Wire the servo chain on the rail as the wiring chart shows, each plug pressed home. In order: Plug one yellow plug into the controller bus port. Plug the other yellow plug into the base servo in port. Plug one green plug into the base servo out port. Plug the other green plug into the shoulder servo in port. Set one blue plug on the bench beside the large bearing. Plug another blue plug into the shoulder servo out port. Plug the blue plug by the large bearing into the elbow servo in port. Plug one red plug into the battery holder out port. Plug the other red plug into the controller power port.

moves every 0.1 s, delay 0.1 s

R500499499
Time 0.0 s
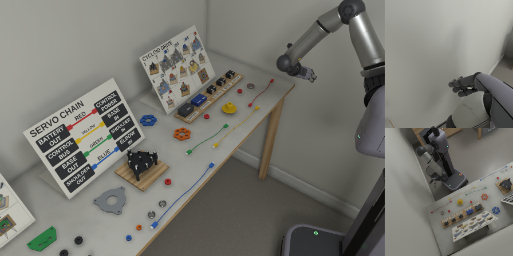C542 R618706573514565574595513471081t513490603i518589604m503590605r489590602e633619535

Rm500499500
Ri498500500m500484499r500491501
Ri496500500m500463488r500464495
Ri496500500m501454468r502447472
Rm502466464r502458456
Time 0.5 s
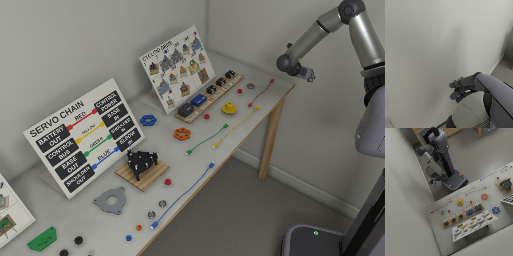C542 R618706573514565574595513471072t513490603i515589604m503560598r489564601e633619535

Rm501485474r502482465
Rm501496489r501497483
Rm500499494r500499494
Rt500501500i499499500m500500496r500500495
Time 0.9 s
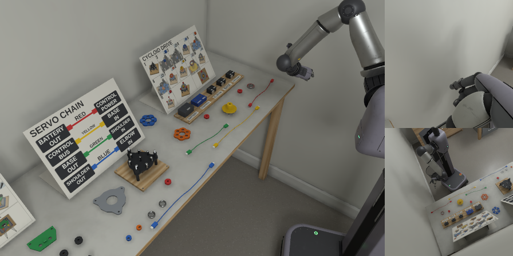C542 R618706573514565574595513471060t513489603i513588604m505536566r492533559e633619535

R498500498500498500500t500508501i499492499
R494501497499495500500t500511498i499488493
R487503496498489500500t500513492i500488489
R480505494497484500500t500512487i501490488
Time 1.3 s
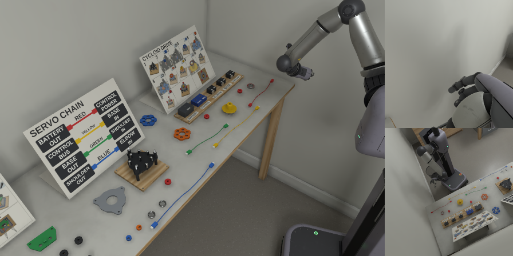C542 R617706572511566574596513474044t513499603i512575601m505537562r492533555e632619535

R475507493497479500500t500510489i501490493
R472509492496477500500t500511494i501490497
R471509492496476500500t501511498
R470508493495475500500t501505499i501495500
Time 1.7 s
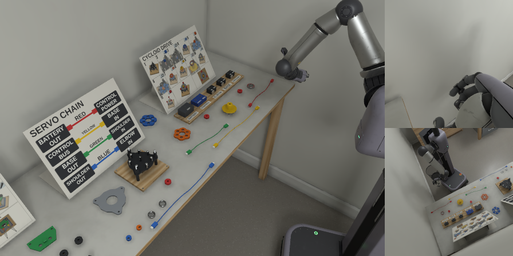C542 R609709571495569573599512495023t513514591i514563592m505537562r492533555e630619534

R470508493495475500500
R470508493495475500500i500498500
R470508493496476501500t500501500
R470508493496475501500t500502500
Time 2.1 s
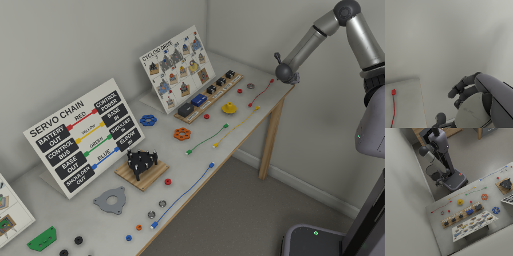C542 R598712568476572565597513522018t514517590i514559592m505537562r492533555e628619533

R470508493496475501500t499500500i500499500
R470509493495475500500t500503499i501496498m500500499r500501499
R470509493495476500500t500502500i500501500m501500500r500501500
R470509494496476500500i500501500
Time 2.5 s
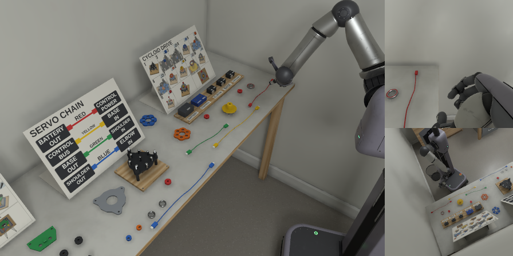C542 R588715566459575552587515547015t514519590i515557591m505537562r491534555e627620532

R470508494496475500500m500500501r500500501
R470508494496475501500
R470508494495475501500
R470508494495475500500
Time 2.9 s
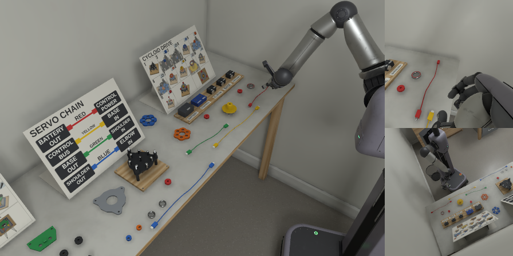C542 R577718564447577535571518568014t514521590i514558591m505536563r492534556e626621533

R469508494496476500500
R469508494496476500500
R469508492496476501500
R471509490497475501500
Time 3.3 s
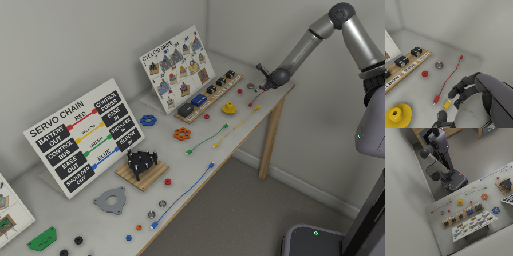C542 R567721562440579516551521584014t514521590i514558591m505536563r492534556e626623535

R473509485499475501500
R476509480502475501500
R478509475503475501500
R479509472504476502500
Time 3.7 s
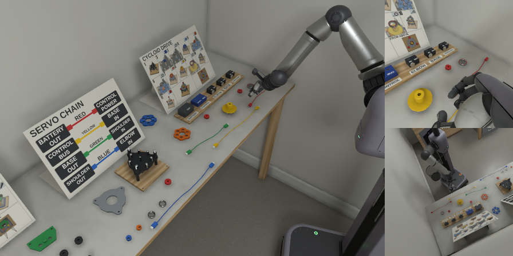C542 R558725557438578498525522594014t514521590i514558591m505536563r492534556e624626537

R480510470504476502500
R480510470505476502500
R480510470505476502500
R479510470505476502500
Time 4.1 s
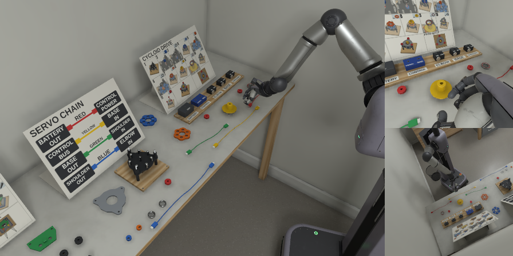C542 R551728547439578485499518598014t514521590i514558591m505536563r492534556e621630537

R479509470505475502500
R479510471505475502500
R479509471504475502500
R479510471504476502500
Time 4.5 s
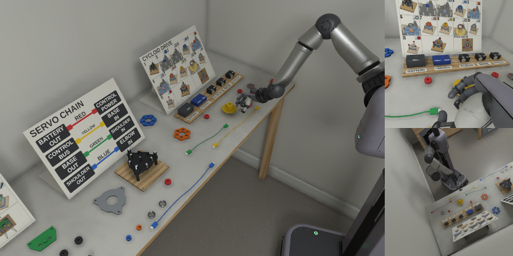C542 R545732537443578473471512595014t514521590i514558591m505536563r492534556e618634538

R479509470504476502500
R479510470505476502500
R479509470505476502500
R479509470505475502500
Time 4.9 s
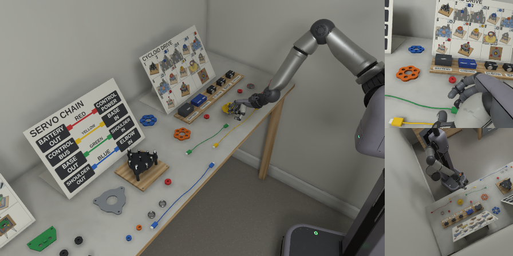C542 R538735528450578463447507584014t514521590i514558591m505536563r492534556e615640538

R479511470504476502500
R479514470504478502500
R482516474503483502500
R486518479502489501500
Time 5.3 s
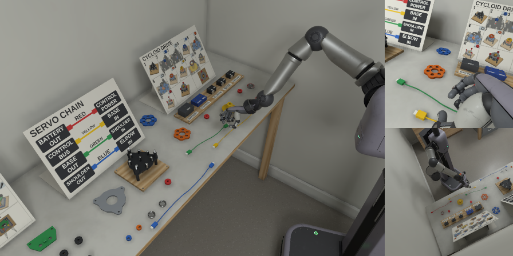C542 R531739518460579455427502568014t514521590i514558591m505536563r492534556e611646538

R491514487501494501500
R496509493
hold
R500500498
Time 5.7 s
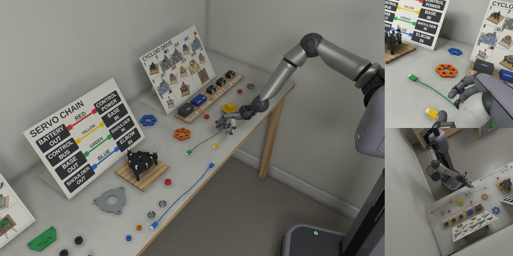C542 R528744514463580453422500562014t514521590i514558591m505536563r492534556e608652537

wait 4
R501499498
R501498498
hold
hold
hold
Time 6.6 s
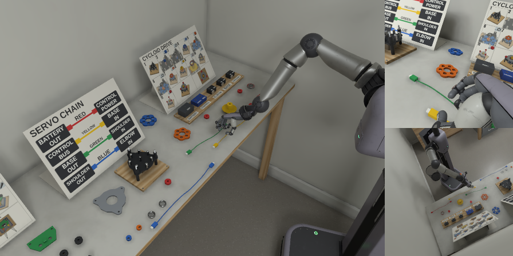C542 R528744514462580453422500562014t514521590i514558591m505536563r492534556e608652537

R499503500501500500500
R497508501
R494517503501501500500
R491524503501502500500
R488527500
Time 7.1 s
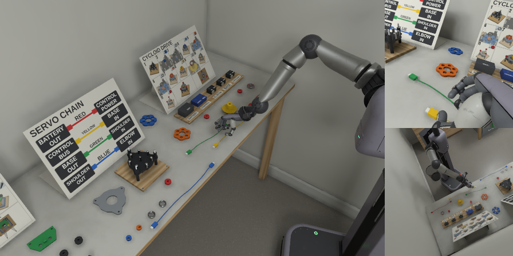C542 R527746514462580453422500562014t514521590i514558591m505536563r492534556e607654536

R486526495
R488521491500501500500
R491515491
R495508493
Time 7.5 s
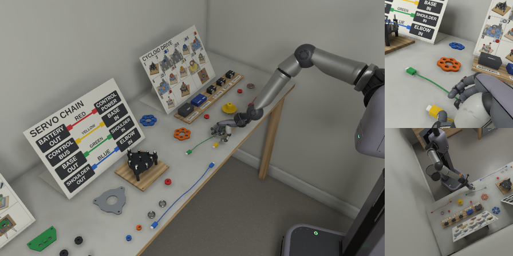C542 R523755514462580454423500563014t514521590i514558591m505536563r492534556e603663533

R498503496
hold
hold
hold
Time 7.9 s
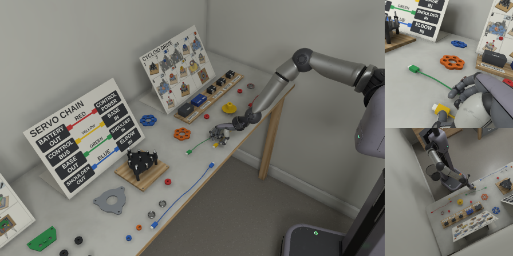C542 R522757512462580454423500564014t514521590i514558591m505536563r492534556e602665531

R500500499
R500502499500500501500
R500505499
R501506500
R501507499
R501506499
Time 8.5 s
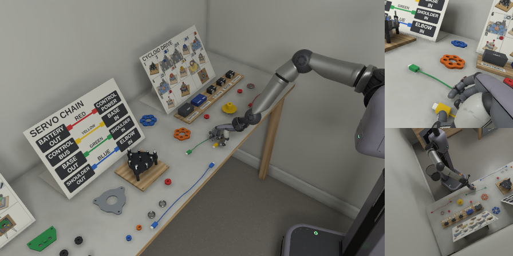C542 R521758512461580454423499564014t514521590i514558591m505536563r492534556e602667532

R500505499
R500505499
R500505499
hold
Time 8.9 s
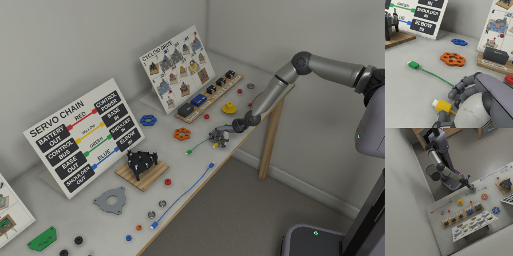C542 R521760512461580454423499564014t514521590i514558591m505536563r492534556e602669532

hold
hold
Rt500502500i500499500
R501499499t501505500i501495500
hold
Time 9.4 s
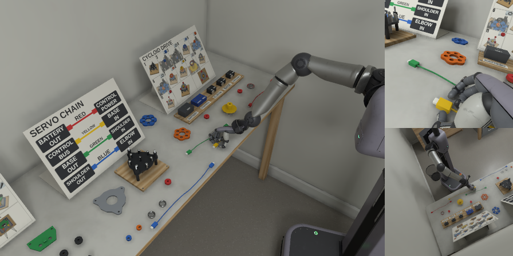C542 R521761512461580454423499564014t514521590i514558591m505536563r492534556e602670531

Ri500495500
Ri500495500
Rt500501500i500495500
Rt500502500i501495500
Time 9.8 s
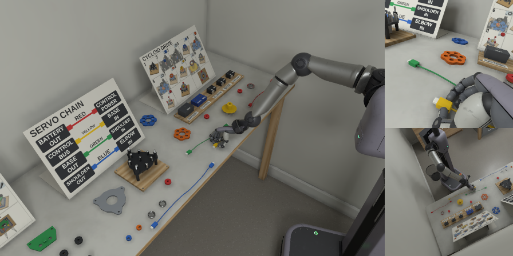C542 R522761512461580454423499564006t515526591i515552591m505536563r492534556e602670531

Rt500500499i500499500
Rt501509496i502491495m500500498r500500498
Rt502517490i504484488m500500497
Rt503522486i505479484r500500497
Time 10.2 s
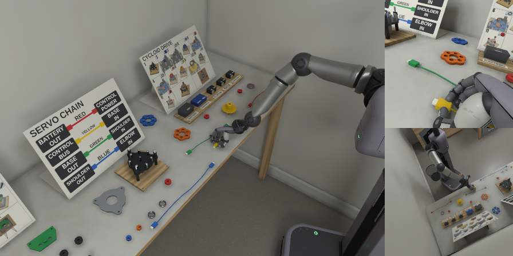C542 R522761512461580454423499564004t515526590i516549592m505536562r492534555e602670531

Rm500500497
Rt503523486r500500498
Rm500500497r500500498
Rr500500498
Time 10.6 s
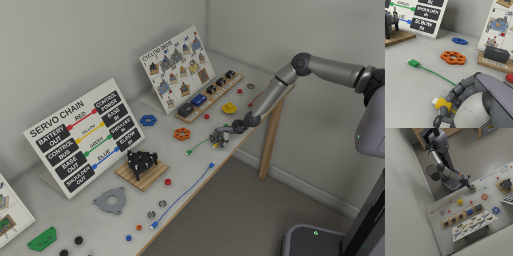C542 R522761512461580454423499564003t516527591i515549592m505537559r492534552e602670531

hold
Rm500500497r500500498
hold
hold
R500498499m500501498r500501498
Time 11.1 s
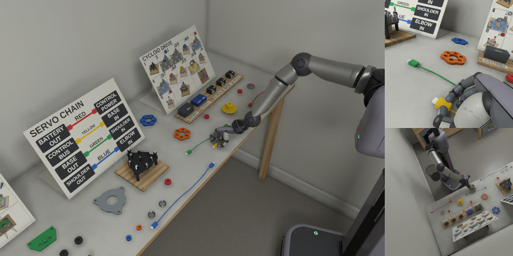C542 R522761512461580454423499564003t516527591i515549592m505537554r492534549e602670531

R500495499
R500492499
R501488499
R501486499
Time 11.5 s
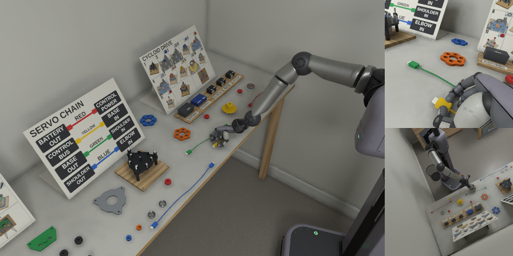C542 R521760512461580454423499564004t516527591i515549592m505538553r492535547e602669531

R501482499
R500482499
R501487499
R501493499
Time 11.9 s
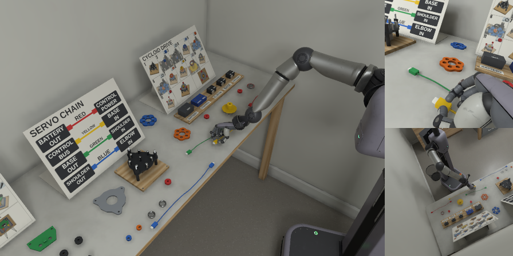C542 R521755512461580454423499564004t516527591i515549592m505538553r492535547e602664532

hold
R500498499
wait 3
R500497499
R501494499
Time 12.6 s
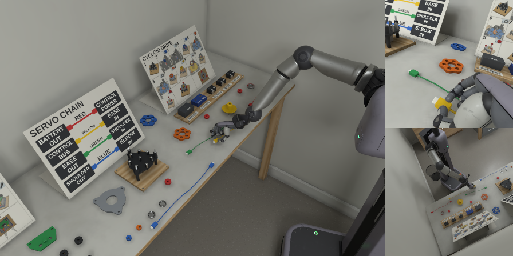C542 R521754512461580454423499564004t516527591i515549592m505538553r492535547e602663532

R501489500500501501500
R502484501500502502500
R503478502500504503500t501523484r500501499
R505472504500506504500
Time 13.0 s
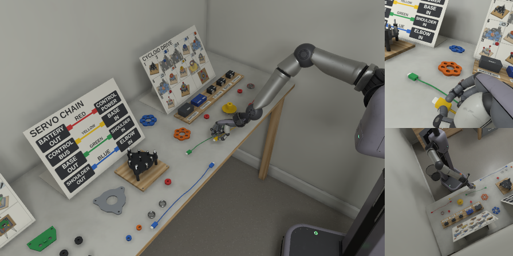C542 R522750513459579454424498565004t516527591i515549592m505538553r492535547e603661532

R506466505500508505500
R507460507500510506500
R508453508501512508500
R509448510501514509500
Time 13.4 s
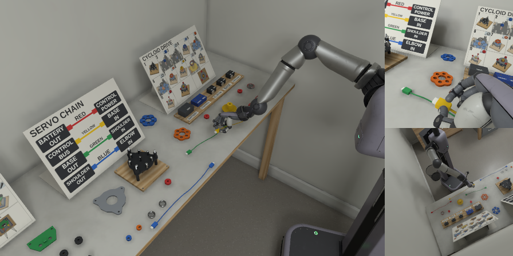C542 R523739515451577458430494572004t516527591i515549592m505538553r492536546e605653534

R510442511501516510500
R511438512501517511500
R512436513501518512500
R512435514501520513500e523467501
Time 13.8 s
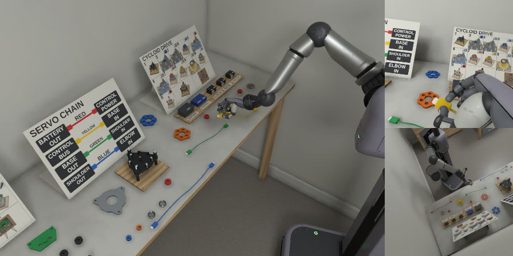C542 R526721519436570469445486582004t515527591i515549592m505538553r492536546e610640534

R512435515501521513500
R512435515501521514500
R512435514501521514500
R512435514501521514500
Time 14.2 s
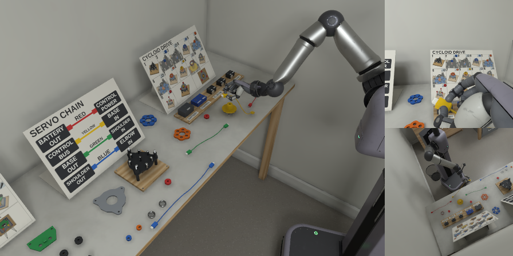C542 R529700525421560486468479592004t515527591i515549592m505538553r492536546e618630534

R511436514500521512500
R511439514500520511500
R510444515500520509500
R510448515499519507500
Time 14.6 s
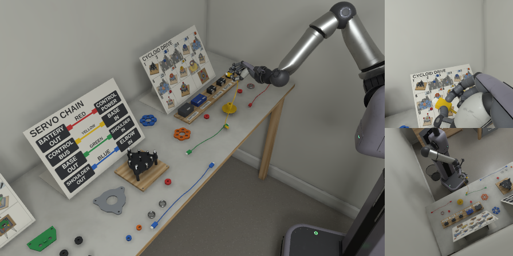C542 R532679531413549505493476597004t515527591i515549592m505538553r492536546e625621532

R508454516499519504500
R507459515498517503500
R506466514498515501500
R506471512497513500500
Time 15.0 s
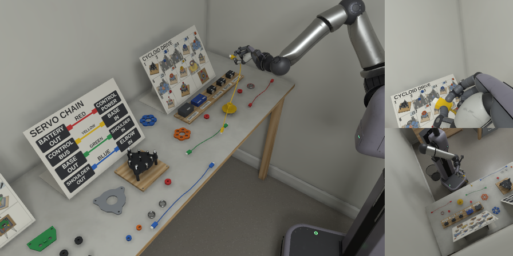C542 R535664537413544522514478597004t515527591i515549592m505538553r492536546e629616529

R505478511497511498500
R504483510497510498500
R502489508497508497500
R501493506497506496500
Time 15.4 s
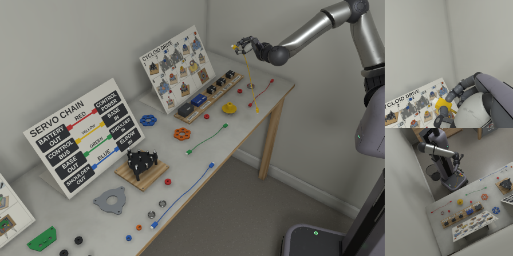C542 R537657541417547532526481595004t515527591i515549592m505538553r492536546e631614528

R501496504
R501498503499502497500
hold
hold
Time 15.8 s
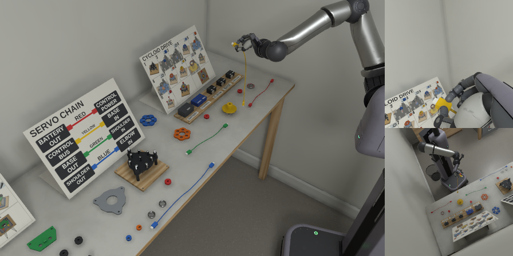C542 R537656543420550534529482594004t515527591i515549592m505538553r492536546e631613527

hold
hold
hold
B505498499
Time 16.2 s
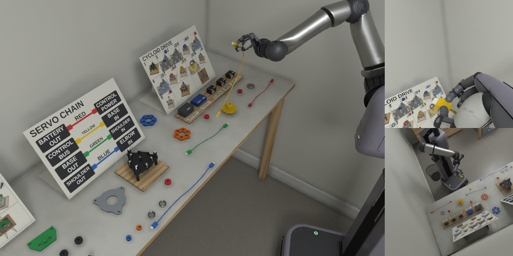C542 R537656544421551534529482594004t515527591i515549592m505538553r492536546e631613527

B516495498
B528491496
R495502502 B540487495
B549483494
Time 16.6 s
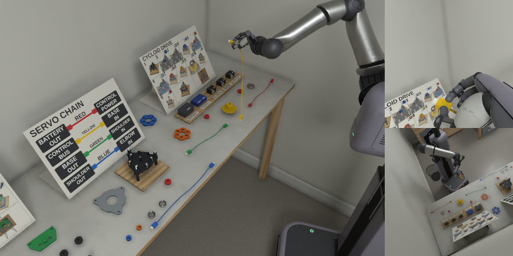C542 R532656548421550535530482594004t515527591i515549592m505538553r492536546e627613531

B557481493
B561479491
B564478491
B563478492
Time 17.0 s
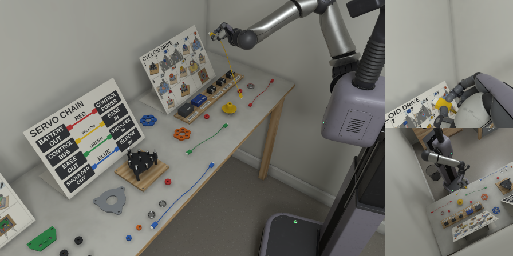C542 R513656566422551536532482593004t515527591i515549592m505538553r492536546e609613545

B560480492
B554482492
B547485494
B537488495
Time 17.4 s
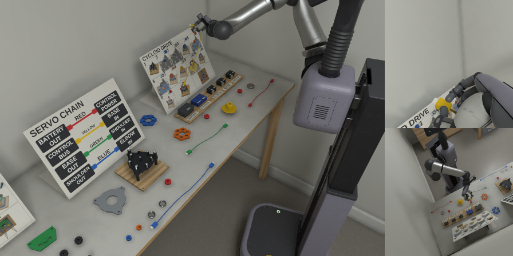C542 R494657585423551538534482592004t515527591i515549592m505538553r492536546e590613561

B525492497
B513496498
hold
hold
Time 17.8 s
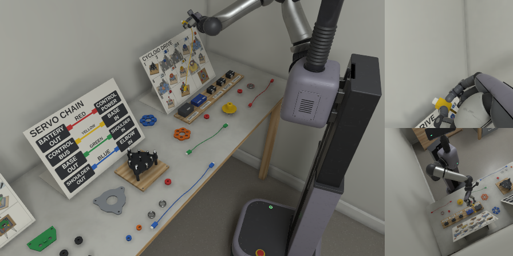C542 R487657591423551539535482592004t515527591i515549592m505538553r492536546e581613569

hold
hold
hold
hold
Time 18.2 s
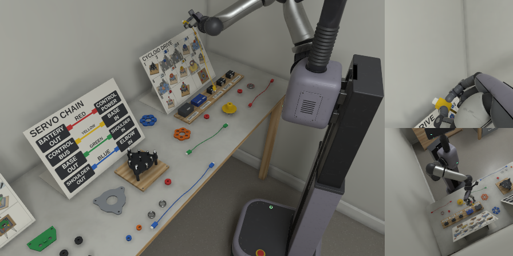C542 R488656591423551539535482592004t515527591i515549592m505538553r492536546e581613569

hold
hold
hold
R501499500499501499500
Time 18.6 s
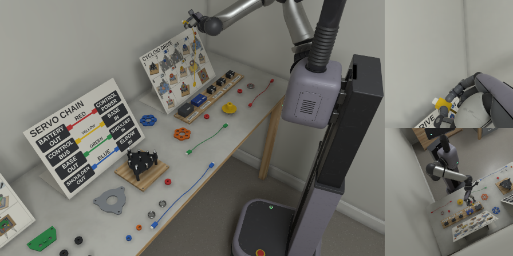C542 R488656591423551539535482592004t515527591i515549592m505538553r492536546e581613569

R503499502498501498500
R507499505497503496500
R511499508495505494500
R515498512493507492500
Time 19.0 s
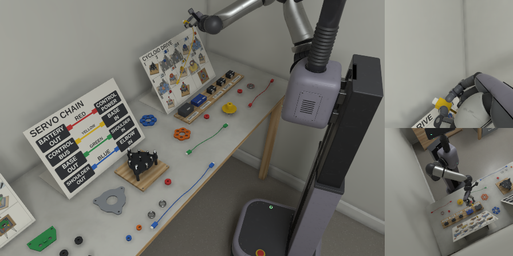C542 R489656592425554539536483592004t515527591i515549592m505538553r492536546e582613569

R518498516491508490500
R523498519489510488500
R527498523487511486500
R531498525487511485500
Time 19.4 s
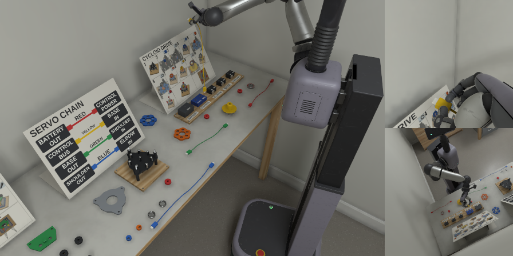C542 R496656598436565540543488590004t515527591i515549592m505538553r492536546e585613571

R533498527486511484500
R535498529487510484500
R537499529487510484500
R537499529488509484500
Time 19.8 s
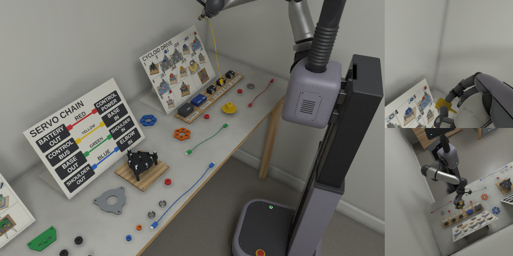C542 R507657607453581535552493585004t515527591i515549592m505538553r492536546e589614575

R535499527488509485500
R530499523490507487500
R525499519492506490500
R518499513494504493500
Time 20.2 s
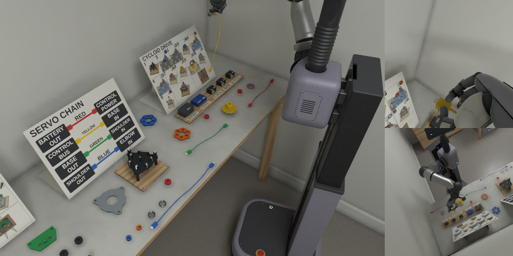C542 R518657616470591527559495581004t515527591i515549592m505538553r492536546e593616578

R513499509496503495500
hold
hold
hold
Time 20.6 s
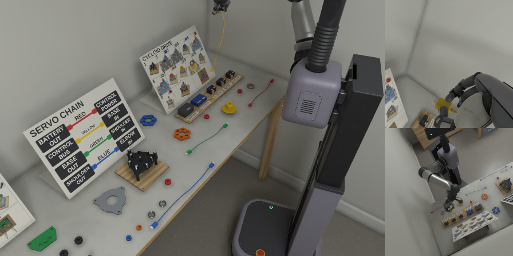C542 R523657619475594524561496579004t515527591i515549592m505538553r492536546e594617579

hold
hold
hold
hold
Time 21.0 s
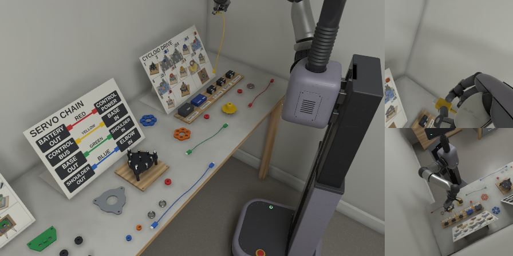C542 R523657619476594524561496579004t515527591i515549592m505538553r492536546e594617579

hold
hold
hold
hold
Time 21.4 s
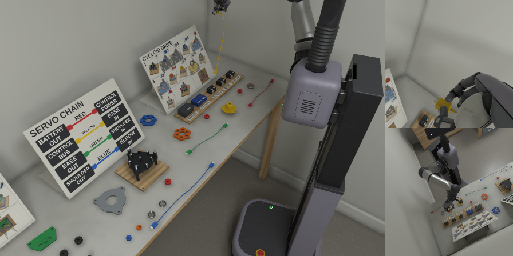C542 R523657619476594524561496579004t515527591i515549592m505538553r492536546e594617579

hold
hold
hold
hold
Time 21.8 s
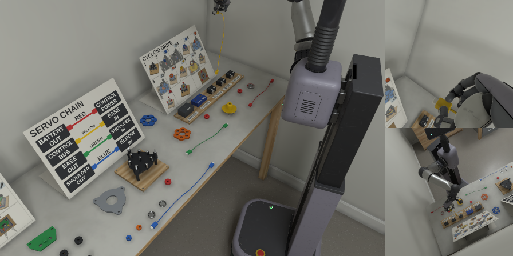C542 R523657619476594524561496579004t515527591i515549592m505538553r492536546e594617579

hold
hold
hold
hold
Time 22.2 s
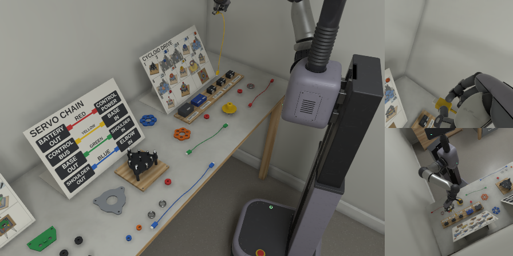C542 R523657619476594524561496579004t515527591i515549592m505538553r492536546e594617579

hold
hold
hold
hold
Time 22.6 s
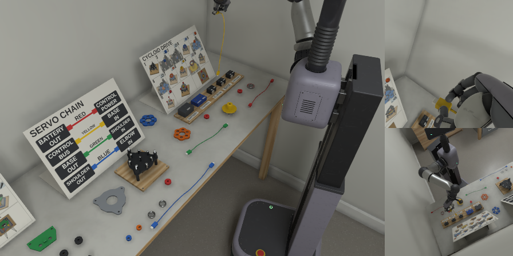C542 R523657619476594524561496579004t515527591i515549592m505538553r492536546e594617579

hold
hold
hold
hold
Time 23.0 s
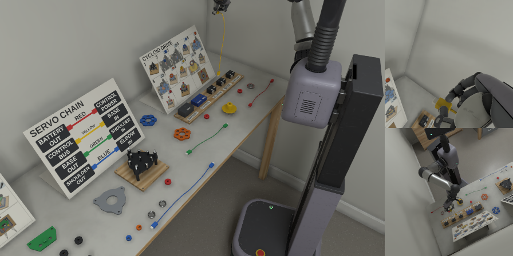C542 R523657619476594524561496579004t515527591i515549592m505538553r492536546e594617579

hold
hold
hold
hold
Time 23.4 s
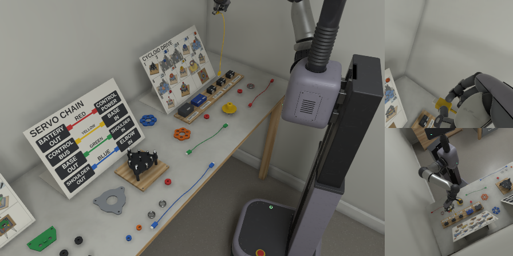C542 R523657619476594524561496579004t515527591i515549592m505538553r492536546e594617579

R500503500
R499509501
R499519503
R498528504
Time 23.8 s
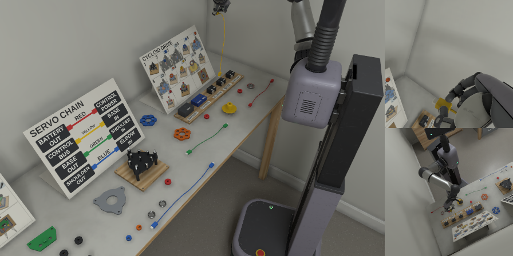C542 R523659619476594524561496579004t515527591i515549592m505538553r492536546e594617580

R497536505
R497542504
R498545503
R499546501
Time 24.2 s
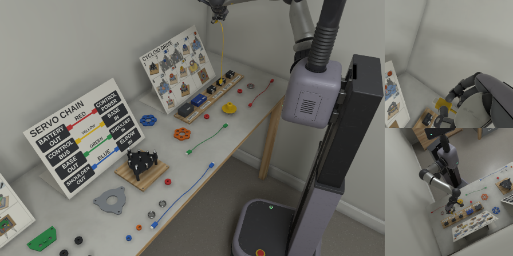C542 R522671621476594524561496579004t515527591i515549592m505538553r492536546e593620582

R499546500
R499546497499500499500
R497545493497500497500
R494544488495500495500
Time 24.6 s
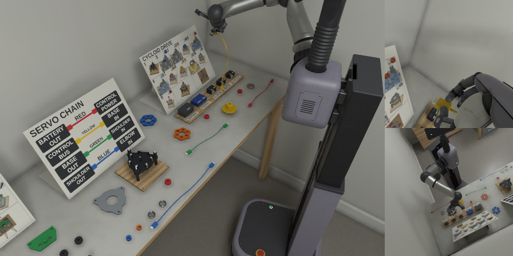C542 R521686621476594524561496579004t515527591i515549592m505538553r492536546e590624585

R491542483493500492500
R489540479492500491500
R488539476491500489500
R488539475490500489500
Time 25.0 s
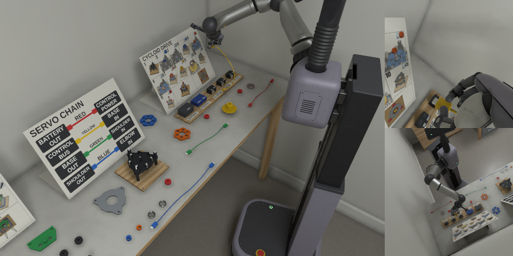C542 R519700616485597516561496579004t515527591i515549592m505538553r492536546e582629585

R489539475490500489500
R489539475490500490500
R491539474491499490500
R492538472492499491500
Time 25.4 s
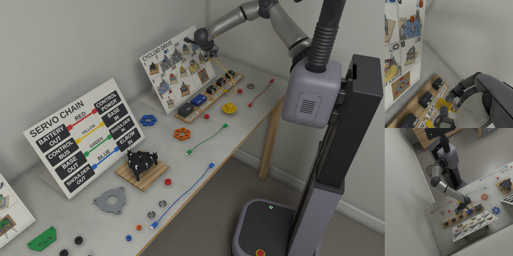C542 R515713608497600505561498580004t515527591i515549592m505538553r492536546e571635583

R495537470493499492500
R496536469493500492500
R497536468493500493500
R498536468493500493500
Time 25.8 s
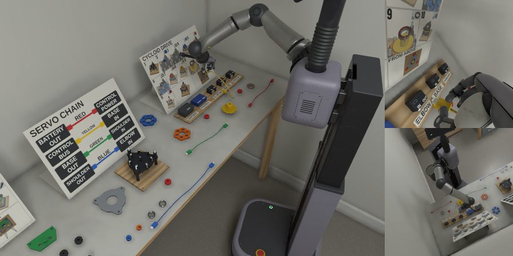C542 R514725599507600497560498580004t515527591i515549592m505538553r492536546e562642580

R498535469494500493500
R498531472494500494500
R499524478495500495500
R500516484
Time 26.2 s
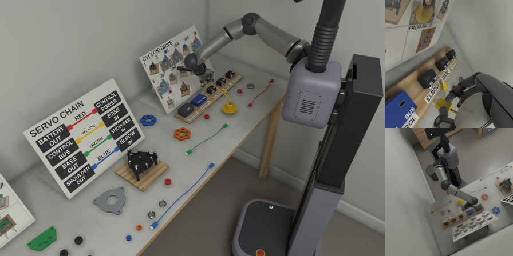C542 R513737589514598490560499580004t515527591i515549592m505538553r492536546e556650576

R500509491498500498500
hold
hold
hold
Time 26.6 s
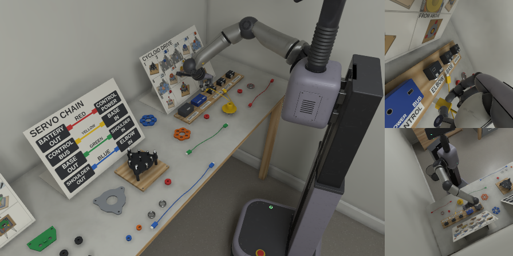C542 R513740586517598488560500580004t515527591i515549592m505538553r492536546e553654575

hold
hold
hold
hold
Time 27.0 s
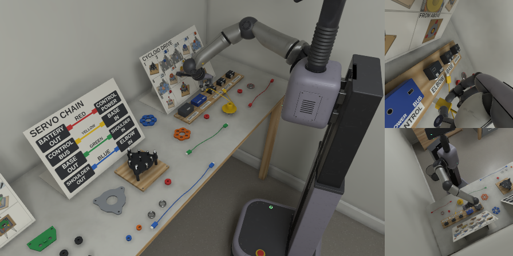C542 R513740586517598487560500580004t515527591i515549592m505538553r492536546e553654575

hold
hold
hold
hold
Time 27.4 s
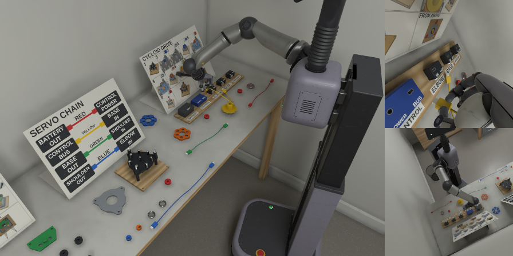C542 R513740586517598487560500580004t515527591i515549592m505538553r492536546e553654575

hold
hold
hold
hold
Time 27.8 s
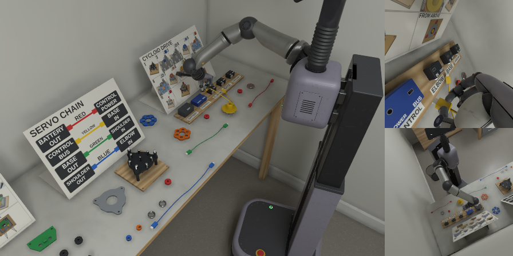C542 R513740586517598487560500580004t515527591i515549592m505538553r492536546e553654575

hold
hold
hold
hold
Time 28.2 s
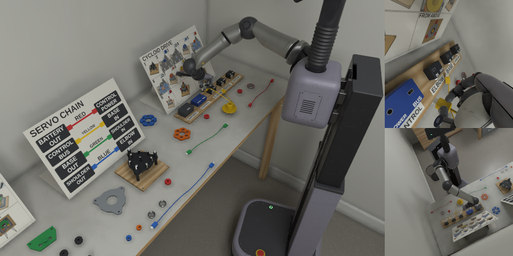C542 R513740586517598487560500580004t515527591i515549592m505538553r492536546e553654575

hold
hold
hold
hold
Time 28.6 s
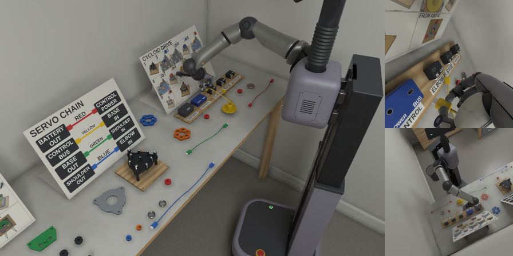C542 R513740586517598487560500580004t515527591i515549592m505538553r492536546e553654575

hold
hold
hold
R502504498500500499500
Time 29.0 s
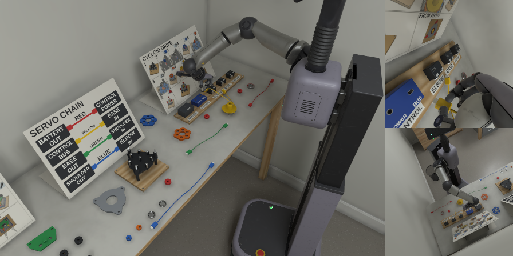C542 R513740586517598487560500580004t515527591i515549592m505538553r492536546e553654575

R503511497499500498500
R505520496498499497500
R505525495498499497500
R504526496
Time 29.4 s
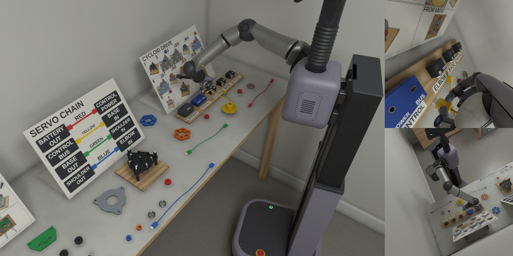C542 R514744586519597486559500580004t515527591i515549592m505538553r492536546e553656575

R501521498499500499500
R498514501
R496506502
R495501503
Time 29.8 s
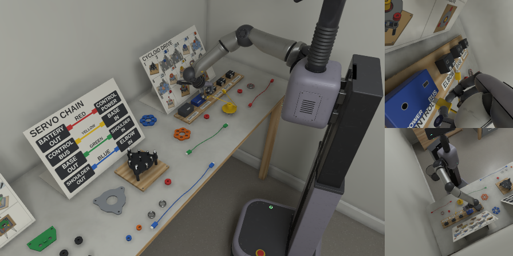C542 R514751585521597485559500581004t515527591i515549592m505538553r492536546e551662574

R495497503
R494497504
R493497504
R493498504
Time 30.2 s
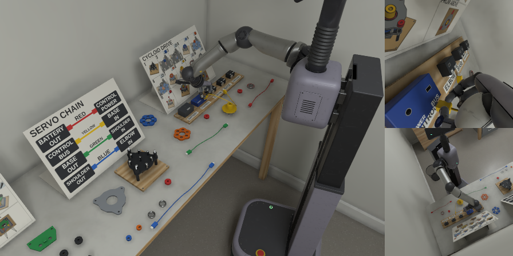C542 R513751587521597485559500581003t514528591i515549592m505538553r492536546e550663573

R493497503t505522484
R496492502t505524484i506477482
R497487501
R497487502
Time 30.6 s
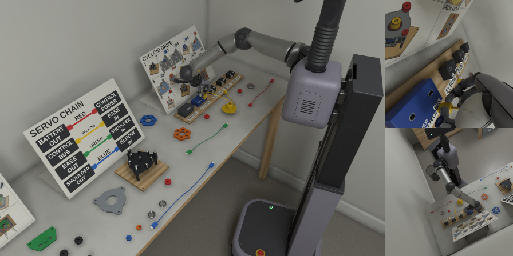C542 R511750588521597485559500581003t513528591i515549593m505538553r492536546e550664572

R495491504500499500500
R491495506499498500500
R488497508499498499500
R488497508499498499500
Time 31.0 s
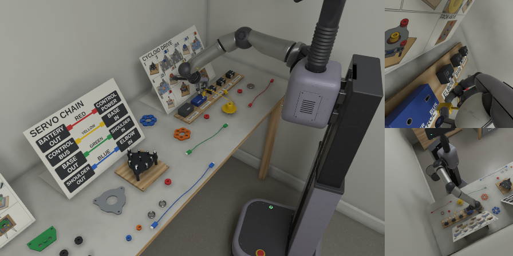C542 R508747590521597484558501581003t513527591i515549593m505538553r492536546e550663572

R491498507
R494498504499499500500
hold
hold
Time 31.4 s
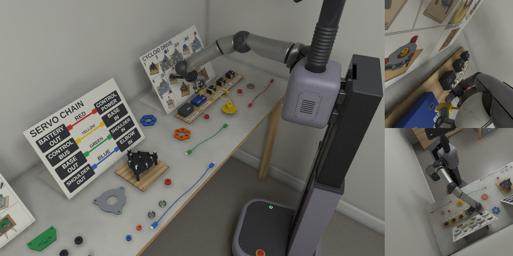C542 R505747592522596483557501582003t513527591i515549593m505538553r492536546e548667570

hold
hold
hold
R501499499501501500500
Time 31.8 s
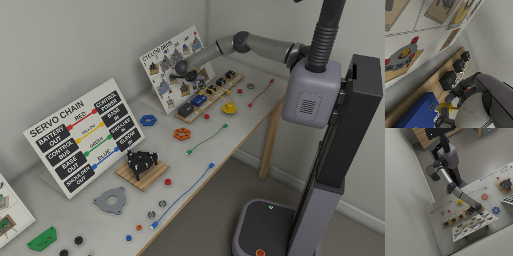C542 R505747592522596483557501582003t513527591i515549593m505538553r492536546e548667570

R499500500502504499500
R497502501504507497500
R496504500504508496500
R498504499
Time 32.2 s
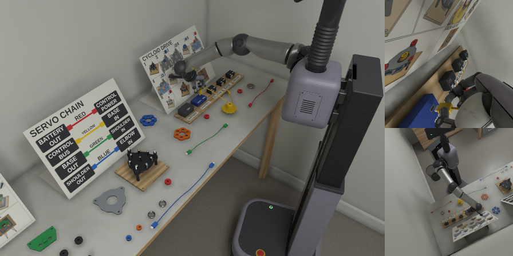C542 R505747593523596484561498579003t513527591i515549593m505538553r492536546e547669568

R499503499
R501501499
hold
R502500499
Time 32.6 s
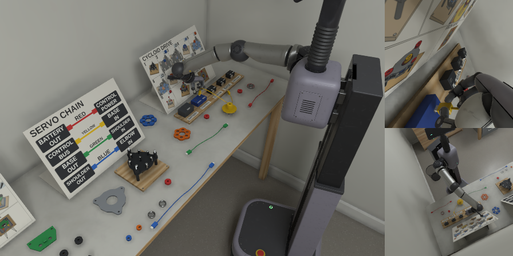C542 R504748593524596485564496577003t513527591i515549593m505538553r492536546e545674564

R503501499
R503501499
R503501499
R503501499501500501500
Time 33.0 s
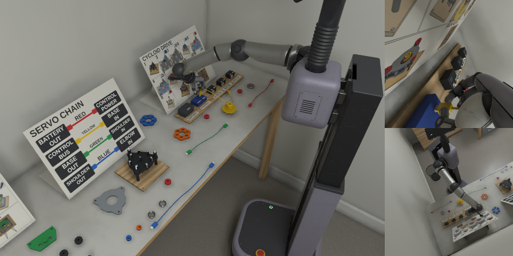C542 R505749593524596485564496577003t513527591i515549593m505538553r492536546e546674565

hold
R502501499501500502500
R502501499501500502500
R501502499502500503500
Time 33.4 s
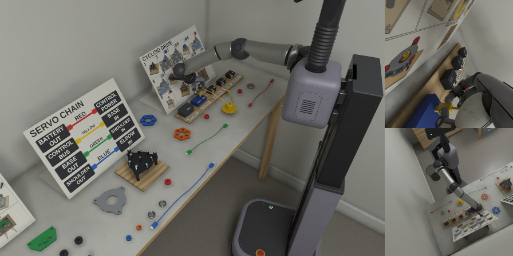C542 R505749593523596486564496577003t513527591i515549593m505538553r492536546e546673566

R501503499502500504500
R500504500500500505500
R500504500497500506500
R501505501492499508500
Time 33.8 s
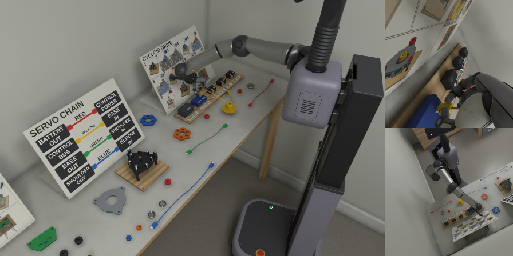C542 R505749593519597487564498577003t513527591i515549593m505538553r492536546e547670568

hold
R500504499500500501500
R498503497508501494500
R497503496515501489500
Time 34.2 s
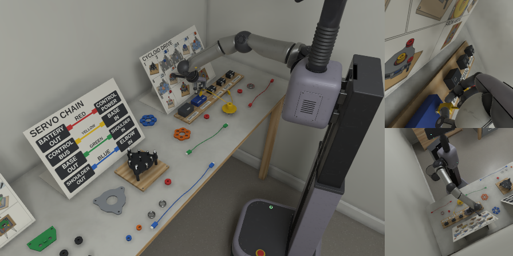C542 R505750593514598483563504577003t513527591i515549593m505538553r492536546e549668572

R497503496515501489500t505525483i506476481
hold
R500504499502500499500
R502504500493500505500
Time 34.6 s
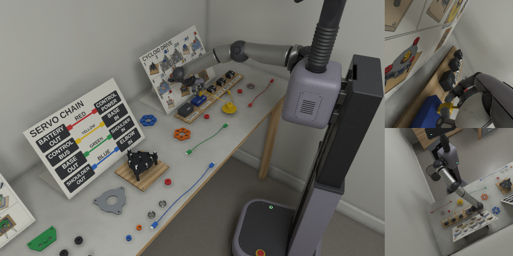C542 R505750593524597496564487576003t512528591i515549593m505538553r492536546e545674563

R502505501489499508500
R502505501490499507500
hold
R500506498500500500500
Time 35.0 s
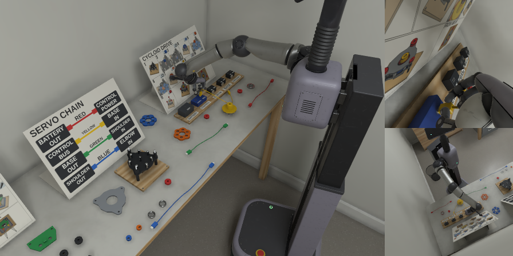C542 R505750593517598488564499577003t512528591i515549593m505538553r492536546e547671568

R500506498503500498500
R500507498
R500508498
R500509498
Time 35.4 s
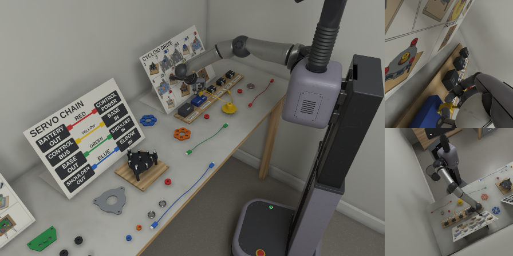C542 R505750593518598490564497577003t512528591i515549593m505538553r492536546e547671568

R501509498500500499500
R500500499500500500500
hold
R500497499500500500500
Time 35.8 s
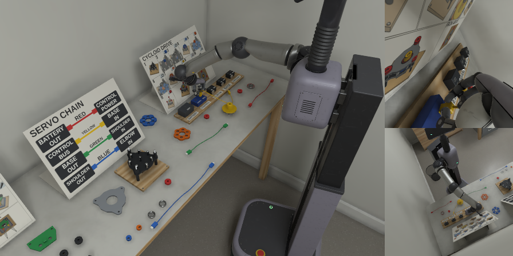C542 R505751593518598490564496577003t512528591i515549594m505538552r492536546e547672567

hold
hold
Ri506475479
hold
R500497498
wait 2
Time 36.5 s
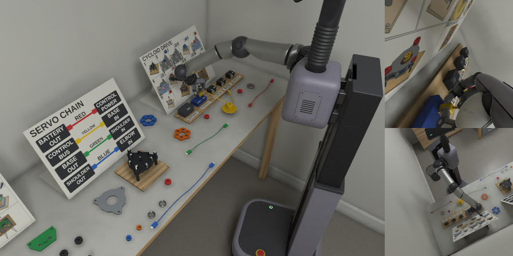C542 R505751593519598490564496577003t512528591i515549594m505538553r492536546e547671567

R500496498
R500497498
R500498498
R500499498t506526482
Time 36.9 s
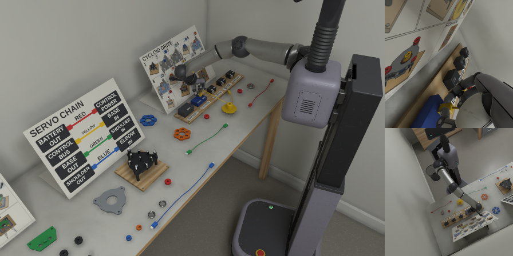C542 R505751593519598490564496577003t512528591i515549594m505538553r492536546e547671567

R500500498
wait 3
Rt506525483i506475480r500500501
Rt505516490i504484487m500499503r500499503
Rt503502497i500500495m500500506r500499504
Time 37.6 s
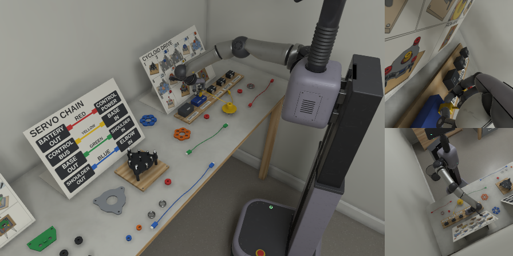C542 R505751593518598490564496577003t512528592i515549594m505538553r492536547e547671567

Rt502492499i499509497m500499508r500497506
R501500499t502491500i499510498m500499507r500498506
Ri499509500m500500506r500499506
Rt500497500i500503500m500501505r500501503
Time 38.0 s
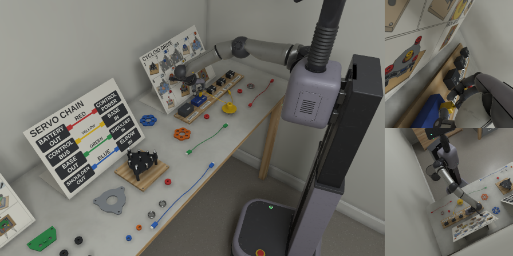C542 R505751593518598490564496577011t514523590i514556591m505536560r492533553e547671567

hold
hold
hold
R501498500
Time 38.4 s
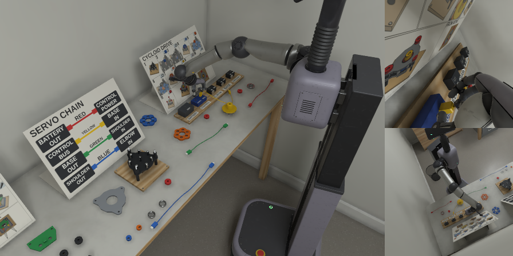C542 R505751593519598490564496577016t514520591i514559591m506537563r492534556e547671567

R499491500m499500501
R498482501
R498470501
R498463500m500500499
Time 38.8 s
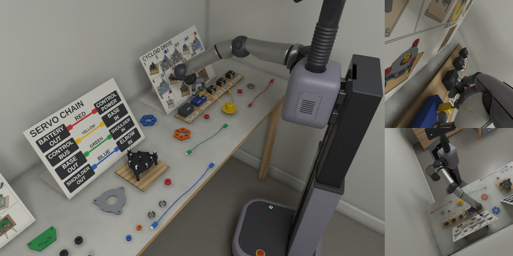C542 R504749593519598490564496577015t514520591i514559591m505537564r492534556e547670567

R499464500
R500471500
R500482499m500500499
hold
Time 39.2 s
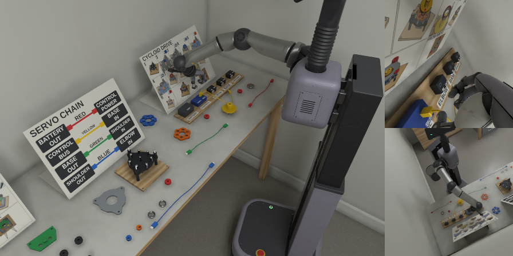C542 R504738593518598490564496577015t514520591i514559591m505537563r492534556e548663569

hold
hold
R506498501503501502500
R513497502506502504500
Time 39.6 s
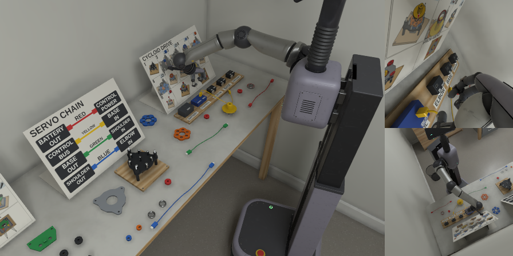C542 R504736593519598489564496577016t514520591i514559591m505537563r492534556e548661570

R525496505510503507500
R534495507514504510500
R542494509517505512500
R544494509518506513500
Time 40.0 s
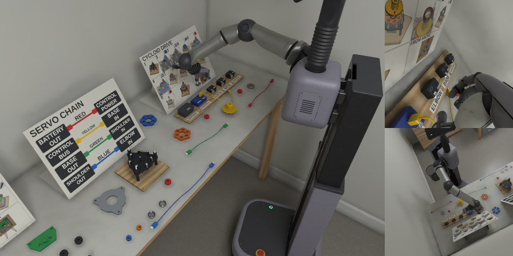C542 R509736595512599498566493575016t514520591i514559591m505537563r492534556e553654575

R546495508518506514500
R546496506518506515500
R547499504517507515500
R547501501516508516500
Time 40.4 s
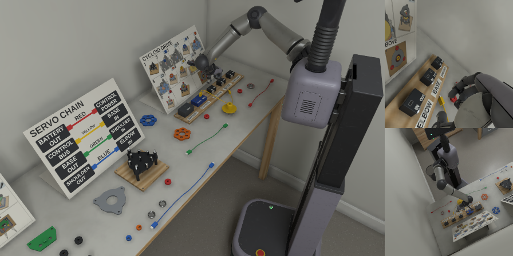C542 R523734599497598518572490569016t514520591i514559591m505537563r492534556e563644581

R548505499514508517500
R548507497513508518500
R545511498512507518500
R539514499511507516500
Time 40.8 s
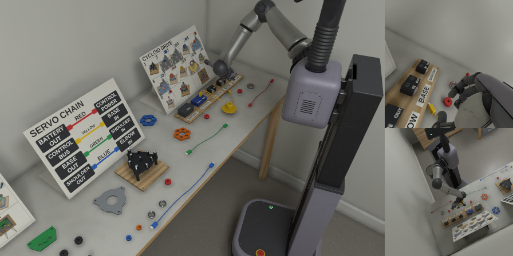C542 R538735600481592535579493561016t514520591i514559591m505537563r492534556e570639584

R527517501508505512500
R515517503505503507500
R506513503
hold
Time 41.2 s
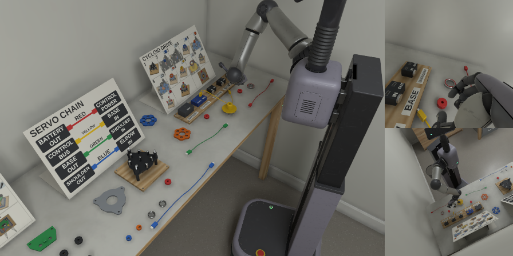C542 R548740601470584546583500556016t514520591i514559591m505537563r492534556e572641587

hold
hold
hold
R499503500501503502500
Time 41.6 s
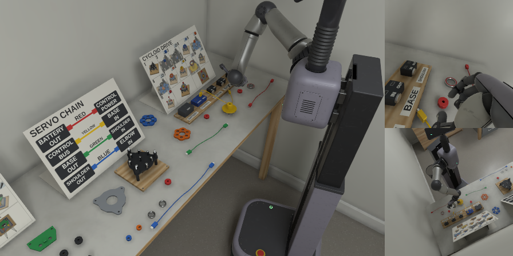C542 R548742602469583546583500555016t514520591i514559591m505537563r492534556e571643587

R498509502501506504500
R496517505502511507500
R494525508502514510500
R491529512502514510500
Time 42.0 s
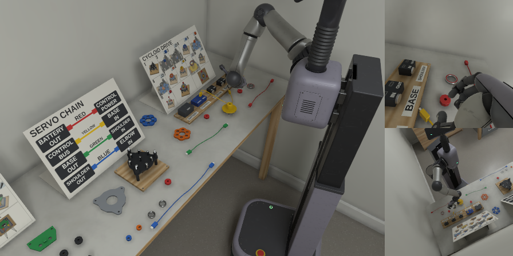C542 R547745603469581550587503549016t514520591i514559591m505537563r492534556e570645587

R490530515501512509500
R491525515
R493519512
R496511507
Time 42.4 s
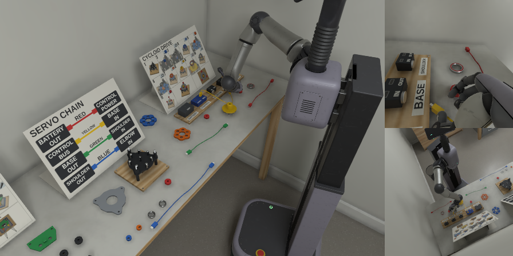C542 R544755608469578555592511537016t514520591i514559591m505537563r492534556e567654588

hold
hold
R499499500501500500500
hold
R500499499
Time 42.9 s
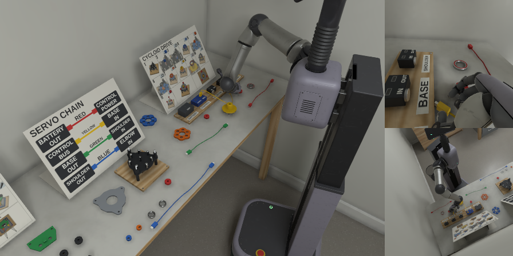C542 R543757610469578555592511537016t514520591i514559591m505537563r492534556e566656588

hold
R501500499499500500500
R501502500498499500500
R501505500497498499500
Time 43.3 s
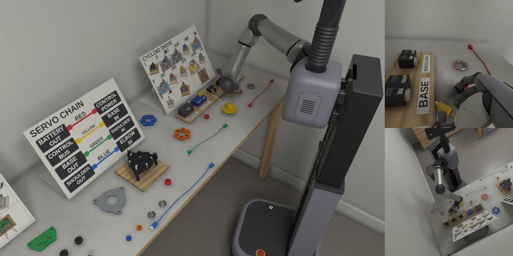C542 R543757610469577555592511537016t514520591i514559591m505537563r492534556e566656587

R500506500
R500506499
R500506499
R500506499
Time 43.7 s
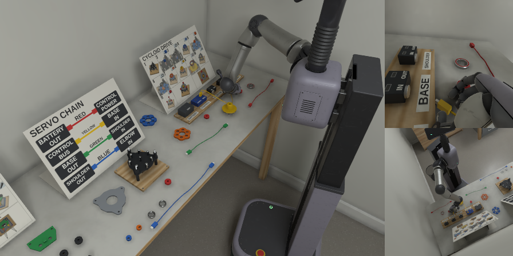C542 R543759610469579553592511539016t514520591i514559591m505537563r492534556e566657588

R500505499
R500504499
hold
hold
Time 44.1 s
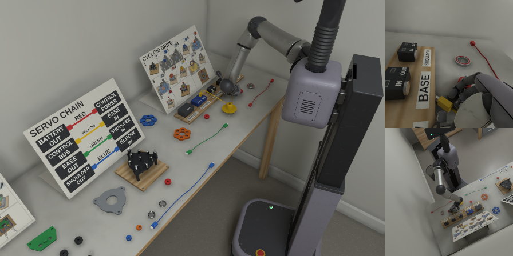C542 R543761610469579553592511539015t514520591i514559591m505537563r492534556e565659587

hold
hold
R500498499
hold
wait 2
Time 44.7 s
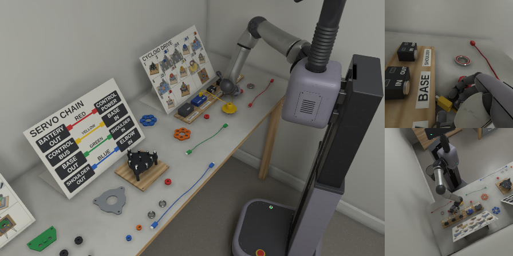C542 R543761610468579552592511539016t514520591i514559591m505537563r492534556e565659587

Rt500504500i500496500
Rt500505500i500495500
hold
Ri500495500
Ri500495500
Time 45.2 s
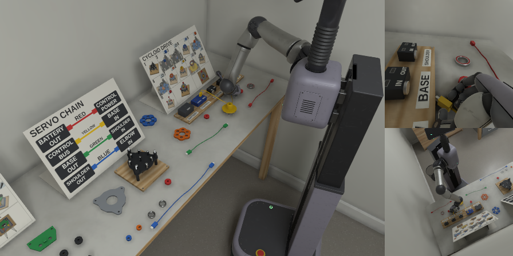C542 R543761610468579553592511539009t514524591i515555591m505536562r492534556e565659587

Rt500502500i500495500
Rt501502500i501495500
Rt501503500i501495500
Rt500503500i500495500
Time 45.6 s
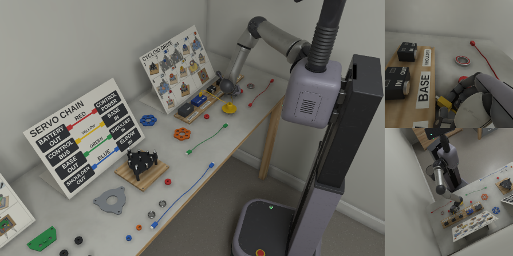C542 R543761610468579553592511539004t515526591i515549592m505536562r492534556e565659587

Rt500503500i500499500
Rt501507496i502492495m500500499r500500498
Rt502515490i504484488m500500497
Rt503520486i505479483r500500497
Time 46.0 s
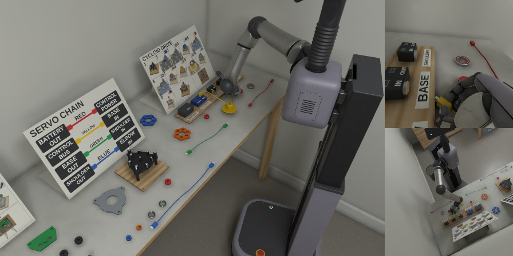C542 R544761610469579553592511539000t515529590i516548592m505536562r492534555e565659587

Rt502518488m501500497
Rt503520488i505478483m501500497r500500498
Rr500500498
R500500500t503520487m500500497r500500498
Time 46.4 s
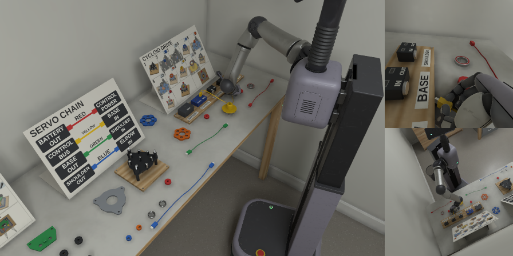C542 R544761610469579553592511539000t515530589i515548592m506536558r492534552e565659587

hold
Rm500500497r500500498
hold
R499499500
R499497500m500501499r500501498
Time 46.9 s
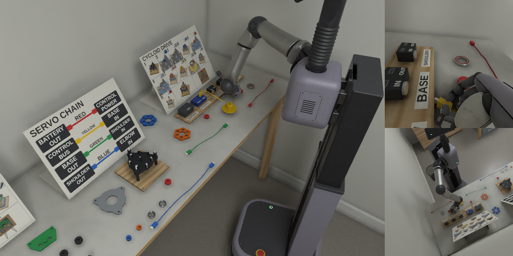C542 R544761610469579553592511539000t515530590i515547593m506537554r492534550e565659588

R499495500
R499492500
R499488500
R499484500i505478481r500501499
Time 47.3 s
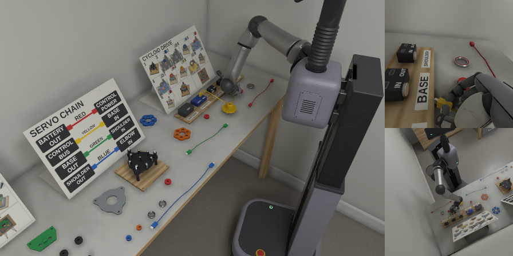C542 R544760610469579552592511539000t515530590i515547593m506537553r492535548e566658588

R499481500
R500483499
hold
hold
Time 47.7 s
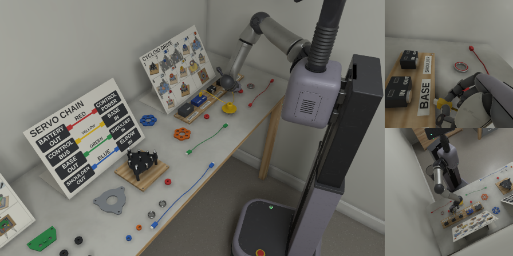C542 R543754610468579552592511539000t514530590i516547593m506537553r492536547e568654588

hold
hold
R503492497498499498500
R506485495496498496500
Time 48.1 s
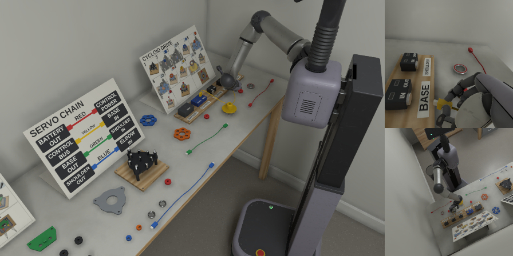C542 R543753610469579552592511539000t513530589i516547593m506537553r492536547e568653588

R511474492493496492500
R514467490491495489500
R514467490491495489500
R512473492493496491500
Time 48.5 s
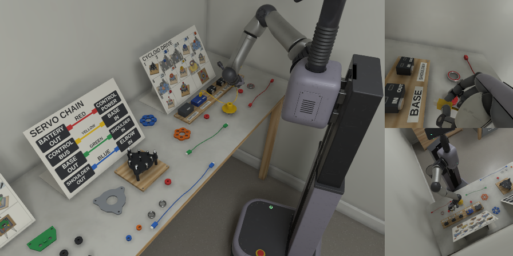C542 R547746607474585545591506542000t513530589i516547593m506537553r492536547e572647590

R507483494495497494500
hold
hold
hold
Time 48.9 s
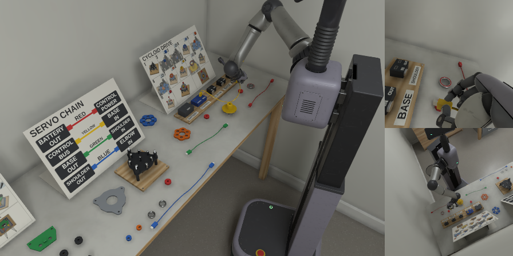C542 R550740605478589539589503545000t513530589i516547593m506537553r492536547e578641590

R500499499
hold
hold
B507498502
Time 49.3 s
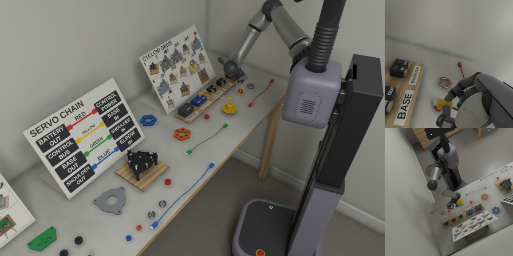C542 R550740605478589539589502545000t513530589i516547593m506537553r492536547e578641590

B520493506
B533489510
B537487512
B531490510
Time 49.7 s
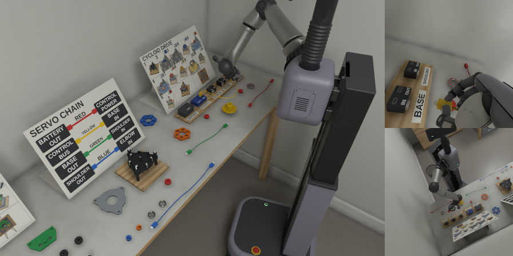C542 R540740610477589539588503547000t513530589i516547593m506537553r492536547e570641594

B517494505
hold
hold
Rt505520487i505478481
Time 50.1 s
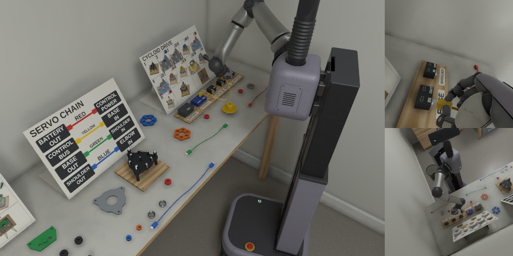C542 R533740613477589538588502548000t513530589i516547593m506537553r492536547e561641599

hold
hold
hold
hold
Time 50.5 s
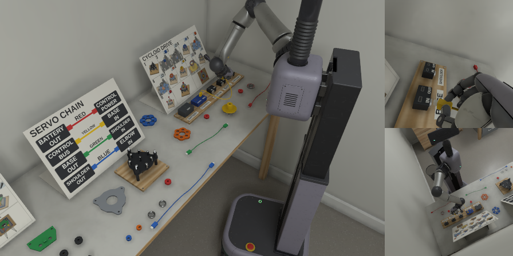C542 R533740613477590538588502548000t513530589i516547593m506537553r492536547e562641599

R503498499499499499500
R504497500497497497500
R507495502494495494500
R511493503491493491500
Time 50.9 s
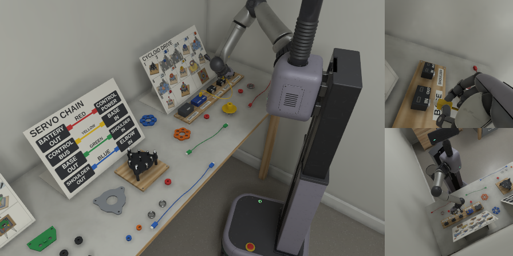C542 R534740613478591536587502549000t513530589i516547593m506537553r492536547e562641599

R513492504489491489500
R514493504487489488500
R511494505486488487500
R507496506486488487500
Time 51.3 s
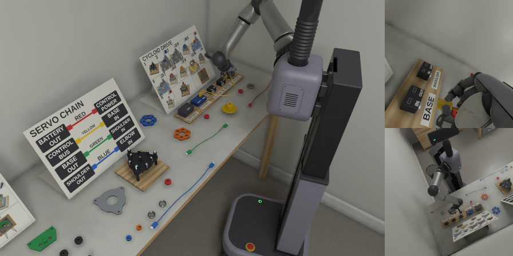C542 R538738615486596523582498558000t513530589i516547593m506537553r492536547e568639601

R502499507486488487500
R499501508487488487500
R497502508487488487500t506520487
R496502508487488487500
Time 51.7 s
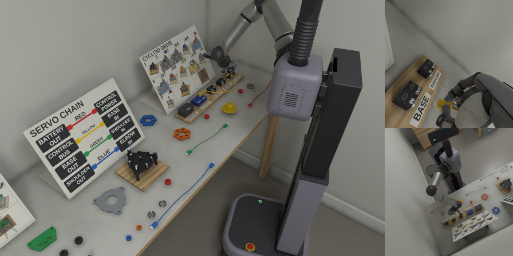C542 R539738617498600506573497569000t513530589i516547593m506537553r492536547e571638602

R496502507487489488500
R497502506487489489500
R497501505490491492500
R498501503493493494500
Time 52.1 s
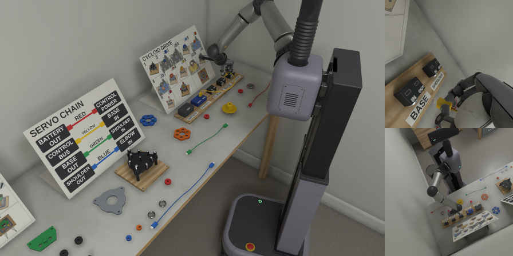C542 R538739619512599492563499578000t515530590i516547593m506537553r492536547e570640602

hold
hold
hold
hold
R503506502501500501500
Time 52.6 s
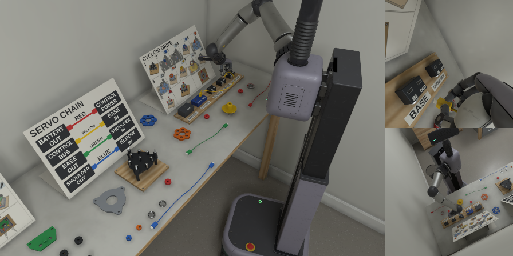C542 R538739619516598488559500581000t515530590i516547593m506537553r492536547e569642602

R506513505502500503500
R510523508503500504500
R511528509504500505500
R508529508503500504500
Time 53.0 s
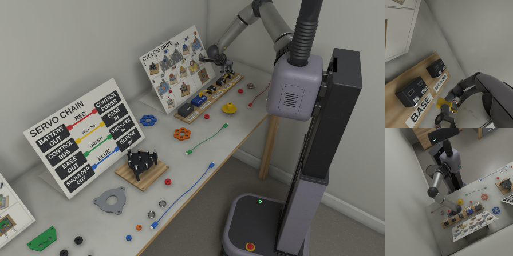C542 R540743621514598490559500581000t515530590i516547593m506537553r492536547e569643603

R504526506502500503500
R500517504
R497508503
R495501502
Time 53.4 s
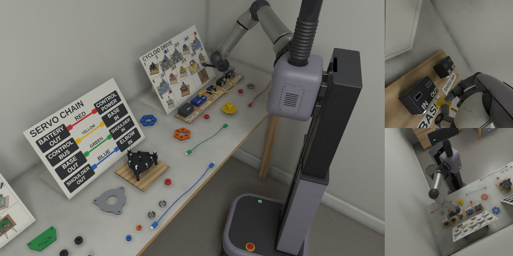C542 R541752624511599492559500580000t515530590i516547593m506537553r492536547e568648604

R495497503
R494496503
R494496504
R493496504t502522485i506477481
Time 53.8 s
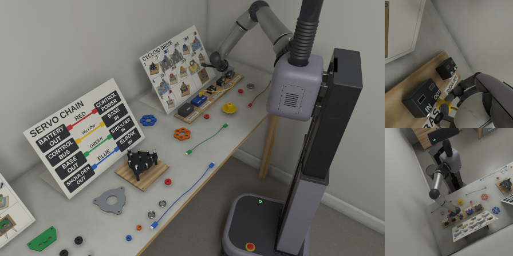C542 R540752624510599492559500580000t516530590i515547593m506537553r492536547e567648604

R493496504
R492497504
R492497504t503523484i506476479
R494492502
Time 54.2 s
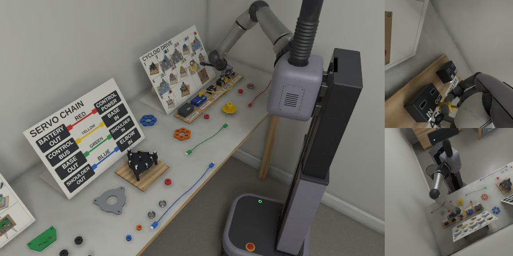C542 R539751626511599492559500580000t515530590i515546593m506537553r492536547e567649604

R496486501
R497480500
R499478499
R500483499
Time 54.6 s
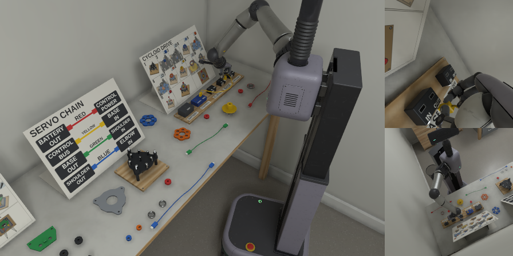C542 R537748627510599492559500581000t514530590i516546594m506538553r492536547e567647604

hold
hold
hold
hold
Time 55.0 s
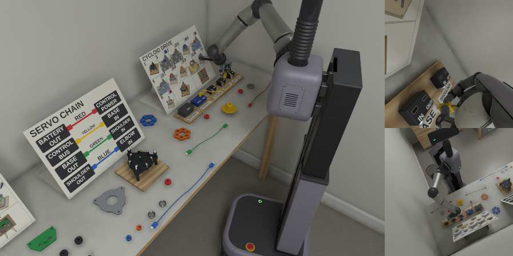C542 R537744627510599492559500581000t514530590i516546594m506538553r492536547e569644604

R500499499500502500500
R500499499500504500500
R499499499501508500500
R499499499501511500500
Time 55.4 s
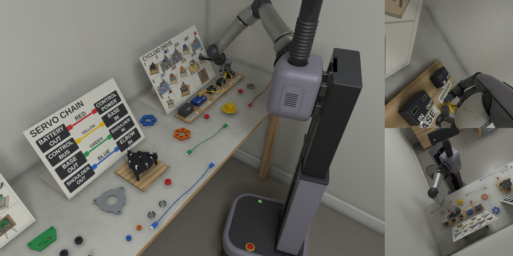C542 R537744627510599492561500579000t514530590i516546594m506538553r492536547e569645604

R498499498501516499500
R498498498501519499500
R497498499501522499500
R497498499502523499500
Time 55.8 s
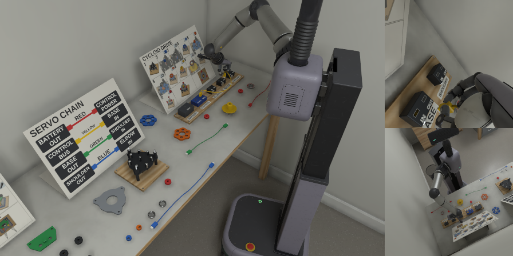C542 R537744626510599492574499567000t514530590i516546594m506538553r492536547e567646603

R497498499502524499500
R497498498502525500500
R497498498501525500500
R497498498501525499500
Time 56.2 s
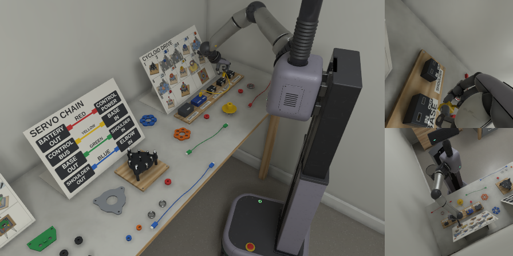C542 R536743626508599491589497545000t514530590i516546594m506538553r492536547e564649603

R497498499501524499500
R497499499501524499500
R497499499501524499500
R497499498502525499500
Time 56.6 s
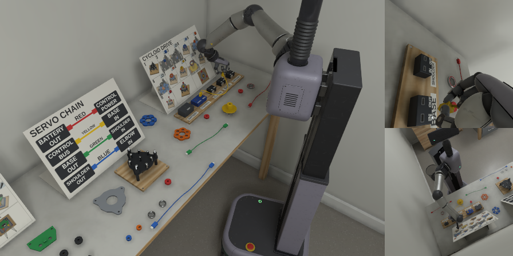C542 R534743626506599490598496518000t514530590i516546594m506538553r492536547e562652603

R497498498502525499500
R497498498502525500500
R498498499501524500500
R498498499501524500500
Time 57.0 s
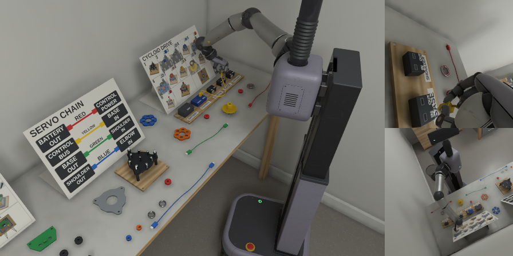C542 R533743626504599491599495490000t514530590i516546594m506538553r492536547e560656602

R497498498501524499500
R497498498501525499500
R497498498501525499500
R497499499502524499500
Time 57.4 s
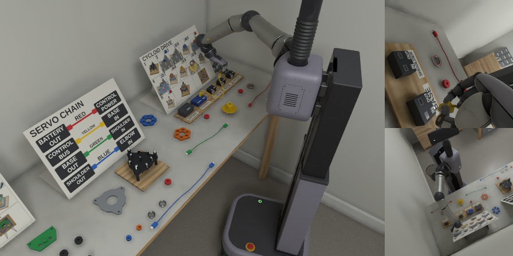C542 R532742626503600491593494464000t514530590i516546594m506538553r492536547e560659603

R498501499502522499500
R498504498501519499500
R498506498501515500500
R499508498501511500500
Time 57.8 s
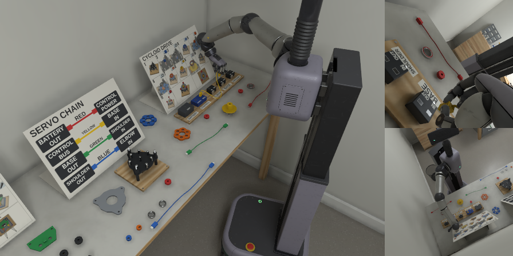C542 R531743626502600492581494442000t514530590i516546594m506538553r492536547e560662603

R500507499
R500506499500503500500
R500504499
hold
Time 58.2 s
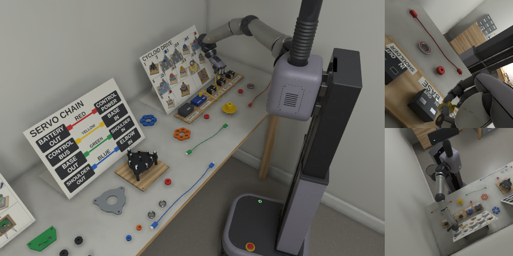C542 R531746626501600492577494436000t514530590i516546594m506538553r492536547e560665603

hold
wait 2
R501500500
R501502501500501500500
R501503502501501499500
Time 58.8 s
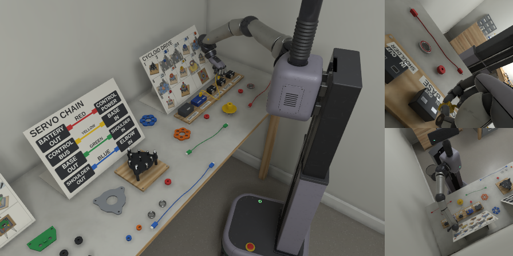C542 R531746626501600492577494436000t514530590i516546594m506538553r492536547e559665603

R501503502
R501502501
R501502499500500500500
hold
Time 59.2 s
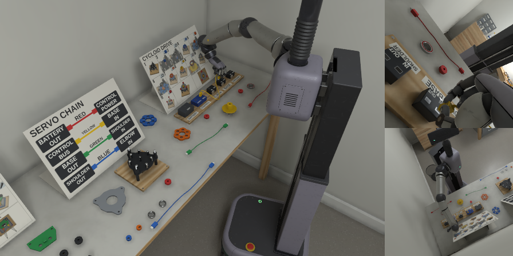C542 R531748627502600493576494436000t514530590i516546594m506538553r492536547e559667603

R500501498
R500501497
R501501497
R501501496
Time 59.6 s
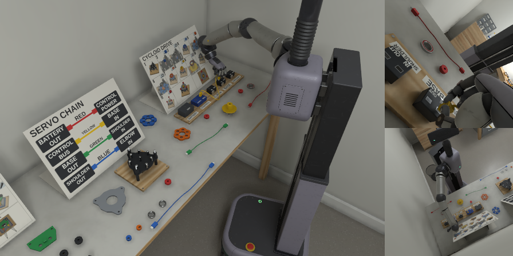C542 R531748626502600492576494436000t514530590i516546594m506538553r492536547e558667603

R501501497
R501502497
hold
R501502498
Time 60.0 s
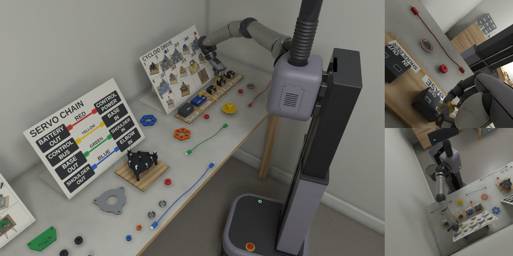C542 R531749626502600492576494436000t514530590i516546594m506538553r492536547e559667603

hold
R500503499
R500504500498500501500
R501504500496500503500
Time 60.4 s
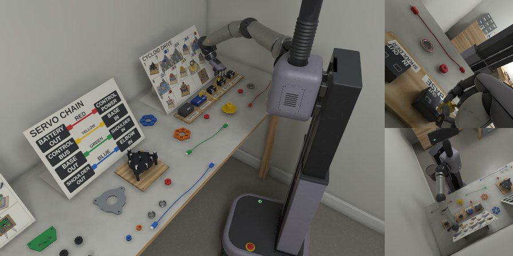C542 R531749626501600493576494436000t514530590i516546594m506538553r492536547e559667603

R501505501492500506500
R501505502491500507500
R500504501496500502500
R499504499505500496500
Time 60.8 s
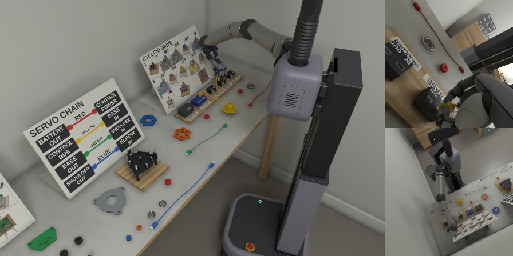C542 R532749626497599486576494436000t514530590i516547594m506538553r492536547e560669603

R497503497513500490500
R497503495517500488500e491493496
hold
R499504498506500496500
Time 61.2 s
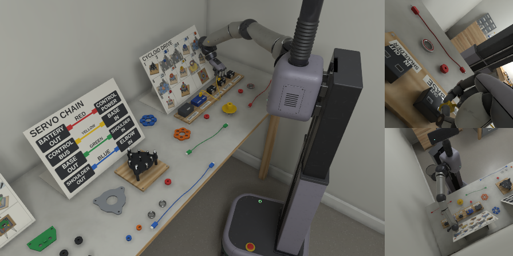C542 R532749626503600495576494435000t514530590i516547594m506538553r492536547e558668602

R500505500497500502500
R501506501490500507500
R501506501489500508500
hold
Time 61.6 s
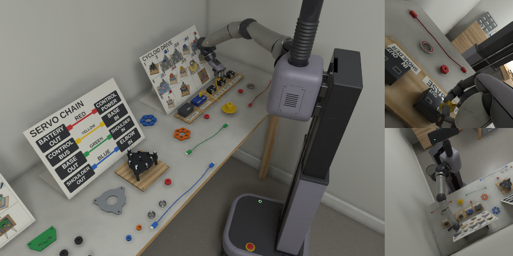C542 R531749626504600496576494435000t514530590i516547594m506538553r492536547e558668602

R499507499498499501500
R499506498502499498500
R498507498
R499507498502500498500
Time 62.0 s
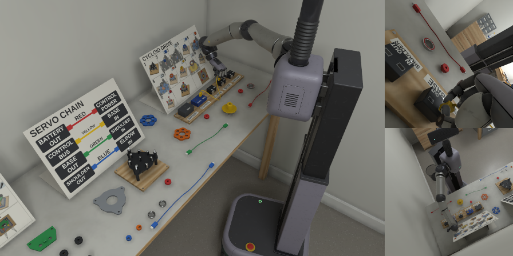C542 R532750626500600491576494436000t514530590i516547594m506538553r492536547e559670603

R499508498
R499500500500500500500
R499498499
hold
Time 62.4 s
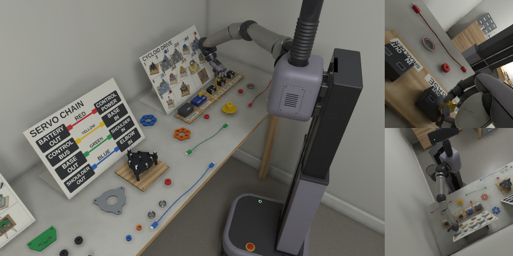C542 R531751626502600492576494435000t514530590i516547594m506538553r492536547e559670603

hold
hold
hold
R500498498501500500500
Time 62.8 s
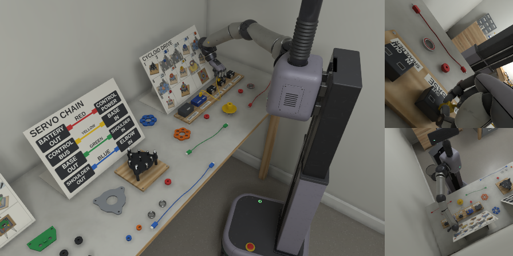C542 R531750626501600492576494436000t514530590i516546594m506538553r492536547e559669603

R500497498
hold
hold
hold
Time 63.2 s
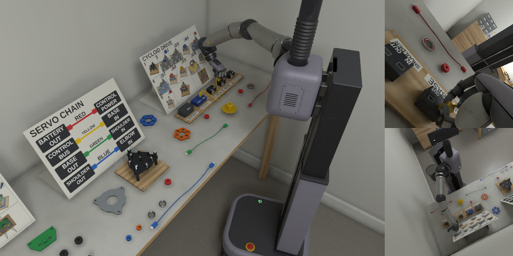C542 R531750626502600493576494436000t514530591i516546594m506538553r492536547e559669603

R500498499500500500500
R500499499
R500500499
hold
hold
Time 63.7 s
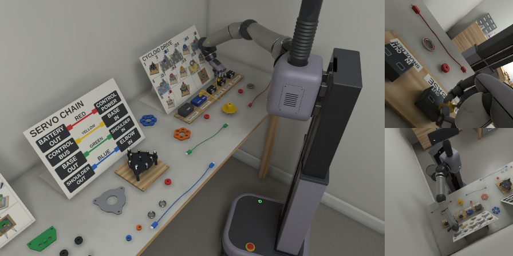C542 R531750626502600492576494436000t514530590i516546594m506538553r492536547e559669603

hold
Rt504521486i505478481
Rt502510493i502490490m500499504r500499504
Rt500496499i499506496m499501506r500498507
R500500499t500490502i499512498m499499508r500500506
Rt500488503i498513499m500500508r500499505
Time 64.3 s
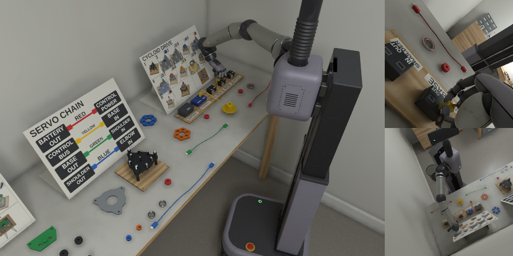C542 R531751626502600492576494436000t514530589i516548592m506537556r492535551e559669603

Rt500492501i498509500m500500507
Rt500498499i499502500
Rm500501504
hold
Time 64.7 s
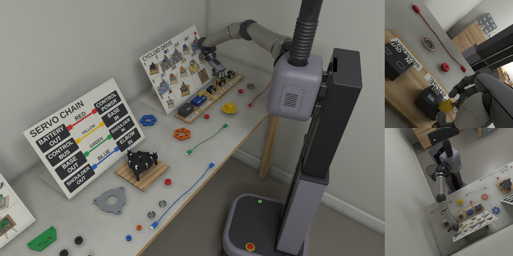C542 R531750626501600492576494436016t514519591i514560591m505536563r492534555e559669603

Rm500501502
R501497499
R501490499m500500501
R501479500m499500500
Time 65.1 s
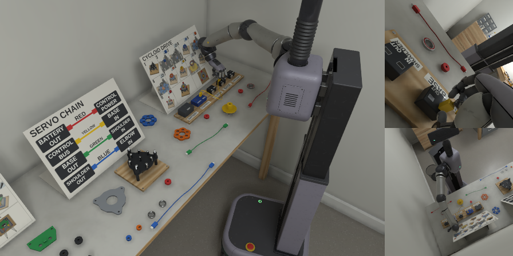C542 R531750626502600492576494436015t514520591i514559591m505537564r492534556e559669603

R501468500
R501463500m500500499
R501465499m500500498
R500474499
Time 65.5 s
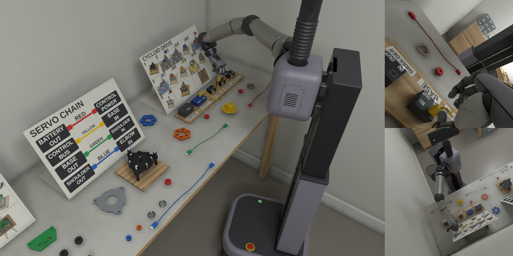C542 R531742626501600493576494435015t514520591i514559591m505537564r492534556e562664604

R500485499m500500499
hold
hold
hold
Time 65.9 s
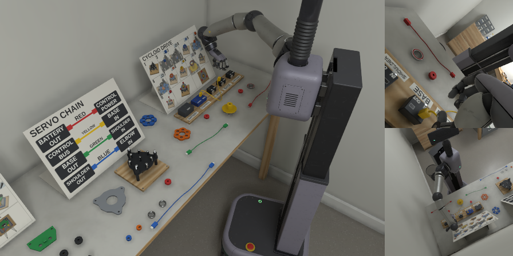C542 R531736626502600493576494436015t514520591i514559591m505537562r492534556e563660605

R501498496499497500500
R501498492497493500500
R502496486495488500500
R502495481493483500500
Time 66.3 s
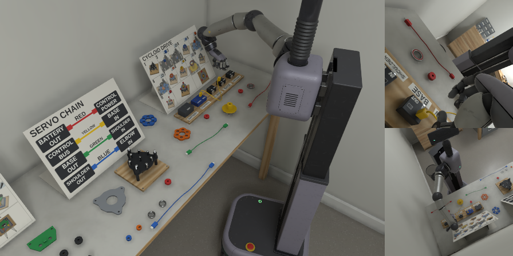C542 R531736625502600491579493439015t514520591i514559591m505537562r492534556e564659605

R503494478492480500500
R503494476492478500500
R503495475491477500500
R503494475491477500500
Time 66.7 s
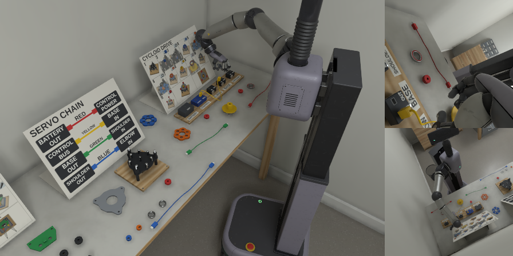C542 R532734618505598483590488458015t514520591i514559591m505537562r492534556e564657605

R502494475491477500500
R502494475491478500500
R502495475491478500500
R502495475491478501500
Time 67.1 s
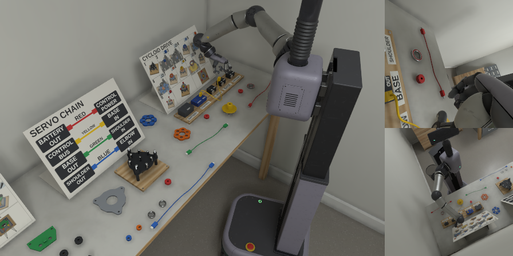C542 R533733610510596475598486484015t514520591i514559591m505537562r492534556e564654604

R503494475491477501500
R502494474491477501500
R501495474492477501500
R500496473493478502500
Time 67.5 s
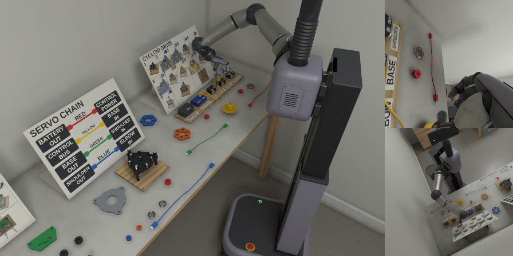C542 R534731602516594469598486511015t514520591i514559591m505537562r492534556e564652604

R497498471495478505500
R494499469498479508500
R491500468500479511500
R489501467501480512500
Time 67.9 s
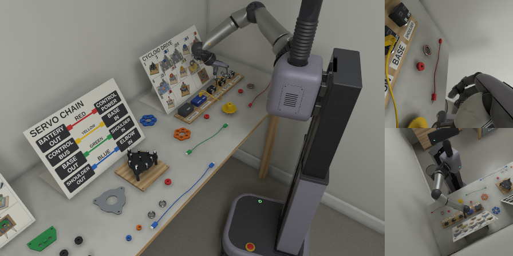C542 R533731593519593469593493535015t514520591i514559591m505537562r492534556e563649602

R489501467501480513500
R489502467501480513500
R489501467501479513500
R489501467501479513500
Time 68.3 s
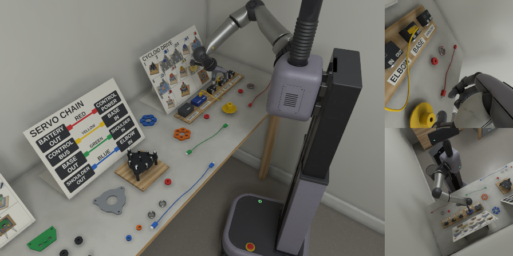C542 R529731583512596474583505556015t514520591i514559591m505537562r492534556e562646601

R489501467501479513500
R490502469501481513500
R493501477501486510500
hold
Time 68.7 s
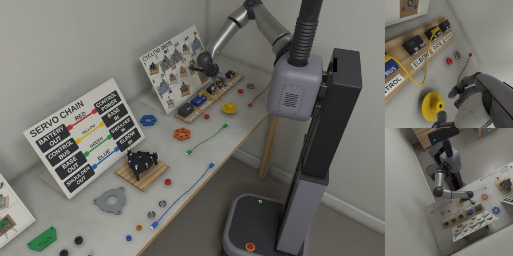C542 R525732573504597477567515573015t514520591i514559591m505537562r492534556e559643598

hold
hold
hold
R496501489500494504500
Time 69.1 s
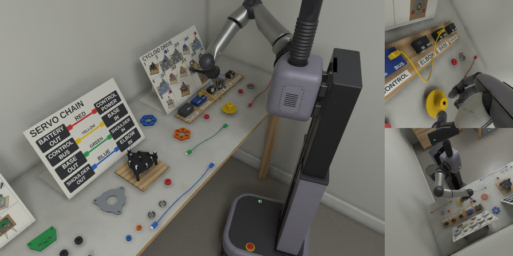C542 R524732571501597477563517576015t514520591i514559591m505537562r492534556e558642597

R493501479501488508500
R490502470502482511500
R489502468502480513500
R489502467502479513500
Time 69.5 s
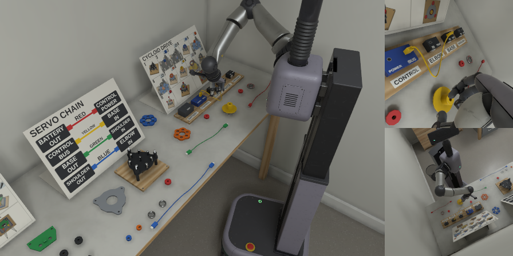C542 R522733565496598478551520584015t514520591i514559591m505537562r492534556e556641595

R489502468501479513500
R489502468501479513500
R489502468501480513500
R489503468501480513500
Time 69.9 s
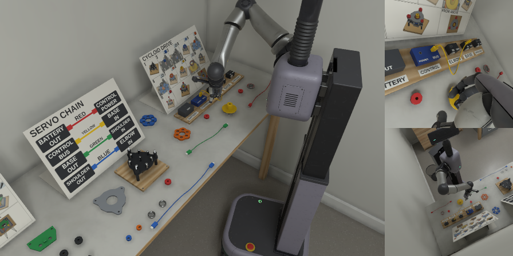C542 R518734555487597478526525593015t514520591i514559591m505537562r492534556e550639590

R489503467501479513500
R489503467501479514500
R489502468501479514500
R490502468501480513500
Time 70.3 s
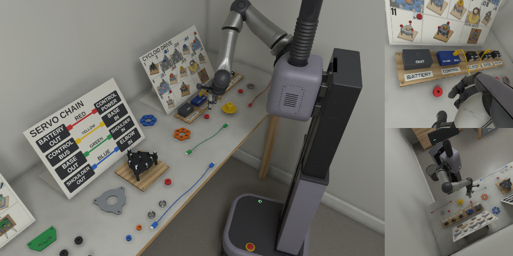C542 R514735545478594476500525597015t514520591i514559591m505537562r492534556e545639584

R489502468501480513500
R489503468501480513500
R489503468501479513500
R489503469501479514500
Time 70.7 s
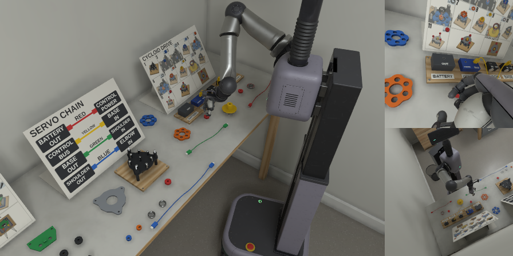C542 R510736535471591471475522594015t514520591i514559591m505537562r492534556e539639577

R489503469501479514500
R489503469501479514500
R489502468502480513500
R489503468502480513500
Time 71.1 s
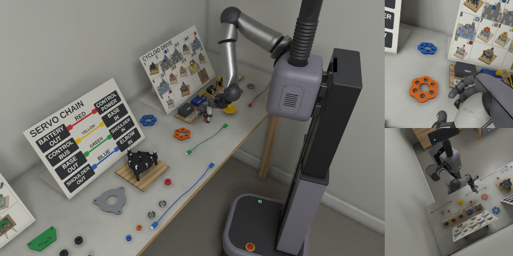C542 R506736524465587465451515586015t514520591i514559591m505537562r492534556e534642571

R488503468501480513500
R488506469501481513500
R488509471501482511500
R490513477501487508500
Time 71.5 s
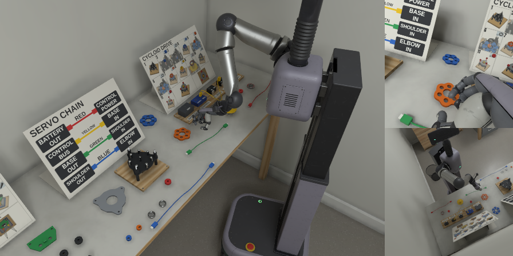C542 R502738514461582458432505573015t514520591i514559591m505537562r492534556e530645564

R491515483500492505500
R495512490
hold
R499502498
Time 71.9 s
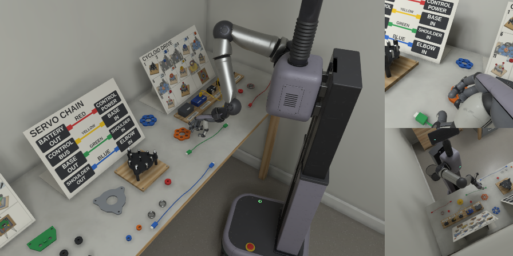C542 R499742509461580455425501566015t514520591i514559591m505537562r492534556e527651559

hold
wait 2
R499504498
R498510496501502500500
R495519492501504500500
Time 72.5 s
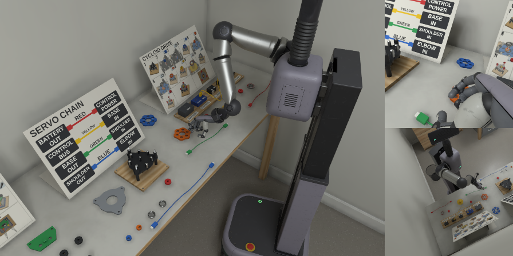C542 R498743508460580454425501566015t514520591i514559591m505537562r492534556e527651559

R492527488501505500500
R489530485500505501500
R488530484
R489525486500502500500
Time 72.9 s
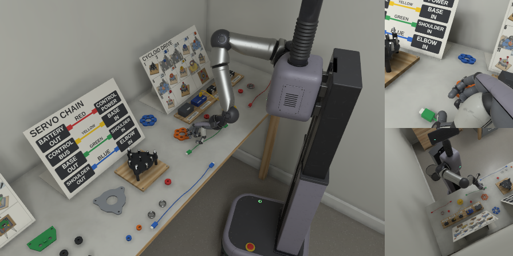C542 R496750506458580457428500569015t514520591i514559591m505537562r492534556e524659554

R491518489
R494510494
R497504497
hold
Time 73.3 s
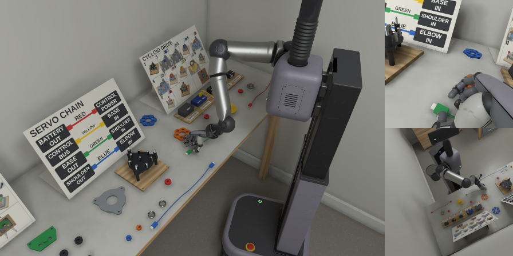C542 R493757502458580458429500571015t514520591i514559591m505537562r492534556e523666550

hold
hold
R500501500
R500503500500500501500
R501505500
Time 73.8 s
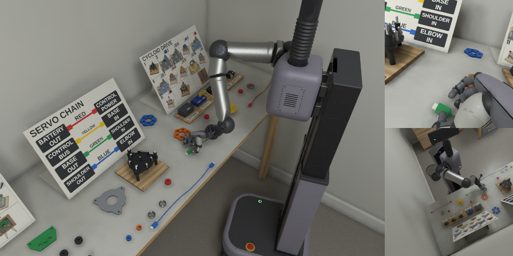C542 R492758502458580458429500571015t514520591i514559591m505537562r492534556e523666549

R501506499
R500506500
R500506500
R500506500
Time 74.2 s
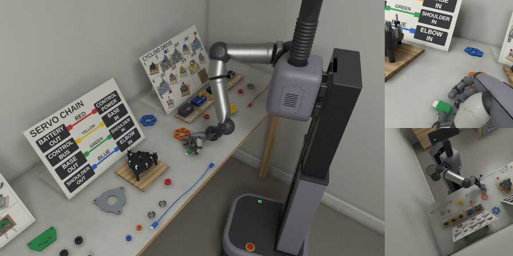C542 R492760502457580458429499571015t514520591i514559591m505537562r492534556e523668549

R501505499
R500504499
hold
hold
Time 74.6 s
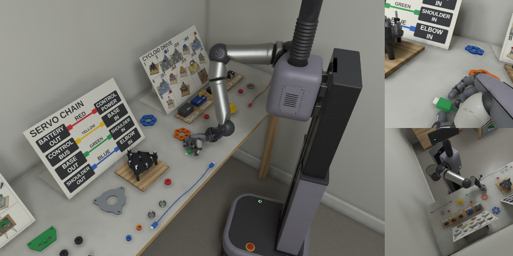C542 R492761502457580458429499571015t514520591i514559591m505537562r492534556e523670548

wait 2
Rt500505500i500495500
hold
Ri500495500
Ri501495500
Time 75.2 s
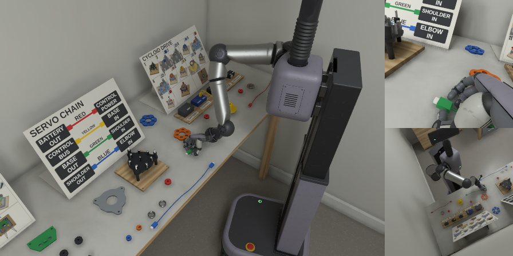C542 R492761502457580458429499571010t514523591i514556591m505537562r492534556e523670548

Rt500501500i500495500
Rt500502500i500495500
Rt500503500i500495500
Rt500499500i500499500
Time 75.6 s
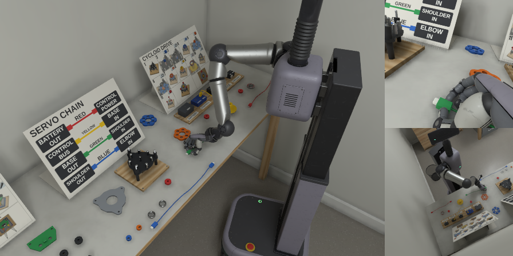C542 R492761502457580458429499571005t514526591i515551592m505537562r492534556e523670548

Rt501508496i502491495m500500499r500500499
Rt503517490i504483489m500500497r500500497
Rt504523486i505479484
Rm500500497r500500498
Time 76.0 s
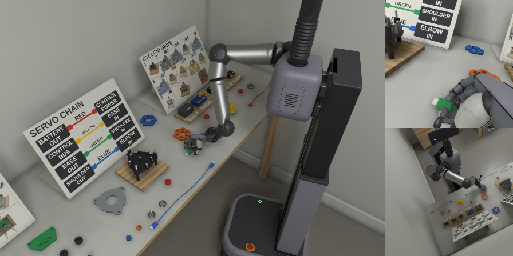C542 R492761502457580458429499571004t514526590i515549592m505537561r492534554e523670548

Rt503523485i505479484m500500497r500500498
Rr500500498
Rm500500497r500500498
hold
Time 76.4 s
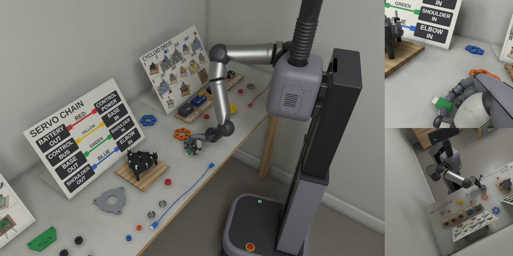C542 R492761502457580458429499571003t516527591i515549592m505537557r492534551e523670548

Rm500500498r500500498
Rm500500498
hold
Rm500501498r500501498
hold
R500500500
hold
Rr500501499
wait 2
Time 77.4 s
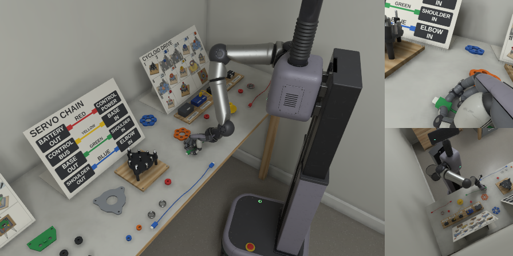C542 R492761502457580458429499571004t516527591i515549592m505538553r492536547e523670548

hold
R501499500
R501496500
R500493500
R500489500
R500487500
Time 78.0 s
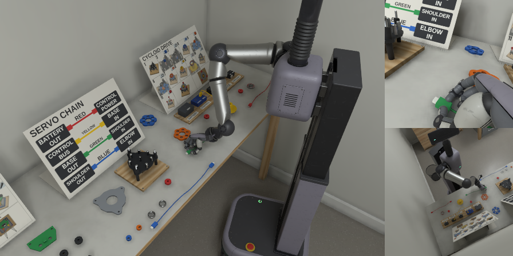C542 R492761502457580458429500571004t516527591i515549592m505538553r492536546e523669549

R500484499
R501482499
R500486500
hold
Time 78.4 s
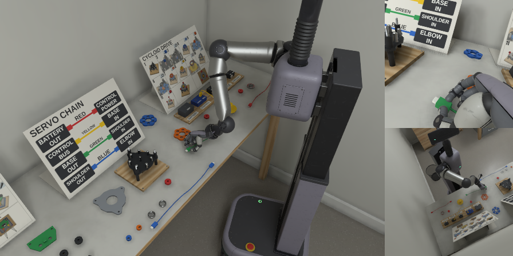C542 R492756502457580458429499571004t516527591i515549592m505538553r492536546e523665550

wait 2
R501499499
hold
R501498499
R500496500
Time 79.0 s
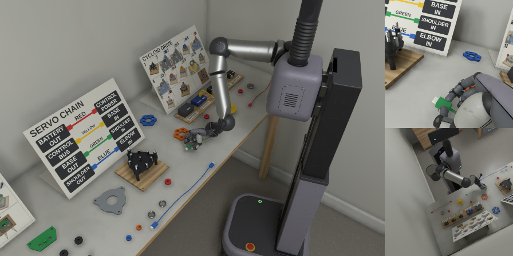C542 R492754502457580458429499571004t516527591i515549592m505538553r492536546e523663550

R500491500499501500500
R501485501499502500500
R502478503499504499500
R502470505498505499500
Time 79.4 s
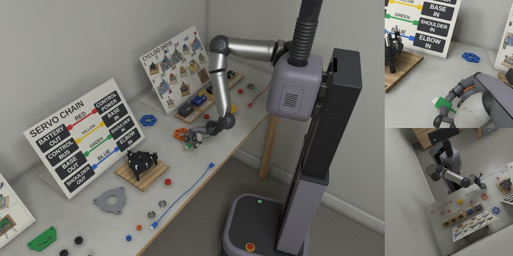C542 R492751502457579458430500572004t516527591i515549592m505538553r492536546e523662551

R503463506498507499500
R504455508497509498500
R505448510496511498500
R506441512495513498500e517462526
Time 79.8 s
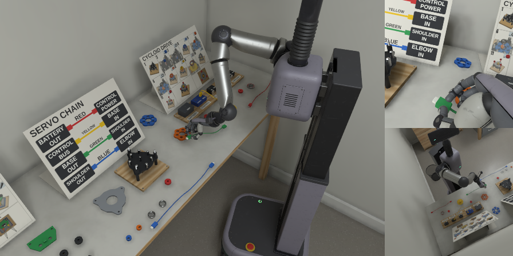C542 R493739504455579459436503577004t516527591i515549592m505538553r492536546e525654554

R506436514495515497500
R507433515494516497500
R507431516494517497500
R508431516494517497500
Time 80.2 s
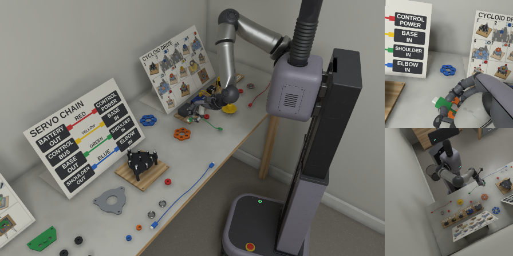C542 R495719509450578462450510586004t516527591i515549592m505538553r492536546e532641563

R507432518494517497500
R507434520494516497500
R506438524494515497500
R506442529494513497500e538485534
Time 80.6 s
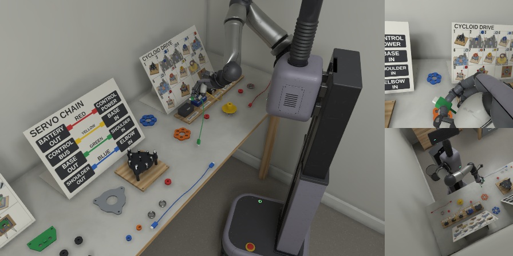C542 R497697516446577466467518593004t516527591i515549592m505538553r492536546e542629572

R506446534494511498500
R505451540494508498500
R504456546494506499500
R504462551495503500500
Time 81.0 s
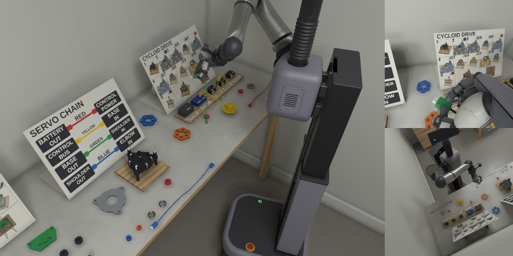C542 R499680527444576468479525595004t516527591i515549592m505538553r492536546e555625583

R505468556495501501500
R506474561496500501500
R508481564496500502500
R510486565497500502500
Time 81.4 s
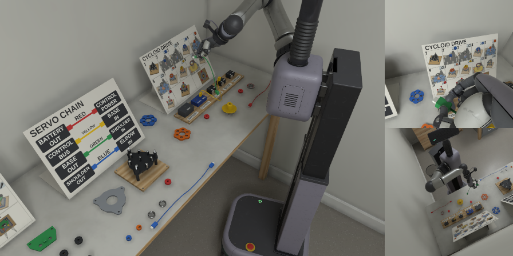C542 R500669546443574464480530593004t516527591i515549592m505538553r492536546e572630597

R510491554498500502500
R507495534
hold
hold
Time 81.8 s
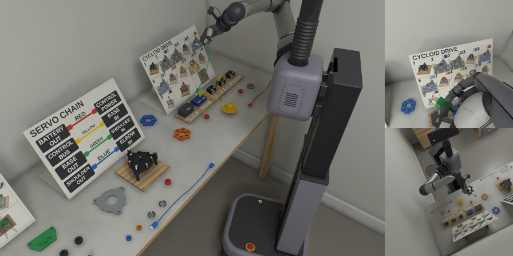C542 R504666562442572462479533592004t516527591i515549592m505538553r492536546e587641606

hold
hold
hold
R506499519499501501500
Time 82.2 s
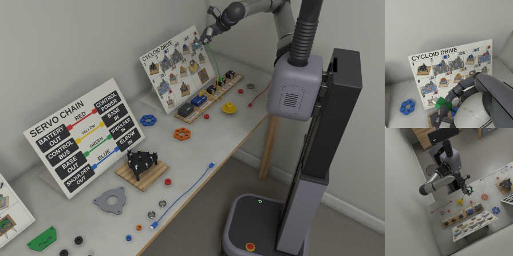C542 R503666563442572462480532592004t516527591i515549592m505538553r492536546e588641607

R512500540499501502500
R519502557499502503500
R524505564499503504500
R526508563499505504500
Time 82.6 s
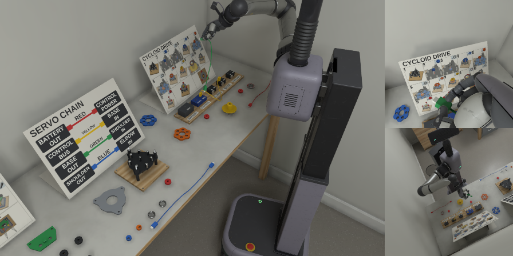C542 R507666575440570462480533592004t516527591i515549592m505538553r492536546e596649609

R528509561500506504500
R529511560501507503500
R532511559501508502500
R534511558502509500500
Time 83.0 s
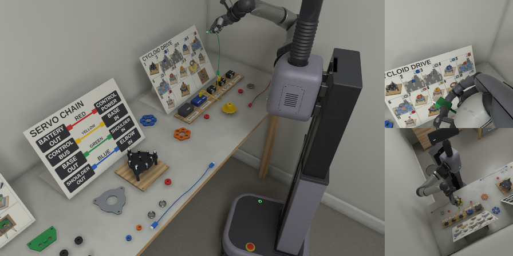C542 R516669596434567466484533593004t516527591i515549592m505538553r492536546e611666609

R536509556503511499500e529532486
R537508554504513497500
R539507552504515495500
R541506549505516494500
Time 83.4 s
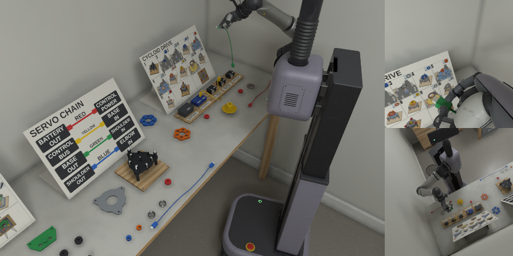C542 R528672615432569476496530595004t516527591i515549592m505538553r492536546e620678605

R543506548506518492500
R544505546507519491500i505478483
R545504545507521489500
R545504543507521489500
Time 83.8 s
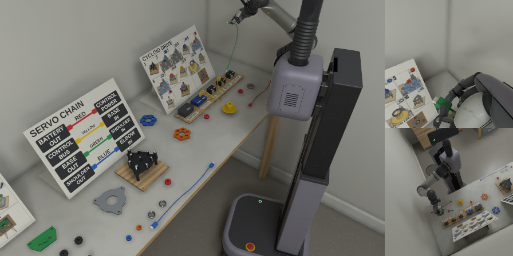C542 R542675631435575493517523596004t516527591i515549592m505538553r492536546e625683602

R544503542507521489500
R542504539507519489500
R538503536506518490500
R533503532505516491500
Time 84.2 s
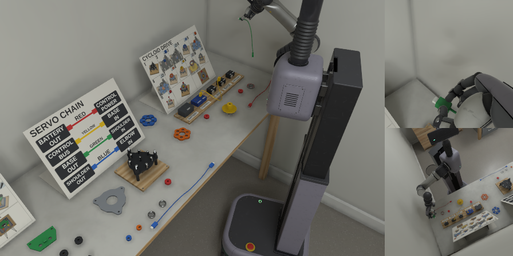C542 R557676646445582513540513591004t516527591i515549592m505538553r492536546e628684600

R528502527505514493500
R523502522504511494500
R518501517504509495500
R513501512
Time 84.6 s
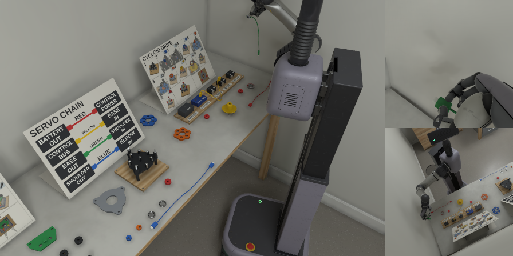C542 R566677655454585524554505584004t516527591i515549592m505538553r492536546e630684599

R508500508502504498500
hold
hold
R500499500
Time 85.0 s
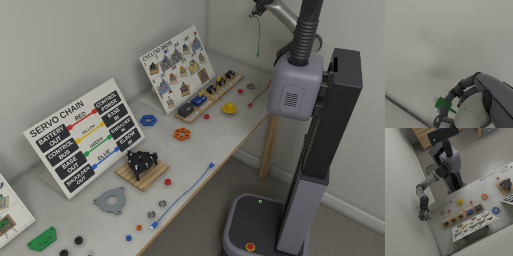C542 R570678658457586528558502581004t516527591i515549592m505538553r492536546e630683599

hold
hold
hold
hold
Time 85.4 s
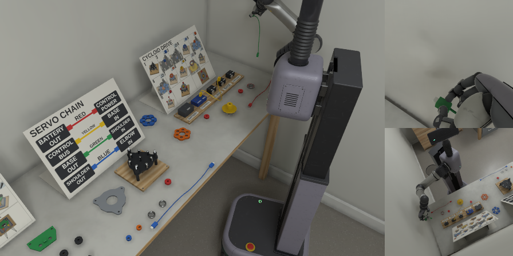C542 R570678658457586528558502581004t516527591i515549592m505538553r492536546e630683599

hold
R498499498
hold
hold
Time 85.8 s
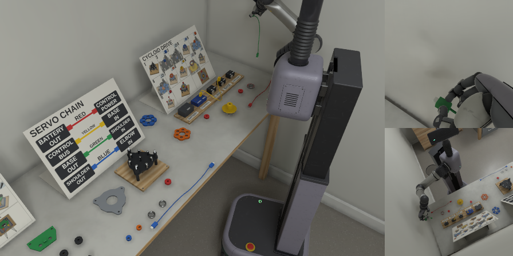C542 R570678658457586528558502581004t516527591i515549592m505538553r492536546e630683599

hold
hold
hold
R499504499
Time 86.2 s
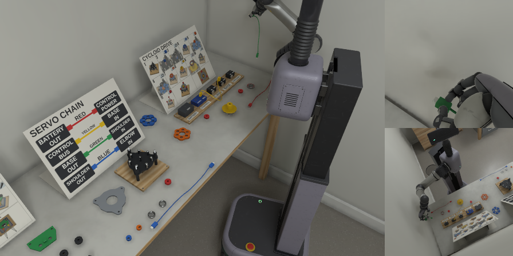C542 R569678658457586528558502581004t516527591i515549592m505538553r492536546e630683599

R499510499
R498522499
R498532500
R497541500
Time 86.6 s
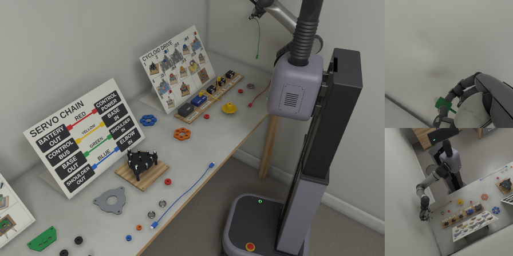C542 R569682658457586528558502581004t516527591i515549592m505538553r492536546e631684598

R497546500
R498549499
R498550499
R499550499
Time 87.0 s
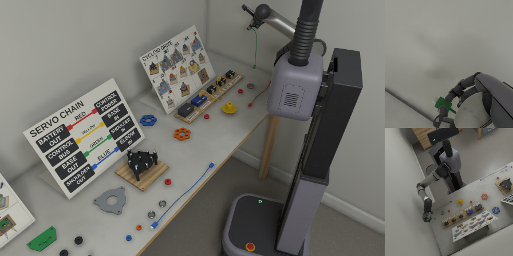C542 R569697659458586528558502581004t516527591i515549592m505538553r492536546e635688594

R499549498499500499500
R498547497498500498500
R496543494497500495500
R491537491494500491500
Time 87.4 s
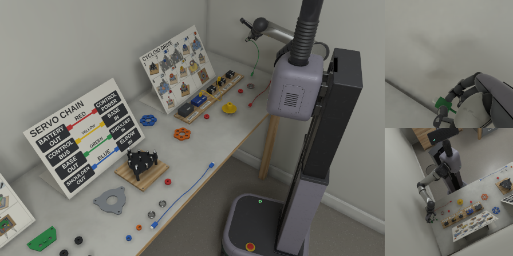C542 R568713658459587527558502581004t516527591i515549592m505538553r492536546e637690591

R487531487491500487500
R484526484488501483500
R482523481487501481500
R481522480486501479500
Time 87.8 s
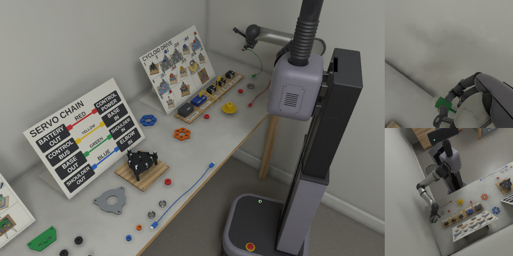C542 R565724654472594518559502581004t516527591i515549592m505538553r492536546e634687595

R480522479486500479500
R479523477486500479500
R477523475486500480500
R477523474486501480500
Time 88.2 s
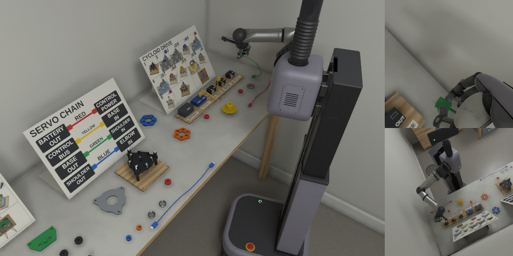C542 R559732647494600503559501580004t516527591i515549592m505538553r492536546e622678604

R478521475487501482500
R483517480490501486500
R487512485493500490500
R493507491
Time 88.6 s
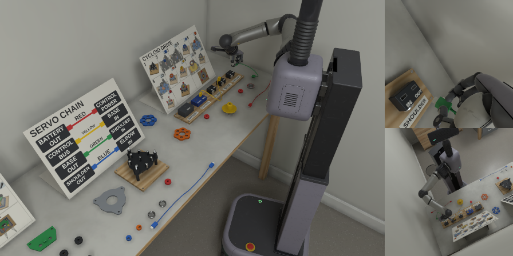C542 R553739639514599490560500580004t516527591i515549592m505538553r492536546e603666611

hold
R499500497
hold
hold
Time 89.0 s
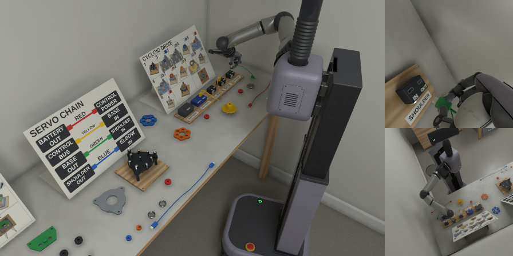C542 R552740637517598487560500580004t516527591i515549592m505538553r492536546e597664611

hold
hold
hold
R501499500
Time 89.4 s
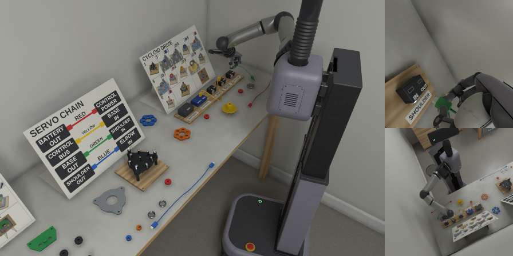C542 R552740637517598487560500580004t516527591i515549592m505538553r492536546e598664611

hold
R501499500
R501499500
hold
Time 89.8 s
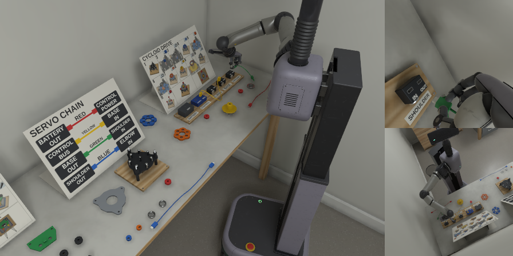C542 R552740637517598487560500580004t516527591i515549592m505538553r492536546e598664611

Rt501522485i505478482
hold
R501502500500500499500
R504508503499500498500
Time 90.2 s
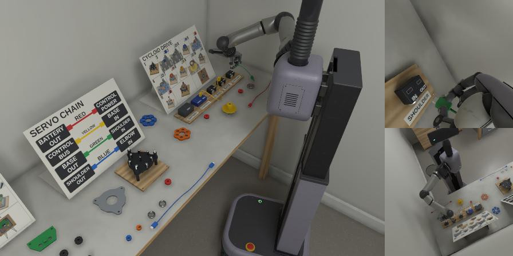C542 R552740638517598487560500580004t516527591i515549592m505538553r492536546e598664611

R507515507498500497500
R509523510498500497500
R508526510498500497500
R505525507
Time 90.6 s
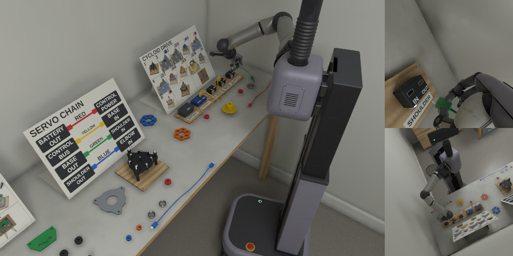C542 R554745640520597485560500580004t516527591i515549592m505538553r492536546e596664612

R501519505
R497511503
R495504503
R494499503
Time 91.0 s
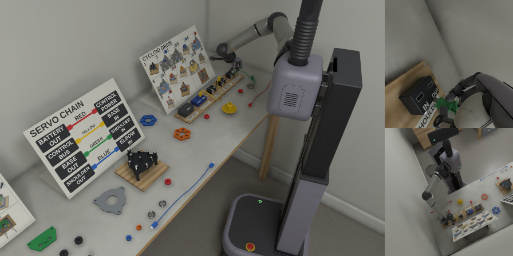C542 R555751642521596485560500580004t515527591i515549592m505538553r492536546e591664612

R494497504
R493496504
R493496505
R492497505
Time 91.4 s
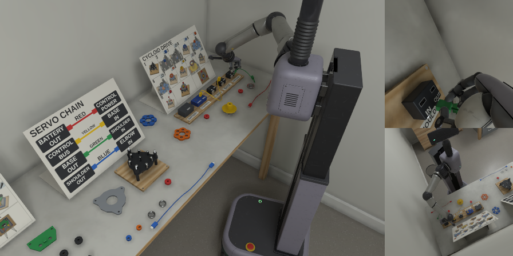C542 R553751643521597484560500580003t513527591i515549592m505538553r492536546e589664611

R493495504t505524484i505477482
R495489502
R496487500
R494488499499499501500t506525483i506476481
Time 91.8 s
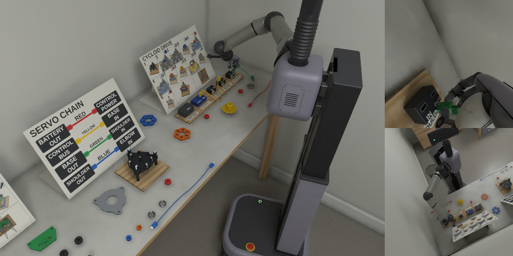C542 R552749645521596484560500580003t512527591i515549593m505538553r492536546e587664611

R490493498498497501500
R485496497497495501500
R483497497497494501500
R485498497497495500500
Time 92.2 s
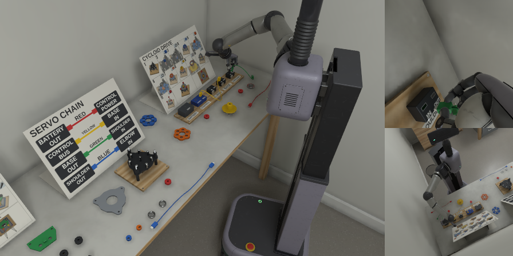C542 R548747644521596483557502582003t513527591i515549593m505538553r492536546e587663611

R489498498498497500500
R494499499499498500500
hold
hold
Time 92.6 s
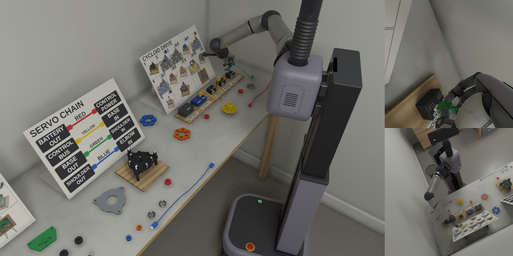C542 R545747644521596482554504584003t513527591i515549593m505538553r492536546e583662611

hold
hold
R500499499501501500500
R499501498503503498500
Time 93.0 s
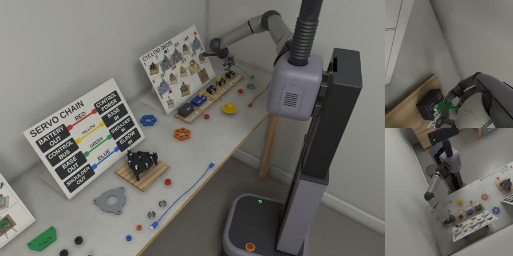C542 R544747644521596482554504584003t513527591i515549593m505538553r492536546e583662611

R498503498505504497500
R498504498505504497500
hold
hold
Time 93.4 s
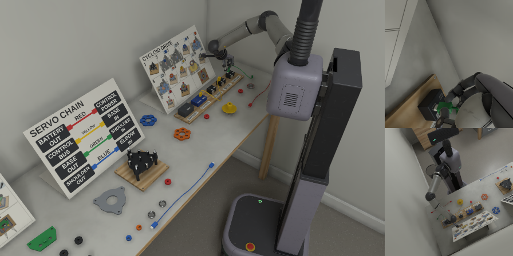C542 R544748644523596485557499582003t513527591i515549593m505538553r492536546e580662610

R500500499
R501501499
R502501499
R502501499
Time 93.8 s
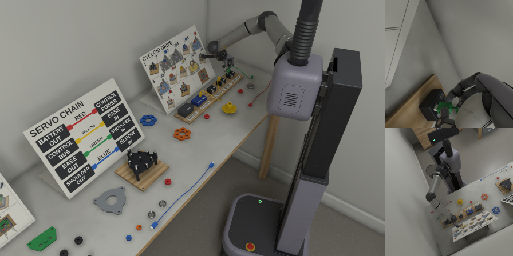C542 R544748644523596486557498582003t513527591i515549593m505538553r492536546e579663610

R503501500
R503501500
hold
R502502499
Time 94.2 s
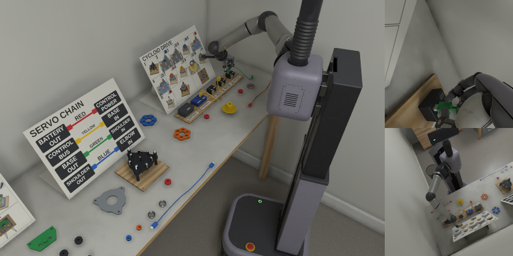C542 R545749644523596486557498582003t512527591i515549593m505538553r492536546e580663610

hold
R500503499
R499503500
R499504500498500501500
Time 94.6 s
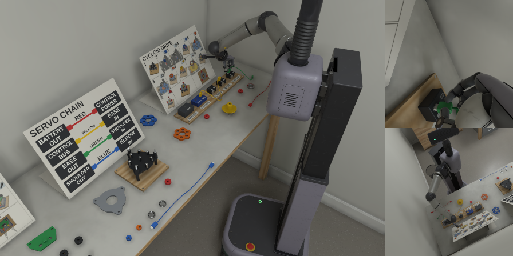C542 R545749644523596486557498582003t512527591i515549593m505538553r492536546e580663610

R498505501495500503500
R499505501491500506500
R499505501491500507500
R499504500498500502500
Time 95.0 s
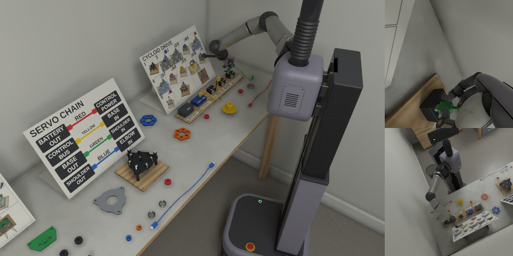C542 R545749644520596480558505582003t512528591i515549594m505538553r492536546e580663610

R498503498507499495500
R497503496514499490500
R496503496516499488500
hold
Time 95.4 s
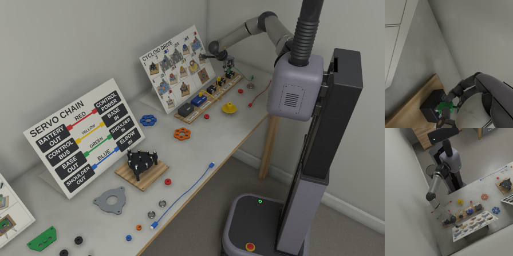C542 R544749644524596487557497582003t511528590i515549594m505538553r492536546e579663610

R498504498504500497500i507475479
R500505499495500504500
R501505500489500508500
R501505500489500508500
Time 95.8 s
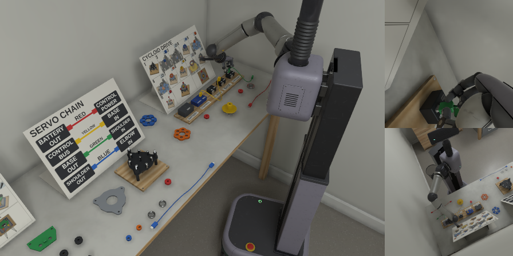C542 R544749644527596490557492582003t511528590i515550594m505538553r492536546e575663609

hold
R499506499499500501500
R498506498502500498500
R498507498
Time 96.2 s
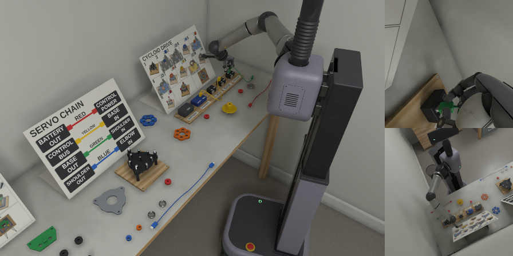C542 R544750644522596484558501582003t511528590i515549594m505538552r492536546e579663610

R499508498
hold
R499508498
R499500499t508523486
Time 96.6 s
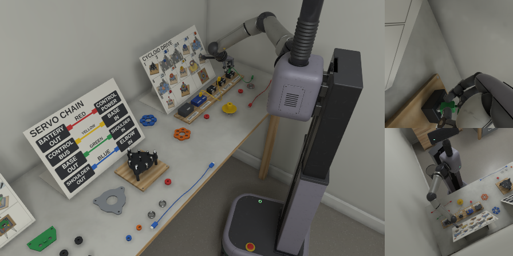C542 R544750644523596485558499582002t510529589i515550594m505538553r492536546e578664610

hold
hold
hold
hold
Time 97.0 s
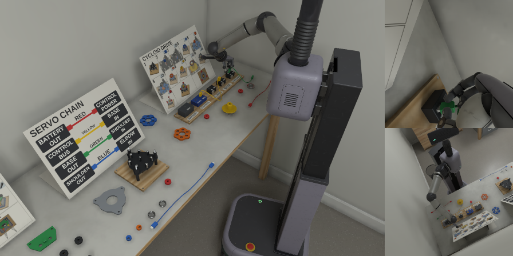C542 R544750644523596485558499582002t510529589i515550595m505538553r492536546e578663610

hold
R499501498
R499502497
R498502497502499499500
R497503496504499497500
R497504496507500495500
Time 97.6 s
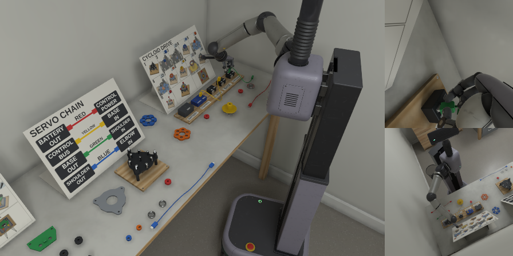C542 R544750644524596486558498582002t510529589i515550595m505538553r492536546e578663610

R496504495509500494500
hold
R498504497499499501500
R499504499491499507500
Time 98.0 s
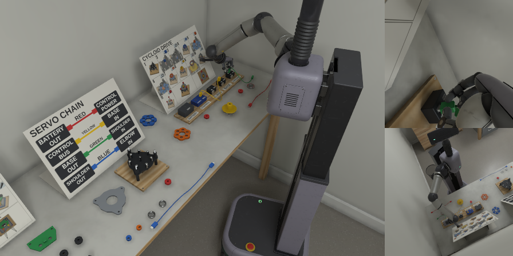C542 R544750644529595494557488581002t510529589i515550595m505538553r492536546e574664609

R499505500484500511500
R499505500484500511500
hold
R497505497498500502500
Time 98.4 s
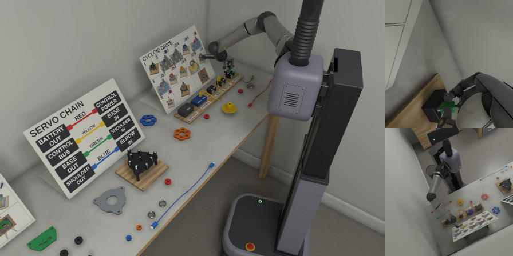C542 R544750644521596482558503582002t510529589i515550595m505538552r492536546e579663610

R496505496506500496500
R496505495510499493500
R496506495509499493500
hold
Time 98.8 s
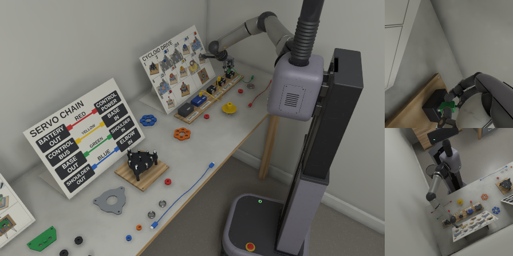C542 R544750644522596484558500582002t510529589i515550595m505538552r492536546e578663610

R497507497500500500500
R498508497497500502500
hold
R498508497
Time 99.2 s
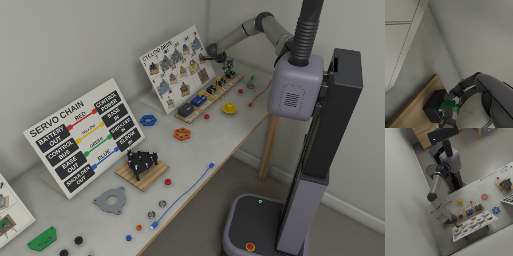C542 R544751644525596488558496582001t510530588i515551595m505538552r492536546e576663609

R498508497
R498509497
Rt508521489
R499509497
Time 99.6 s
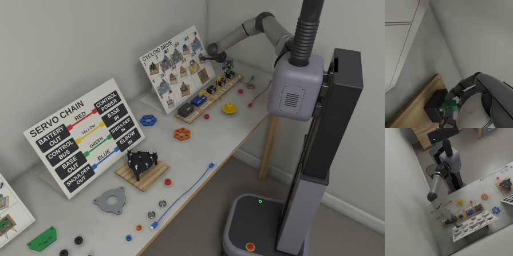C542 R544751644524596487558497582001t509531587i515551595m505538552r492536546e576664610

hold
hold
R499500500500500500500
hold
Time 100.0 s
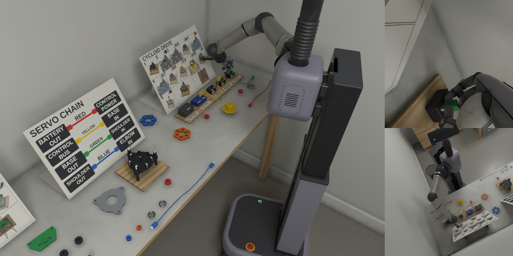C542 R543751644524596487558497582001t510531587i515552595m505538552r492536546e576664609

hold
Ri507472476
hold
hold
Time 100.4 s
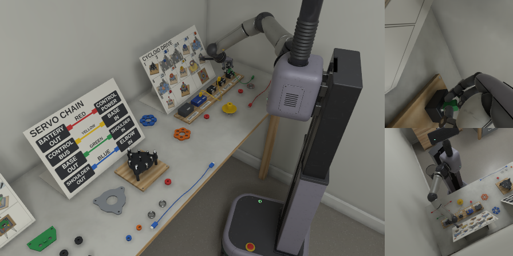C542 R543751644524596487558497582000t510532587i515551596m505538553r492536546e576664609

R499498500
R499495500
R499494500502499499500
R499494499504499497500
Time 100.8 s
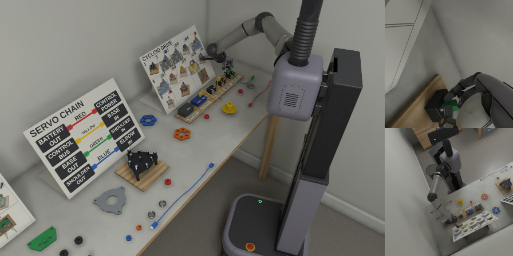C542 R543751644524596487558497582000t510532588i515551596m505538553r492536546e576663609

R500496498508498495500
R500498497510498493500
R500499497512497492500
R501498497513497491500t506513495i506475478
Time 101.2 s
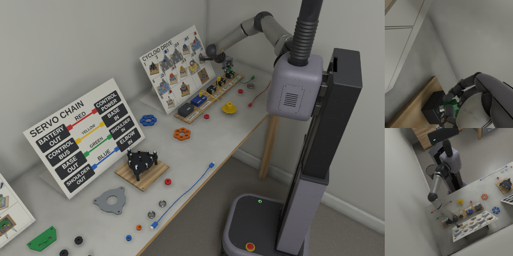C542 R543750644529596494556489582000t511535585i515551597m505538553r492536547e574663609

R501498498512497492500t502503506i505481480
R501498498509498494500t502503505i505480479
Rt502503504i506479478
R500500499t501504503i506478477
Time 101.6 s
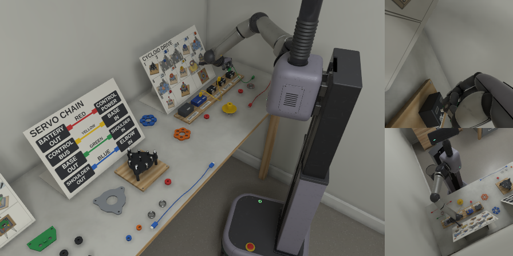C542 R544749644537593507552473581000t516549579i516543595m505538552r492536546e569663607

R500501499
R500500499501500500500
Rt500501504i505480480r500501500
Rt500497506i504484484m500501499
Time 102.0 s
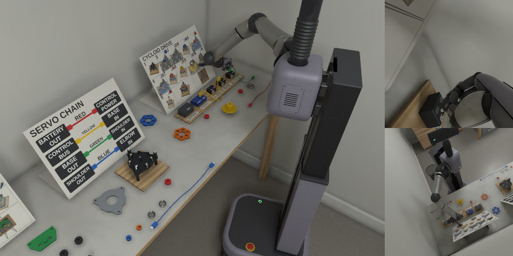C542 R544749644538592509551471581000t517549579i516543595m505538552r492536546e568664607

Rt500496507i504485486
hold
R500500499m500499501
R499500498
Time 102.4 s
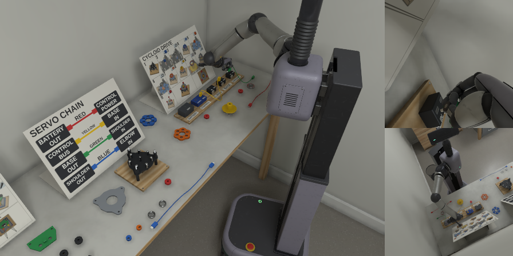C542 R544749644538592509551471581000t517549580i515543595m505539552r492537546e568664607

R499501497500501500500
R499501497
R500501498
hold
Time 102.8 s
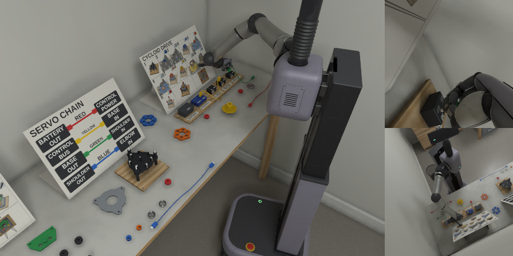C542 R544750644538592509552471580000t517549580i515543595m505537552r492537546e568664607

R501500499
R501500499
R502501500
R503501500
hold
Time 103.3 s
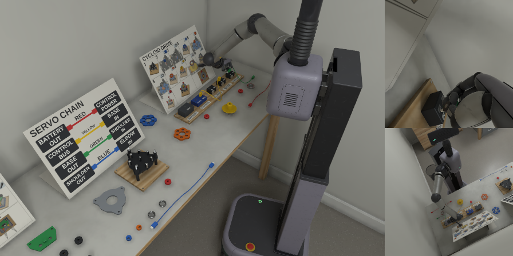C542 R544750644538592509552471580000t517549580i515543595m505537552r492537546e568664607

R503500499
R503500499501500501500
hold
R500500499503500503500
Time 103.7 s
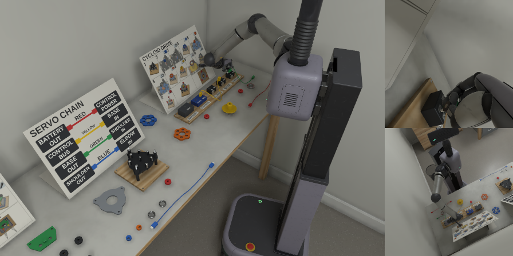C542 R545751644538592509552471580000t517549580i515543595m505537552r492537546e568664607

R498501499506500507500
R497502499506500510500
R497503499503500510500
R497502499498499510500
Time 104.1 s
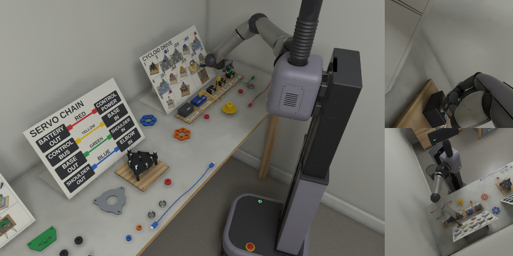C542 R544751644533594513554470579000t517549580i515543595m505537552r492537546e569664608

R499501500493498510500
R499501499494498506500t500499506i505483484
R499501499501500500500t500500505i505482482
R498501498509502493500t501502503i506480479
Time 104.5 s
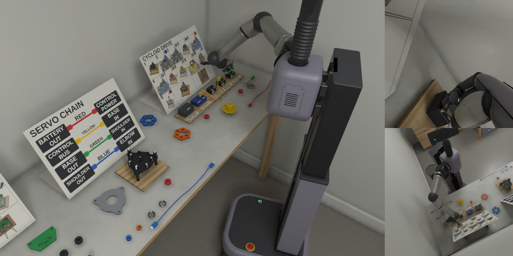C542 R543752644522597510555479581000t517549579i515543595m505537552r492537546e574663609

R498502497515503488500t501504502i506478477
R498502497514502489500t502505501i507477475
Rt502506501i507477474
R500502499501500499500
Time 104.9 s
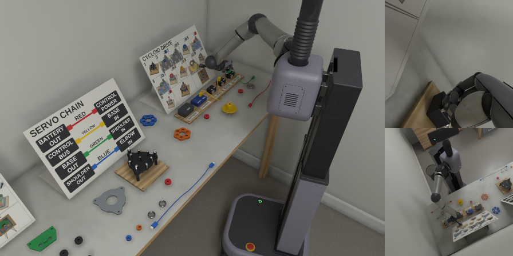C542 R543752644531593521555465576000t517550579i516543595m505537553r492537546e567665607

R501502500493499505500t502506501
R501502501489498508500
R501503500491498507500
R501504500495499503500
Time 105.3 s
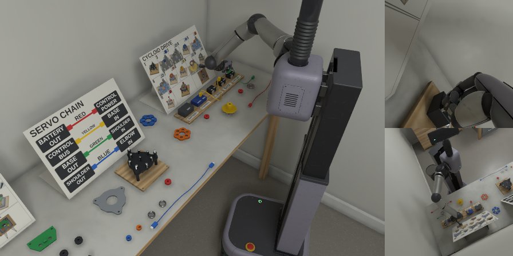C542 R543752644529594518555468577000t517550579i515544596m505538553r492537546e569664607

R500505499500500499500
R500506499503501497500
hold
R501507500
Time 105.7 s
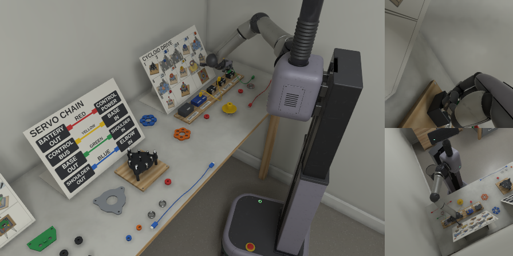C542 R543752644527595516555471578000t517551579i515544596m505538553r492537546e570664608

R501508500
hold
R501509500
R500501500
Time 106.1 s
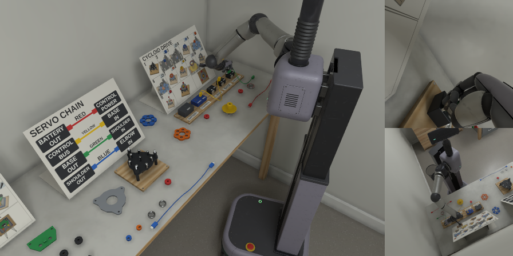C542 R543752644528594518555469577000t517551579i515544596m505538553r492537546e569664607

hold
hold
hold
hold
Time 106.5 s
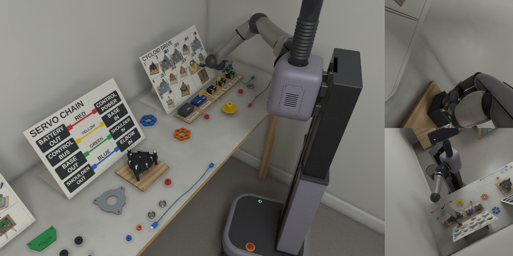C542 R543752644528595517555470578000t517551579i515544596m505538553r492537546e569664607

R500501500
R501500500
R501498499
R502496500500500501500
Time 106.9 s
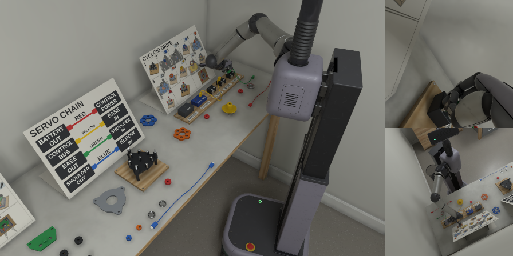C542 R543752644528594517555470578000t517551579i515544596m505538553r492537546e569664607

R502495501499500505500t501505501
R503493501498499509500t500501503i505479479m500501499
R504492501498499513500t499498506i504483484r500500499
R505492502498499516500t500496507i504484486
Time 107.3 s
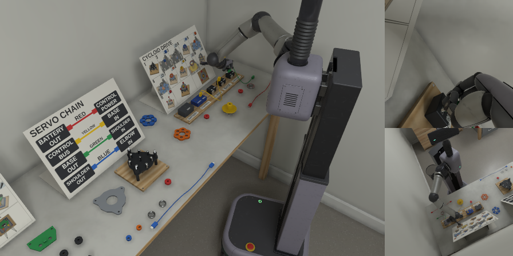C542 R543751645522596516556474578000t517550579i516544595m505538552r492537546e572662608

R505492503497499517500t499497507
R505492503497499517500m500500501r500500501
R505492502497499517500
R505492502498500516500
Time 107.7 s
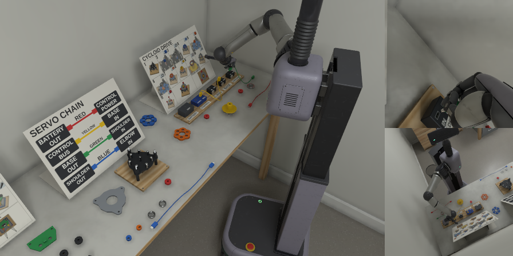C542 R544748646504599513559487580000t516550580i515544596m505538552r492537546e585661611

R504493502498500515500
R503494501498500512500
hold
hold
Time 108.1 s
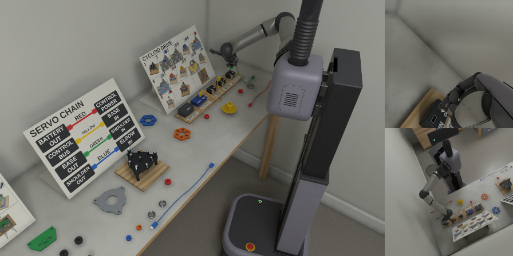C542 R545746646488599510560499580000t516550580i515544595m505538552r492537547e599664611

hold
hold
hold
R502500501500502500500
R503500503500505500500
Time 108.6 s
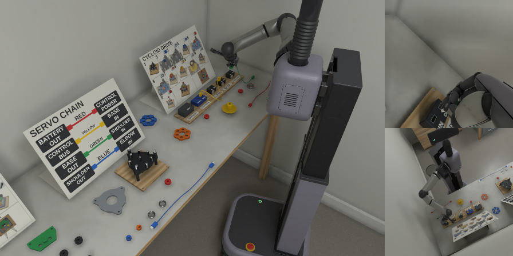C542 R545746646487599510560500580000t516550580i515544595m505538552r492537547e601665611

R506500506500511500500
R508499510500516500500
R511499512500520500500
R513499514500522500500
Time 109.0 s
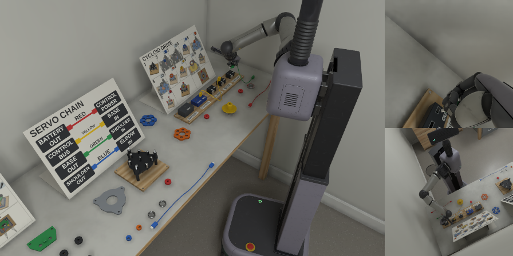C542 R547746649488599511569500572000t516550580i515544595m505538552r492537547e599665611

R514500515501524500500
R513500515501524500500
R513500515500524500500
R513499515500524500500
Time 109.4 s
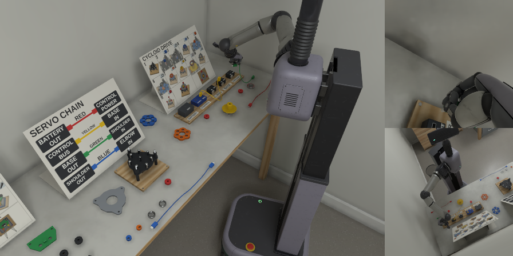C542 R552746654491599515586500551000t516550580i515544595m505538552r492537547e595663612

R514499515500524500500
R514499515500524500500
R514500515500524500500
R514500516500524500500
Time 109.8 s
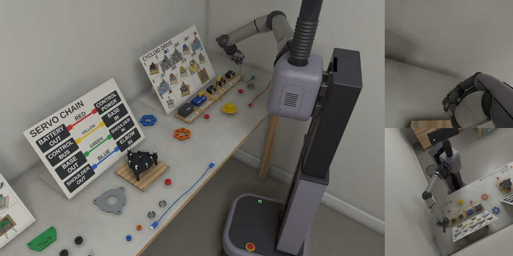C542 R556747659495599516596500527000t516550580i515544595m505538552r492537547e589663611

R513500515500524500500t500499505i504483484
R512501515501523500500t501501504i505481481
R510506512501520500500t501503503i505479479
R508511509501516500500t501504502i506478477
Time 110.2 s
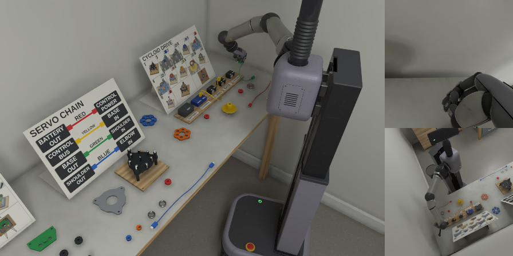C542 R561747665500599517600500500000t517550579i516543595m505538553r492537547e583665611

R506518505500510500500t501505501i506477475
R503523502t502506500i507476473
R502521501
R500517500
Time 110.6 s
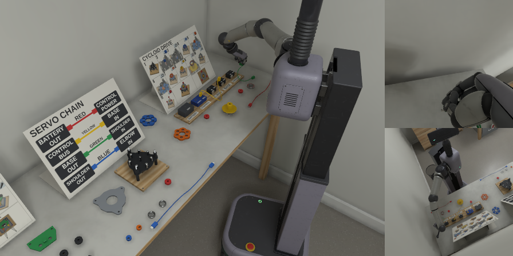C542 R563753667502599517599500488000t517550579i516544596m505538553r492537547e576671610

R500512499
R500509499
R500507499
R500506499
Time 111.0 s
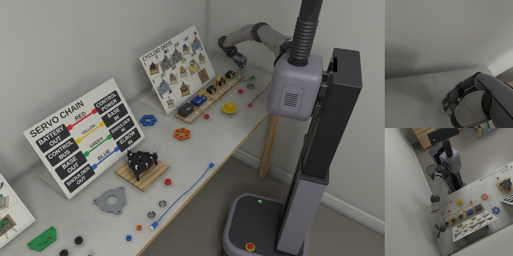C542 R563758667502599517599500488000t517550579i516544596m505538553r492537547e574675608

R500504499
R501503499
hold
hold
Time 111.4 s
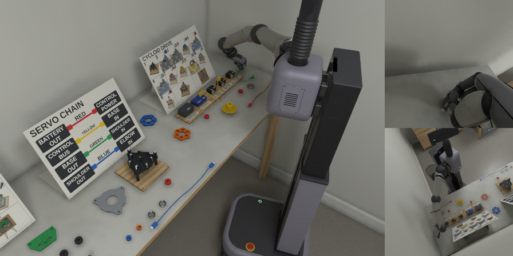C542 R563760667502599517599500489000t517551579i516544596m505538553r492537547e573677608

hold
R500499498
hold
hold
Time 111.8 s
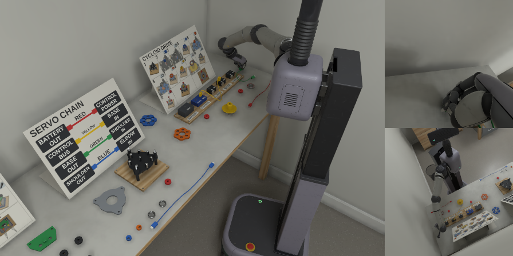C542 R562760667502599517599500489000t517551579i516544596m505538553r492537547e573677608

hold
hold
hold
hold
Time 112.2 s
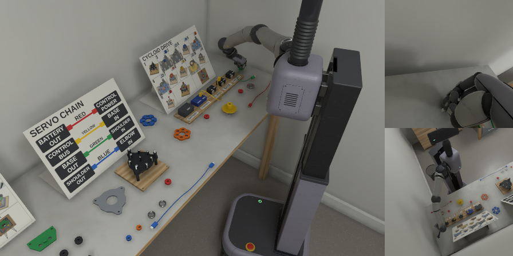C542 R563760667502599517599500489000t517551579i516544596m505538553r492537547e573677608

Rt501506500
Rt500501503i505480478m500499501r500499501
Rt498487510i502496491m500498505r500498505
Rt496471512i498514496m500499508r500499506
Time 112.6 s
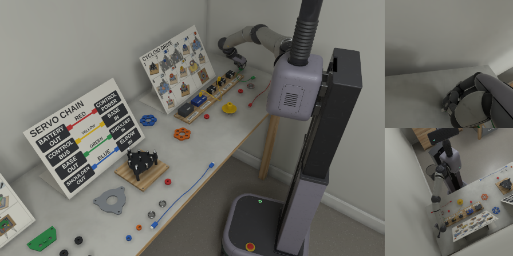C542 R563760667502599517599500489000t517550579i516544595m505538553r492536547e573677608

Rt496469511i497519496m500500505r500498507
Rt497473508i497517498m500500505r500499504
Rt499486503i499508500r500499503
Rt501494500r500500501
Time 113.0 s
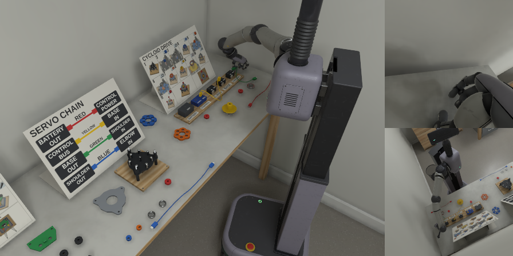C542 R563760667502599517599500489017t513520591i514562591m505537561r492534555e573677608

Rt501498499
hold
hold
hold
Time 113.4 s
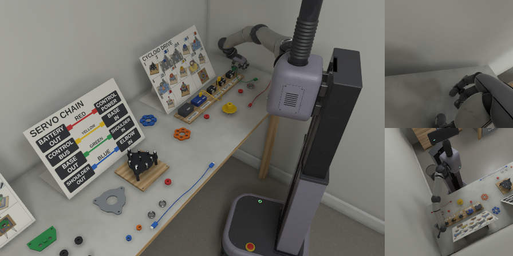C542 R563760667502599517599500489021t514516590i514563592m505537562r492534555e573677608

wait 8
R501495501t500503501i500498500
R501490503t500506499i501494498m500500499r500500499
R501482504t500503500i500497500m500500501r499500500
R501476503t500505498i501494498m500500499r500500499
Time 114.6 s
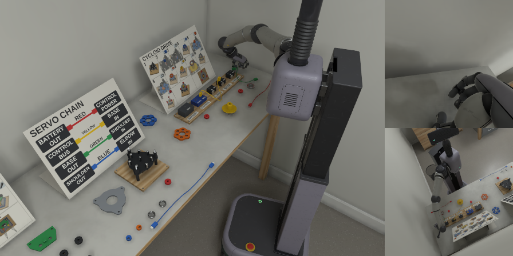C542 R563758668502599517599500489015t514520590i514559591m505537562r492534555e573677608

R501472500t501512496i502488495m500500497r500500498
R500472498t500499500i500498500m501500500r501500500
R500475497t500495502i499505503m500500502r500500501
R500480497m500500502
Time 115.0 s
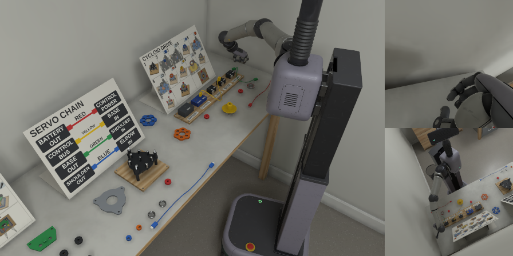C542 R563750668501599517599500489007t514525589i515553589m506536561r492534554e576671609

R500487498
hold
hold
R500498499
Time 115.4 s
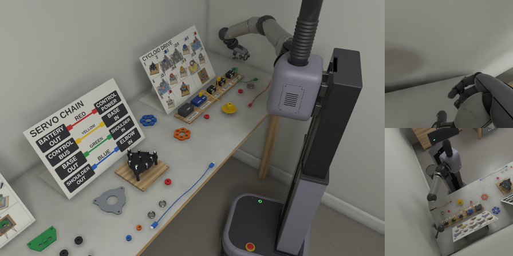C542 R563746668502599517599500489015t514520590i514559592m505536562r492534555e579668610

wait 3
R500498497502498499500
R500498496505495498500
R500497493508490497500
R500497491512486495500
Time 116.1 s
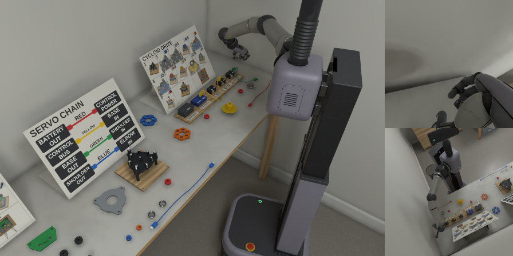C542 R563746668502598518600500490015t514520590i514559592m505536562r492534555e580667610

R500496489514483495500
R499496489515482494500
R498496489515482494500
R498497489515482494500
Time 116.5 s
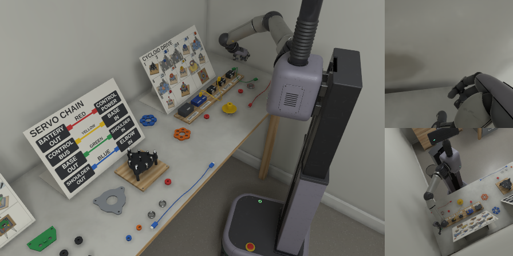C542 R563745666503595533600494507015t514520590i514559592m505536562r492534555e586663611

R498497489516481494500
R499497489516481494500
R500497489516481494500
R500497489515481494500e513502500
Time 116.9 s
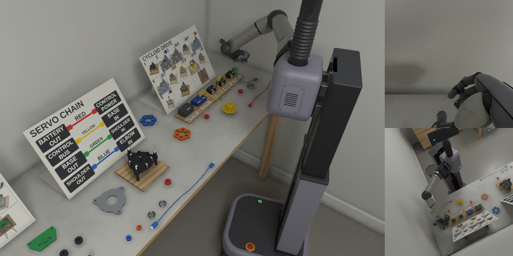C542 R562744663501587549595484526015t514520590i514559592m505536562r492534555e590662611

R500497489515482494500e511503500
R500497489515482494500
R500497489516482494500
R500497489516481494500
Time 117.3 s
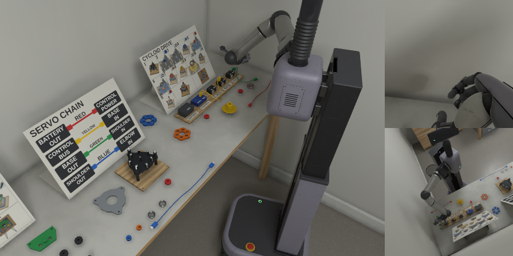C542 R562742660495578563587472541015t514520590i514559592m505536562r492534555e594663612

R500497490516481494500
R500497490515481494500
R500497490515481494500
R500497491514481494500
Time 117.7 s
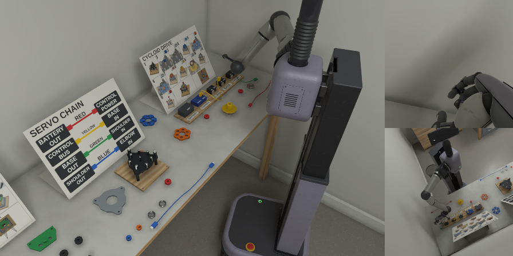C542 R562741657486566573575459552015t514520590i514559592m505536562r492534555e593663612

R502497493511481495500
R503497495506480496500
R504497497500479497500
R506497499495478498500
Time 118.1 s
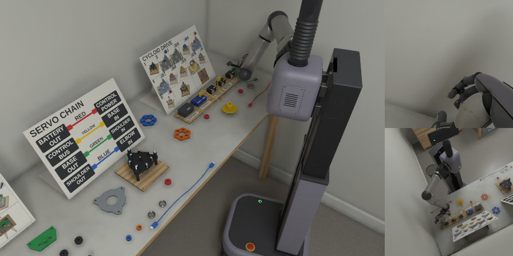C542 R562740655473558577559447561015t514520590i514559592m505536562r492534555e591663611

R507497501492478498500
R508496502490478498500
R508496502490478498500
R508496502489478497500
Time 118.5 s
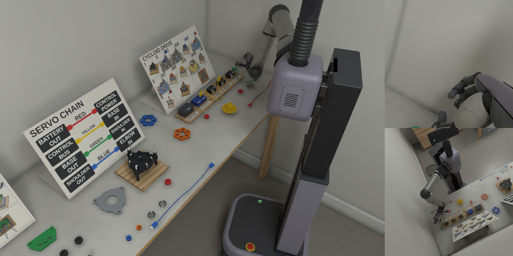C542 R563740655456563564541451577015t514520590i514559592m505536562r492534555e590654610

R508496502489478497500
R508496503489478497500
R507496503490478498500
R506498503490478498500
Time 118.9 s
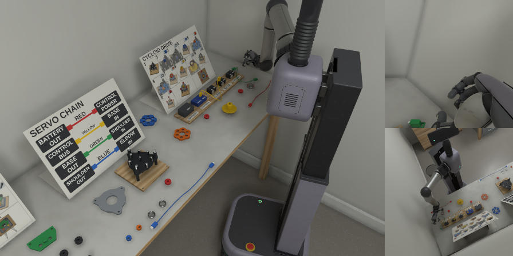C542 R565739655444571543519460590015t514520590i514559592m505536562r492534555e586646608

R504501504491479498500
R501504505491481498500
R498508506494486498500
R495511506496491498500
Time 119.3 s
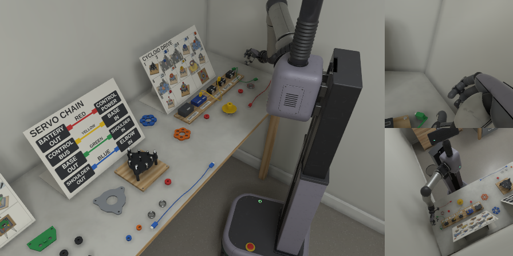C542 R566739656438576521496470595015t514520590i514559592m505536562r492534555e586644607

R495509505
hold
R498501500
hold
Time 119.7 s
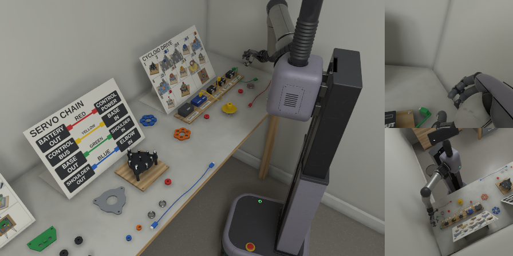C542 R565743658438577513488474596015t514520590i514559592m505536562r492534555e586647608

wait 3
R499499499
hold
hold
R499499500
R498499503501503497500e503497500
R496498508503507492500e504493499
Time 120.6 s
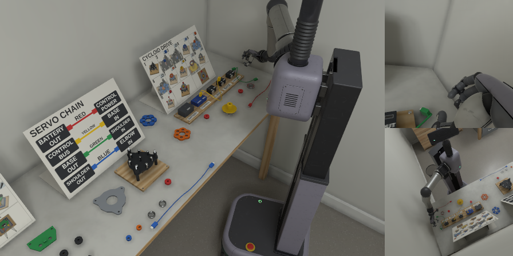C542 R564743658438577513488473596015t514520590i514559592m505536562r492534555e586647608

R493498510503511486500e505487497
R490498508500513482500e506483495
R488498501495512481500e506480493
R485497492490509482500e507480492
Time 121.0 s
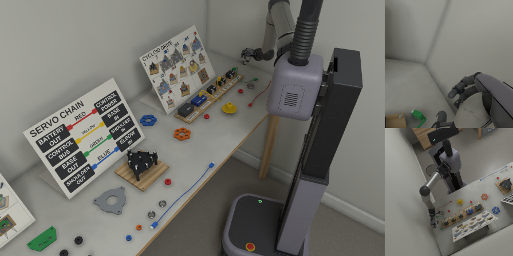C542 R563743662452585522495473596015t514520590i514559592m505536562r492534555e588644608

R483497486488505486500e507482493
R485497485489502491500e506487495
R490498489e504493497
R495499494e502497499
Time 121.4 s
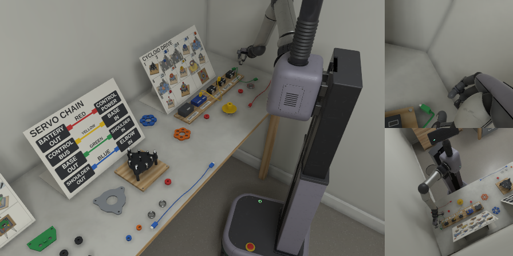C542 R558742658467593514498485599015t514520590i514559592m505536562r492534555e590638605

R498499498499500499500e501499499
hold
hold
hold
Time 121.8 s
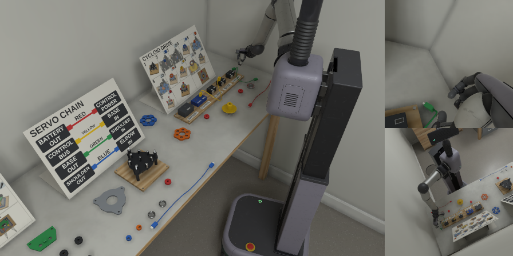C542 R558742657468594512498487599015t514520590i514559592m505536562r492534555e590637605

hold
R499499501501501500500
R498498504502501498500e502503502
R496498509504503496500e503505503
R495498514505504494500e505508504
R496499516505506492500e505511505
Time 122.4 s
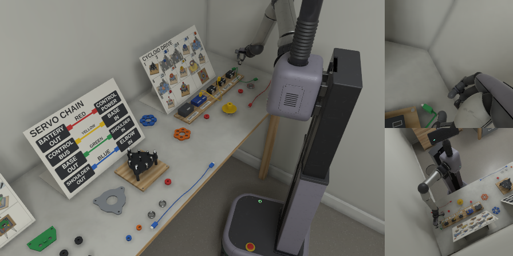C542 R557742658470594514498485599015t514520590i514559592m505536562r492534555e590637605

R497500517504507489500e506512505
R498502514501509487500e506514506
R499504510497509487500e506513505
R500505505493508487500e506514505
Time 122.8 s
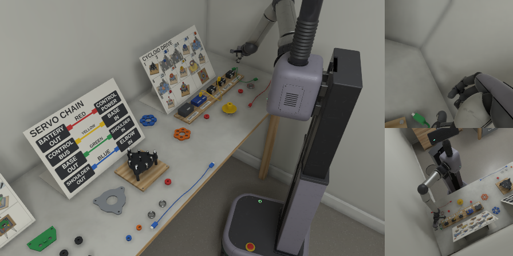C542 R557742664481596520504480598015t514520590i514559592m505536562r492534555e592641607

R499506500490507488500e506512504
R498506496489505490500e506512504
R498506493489503492500e505510503
R498504493491502495500e504507502
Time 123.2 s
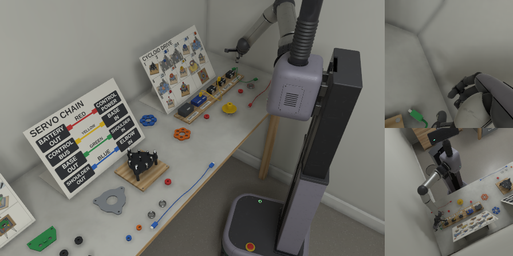C542 R557745665496599512510488599015t514520590i514559592m505536562r492534555e594645608

R498502495494501497500e503504501
R499500497
hold
hold
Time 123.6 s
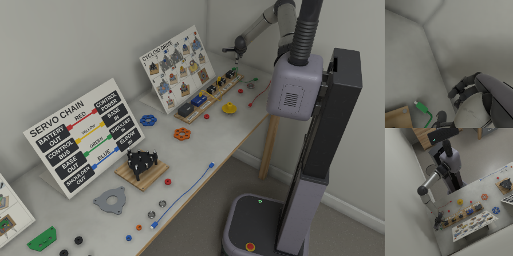C542 R556746663500600504512496599015t514520590i514559592m505536562r492534555e595647609

hold
R497503500499501501500
R495509500499502501500
R494517501499503501500
R495523501499503501500
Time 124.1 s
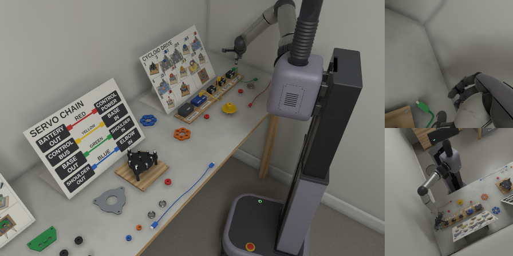C542 R556747663500600503512497599015t514520590i514559592m505536562r492534555e595648609

R497523501
R499519501
R500512500
hold
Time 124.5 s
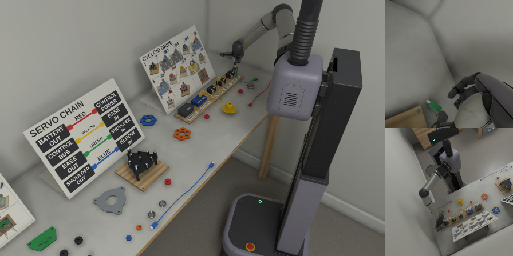C542 R554754664499600502515498599015t514520590i514559592m505536562r492534555e594655611

hold
hold
hold
R501500499501500503500
R501501500502500510500
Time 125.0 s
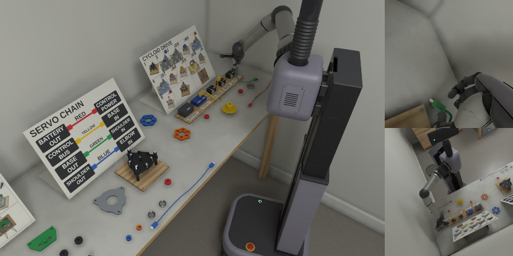C542 R554756664499600502515498599015t514520590i514559592m505536562r492534555e594657611

R501503499502500512500e522510500
R501505499
R501506498501500505500
R500506499
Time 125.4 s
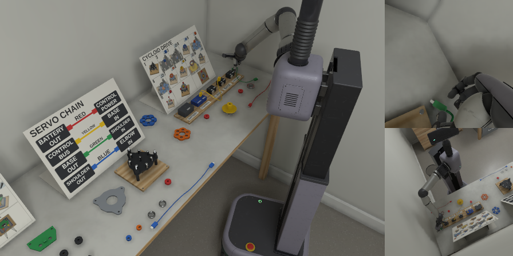C542 R554757664489599504515498599015t514520590i514559592m505536562r492534555e599659611

R500506499
R500505499500500500500
hold
R500501499
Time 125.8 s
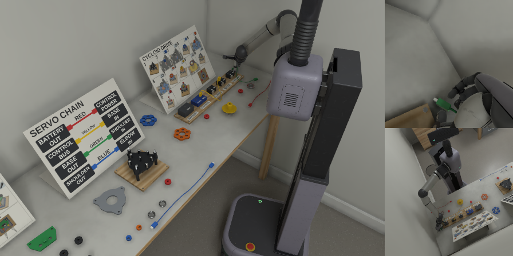C542 R554759664487599504516498599015t514520590i514559592m505536562r492534555e601662611

hold
hold
hold
Rt500505500i500495500
hold
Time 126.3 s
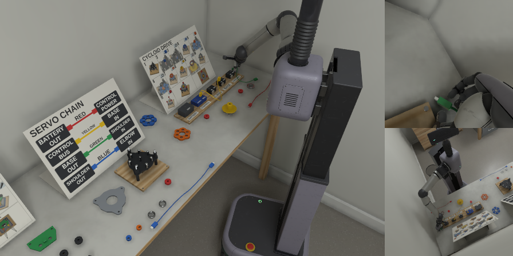C542 R555760664487599504515498599015t514520590i514559592m505536562r492534555e601662611

Ri501495500
Rt500502500i501495500
Ri501495500
Rt500502500i500495500
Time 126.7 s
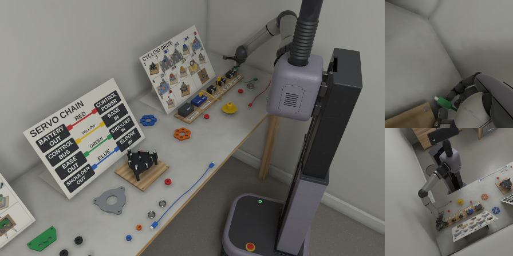C542 R555760664487599504515498599007t514525591i515552592m505536562r492534555e601662611

Rt500503500i500495500
Rt500503500i500494500
Rt500503500i500496499
Rt501507496i502492494m500500499r500500499
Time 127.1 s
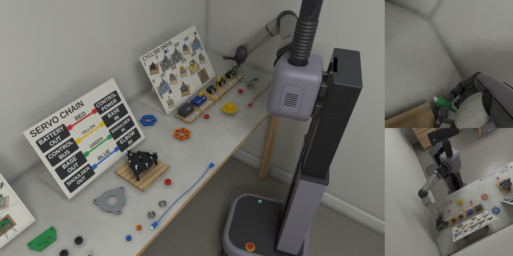C542 R555760664487599504515498599002t514527591i515547593m505536562r492534555e601662611

Rt502515491i503485488m500500497r500500498
Rt503521486i505480483r500500497
Rm500500497
Rt504522486i505479482m500500497r500500498
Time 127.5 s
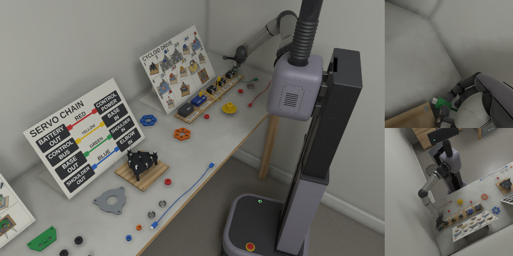C542 R554760664487599504515498599000t515529590i516546592m505536560r492534553e601662611

Rt504522486r500500498
Rm500500497r500500498
hold
Rm500500497r500501498
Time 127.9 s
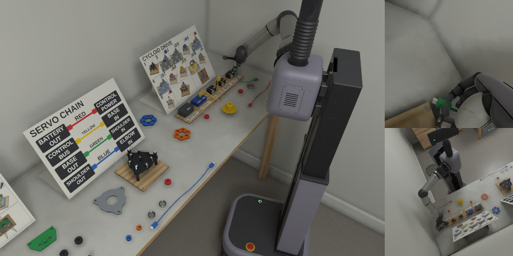C542 R555760664487599504515498599000t514529590i516546593m506537556r492534550e601662611

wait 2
R500498499m500501499r500501498
R499495499
R499492499
R500489499
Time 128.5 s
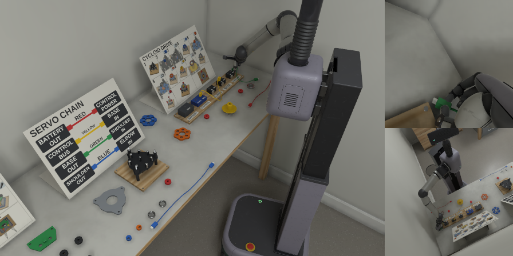C542 R554759664487599504515498599000t514529590i516546593m506537553r492536547e601662611

R500486499
R500483499
R500482499
R500485499
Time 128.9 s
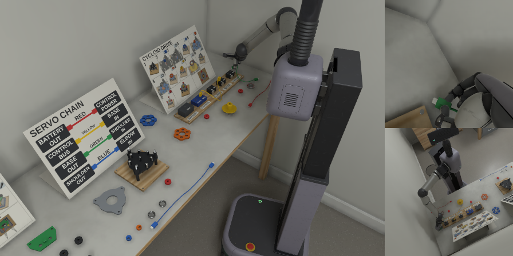C542 R554756664487599504515498599000t514529590i516546593m506537553r492536547e599657611

hold
hold
hold
hold
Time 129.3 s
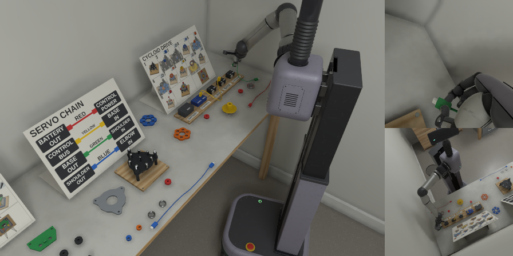C542 R554752664487599504515498599000t514529590i516546593m506537553r492536547e598653610

hold
hold
hold
hold
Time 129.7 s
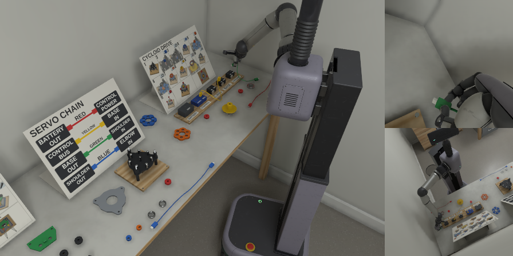C542 R554752664487599504515498599000t514529590i516546593m506537553r492536547e598653610

hold
R502492498
R504484496
R507477491499503498500e487469493
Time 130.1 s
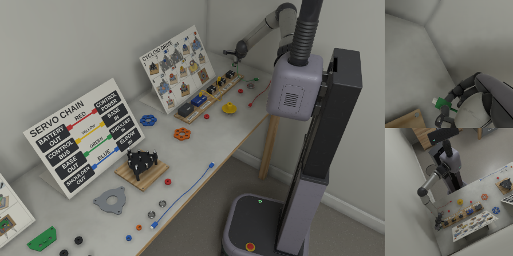C542 R554752664488599504515498599000t514529590i516546593m506537553r492536547e598653610

R508477486498507496500e482467491
R508482481496512492500e479473492
R508489478495516489500
R507495476494518488500
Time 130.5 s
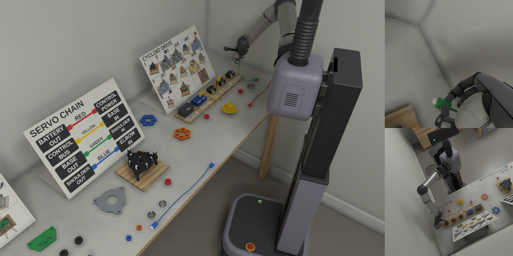C542 R557745661491600503521499598000t514529590i516546592m506537553r492536547e594643608

R507497475494519487500
R506498475493519487500
R506498474493520487500
R504500475493519488500
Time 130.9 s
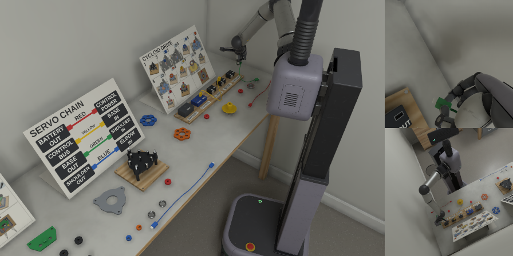C542 R560744653505600497541501591000t514529590i516546592m506537553r492536547e588641607

R501503475494517489500
R493511477496512492500
R486519480498507495500
R484524487
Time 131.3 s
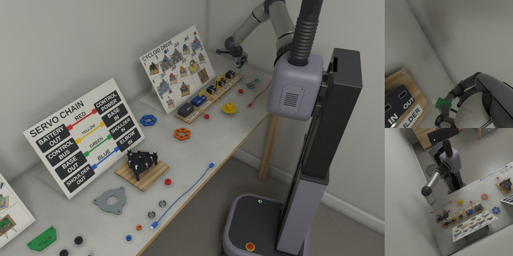C542 R561745645516598488558500582000t514529590i516546592m506537553r492536547e582643607

R487523493499501499500
R491516498
R494507501
R495500502501500502500
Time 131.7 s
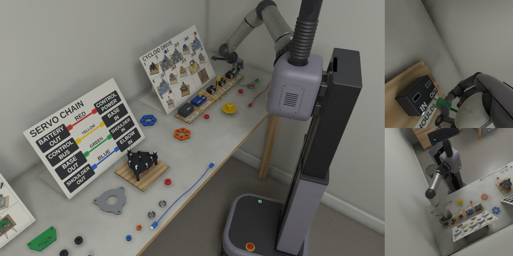C542 R556752642518598487560500580000t514529590i516546592m506537553r492536547e575649607

R496496502502500503500
R494495503503499504500
R494496503503499504500
R493496504503500504500
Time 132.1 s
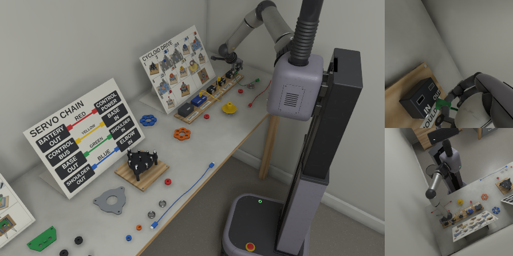C542 R555752643516598488560500580000t514529590i515546593m506537553r492536547e575649607

R493496504503500504500
R493497504503500503500t504523484i506477481r500501500
R493496504503500503500
R495492503
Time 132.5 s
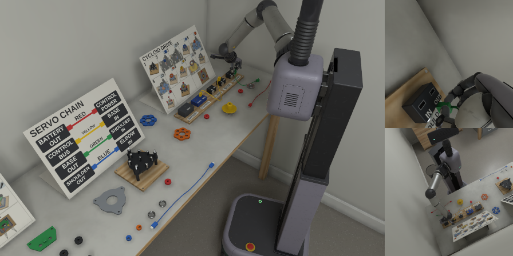C542 R553751644512599491560500580000t513529591i515546593m506538553r492536547e576649607

R497486502501500502500
R498480501t506524483i506477478
R498478500
R500483499
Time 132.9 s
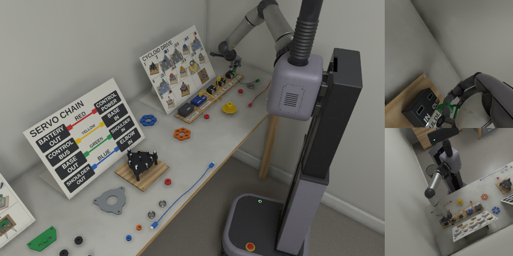C542 R552748645510599492560500580000t512529591i515545594m506538553r492537547e577647607

hold
hold
hold
hold
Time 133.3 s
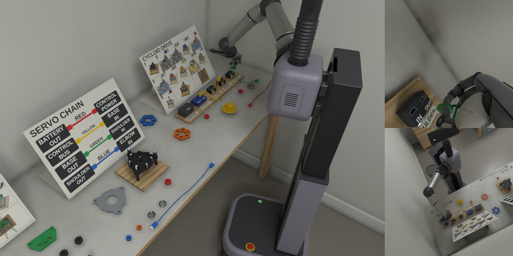C542 R552744645509599492560500580000t512529591i516545594m506538553r492537547e579644606

hold
hold
R501499499
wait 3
R499499498500502500500
R498499497500504500500
R496498496500509499500
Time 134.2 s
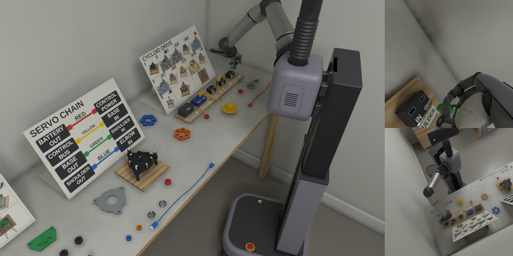C542 R552744645510599492561500579000t512529591i516545594m506538553r492537547e579644606

R495498495501514499500
R493497494501519499500
R493497493501521499500
R492497492500523499500
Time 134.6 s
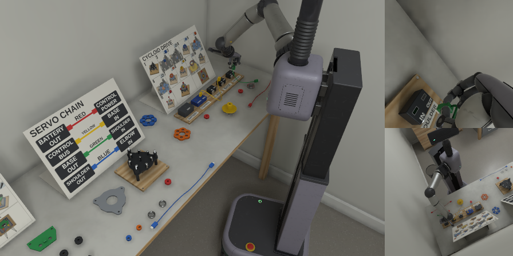C542 R550744644509599492572499569000t512529591i516545594m506538553r492537547e576645606

R492497491500523499500
R491497491500524499500
R491497491500523499500
R492497491500523499500
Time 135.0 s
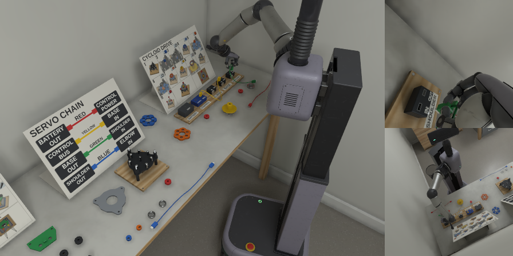C542 R548743641508599489588498548000t512529591i516545594m506538553r492537547e572648606

R492497492500523499500
R492497492500524499500
R492497492500524499500
R492497491500524499500
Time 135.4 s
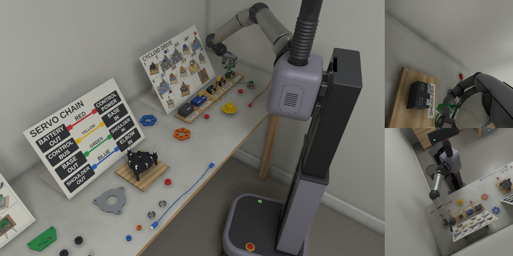C542 R545742639506599488597497523000t512529591i516545594m506538553r492537547e568651605

R492497491500523499500
R492497491500523499500
R492497491500523499500
R492497492500524499500
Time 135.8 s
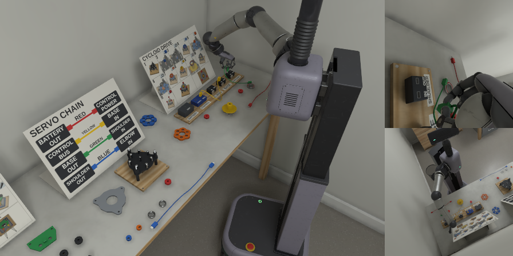C542 R542742636504599486600496497000t512529591i516545594m506538553r492537547e565655605

R492498492501524499500
R492497492501524499500
R492497491500523499500
R492497491500523499500
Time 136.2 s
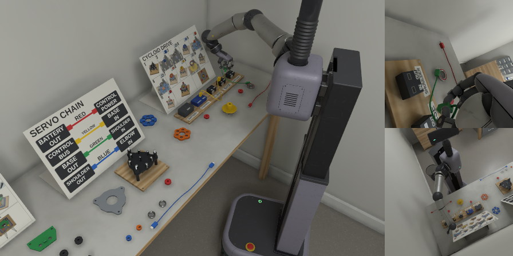C542 R539741634501599486595495470000t512529591i516545594m506538553r492537547e563658604

R492497491500523499500
R493497492500522499500
R493497493500520499500
R495498494500515499500
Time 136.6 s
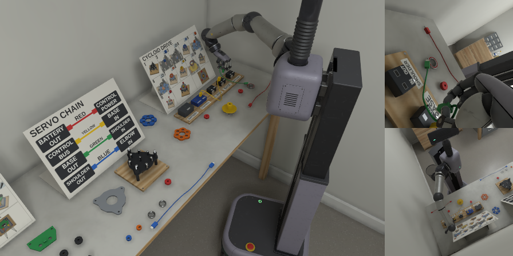C542 R536740631499599486585494447000t512529591i516545594m506538553r492537547e562661604

R496498495500510500500
R498499497500506500500
R500499498
hold
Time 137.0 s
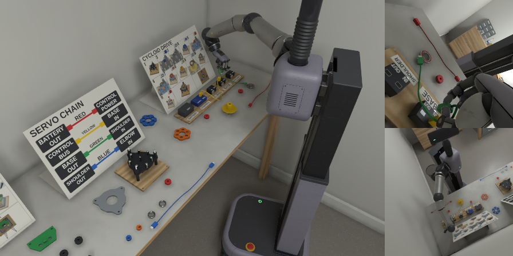C542 R535740630498599486578493438000t512529591i516545594m506538553r492537547e562662604

hold
hold
hold
hold
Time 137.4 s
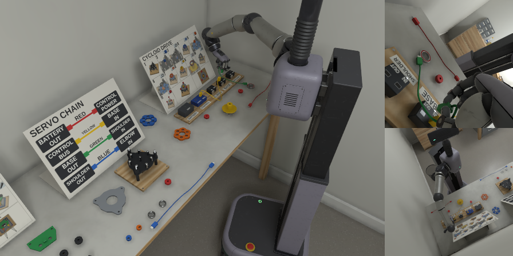C542 R535740630498599486578493437000t512529591i516545594m506538553r492537547e562662604

hold
hold
hold
hold
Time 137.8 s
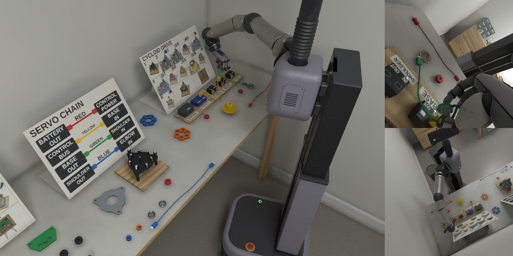C542 R535740630498599486578493437000t512529591i516545594m506538553r492537547e562662604

hold
R503500503501501500500
R505500507501501499500
R508501511501502498500
R510502513501503498500
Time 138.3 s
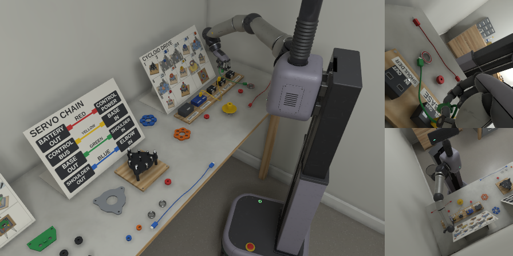C542 R536740632498599487577493437000t512529591i516545594m506538553r492537547e562663605

R509505512
R507510509501502499500
R505514505
R502516501
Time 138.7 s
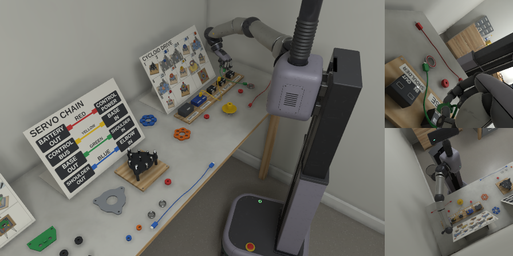C542 R539743636500599488575492435000t512529591i516545594m506538553r492537547e562667604

R500513497e499515500
R498508494e503506500
R495502489e503499503
R493498486
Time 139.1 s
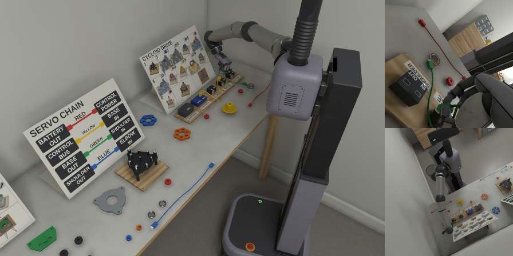C542 R539747635500599488575492434000t512529591i516545594m506538553r492537547e561672604

R491496485
R491497486
R494498490
hold
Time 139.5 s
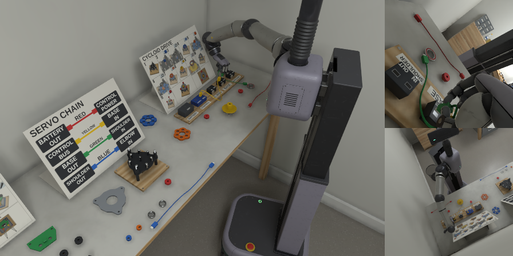C542 R536746631500599488575492434000t512529591i516545594m506538553r492537547e562669604

hold
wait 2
R500499500
R500501501499501500500
R500503502
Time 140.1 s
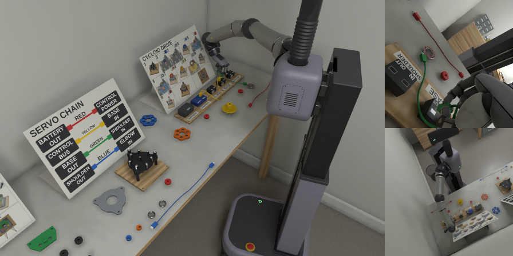C542 R535746630500599488575492434000t512529591i516545594m506538553r492537547e562669604

R500503501
R500503500500501499500
R500501499
hold
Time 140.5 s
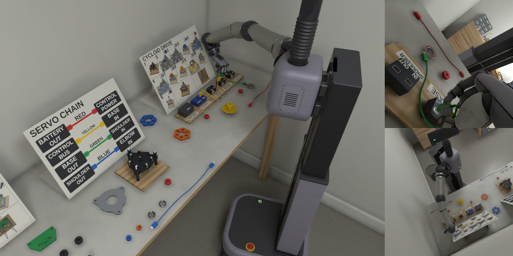C542 R535748631500599487574491434000t512529591i516545594m506538553r492537547e560671603

R500500498
R501501497
R501502496
R501501496
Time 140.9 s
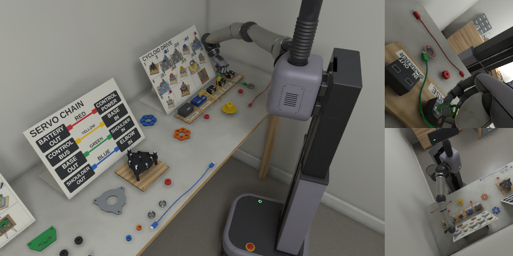C542 R535748631501599487574491433000t512529591i516545594m506538553r492537547e560672603

R501502496
hold
R501502497
hold
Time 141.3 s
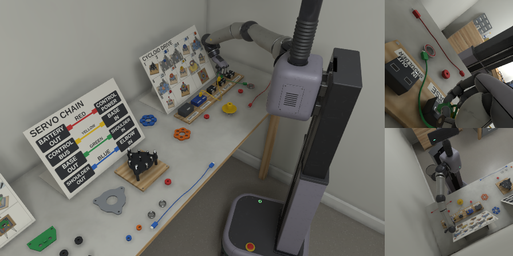C542 R535749630500599487574491433000t512529590i516546594m506538553r492537547e560671603

R501503498
R501504499499500501500
R501505500497500502500
R501505501494500505500
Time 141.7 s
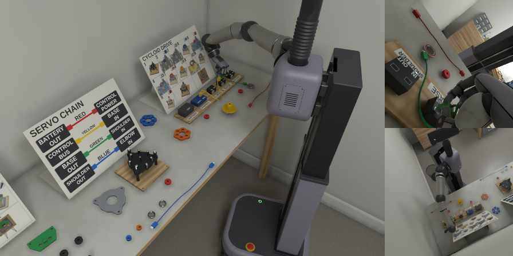C542 R535749630500599487574491433000t512529590i516546594m506538553r492537547e560671603

R501505501491500507500
R501505501493500505500
R500505499500500499500
R498504497509500493500e500495501
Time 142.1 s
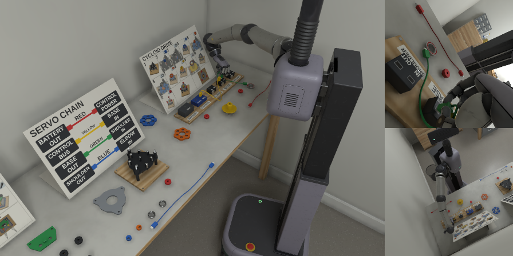C542 R535749631494598480574491434000t512529590i516546593m506538553r492537547e561675603

R497504495515500488500
R497503495515500489500
hold
R500504499501500499500
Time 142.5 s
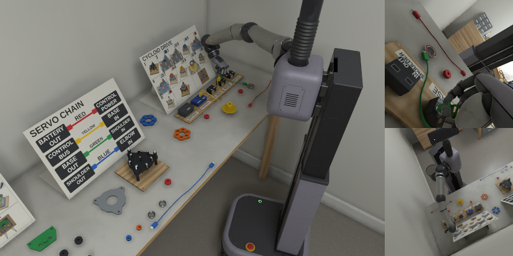C542 R535749630503600492574492433000t512529590i516546593m506538553r492537547e560672603

R501504501493500506500
R502505501489500508500
R502505501490500507500
R501506500495499503500
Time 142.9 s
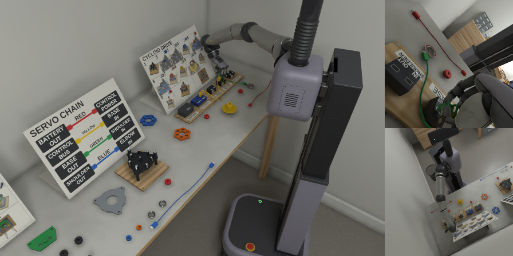C542 R535749630501599489574492433000t512529590i516546593m506538553r492537547e561673603

R500506498500499500500
R499507498503500498500
R499507498503500498500
R500506498
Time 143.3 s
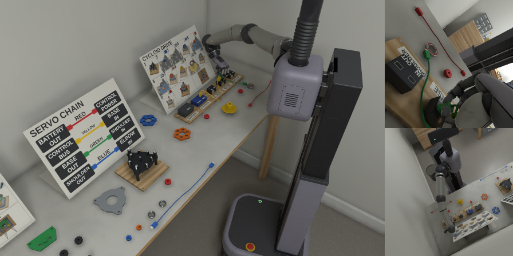C542 R535750630499599486574491433000t512529590i516546593m506538553r492537547e561674603

R500506498
hold
R500507499
hold
R499500500
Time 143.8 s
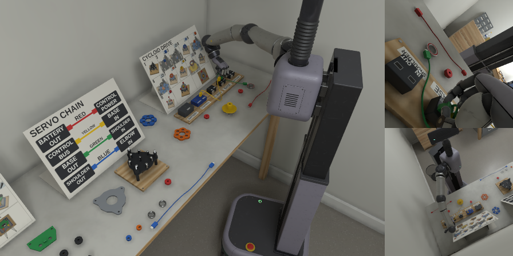C542 R535750630500599488574492433000t512529590i516546593m506538553r492537547e560674603

R500500499
hold
hold
hold
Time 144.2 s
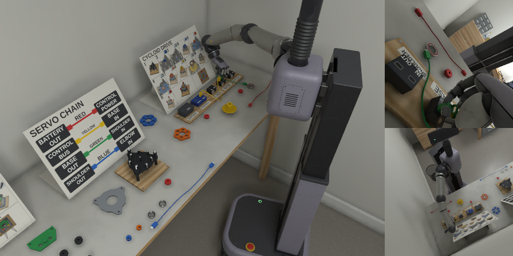C542 R535750630500599487574491433000t512529591i516546593m506538553r492537547e561674603

hold
R500500498
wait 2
R500499498
hold
R500500498
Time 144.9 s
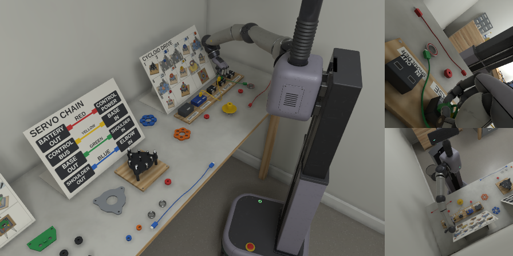C542 R535750630500599487574491433000t512529591i516545593m506538553r492537547e561674604

R500501498
R500502498
R500503498
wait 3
R500502498t505522486i505479481r500499500
R500501498t503510494i502491491m500499504r500498503
Rt502497499i499507497m500501506r500500505
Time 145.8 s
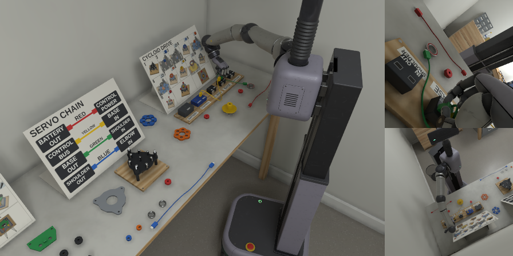C542 R535750630500599487574492433000t512529590i516546593m506538553r492536547e561674603

R500499498t501491501i498513498m500499509r500498507
R501492499t501489503i498514500m499500509r500499506
R502485500t501492501i499509501m499500508
R502474501t501498499i500502500m500501506
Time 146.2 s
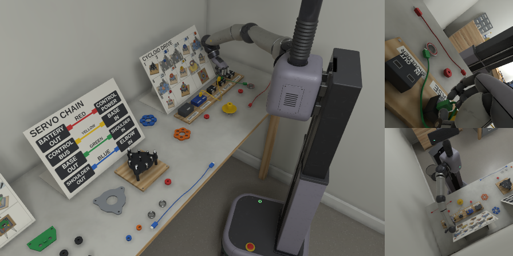C542 R535750630500599487574491433012t514522591i514557591m505536559r492534554e561673604

R501465501t500500499i500499500m500501505
R500463500m500500499
R501468499
R501480499
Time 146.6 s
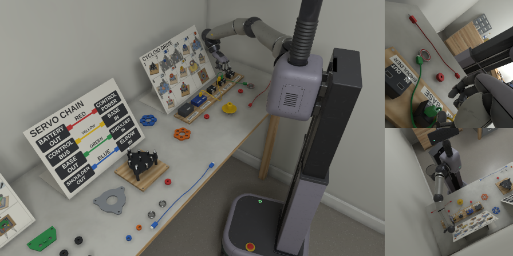C542 R535741631500599487574492433016t514520591i514559591m505537565r492534556e564666605

Rm500500499
hold
hold
hold
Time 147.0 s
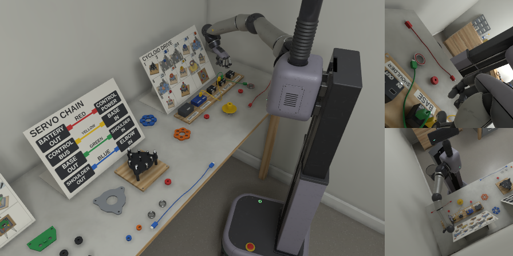C542 R535736631500599487574491433015t514520591i514559591m505537563r492534556e566663606

R501499498500497499500
R503499498501493498500
R506498497502487497500
R508498496503482496500
R510498495503479495500
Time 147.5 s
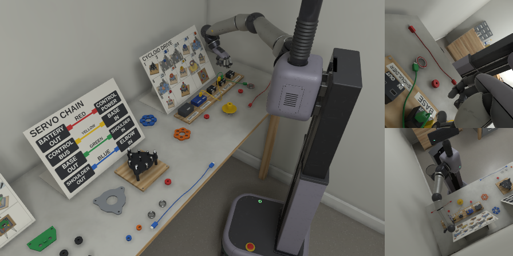C542 R536736631503599489579491440015t514520591i514559591m505537563r492534556e566663606

R511498494503477494500
R511498495503476494500
R511498495503476494500
R511499495503476495500
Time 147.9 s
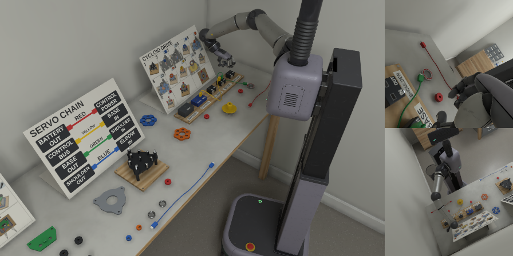C542 R540735629512599494591487462015t514520591i514559591m505537563r492534556e566659606

R511499494504477494500
R512499494504476494500
R511498494504476494500
R511498494503476495500
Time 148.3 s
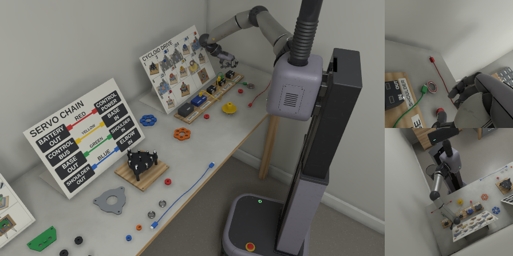C542 R544735628519598502597482487015t514520591i514559591m505537563r492534556e568655606

R511498494503477495500
R512499494503477494500
R512499494503477494500
R512499495503476494500
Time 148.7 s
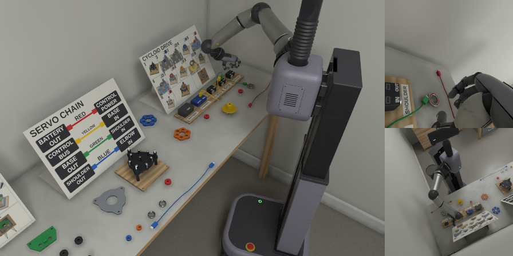C542 R547735627523597511596476512015t514520591i514559591m505537563r492534556e570651606

R512499495503476494500
R511499495503476494500
R510499495502477495500
R509499496499477495500
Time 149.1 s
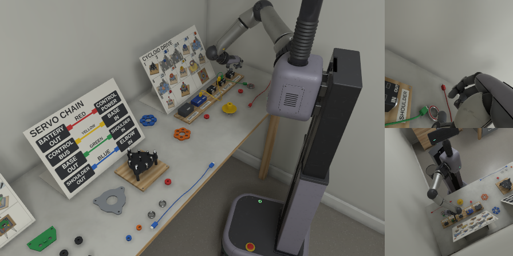C542 R551735626525595521588469536015t514520591i514559591m505537563r492534556e571649606

R507499498496478495500
R506499500493478494500
R505499502491478494500
R504499502490479494500
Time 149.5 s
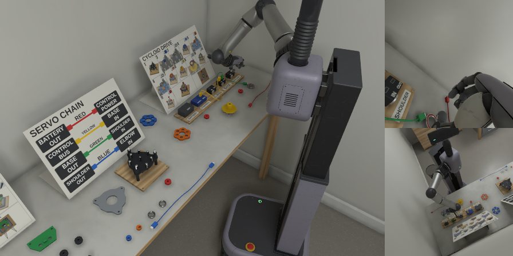C542 R553735626525594523574467558015t514520591i514559591m505537563r492534556e574646606

R503499502489479495500
R503499502489479495500
R503499502489479494500
R504500502489479494500
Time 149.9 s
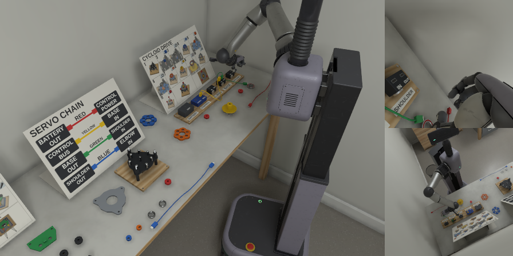C542 R555735627526595517556471578015t514520591i514559591m505537563r492534556e578644606

R503500503489479494500
R503500503489478495500
R503499502490478495500
R503499502490478495500
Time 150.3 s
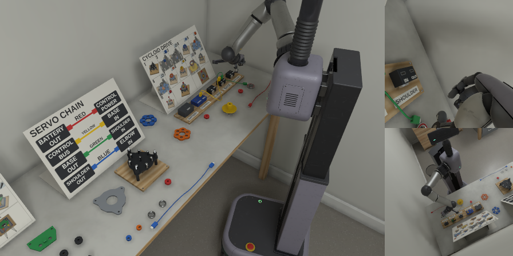C542 R556735628528595512534479592015t514520591i514559591m505537563r492534556e583641606

R503499502490479494500
R503499503489479494500
R503500502489479494500
R504504502490480495500
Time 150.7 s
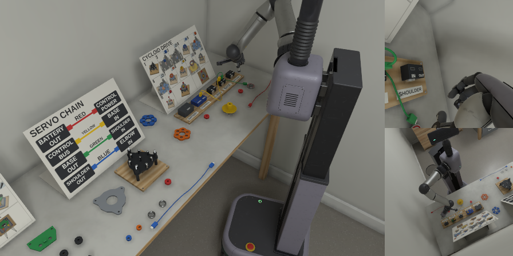C542 R557735629532594508509489599015t514520591i514559591m505537563r492534556e587637605

R505508502492483496500
R505513501494488497500
R505515501496493498500
R504512500
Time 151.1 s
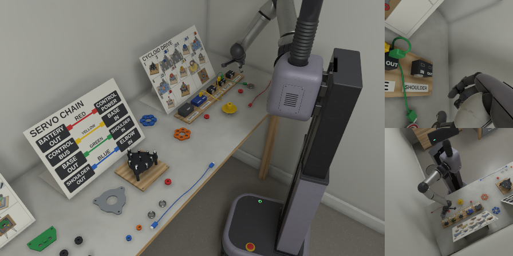C542 R559738629535593505491498600015t514520591i514559591m505537563r492534556e590635604

hold
hold
hold
hold
R501504499500499500500
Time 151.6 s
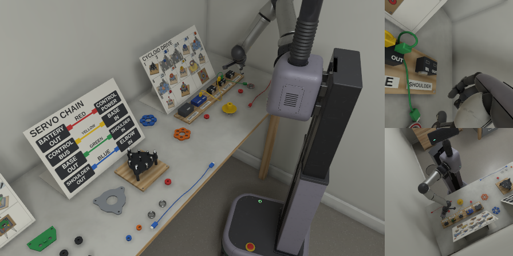C542 R559740629536593505489499599015t514520591i514559591m505537563r492534556e590637605

R503510499e503510505
R505520498
R508528498500499501500
R510534499
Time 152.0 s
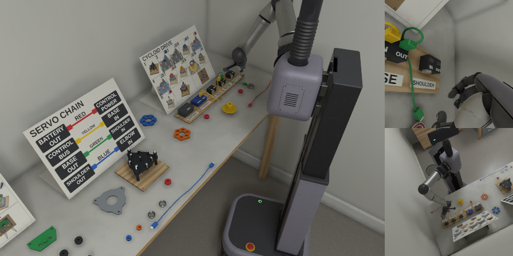C542 R560744629536593505488499599015t514520591i514559591m505537563r492534556e590640606

R511535499500499501500
R511530500
R509522499e508521506
R506512500e506513503
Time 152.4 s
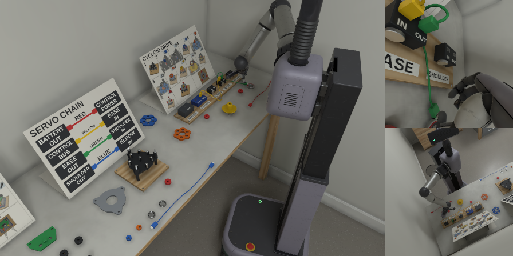C542 R564755629535593505488500599015t514520591i514559591m505537563r492534556e591649609

hold
hold
hold
hold
hold
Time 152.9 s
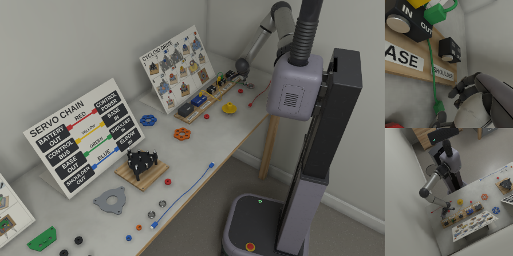C542 R565757630535594505487499599015t514520591i514559591m505537563r492534556e592652610

hold
R499500499
hold
R499500499
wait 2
R500500499500500499500
R500502499500500493500
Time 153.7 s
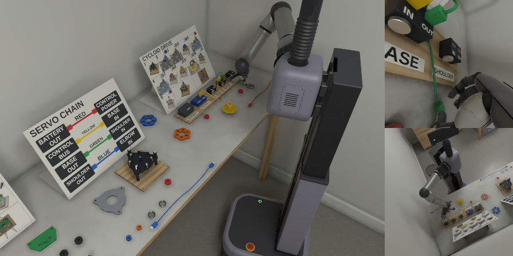C542 R565757630535594505487499599015t514520591i514559591m505537563r492534556e592652610

R500504499501500488500
R500505499501500488500
R499506498
R499506499
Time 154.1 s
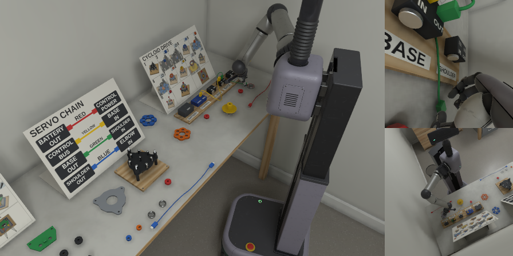C542 R565759630545589506488500599015t514520591i514559591m505537563r492534556e588654610

R500505499
R501505499
R500504499
R500503499
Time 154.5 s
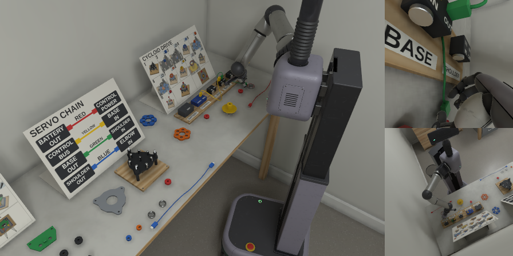C542 R565761629546589506488500599015t514520591i514559591m505537563r492534556e586656610

hold
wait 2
Rt500504500i500496500
Rt500505500i500495500
hold
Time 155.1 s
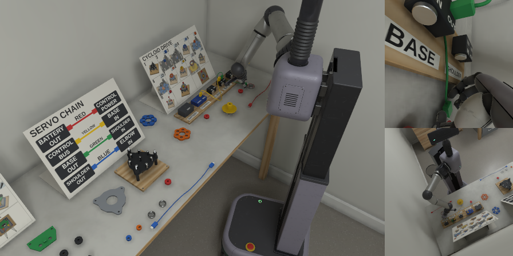C542 R565761629546589506487500599014t514520591i514558591m505537563r492534556e586657611

Ri500495500
Rt500502500i500495500
Rt500502500i500495500
Rt500502500i500495500
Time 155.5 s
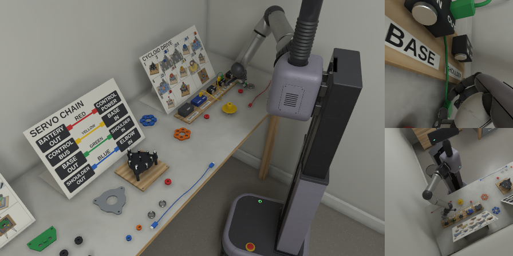C542 R565761629546589506487500599007t514525591i515552592m505537563r492534556e586657611

Rt500503500i500495500
Rt501502498i501496498m500500499
Rt501510494i502490493m500500497r500500498
Rt502512493i503489492
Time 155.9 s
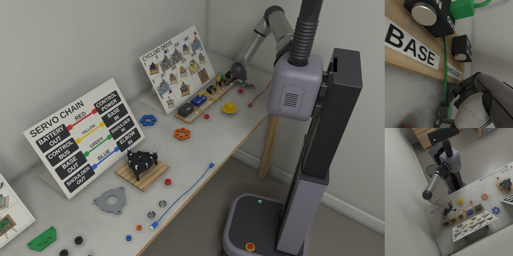C542 R565761629546589506487500599004t514526591i515549592m505537562r492534556e586657611

Rt501510495i502491494m500500497r500500497
Rt501512494i502489494m500500497
Rr500500498
Rm500500497r500500498
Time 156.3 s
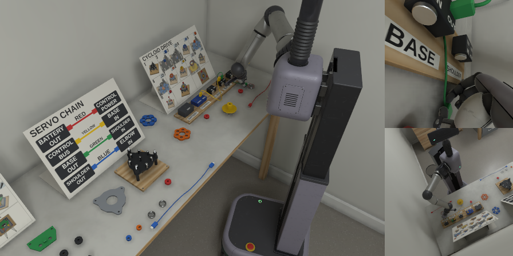C542 R565761629546589506487500599004t515526590i516548592m505537558r492534553e586657611

Rt501514493i499488492r500500498
Rt502517491i499486490m500500498r500500498
Rt503519489i500484489m500500498r500500498
Rt503515492i500488492m500500498r500501498
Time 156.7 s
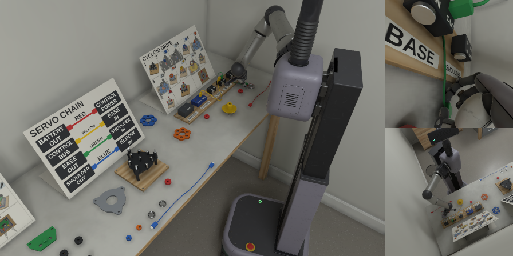C542 R565761629546589506488500599003t513526591i518547592m505537556r492534550e586657611

Rt503512494i501490494m500500498r500501498
R500499499m500501498r500501498
R500498499t503513493
R500497499t503515491i501487491r500501499
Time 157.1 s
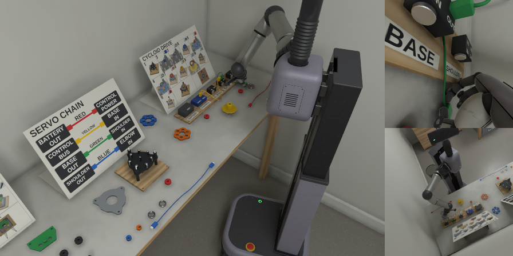C542 R565761629546589506488500599003t514526591i518548592m505537553r492535548e586657611

R500494499t502513493i500489493
R500491499t502512494i500490494
R500487499e510493500
R500484499
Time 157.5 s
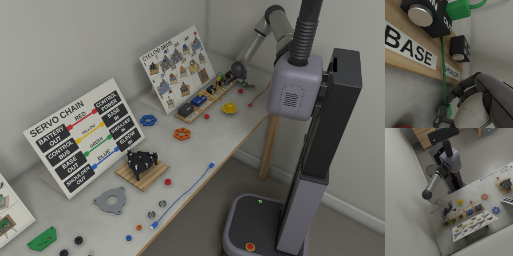C542 R565760629546589506487500599004t516526591i515548592m505538552r492536547e586656610

R500481499
R500484499
hold
hold
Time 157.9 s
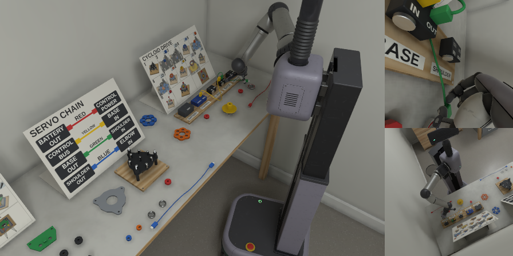C542 R565755629546589506488500599004t516526591i515548592m505538552r492536547e589652610

hold
hold
R500506499
R500513499
R500518499
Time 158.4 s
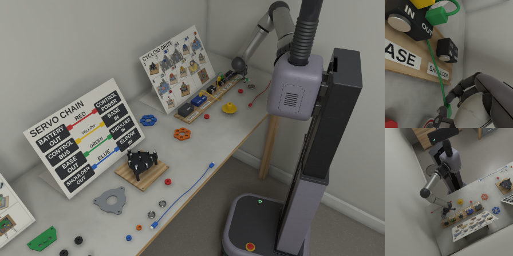C542 R565754629546589506487500599004t516526591i515548592m505538552r492536547e590652610

R500517500
R499513500
R499509499
R499505499
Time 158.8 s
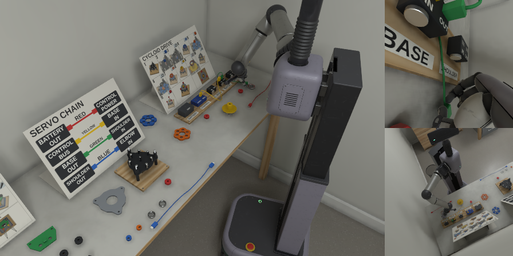C542 R565760629546589505488500599004t516526591i515548592m505538552r492536547e587656611

hold
hold
hold
Rt500509495i502492495
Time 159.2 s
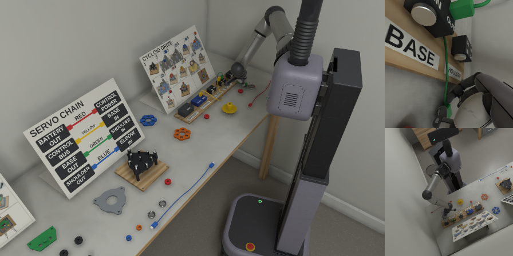C542 R565761629546589506488500599004t516526591i515548592m505538552r492536547e586657611

Rt500503499i501497499
Rt500499500i499501500
Rt500497500i499502500
hold
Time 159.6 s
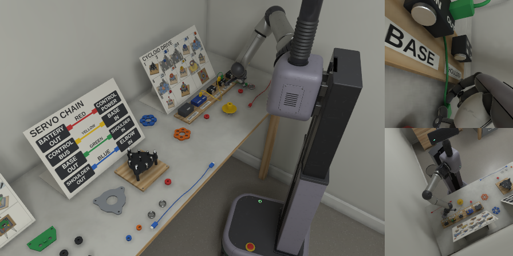C542 R565761629546589506487500599004t516526591i516548593m505538552r492536547e587657611

Rt500499500i500503500m500499502r500499502
Rt499502500m500499505r500498505
Rt499503500r500498506
Rm500500505r500499505
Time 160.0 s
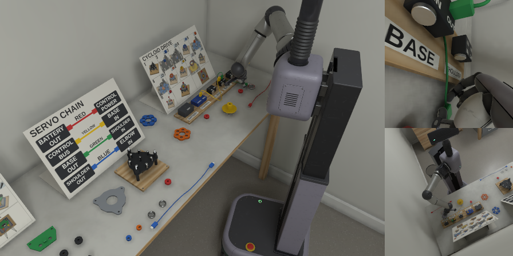C542 R565761629546589506487500599007t516525591i515551592m505537555r492535549e587657611

Ri500500499m500500505r500500504
Rm500500504
Rm500500503
hold
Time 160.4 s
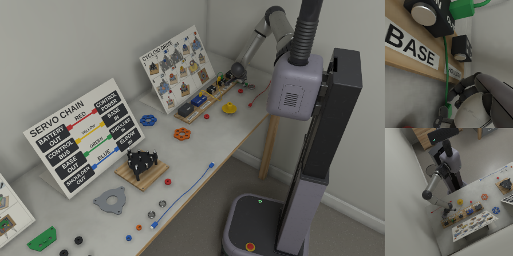C542 R565761629546589506487500599005t515527591i515552592m505536561r492534555e587657611

Rt500505499i500495500
hold
Rt500504500i501495500
Rt500503500i501495500
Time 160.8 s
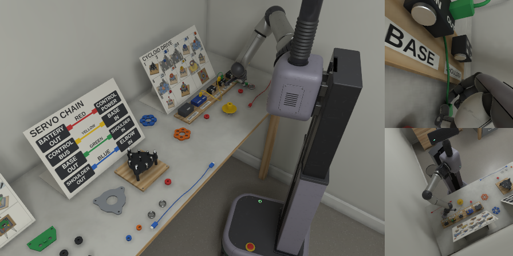C542 R565761629546589506487500599000t515531590i515548592m505536562r492534555e587657611

Rt500498500i501495499
Ri500495499
Ri500495499
hold
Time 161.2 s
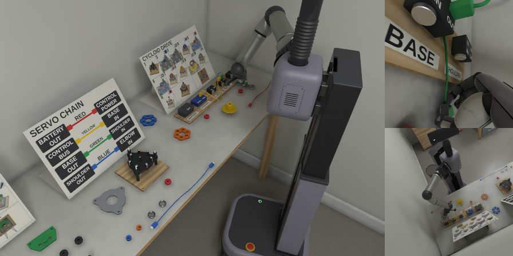C542 R565761629546589506487500599000t515529590i516543592m505536562r492534555e587657611

Rt500505498i501497497
Rt501512495i502492494m500500498r500500498
Rt501513494i502490493m500500497
Rr500500498
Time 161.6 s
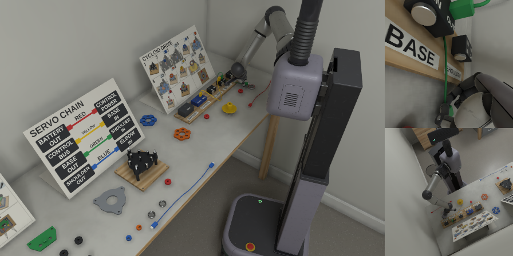C542 R565761629546589506487500599000t516531590i516542591m505537561r492534554e587657611

Rm500500497r500500498
Rr500500498
Ri502490493m500500497r500500498
Rr500500498
Rm500500497r500500498
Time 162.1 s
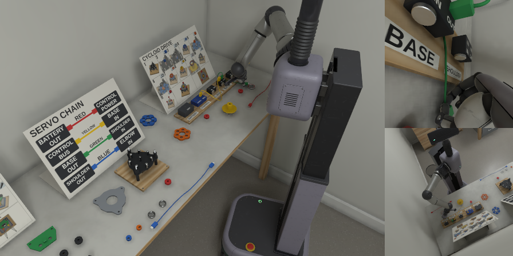C542 R565761629546589506487500599000t516531590i516542591m505537557r492534551e587657611

Rr500500498
Rm500500498r500501498
Rm500501498r500501498
hold
Rr500501499
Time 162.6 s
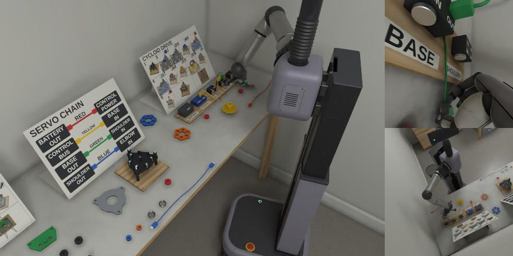C542 R565761629546589506487500599000t516531590i516542591m505538553r492535548e587657611

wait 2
R500498499500500501500
R500497499
R500495499
R500493499
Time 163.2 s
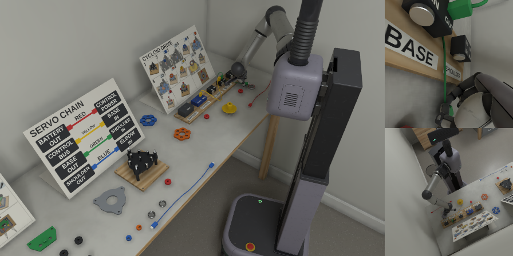C542 R565761629545589505488500599000t516531590i516542591m505538553r492536547e587657611

R500490499e509497500
R500487499e509493499
R500483499e508490498
R500482499e507487498
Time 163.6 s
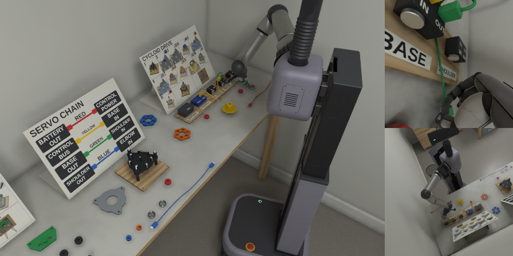C542 R565758629545589505487500599000t516531590i516542591m505538553r492536547e589655611

R500485499
hold
hold
hold
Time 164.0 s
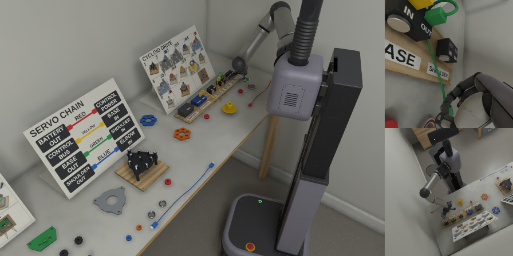C542 R565754629545589505487500599000t516531590i516542591m505538553r492536547e591652610

R500499500
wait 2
R496501499
R493504498
R490508498
R490512498
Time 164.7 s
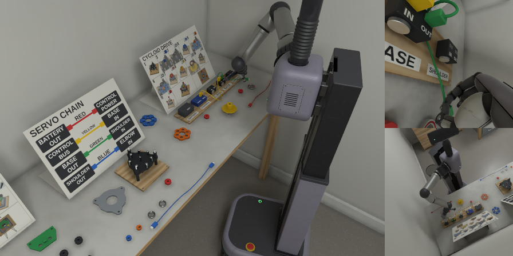C542 R564754629545589506487500599000t516531590i516542591m505538553r492536547e591652610

R492514499
R495513499e492512501
R497511499
R499508498
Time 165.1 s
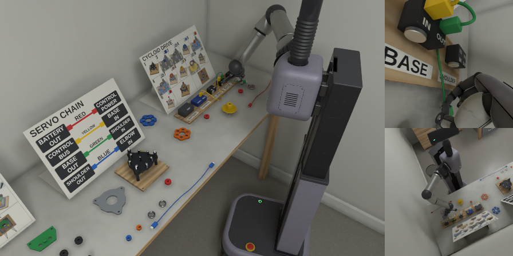C542 R562758629545589505488500599000t516531590i516542591m505538553r492536547e587656611

R500506499
hold
R500502499
hold
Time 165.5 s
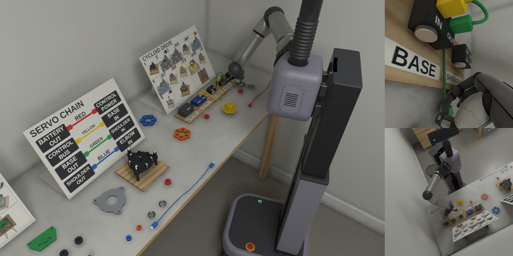C542 R561761629545589505488500599000t516531590i516542591m505538553r492536547e586658611

hold
hold
hold
Rt500506497i501496496m500500502r500499501
Rt499497499i499508499m500500504r500498505
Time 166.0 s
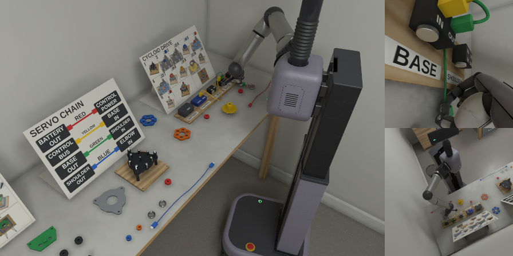C542 R561761629545589506488500599000t516531590i516542591m505538553r492536547e585658611

Rt499490500i498516500m500498507
Rt499488502i498517501m500499507r500499505
Ri498516502r500500504
Rt499496500i498513501r500500503
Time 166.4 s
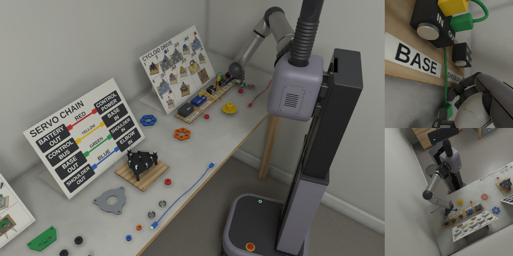C542 R562761628545589506488500599010t515522591i515553590m505536561r492534553e586658611

Ri498512501m500500501
Rt500500499
Ri498510502
Ri499509502
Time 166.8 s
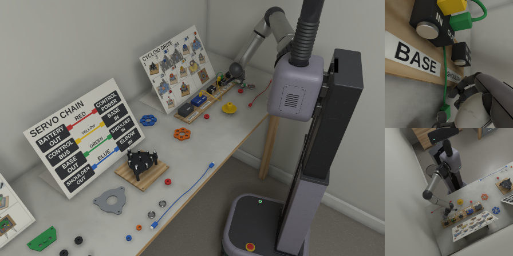C542 R562760628544589506488499599016t514520590i514561590m505536562r492534555e586658611

Ri499506502
hold
Ri499505502
hold
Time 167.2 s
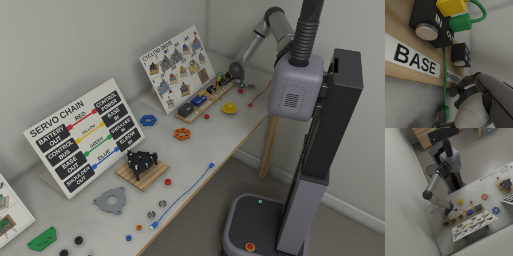C542 R562760628545589506488499599016t514520590i514561591m505536562r492534555e586658611

Ri499504503
hold
Ri500503502
hold
R499499501i500503502
R499494500i500503502
R500489499499502499500i500502501
R502487498499507499500
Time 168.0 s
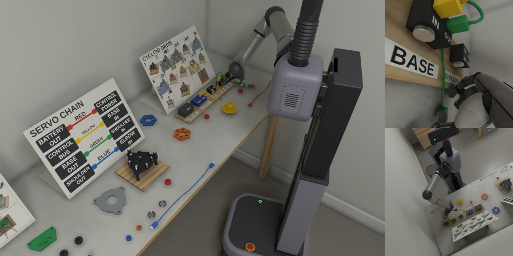C542 R561760629545589506488500599017t514520590i514562593m505536562r492534555e586657611

R505488496499513499500i500498499
R507491496499517499500i500497498
R506494497499518499500
R506497497499517499500
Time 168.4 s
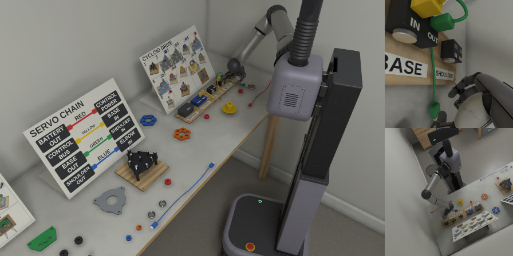C542 R563756628546589499501501600016t514520590i514560592m505536562r492534555e588656611

R504498498499513499500i500499500
hold
hold
hold
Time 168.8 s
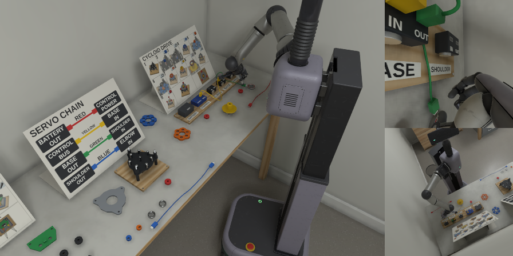C542 R564756627546589492515502599015t514520590i514559592m505536562r492534555e588656611

R500499499
hold
R500499499500500501500
R501501499499499505500e518506502
R502503498499499511500
R502505497499498513500
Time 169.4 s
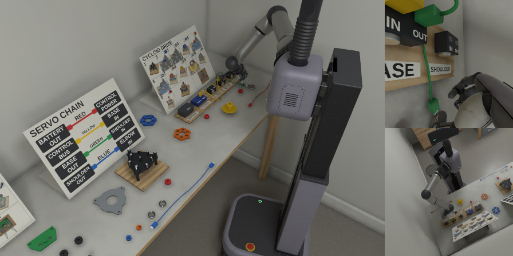C542 R564756627543590491515503599015t514520590i514559592m505536562r492534555e589657611

R501506497499498510500
R500507497
R499507498
R499507499
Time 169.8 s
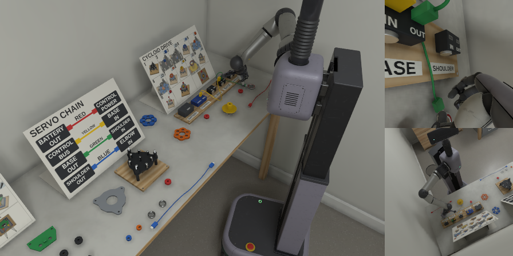C542 R564758627534594491512505599015t514520590i514559592m505536562r492534555e598659611

R499506500
R500505499
R500504499
R500503499
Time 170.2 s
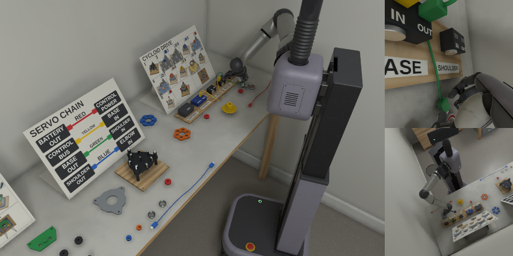C542 R564760627534594491513505599015t514520590i514559592m505536562r492534555e596660611

hold
hold
R500500499
hold
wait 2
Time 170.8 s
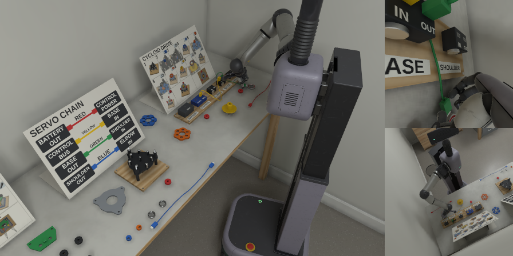C542 R564761627534594491513505599015t514520590i514559592m505536562r492534555e595661611

Rt500505500i500495500
hold
Ri501495500
Ri500495500
Rt500501500i500495500
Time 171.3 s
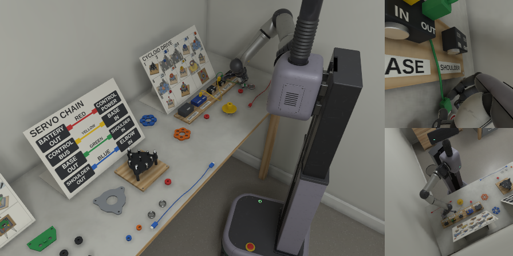C542 R564761627534594491513505599008t514524590i515554592m505536562r492534555e595661611

Rt500502500i501495500
Rt500503501i501495500
Rt501502499i501496498
Rt501511494i502489492m500500498r500500498
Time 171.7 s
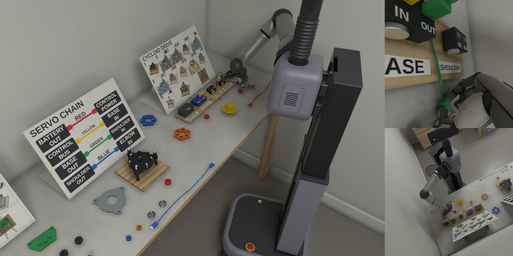C542 R564761627534594491513505599005t514525591i515549593m505536562r492534555e595661611

Rt503519488i504482486m500500497
Rt503521487i505481485r500500497
Rt503523486i505479484m500500497
Rr500500498
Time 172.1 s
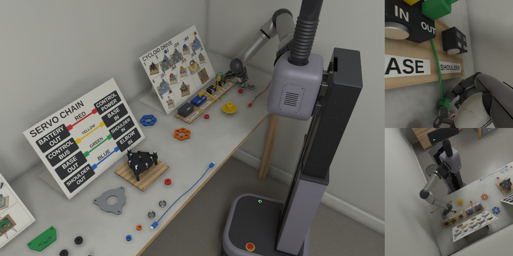C542 R564761627534594491513505599004t515526590i515549592m506536560r492534553e595661611

Rm500500497r500500498
Ri505478483r500500498
hold
Rm500500498r500500498
hold
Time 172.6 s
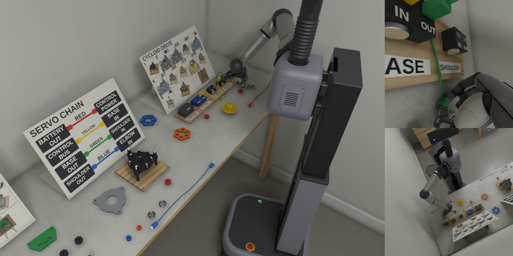C542 R564761627534594491513505599003t515527590i515548592m506536556r492534550e595661611

hold
Rm500501498r500501499
R500497499
R500494499
R500491499r500501499
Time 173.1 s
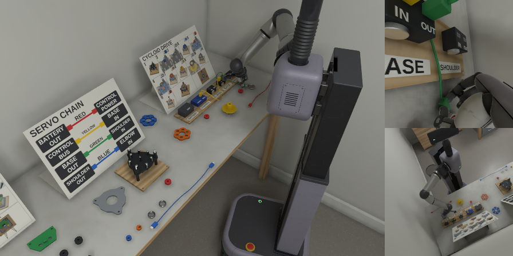C542 R564761627534594491513505599003t515527590i515548592m506537553r492535548e595660611

R500488500
R500485500
R500482499
R500483499
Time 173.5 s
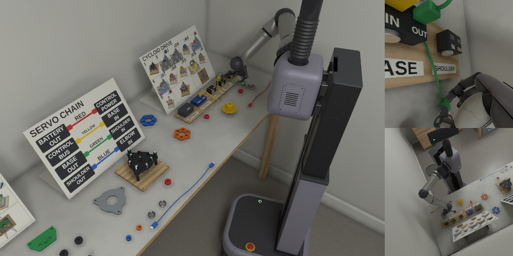C542 R564758627534594491512505599003t515527590i515548592m506537553r492536547e598660611

hold
hold
hold
hold
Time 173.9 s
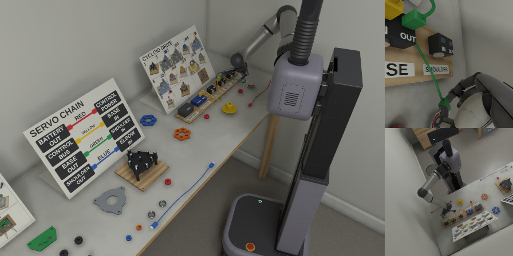C542 R564754627534594491512505599003t515527590i515548592m506537553r492536547e599656611

hold
hold
hold
hold
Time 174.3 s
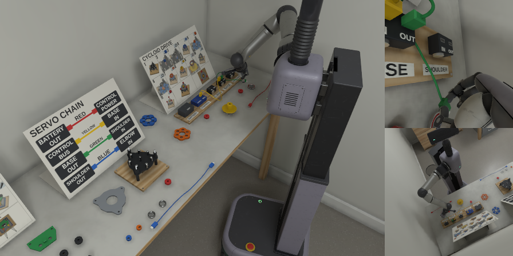C542 R564754627534594491513505599003t515528590i515548592m506537553r492536547e599656611

hold
R499499499
R497497500501502501500
R494495501503504502500
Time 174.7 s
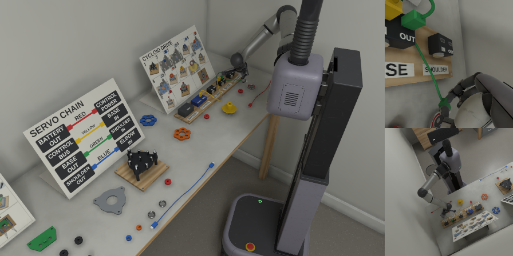C542 R564754627534594491513505599002t515528590i515548592m506537553r492536547e599656611

R488492503506508504500e503508501
R483489504508512506500e499510501
R479486506511515507500e491507501
R476484507512516508500
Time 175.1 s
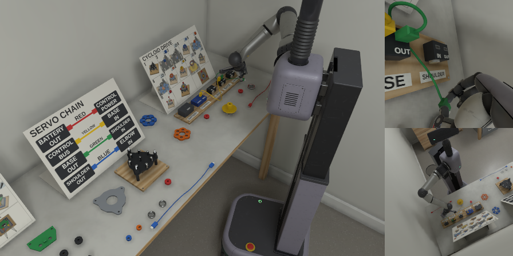C542 R561752628530595493519501598002t515528590i515548592m506537553r492536547e599658611

R476483507512517509500
R477483507511516510500
R482485508510515512500
R488486511508514515500
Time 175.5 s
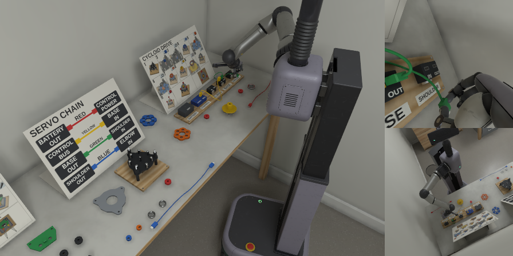C542 R553747630520598501538491592003t515528590i515548592m506537553r492536547e594657611

R495487513507512517500e532518500
R499488513505510519500e554544497
R501489512505508520500e562573489
R501491510504508519500e555576483
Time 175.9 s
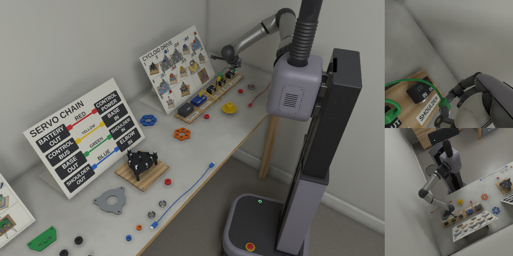C542 R550742635503600507552492585003t515528590i515548593m506537553r492536547e601662611

R503493509504507515500e538559482
R503494507503505510500
R502496504502503506500
hold
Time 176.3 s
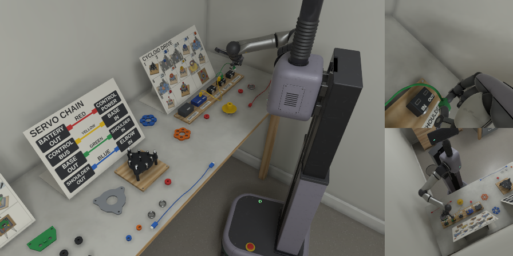C542 R550740638486598511559499580003t515528590i515548593m506537553r492536547e616682606

hold
R500499500501500500500
hold
hold
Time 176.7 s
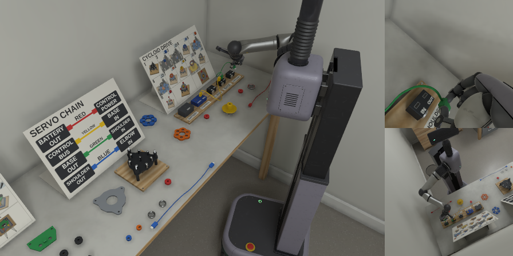C542 R550739639483598513560500580003t515527590i515548593m506537553r492536547e617684605

Re499494502
Re498487504
Re495480506
Re496478506
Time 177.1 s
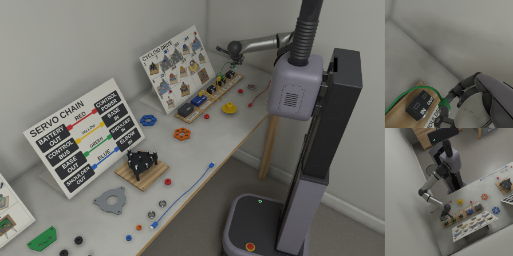C542 R550739639483598513560500580003t515527591i515549593m506537553r492536547e617682606

Ri505478481e495481505
Re495485504
Re496488503
R499500499
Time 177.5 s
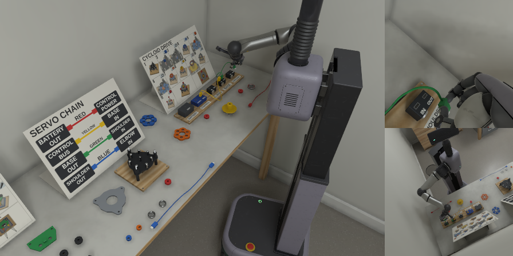C542 R550739639483598513560500580003t515527591i515549593m506537553r492536547e615676607

hold
hold
hold
hold
R495503502501500502500
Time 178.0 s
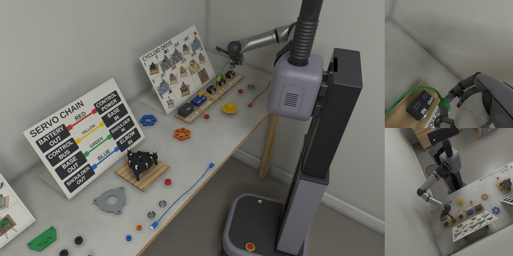C542 R550740639483598513560500580003t515527591i515549593m506537553r492536547e615674608

R489507507503500505500
R482512512506500508500
R477515516508500510500
R476518517509499511500
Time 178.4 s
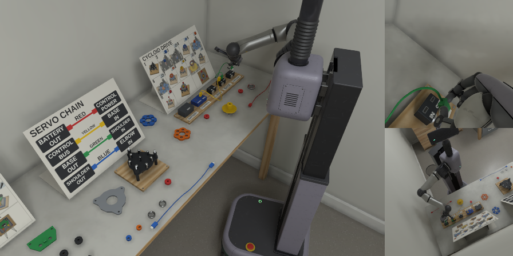C542 R546742642478596516560500580003t515527591i515549593m506537553r492536547e612672609

R476520517508499511500e468487506
R483521512506499509500e472492504
R491520506e478496503
R498514500
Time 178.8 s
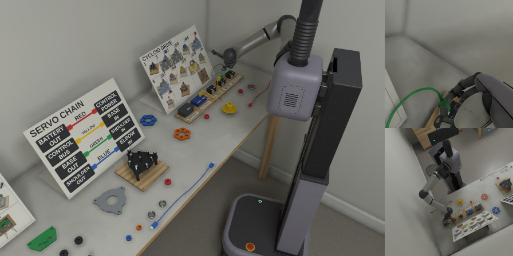C542 R539749647467591524560500580003t515527591i515548593m506537553r492536547e602667611

R503507497501500501500
R504501495
R506498495
R506497495
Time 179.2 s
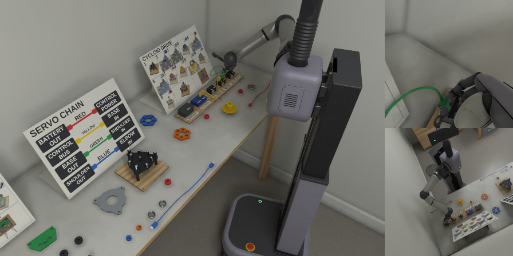C542 R539751647466591525560500580003t515527591i516548593m506537553r492536547e599667611

R507498494
R507499494
R507499494
R505494495
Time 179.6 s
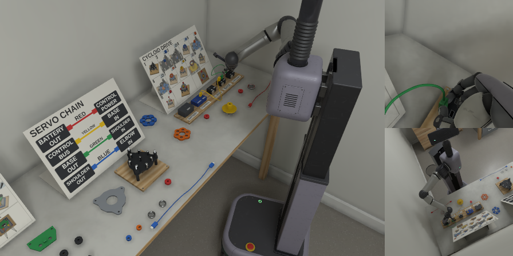C542 R541751646466590525560500580003t516527591i516548593m506537553r492536547e603668611

R504489496
R506487495501497500500e521508495
R510489494502494500500e527511494
R509493494
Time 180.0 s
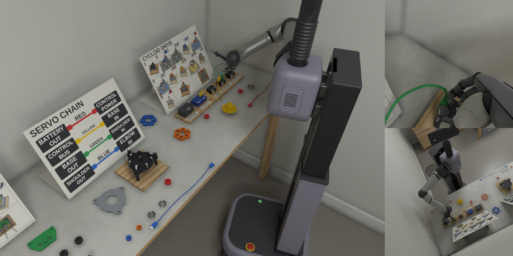C542 R543748645466591525558500581003t516527591i516548593m506537553r492536547e607670610

hold
R501499499501499500500
hold
hold
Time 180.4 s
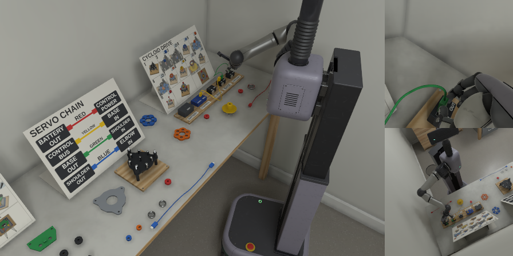C542 R544747644465590525555499583003t516527591i516548593m506537553r492536547e612672609

R500499499
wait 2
R499500499500499500500
R498502498500498501500
R498503498
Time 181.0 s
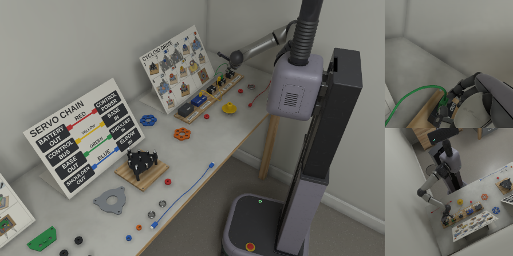C542 R544747644464590525555498584003t516527591i515548593m506537553r492536547e612672609

R499503498
R499503499500499500500
hold
R500501500
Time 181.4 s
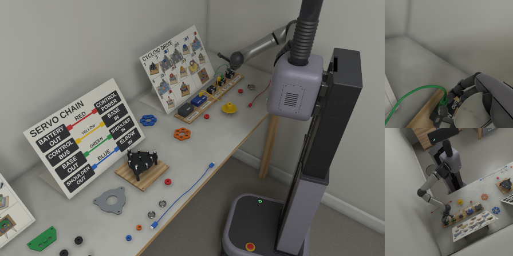C542 R544749643463590524554499584003t516527591i515548593m506537553r492536547e612672609

R501501500
R502501501
R502502501
R502503502
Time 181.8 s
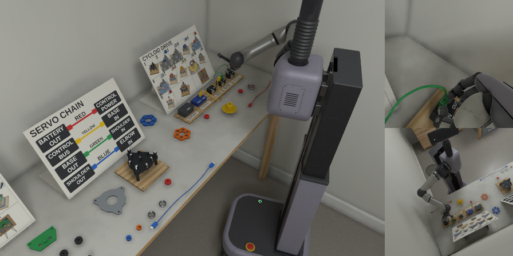C542 R544749644463590524553499585003t516527591i515548593m506537553r492536547e612672609

R502504502
hold
hold
R501504500
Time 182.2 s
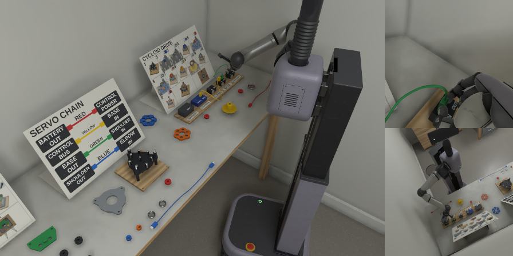C542 R545749644463590524553499585004t516527591i516548593m506537553r492536547e612672609

R502505499t500522486
R502506499499500500500
R502506499497500502500
R502506499494500504500
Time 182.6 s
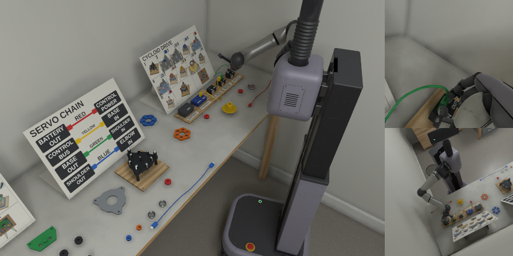C542 R545750644463590524553499585004t516526591i516548592m506537553r492536547e612672609

R502505500491500507500
R501505499493500505500
R500504498500500499500
R499504497509500492500
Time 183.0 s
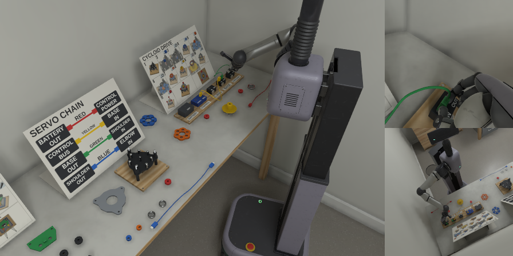C542 R545750644457589518553509584004t516526591i516548592m506537553r492536547e617675607

R498504497515500487500
R498504497515500488500
hold
R500505500501500499500
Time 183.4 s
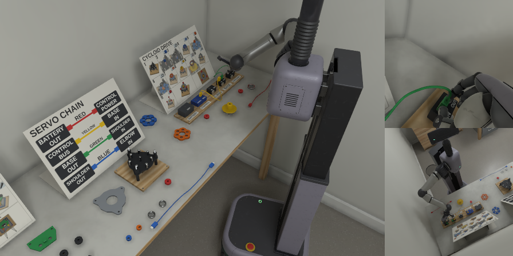C542 R545750643467589530553491584004t516526591i516548592m506537553r492536547e608671610

R501505501492500505500
R502506502488500508500
R501506502490500507500
hold
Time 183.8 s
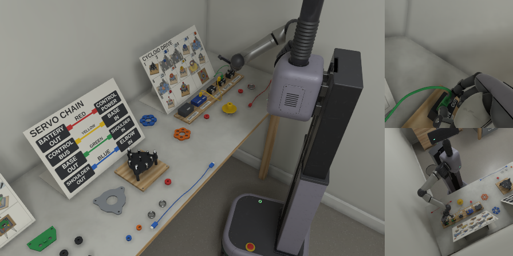C542 R545751643463589525554499584004t516526591i516548592m506537553r492536547e610672609

R499506500500500499500
R499507499502500497500
R499508499
R499509500
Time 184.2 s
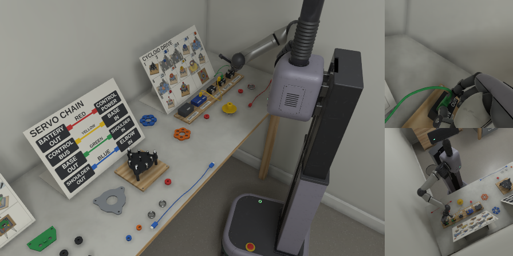C542 R545751643462589524554500584004t516526590i516548592m506537553r492536547e612673609

R499500500
R499500501499500500500t502523486i505479484
hold
hold
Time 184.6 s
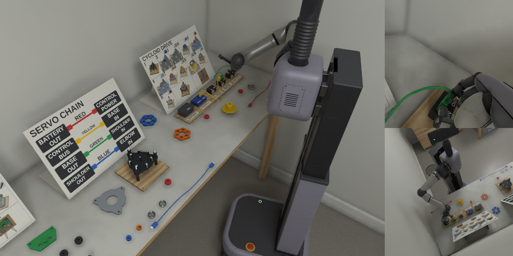C542 R545751644463590524554500584004t516526591i515548592m506537553r492536547e612672609

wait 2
R499500499501500499500
R498501499
R498502499502500499500
R498503499502500498500
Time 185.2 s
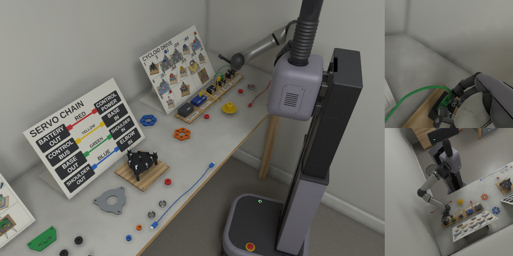C542 R545751644463590524554499584004t516526591i515548592m506537553r492536547e611672609

R498503499503500497500
R498503499504500496500
R498503499503500498500
R498503500500500501500
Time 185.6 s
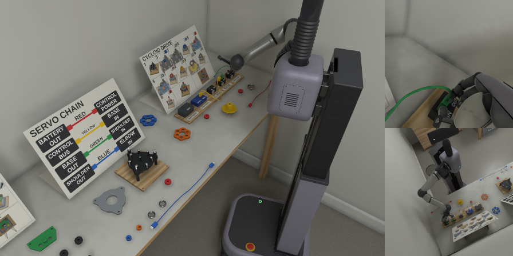C542 R545751643465590527554495584004t516526591i515548592m506537553r492536547e608671610

R499503500495500504500
R499503501492500506500
R499503501492500505500
hold
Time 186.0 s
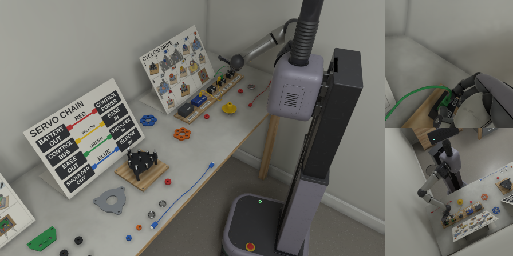C542 R545751643463590525554498584004t516526591i515548592m506537553r492536547e610671609

R498503500499500500500
R498503499503500497500
R498503499505500496500
R498504499
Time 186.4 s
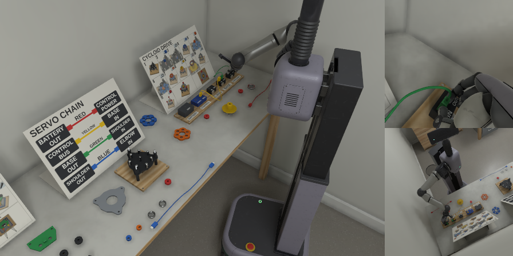C542 R545751644462590523554502584004t516526591i515548592m506537553r492536547e612672609

hold
R498505500500500500500
R499506500499500501500
R499507500
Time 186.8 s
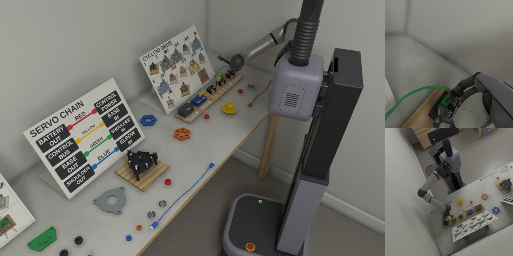C542 R545751643464590526554497584004t516526591i515548592m506537553r492536547e609671610

hold
R498508500
hold
R498509500
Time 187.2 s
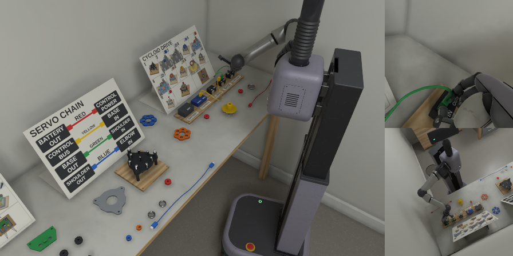C542 R545752643463589526554498584004t516526590i515548592m506537553r492536547e609671610

R498501500
hold
hold
hold
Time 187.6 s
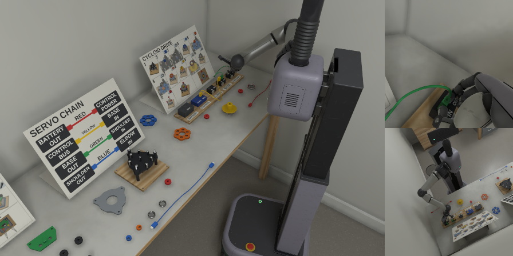C542 R545752643463590525554499584004t516526590i515548592m506537553r492536547e610671609

hold
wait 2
R499500500
hold
R499499500
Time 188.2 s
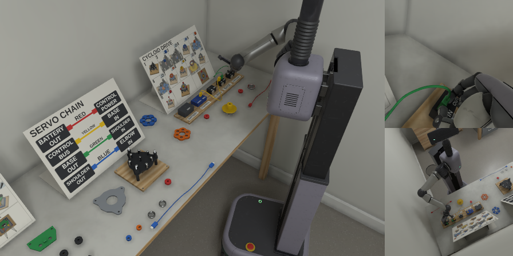C542 R545752643463590525554498584004t516526591i515548592m506537553r492536547e610671609

hold
R499500500
R499502499
R499503499
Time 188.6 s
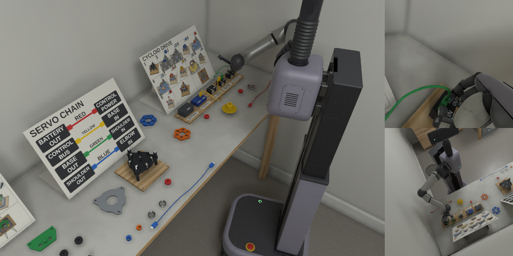C542 R545752644463590525554499584004t516526591i515548592m506537553r492536547e610672609

hold
R499503500
hold
hold
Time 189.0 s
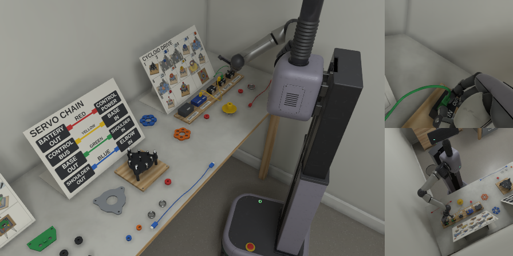C542 R545752643463589525554498584004t516526591i515548592m506537553r492536547e610671609

R499502500t501518490i504483489
R499501500t500507497i501494497
Rt500499500i500501500
R499500499t500498500i500502500
R501494498t500496500i499504500
R504486496t500495500i499504500
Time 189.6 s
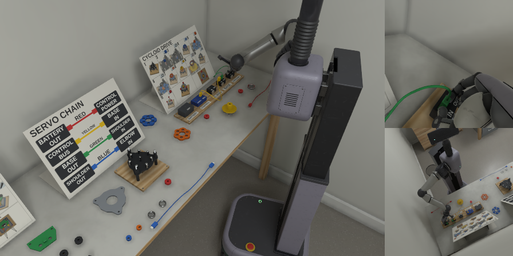C542 R545752644463590525554499584007t516525591i515550592m506537553r492536547e610671609

R505474495t499493501i499509500m500499504r500499504
R506465495t498497500i499507500m500500505
R504464496m500500505r500499505
R503470498m500500505r500499504
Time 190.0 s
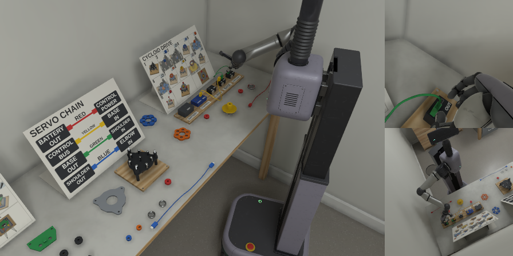C542 R546744642463590525554499584016t515519591i514558592m506537557r492535551e617675607

R501481499t499501500m500500504r500499504
Rm500500503
hold
hold
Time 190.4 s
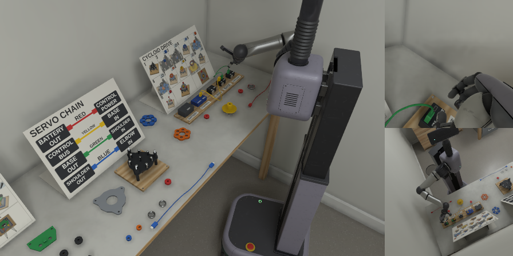C542 R547738642463590525554499584016t514519591i514559592m506537562r492534555e622678604

hold
R497497494500497499500
R493494488501494499500
R487490479502489499500
R482486471503485499500
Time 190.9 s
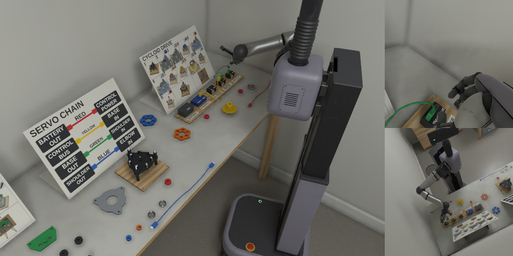C542 R546737640463590524550498586016t514520591i514559592m506537562r492534555e622678604

R479484466503482498500
R479483464503482498500
R482486469502484498500
R486489476502488499500
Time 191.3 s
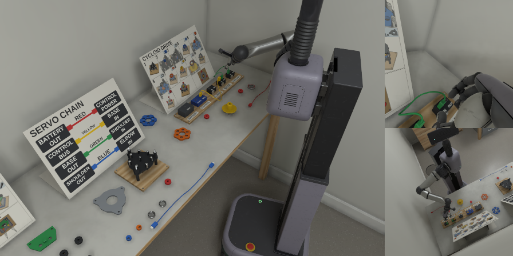C542 R539732630460590520533494594016t514520591i514559592m506537562r492534555e622678604

R491494486
hold
R498499497500499500500
hold
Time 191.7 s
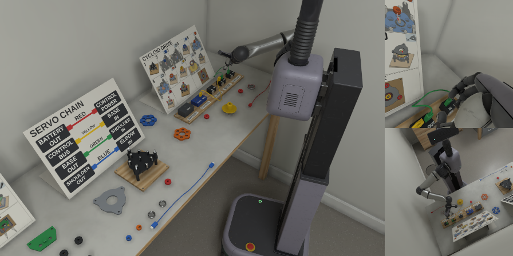C542 R537730625460590518526493596016t514520591i514559592m506537562r492534555e621677605

R500499499
hold
hold
B500502502
B499509507
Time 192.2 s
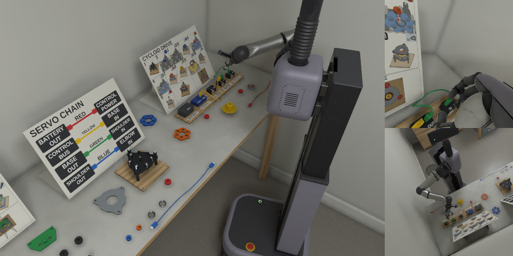C542 R537730625460590517525493596016t514520591i514559592m506537562r492534555e621677605

B498519514
B498529522
B497538530
B495547537
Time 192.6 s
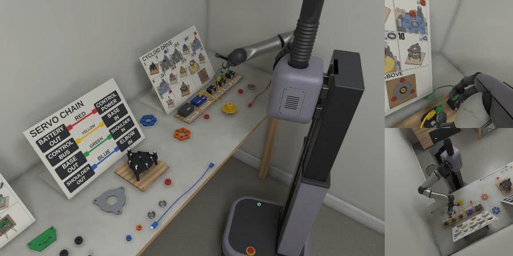C542 R531730617459590516522493597016t514520591i514559592m506537562r492534555e616677599

B494554542
B493560547
B493565551
B492569554
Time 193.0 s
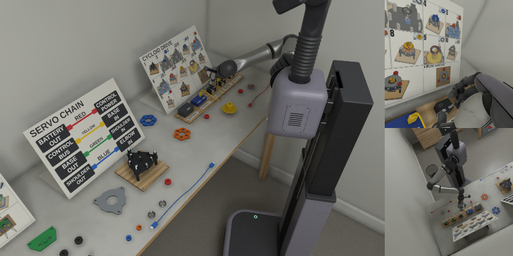C542 R513730587457590511510493599016t514520591i514559592m506537562r492534555e600677579

B492571556
B491572556
B491571556
B491569554
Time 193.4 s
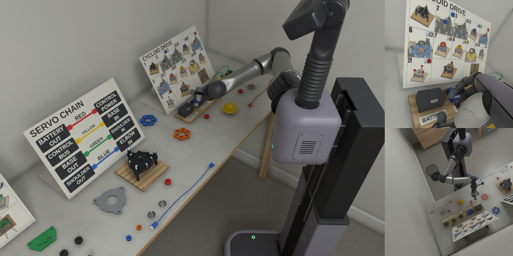C542 R495730543456590504495493600016t514520591i514559592m506537562r492534555e582677550

B492565551
B493560547
B495553542
B496546536
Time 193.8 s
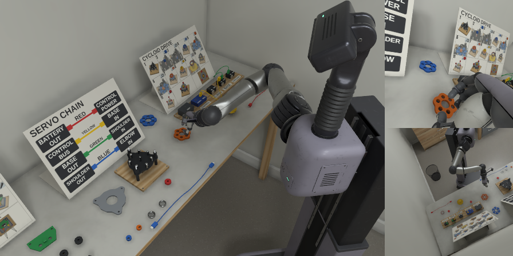C542 R486730500456590498480493598016t514520591i514559592m506537562r492534555e571677520

B496538529
B497528522
B498518515
B500508507
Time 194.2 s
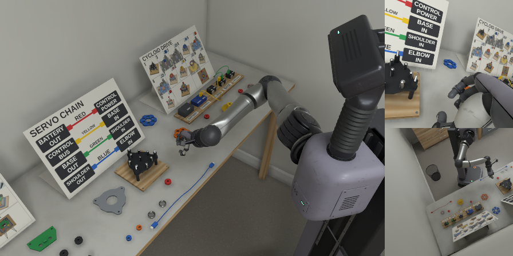C542 R483730474456590494471492596016t514520591i514559592m506537562r492534555e566677502

hold
hold
hold
hold
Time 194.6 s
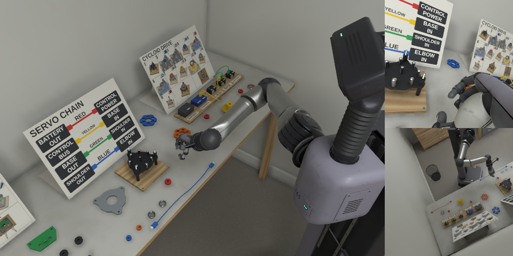C542 R482730471457590493470493595016t514520591i514559592m506537562r492534555e565677499

hold
hold
hold
R498500493500497500500
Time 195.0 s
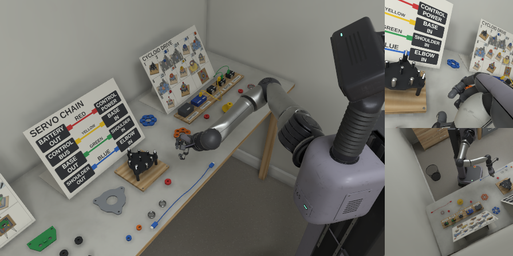C542 R482730471456590493470493595016t514520591i514559592m506537562r492534555e565677499

R495500485500494499500
R489501473500488498500
R484502463500483497500
R481502455500479497500
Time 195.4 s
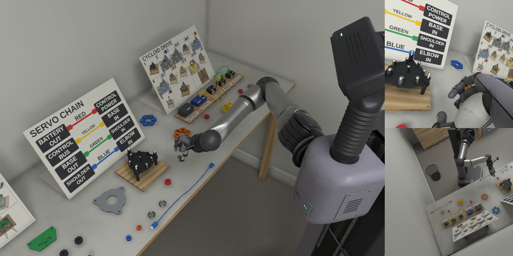C542 R481730468458590491465493593016t514520591i514559592m506537562r492534555e562675499

R480502452500477497500
R481503450500477497500
R482503449500477497500
R484505448499477497500
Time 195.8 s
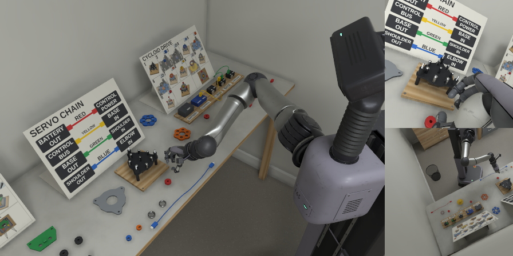C542 R475731453464591481443494582016t514520591i514559592m506537562r492534555e550669496

R486506448499476497500
R488507447499476497500
R489508447499476497500
R490511449499478498500
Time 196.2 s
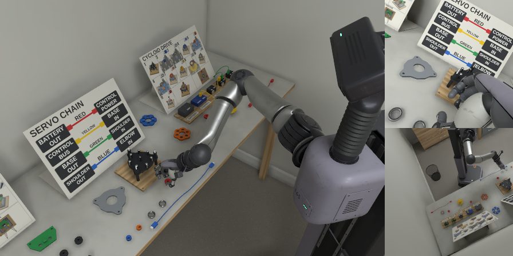C542 R470733436473592473424497565016t514520591i514559592m506537562r492534555e538662490

R491515454499481498500
R493518466499487499500
R496517477499492499500
R498512488
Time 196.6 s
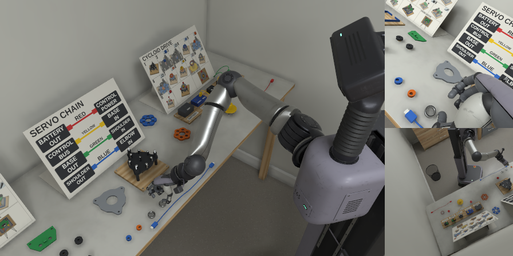C542 R467738421482593467411500546016t514520591i514559592m506537562r492534555e527659481

hold
hold
hold
hold
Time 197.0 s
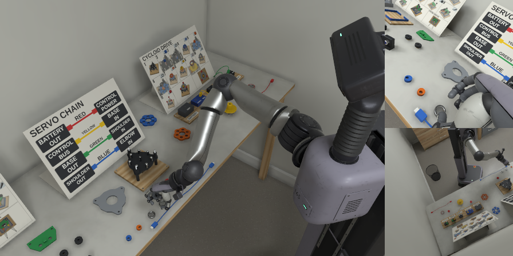C542 R467741418484593466410500544016t514520591i514559592m506537562r492534555e524659479

hold
hold
R501500500
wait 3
R500504498
R499510497
R498519495501501500500
R496528493e485514484
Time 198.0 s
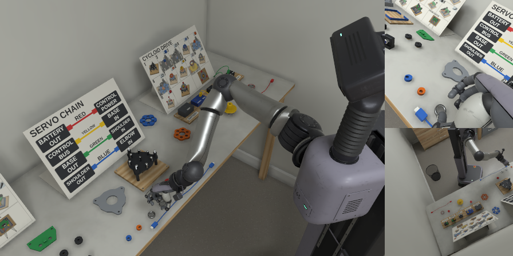C542 R466742418484593466410500544016t514520591i514559592m506537562r492534555e524660478

R495533490e483517481
R494534488500501501500e483519480
R496529489e485516481
R497521491
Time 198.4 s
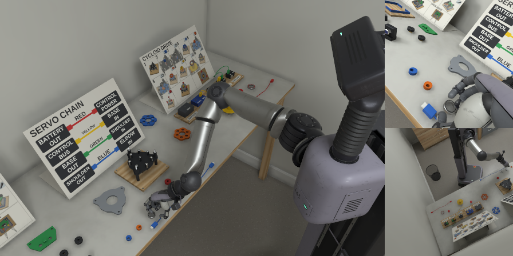C542 R465752415484593467410500545016t514520591i514559592m506537562r492534555e518665472

R499512494
hold
hold
hold
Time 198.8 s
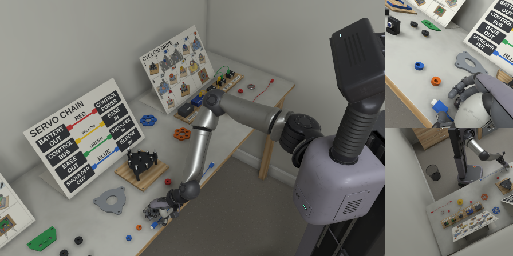C542 R464758413483593467411500545016t514520591i514559592m506537562r492534555e516668468

hold
R500500499
R500502499501501500500
R500504499
R500506500
R500506500
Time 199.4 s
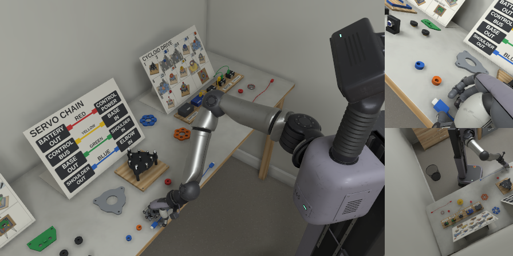C542 R464758413483593467411499546016t514520591i514559592m506537562r492534555e515668467

R501506499
R501505499
R501505499
hold
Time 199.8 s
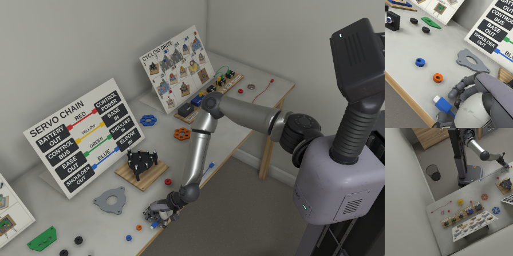C542 R464761413483593468411499546016t514520591i514559592m506537562r492534555e515669467

hold
hold
hold
Rt501505500i501495500
hold
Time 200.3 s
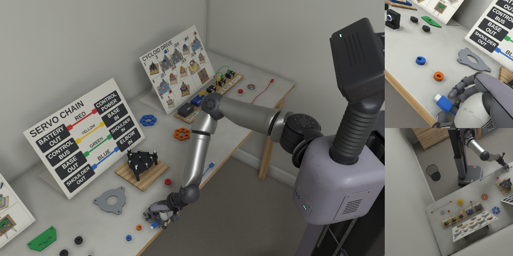C542 R464762413483593467411499546016t514520591i514559592m506537562r492534555e514670466

Ri501495500
Ri500495500
Rt500501500i500495500
Rt500502500i501495500
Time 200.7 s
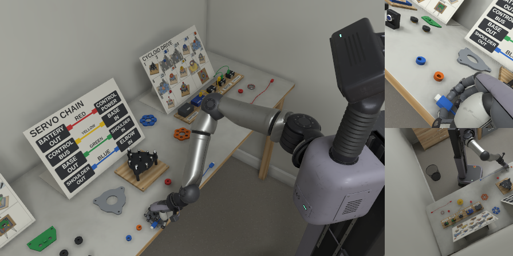C542 R464762413483593467411499546007t515525591i515552592m506537562r492534555e514670466

Rt500503500i501495500
Rt500503498i501496498
Rt501511493i502489492m500500498r500500498
Rt502519488i504482486m500500497
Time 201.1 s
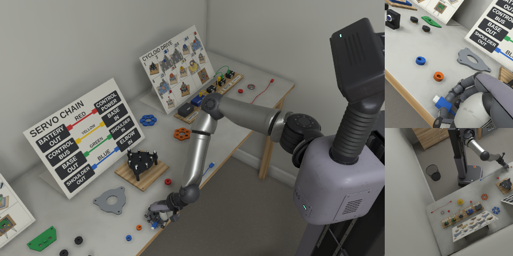C542 R464762413483593467411499546004t515526591i516549592m506537562r492534555e514670466

Rt503522487i504481485r500500497
Rt503523486i505479484m500500497
Rr500500498
Rm500500497r500500498
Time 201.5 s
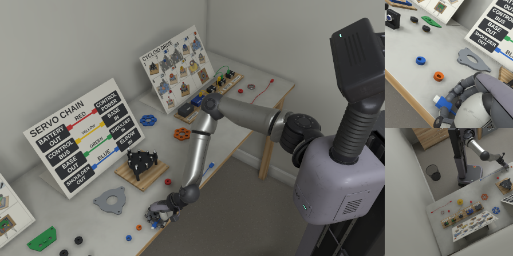C542 R464762413483593467411499546004t515526590i515548592m506537558r492534552e514670466

Rr500500498
hold
Rm500500498r500500498
hold
R501498499
R501496499m500501498r500501499
R501493499
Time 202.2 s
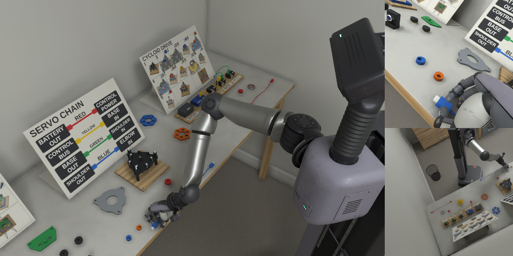C542 R464762413483593467411499546004t515527591i515549592m506537554r492534549e514670466

R500490500
R500487500
R501483500r500501499
R501481499e505492509
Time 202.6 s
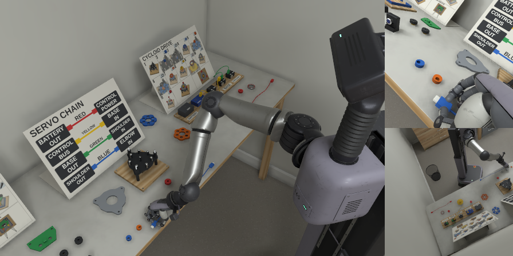C542 R463759413482593467411499546004t515527591i515549592m506538553r492535548e515668467

R501486499
hold
hold
hold
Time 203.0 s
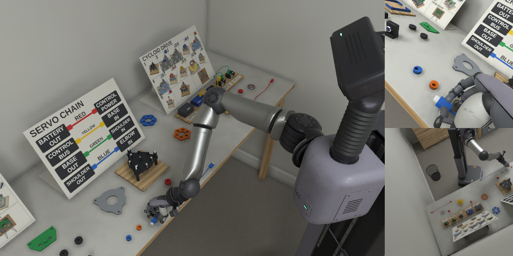C542 R464754413482593467411499546004t515527591i515549592m506538553r492536547e516666469

R501497499
R501494500
R501489500499500500500
R501484501499500499500
R502478501
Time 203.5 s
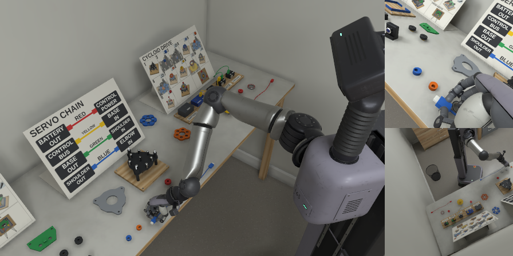C542 R464753413482593467411499546004t515527591i515549592m506538553r492536547e517665470

R502472502
R503466503499500498500
R504460504499501498500
R505453505499501497500
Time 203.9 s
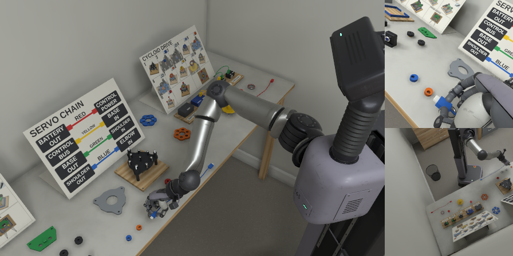C542 R464745414484593466411501546004t515527591i515549592m506538553r492536547e519661473

R505447506499501497500e523483522
R506441507498501496500
R506436507498500496500
R507432508498500496500
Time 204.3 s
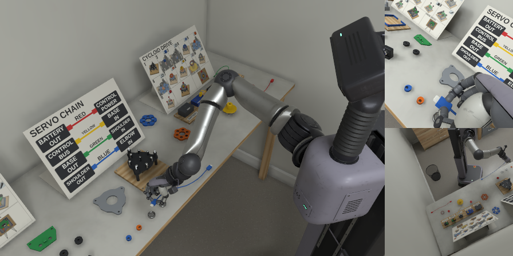C542 R465729416486593465412505547004t515527591i515548592m506538553r492536547e526655480

R507429509498500495500
R508428509497501495500
R508428510497501495500
R508428510497501495500
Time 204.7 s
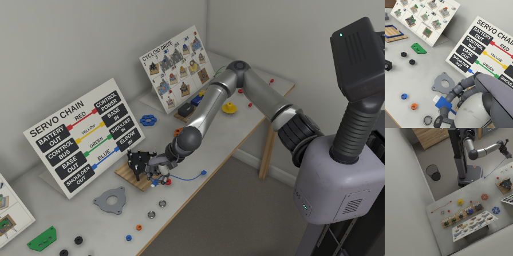C542 R468707419490592463412510547004t515527591i515548592m506538553r492536547e535651486

R508429509498501495500
R507430508498501495500
R507431506498502495500
R506434502498503495500
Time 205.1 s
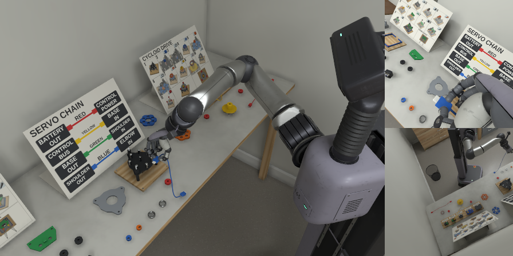C542 R470684423495591460414516548004t515527591i515548592m506538553r492536547e540647488

R505438497497505495500e497476488
R503443492498507495500
R502448488498509496500
R501454485498510496500
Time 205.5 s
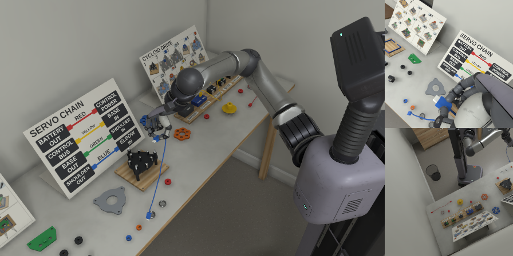C542 R472663423498590457417522552004t515527591i515548592m506538553r492536547e540640485

R501460483498510497500
R500466482498510497500
R500472481498510498500
R499478480499510498500
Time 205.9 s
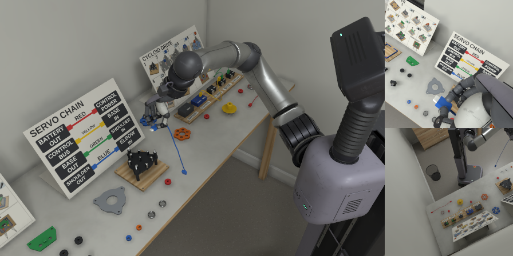C542 R472650418497589455424527560004t515527591i515548592m506538553r492536547e538630478

R499484479499510498500
R498489481500509498500
R498492483499507499500
R499494487500505499500
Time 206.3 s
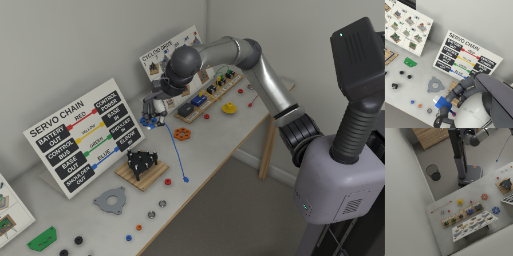C542 R471644412494589455432530567004t515527591i515548592m506538553r492536547e536624470

R500496491500504500500
hold
hold
hold
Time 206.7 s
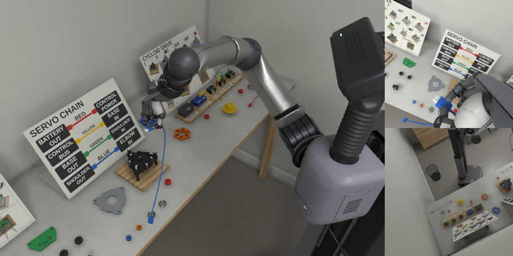C542 R471642409492589455436530571004t515527591i515548592m506538553r492536547e535622467

hold
hold
hold
R501499498
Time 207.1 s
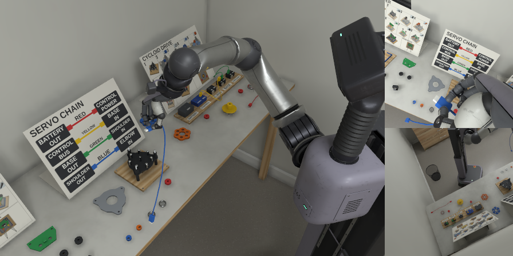C542 R471642409492589455436530571004t515527591i515548592m506538553r492536547e535622467

hold
hold
hold
B500499499
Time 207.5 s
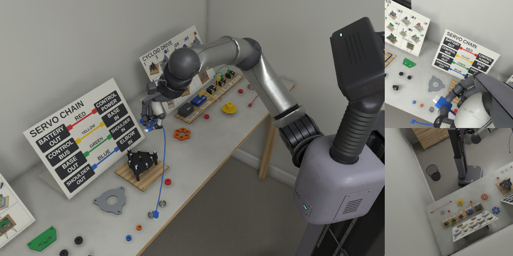C542 R471642408492589455436530571004t515527591i515548592m506538553r492536547e535622467

B500494495
B499486490
B499476483
B498468477
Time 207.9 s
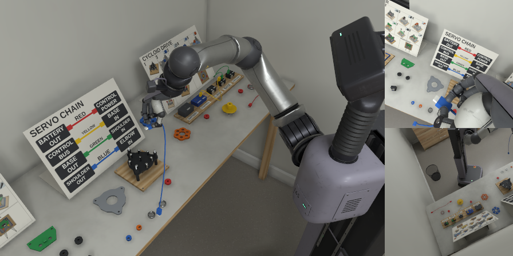C542 R470642411491589456437530572004t515527591i515548592m506538553r492536547e535622470

B498460470
B497453465
B497446460
B496440456
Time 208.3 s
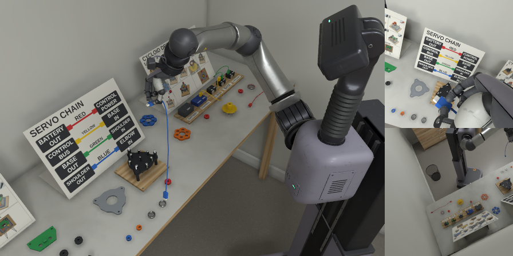C542 R469642438488589456443530577004t515527591i515548592m506538553r492536547e538622491

B495435452
B495431449
B494428447
B494427445
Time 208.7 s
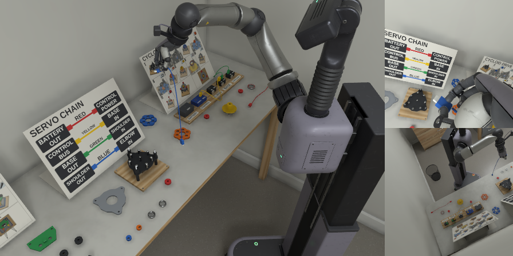C542 R472642482482589458454530584004t515527591i515548592m506538553r492536547e548622524

B494426444
R502499498500500500500 B494426445
B494427446
B494430448
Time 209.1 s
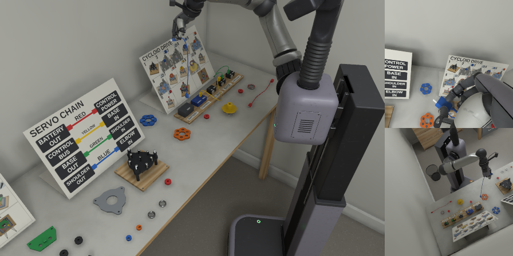C542 R482642532476589461468530590004t515527591i515548592m506538553r492536547e564622561

B495433450
B496438454
B496443458
B497449462
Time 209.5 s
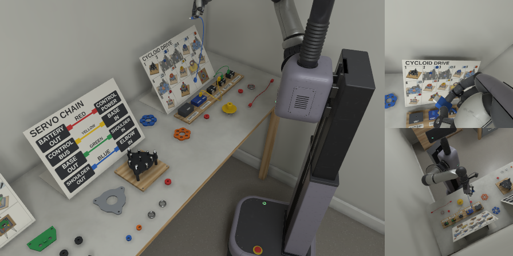C542 R499642575470589465481530593004t515527591i515548592m506538553r492536547e584622593

B497456467
B498464473
B498472479
B499481486
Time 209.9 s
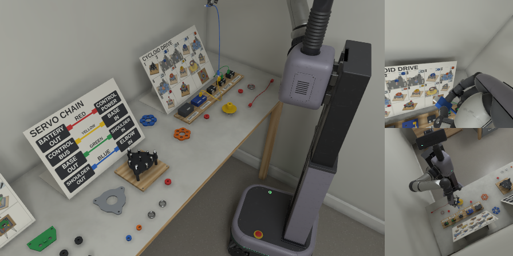C542 R514642603467589468490530595004t515527591i515548592m506538553r492536547e600622612

R499499497 B500490492
hold
hold
hold
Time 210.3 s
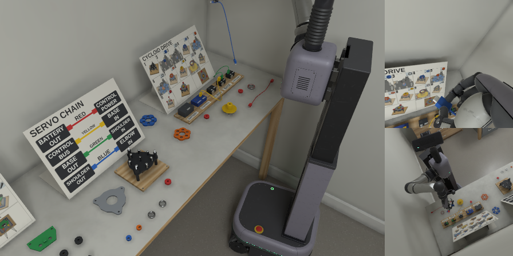C542 R519642611466589469493530595004t515527591i515548592m506538553r492536547e605621617

hold
hold
hold
R498500497501501500500
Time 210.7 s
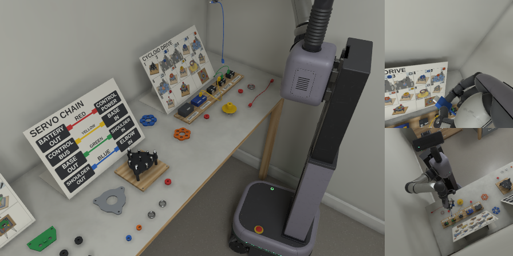C542 R518642610466589469493530595004t515527591i515548592m506538553r492536547e605622617

R497501495501503500500
R494503493502506500500
R492506491502510500500
R490508490504514500500
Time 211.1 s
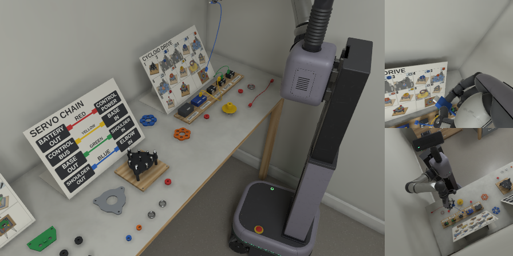C542 R518643610465589471495529595004t515527591i515548592m506538553r492536547e604621616

R491509489505517500500
R497509491505519501500
R506509494505521501500
R517508499504522501500
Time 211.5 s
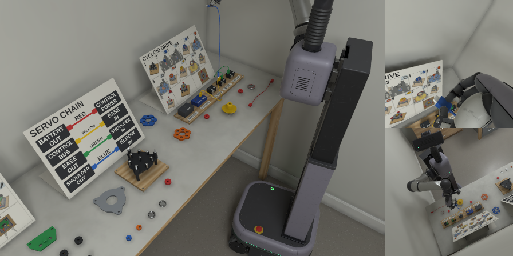C542 R515646607461590481512525596004t515527591i515548592m506538553r492536547e600618613

R526507503504522500500
R533505506504522500500
R536504507504521500500t504522486i506479482r500501500
R533503507503518500500
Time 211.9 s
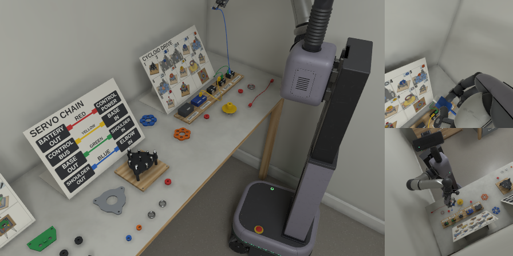C542 R521648608458590495535521591004t515527591i515548592m506538553r492536547e602616612

R528503506503515499500
R520502504502511499500
R513501502501508499500
R507500500
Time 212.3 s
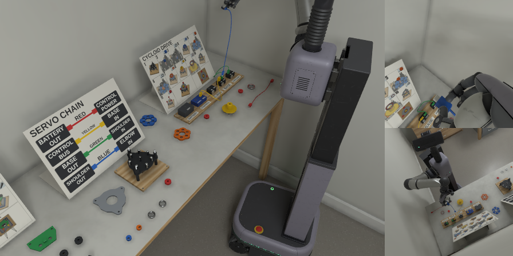C542 R531650611458590506551518584004t516526591i515548592m506538553r492537547e607616613

hold
hold
hold
hold
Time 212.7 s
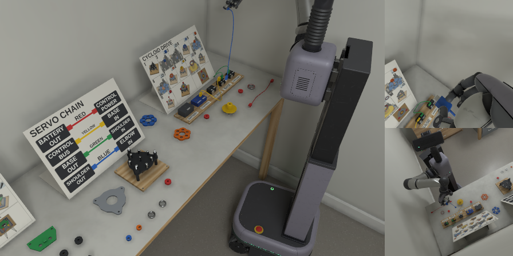C542 R533650612458591508554518582004t516526591i515548592m506538553r492537547e608616613

hold
hold
hold
hold
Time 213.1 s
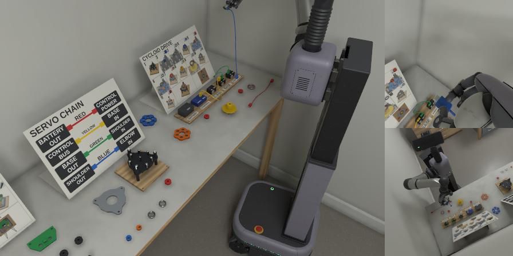C542 R533650612458591508554518582004t516526591i515548592m506538553r492537547e608616613

hold
hold
hold
hold
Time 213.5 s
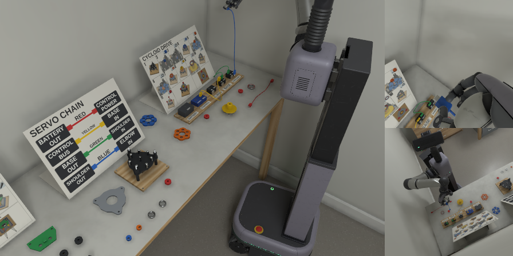C542 R533650612458591508554518582004t516526591i515548592m506538553r492537547e608616613

hold
hold
hold
hold
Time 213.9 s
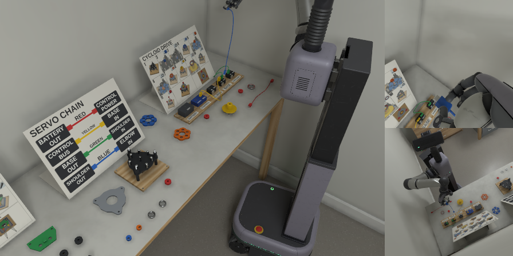C542 R533650612458591508554518582004t516526591i515548592m506538553r492537547e608616613

hold
hold
hold
hold
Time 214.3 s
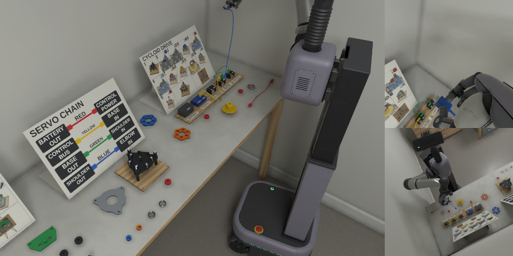C542 R533650612458591508554518582004t516526591i515548592m506538553r492537547e608616613

hold
hold
hold
hold
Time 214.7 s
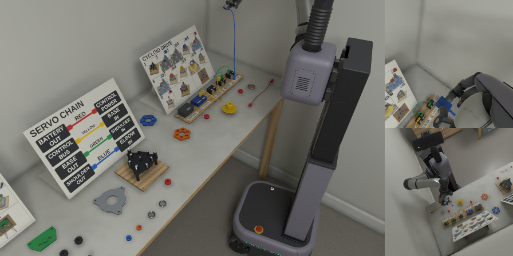C542 R533650612458591508554518582004t516526591i515548592m506538553r492537547e608616613

hold
hold
hold
hold
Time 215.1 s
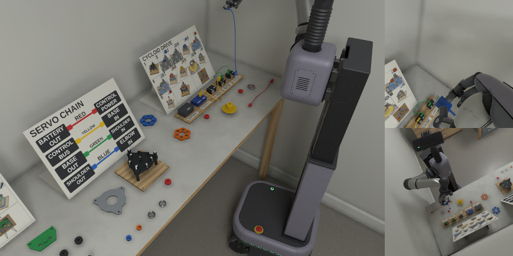C542 R533650612458591508554518582004t516526591i515548592m506538553r492537547e608616613

hold
hold
hold
hold
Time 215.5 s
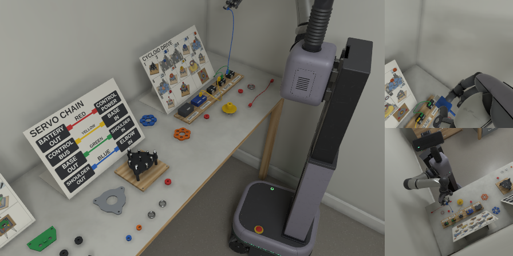C542 R533650612458591508554518582004t516526591i515548592m506538553r492537547e608616613

hold
hold
hold
hold
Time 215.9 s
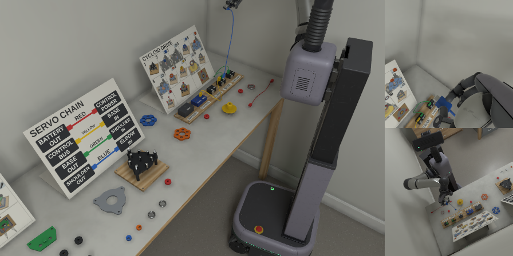C542 R533650612458591508554518582004t516526591i515548592m506538553r492537547e608616613

Rt502522486
hold
hold
hold
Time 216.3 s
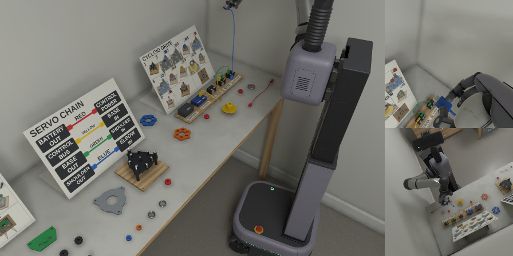C542 R533650612458591508554518582004t515526591i515548592m506538553r492537547e608616613

hold
hold
hold
hold
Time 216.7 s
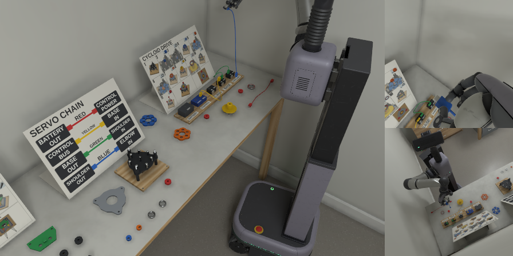C542 R533650612458591508554518582004t515526591i515548592m506538553r492537547e608616613

hold
hold
hold
hold
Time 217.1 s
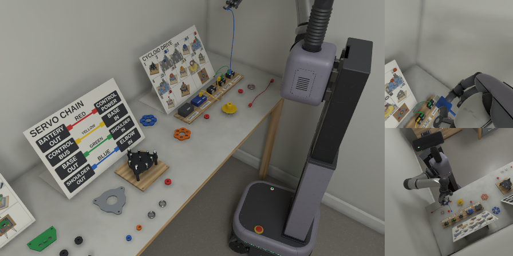C542 R533650612458591508554518582004t515526591i515548592m506538553r492537547e608616613

hold
hold
hold
hold
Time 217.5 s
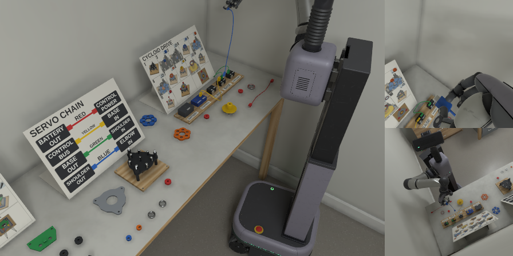C542 R533650612458591508554518582004t515526591i515548592m506538553r492537547e608616613

hold
hold
hold
hold
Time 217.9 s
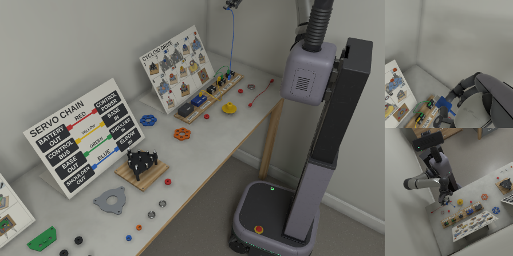C542 R533650612458591508554518582004t515526591i515548592m506538553r492537547e608616613

hold
hold
hold
hold
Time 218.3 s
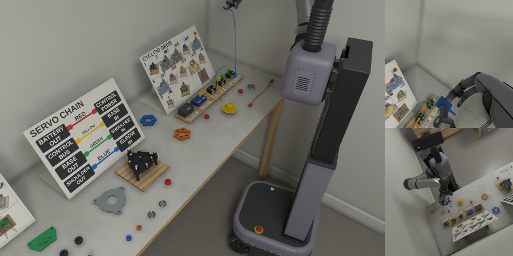C542 R533650612458591508554518582004t515526591i515548592m506538553r492537547e608616613

hold
hold
hold
hold
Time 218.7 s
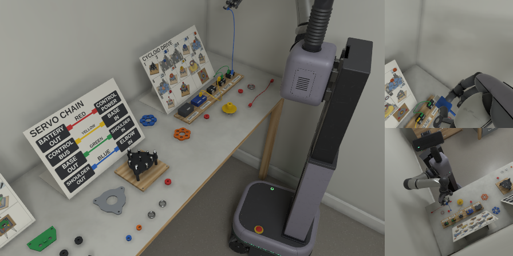C542 R533650612458591508554518582004t515526591i515548592m506538553r492537547e608616613

hold
hold
hold
hold
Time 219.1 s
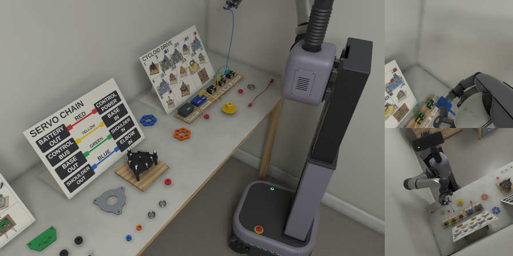C542 R533650612458591508554518582004t515526591i515548592m506538553r492537547e608616613

hold
hold
hold
hold
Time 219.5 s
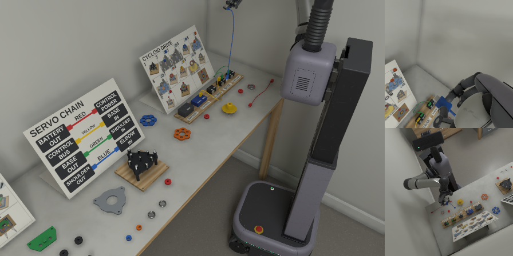C542 R533650612458591508554518582004t515526591i515548592m506538553r492537547e608616613

hold
R500504498
R501510497
R501521495t502522486i506478481
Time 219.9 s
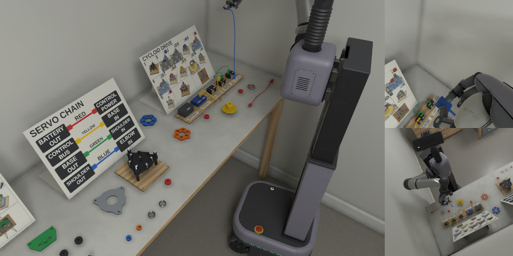C542 R533650611458591508554518582004t515526591i515548592m506538553r492537547e608616613

R502531493
R502539491
R502545490
R502547490
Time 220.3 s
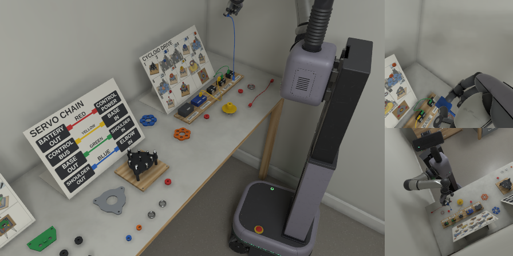C542 R533658610458591508554518582004t515526591i515548592m506538553r492537547e608618614

R502549492
R502549494500500500500
R501549496
R500549497500500499500
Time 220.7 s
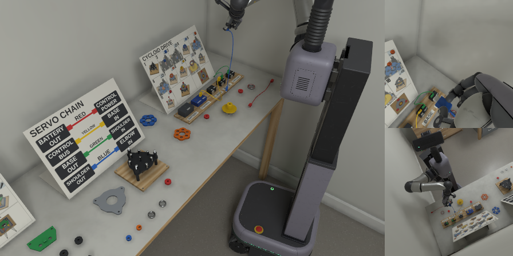C542 R534674608458591508554517582004t515526591i515548592m506538553r492537547e605621617

R498549497499500497500
R496549497497500493500
R494549496496500489500
R493548495495500485500
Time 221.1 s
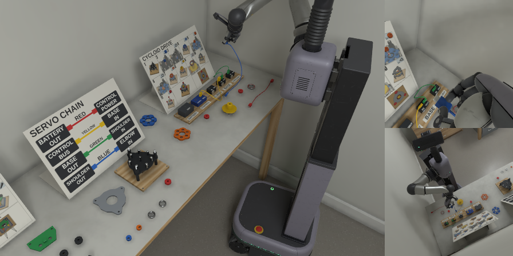C542 R534690607461592507555517582004t515526591i515548592m506538553r492537547e599624618

R492548494494500482500
R491548494493500481500
R490548494493500481500
R489548494493500482500
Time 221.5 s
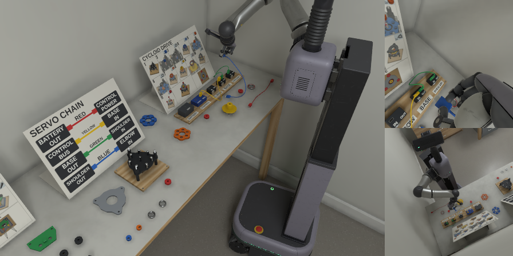C542 R532707605479598501558511581004t515526591i515548592m506538553r492537547e587629616

R488548494494500483500
R488548494494500484500
R488548495495500485500
R488545495495500486500
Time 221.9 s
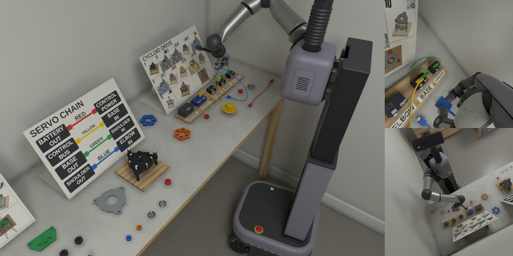C542 R529722604499600494560506580004t515526591i515548592m506538553r492537547e573638613

R489542496496500488500
R491533496497500491500
R494523497498500494500
R497512497
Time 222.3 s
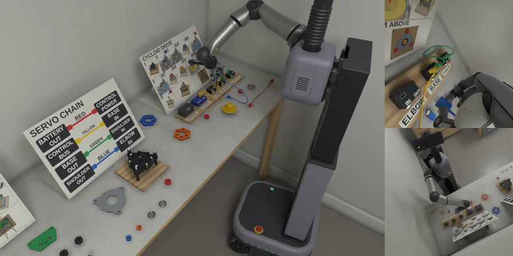C542 R525737603514598489560501580004t515526591i515548592m506538553r492537547e563650609

hold
hold
R501500499
hold
hold
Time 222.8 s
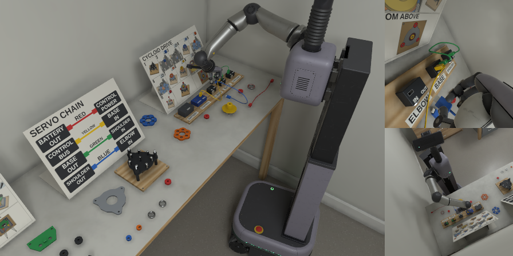C542 R525740602516598488560500580004t515526591i515548592m506538553r492537547e561653607

hold
hold
R500498500
hold
hold
R501499499
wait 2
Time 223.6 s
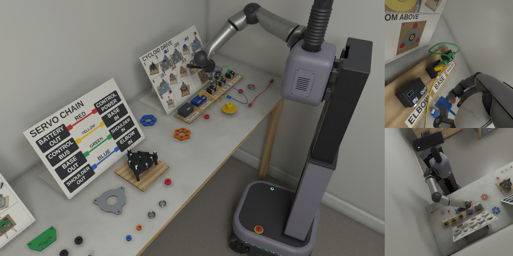C542 R525740602516598488560500580004t515526591i515548592m506538553r492537547e561653607

hold
R503506501497500496500
R507513504494500492500
R510521506491500488500
R511526507490500487500
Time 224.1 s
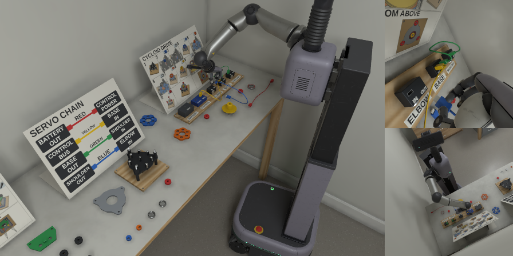C542 R526741603519597486560500580004t515526591i515548592m506538553r492537547e561654608

R509527506492499489500
R505525505495499493500
R500516503
R497508503
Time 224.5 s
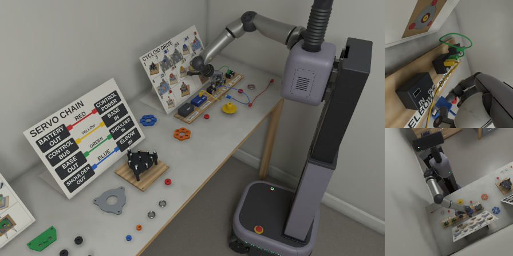C542 R529750605532592477560500580004t515526591i515548592m506538553r492537547e559663607

R496501503501500502500
R496498502503500503500
R496496503504500505500
R495496503504500505500
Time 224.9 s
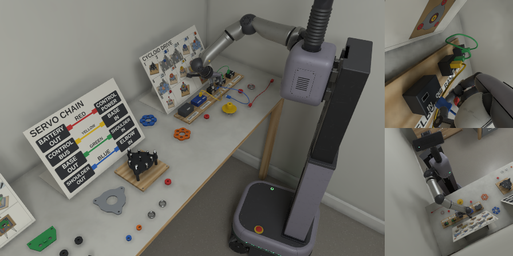C542 R528752606531592477559500580004t515526591i515548592m506538553r492537547e559665607

R494496504504500506500
R493497504504500506500
R493497504504500506500
R494497504504500505500
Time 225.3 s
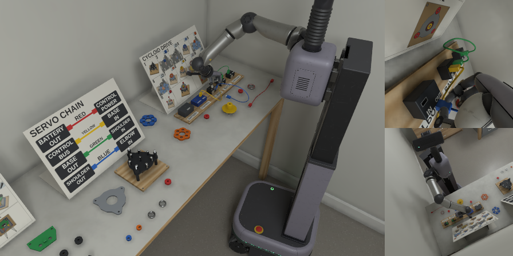C542 R526751607526595481559500581004t514526591i515548592m506538553r492537547e559663607

R495492503503500504500t504525484i506477483
R497488501
R495487500500499502500
R494491498498497501500t505526483i506476481
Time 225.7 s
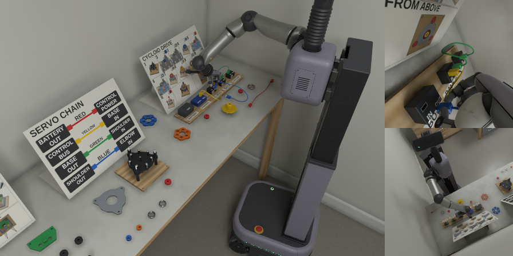C542 R524749609521596484559500581004t513527591i515548593m506538553r492537547e559661607

R488495498496494502500
R485497498495492502500
R484498498495492502500t505526482i506475479
R487498498496494502500
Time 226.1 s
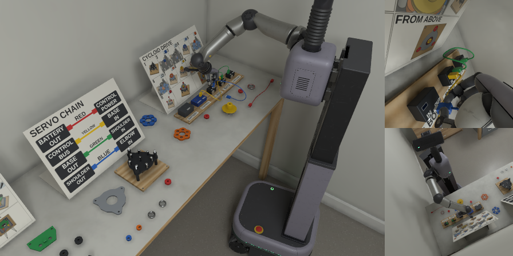C542 R521747608521596482555504583003t514527592i515548594m506538553r492537547e559660607

R492498498
R496499498499498501500
hold
hold
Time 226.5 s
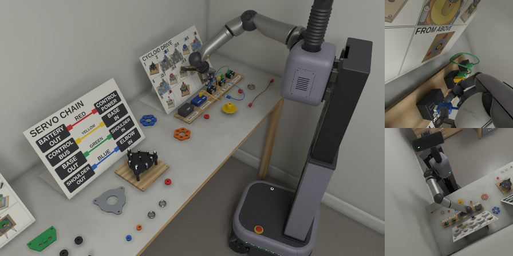C542 R518747608520596479550508586004t514527592i515548594m506538553r492537547e559660606

hold
R501499499502498499500
R501499499505496497500
R501499498509492496500
R501499498511490495500
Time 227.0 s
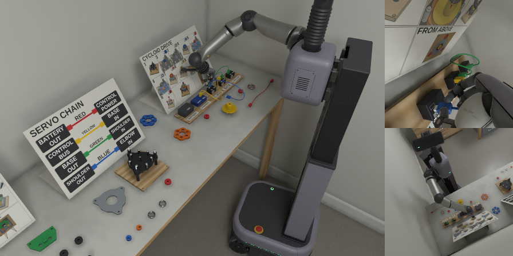C542 R518747608522596481549506587003t513527592i515548594m506538553r492537547e558660606

R502499498511490495500
R502499499509492496500
R501500499506495497500
R501501499
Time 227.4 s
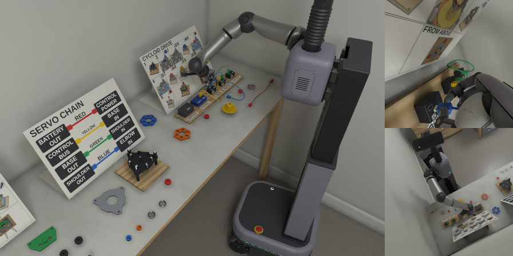C542 R518747608528596495539493592003t513527592i515548594m506538553r492537547e555660602

hold
hold
hold
hold
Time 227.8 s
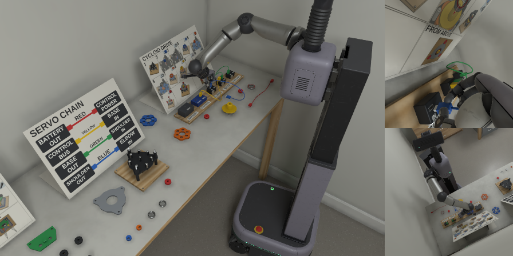C542 R519747608529596498537490592003t513527592i515548594m506538553r492537547e555661601

R499500498501500500500
R497500497502499500500
R497501497
R499501498
R500501499
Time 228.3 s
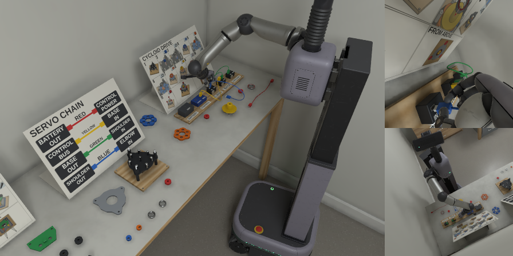C542 R518748608530596500537489592003t513527592i515548594m506538553r492537547e554661600

hold
R501501500
R502501500
R503501500
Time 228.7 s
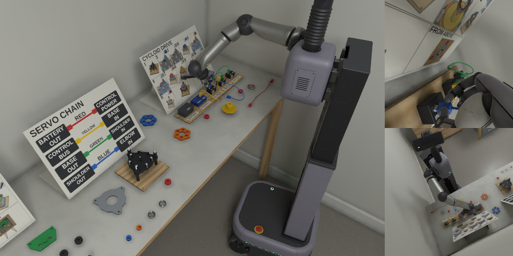C542 R518748608530596500536489592003t513527592i515548594m506538553r492537547e554662599

R504502500
hold
R503503501
R503503501
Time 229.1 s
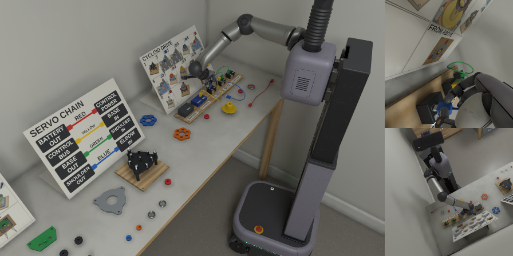C542 R518748608529596500536489592003t513527591i515548594m506538553r492537547e554662600

hold
R501504501
R499505501
R498506501498501501500
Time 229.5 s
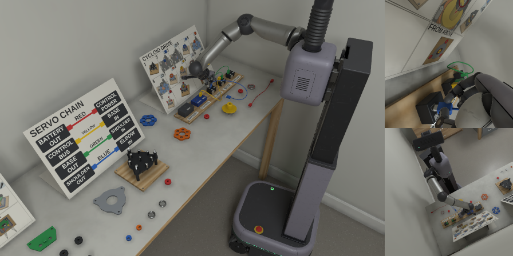C542 R519748608529596500536489593003t513527591i515548594m506538553r492537547e554661600

R497507502496500503500
R498507502492500506500
R499507502490500507500
R500506501496500502500
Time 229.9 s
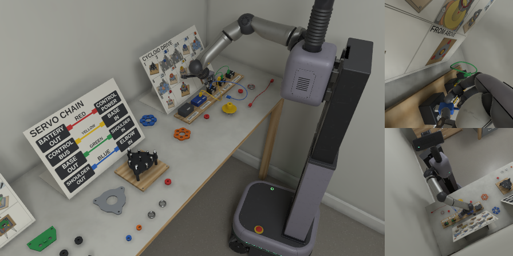C542 R518749608526597495537495593003t511528591i515548594m506538553r492537547e555662601

R499505500504500496500
R498505498513500490500
R498505497516500488500
R498504498513500491500
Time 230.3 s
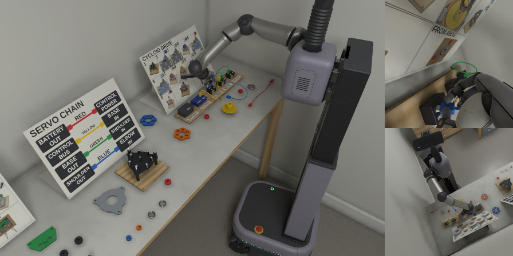C542 R517749608529596500537489592003t511528590i515549595m506538553r492537547e554662600

R499504499506500496500
R501505501496500503500t507524485i506474476
R502505502490500507500
R502505502489500508500
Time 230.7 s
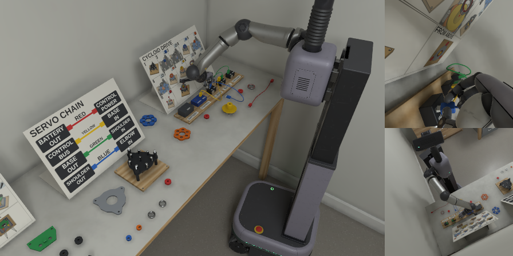C542 R517750608533594505536483592002t510529589i515549595m506538553r492537547e552666595

R502506501492500506500
R500506500497500502500
R499504499502500498500t506516494i506473474
Rt503505505i506479477
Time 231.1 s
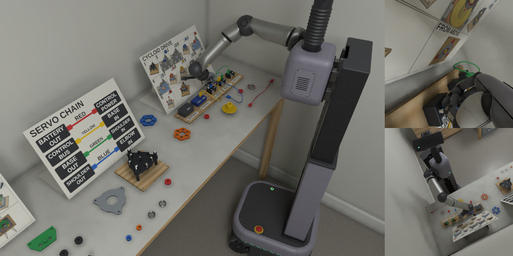C542 R517752609527596497537492593000t515547577i516542594m506538552r492537547e554663600

R501501498t503504504i506478476
Rt502505503i506478475
R501502499
hold
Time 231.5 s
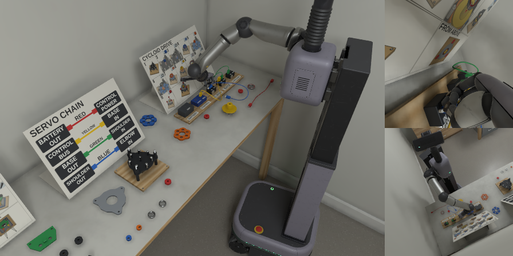C542 R517752608529596500536489592000t516549579i516542595m506538552r492537547e553665599

R501503499t502505501i507477473
hold
hold
hold
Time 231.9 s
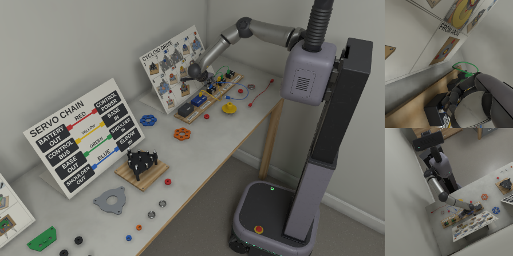C542 R517752608529596500537489592000t516549579i516542595m506538552r492537547e553665599

hold
hold
hold
hold
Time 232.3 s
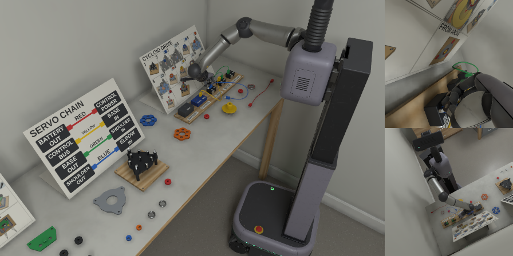C542 R517752608529596500537489592000t516549579i516542595m506538552r492537547e553665599

hold
hold
hold
hold
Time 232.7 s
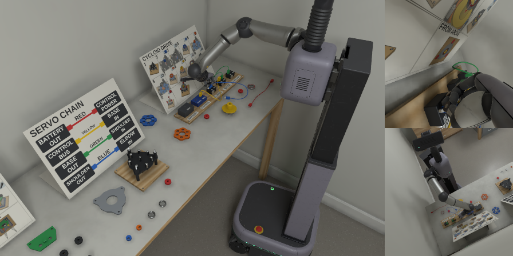C542 R517752608529596500537489592000t516549579i516542595m506538552r492537547e553665599

hold
hold
R501499499
R501495499
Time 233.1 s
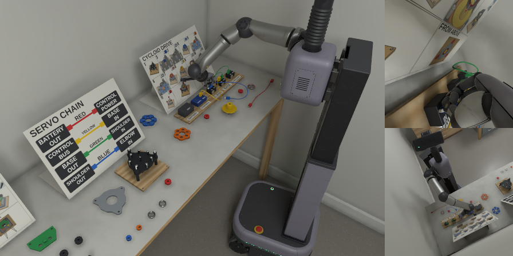C542 R517752608529596500537489592000t516549579i516542595m506538552r492537547e553665599

R501493499
R500491499
R500490499
R500491499
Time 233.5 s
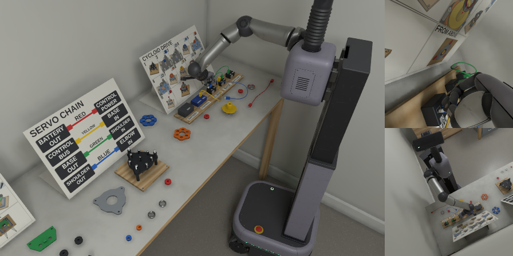C542 R517750608529596500537489592000t516549579i516542595m506538552r492537547e554663599

hold
R501496499
hold
hold
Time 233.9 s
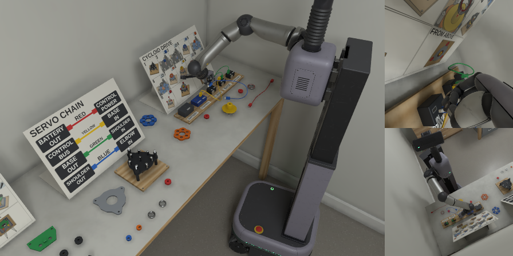C542 R517748608529596500536489592000t516549579i516542595m506538552r492537547e554662599

hold
R503495499
R506489498
R512480497500501500500
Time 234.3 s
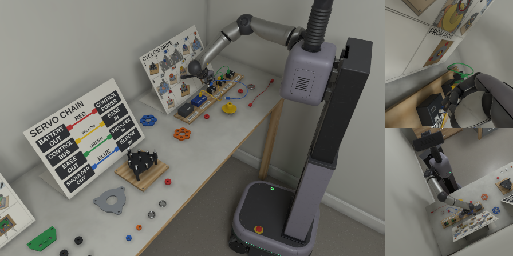C542 R518748608529596500536489592000t516549579i516542595m506538552r492537547e554662600

R518474496500502501500
R524475497501505503500
R529480498502509506500
R533488501502513509500
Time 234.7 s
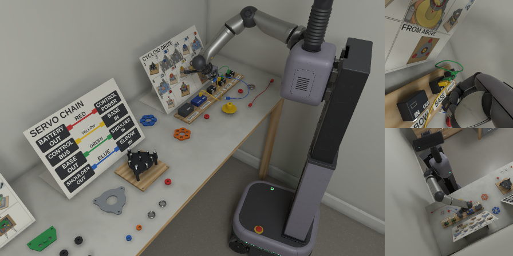C542 R523740608527596499539490591000t516549579i516542595m506538552r492537547e557655603

R535494503503516511500
R536497504503518512500
R537499504503519512500
R537499504503519512500
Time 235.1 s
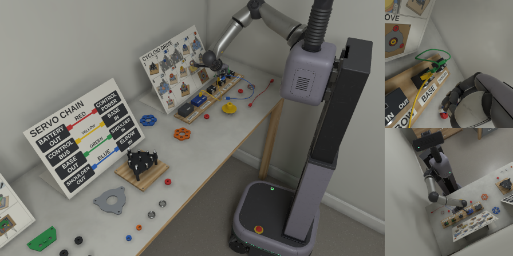C542 R534738609515599499556493583000t517549579i516542595m506538552r492537547e565648610

R537501505503518512500
R535504510502514510500
R532509516501510507500
R530514522
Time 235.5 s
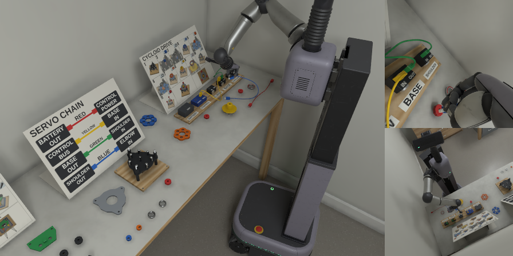C542 R545739611502600500571499571000t517549579i516542595m506538552r492537547e574645617

R528517526
R526520527
R524522526
R519526521
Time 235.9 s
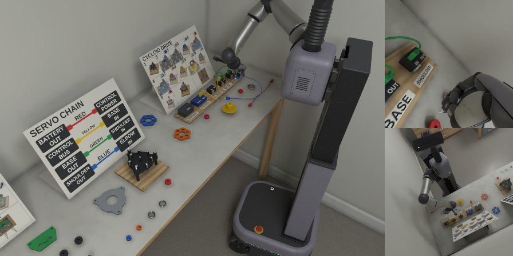C542 R554745620500600500573500568000t517549579i516542595m506538552r492537547e582646623

R514528515e504517507
R508526508e497518503
R504521503e495516501
R501513500
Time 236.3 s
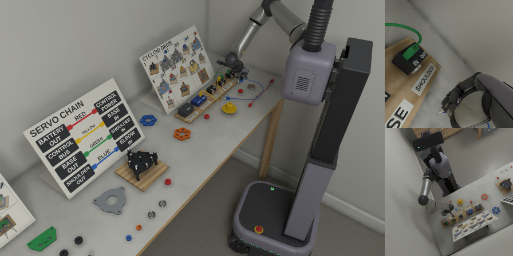C542 R558754625500600500573500568000t517549579i516542595m506538552r492537547e584651625

hold
hold
hold
hold
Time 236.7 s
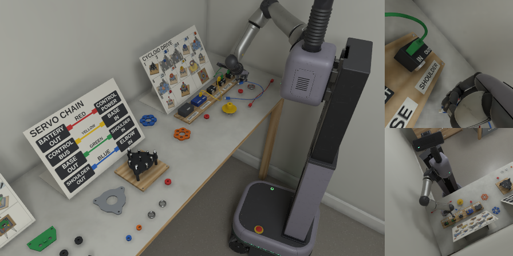C542 R559756625500600500573500568000t517549579i516542595m506538552r492537547e583654625

hold
hold
hold
hold
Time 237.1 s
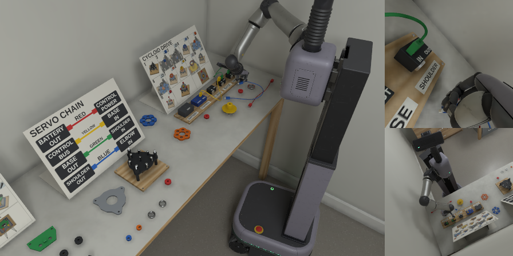C542 R558756625500600500573500568000t517549579i516542595m506538552r492537547e583654625

hold
hold
hold
hold
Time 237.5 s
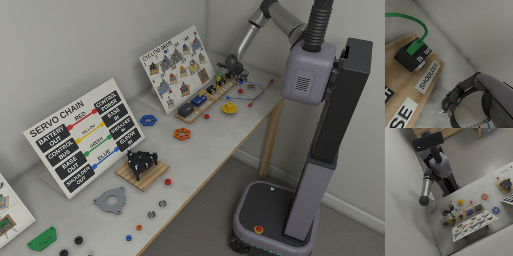C542 R558756625500600500573500568000t517549579i516542595m506538552r492537547e583654625

hold
hold
hold
hold
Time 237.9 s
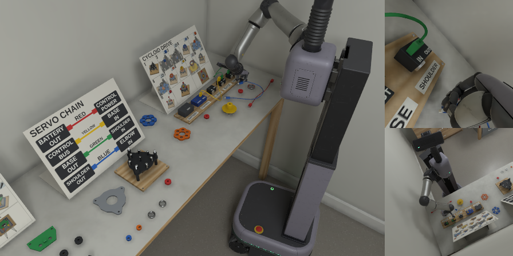C542 R558756625500600500573500568000t517549579i516542595m506538552r492537547e583654625

hold
hold
hold
hold
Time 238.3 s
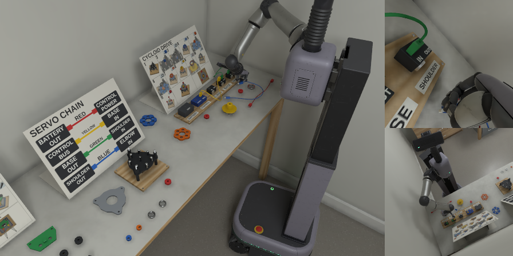C542 R558756625500600500573500568000t517549579i516542595m506538552r492537547e583654625

hold
hold
hold
hold
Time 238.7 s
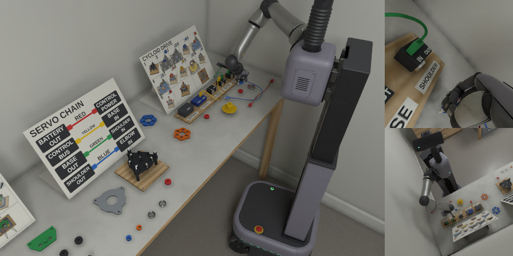C542 R558756625500600500573500568000t517549579i516542595m506538552r492537547e583654625

hold
hold
hold
hold
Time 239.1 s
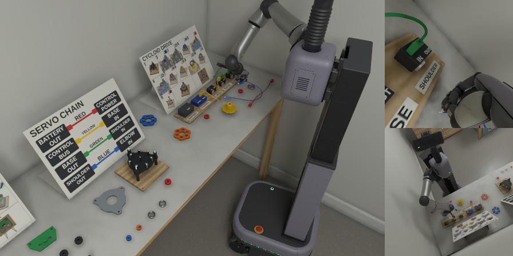C542 R558756625500600500573500568000t517549579i516542595m506538552r492537547e583654625

hold
hold
hold
hold
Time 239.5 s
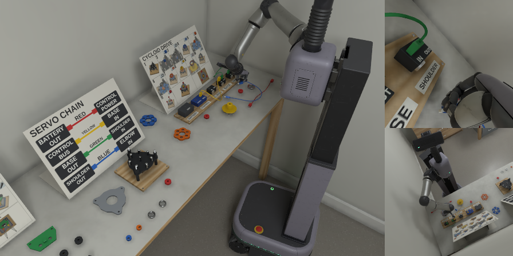C542 R558756625500600500573500568000t517549579i516542595m506538552r492537547e583654625

hold
hold
hold
R500501499
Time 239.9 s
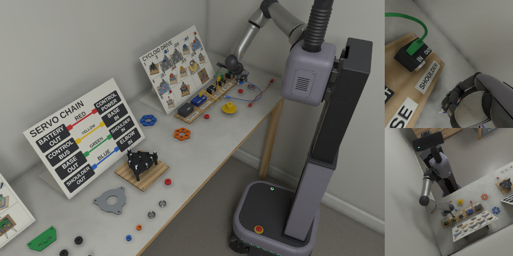C542 R558756625500600500573500568000t517549579i516542595m506538552r492537547e583654625

R500503499
R499505499
R499505499
R500505499
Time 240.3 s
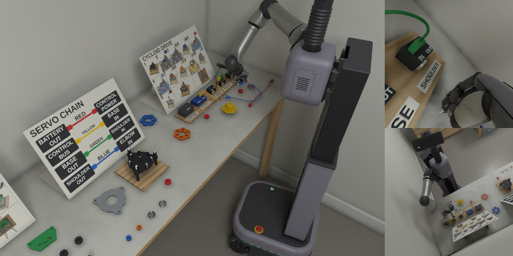C542 R558757625500600500573500568000t517549579i516542595m506538552r492537547e582654625

R500504499
R500503499
R500502499
hold
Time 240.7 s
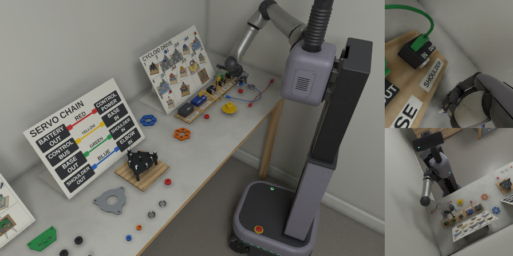C542 R558759625500600500573500568000t517549579i516542595m506538552r492537547e581655625

hold
hold
hold
Rt501505500i507478474
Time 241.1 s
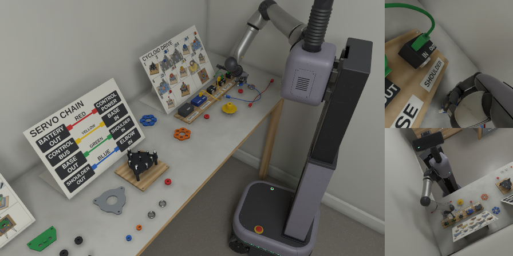C542 R558759625500600500573500568000t517549579i516542595m506538552r492537547e581656625

Rt500497505i504486483m500499503r500499502
R500498499t498483510i500503493m500499506r500499504
Rt497473511i498515496m500498507r500497506
Rt497473511i498516497m500500506r500499505
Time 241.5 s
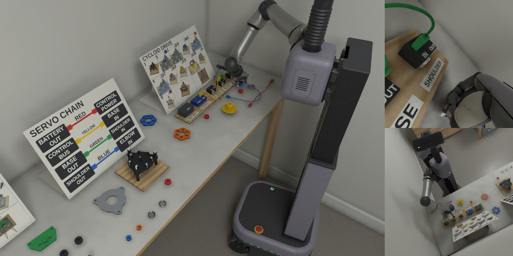C542 R558759625500600500573500568000t516544581i516544592m506537557r492535550e581656625

Rt498481508m499500504r500499504
Rt500492502
Ri500501500
Rm500500501r500500501
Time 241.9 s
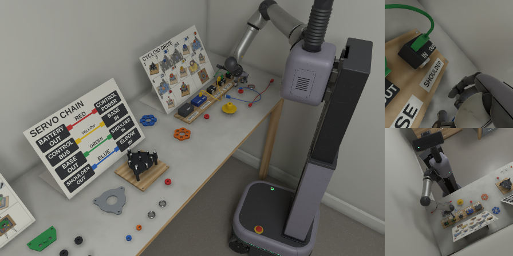C542 R558759625500600500573500568014t514521591i514559591m505536562r492534555e581655625

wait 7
R501498499
R501495499
R501489499
R500481498
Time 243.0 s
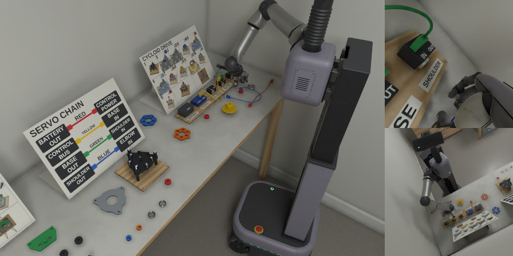C542 R558758625500600500573500568015t514520591i514559591m505536563r492534556e582655625

R501473497
R502469495
R504469493
R504474492
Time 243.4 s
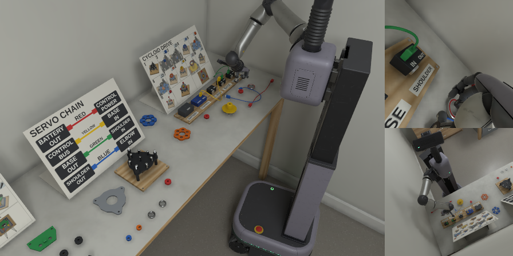C542 R559750624500600500573500568015t514520591i514559591m505536563r492534556e585650626

R503481493
hold
hold
R500498499
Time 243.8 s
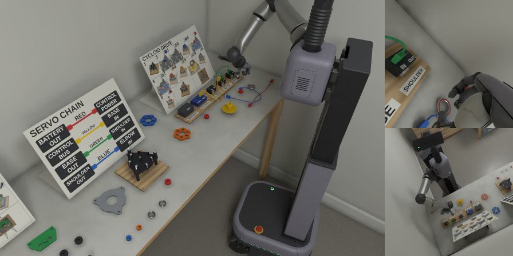C542 R560745623500600500573500568015t514520591i514559591m505536563r492534556e588646626

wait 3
R499499496501499502500
R497499493503497504500
R494498488505494507500
R492498483507492510500
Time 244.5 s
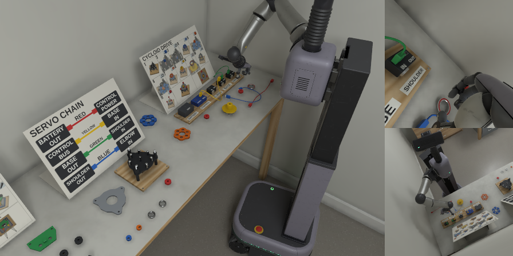C542 R559744622498600501572501569015t514520591i514559591m505536563r492534556e588646626

R489498479509490512500
R488498476510489514500
R488499475510488515500
R488499474510487515500
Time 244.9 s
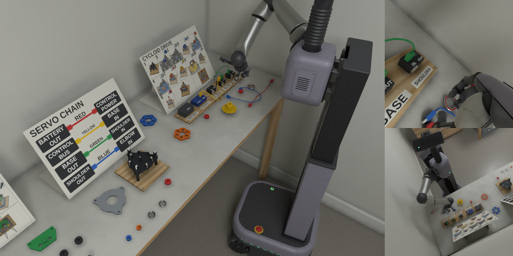C542 R556744617486599509565502576015t514520591i514559591m505536563r492534556e584644623

R489501474510487515500
R490504474510487515500
R491508475510487515500e471518486
R491510475510487515500
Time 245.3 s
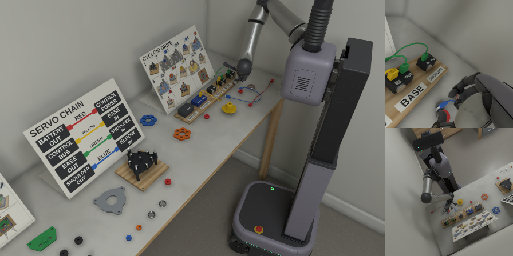C542 R551744609468593517553503585015t514520591i514559591m505536563r492534556e576645619

R492510476509488515500
R493510477508489514500
R494508482506491511500
R496506486505494508500
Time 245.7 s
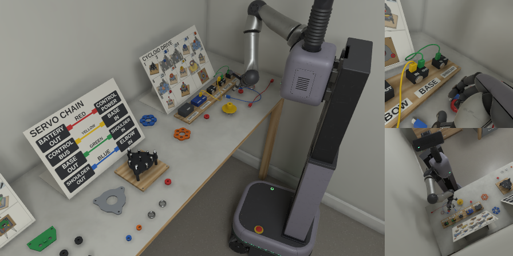C542 R548747602451584521540501592015t514520591i514559591m505536563r492534556e566653613

R498503492503496505500
hold
hold
R500499499
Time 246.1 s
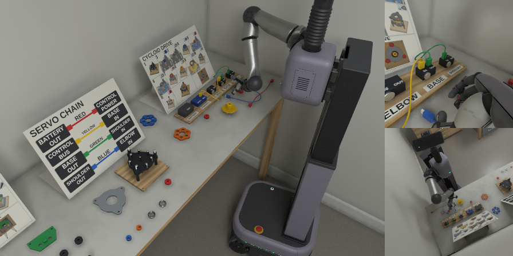C542 R547749598443580521535500594015t514520591i514559591m505536563r492534556e562658610

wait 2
R498504499500502501500
R496510499500504502500
R492517501500505502500
R488520502500504502500
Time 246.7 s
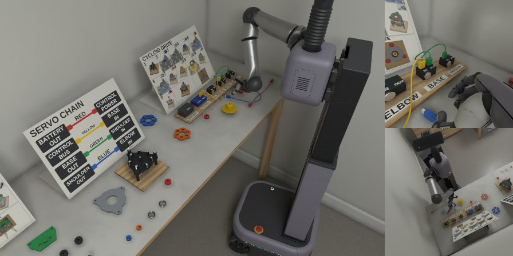C542 R546750598443579522536500593015t514520591i514559591m505536563r492534556e562659610

R486519503
R487515503
R492509502
hold
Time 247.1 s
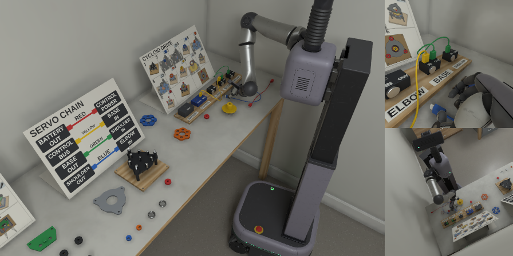C542 R542756599442578524539501592015t514520591i514559591m505536563r492534556e560664609

R499501500
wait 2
R500500499
R500502499499500498500
R500504499498500496500
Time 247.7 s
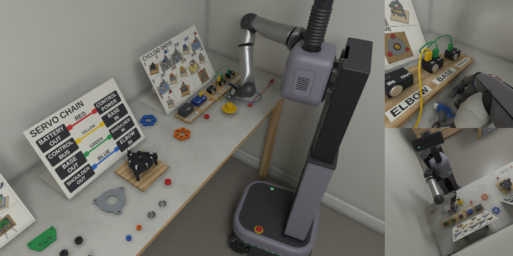C542 R541757600442578524539501592015t514520591i514559591m505536563r492534556e560665608

R500505499498500495500
R500506499
R500506499
R501506499
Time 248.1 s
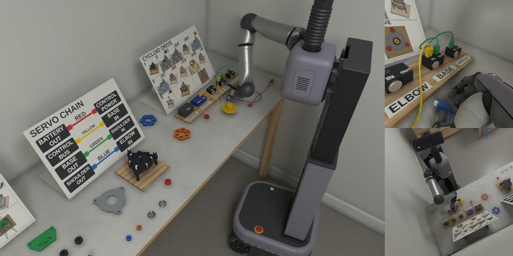C542 R541759600446581523539501592015t514520591i514559591m505536563r492534556e560665609

R500505499
R500505499
R500504499
hold
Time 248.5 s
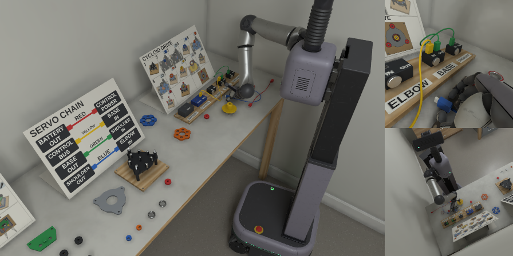C542 R541761600446581522539501592015t514520591i514559591m505536563r492534556e560666608

hold
hold
hold
Rt500505500i500496501
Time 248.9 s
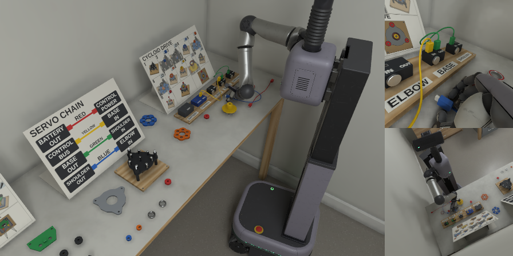C542 R541762600446581522539501592015t514520591i514559591m505536563r492534556e559667608

hold
Ri501495500
Ri501494500
hold
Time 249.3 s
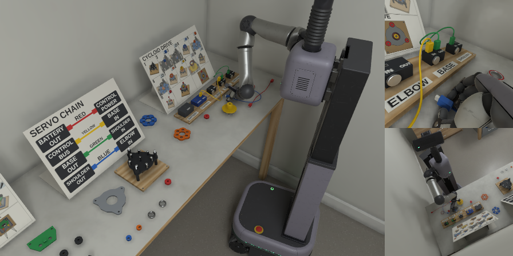C542 R541762600446581522539501592008t514525591i515554592m505536563r492534556e559667608

Rt500501500i500495500
Rt500502500i500494500
Rt501503500
Rt501503500i501494500
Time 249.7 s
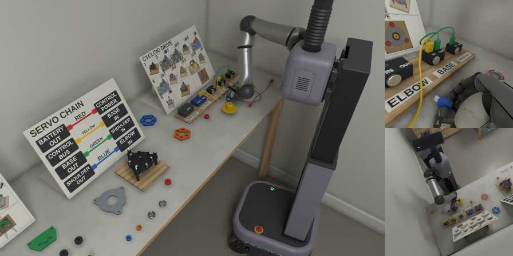C542 R541762600446581522539501592003t514527591i515548592m505536562r492534556e559667608

Rt500504499i500496499
Rt500505497i501493496m500500499r500500499
Rt502515491i504485489m500500498r500500498
Rt503522486i505479483m500500497r500500497
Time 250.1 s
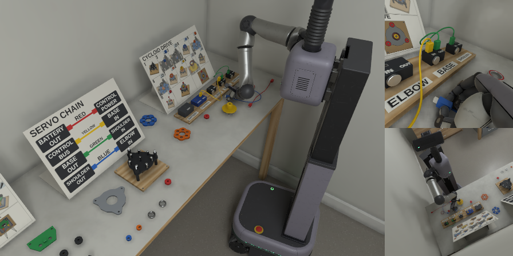C542 R541762600446581522539501592000t514528591i515546592m505536562r492534555e559667608

Rt504523485i506478482m500500497
Rt504523484i506478481m500500497r500500498
Rt504524484m500500497r500500498
Rr500500498
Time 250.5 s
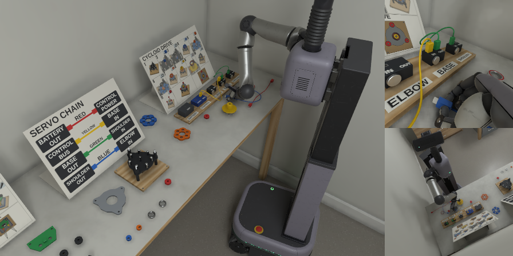C542 R541762600446581522539501592000t514528591i516545593m505536558r492534552e560667608

Rm500500497r500500498
hold
Rt504524483m500500498r500500498
hold
Rm500501498r500501498
R500499499
R500497499
R500494499
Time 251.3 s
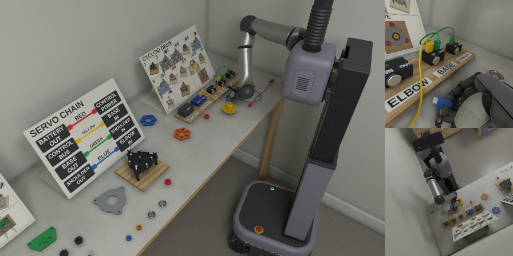C542 R541761600446581522539501592000t514529591i516545593m505537553r492535548e560667608

R500491499r500501499
R500488499
R500485499
R500482499
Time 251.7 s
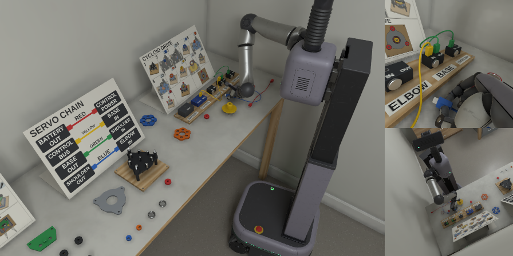C542 R541759600446581522539501592000t514529591i515545593m505537553r492536547e560665608

R500484499
R500489499
R500495499500500499500
hold
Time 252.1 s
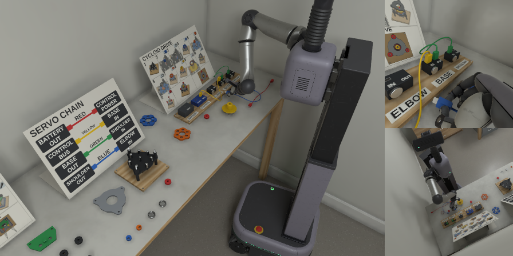C542 R541754600446581522539501592000t514529591i515545593m505537553r492536547e561661609

hold
hold
R500493501499500498500
R499484503497501495500
R498471508495503490500
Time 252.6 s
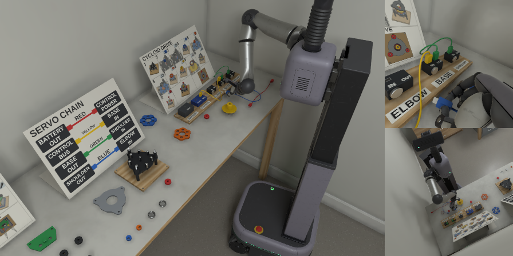C542 R541754600447582522539501592000t514529591i515545593m505537553r492536547e561660609

R499460513492505485500
R502458520490506482500
R507461525489506480500
R513469532488507479500
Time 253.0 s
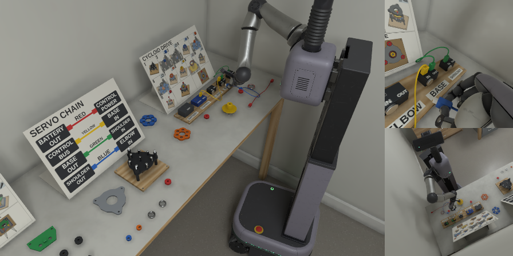C542 R542744604460590518543501590000t514529591i515545593m505537553r492536547e569647614

R517476538488507479500e549481523
R520482542487507479500
R520488544488506479500
R518496547489505480500
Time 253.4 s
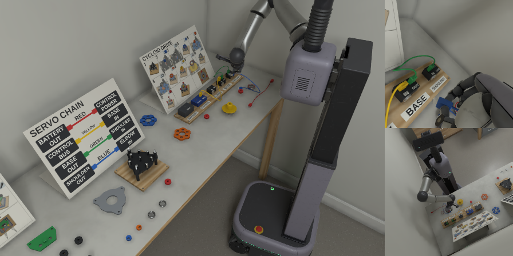C542 R547735615483598507551503586000t514529591i515545593m505537553r492536547e585639621

R514504549490505481500
R512511551491505483500
R510515550491505484500
R508513542493504487500
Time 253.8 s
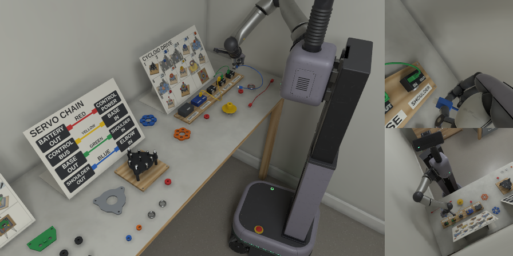C542 R553735631504600495557502582000t514529591i515545593m505537553r492536547e592641625

R506510530495503491500
R504505517498501495500
R502502507
hold
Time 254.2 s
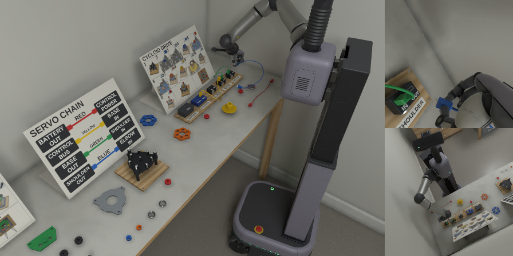C542 R555739642516598488560500580000t514529591i515545593m505537553r492536547e590646627

hold
hold
hold
hold
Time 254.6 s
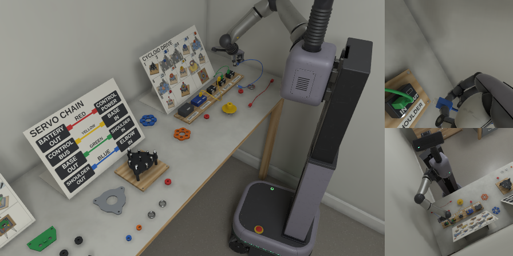C542 R556740643517598488560500580000t514529591i515545593m505537553r492536547e590646627

hold
hold
hold
hold
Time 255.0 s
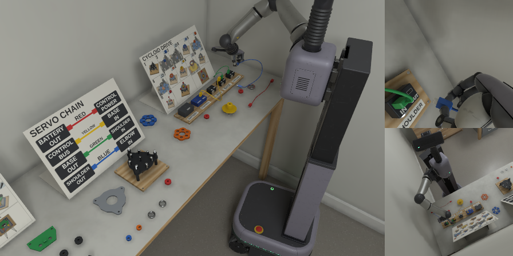C542 R556740643517598488560500580000t514529591i515545593m505537553r492536547e590646627

hold
hold
hold
hold
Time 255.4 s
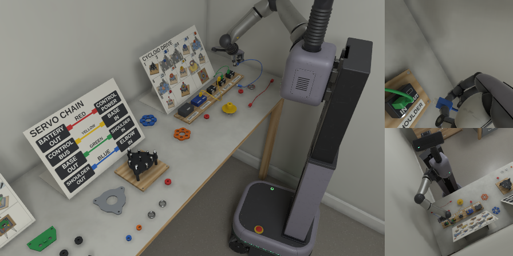C542 R556740643517598488560500580000t514529591i515545593m505537553r492536547e590646627

hold
hold
hold
hold
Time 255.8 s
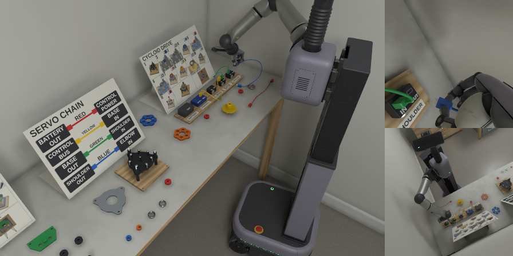C542 R556740643517598488560500580000t514529591i515545593m505537553r492536547e590646627

hold
hold
hold
hold
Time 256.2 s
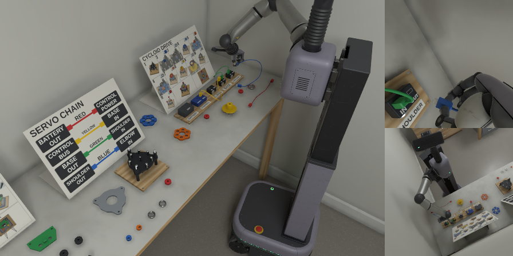C542 R556740643517598488560500580000t514529591i515545593m505537553r492536547e590646627

hold
hold
R502507499499500499500
R503515499499500498500
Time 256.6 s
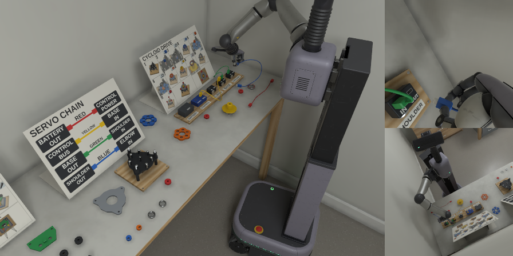C542 R556740643517598488560500580000t514529591i515545593m505537553r492536547e590646627

R505525499498500497500
R505531500498500497500
R504531500
R501527501
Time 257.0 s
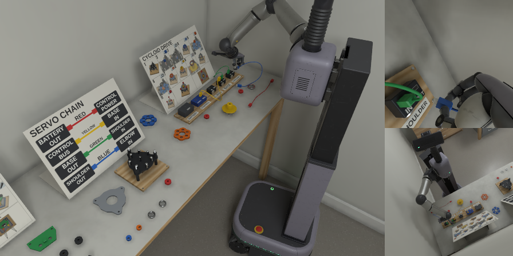C542 R557746643519597486560500580000t514529591i515545593m505537553r492536547e587650627

R498517502
R496508502i506477479
R496500502501500502500
R496496502502500503500
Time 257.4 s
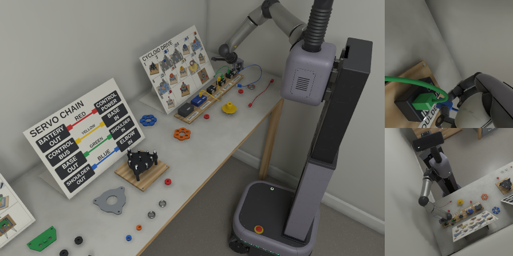C542 R557753644520597485560500580000t514529591i515545593m505537553r492536547e584654626

R494495503503500504500
R493495504504500505500
R493495504504500505500
R492495504504500506500
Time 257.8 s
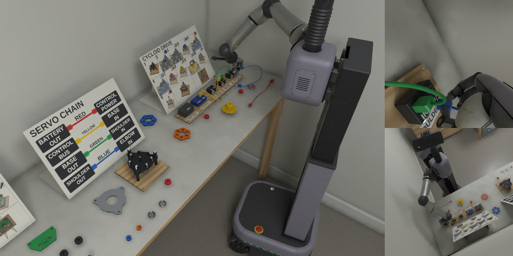C542 R556753644517598488560500580000t512529591i515546593m505537553r492536547e585654626

R492496504504500505500
R491495505504500505500
R493491504
R495486502
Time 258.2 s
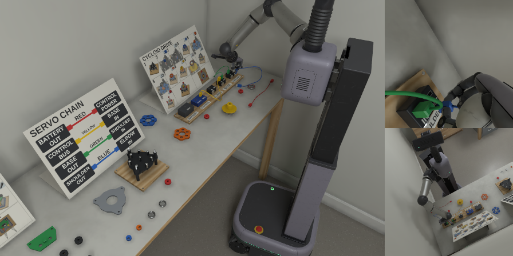C542 R555751645512599492560500580000t511530591i515546594m505537553r492536547e586653626

R497480501
R499479499
R500483499
hold
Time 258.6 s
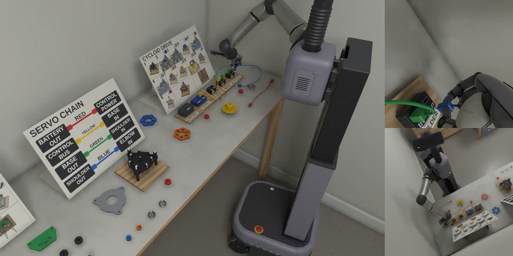C542 R553747646510599493560500580000t511529591i516545594m505537553r492536547e588649627

hold
hold
hold
R500499499500502500500
R500498499500504500500
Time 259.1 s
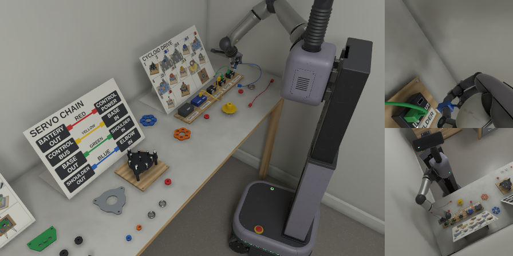C542 R553744646510599493560500580000t511529591i516545594m505537553r492536547e588648627

R500499499501507500500
R499499500501511500500
R499499500501516499500
R498498500501520499500
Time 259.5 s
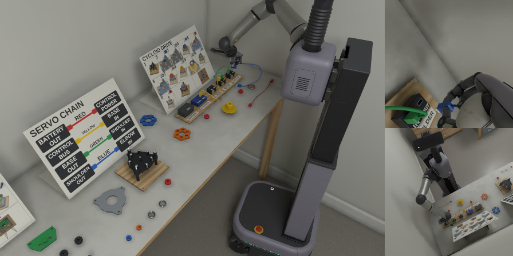C542 R553744646510599493565499576000t511529591i516545594m505537553r492536547e588649626

R498498500501523499500
R498498500501524499500
R498499500501525498500
R498498500501525498500
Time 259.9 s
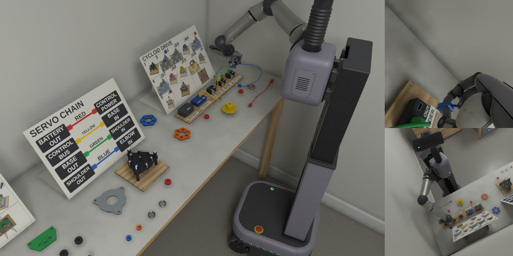C542 R552744647509599491581498559000t511529591i516545594m505537553r492536547e585651626

R498498500500525498500
R498498500501525499500
R498499500501525499500
R498499500501525499500
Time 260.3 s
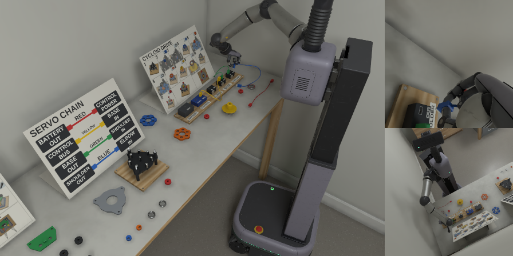C542 R552744647508599489594496534000t511529591i516545594m505537553r492536547e582655625

R498498499501524499500
R498498500501525499500
R498498500501525499500
R498498500501525498500
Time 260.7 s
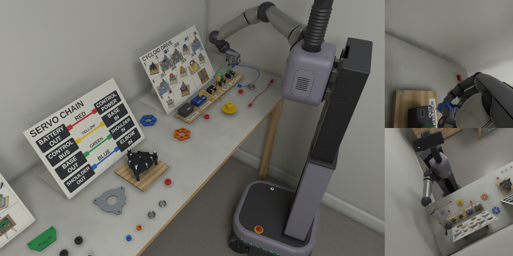C542 R551743647506599489600494506000t511529591i516545594m505537553r492536547e580659625

R498498500501525498500
R498498499501525499500
R498498499501525499500
R498498500501525499500
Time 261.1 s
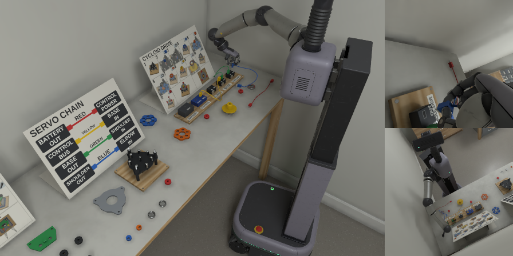C542 R550743648505599488597492478000t511529591i516545594m505537553r492536547e579663624

R498499500500524499500
R498499500500524499500
R498502500501522499500
R499504500501520499500
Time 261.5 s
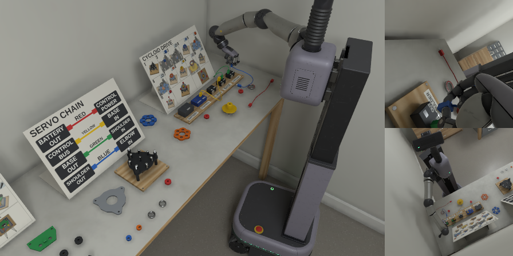C542 R549743648503599487587492452000t511529591i516545594m505537553r492536547e578667624

R499506499501516499500
R499507499500512499500
R499507499
R500506499500503500500
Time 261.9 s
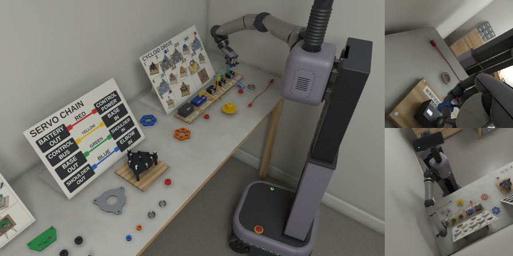C542 R549745648502599488576491436000t511529591i516545594m505537553r492536547e578671624

R500504499
hold
hold
hold
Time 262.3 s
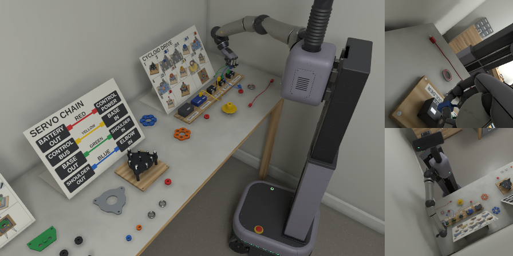C542 R548747648501599488574491434000t511529591i516545594m505537553r492536547e578673623

hold
hold
hold
hold
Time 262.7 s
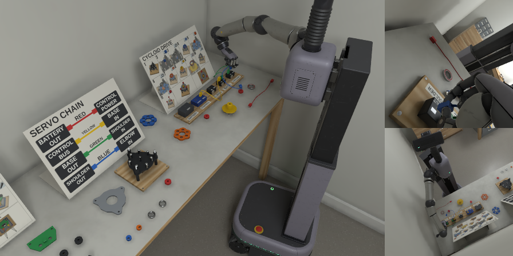C542 R548747648501599488574491434000t511529591i516545594m505537553r492536547e578673623

R500501500500501498500
R500503501500501497500
R500504501
R500503500
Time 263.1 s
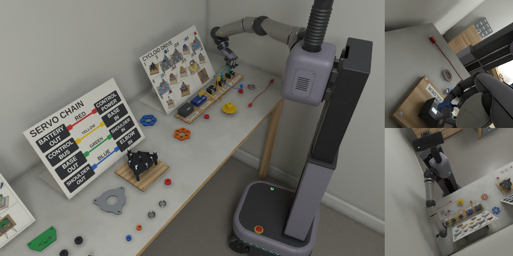C542 R548747648503599488574490433000t511529591i516545594m505537553r492536547e576675623

R501501499
R501500498
R501500497
R501501497
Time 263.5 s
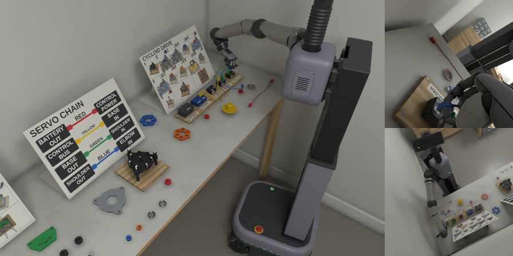C542 R548748649504599487573489433000t511529591i516545594m505537553r492536547e575677621

R501501497
R501502497
R501502496
R501502496
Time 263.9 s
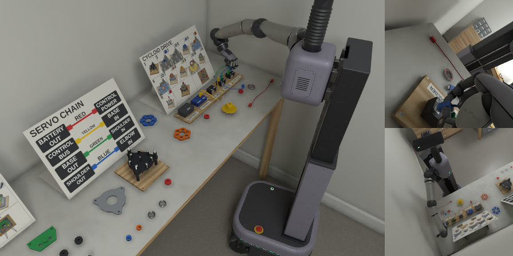C542 R548749648504599488573489433000t511529591i516545594m505537553r492536547e576676622

hold
R501502497
R501503498
R501504498
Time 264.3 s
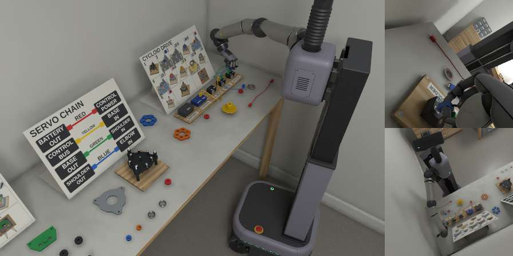C542 R548749648504599488573489433000t511529591i516545594m505537553r492536547e576676622

R501504499498499501500
R502505500495499503500
R502505501491499506500
R502505501491500506500
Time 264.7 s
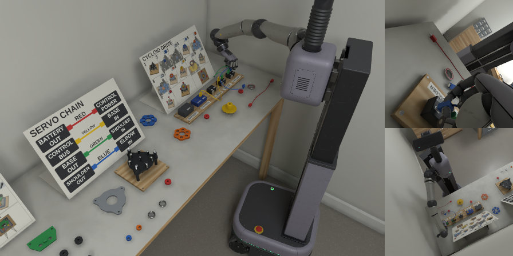C542 R548749648503599486574489434000t511529590i516546594m505537553r492536547e575677621

R501504500498500501500
R500504498507500495500
R499504496514500490500
R498504496516500488500
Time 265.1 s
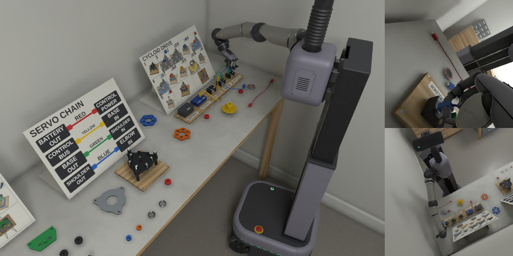C542 R548750648500598482574488434000t511529590i516546594m505537553r492536547e575680621

hold
R500504499504500497500
R502504501495500504500
R503505502489500508500
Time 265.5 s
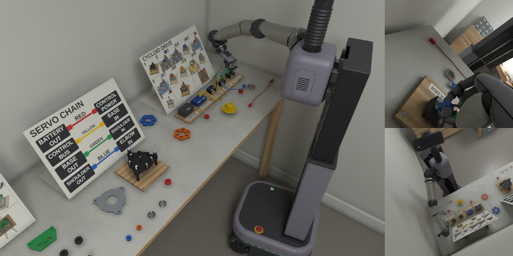C542 R548750648509599495573490433000t511529590i516546593m505537553r492536547e574676621

R503505502490500507500
R502506501
R501506499499500500500
R500507498502500498500
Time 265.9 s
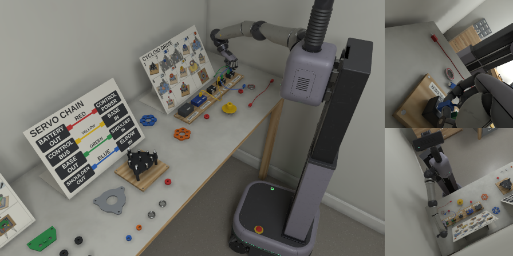C542 R548750648502599486574489434000t511530590i516546594m505537552r492536547e575679621

hold
R500508499
R501507499501500499500
R501506499
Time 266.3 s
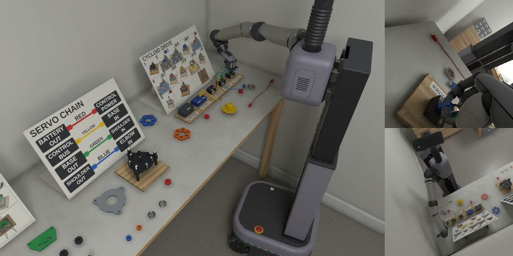C542 R548751648504599487574489433000t511529590i516546594m505537552r492536547e574680620

hold
R501507499
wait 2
R500500500
hold
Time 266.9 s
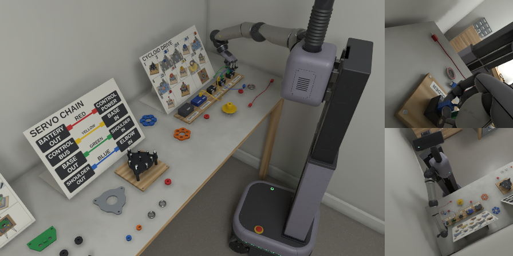C542 R548751648504599488574489433000t511529590i516546593m505537552r492536547e574680620

hold
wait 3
R501500499
hold
hold
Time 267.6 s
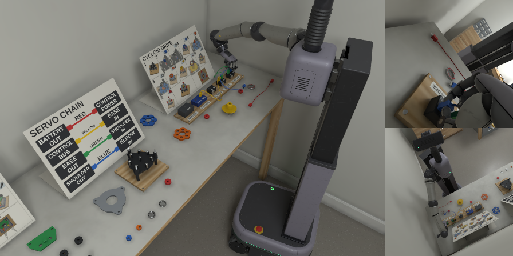C542 R548751648504599488574489433000t511529590i516545594m505537552r492536547e574680620

R501499499
hold
R501500499
R501501499
R501502499
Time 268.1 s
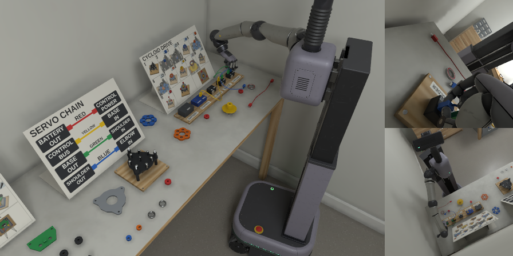C542 R548751648504599488574489433000t511529590i516545594m505537552r492536547e575679621

R501503499
hold
hold
hold
R501502499t507524484
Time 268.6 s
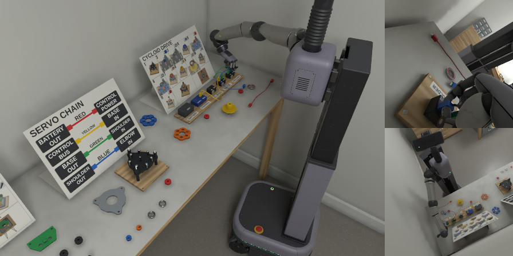C542 R548751648504599488574489433000t511529590i516546594m505537552r492536547e575680620

R501501499t506517491i504484486m500500502r500499502
Rt504503497i501499495m500499506r500498505
R501500499t503492501i499512498m500498507r500499506
R501493499t503490501i498514499m500499507r500500506
R501484499t502489501i498513500m500501507r500500506
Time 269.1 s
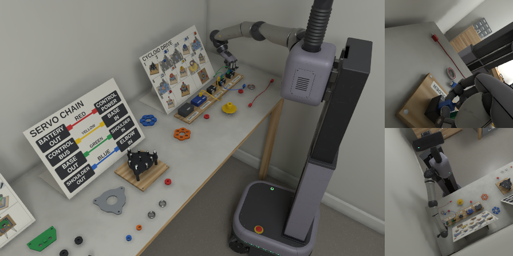C542 R548751648504599488574489433005t514526590i515552591m505535558r492534552e575679621

R500472500t500495500i499505500m500502506
R500464500t500499500i499500500m500502504r500499501
R500463500i500498500m500501500
R500469499t500501500i500499500m500500498r500500499
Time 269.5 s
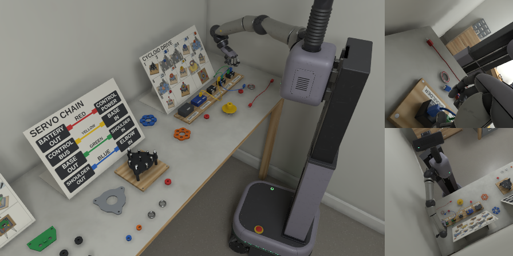C542 R548743649504599488574489433017t514519591i514560591m505537564r492534556e577673623

R501480499m500499498
hold
hold
R500498499
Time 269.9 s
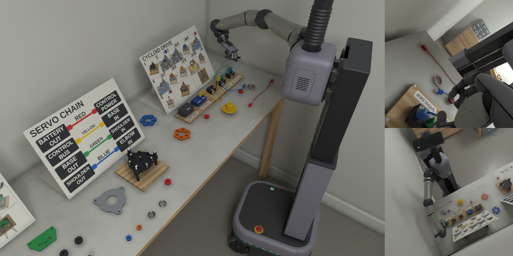C542 R548737649504599488574489433015t514520591i514559591m505537562r492534556e579667625

hold
hold
hold
hold
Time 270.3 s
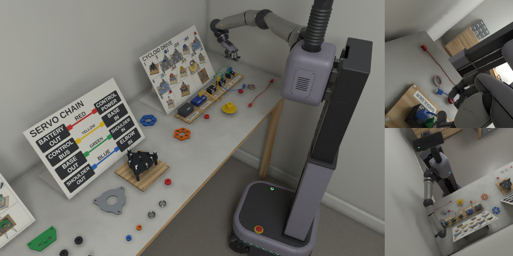C542 R548736649504599488574489433015t514520591i514559591m505536562r492534556e579667625

R502499497501498500500t500504500i500496500
R504499494503497499500t500503499i501497499
R507498490506493497500t501510496i502490496m500500498r500500498
R510497485509490496500t500501499i500498499m500501500r499500500
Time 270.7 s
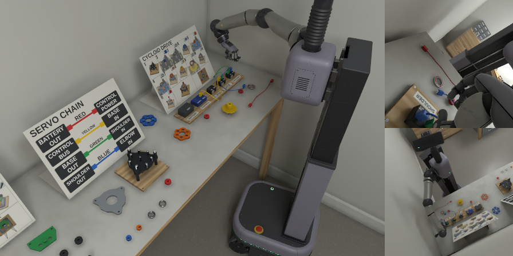C542 R549736648505599489575489435011t514523590i515556591m505536562r492534555e580666625

R513496481512487495500t501507498i501493498m500500499r500500499
R515496478514485495500t500497502i499503502m500500501r500500501
R516496477514484494500
R516497476514483494500i499504502
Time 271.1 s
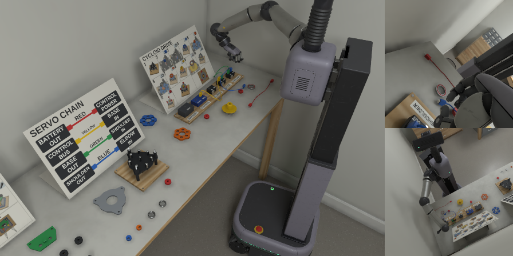C542 R553736643511599504583493445005t515527589i515552590m505537562r492534555e584658627

R515500475514483494500
R513504473514484494500
R511509470514484493500
R510513467514484493500
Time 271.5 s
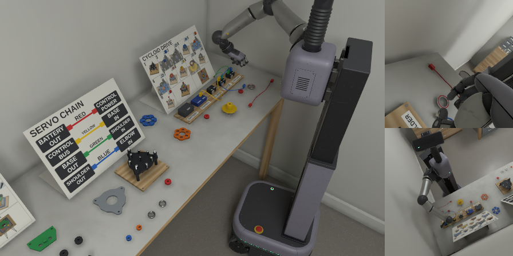C542 R558736636515596522592495460009t515524590i515555591m505537562r492534555e585651626

R509516466515483493500
R509518465514484494500
R508518467514485495500
R508516469512486495500
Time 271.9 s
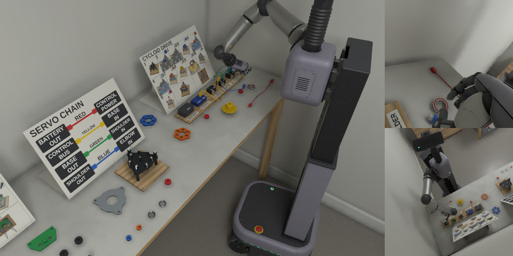C542 R561741626517590540597492477009t515524590i515555591m505537562r492534555e578649621

R506512476510489496500
R504509482507492497500
hold
hold
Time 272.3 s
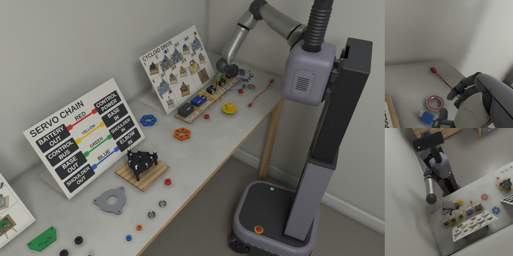C542 R562745619515584552599490488009t515524590i515555591m505537562r492534555e569651616

hold
hold
R501505500
R502511503501500499500
R503519507
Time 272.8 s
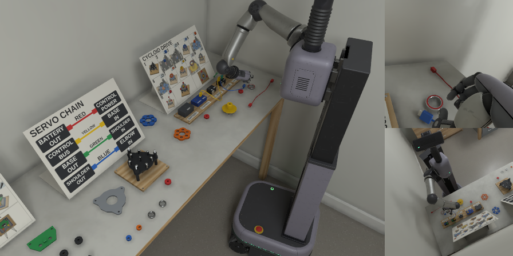C542 R562746618514584553599490489009t515524590i515555591m505537562r492534555e568652615

R504524511502500499500
R504524513
R504520512
R503512508
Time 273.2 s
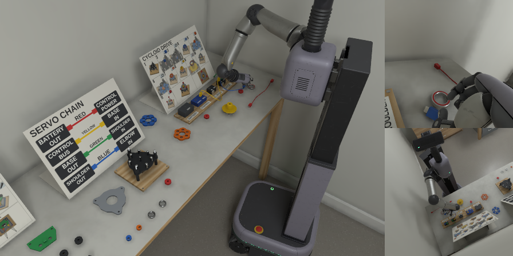C542 R564753621516583554599489488009t515524590i515555591m505537562r492534555e566658615

hold
hold
hold
hold
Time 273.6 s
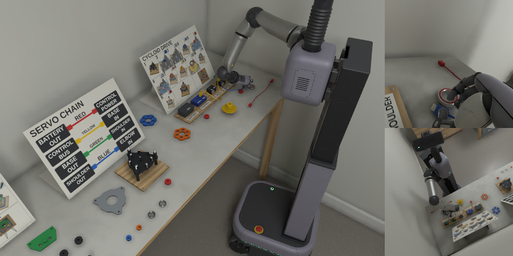C542 R564756624515583554599489489009t515524590i515555591m505537562r492534555e566660615

R500500499
R499502499
R499504499501501501500
R499506499
R500507499
R500507499500500500500
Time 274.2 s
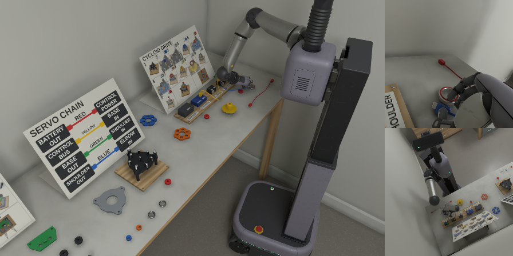C542 R564757624515583554599490488009t515524590i515555591m505537562r492534555e566661615

R500506499
R500505499
R500504499
hold
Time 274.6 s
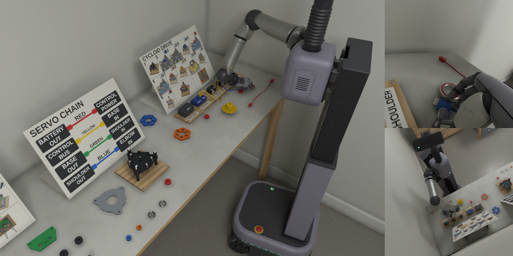C542 R564760624515583554599490488009t515524590i515555591m505537562r492534555e565663614

R500501499
hold
hold
hold
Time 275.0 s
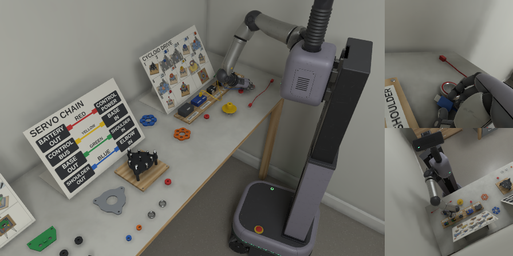C542 R564761624515583554599490488009t515524590i515555591m505537562r492534555e565664614

hold
Rt500501500i500499500
Rt500505500i501495500
hold
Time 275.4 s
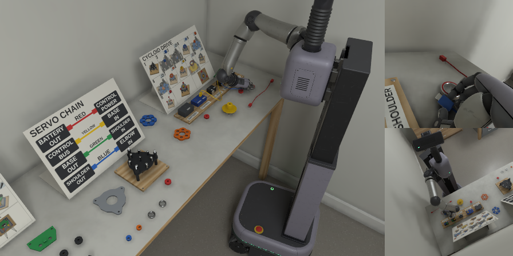C542 R564761624515583554599490488009t515524590i515554591m505537562r492534555e565664614

Ri501495500
Rt500502498i500495497
Rt501512493i502487492m500500498r500500498
Rt502520488i504480486m500500497
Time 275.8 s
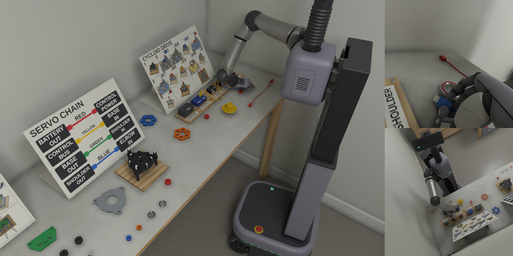C542 R564761624515583554599490488004t515527591i515551592m505537562r492534555e565664614

Rt503522487i505480486r500500497
Rt503522486i505480486m500500497
Rr500500498
Rm500500497r500500498
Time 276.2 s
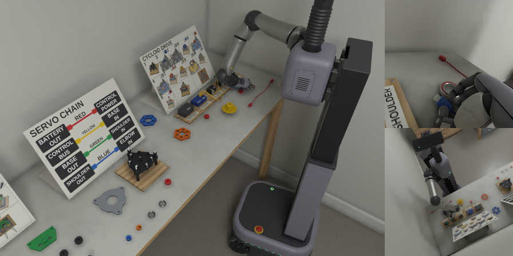C542 R564760624515583554599490488003t515527591i515549591m505537559r492534552e565664614

Rt503523484r500500498
hold
Rt502520486i504482488m500500498r500500498
R500501499500500503500t502516490i503485492m500500498
R499501499501500506500t501513492i502488494m500500498r500501498
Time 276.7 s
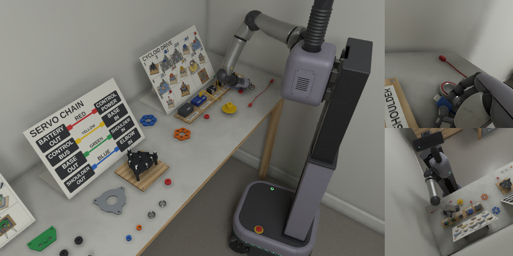C542 R564760624515583554599490488003t515527591i515549591m505537555r492534550e565664614

R498502500501500508500t501511494i502490495m500501498
R498502500501500508500t500509495i500492496r500501499
R499503500501500506500t501508496r500501499
R499504500t501506496i500493497
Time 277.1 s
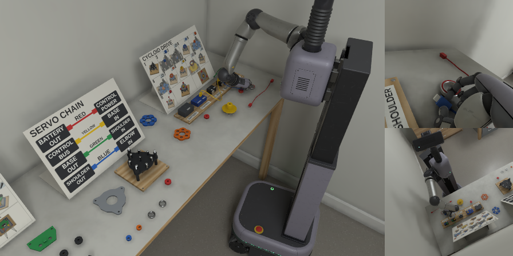C542 R563760624510583555599497488004t515527591i517550591m505538553r492535548e566662615

R499504500t501506497i500494498r500501499
R499505500t500505498
R499505500i500495498
hold
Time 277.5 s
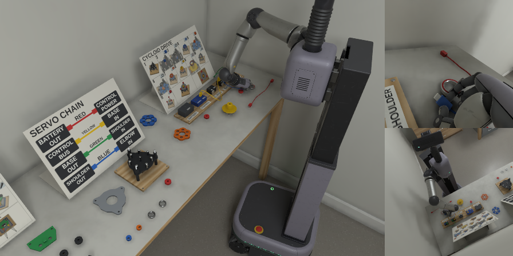C542 R564761624507583556599500488004t516527590i516550591m505538553r492536547e567661615

R499500500t499504499
hold
Rt499503499i500496499m500500501r500500501
hold
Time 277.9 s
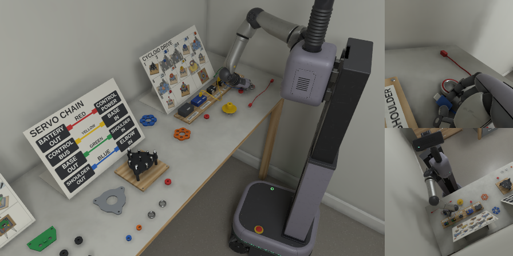C542 R563761624507583555599500488004t516527590i516550591m505538553r492536547e567661615

Rt500504499i501495499
hold
hold
hold
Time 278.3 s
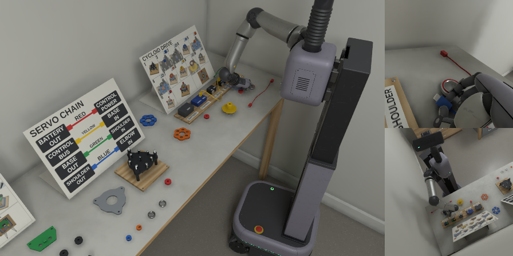C542 R563761624507583555599500488004t515527590i516550591m505538554r492536548e567661616

R498499499499500504500t500507497i501493497
R497498500497499509500t500508496i501492496m500500501r500499501
R496497500496499514500t500510496i501490495m500499502r500499502
R496496501495498517500m500499502
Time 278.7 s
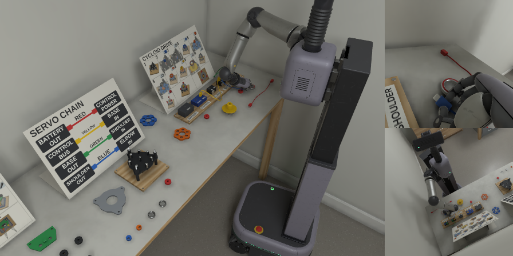C542 R563760624504584554599503488004t515527591i516549591m505538554r492536548e568660616

R496496500494498519500t501511495i502490495
R496497499493498520500t501512493i502490494m500500501
R497499499494499519500t501513493i502489494
R497500498495499516500
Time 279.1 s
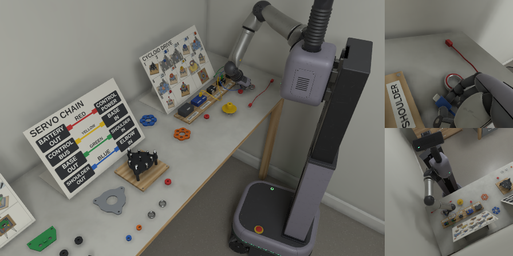C542 R561760624486586549597522489004t515526591i516549591m505537556r492535549e575654621

R498500499497499510500t501514492i502488493
R499500499498499505500
Rt501516491i501487492
hold
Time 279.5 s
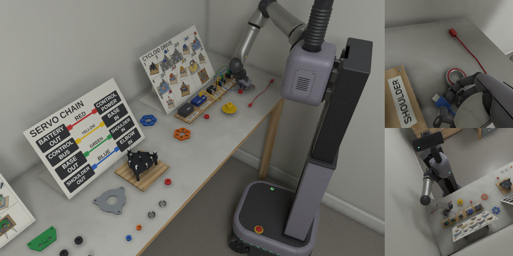C542 R560760624473585545593535489004t515526591i518549591m505537556r492535549e580652624

R500499499t502517490i501486491m500500499
hold
Rt502515492i502488493
Rt500506498i501495498
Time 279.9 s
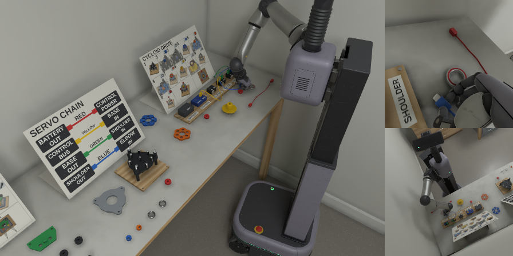C542 R560760624473585544593535489004t515526592i516549591m505537555r492535549e581652624

R501498499t500499500i500501500m500500501
R501498499500500501500t500498500i500502500
Rt500496500i500504500
Rt500495500i500505500
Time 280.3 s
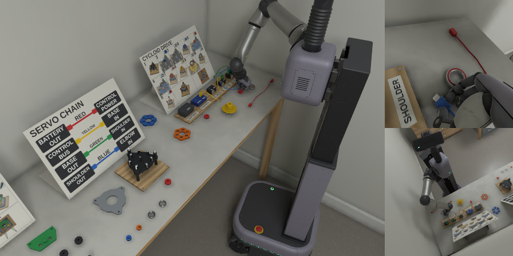C542 R560760624473585544593536489005t515526592i516549591m505537556r492535549e581652624

Ri499506500m500500503r500499502
Rt499498499m500500504r500499504
Rm500500504r500499504
Rt499500499i499502500m500500503r500499503
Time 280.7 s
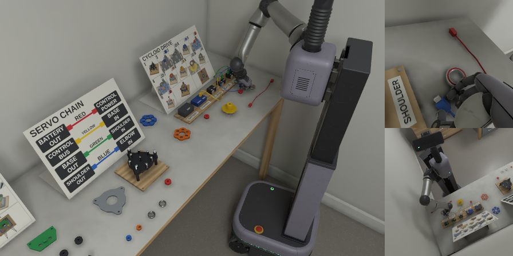C542 R560759624472585544593536489012t515521591i515556591m505537559r492534551e581652624

Rm500500502r500500502
hold
Rm500500501r500500501
Ri500500501
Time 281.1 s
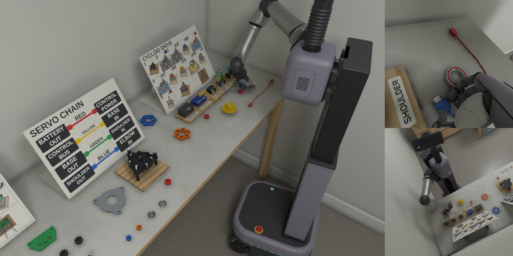C542 R560759624472585544593536489013t514521590i514557591m505537562r492534555e581652624

Rt500504500i500496501
R500499499t500502499i500498499
R500498499500501500500t501510497i502491496m500500498r500500499
R499498499501503503500t502517492i503485491m500500497r500500497
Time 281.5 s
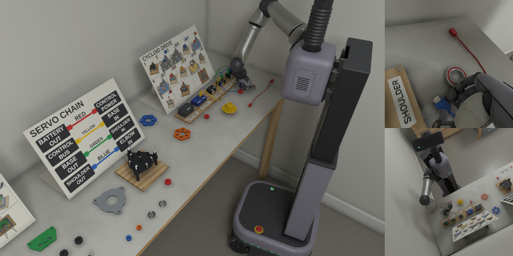C542 R560759624472585544593536489010t514523590i514555592m505537562r492534555e581652624

R499498499501506507500t500500501i500500501m500500501r500500501
R499500499502507510500t500502500i500498501m499500500r500501500
R499501499502508511500t499492504i498507505m500500502r500500502
R499502499502506508500i499505503m500500501
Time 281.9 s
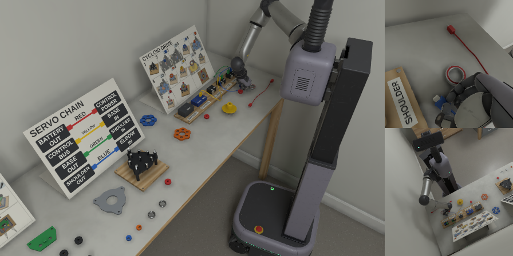C542 R559759624470583547590541485000t515531588i516548589m505536561r492534555e583651625

Ri499506503
R499499500500499499500i499506503
Ri499501500
hold
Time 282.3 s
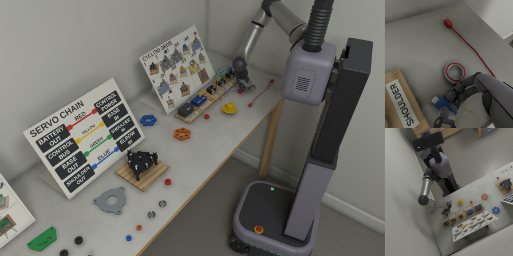C542 R559759624467580549586547481006t514526590i515553592m505536562r492534556e584651625

R501499499i500499500
Ri500499500
hold
hold
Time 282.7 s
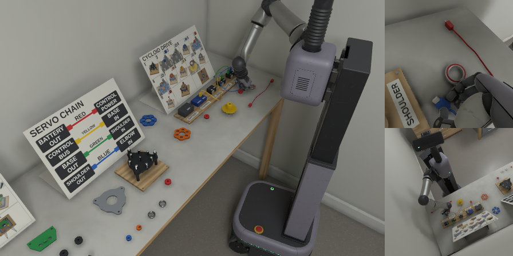C542 R559759624467581549587546482007t514526590i515553592m505536562r492534556e584651625

R500499499t500499500i500501500
R500495499t500496500i500504500
R500491499500500498500
R499489499501499493500
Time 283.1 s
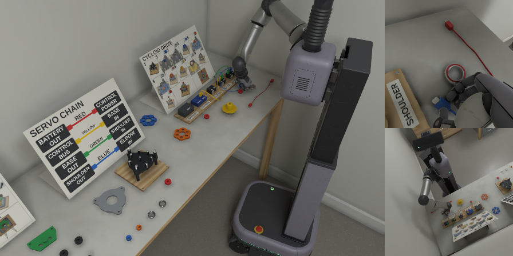C542 R559759624467581549587546482009t514524590i515555592m505536562r492534556e584651625

R499489500502498488500
R498491500503497483500
R498493499503497480500
R497495499503497481500
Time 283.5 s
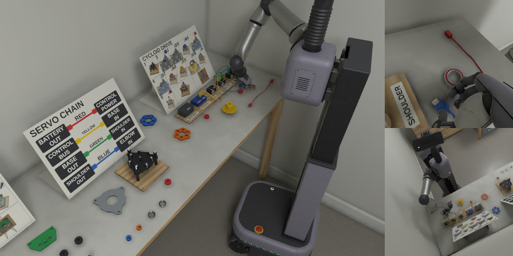C542 R560756624475583549592537485012t514522590i515557592m505536562r492534556e581650623

R498497499502498484500
R499498499502499490500
hold
hold
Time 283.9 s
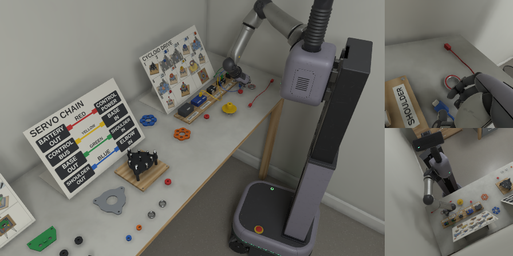C542 R559755624490585551597519488012t514522590i515557592m505536562r492534556e574652620

R500499499500500499500
hold
hold
hold
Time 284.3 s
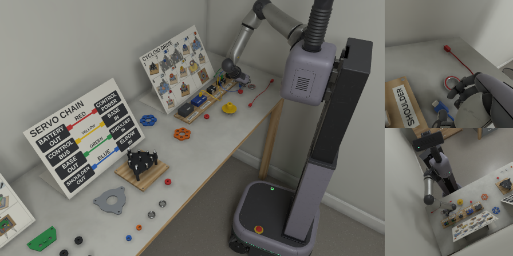C542 R559755624491585551598517488012t514522590i515557592m505536562r492534556e574652619

R501501499499498504500t500504500i500496500
R501502499499497508500t500505499i500495498m500500499r500500499
R502504500498495512500t500503500i500497500m500500501r500500499
R501504500497494514500t501504498i501495498m500500499
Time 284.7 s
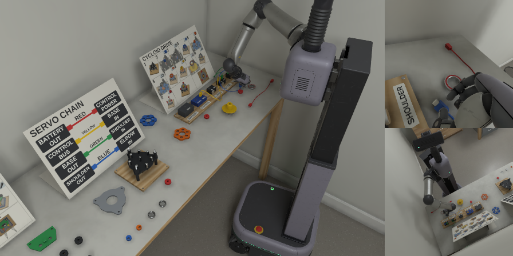C542 R559755624486585550597522490007t514525590i515553591m505536562r492534555e575652620

R501504500497494514500t501510496i502490495m500500498r500500498
R501504499497494512500t500499500i500499500m500501500r500500501
R501503499498496508500t500496502i499505502m500500501
hold
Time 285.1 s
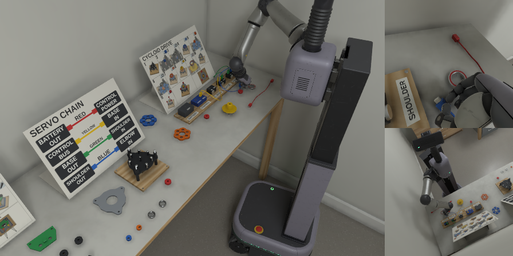C542 R559757624471584546593535495001t515529589i516549590m505537561r492534555e580650623

R500500499
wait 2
R500500499
R499502499
R499503499
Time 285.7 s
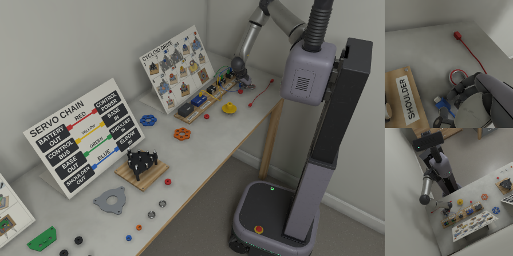C542 R559757624468583545593537496007t515526590i515554591m505536562r492534556e581649623

R499505499
R500505499
R500505499
R500503500
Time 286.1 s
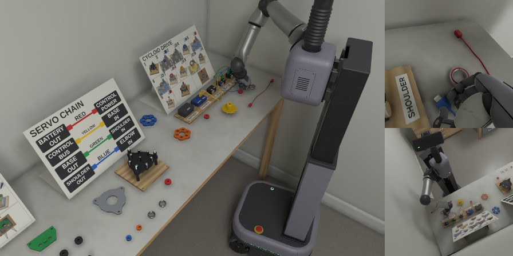C542 R559759624468583545593537496007t515526590i515554591m505536562r492534556e580651623

R500502500
hold
hold
hold
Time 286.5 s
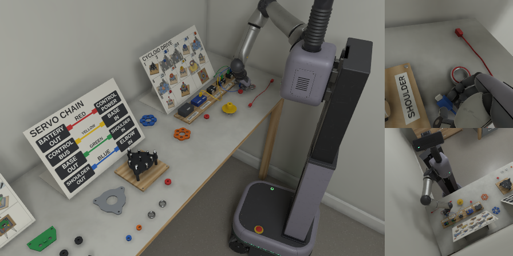C542 R559760625468583545593537496007t515526590i515554591m505536562r492534556e579651623

hold
R501500498t500505500i501496500
R501501498
R501502498i500495500
Rt500502500i500496500
R500501499t500501499i500497499
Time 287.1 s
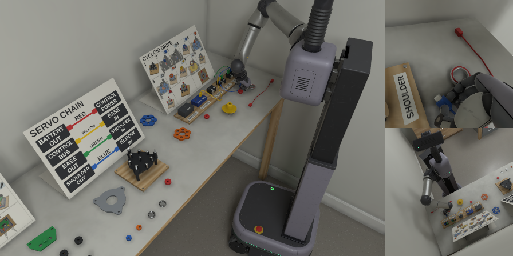C542 R559760624468583545593537496001t515529591i515550591m505536562r492534556e579652623

Rt501510494i502490494m500500498r500500498
Rt503518488i504484488m500500497
Rt503520486i504482487r500500497
Rt503522485i505481486m500500497
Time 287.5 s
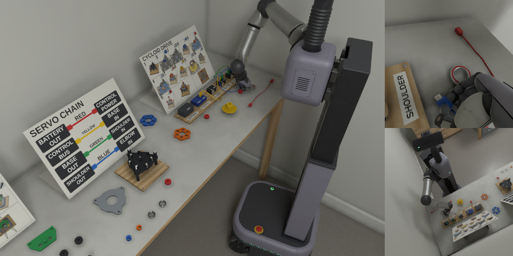C542 R559761624468583545593537496000t515530590i515548591m505536560r492534554e579652623

Rr500500498
Rt502522484i504480486m500500497r500500498
Rr500500498
R500500499500501501500
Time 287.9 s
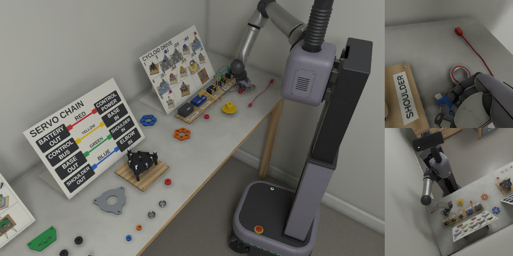C542 R559761624468583545593537496000t516530591i516547591m505537557r492534552e579652623

Rm500500498r500500498
R500500500
hold
R500497500i504480485m500501498r500501498
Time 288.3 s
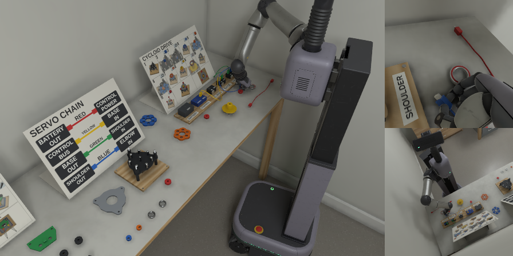C542 R559761624468583545592538495000t516530591i516547591m506537555r492534549e579652623

R500493500
R500485499500498499500
R500477498499496498500
R500471498497493496500t502522483r500501499
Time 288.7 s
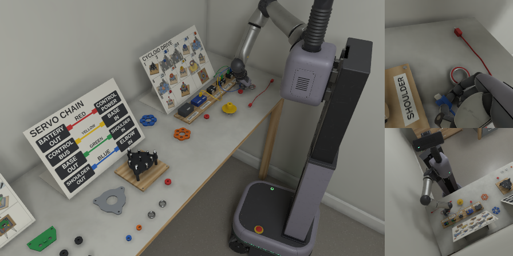C542 R559759624468583545592538495000t516530591i516547592m506538553r492535547e580651623

R501471498495489493500
R501473497494486491500
R501475497493483489500
R501476497493482488500
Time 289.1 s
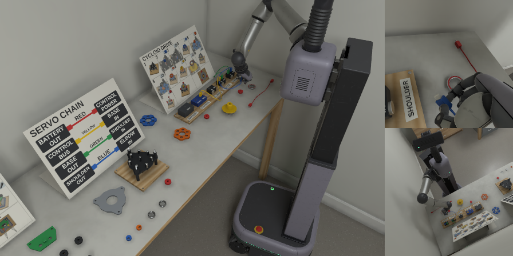C542 R559750624469587538595532504000t516530591i516547592m506538553r492536547e585644623

R501477497492481488500
R501477497492481488500
R500478497492481488500
R499479496492481488500
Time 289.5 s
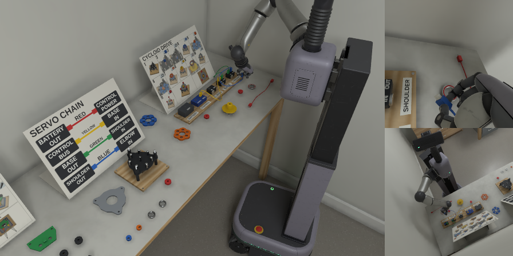C542 R560743623474594524595521521000t516530591i516547592m506538553r492536547e588639623

R496481495492481488500
R492484492492481488500
R487487490492481489500
R484491488492481488500
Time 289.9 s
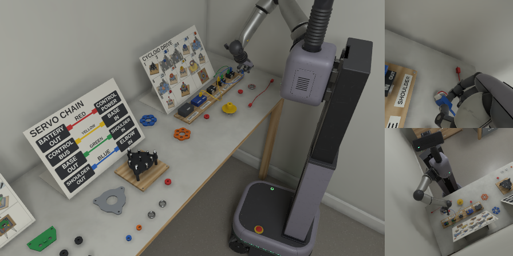C542 R559737621483598511591511540000t516530591i516547592m506538553r492536547e589636622

R481493487492481488500
R480494487492481488500
R479494486492482489500
R480494487492482489500
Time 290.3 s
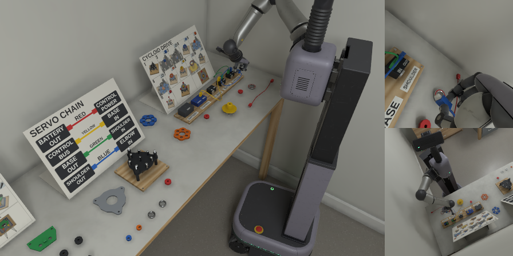C542 R554734617496600499581504558000t516530591i516547592m506538553r492536547e584636619

R481495487493483490500
R484495488494485491500
R488496491495489493500
R492497494497493496500
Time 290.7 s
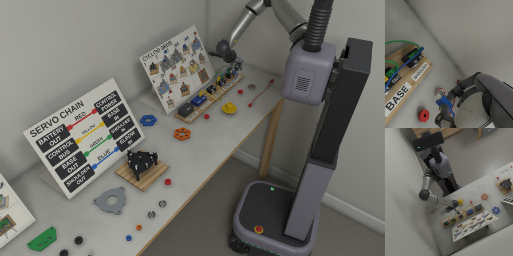C542 R548733613509599491569500573000t516530591i516547592m506538553r492536547e578637616

R496499497498496498500
hold
hold
R500499498
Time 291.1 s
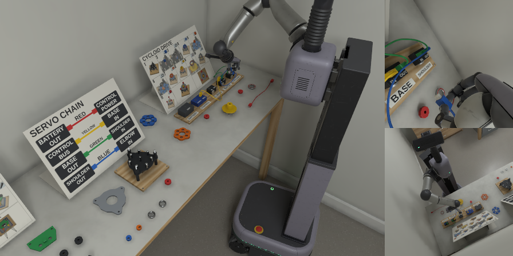C542 R546732612513599489564500577000t516530591i516547592m506538553r492536547e576637615

hold
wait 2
R497499497
R494499494500499500500
R487500489500499499500
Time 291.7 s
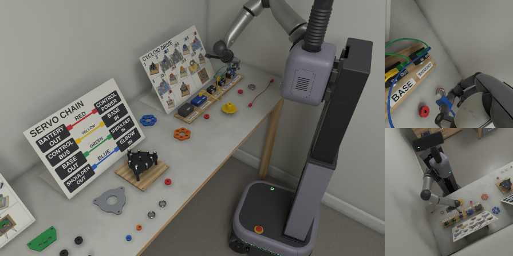C542 R546732611513599489564500577000t516530591i516547592m506538553r492536547e576637615

R481500484499498498500
R474501479499497498500
R470502477499497498500
R468505479499497499500
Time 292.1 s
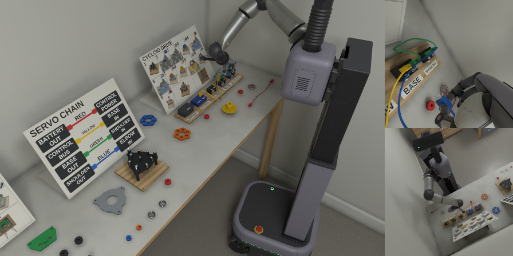C542 R539733606515598488562500578000t516530591i516547592m506538553r492536547e571639612

R468509483499498499500
R471514489
R475516494
R481515498500499500500
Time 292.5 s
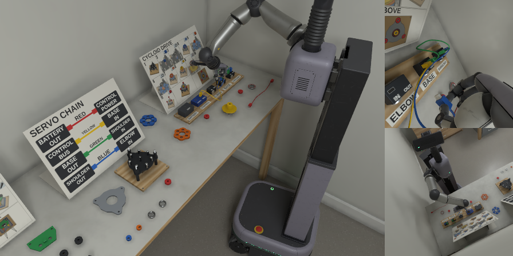C542 R529736601517598488560500580000t516530591i516547592m506538553r492536547e563644606

R487511500
R493506500
hold
hold
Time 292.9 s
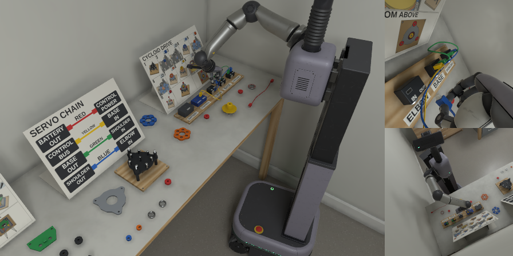C542 R525740602517598488560499580000t516530591i516547592m506538553r492536547e559649604

hold
R502504501497500497500
R504509503494500492500
R507515505490501487500
R508519506487501483500
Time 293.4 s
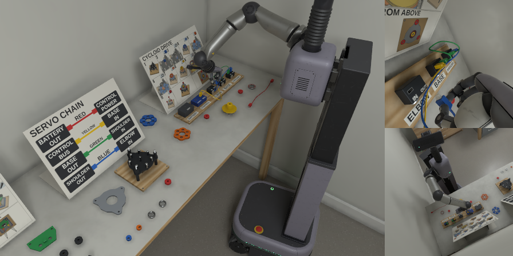C542 R525741602520597485560500580000t516530591i516547592m506538553r492536547e559651604

R508522506486500482500
R508524506486500482500
R506524505489500486500
R503522504
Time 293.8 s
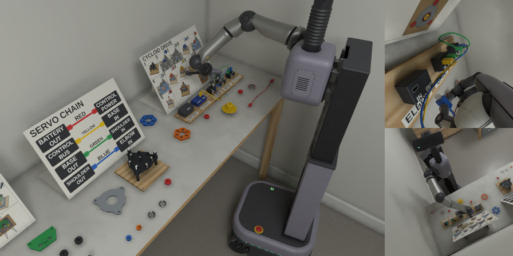C542 R528747604538588472560500580000t515530591i516547592m506538553r492536547e557661604

R499516502497500496500
R497508502500499500500
R496501502504500505500
R496496503508500511500
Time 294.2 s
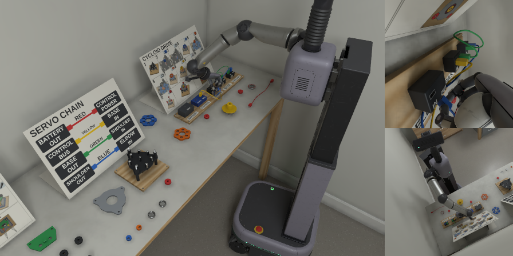C542 R529753605544583466560500580000t515530591i516547592m506538553r492536547e555670601

R495494504511500515500
R494494504512500517500t503521484i505479483
R493494504513500517500
R493495504513500517500
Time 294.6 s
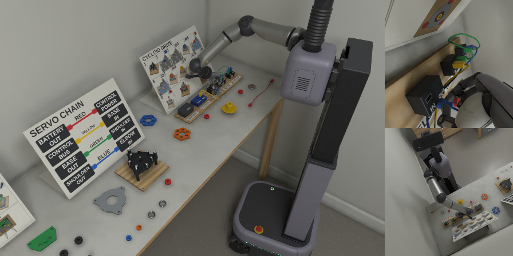C542 R528753606533591475560500580000t512531590i515548593m506538553r492536547e556664604

R493496504513500518500t506520485i505479481
R492496504513500517500
R494492504509500513500t508523484i506476480
R496486502
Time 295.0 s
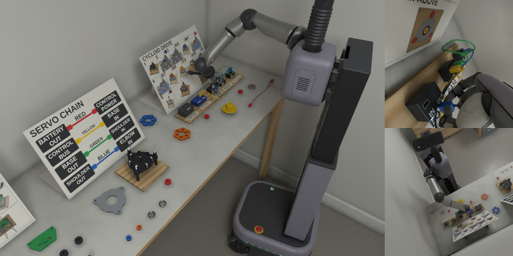C542 R525752608516598488560500580000t510532590i515548593m506538553r492536547e558657605

R497480502
R497478501
R499483500
hold
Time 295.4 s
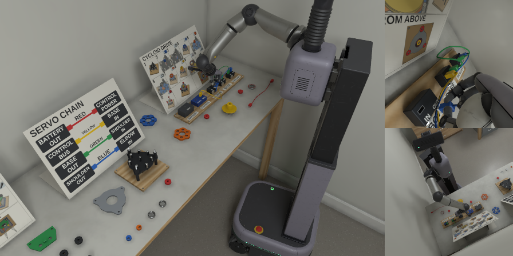C542 R524747609509599492560501580000t510532590i515548594m506538553r492536547e559652605

hold
hold
hold
R495502500
R490505501500501500500
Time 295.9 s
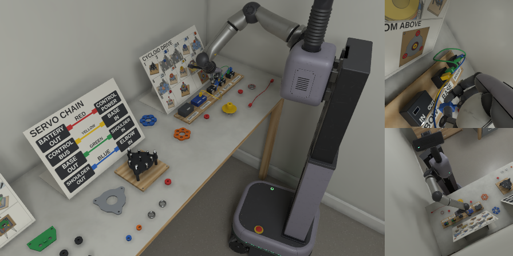C542 R524745609509599492560501580000t510532590i515548594m506538553r492536547e560651606

R485507501500502500500
R483506501501505500500
R487504500501511499500
R492501499501517499500
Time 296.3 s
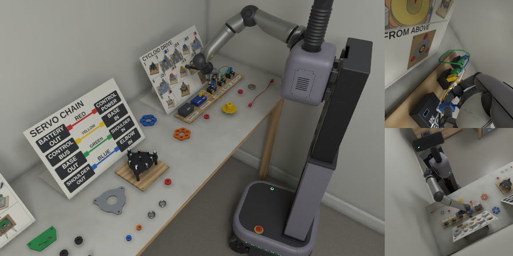C542 R520747609509599492561501579000t510532590i515548594m506538553r492536547e558654604

R497500498500522499500
R500499498500524500500
R501499499501524501500
R501499499501524502500
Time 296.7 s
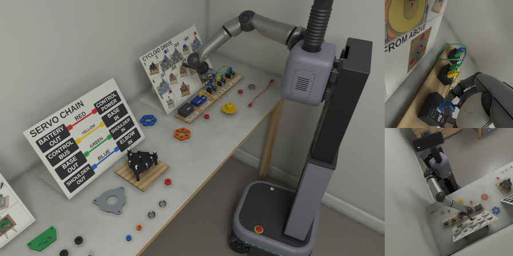C542 R518747609509599491577499564000t510532590i515548594m506538553r492536547e556659602

R501499498502524503500
R501499498502525504500
R501499498503525504500
R501499498502525504500
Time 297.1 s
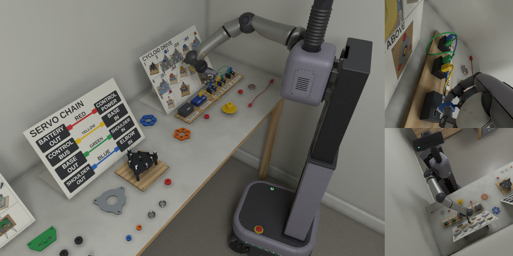C542 R518747609503600491591501541000t510532590i515548594m506538553r492536547e556661603

R501499498501524502500
R501499498500524501500
R501499498499525500500
R501499498498525499500
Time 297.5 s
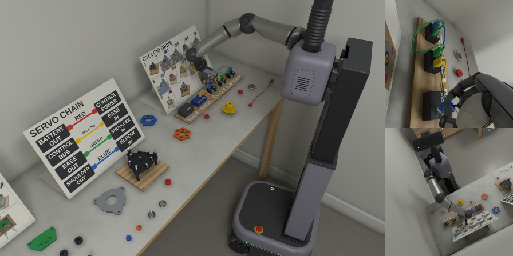C542 R518747609498600492599503515000t510532590i515548594m506538553r492536547e557663605

R501499498497525499500
R500499498497525498500
R500499498497525498500
R500499498497525498500
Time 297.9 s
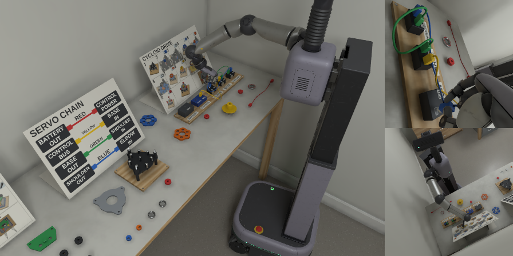C542 R518747609496599490599502486000t510532590i515548594m506538553r492536547e559666607

R500499498497524498500
R501499498497524497500
R501499498497524496500
R500499498497524496500
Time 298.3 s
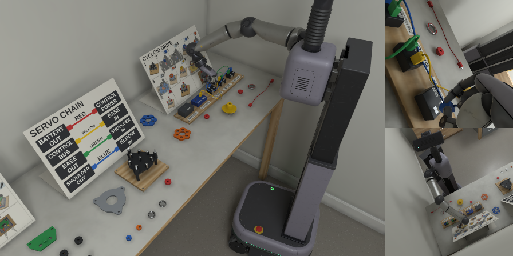C542 R518747608496599488592499460000t510532590i515548594m506538553r492536547e560669608

R500499498497522496500e509512508
R500499498498519497500
R501499499499512498500
hold
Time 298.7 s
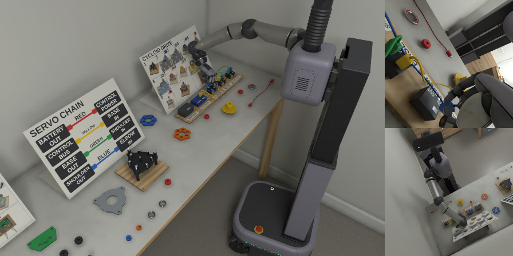C542 R518747608497599486578493438000t510532590i515548594m506538553r492536547e562672611

hold
hold
R500500499
R500501500500500499500
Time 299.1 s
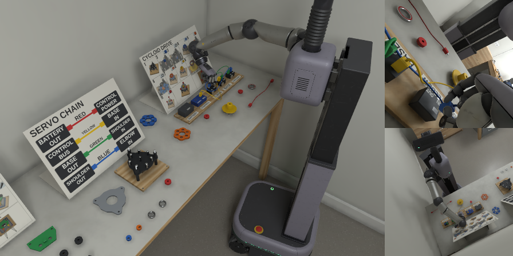C542 R518747608498599485575492434000t510532590i515548594m506538553r492536547e563673611

R500502501500501497500
R500503501
R500503500
hold
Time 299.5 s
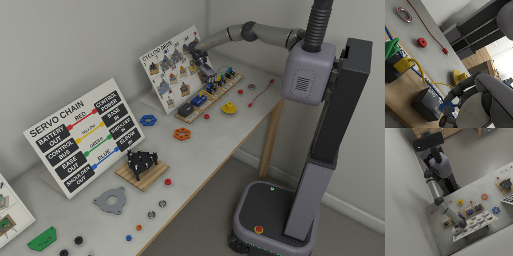C542 R518748609500599485574490434000t510532590i515548594m506538553r492536547e562675610

hold
R500500498
R500501497
R500501496
R501501496
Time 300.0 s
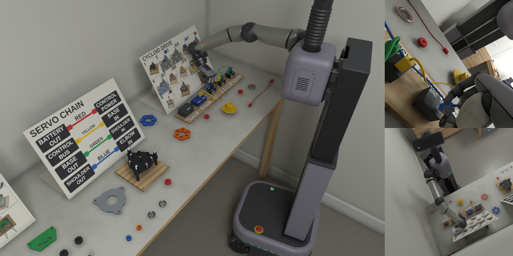C542 R518749608500599485574490434000t510532590i515548594m506538553r492536547e561676609

R501502496
R501502496
R501502496
R501502497
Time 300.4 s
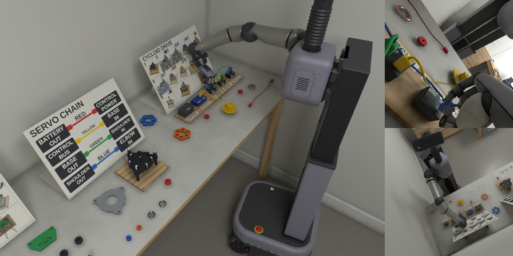C542 R518749608500599485574490434000t510532590i515548594m506538553r492536547e561675609

R501503497
R500504498499499500500
R500505499498499501500
R501506500496500503500
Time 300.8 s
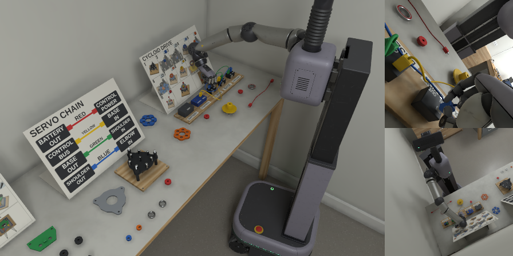C542 R518749608500599485574490434000t510532590i515548594m506538553r492536547e561675609

R501506500492500506500
R501507501491500507500
R500506499496500502500e505510502
R499505497505500496500
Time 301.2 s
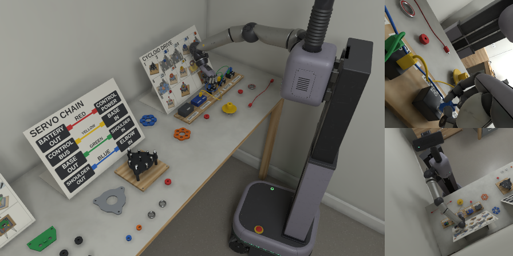C542 R518749608495598479575490434000t510532590i515548594m506538553r492536547e563677611

R498504496513500490500
R497504495517500488500
R498504495513500490500
R499505497506500495500
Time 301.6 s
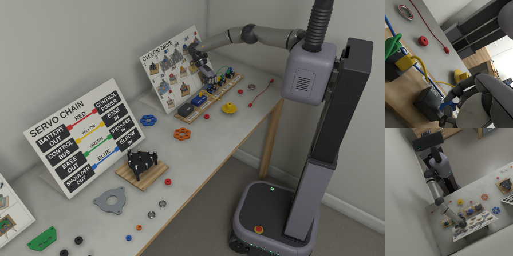C542 R518750608501599487574490434000t510532590i515548593m506538552r492536547e561678609

R500506499496500502500
R501506500490500507500
R501507500490500508500
R501507499493500506500
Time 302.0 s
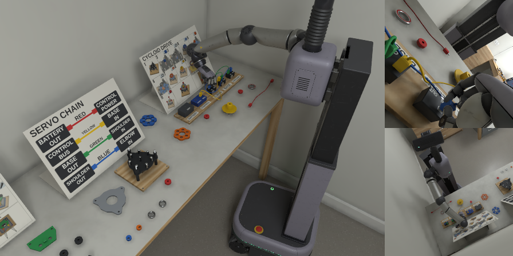C542 R518750608502599488574490433000t510532589i515548593m506538552r492536547e561678608

R500507498498500501500
R499508497502500498500
R499509497
R499500499499500501500
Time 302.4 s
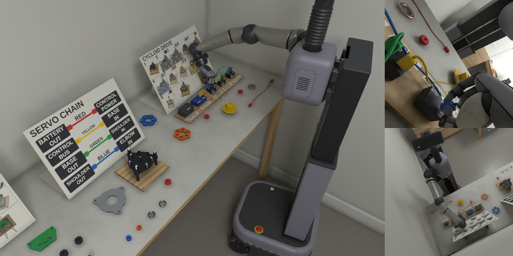C542 R518750608498599483574490434000t510532589i515548593m506538552r492536547e562678610

hold
hold
hold
hold
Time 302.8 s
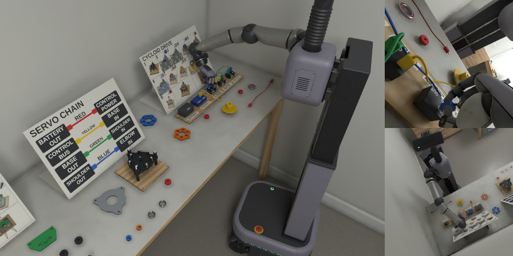C542 R518750608498598482574490434000t510532590i515548594m506538552r492536547e563678610

R499501499
hold
R499502499
R499503499502500499500
R498504498504500497500
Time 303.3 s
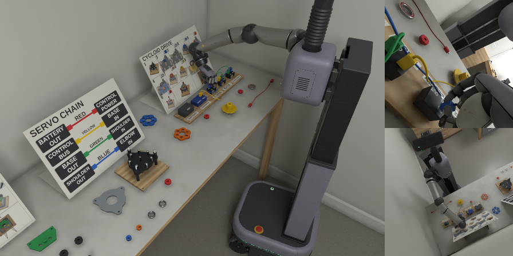C542 R518750608497598482574490434000t510532590i515548594m506538552r492536547e563678610

R498504497507500495500
R497504497509500493500
hold
R498505499500500500500
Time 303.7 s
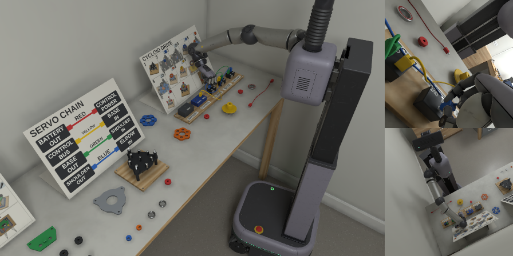C542 R518750608502599487574490433000t510532590i515548594m506538552r492536547e561678608

R500505500492500507500
R501506502486500512500
R501506502485500512500
R500506501
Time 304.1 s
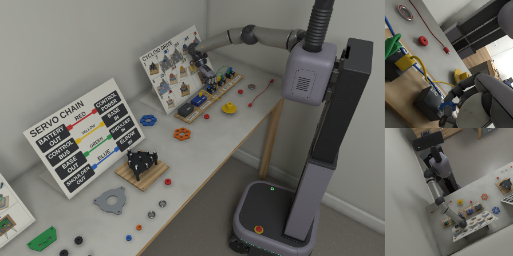C542 R518750608498599483574490434000t510532590i515548594m506538552r492536547e562678610

R498505499498500501500
R497505497507500495500
R496505496511500492500
R496506496510500493500
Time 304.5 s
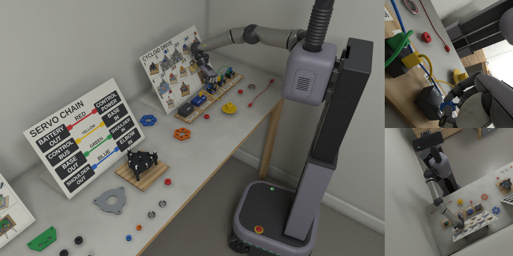C542 R518750608494597477575489435000t510532590i515548594m506538552r492536547e564679611

hold
R497508498501500499500
R498508499498500502500
R498509499
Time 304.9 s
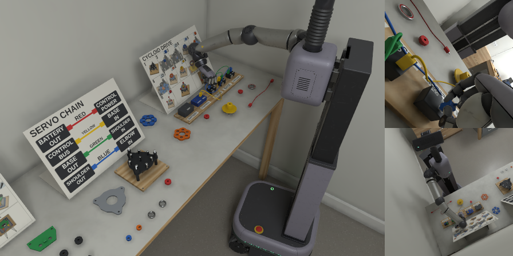C542 R518750608499599485574490434000t510532590i515548594m506538552r492536547e561679609

hold
R499508499
R499508499
hold
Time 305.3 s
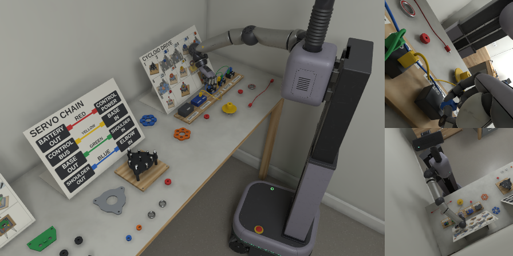C542 R518751608497598482574490434000t511532589i515548594m506538552r492536547e562679609

R499508499
hold
hold
R498508500500500499500
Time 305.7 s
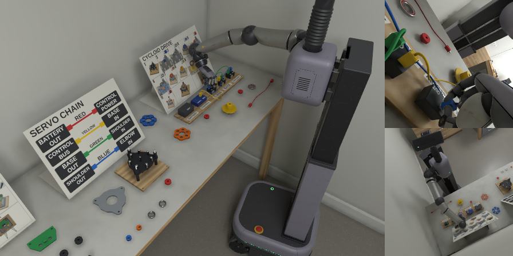C542 R518751608497598482574490434000t511532589i515548594m506538552r492536547e562679609

R498507500499500498500
R497507500499500497500
R497505500500500497500
R499500500500500500500
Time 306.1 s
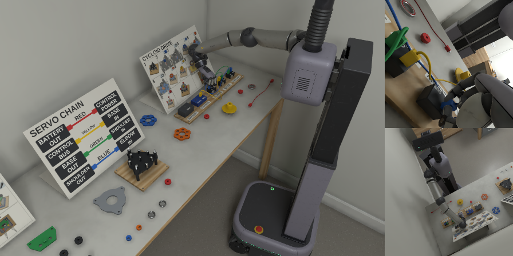C542 R517752608499598481574488434000t510532590i515548594m506538552r492536547e561681607

hold
hold
hold
hold
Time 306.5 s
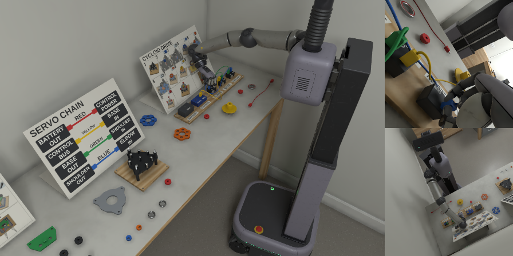C542 R517751608499598481574488434000t510532590i515548594m506538552r492536547e561681607

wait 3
R499499499
hold
hold
R499500499
R499501500
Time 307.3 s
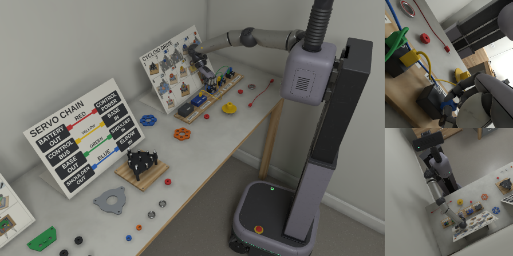C542 R517751608499598481574488434000t510532590i515548594m506538552r492536547e561681607

R499502500
R499503500
hold
hold
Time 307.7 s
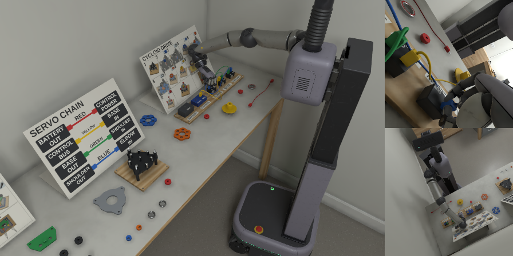C542 R517751608499598481574488434000t510532590i515548594m506538552r492536547e561681607

hold
R499502499i506476480
R499501499t506516490i504482485m500500503r500500502
Rt505501498i501497494m500500505r500498505
R499499500t504490501i499509497m500498507r500497506
R500493500t503486502i498511498m500499507r500498506
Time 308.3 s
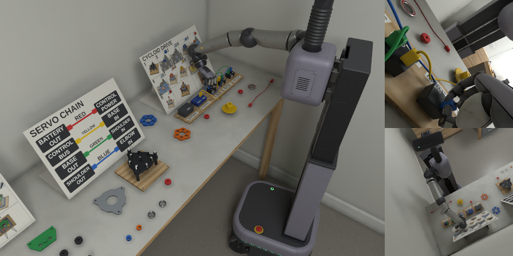C542 R517752608499598481574488434000t512532589i516549592m506537555r492534550e561681607

R502484501501500501500t501487503i498511500m500500508r500500504
R504473500503500503500t500495500i499504501m499501507
R505464498504500506500
R505463497505500507500m500501500
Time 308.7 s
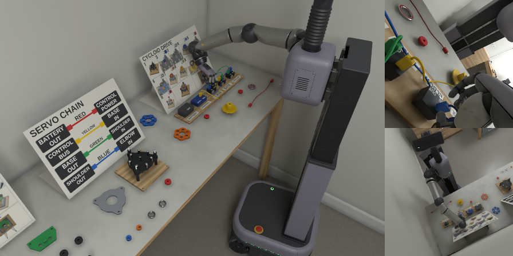C542 R517747609497599483575491434017t514519591i514560592m505536564r492534555e563677610

R505468496504500507500i500499500m500500498
R503479497503500504500
hold
hold
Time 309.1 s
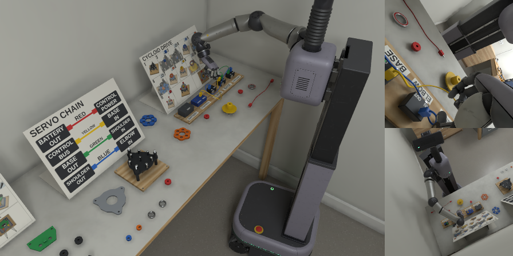C542 R519737608491599488575499434016t514520591i514559592m505537563r492534555e570666618

hold
hold
R506499497503500500500
R513500494507499499500
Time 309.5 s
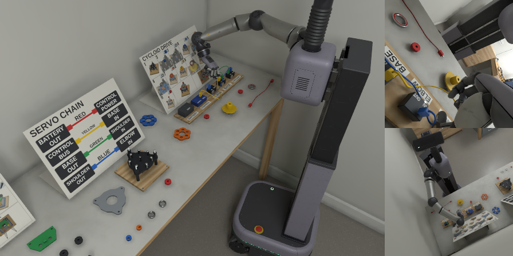C542 R518737608491599488575499434016t514520591i514559592m505536563r492534555e570665618

R524500490514499498500
R533500487519499497500
R539500484522498496500
R542500483523498496500
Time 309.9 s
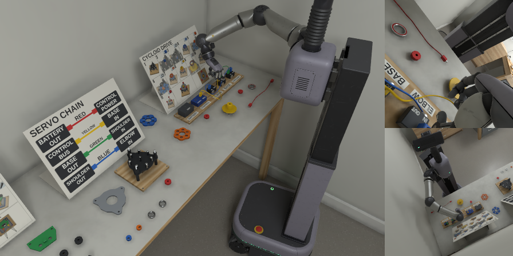C542 R526737606493600503576507435016t514520591i514559592m505536563r492534555e574660621

R543501483524498495500
R543501483524498495500
R543502483524498495500
R542502483524498495500
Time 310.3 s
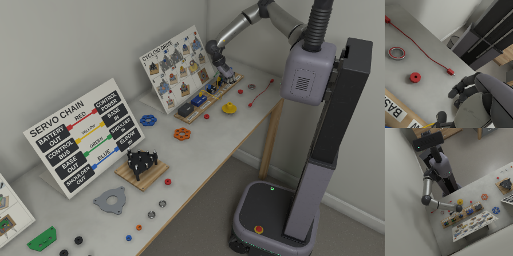C542 R540738602498596529578520441016t514520591i514559592m505536563r492534555e578652622

R542502484524498495500
R543502485524499495500
R544503490522498495500
R545504498518498494500
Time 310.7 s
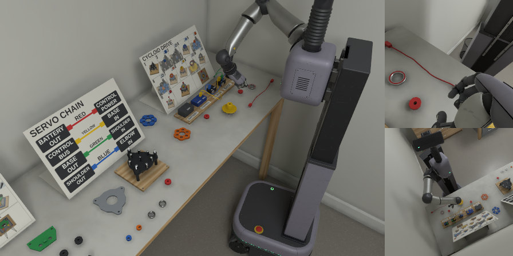C542 R554738598501584554580531449016t514520591i514559592m505536563r492534555e575646619

R546506513510499492500
R548508528503500490500
R550510540498500488500
R551510546495500487500
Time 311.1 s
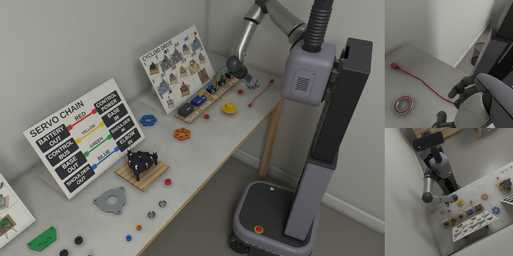C542 R569740603508577563584529454016t514520591i514559592m505536563r492534555e575645618

R552511547494500487500
R551510547494501487500
R551510547494501487500
R549510546494501488500
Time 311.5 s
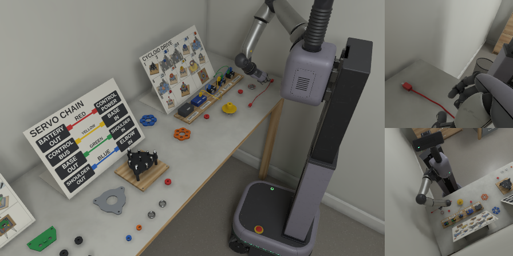C542 R586744618519579558587514452016t514520591i514559592m505536563r492534555e587647626

R541508539495500490500
R531506529496500492500
R518503517
hold
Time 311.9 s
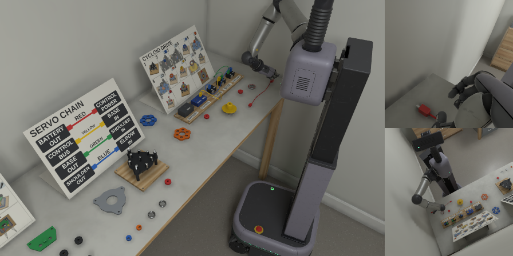C542 R599747630528580553587501451016t514520591i514559592m505536563r492534555e597649630

hold
hold
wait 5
R500505501500503500500
R502511503500506499500
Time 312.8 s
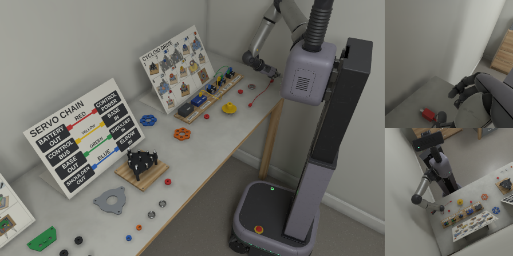C542 R600747632529580552587500451016t514520591i514559592m505536563r492534555e598649630

R505519508500508499500
R508523512501507499500
R508523513501505500500
R508518511
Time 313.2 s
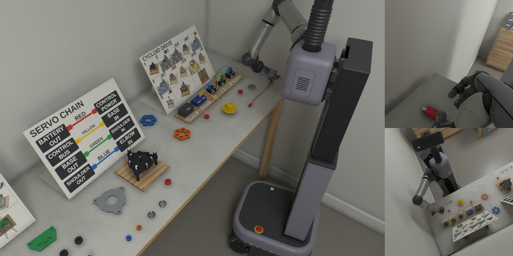C542 R602752634534580550584499445016t514520591i514559592m505536563r492534555e597654631

R505511507
R503505503
hold
hold
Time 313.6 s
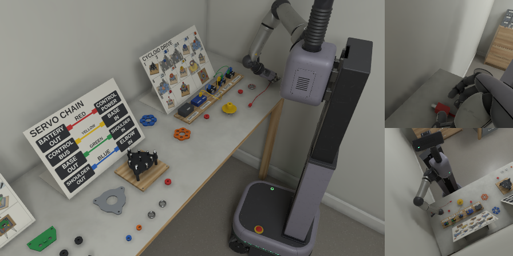C542 R604757637535579550582500443016t514520591i514559592m505536563r492534555e597657631

hold
R501500499
R501502499499500501500
R501505500
R501506500
R500506499
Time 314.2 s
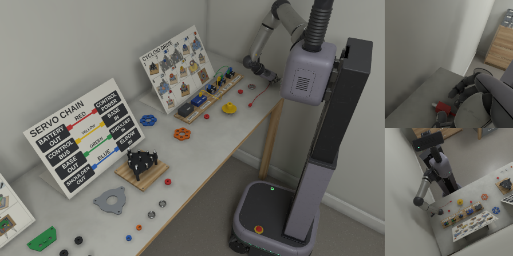C542 R604758637534580549582500443016t514520591i514559592m505536563r492534555e597658631

R499506499
R499505499
R500505499
R500503499
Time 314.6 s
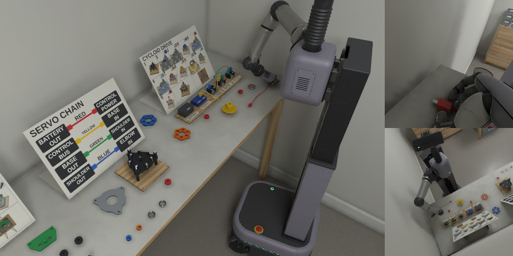C542 R604760637534580549582500443016t514520591i514559592m505536563r492534555e596659631

hold
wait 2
Rt500504500i500495500
Rt501505500i501495500
Ri501495500
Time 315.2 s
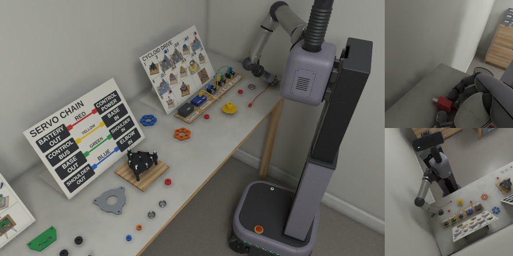C542 R604761637534580549582500443014t514520591i514558592m505536563r492534555e596660631

Ri501494500
Rt500502500
Ri501494500
Rt500503500i501494500
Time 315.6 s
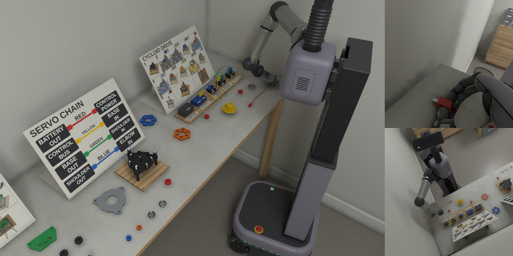C542 R604761637534580549582500443006t515525591i515551592m505536563r492534555e596660631

Ri500494500
Rt500503498i500496497m500500499
Rt501512493i502488491m500500498r500500498
Rt502520488i504482485m500500497
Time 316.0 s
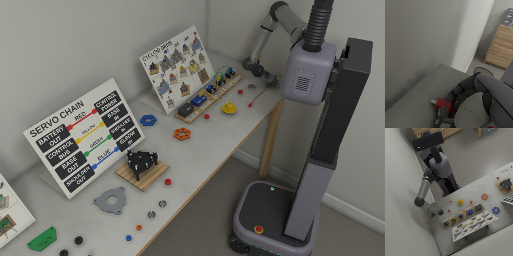C542 R604761637534580549582500443003t515526591i515547593m505536562r492534555e596660631

Rt503522487i505481484r500500497
Rt503523486i504479483m500500497
Rr500500498
Rt503523485m500500497r500500498
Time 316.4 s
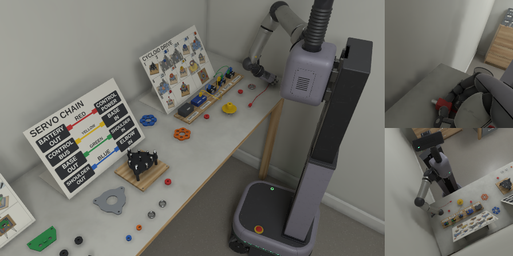C542 R604761637534580549582500443002t515527591i516547592m505536559r492534552e596660631

Ri505478482r500500498
hold
Rm500500498r500501498
hold
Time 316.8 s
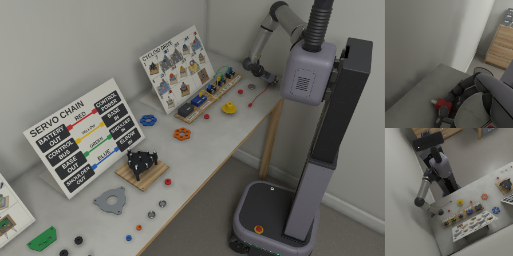C542 R604761637534580549582500443002t515527591i516547593m505537555r492534549e596660631

Rm500500498r500501498
hold
R500497499m500501498r500501499
R500495499
R500491499
R500488499
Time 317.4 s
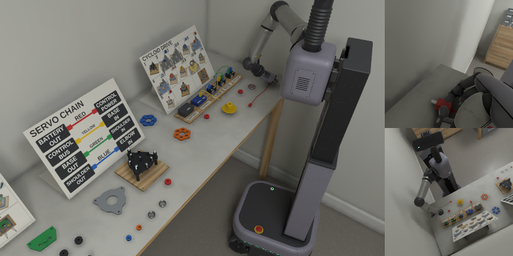C542 R604760637534580549582500443002t515527591i516547593m505537553r492536547e596659631

R500485499
R500482499
R500484499
R500489499e509494501
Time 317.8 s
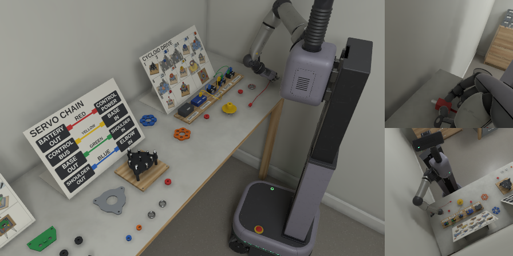C542 R604756637534580549582500443002t515527591i516547593m505537553r492536547e598656632

R500494499
hold
hold
hold
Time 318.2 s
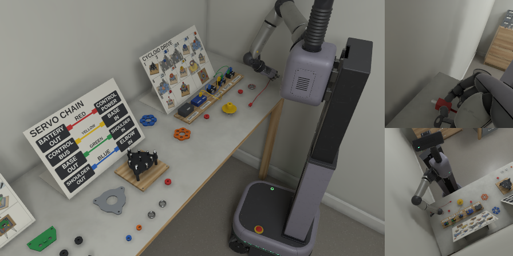C542 R604754637534580549582500443002t515527591i516547593m505537553r492536547e601655632

R500497499
R500495499
R498490497500499500500
R496486495
R493480491501498501500
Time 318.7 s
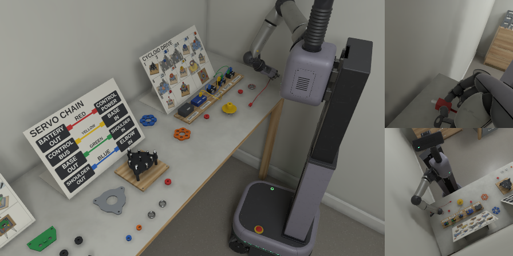C542 R604752637533580549583500444002t515527591i516547593m505537553r492536547e601654632

R491475488501498502500
R488470484502497502500
R485465481502497503500
R481460477502496503500
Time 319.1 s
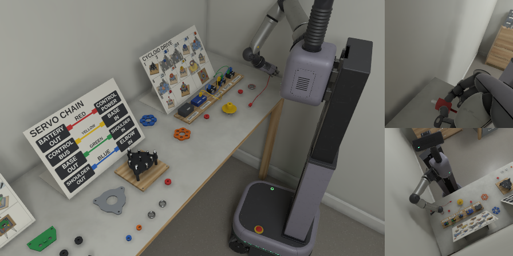C542 R601744633530580551584503446002t515527591i516547593m505537553r492536547e603648631

R478456474502495504500
R475453470502495504500
R473451467502494505500
R471450465502494505500
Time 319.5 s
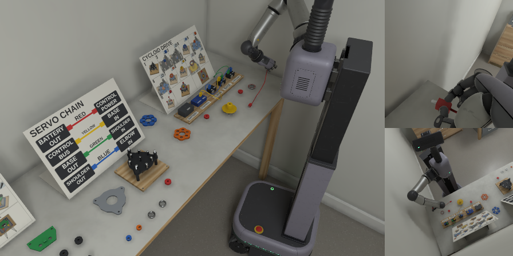C542 R593730625524581554587508451002t515527591i516547593m505537553r492536547e604639628

R470450464503493505500
R470450463503493505500e494473483
R469450462503493505500
R469450462503493506500
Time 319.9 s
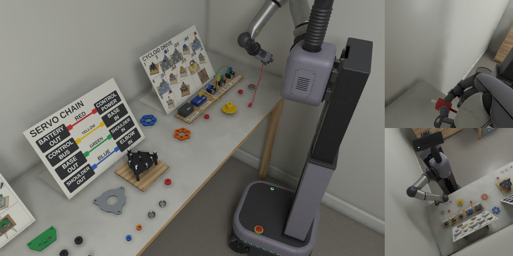C542 R583714614514580558589515458002t515527591i516547593m505537553r492536547e602629622

R469450463503494506500
R469450463502494506500
R469450463502493505500
R468452465502493506500
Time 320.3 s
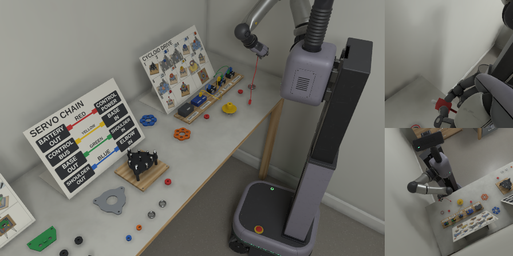C542 R573698602504579562591522465002t515527591i516547593m505537553r492536547e600620615

R468455468503492506500
R467459473503492508500
R466463478503491508500
R466468483503491509500
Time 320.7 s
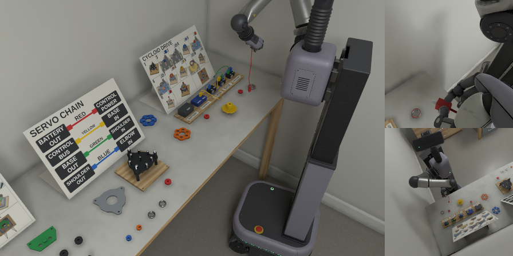C542 R562683592493577564592530474002t515527591i516547593m505537553r492536547e597613606

R467473489504490509500
R469478493504490510500
R471483497503491510500
R474488501503492509500
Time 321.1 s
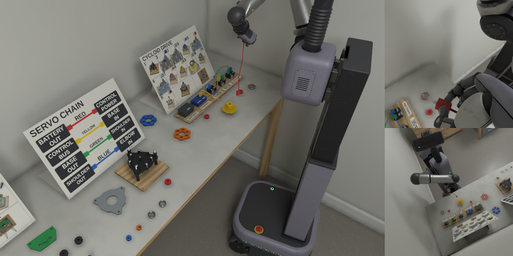C542 R551674589478573565590540485002t515527591i516547593m505537553r492536547e595609600

R477492505502492508500
R481496507502493507500
R484498507502494506500
R489500505502496505500
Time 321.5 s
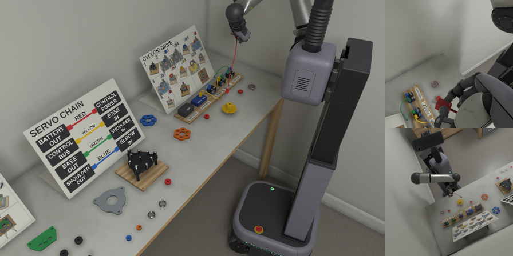C542 R543672590467569565587548494002t515527591i516547593m505537553r492536547e594609598

R492500503501497503500
hold
hold
hold
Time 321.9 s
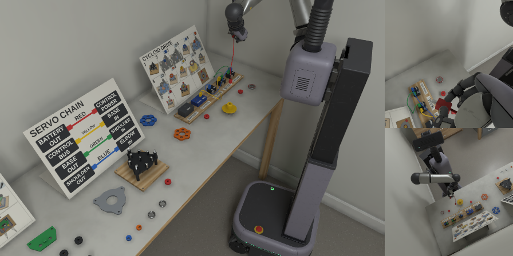C542 R540672592462567564586551497002t515527591i516547593m505537553r492536547e594609599

hold
hold
B502506508
B505517523
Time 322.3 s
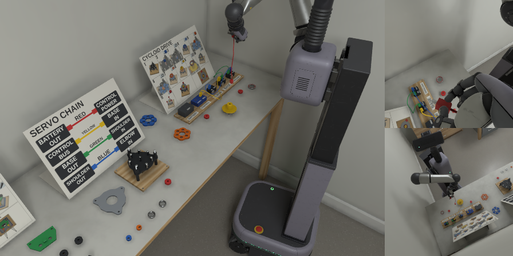C542 R540672592462567564586551497002t515527591i516547593m505537553r492536547e594609599

B509531542
B512542556
B514548563
B513547563
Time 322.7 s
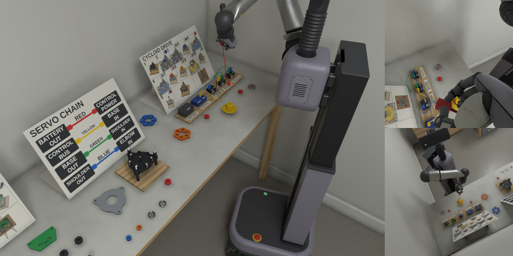C542 R523672571454567559585551508002t515527591i516547593m505537553r492536547e579609587

B511541555
R504499503 B509530541
B505515522
hold
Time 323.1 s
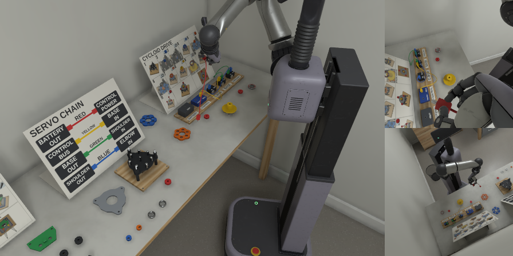C542 R507672543447567552584551520002t515527591i516547593m505537553r492536547e558609567

hold
hold
hold
hold
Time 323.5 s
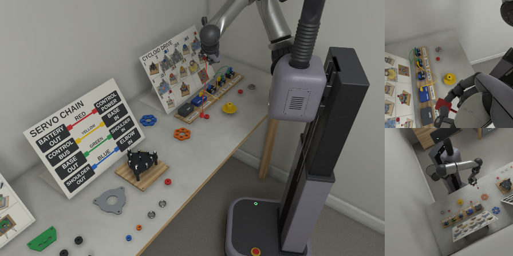C542 R507672545446567551583551520002t515527591i516547593m505537553r492536547e557609566

hold
hold
hold
hold
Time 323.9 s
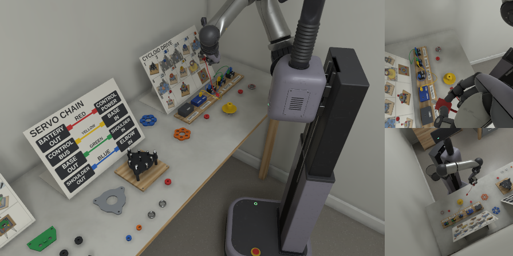C542 R507672544446567552583551520002t515527591i516547593m505537553r492536547e557609566

hold
hold
hold
R499499500500499500500
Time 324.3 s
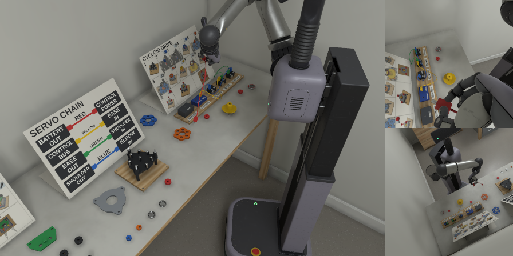C542 R507672544446567552583551520002t515527591i516547593m505537553r492536547e557609566

R497499501500497499500
R494499503501495498500
R491500505501492497500
R487500507502488496500
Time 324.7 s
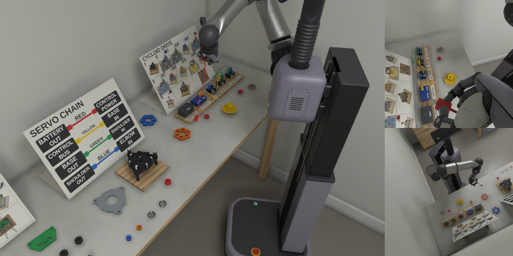C542 R506672545446567550583550523002t515527591i516547593m505537553r492536547e557609566

R484499509502485494500
R481499511502482493500
R480499512502480492500
R480499512502478490500
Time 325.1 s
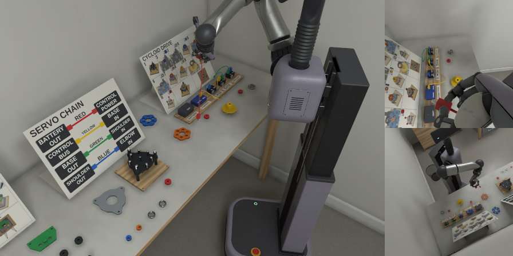C542 R500672548442570542581544538002t515527591i516547593m505537553r492536547e555611568

R482498511502478489500
R484498510502478488500
R488498508501479487500
R491498507501480486500
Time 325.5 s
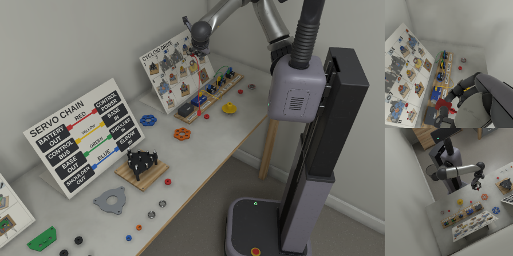C542 R494672552443577529574533558002t515527591i516547593m505537553r492536547e554613571

R494498505501481486500
R495498504501483486500
R496498503500485487500
R497498502500487489500
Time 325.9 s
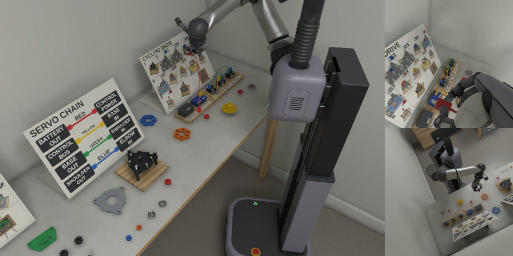C542 R492672553451585518565522573002t515527591i516547593m505537553r492536547e554615573

R498498502500489491500
R499499501500492494500
R500499500500495496500
hold
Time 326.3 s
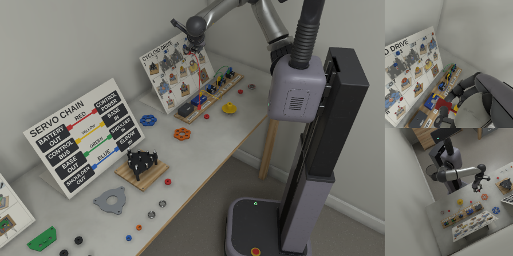C542 R492671554458590512558516580002t515527591i516547593m505537553r492536547e553616574

R500499499
hold
hold
hold
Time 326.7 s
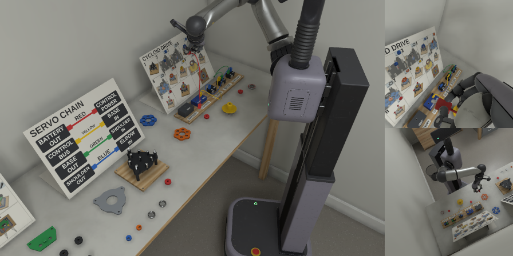C542 R492671554459590512557515581002t515527591i516547593m505537553r492536547e553616574

hold
hold
hold
hold
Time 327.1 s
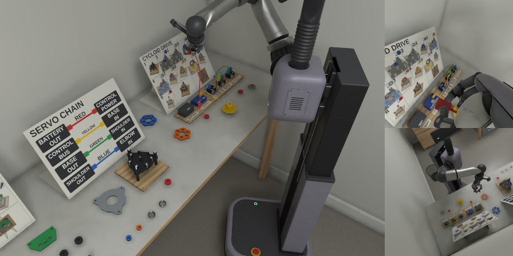C542 R492671554459590512557515581002t515527591i516547593m505537553r492536547e553616574

hold
hold
hold
hold
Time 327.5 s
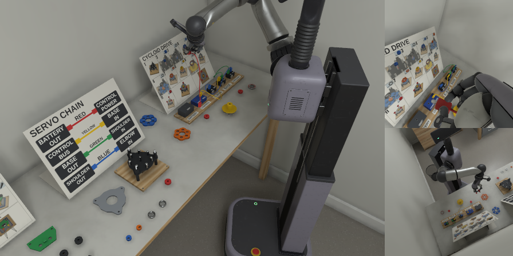C542 R492671554459590512557515581002t515527591i516547593m505537553r492536547e553616574

hold
hold
hold
hold
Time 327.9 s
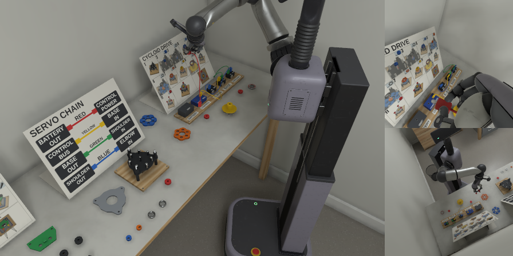C542 R492671554459590512557515581002t515527591i516547593m505537553r492536547e553616574

hold
hold
hold
hold
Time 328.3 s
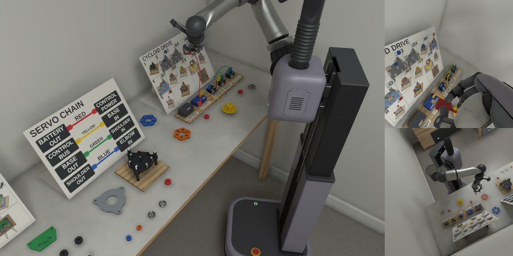C542 R492671554459590512557515581002t515527591i516547593m505537553r492536547e553616574

hold
hold
hold
hold
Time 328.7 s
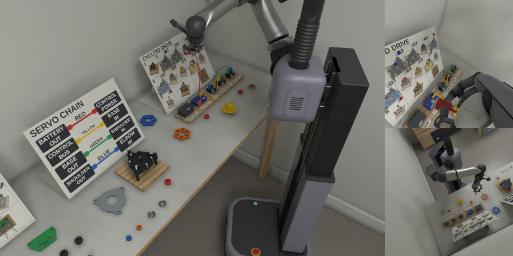C542 R492671554459590512557515581002t515527591i516547593m505537553r492536547e553616574

hold
hold
hold
hold
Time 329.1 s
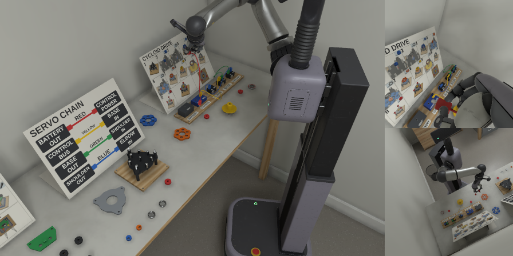C542 R492671554459590512557515581002t515527591i516547593m505537553r492536547e553616574

hold
hold
hold
hold
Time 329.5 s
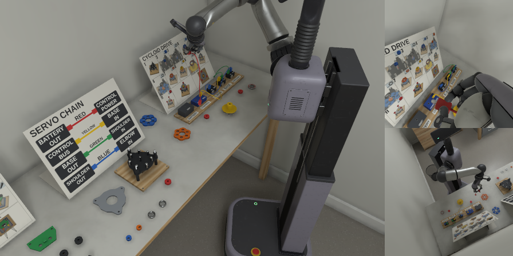C542 R492671554459590512557515581002t515527591i516547593m505537553r492536547e553616574

hold
hold
hold
hold
hold
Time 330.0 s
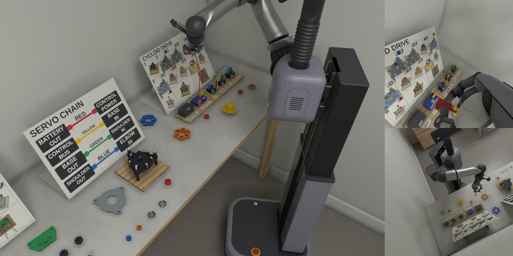C542 R492671554459590512557515581002t515527591i516547593m505537553r492536547e553616574

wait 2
R501504498
R501509498
R501519498
R500528498
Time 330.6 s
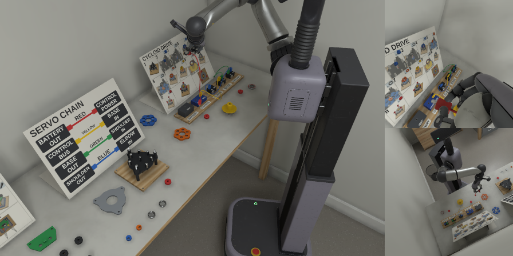C542 R492673554459590512557515581002t515527591i516547593m505537553r492536547e553617574

R500537498
R500543497
R501546497
R501547497
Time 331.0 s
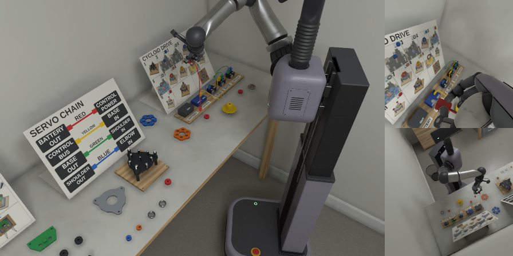C542 R492683554459590512557515581002t515527591i516547593m505537553r492536547e550619575

R501547498
R501547499500500499500
R501546499
R501545500499500497500
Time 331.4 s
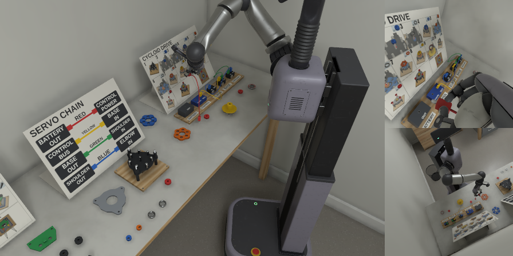C542 R492699554459590512557515581002t515527591i516547593m505537553r492536547e544624574

R501541501498499494500
R502538503496499490500
R502533505494499486500
R502531506492500482500
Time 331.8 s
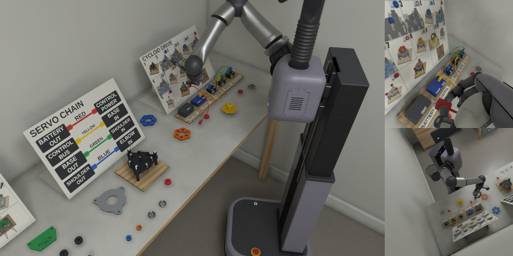C542 R492713554464593510557513581002t515527591i516547593m505537553r492536547e538630573

R501529508491500480500
R502529508491499479500
R502530509491499479500
R502531510491499479500
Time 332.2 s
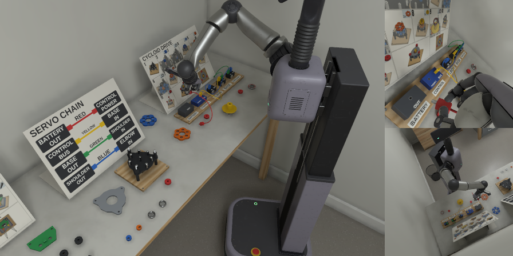C542 R493723556485599501559508580002t515527591i516547593m505537553r492536547e534637575

R502531511492499480500
R501529511492499482500
R501523508494500486500
R501516505496500490500
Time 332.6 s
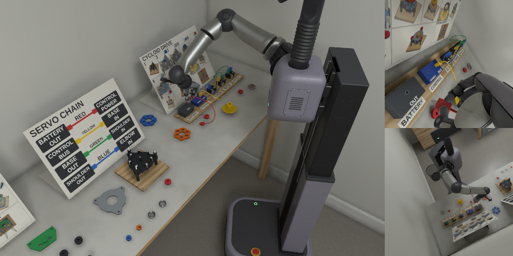C542 R494734560508599492560502580002t515527591i516547593m505537553r492536547e530647575

R501509502498500494500
hold
hold
hold
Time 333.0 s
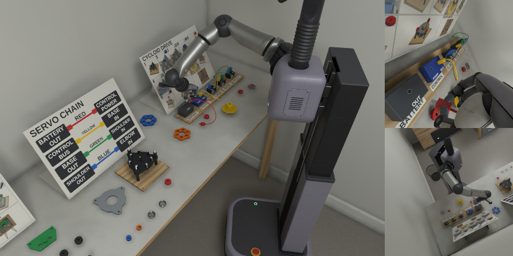C542 R495738561517598488560499580002t515527591i516547593m505537553r492536547e528651574

hold
hold
hold
R501499499
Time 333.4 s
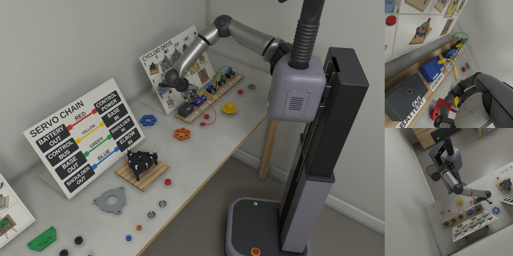C542 R495738561517598488560499580002t515527591i516547593m505537553r492536547e528651574

hold
hold
R503504499498500497500
R505510499496500495500
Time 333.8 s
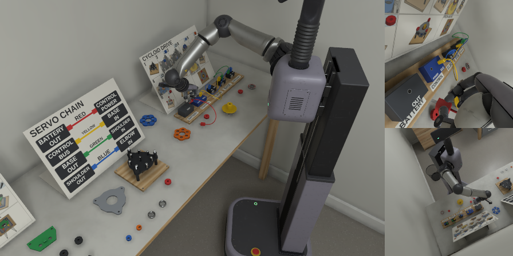C542 R495738561517598488560500580002t515527591i516547593m505537553r492536547e528651574

R506519499493500491500
R506525500492500490500
R504526500494500492500
R502522501496500495500
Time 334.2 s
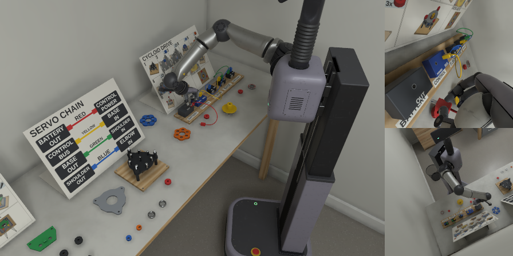C542 R497744561526595481560500580002t515527591i516547593m505537553r492536547e526656574

R499513501
R497506501
R496500502
R495498503
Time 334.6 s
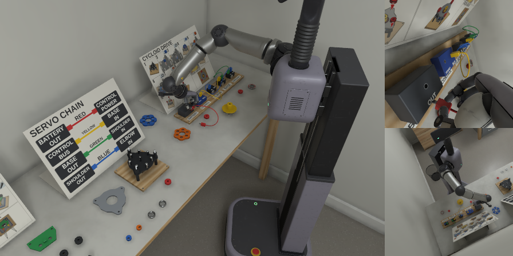C542 R496749562529593478560500580002t515527591i516547593m505537553r492536547e525661572

R495498503
R494498504
R494499504
R494498504
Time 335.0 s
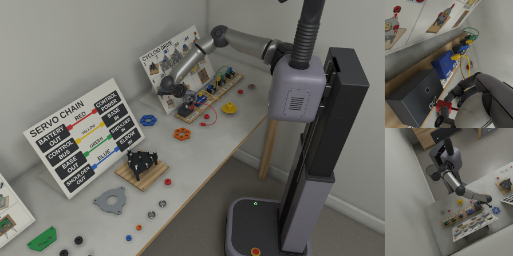C542 R495748563529593478560500580002t514527591i516547593m505537553r492536547e525662572

R496493502t505524484i506476480
R498488501
R497487501
R494490503501500500500t505525483i506476479
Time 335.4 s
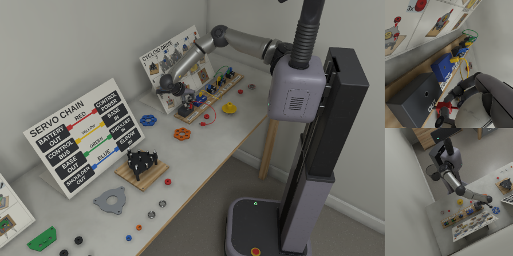C542 R494746564529593478560500580002t513527591i515547594m505537553r492536547e525661572

R490493505501500498500
R487495507502500498500
R487496507502500497500
R489497506
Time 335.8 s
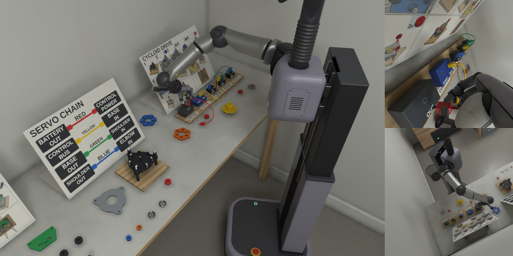C542 R490744566530593480560498580002t513527591i515547594m505537553r492536547e524661571

hold
R497498501
hold
hold
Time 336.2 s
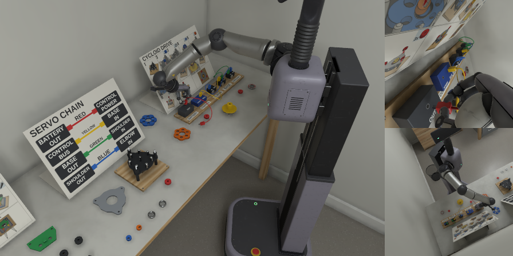C542 R488744567532593480560496580002t513527591i515547594m505537553r492536547e523663568

hold
hold
hold
R500500499
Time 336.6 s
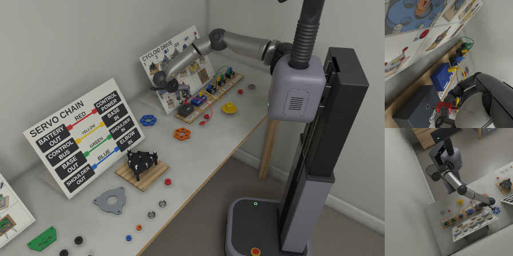C542 R488744567532593480560496580002t513527591i515547594m505537553r492536547e523663568

R498502499502500499500
R497504498503500498500
R497504498503500497500
R498503498
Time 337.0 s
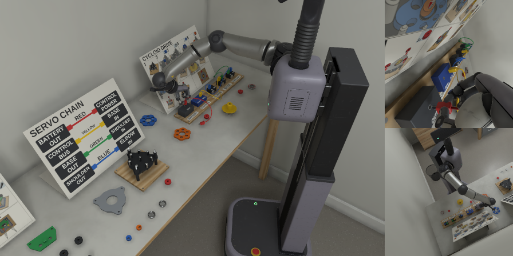C542 R487745567533593482560494580002t513527591i515547594m505537553r492536547e522665567

R500502499
hold
R502500499
R502500499
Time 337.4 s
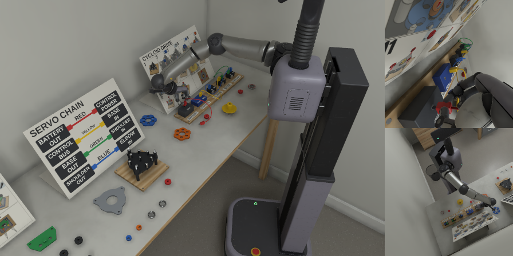C542 R487746567535592483560492580002t513527591i515547594m505537553r492536547e521667565

R503500499
R503500499
R503501499
R503501499
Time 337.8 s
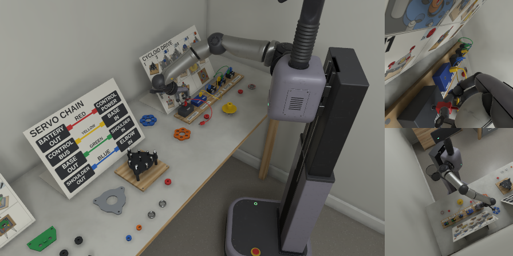C542 R488746567535592483560492580002t513527591i515547594m505537553r492536547e521666565

R503501499
hold
R502502499
R501503500
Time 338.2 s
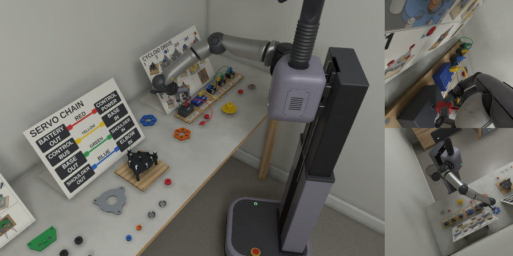C542 R488746567534592483560493580002t513527591i515547594m505537553r492536547e521666566

R500504500500500501500
R499504500499500501500
R499504500498500502500
R500503500496500503500
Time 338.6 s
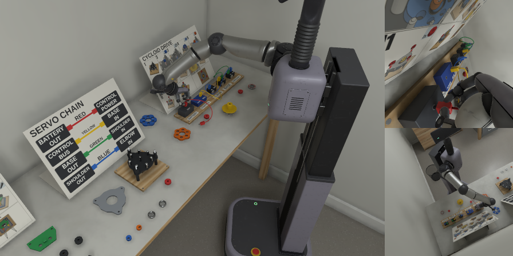C542 R488747567534593483560493580002t513527591i515547594m505537553r492536547e521667566

R500504500498500502500
R499505499501500499500
R499506498504500496500
R498506498506500495500
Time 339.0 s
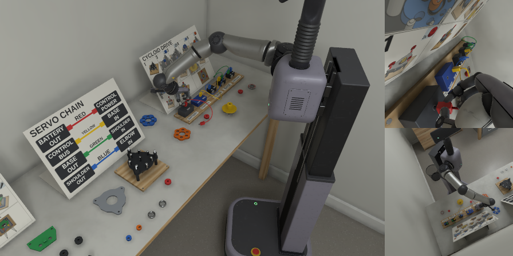C542 R488747568532593481560495580002t513528591i515547594m505537553r492536547e522666567

R499505498506500496500
hold
R500505499500500500500
R501505500496500502500
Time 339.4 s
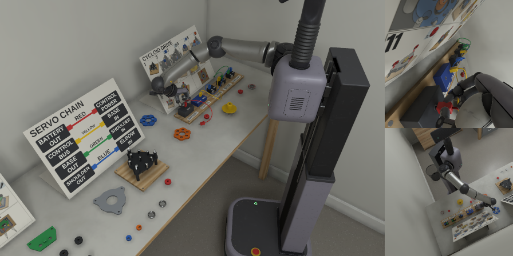C542 R488747567536592486559489580002t512528591i515547594m505537553r492536547e520669563

R501506500495500503500
R501506500496500503500
R500507500
R500507499501500500500
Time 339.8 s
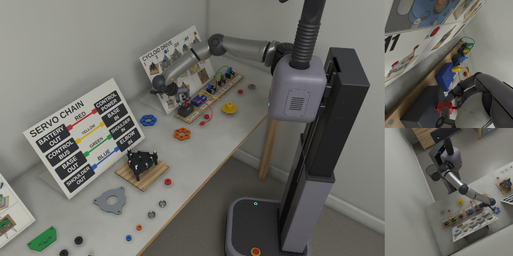C542 R488747567533593482560494580002t512528591i515547594m505537553r492536547e521668565

R500508499
R500509499
hold
R500500499
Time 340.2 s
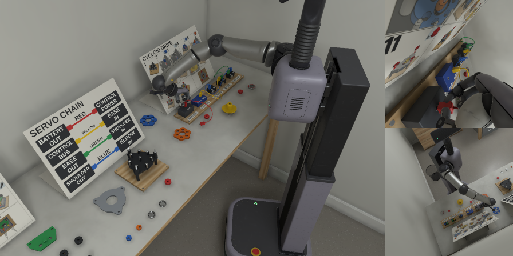C542 R487748568533593483560493580002t512528590i515547594m505538553r492536547e521668565

hold
hold
hold
hold
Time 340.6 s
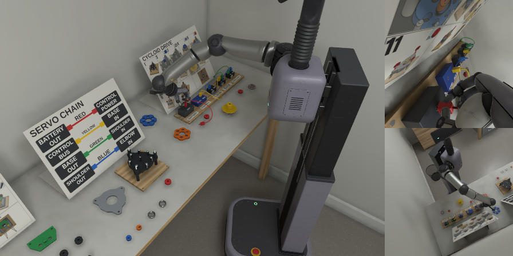C542 R487748568534593483560493580002t512528591i515547594m505538553r492536547e521668565

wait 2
R501501498
R501502498501500499500
R501503497502500498500
R501503497503500497500
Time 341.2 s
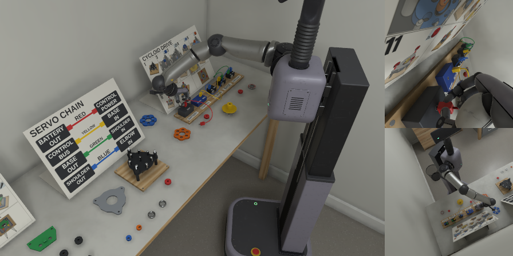C542 R487748568534593484560492580002t512528591i515547594m505538553r492536547e521668565

R500503497504500496500
R500504497503500498500
R501504498499500500500
R502504500495500504500
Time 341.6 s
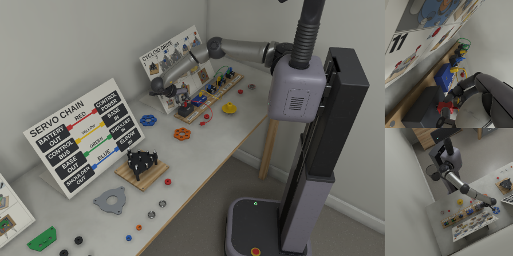C542 R487748567537592487559487579002t512528591i515547594m505538553r492536547e520670562

R502505500492500506500
R502505500493500505500
hold
R501505498499500500500
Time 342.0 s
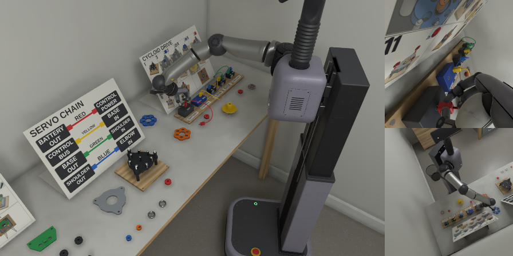C542 R487748568532593481560495580002t512528591i515547594m505538553r492536547e522667566

R500505498503500497500
R500505497505500496500
R500506497
hold
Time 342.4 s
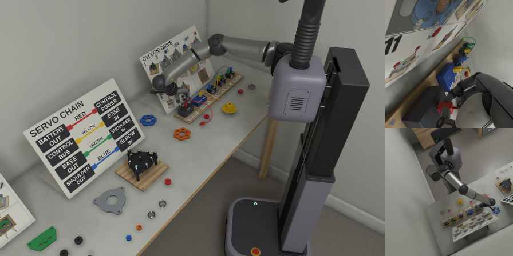C542 R487748568533593482560493580002t512528590i515547594m505538553r492536547e521668565

R501507498500500500500
R501508498499500501500
R501508498
R501506498
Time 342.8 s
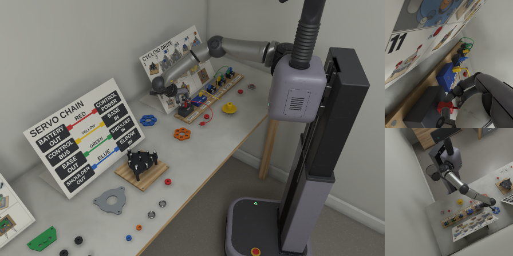C542 R487749567534593484560492580002t512528590i515547594m505538553r492536547e521669564

R501507498
hold
R501508498
hold
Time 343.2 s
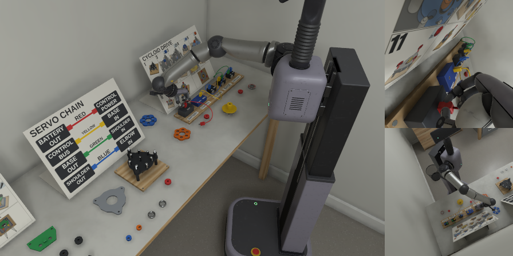C542 R487749567534593484560492580002t512528590i515547594m505538553r492536547e521669564

hold
R499500500500500500500
hold
hold
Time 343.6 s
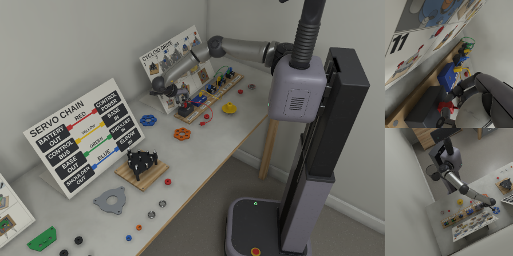C542 R487749567534593484560492580002t512528590i515547594m505538553r492536547e521669564

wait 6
R499499499
hold
hold
R500500499
R500501499
R500502500
R500503500
hold
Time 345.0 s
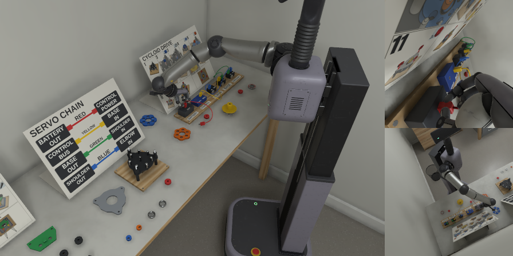C542 R487749568534593484560492580002t512528591i515547594m505538553r492536547e521669564

hold
R499502499t506524484i506476479
R499501499t505518489i504483485m500500502r500500502
Rt503504497i501498494m500500505r500499504
R499499500t503494501i499510497m500499509r500499504
R498493501t502491500i498512498m500499508r500499505
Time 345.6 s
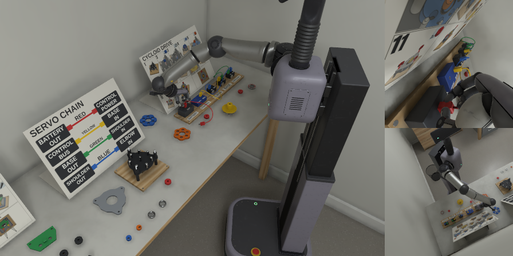C542 R487749567534593484560492580002t512528590i515548593m505537554r492535549e521669564

R496485502t501490501i498512500m500500506r500499505
R496473502t500496500i499505500m500501504
R496465501i500500501
R497464501t500501500i500498500m500500499
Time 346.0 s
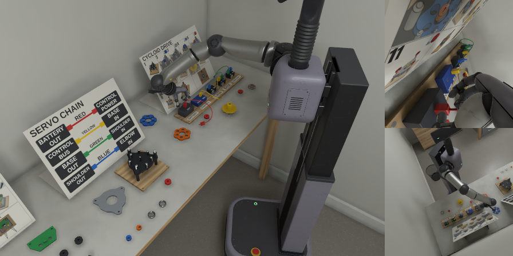C542 R486746568534593484560492580017t514519591i514560591m505537563r492534555e521667564

R498469500m500500499
R500480500
hold
R501496499
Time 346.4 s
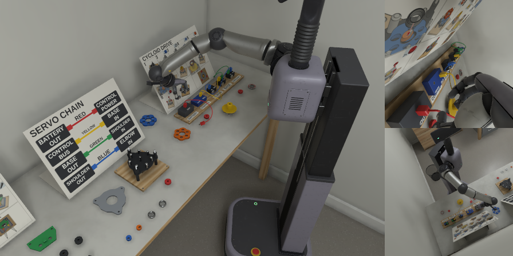C542 R485735569533593484560493580015t514520591i514559591m505537563r492534556e522661566

hold
hold
hold
R502499495501499502500
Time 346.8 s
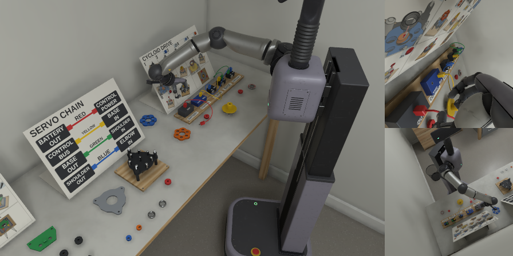C542 R485735569534593484560492580015t514520591i514559591m505537563r492534556e522661566

R503499491502498505500
R505499483503496510500
R507499476504495515500
R509499469505493519500
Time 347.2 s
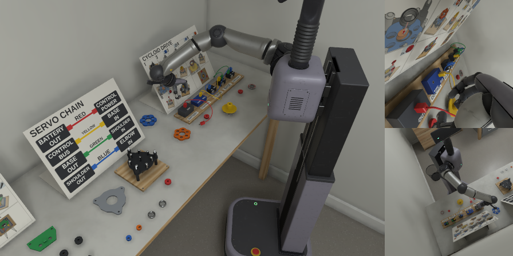C542 R485735567530594486559494581015t514520591i514559591m505537563r492534556e523658567

R511499466506492521500
R512500465506492522500
R513502467506492522500
R513505471506492523500
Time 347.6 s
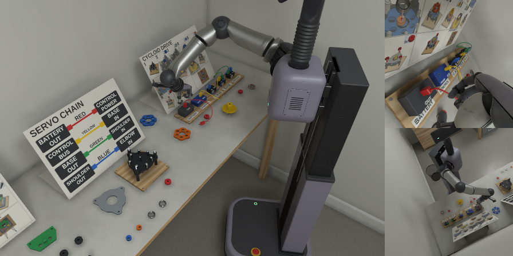C542 R487735557509599494552501585015t514520591i514559591m505537563r492534556e525650569

R514508476506491523500
R515511479506491523500
R516513481506491522500
R517514481506492522500
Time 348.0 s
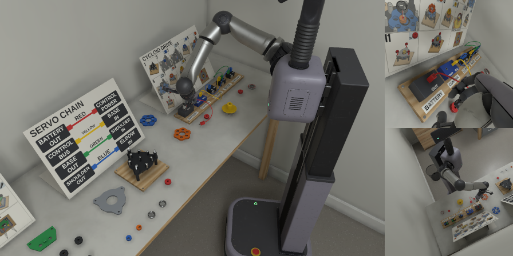C542 R490737549484599501543507590015t514520591i514559591m505537563r492534556e526644567

R516514482506492522500
R517515483506492523500
R517516486506491523500
R519519492506492521500
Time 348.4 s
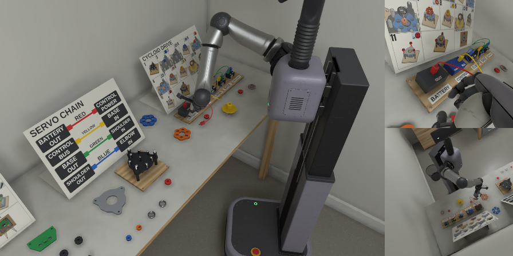C542 R495742544459591505532509594015t514520591i514559591m505537563r492534556e524644561

R521522500505493519500
R523524509504494516500
R523524515503495513500
R519519516
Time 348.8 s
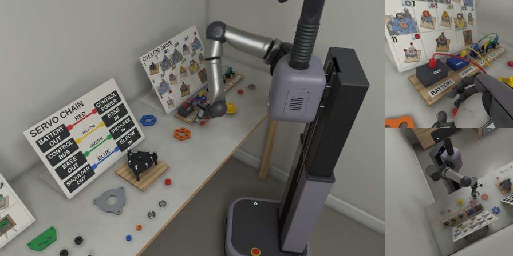C542 R500748543440580506522509597015t514520591i514559591m505537563r492534556e519650554

R514514513501498505500
R508507508
hold
hold
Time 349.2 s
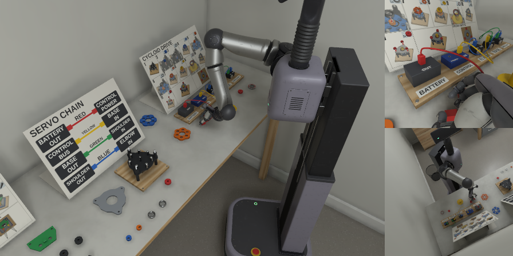C542 R505754547434575505518509598015t514520591i514559591m505537563r492534556e518656553

hold
hold
hold
hold
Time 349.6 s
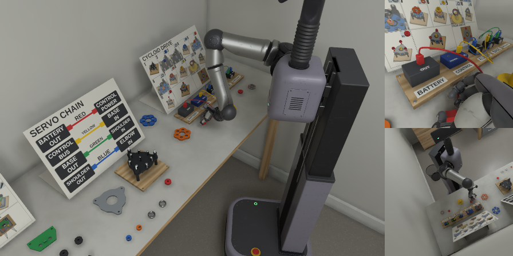C542 R506754548434575505518509598015t514520591i514559591m505537563r492534556e518657553

hold
hold
hold
hold
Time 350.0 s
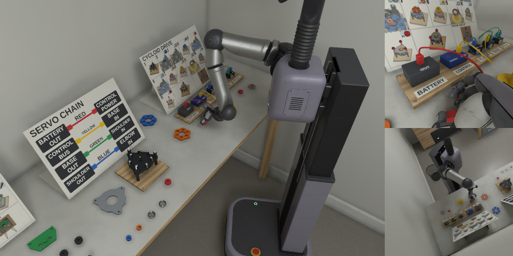C542 R506754548434575505518509598015t514520591i514559591m505537563r492534556e518657553

hold
hold
R501501499501498499500
R502502500502495498500
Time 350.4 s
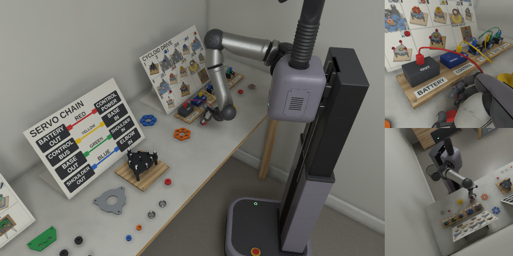C542 R506754548434575505518509598015t514520591i514559591m505537563r492534556e518657553

R504504500503490497500
R506505501504486495500
R507506501505483494500
R506506501505483494500
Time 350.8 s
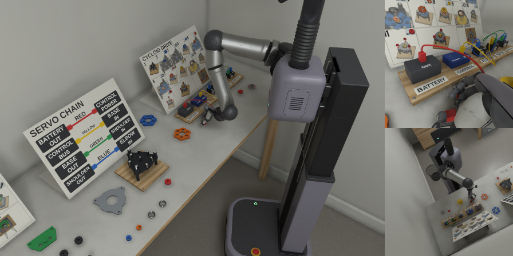C542 R507755548436576501509506599015t514520591i514559591m505537563r492534556e518657552

R505505501504485495500
R504504500503489496500
R503502500502493498500
hold
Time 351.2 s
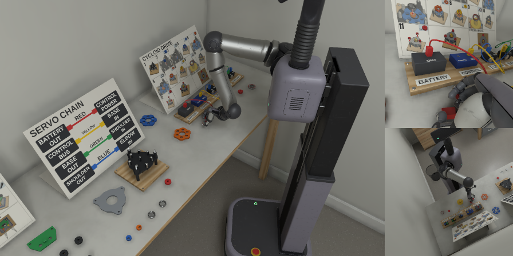C542 R508757548441580494492501600015t514520591i514559591m505537563r492534556e517657550

hold
hold
hold
hold
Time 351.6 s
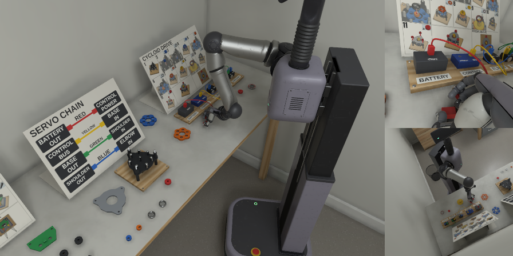C542 R509758548441581493489500599015t514520591i514559591m505537563r492534556e517658550

hold
hold
R501500499501499499500
R501500499502497497500
R501500500503493494500
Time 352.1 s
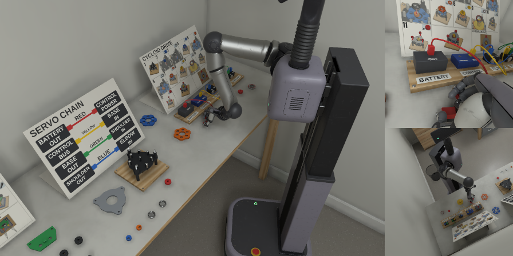C542 R509758548442581493489500599015t514520591i514559591m505537563r492534556e517658549

R501499500505489491500
R502499500506486489500
R503499500508484487500
R503499500508483486500
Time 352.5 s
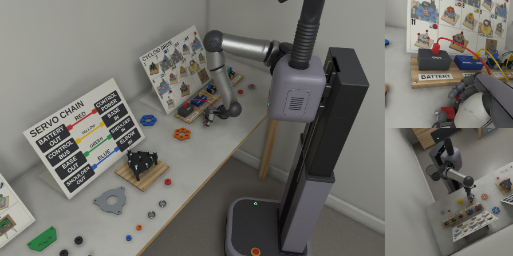C542 R509758548449586492479497598015t514520591i514559591m505537563r492534556e517655548

R502499500509482485500
R502500500508483486500
R502500500507485487500
R502500500505488490500
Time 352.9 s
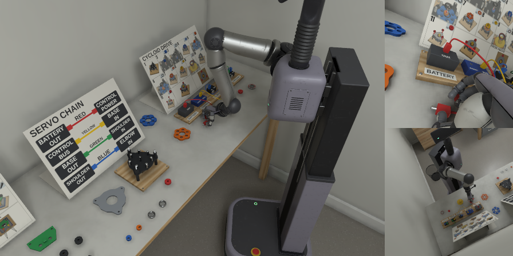C542 R511758549465593492460493591015t514520591i514559591m505537563r492534556e518651544

R502499500504492493500
hold
hold
hold
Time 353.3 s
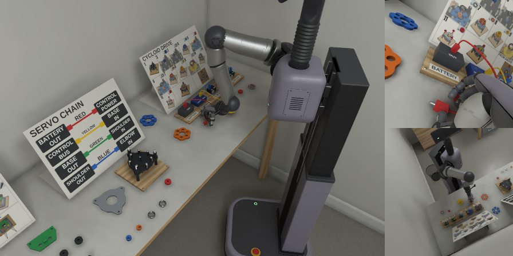C542 R511758549475597493449493586015t514520591i514559591m505537563r492534556e518648542

hold
R500501499501500501500
R500502498503500504500
R500504498504501505500
R501505498
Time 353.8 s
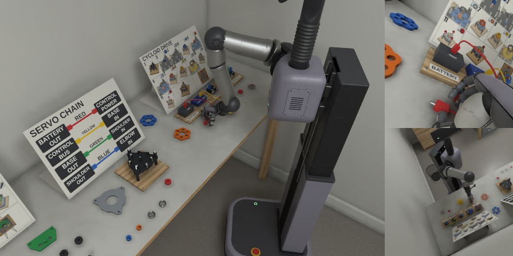C542 R511759549473596495449491586015t514520591i514559591m505537563r492534556e518649542

R501506498
R501505499
R500504499
hold
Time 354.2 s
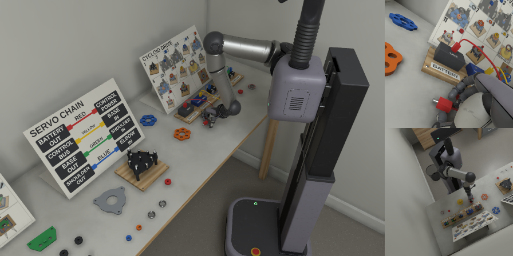C542 R511761548471596497450488586015t514520591i514559591m505537563r492534556e517653540

hold
hold
Rt500504500i500496500
hold
Rt501504500i501495500
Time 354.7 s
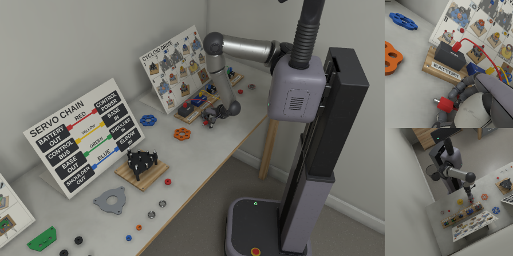C542 R511761548471596497450488586014t514521591i514558591m505537563r492534556e517653540

Ri501495500
Rt500502500i500495500
Rt500502500i500495500
Rt500503500i501495500
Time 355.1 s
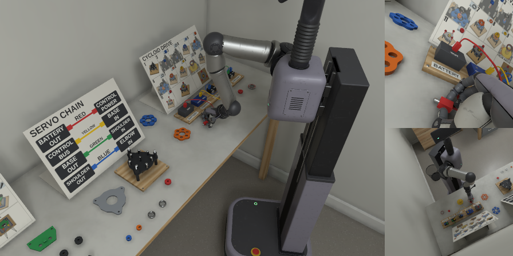C542 R511761548471596497450488586007t515525591i515552591m505537563r492534556e517653540

Rt500503500i501495500
Rt500499500i500499500
Rt501507496i501492495m500500498r500500499
Rt502516490i503485489m500500497r500500497
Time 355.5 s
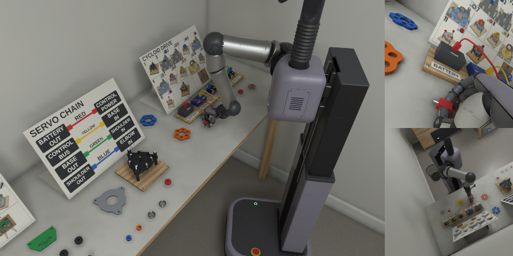C542 R511761548471596497450488586004t515526591i516548592m505537563r492534556e517653540

Rt503522486i505481485
Rm500500497r500500498
Rt503523485i505479485r500500498
Rm500500497r500500498
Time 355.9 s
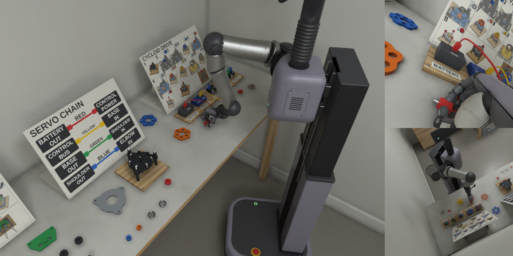C542 R511761548471596497450488586003t515527591i515547591m505537559r492534553e517653540

Ri505479484r500500498
hold
Rt502523483m500500498r500500498
hold
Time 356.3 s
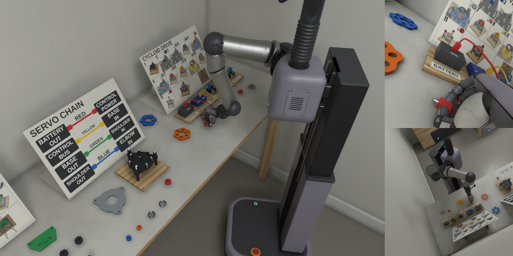C542 R511761548471596497450488586002t516527591i516547592m505537557r492534550e517653540

hold
Rm500500498r500501498
R500497500
R500495500
R501491500
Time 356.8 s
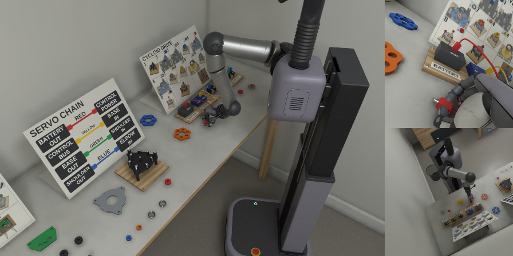C542 R511761548471596497450488586002t516527591i516547592m505537554r492535547e517653540

R501488499m500501499r500501499
R501485499
R500482499
R500484499
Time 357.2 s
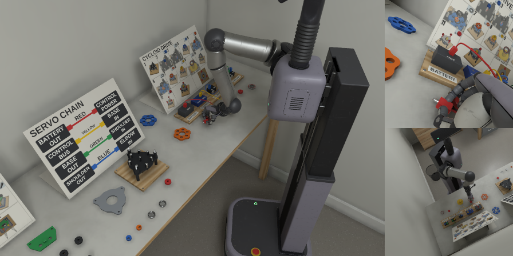C542 R511757549471596497450488586003t516527591i516547592m505538553r492536547e518650540

R500489499
hold
hold
hold
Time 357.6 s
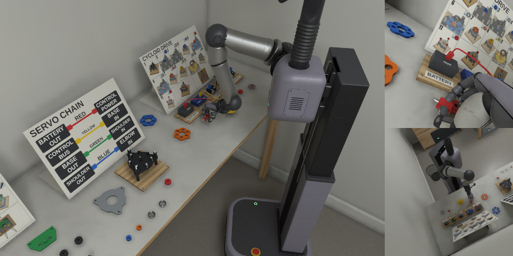C542 R511754548471596497450488586003t516527591i516547592m505538553r492536546e519646540

hold
Re500502516
Re502507535
Re504511550
Re507514555
Re511519557
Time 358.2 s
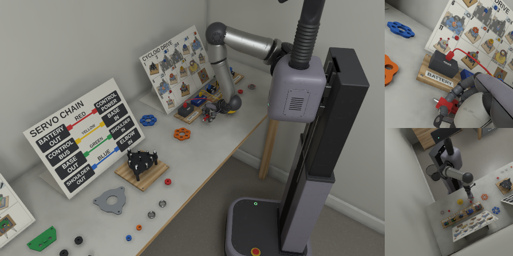C542 R511754548471596497450488586003t516527591i516547592m505538553r492536546e519647549

Re514522555
Re517524553
Re519524549
Re517521538
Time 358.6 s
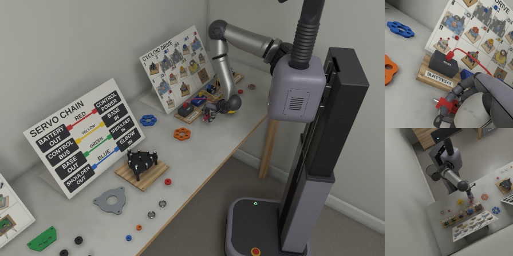C542 R511754548471596497450488586003t516527591i516547592m505538553r492536546e523653566

hold
hold
hold
hold
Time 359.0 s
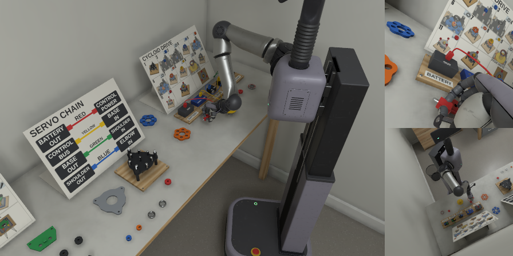C542 R511754549471596497450488586003t516527591i516547592m505538553r492536546e527659576

hold
R500497502501499499500
R499494505502498497500
R496489511504496494500
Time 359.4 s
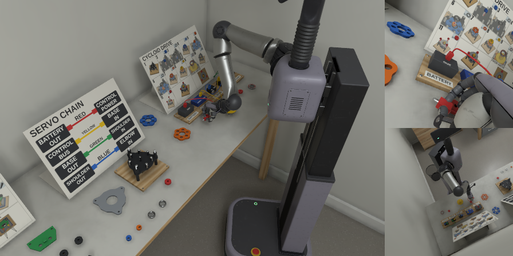C542 R511753549472596497450488586003t516527591i516547592m505538553r492536546e528659576

R494485517506494491500
R492481524507492488500
R490480528509491485500e520462510
R486482530510491484500
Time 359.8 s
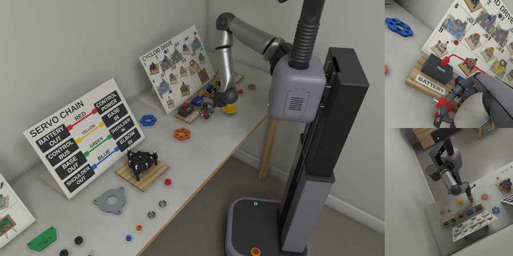C542 R510749555481598502443488581003t516527591i516547592m505538553r492536546e531651578

R484486530510490483500
R481491529510490483500
R479495529510490483500
R478497529510490484500
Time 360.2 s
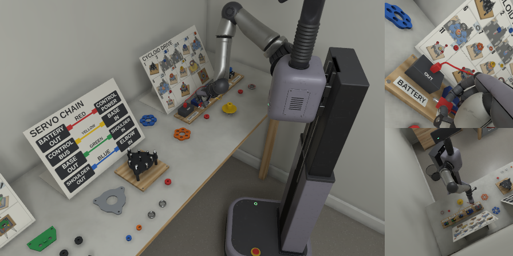C542 R505745565499599512432491573003t516527591i516547592m505538553r492536546e536640579

R477498529510489484500t503525483i506477482
R479498527510490485500
R482498523509491487500
R486498517507493490500
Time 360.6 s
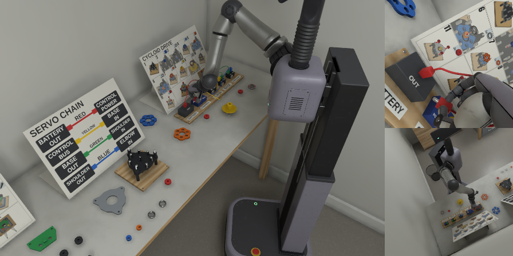C542 R498745575515596523423497564003t516527592i515547593m505538553r492536546e535636575

R491499511504495493500
R495499506
R498499502501499498500t502526482i506477481
hold
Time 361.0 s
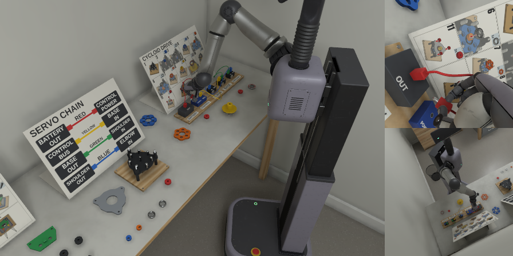C542 R496744579521593529420500560003t516527592i515547593m505538553r492536546e533636572

hold
hold
R500505497
R500510496
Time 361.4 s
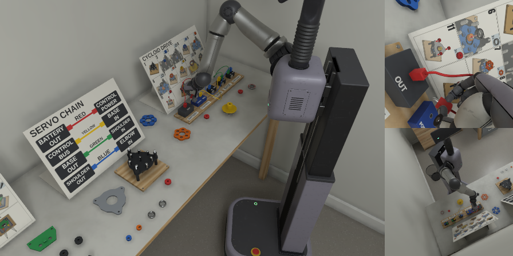C542 R495744580522593529420500559002t516527592i515547593m505538553r492536546e533636572

R499514495500501500500
R499515495
R498510495
R498505495
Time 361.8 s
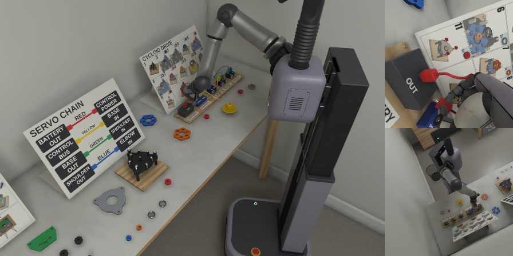C542 R495749578522593529420500560002t516527592i515547593m505538553r492536546e531639571

R497500495
R497498494
R496497494
R496497493
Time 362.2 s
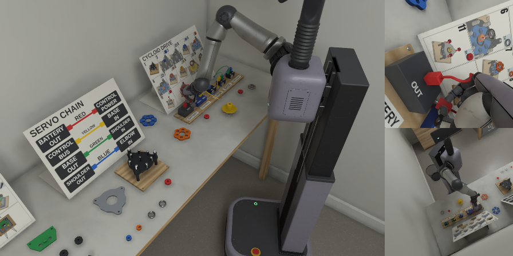C542 R494749577522593529420500560002t515528592i515547593m505538553r492536546e530640570

R495497492
R495497492t504526481i506476479
R495498491
R496498492
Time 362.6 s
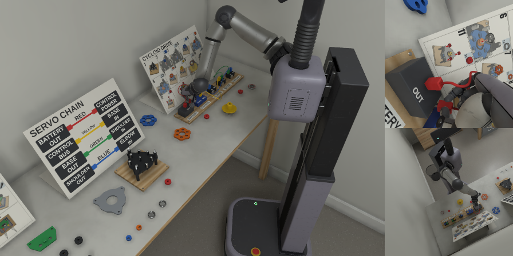C542 R493749576522593529420500560002t512528592i515547594m505538553r492536546e529640569

R497493494
R499488496
R501488500
R505492504e507494508
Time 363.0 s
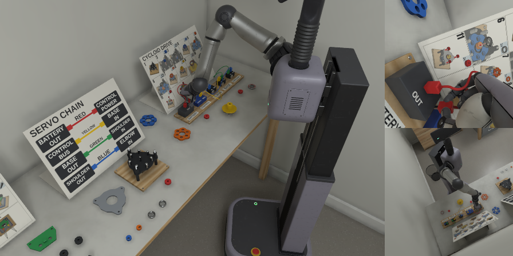C542 R492747575522593529420500560001t511529591i515548594m505538553r492536546e529639568

R509497511e508498512
R513500517500500499500
R515502520
R515502519500500498500
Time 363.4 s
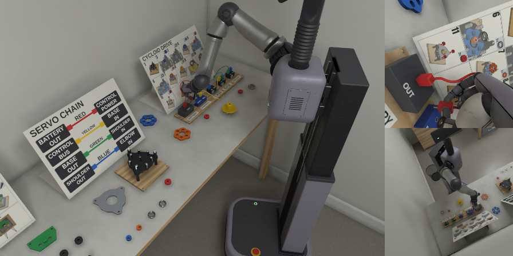C542 R495746578522593529420501560001t511529591i515548594m505538553r492536546e532638571

R513501517
R510500512
R507500508501500499500
hold
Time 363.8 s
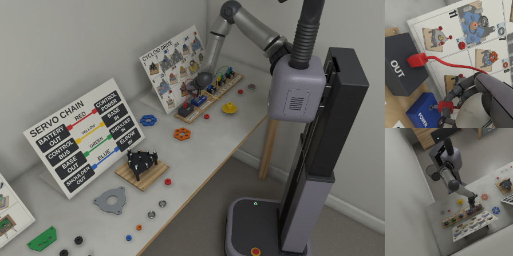C542 R499747584524593528420502560001t511529591i515548594m505538553r492536546e534637575

hold
hold
hold
R501500499503500501500
R500500498507500502500
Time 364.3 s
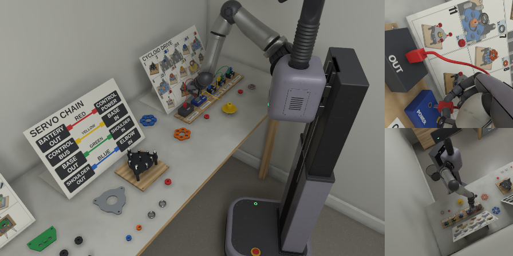C542 R499747585524593529420502560001t511529591i515548594m505538553r492536546e534637575

R500500497512500503500
R500500497516501503500
R500501497516501503500
R500501497514500503500
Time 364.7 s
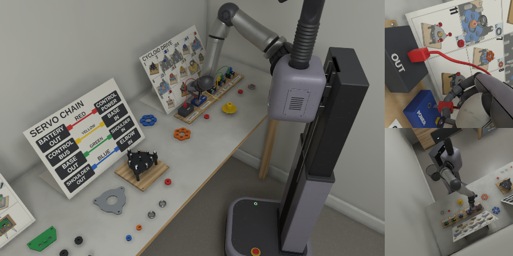C542 R499747585522589539420494560001t511529591i515548594m505538553r492536546e531639571

hold
hold
R500500499
hold
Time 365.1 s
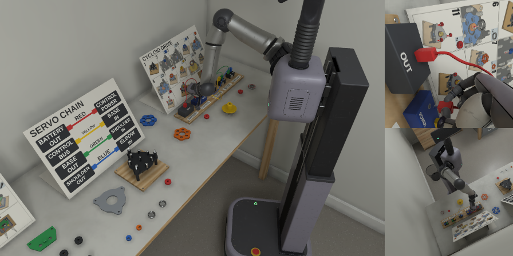C542 R499747584520585549421485559001t511529591i515548594m505538553r492536546e527642567

hold
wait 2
R501500497
R501501495501501500500
R501502495
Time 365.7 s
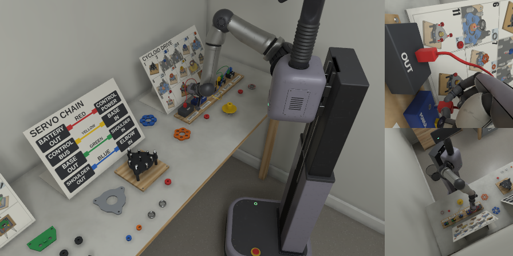C542 R499748584520585549421484559001t511529591i515548594m505538553r492536546e527642567

R501503497
R501502498500500500500
hold
R500500500
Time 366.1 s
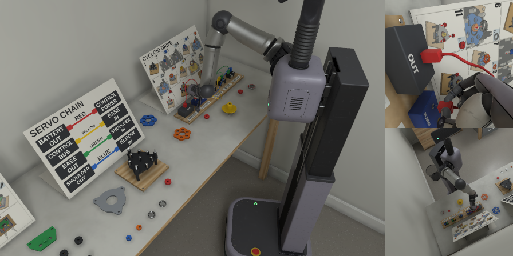C542 R499749584520584550421484559001t511529591i515548594m505538553r492536546e526644566

R500500501
R500500502
hold
R501500502
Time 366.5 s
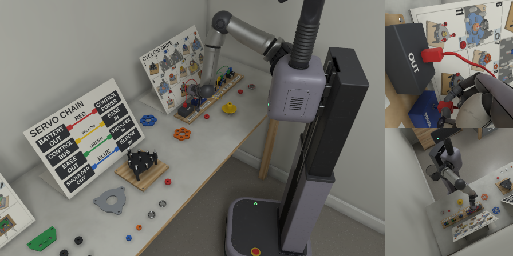C542 R499749584520584550421484559001t511529591i515548594m505538553r492536546e526644566

hold
R500500501
R500501501
R500502501
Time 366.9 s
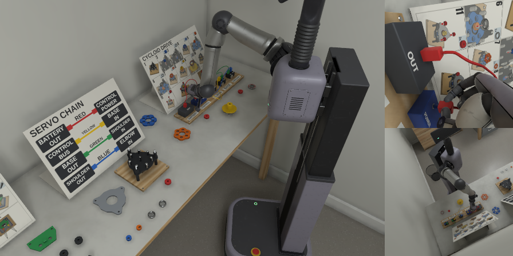C542 R499749584520584550421484559001t511529591i516548594m505538553r492536546e526644566

R501504500
R501505499499500500500
R501505499499500501500
R501503499497500502500
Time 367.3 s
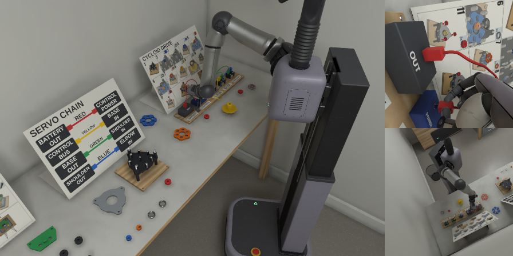C542 R499750584520585549421484559001t511529591i515548594m505538553r492536546e526644566

R502503499496500503500
R501504499498500501500
R501505498502500498500
R500505498505500496500
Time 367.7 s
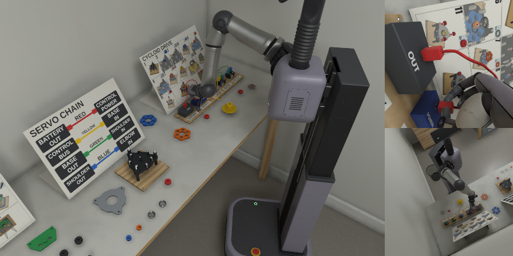C542 R499750584518586547421484560001t511529591i515548594m505538553r492536546e526644568

R500505498506500495500
R500505498505500496500
R501504499502500498500
R501504500498500500500
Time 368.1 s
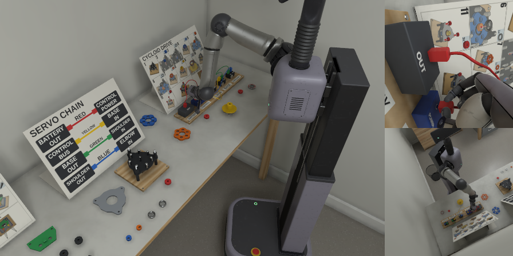C542 R499750584522582552421483559001t511529591i515548594m505538553r492536546e524646565

R502505500495500502500
R502505500495500503500
hold
R501506500499500500500
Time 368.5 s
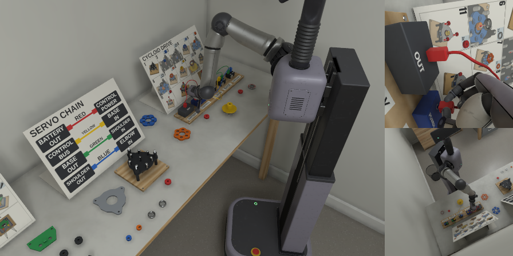C542 R499751584520585549421484559001t510529591i515548594m505538553r492536546e525645566

R501507499
R501507499501500498500
R501507499
R501505499
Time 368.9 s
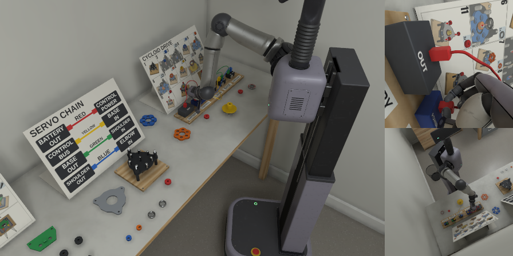C542 R499752584520585549421484559001t510529591i515548594m505538553r492536546e525646566

R501506499
hold
R501506500
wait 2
R501503499
R501499499
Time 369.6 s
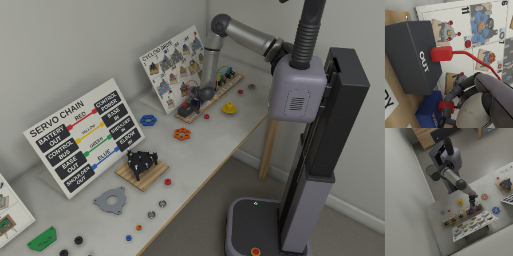C542 R499752584520584550421484559001t510529591i515548594m505538553r492536546e524647565

R501498499
hold
hold
R501499499
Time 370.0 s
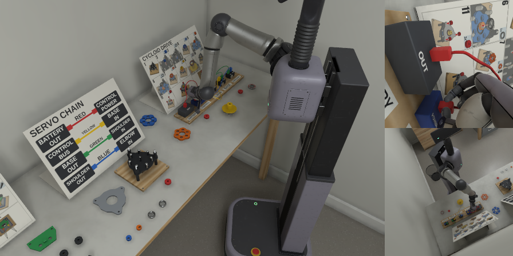C542 R499752584521584550421484559001t511529591i515548594m505538553r492536546e525646565

R501500499
R501501499
R501502499
hold
hold
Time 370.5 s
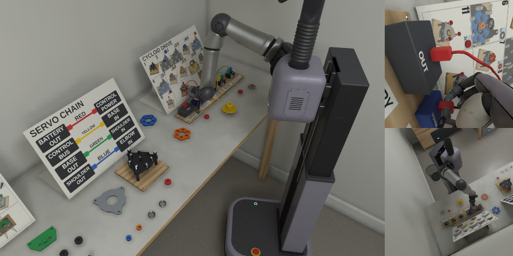C542 R499752584521584550421484559001t511529591i516548594m505538553r492536546e525646565

hold
R500499499
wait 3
Rt507524484i505476480r500500501
Rt506514491i503486488m500499503r500499503
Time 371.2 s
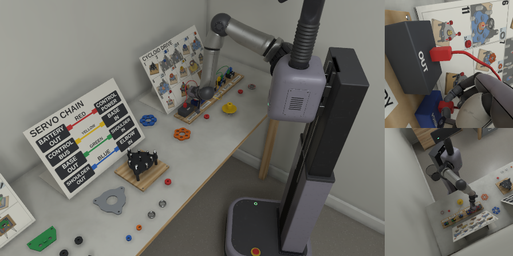C542 R499752584521584550421485559001t511529591i516548594m505538553r492536546e525646565

Rt504500498i500502496m500500506r500499504
Rt503492500i498511498m500499508r500497506
Rt502490500i498512498m500500505r500498507
R500499499t502491501m500499503r500500507
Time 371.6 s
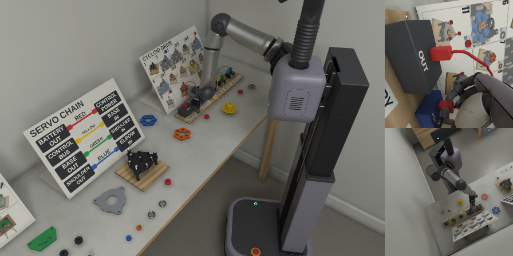C542 R499752584521584550421485559008t513525590i515554592m505537560r492533552e525646565

Rt501497500i500503500m500500502
Rr499501503
Rt499501500i500499501
Ri500499500r500501500
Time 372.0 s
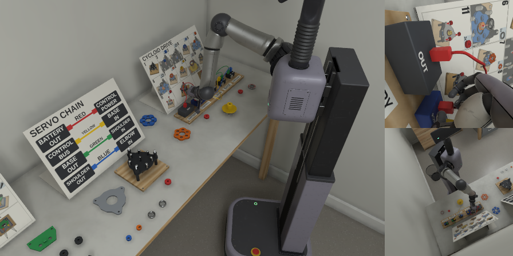C542 R499751584521584550421484559016t515520591i514560591m505537562r491534558e525646565

R500498497
R500492493m500500501r500500499
R501485485
R506479476r500499499
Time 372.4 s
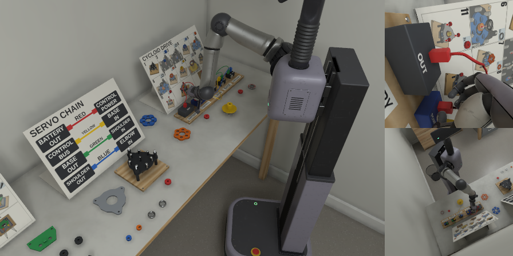C542 R499750583521584550421484559015t514520591i514559591m505537562r491534557e525646565

R511475468499501502500r500500499
R513475463497503505500r500500499
R512476461495507509500
R510478461493510512500
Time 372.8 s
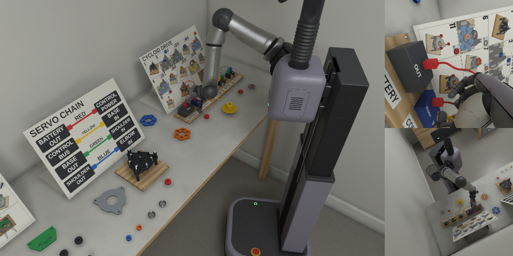C542 R502743573519586548423483561015t514520591i514559591m505537563r491534556e526640562

R508479461491512514500
R507480462490513516500
R505482465490513517500
R503486471490513517500
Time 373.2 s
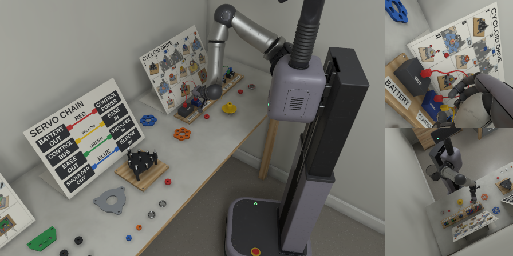C542 R504737561510592537434478572015t514520591i514559591m505537563r491534556e527635560

R500490477490513517500
R498493481490513517500
R497494483490513517500
R498494484490513516500
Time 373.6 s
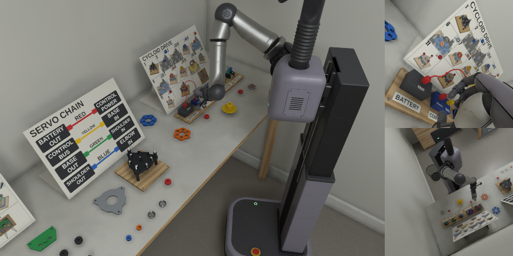C542 R504733553496597526450476583015t514520591i514559591m505537563r491534556e528634560

R498494484489513516500
R498494484489514517500
R498495484489514517500e498506504
R497495483490513517500e497507502
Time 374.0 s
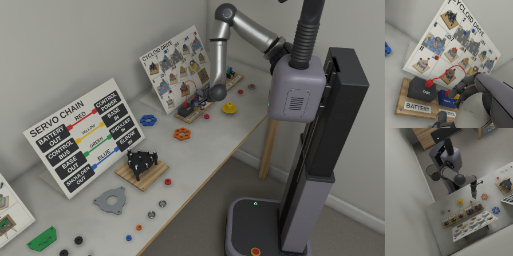C542 R502732548481597516468479592015t514520591i514559591m505537563r491534556e528634561

R497495484490513517500
R498495483490513517500
R498495483490513517500
R498496483490513517500
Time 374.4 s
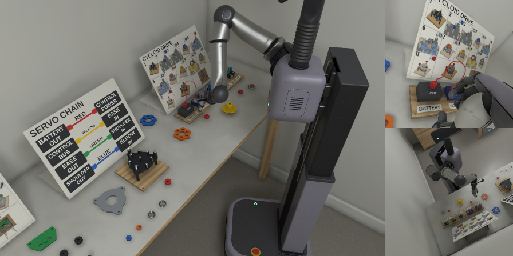C542 R501730542465593509486485598015t514520591i514559591m505537563r491534556e527637561

R498496484490513516500
R498496486491511514500
R499497489493508511500
R499498493496505507500
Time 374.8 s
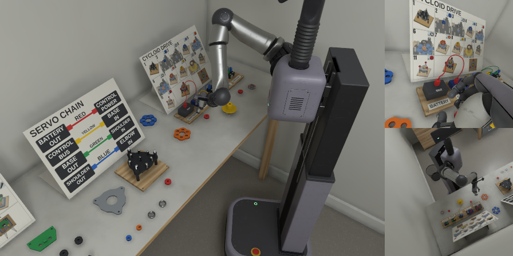C542 R499729537450587505501495600015t514520591i514559591m505537563r491534556e525639560

hold
R500499498500501501500
hold
hold
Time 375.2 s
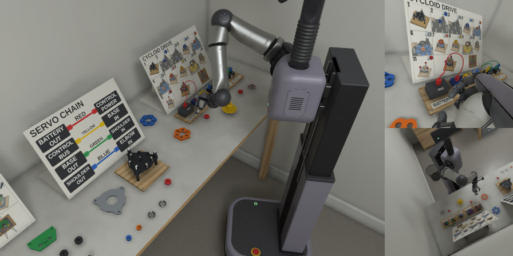C542 R499728536446584505505497600015t514520591i514559591m505537563r491534556e525639559

hold
hold
hold
hold
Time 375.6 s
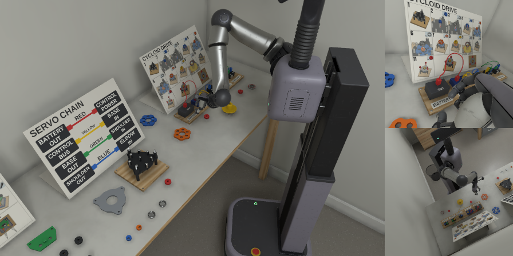C542 R499728536447584505505497600015t514520591i514559591m505537563r491534556e525639559

hold
hold
hold
hold
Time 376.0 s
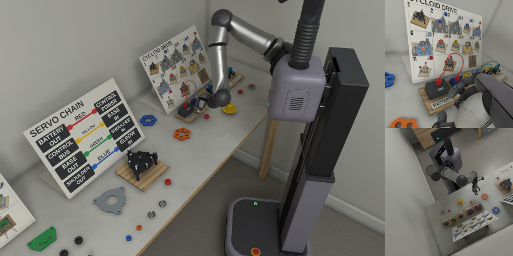C542 R499728536447584505505497600015t514520591i514559591m505537563r491534556e525639559

done
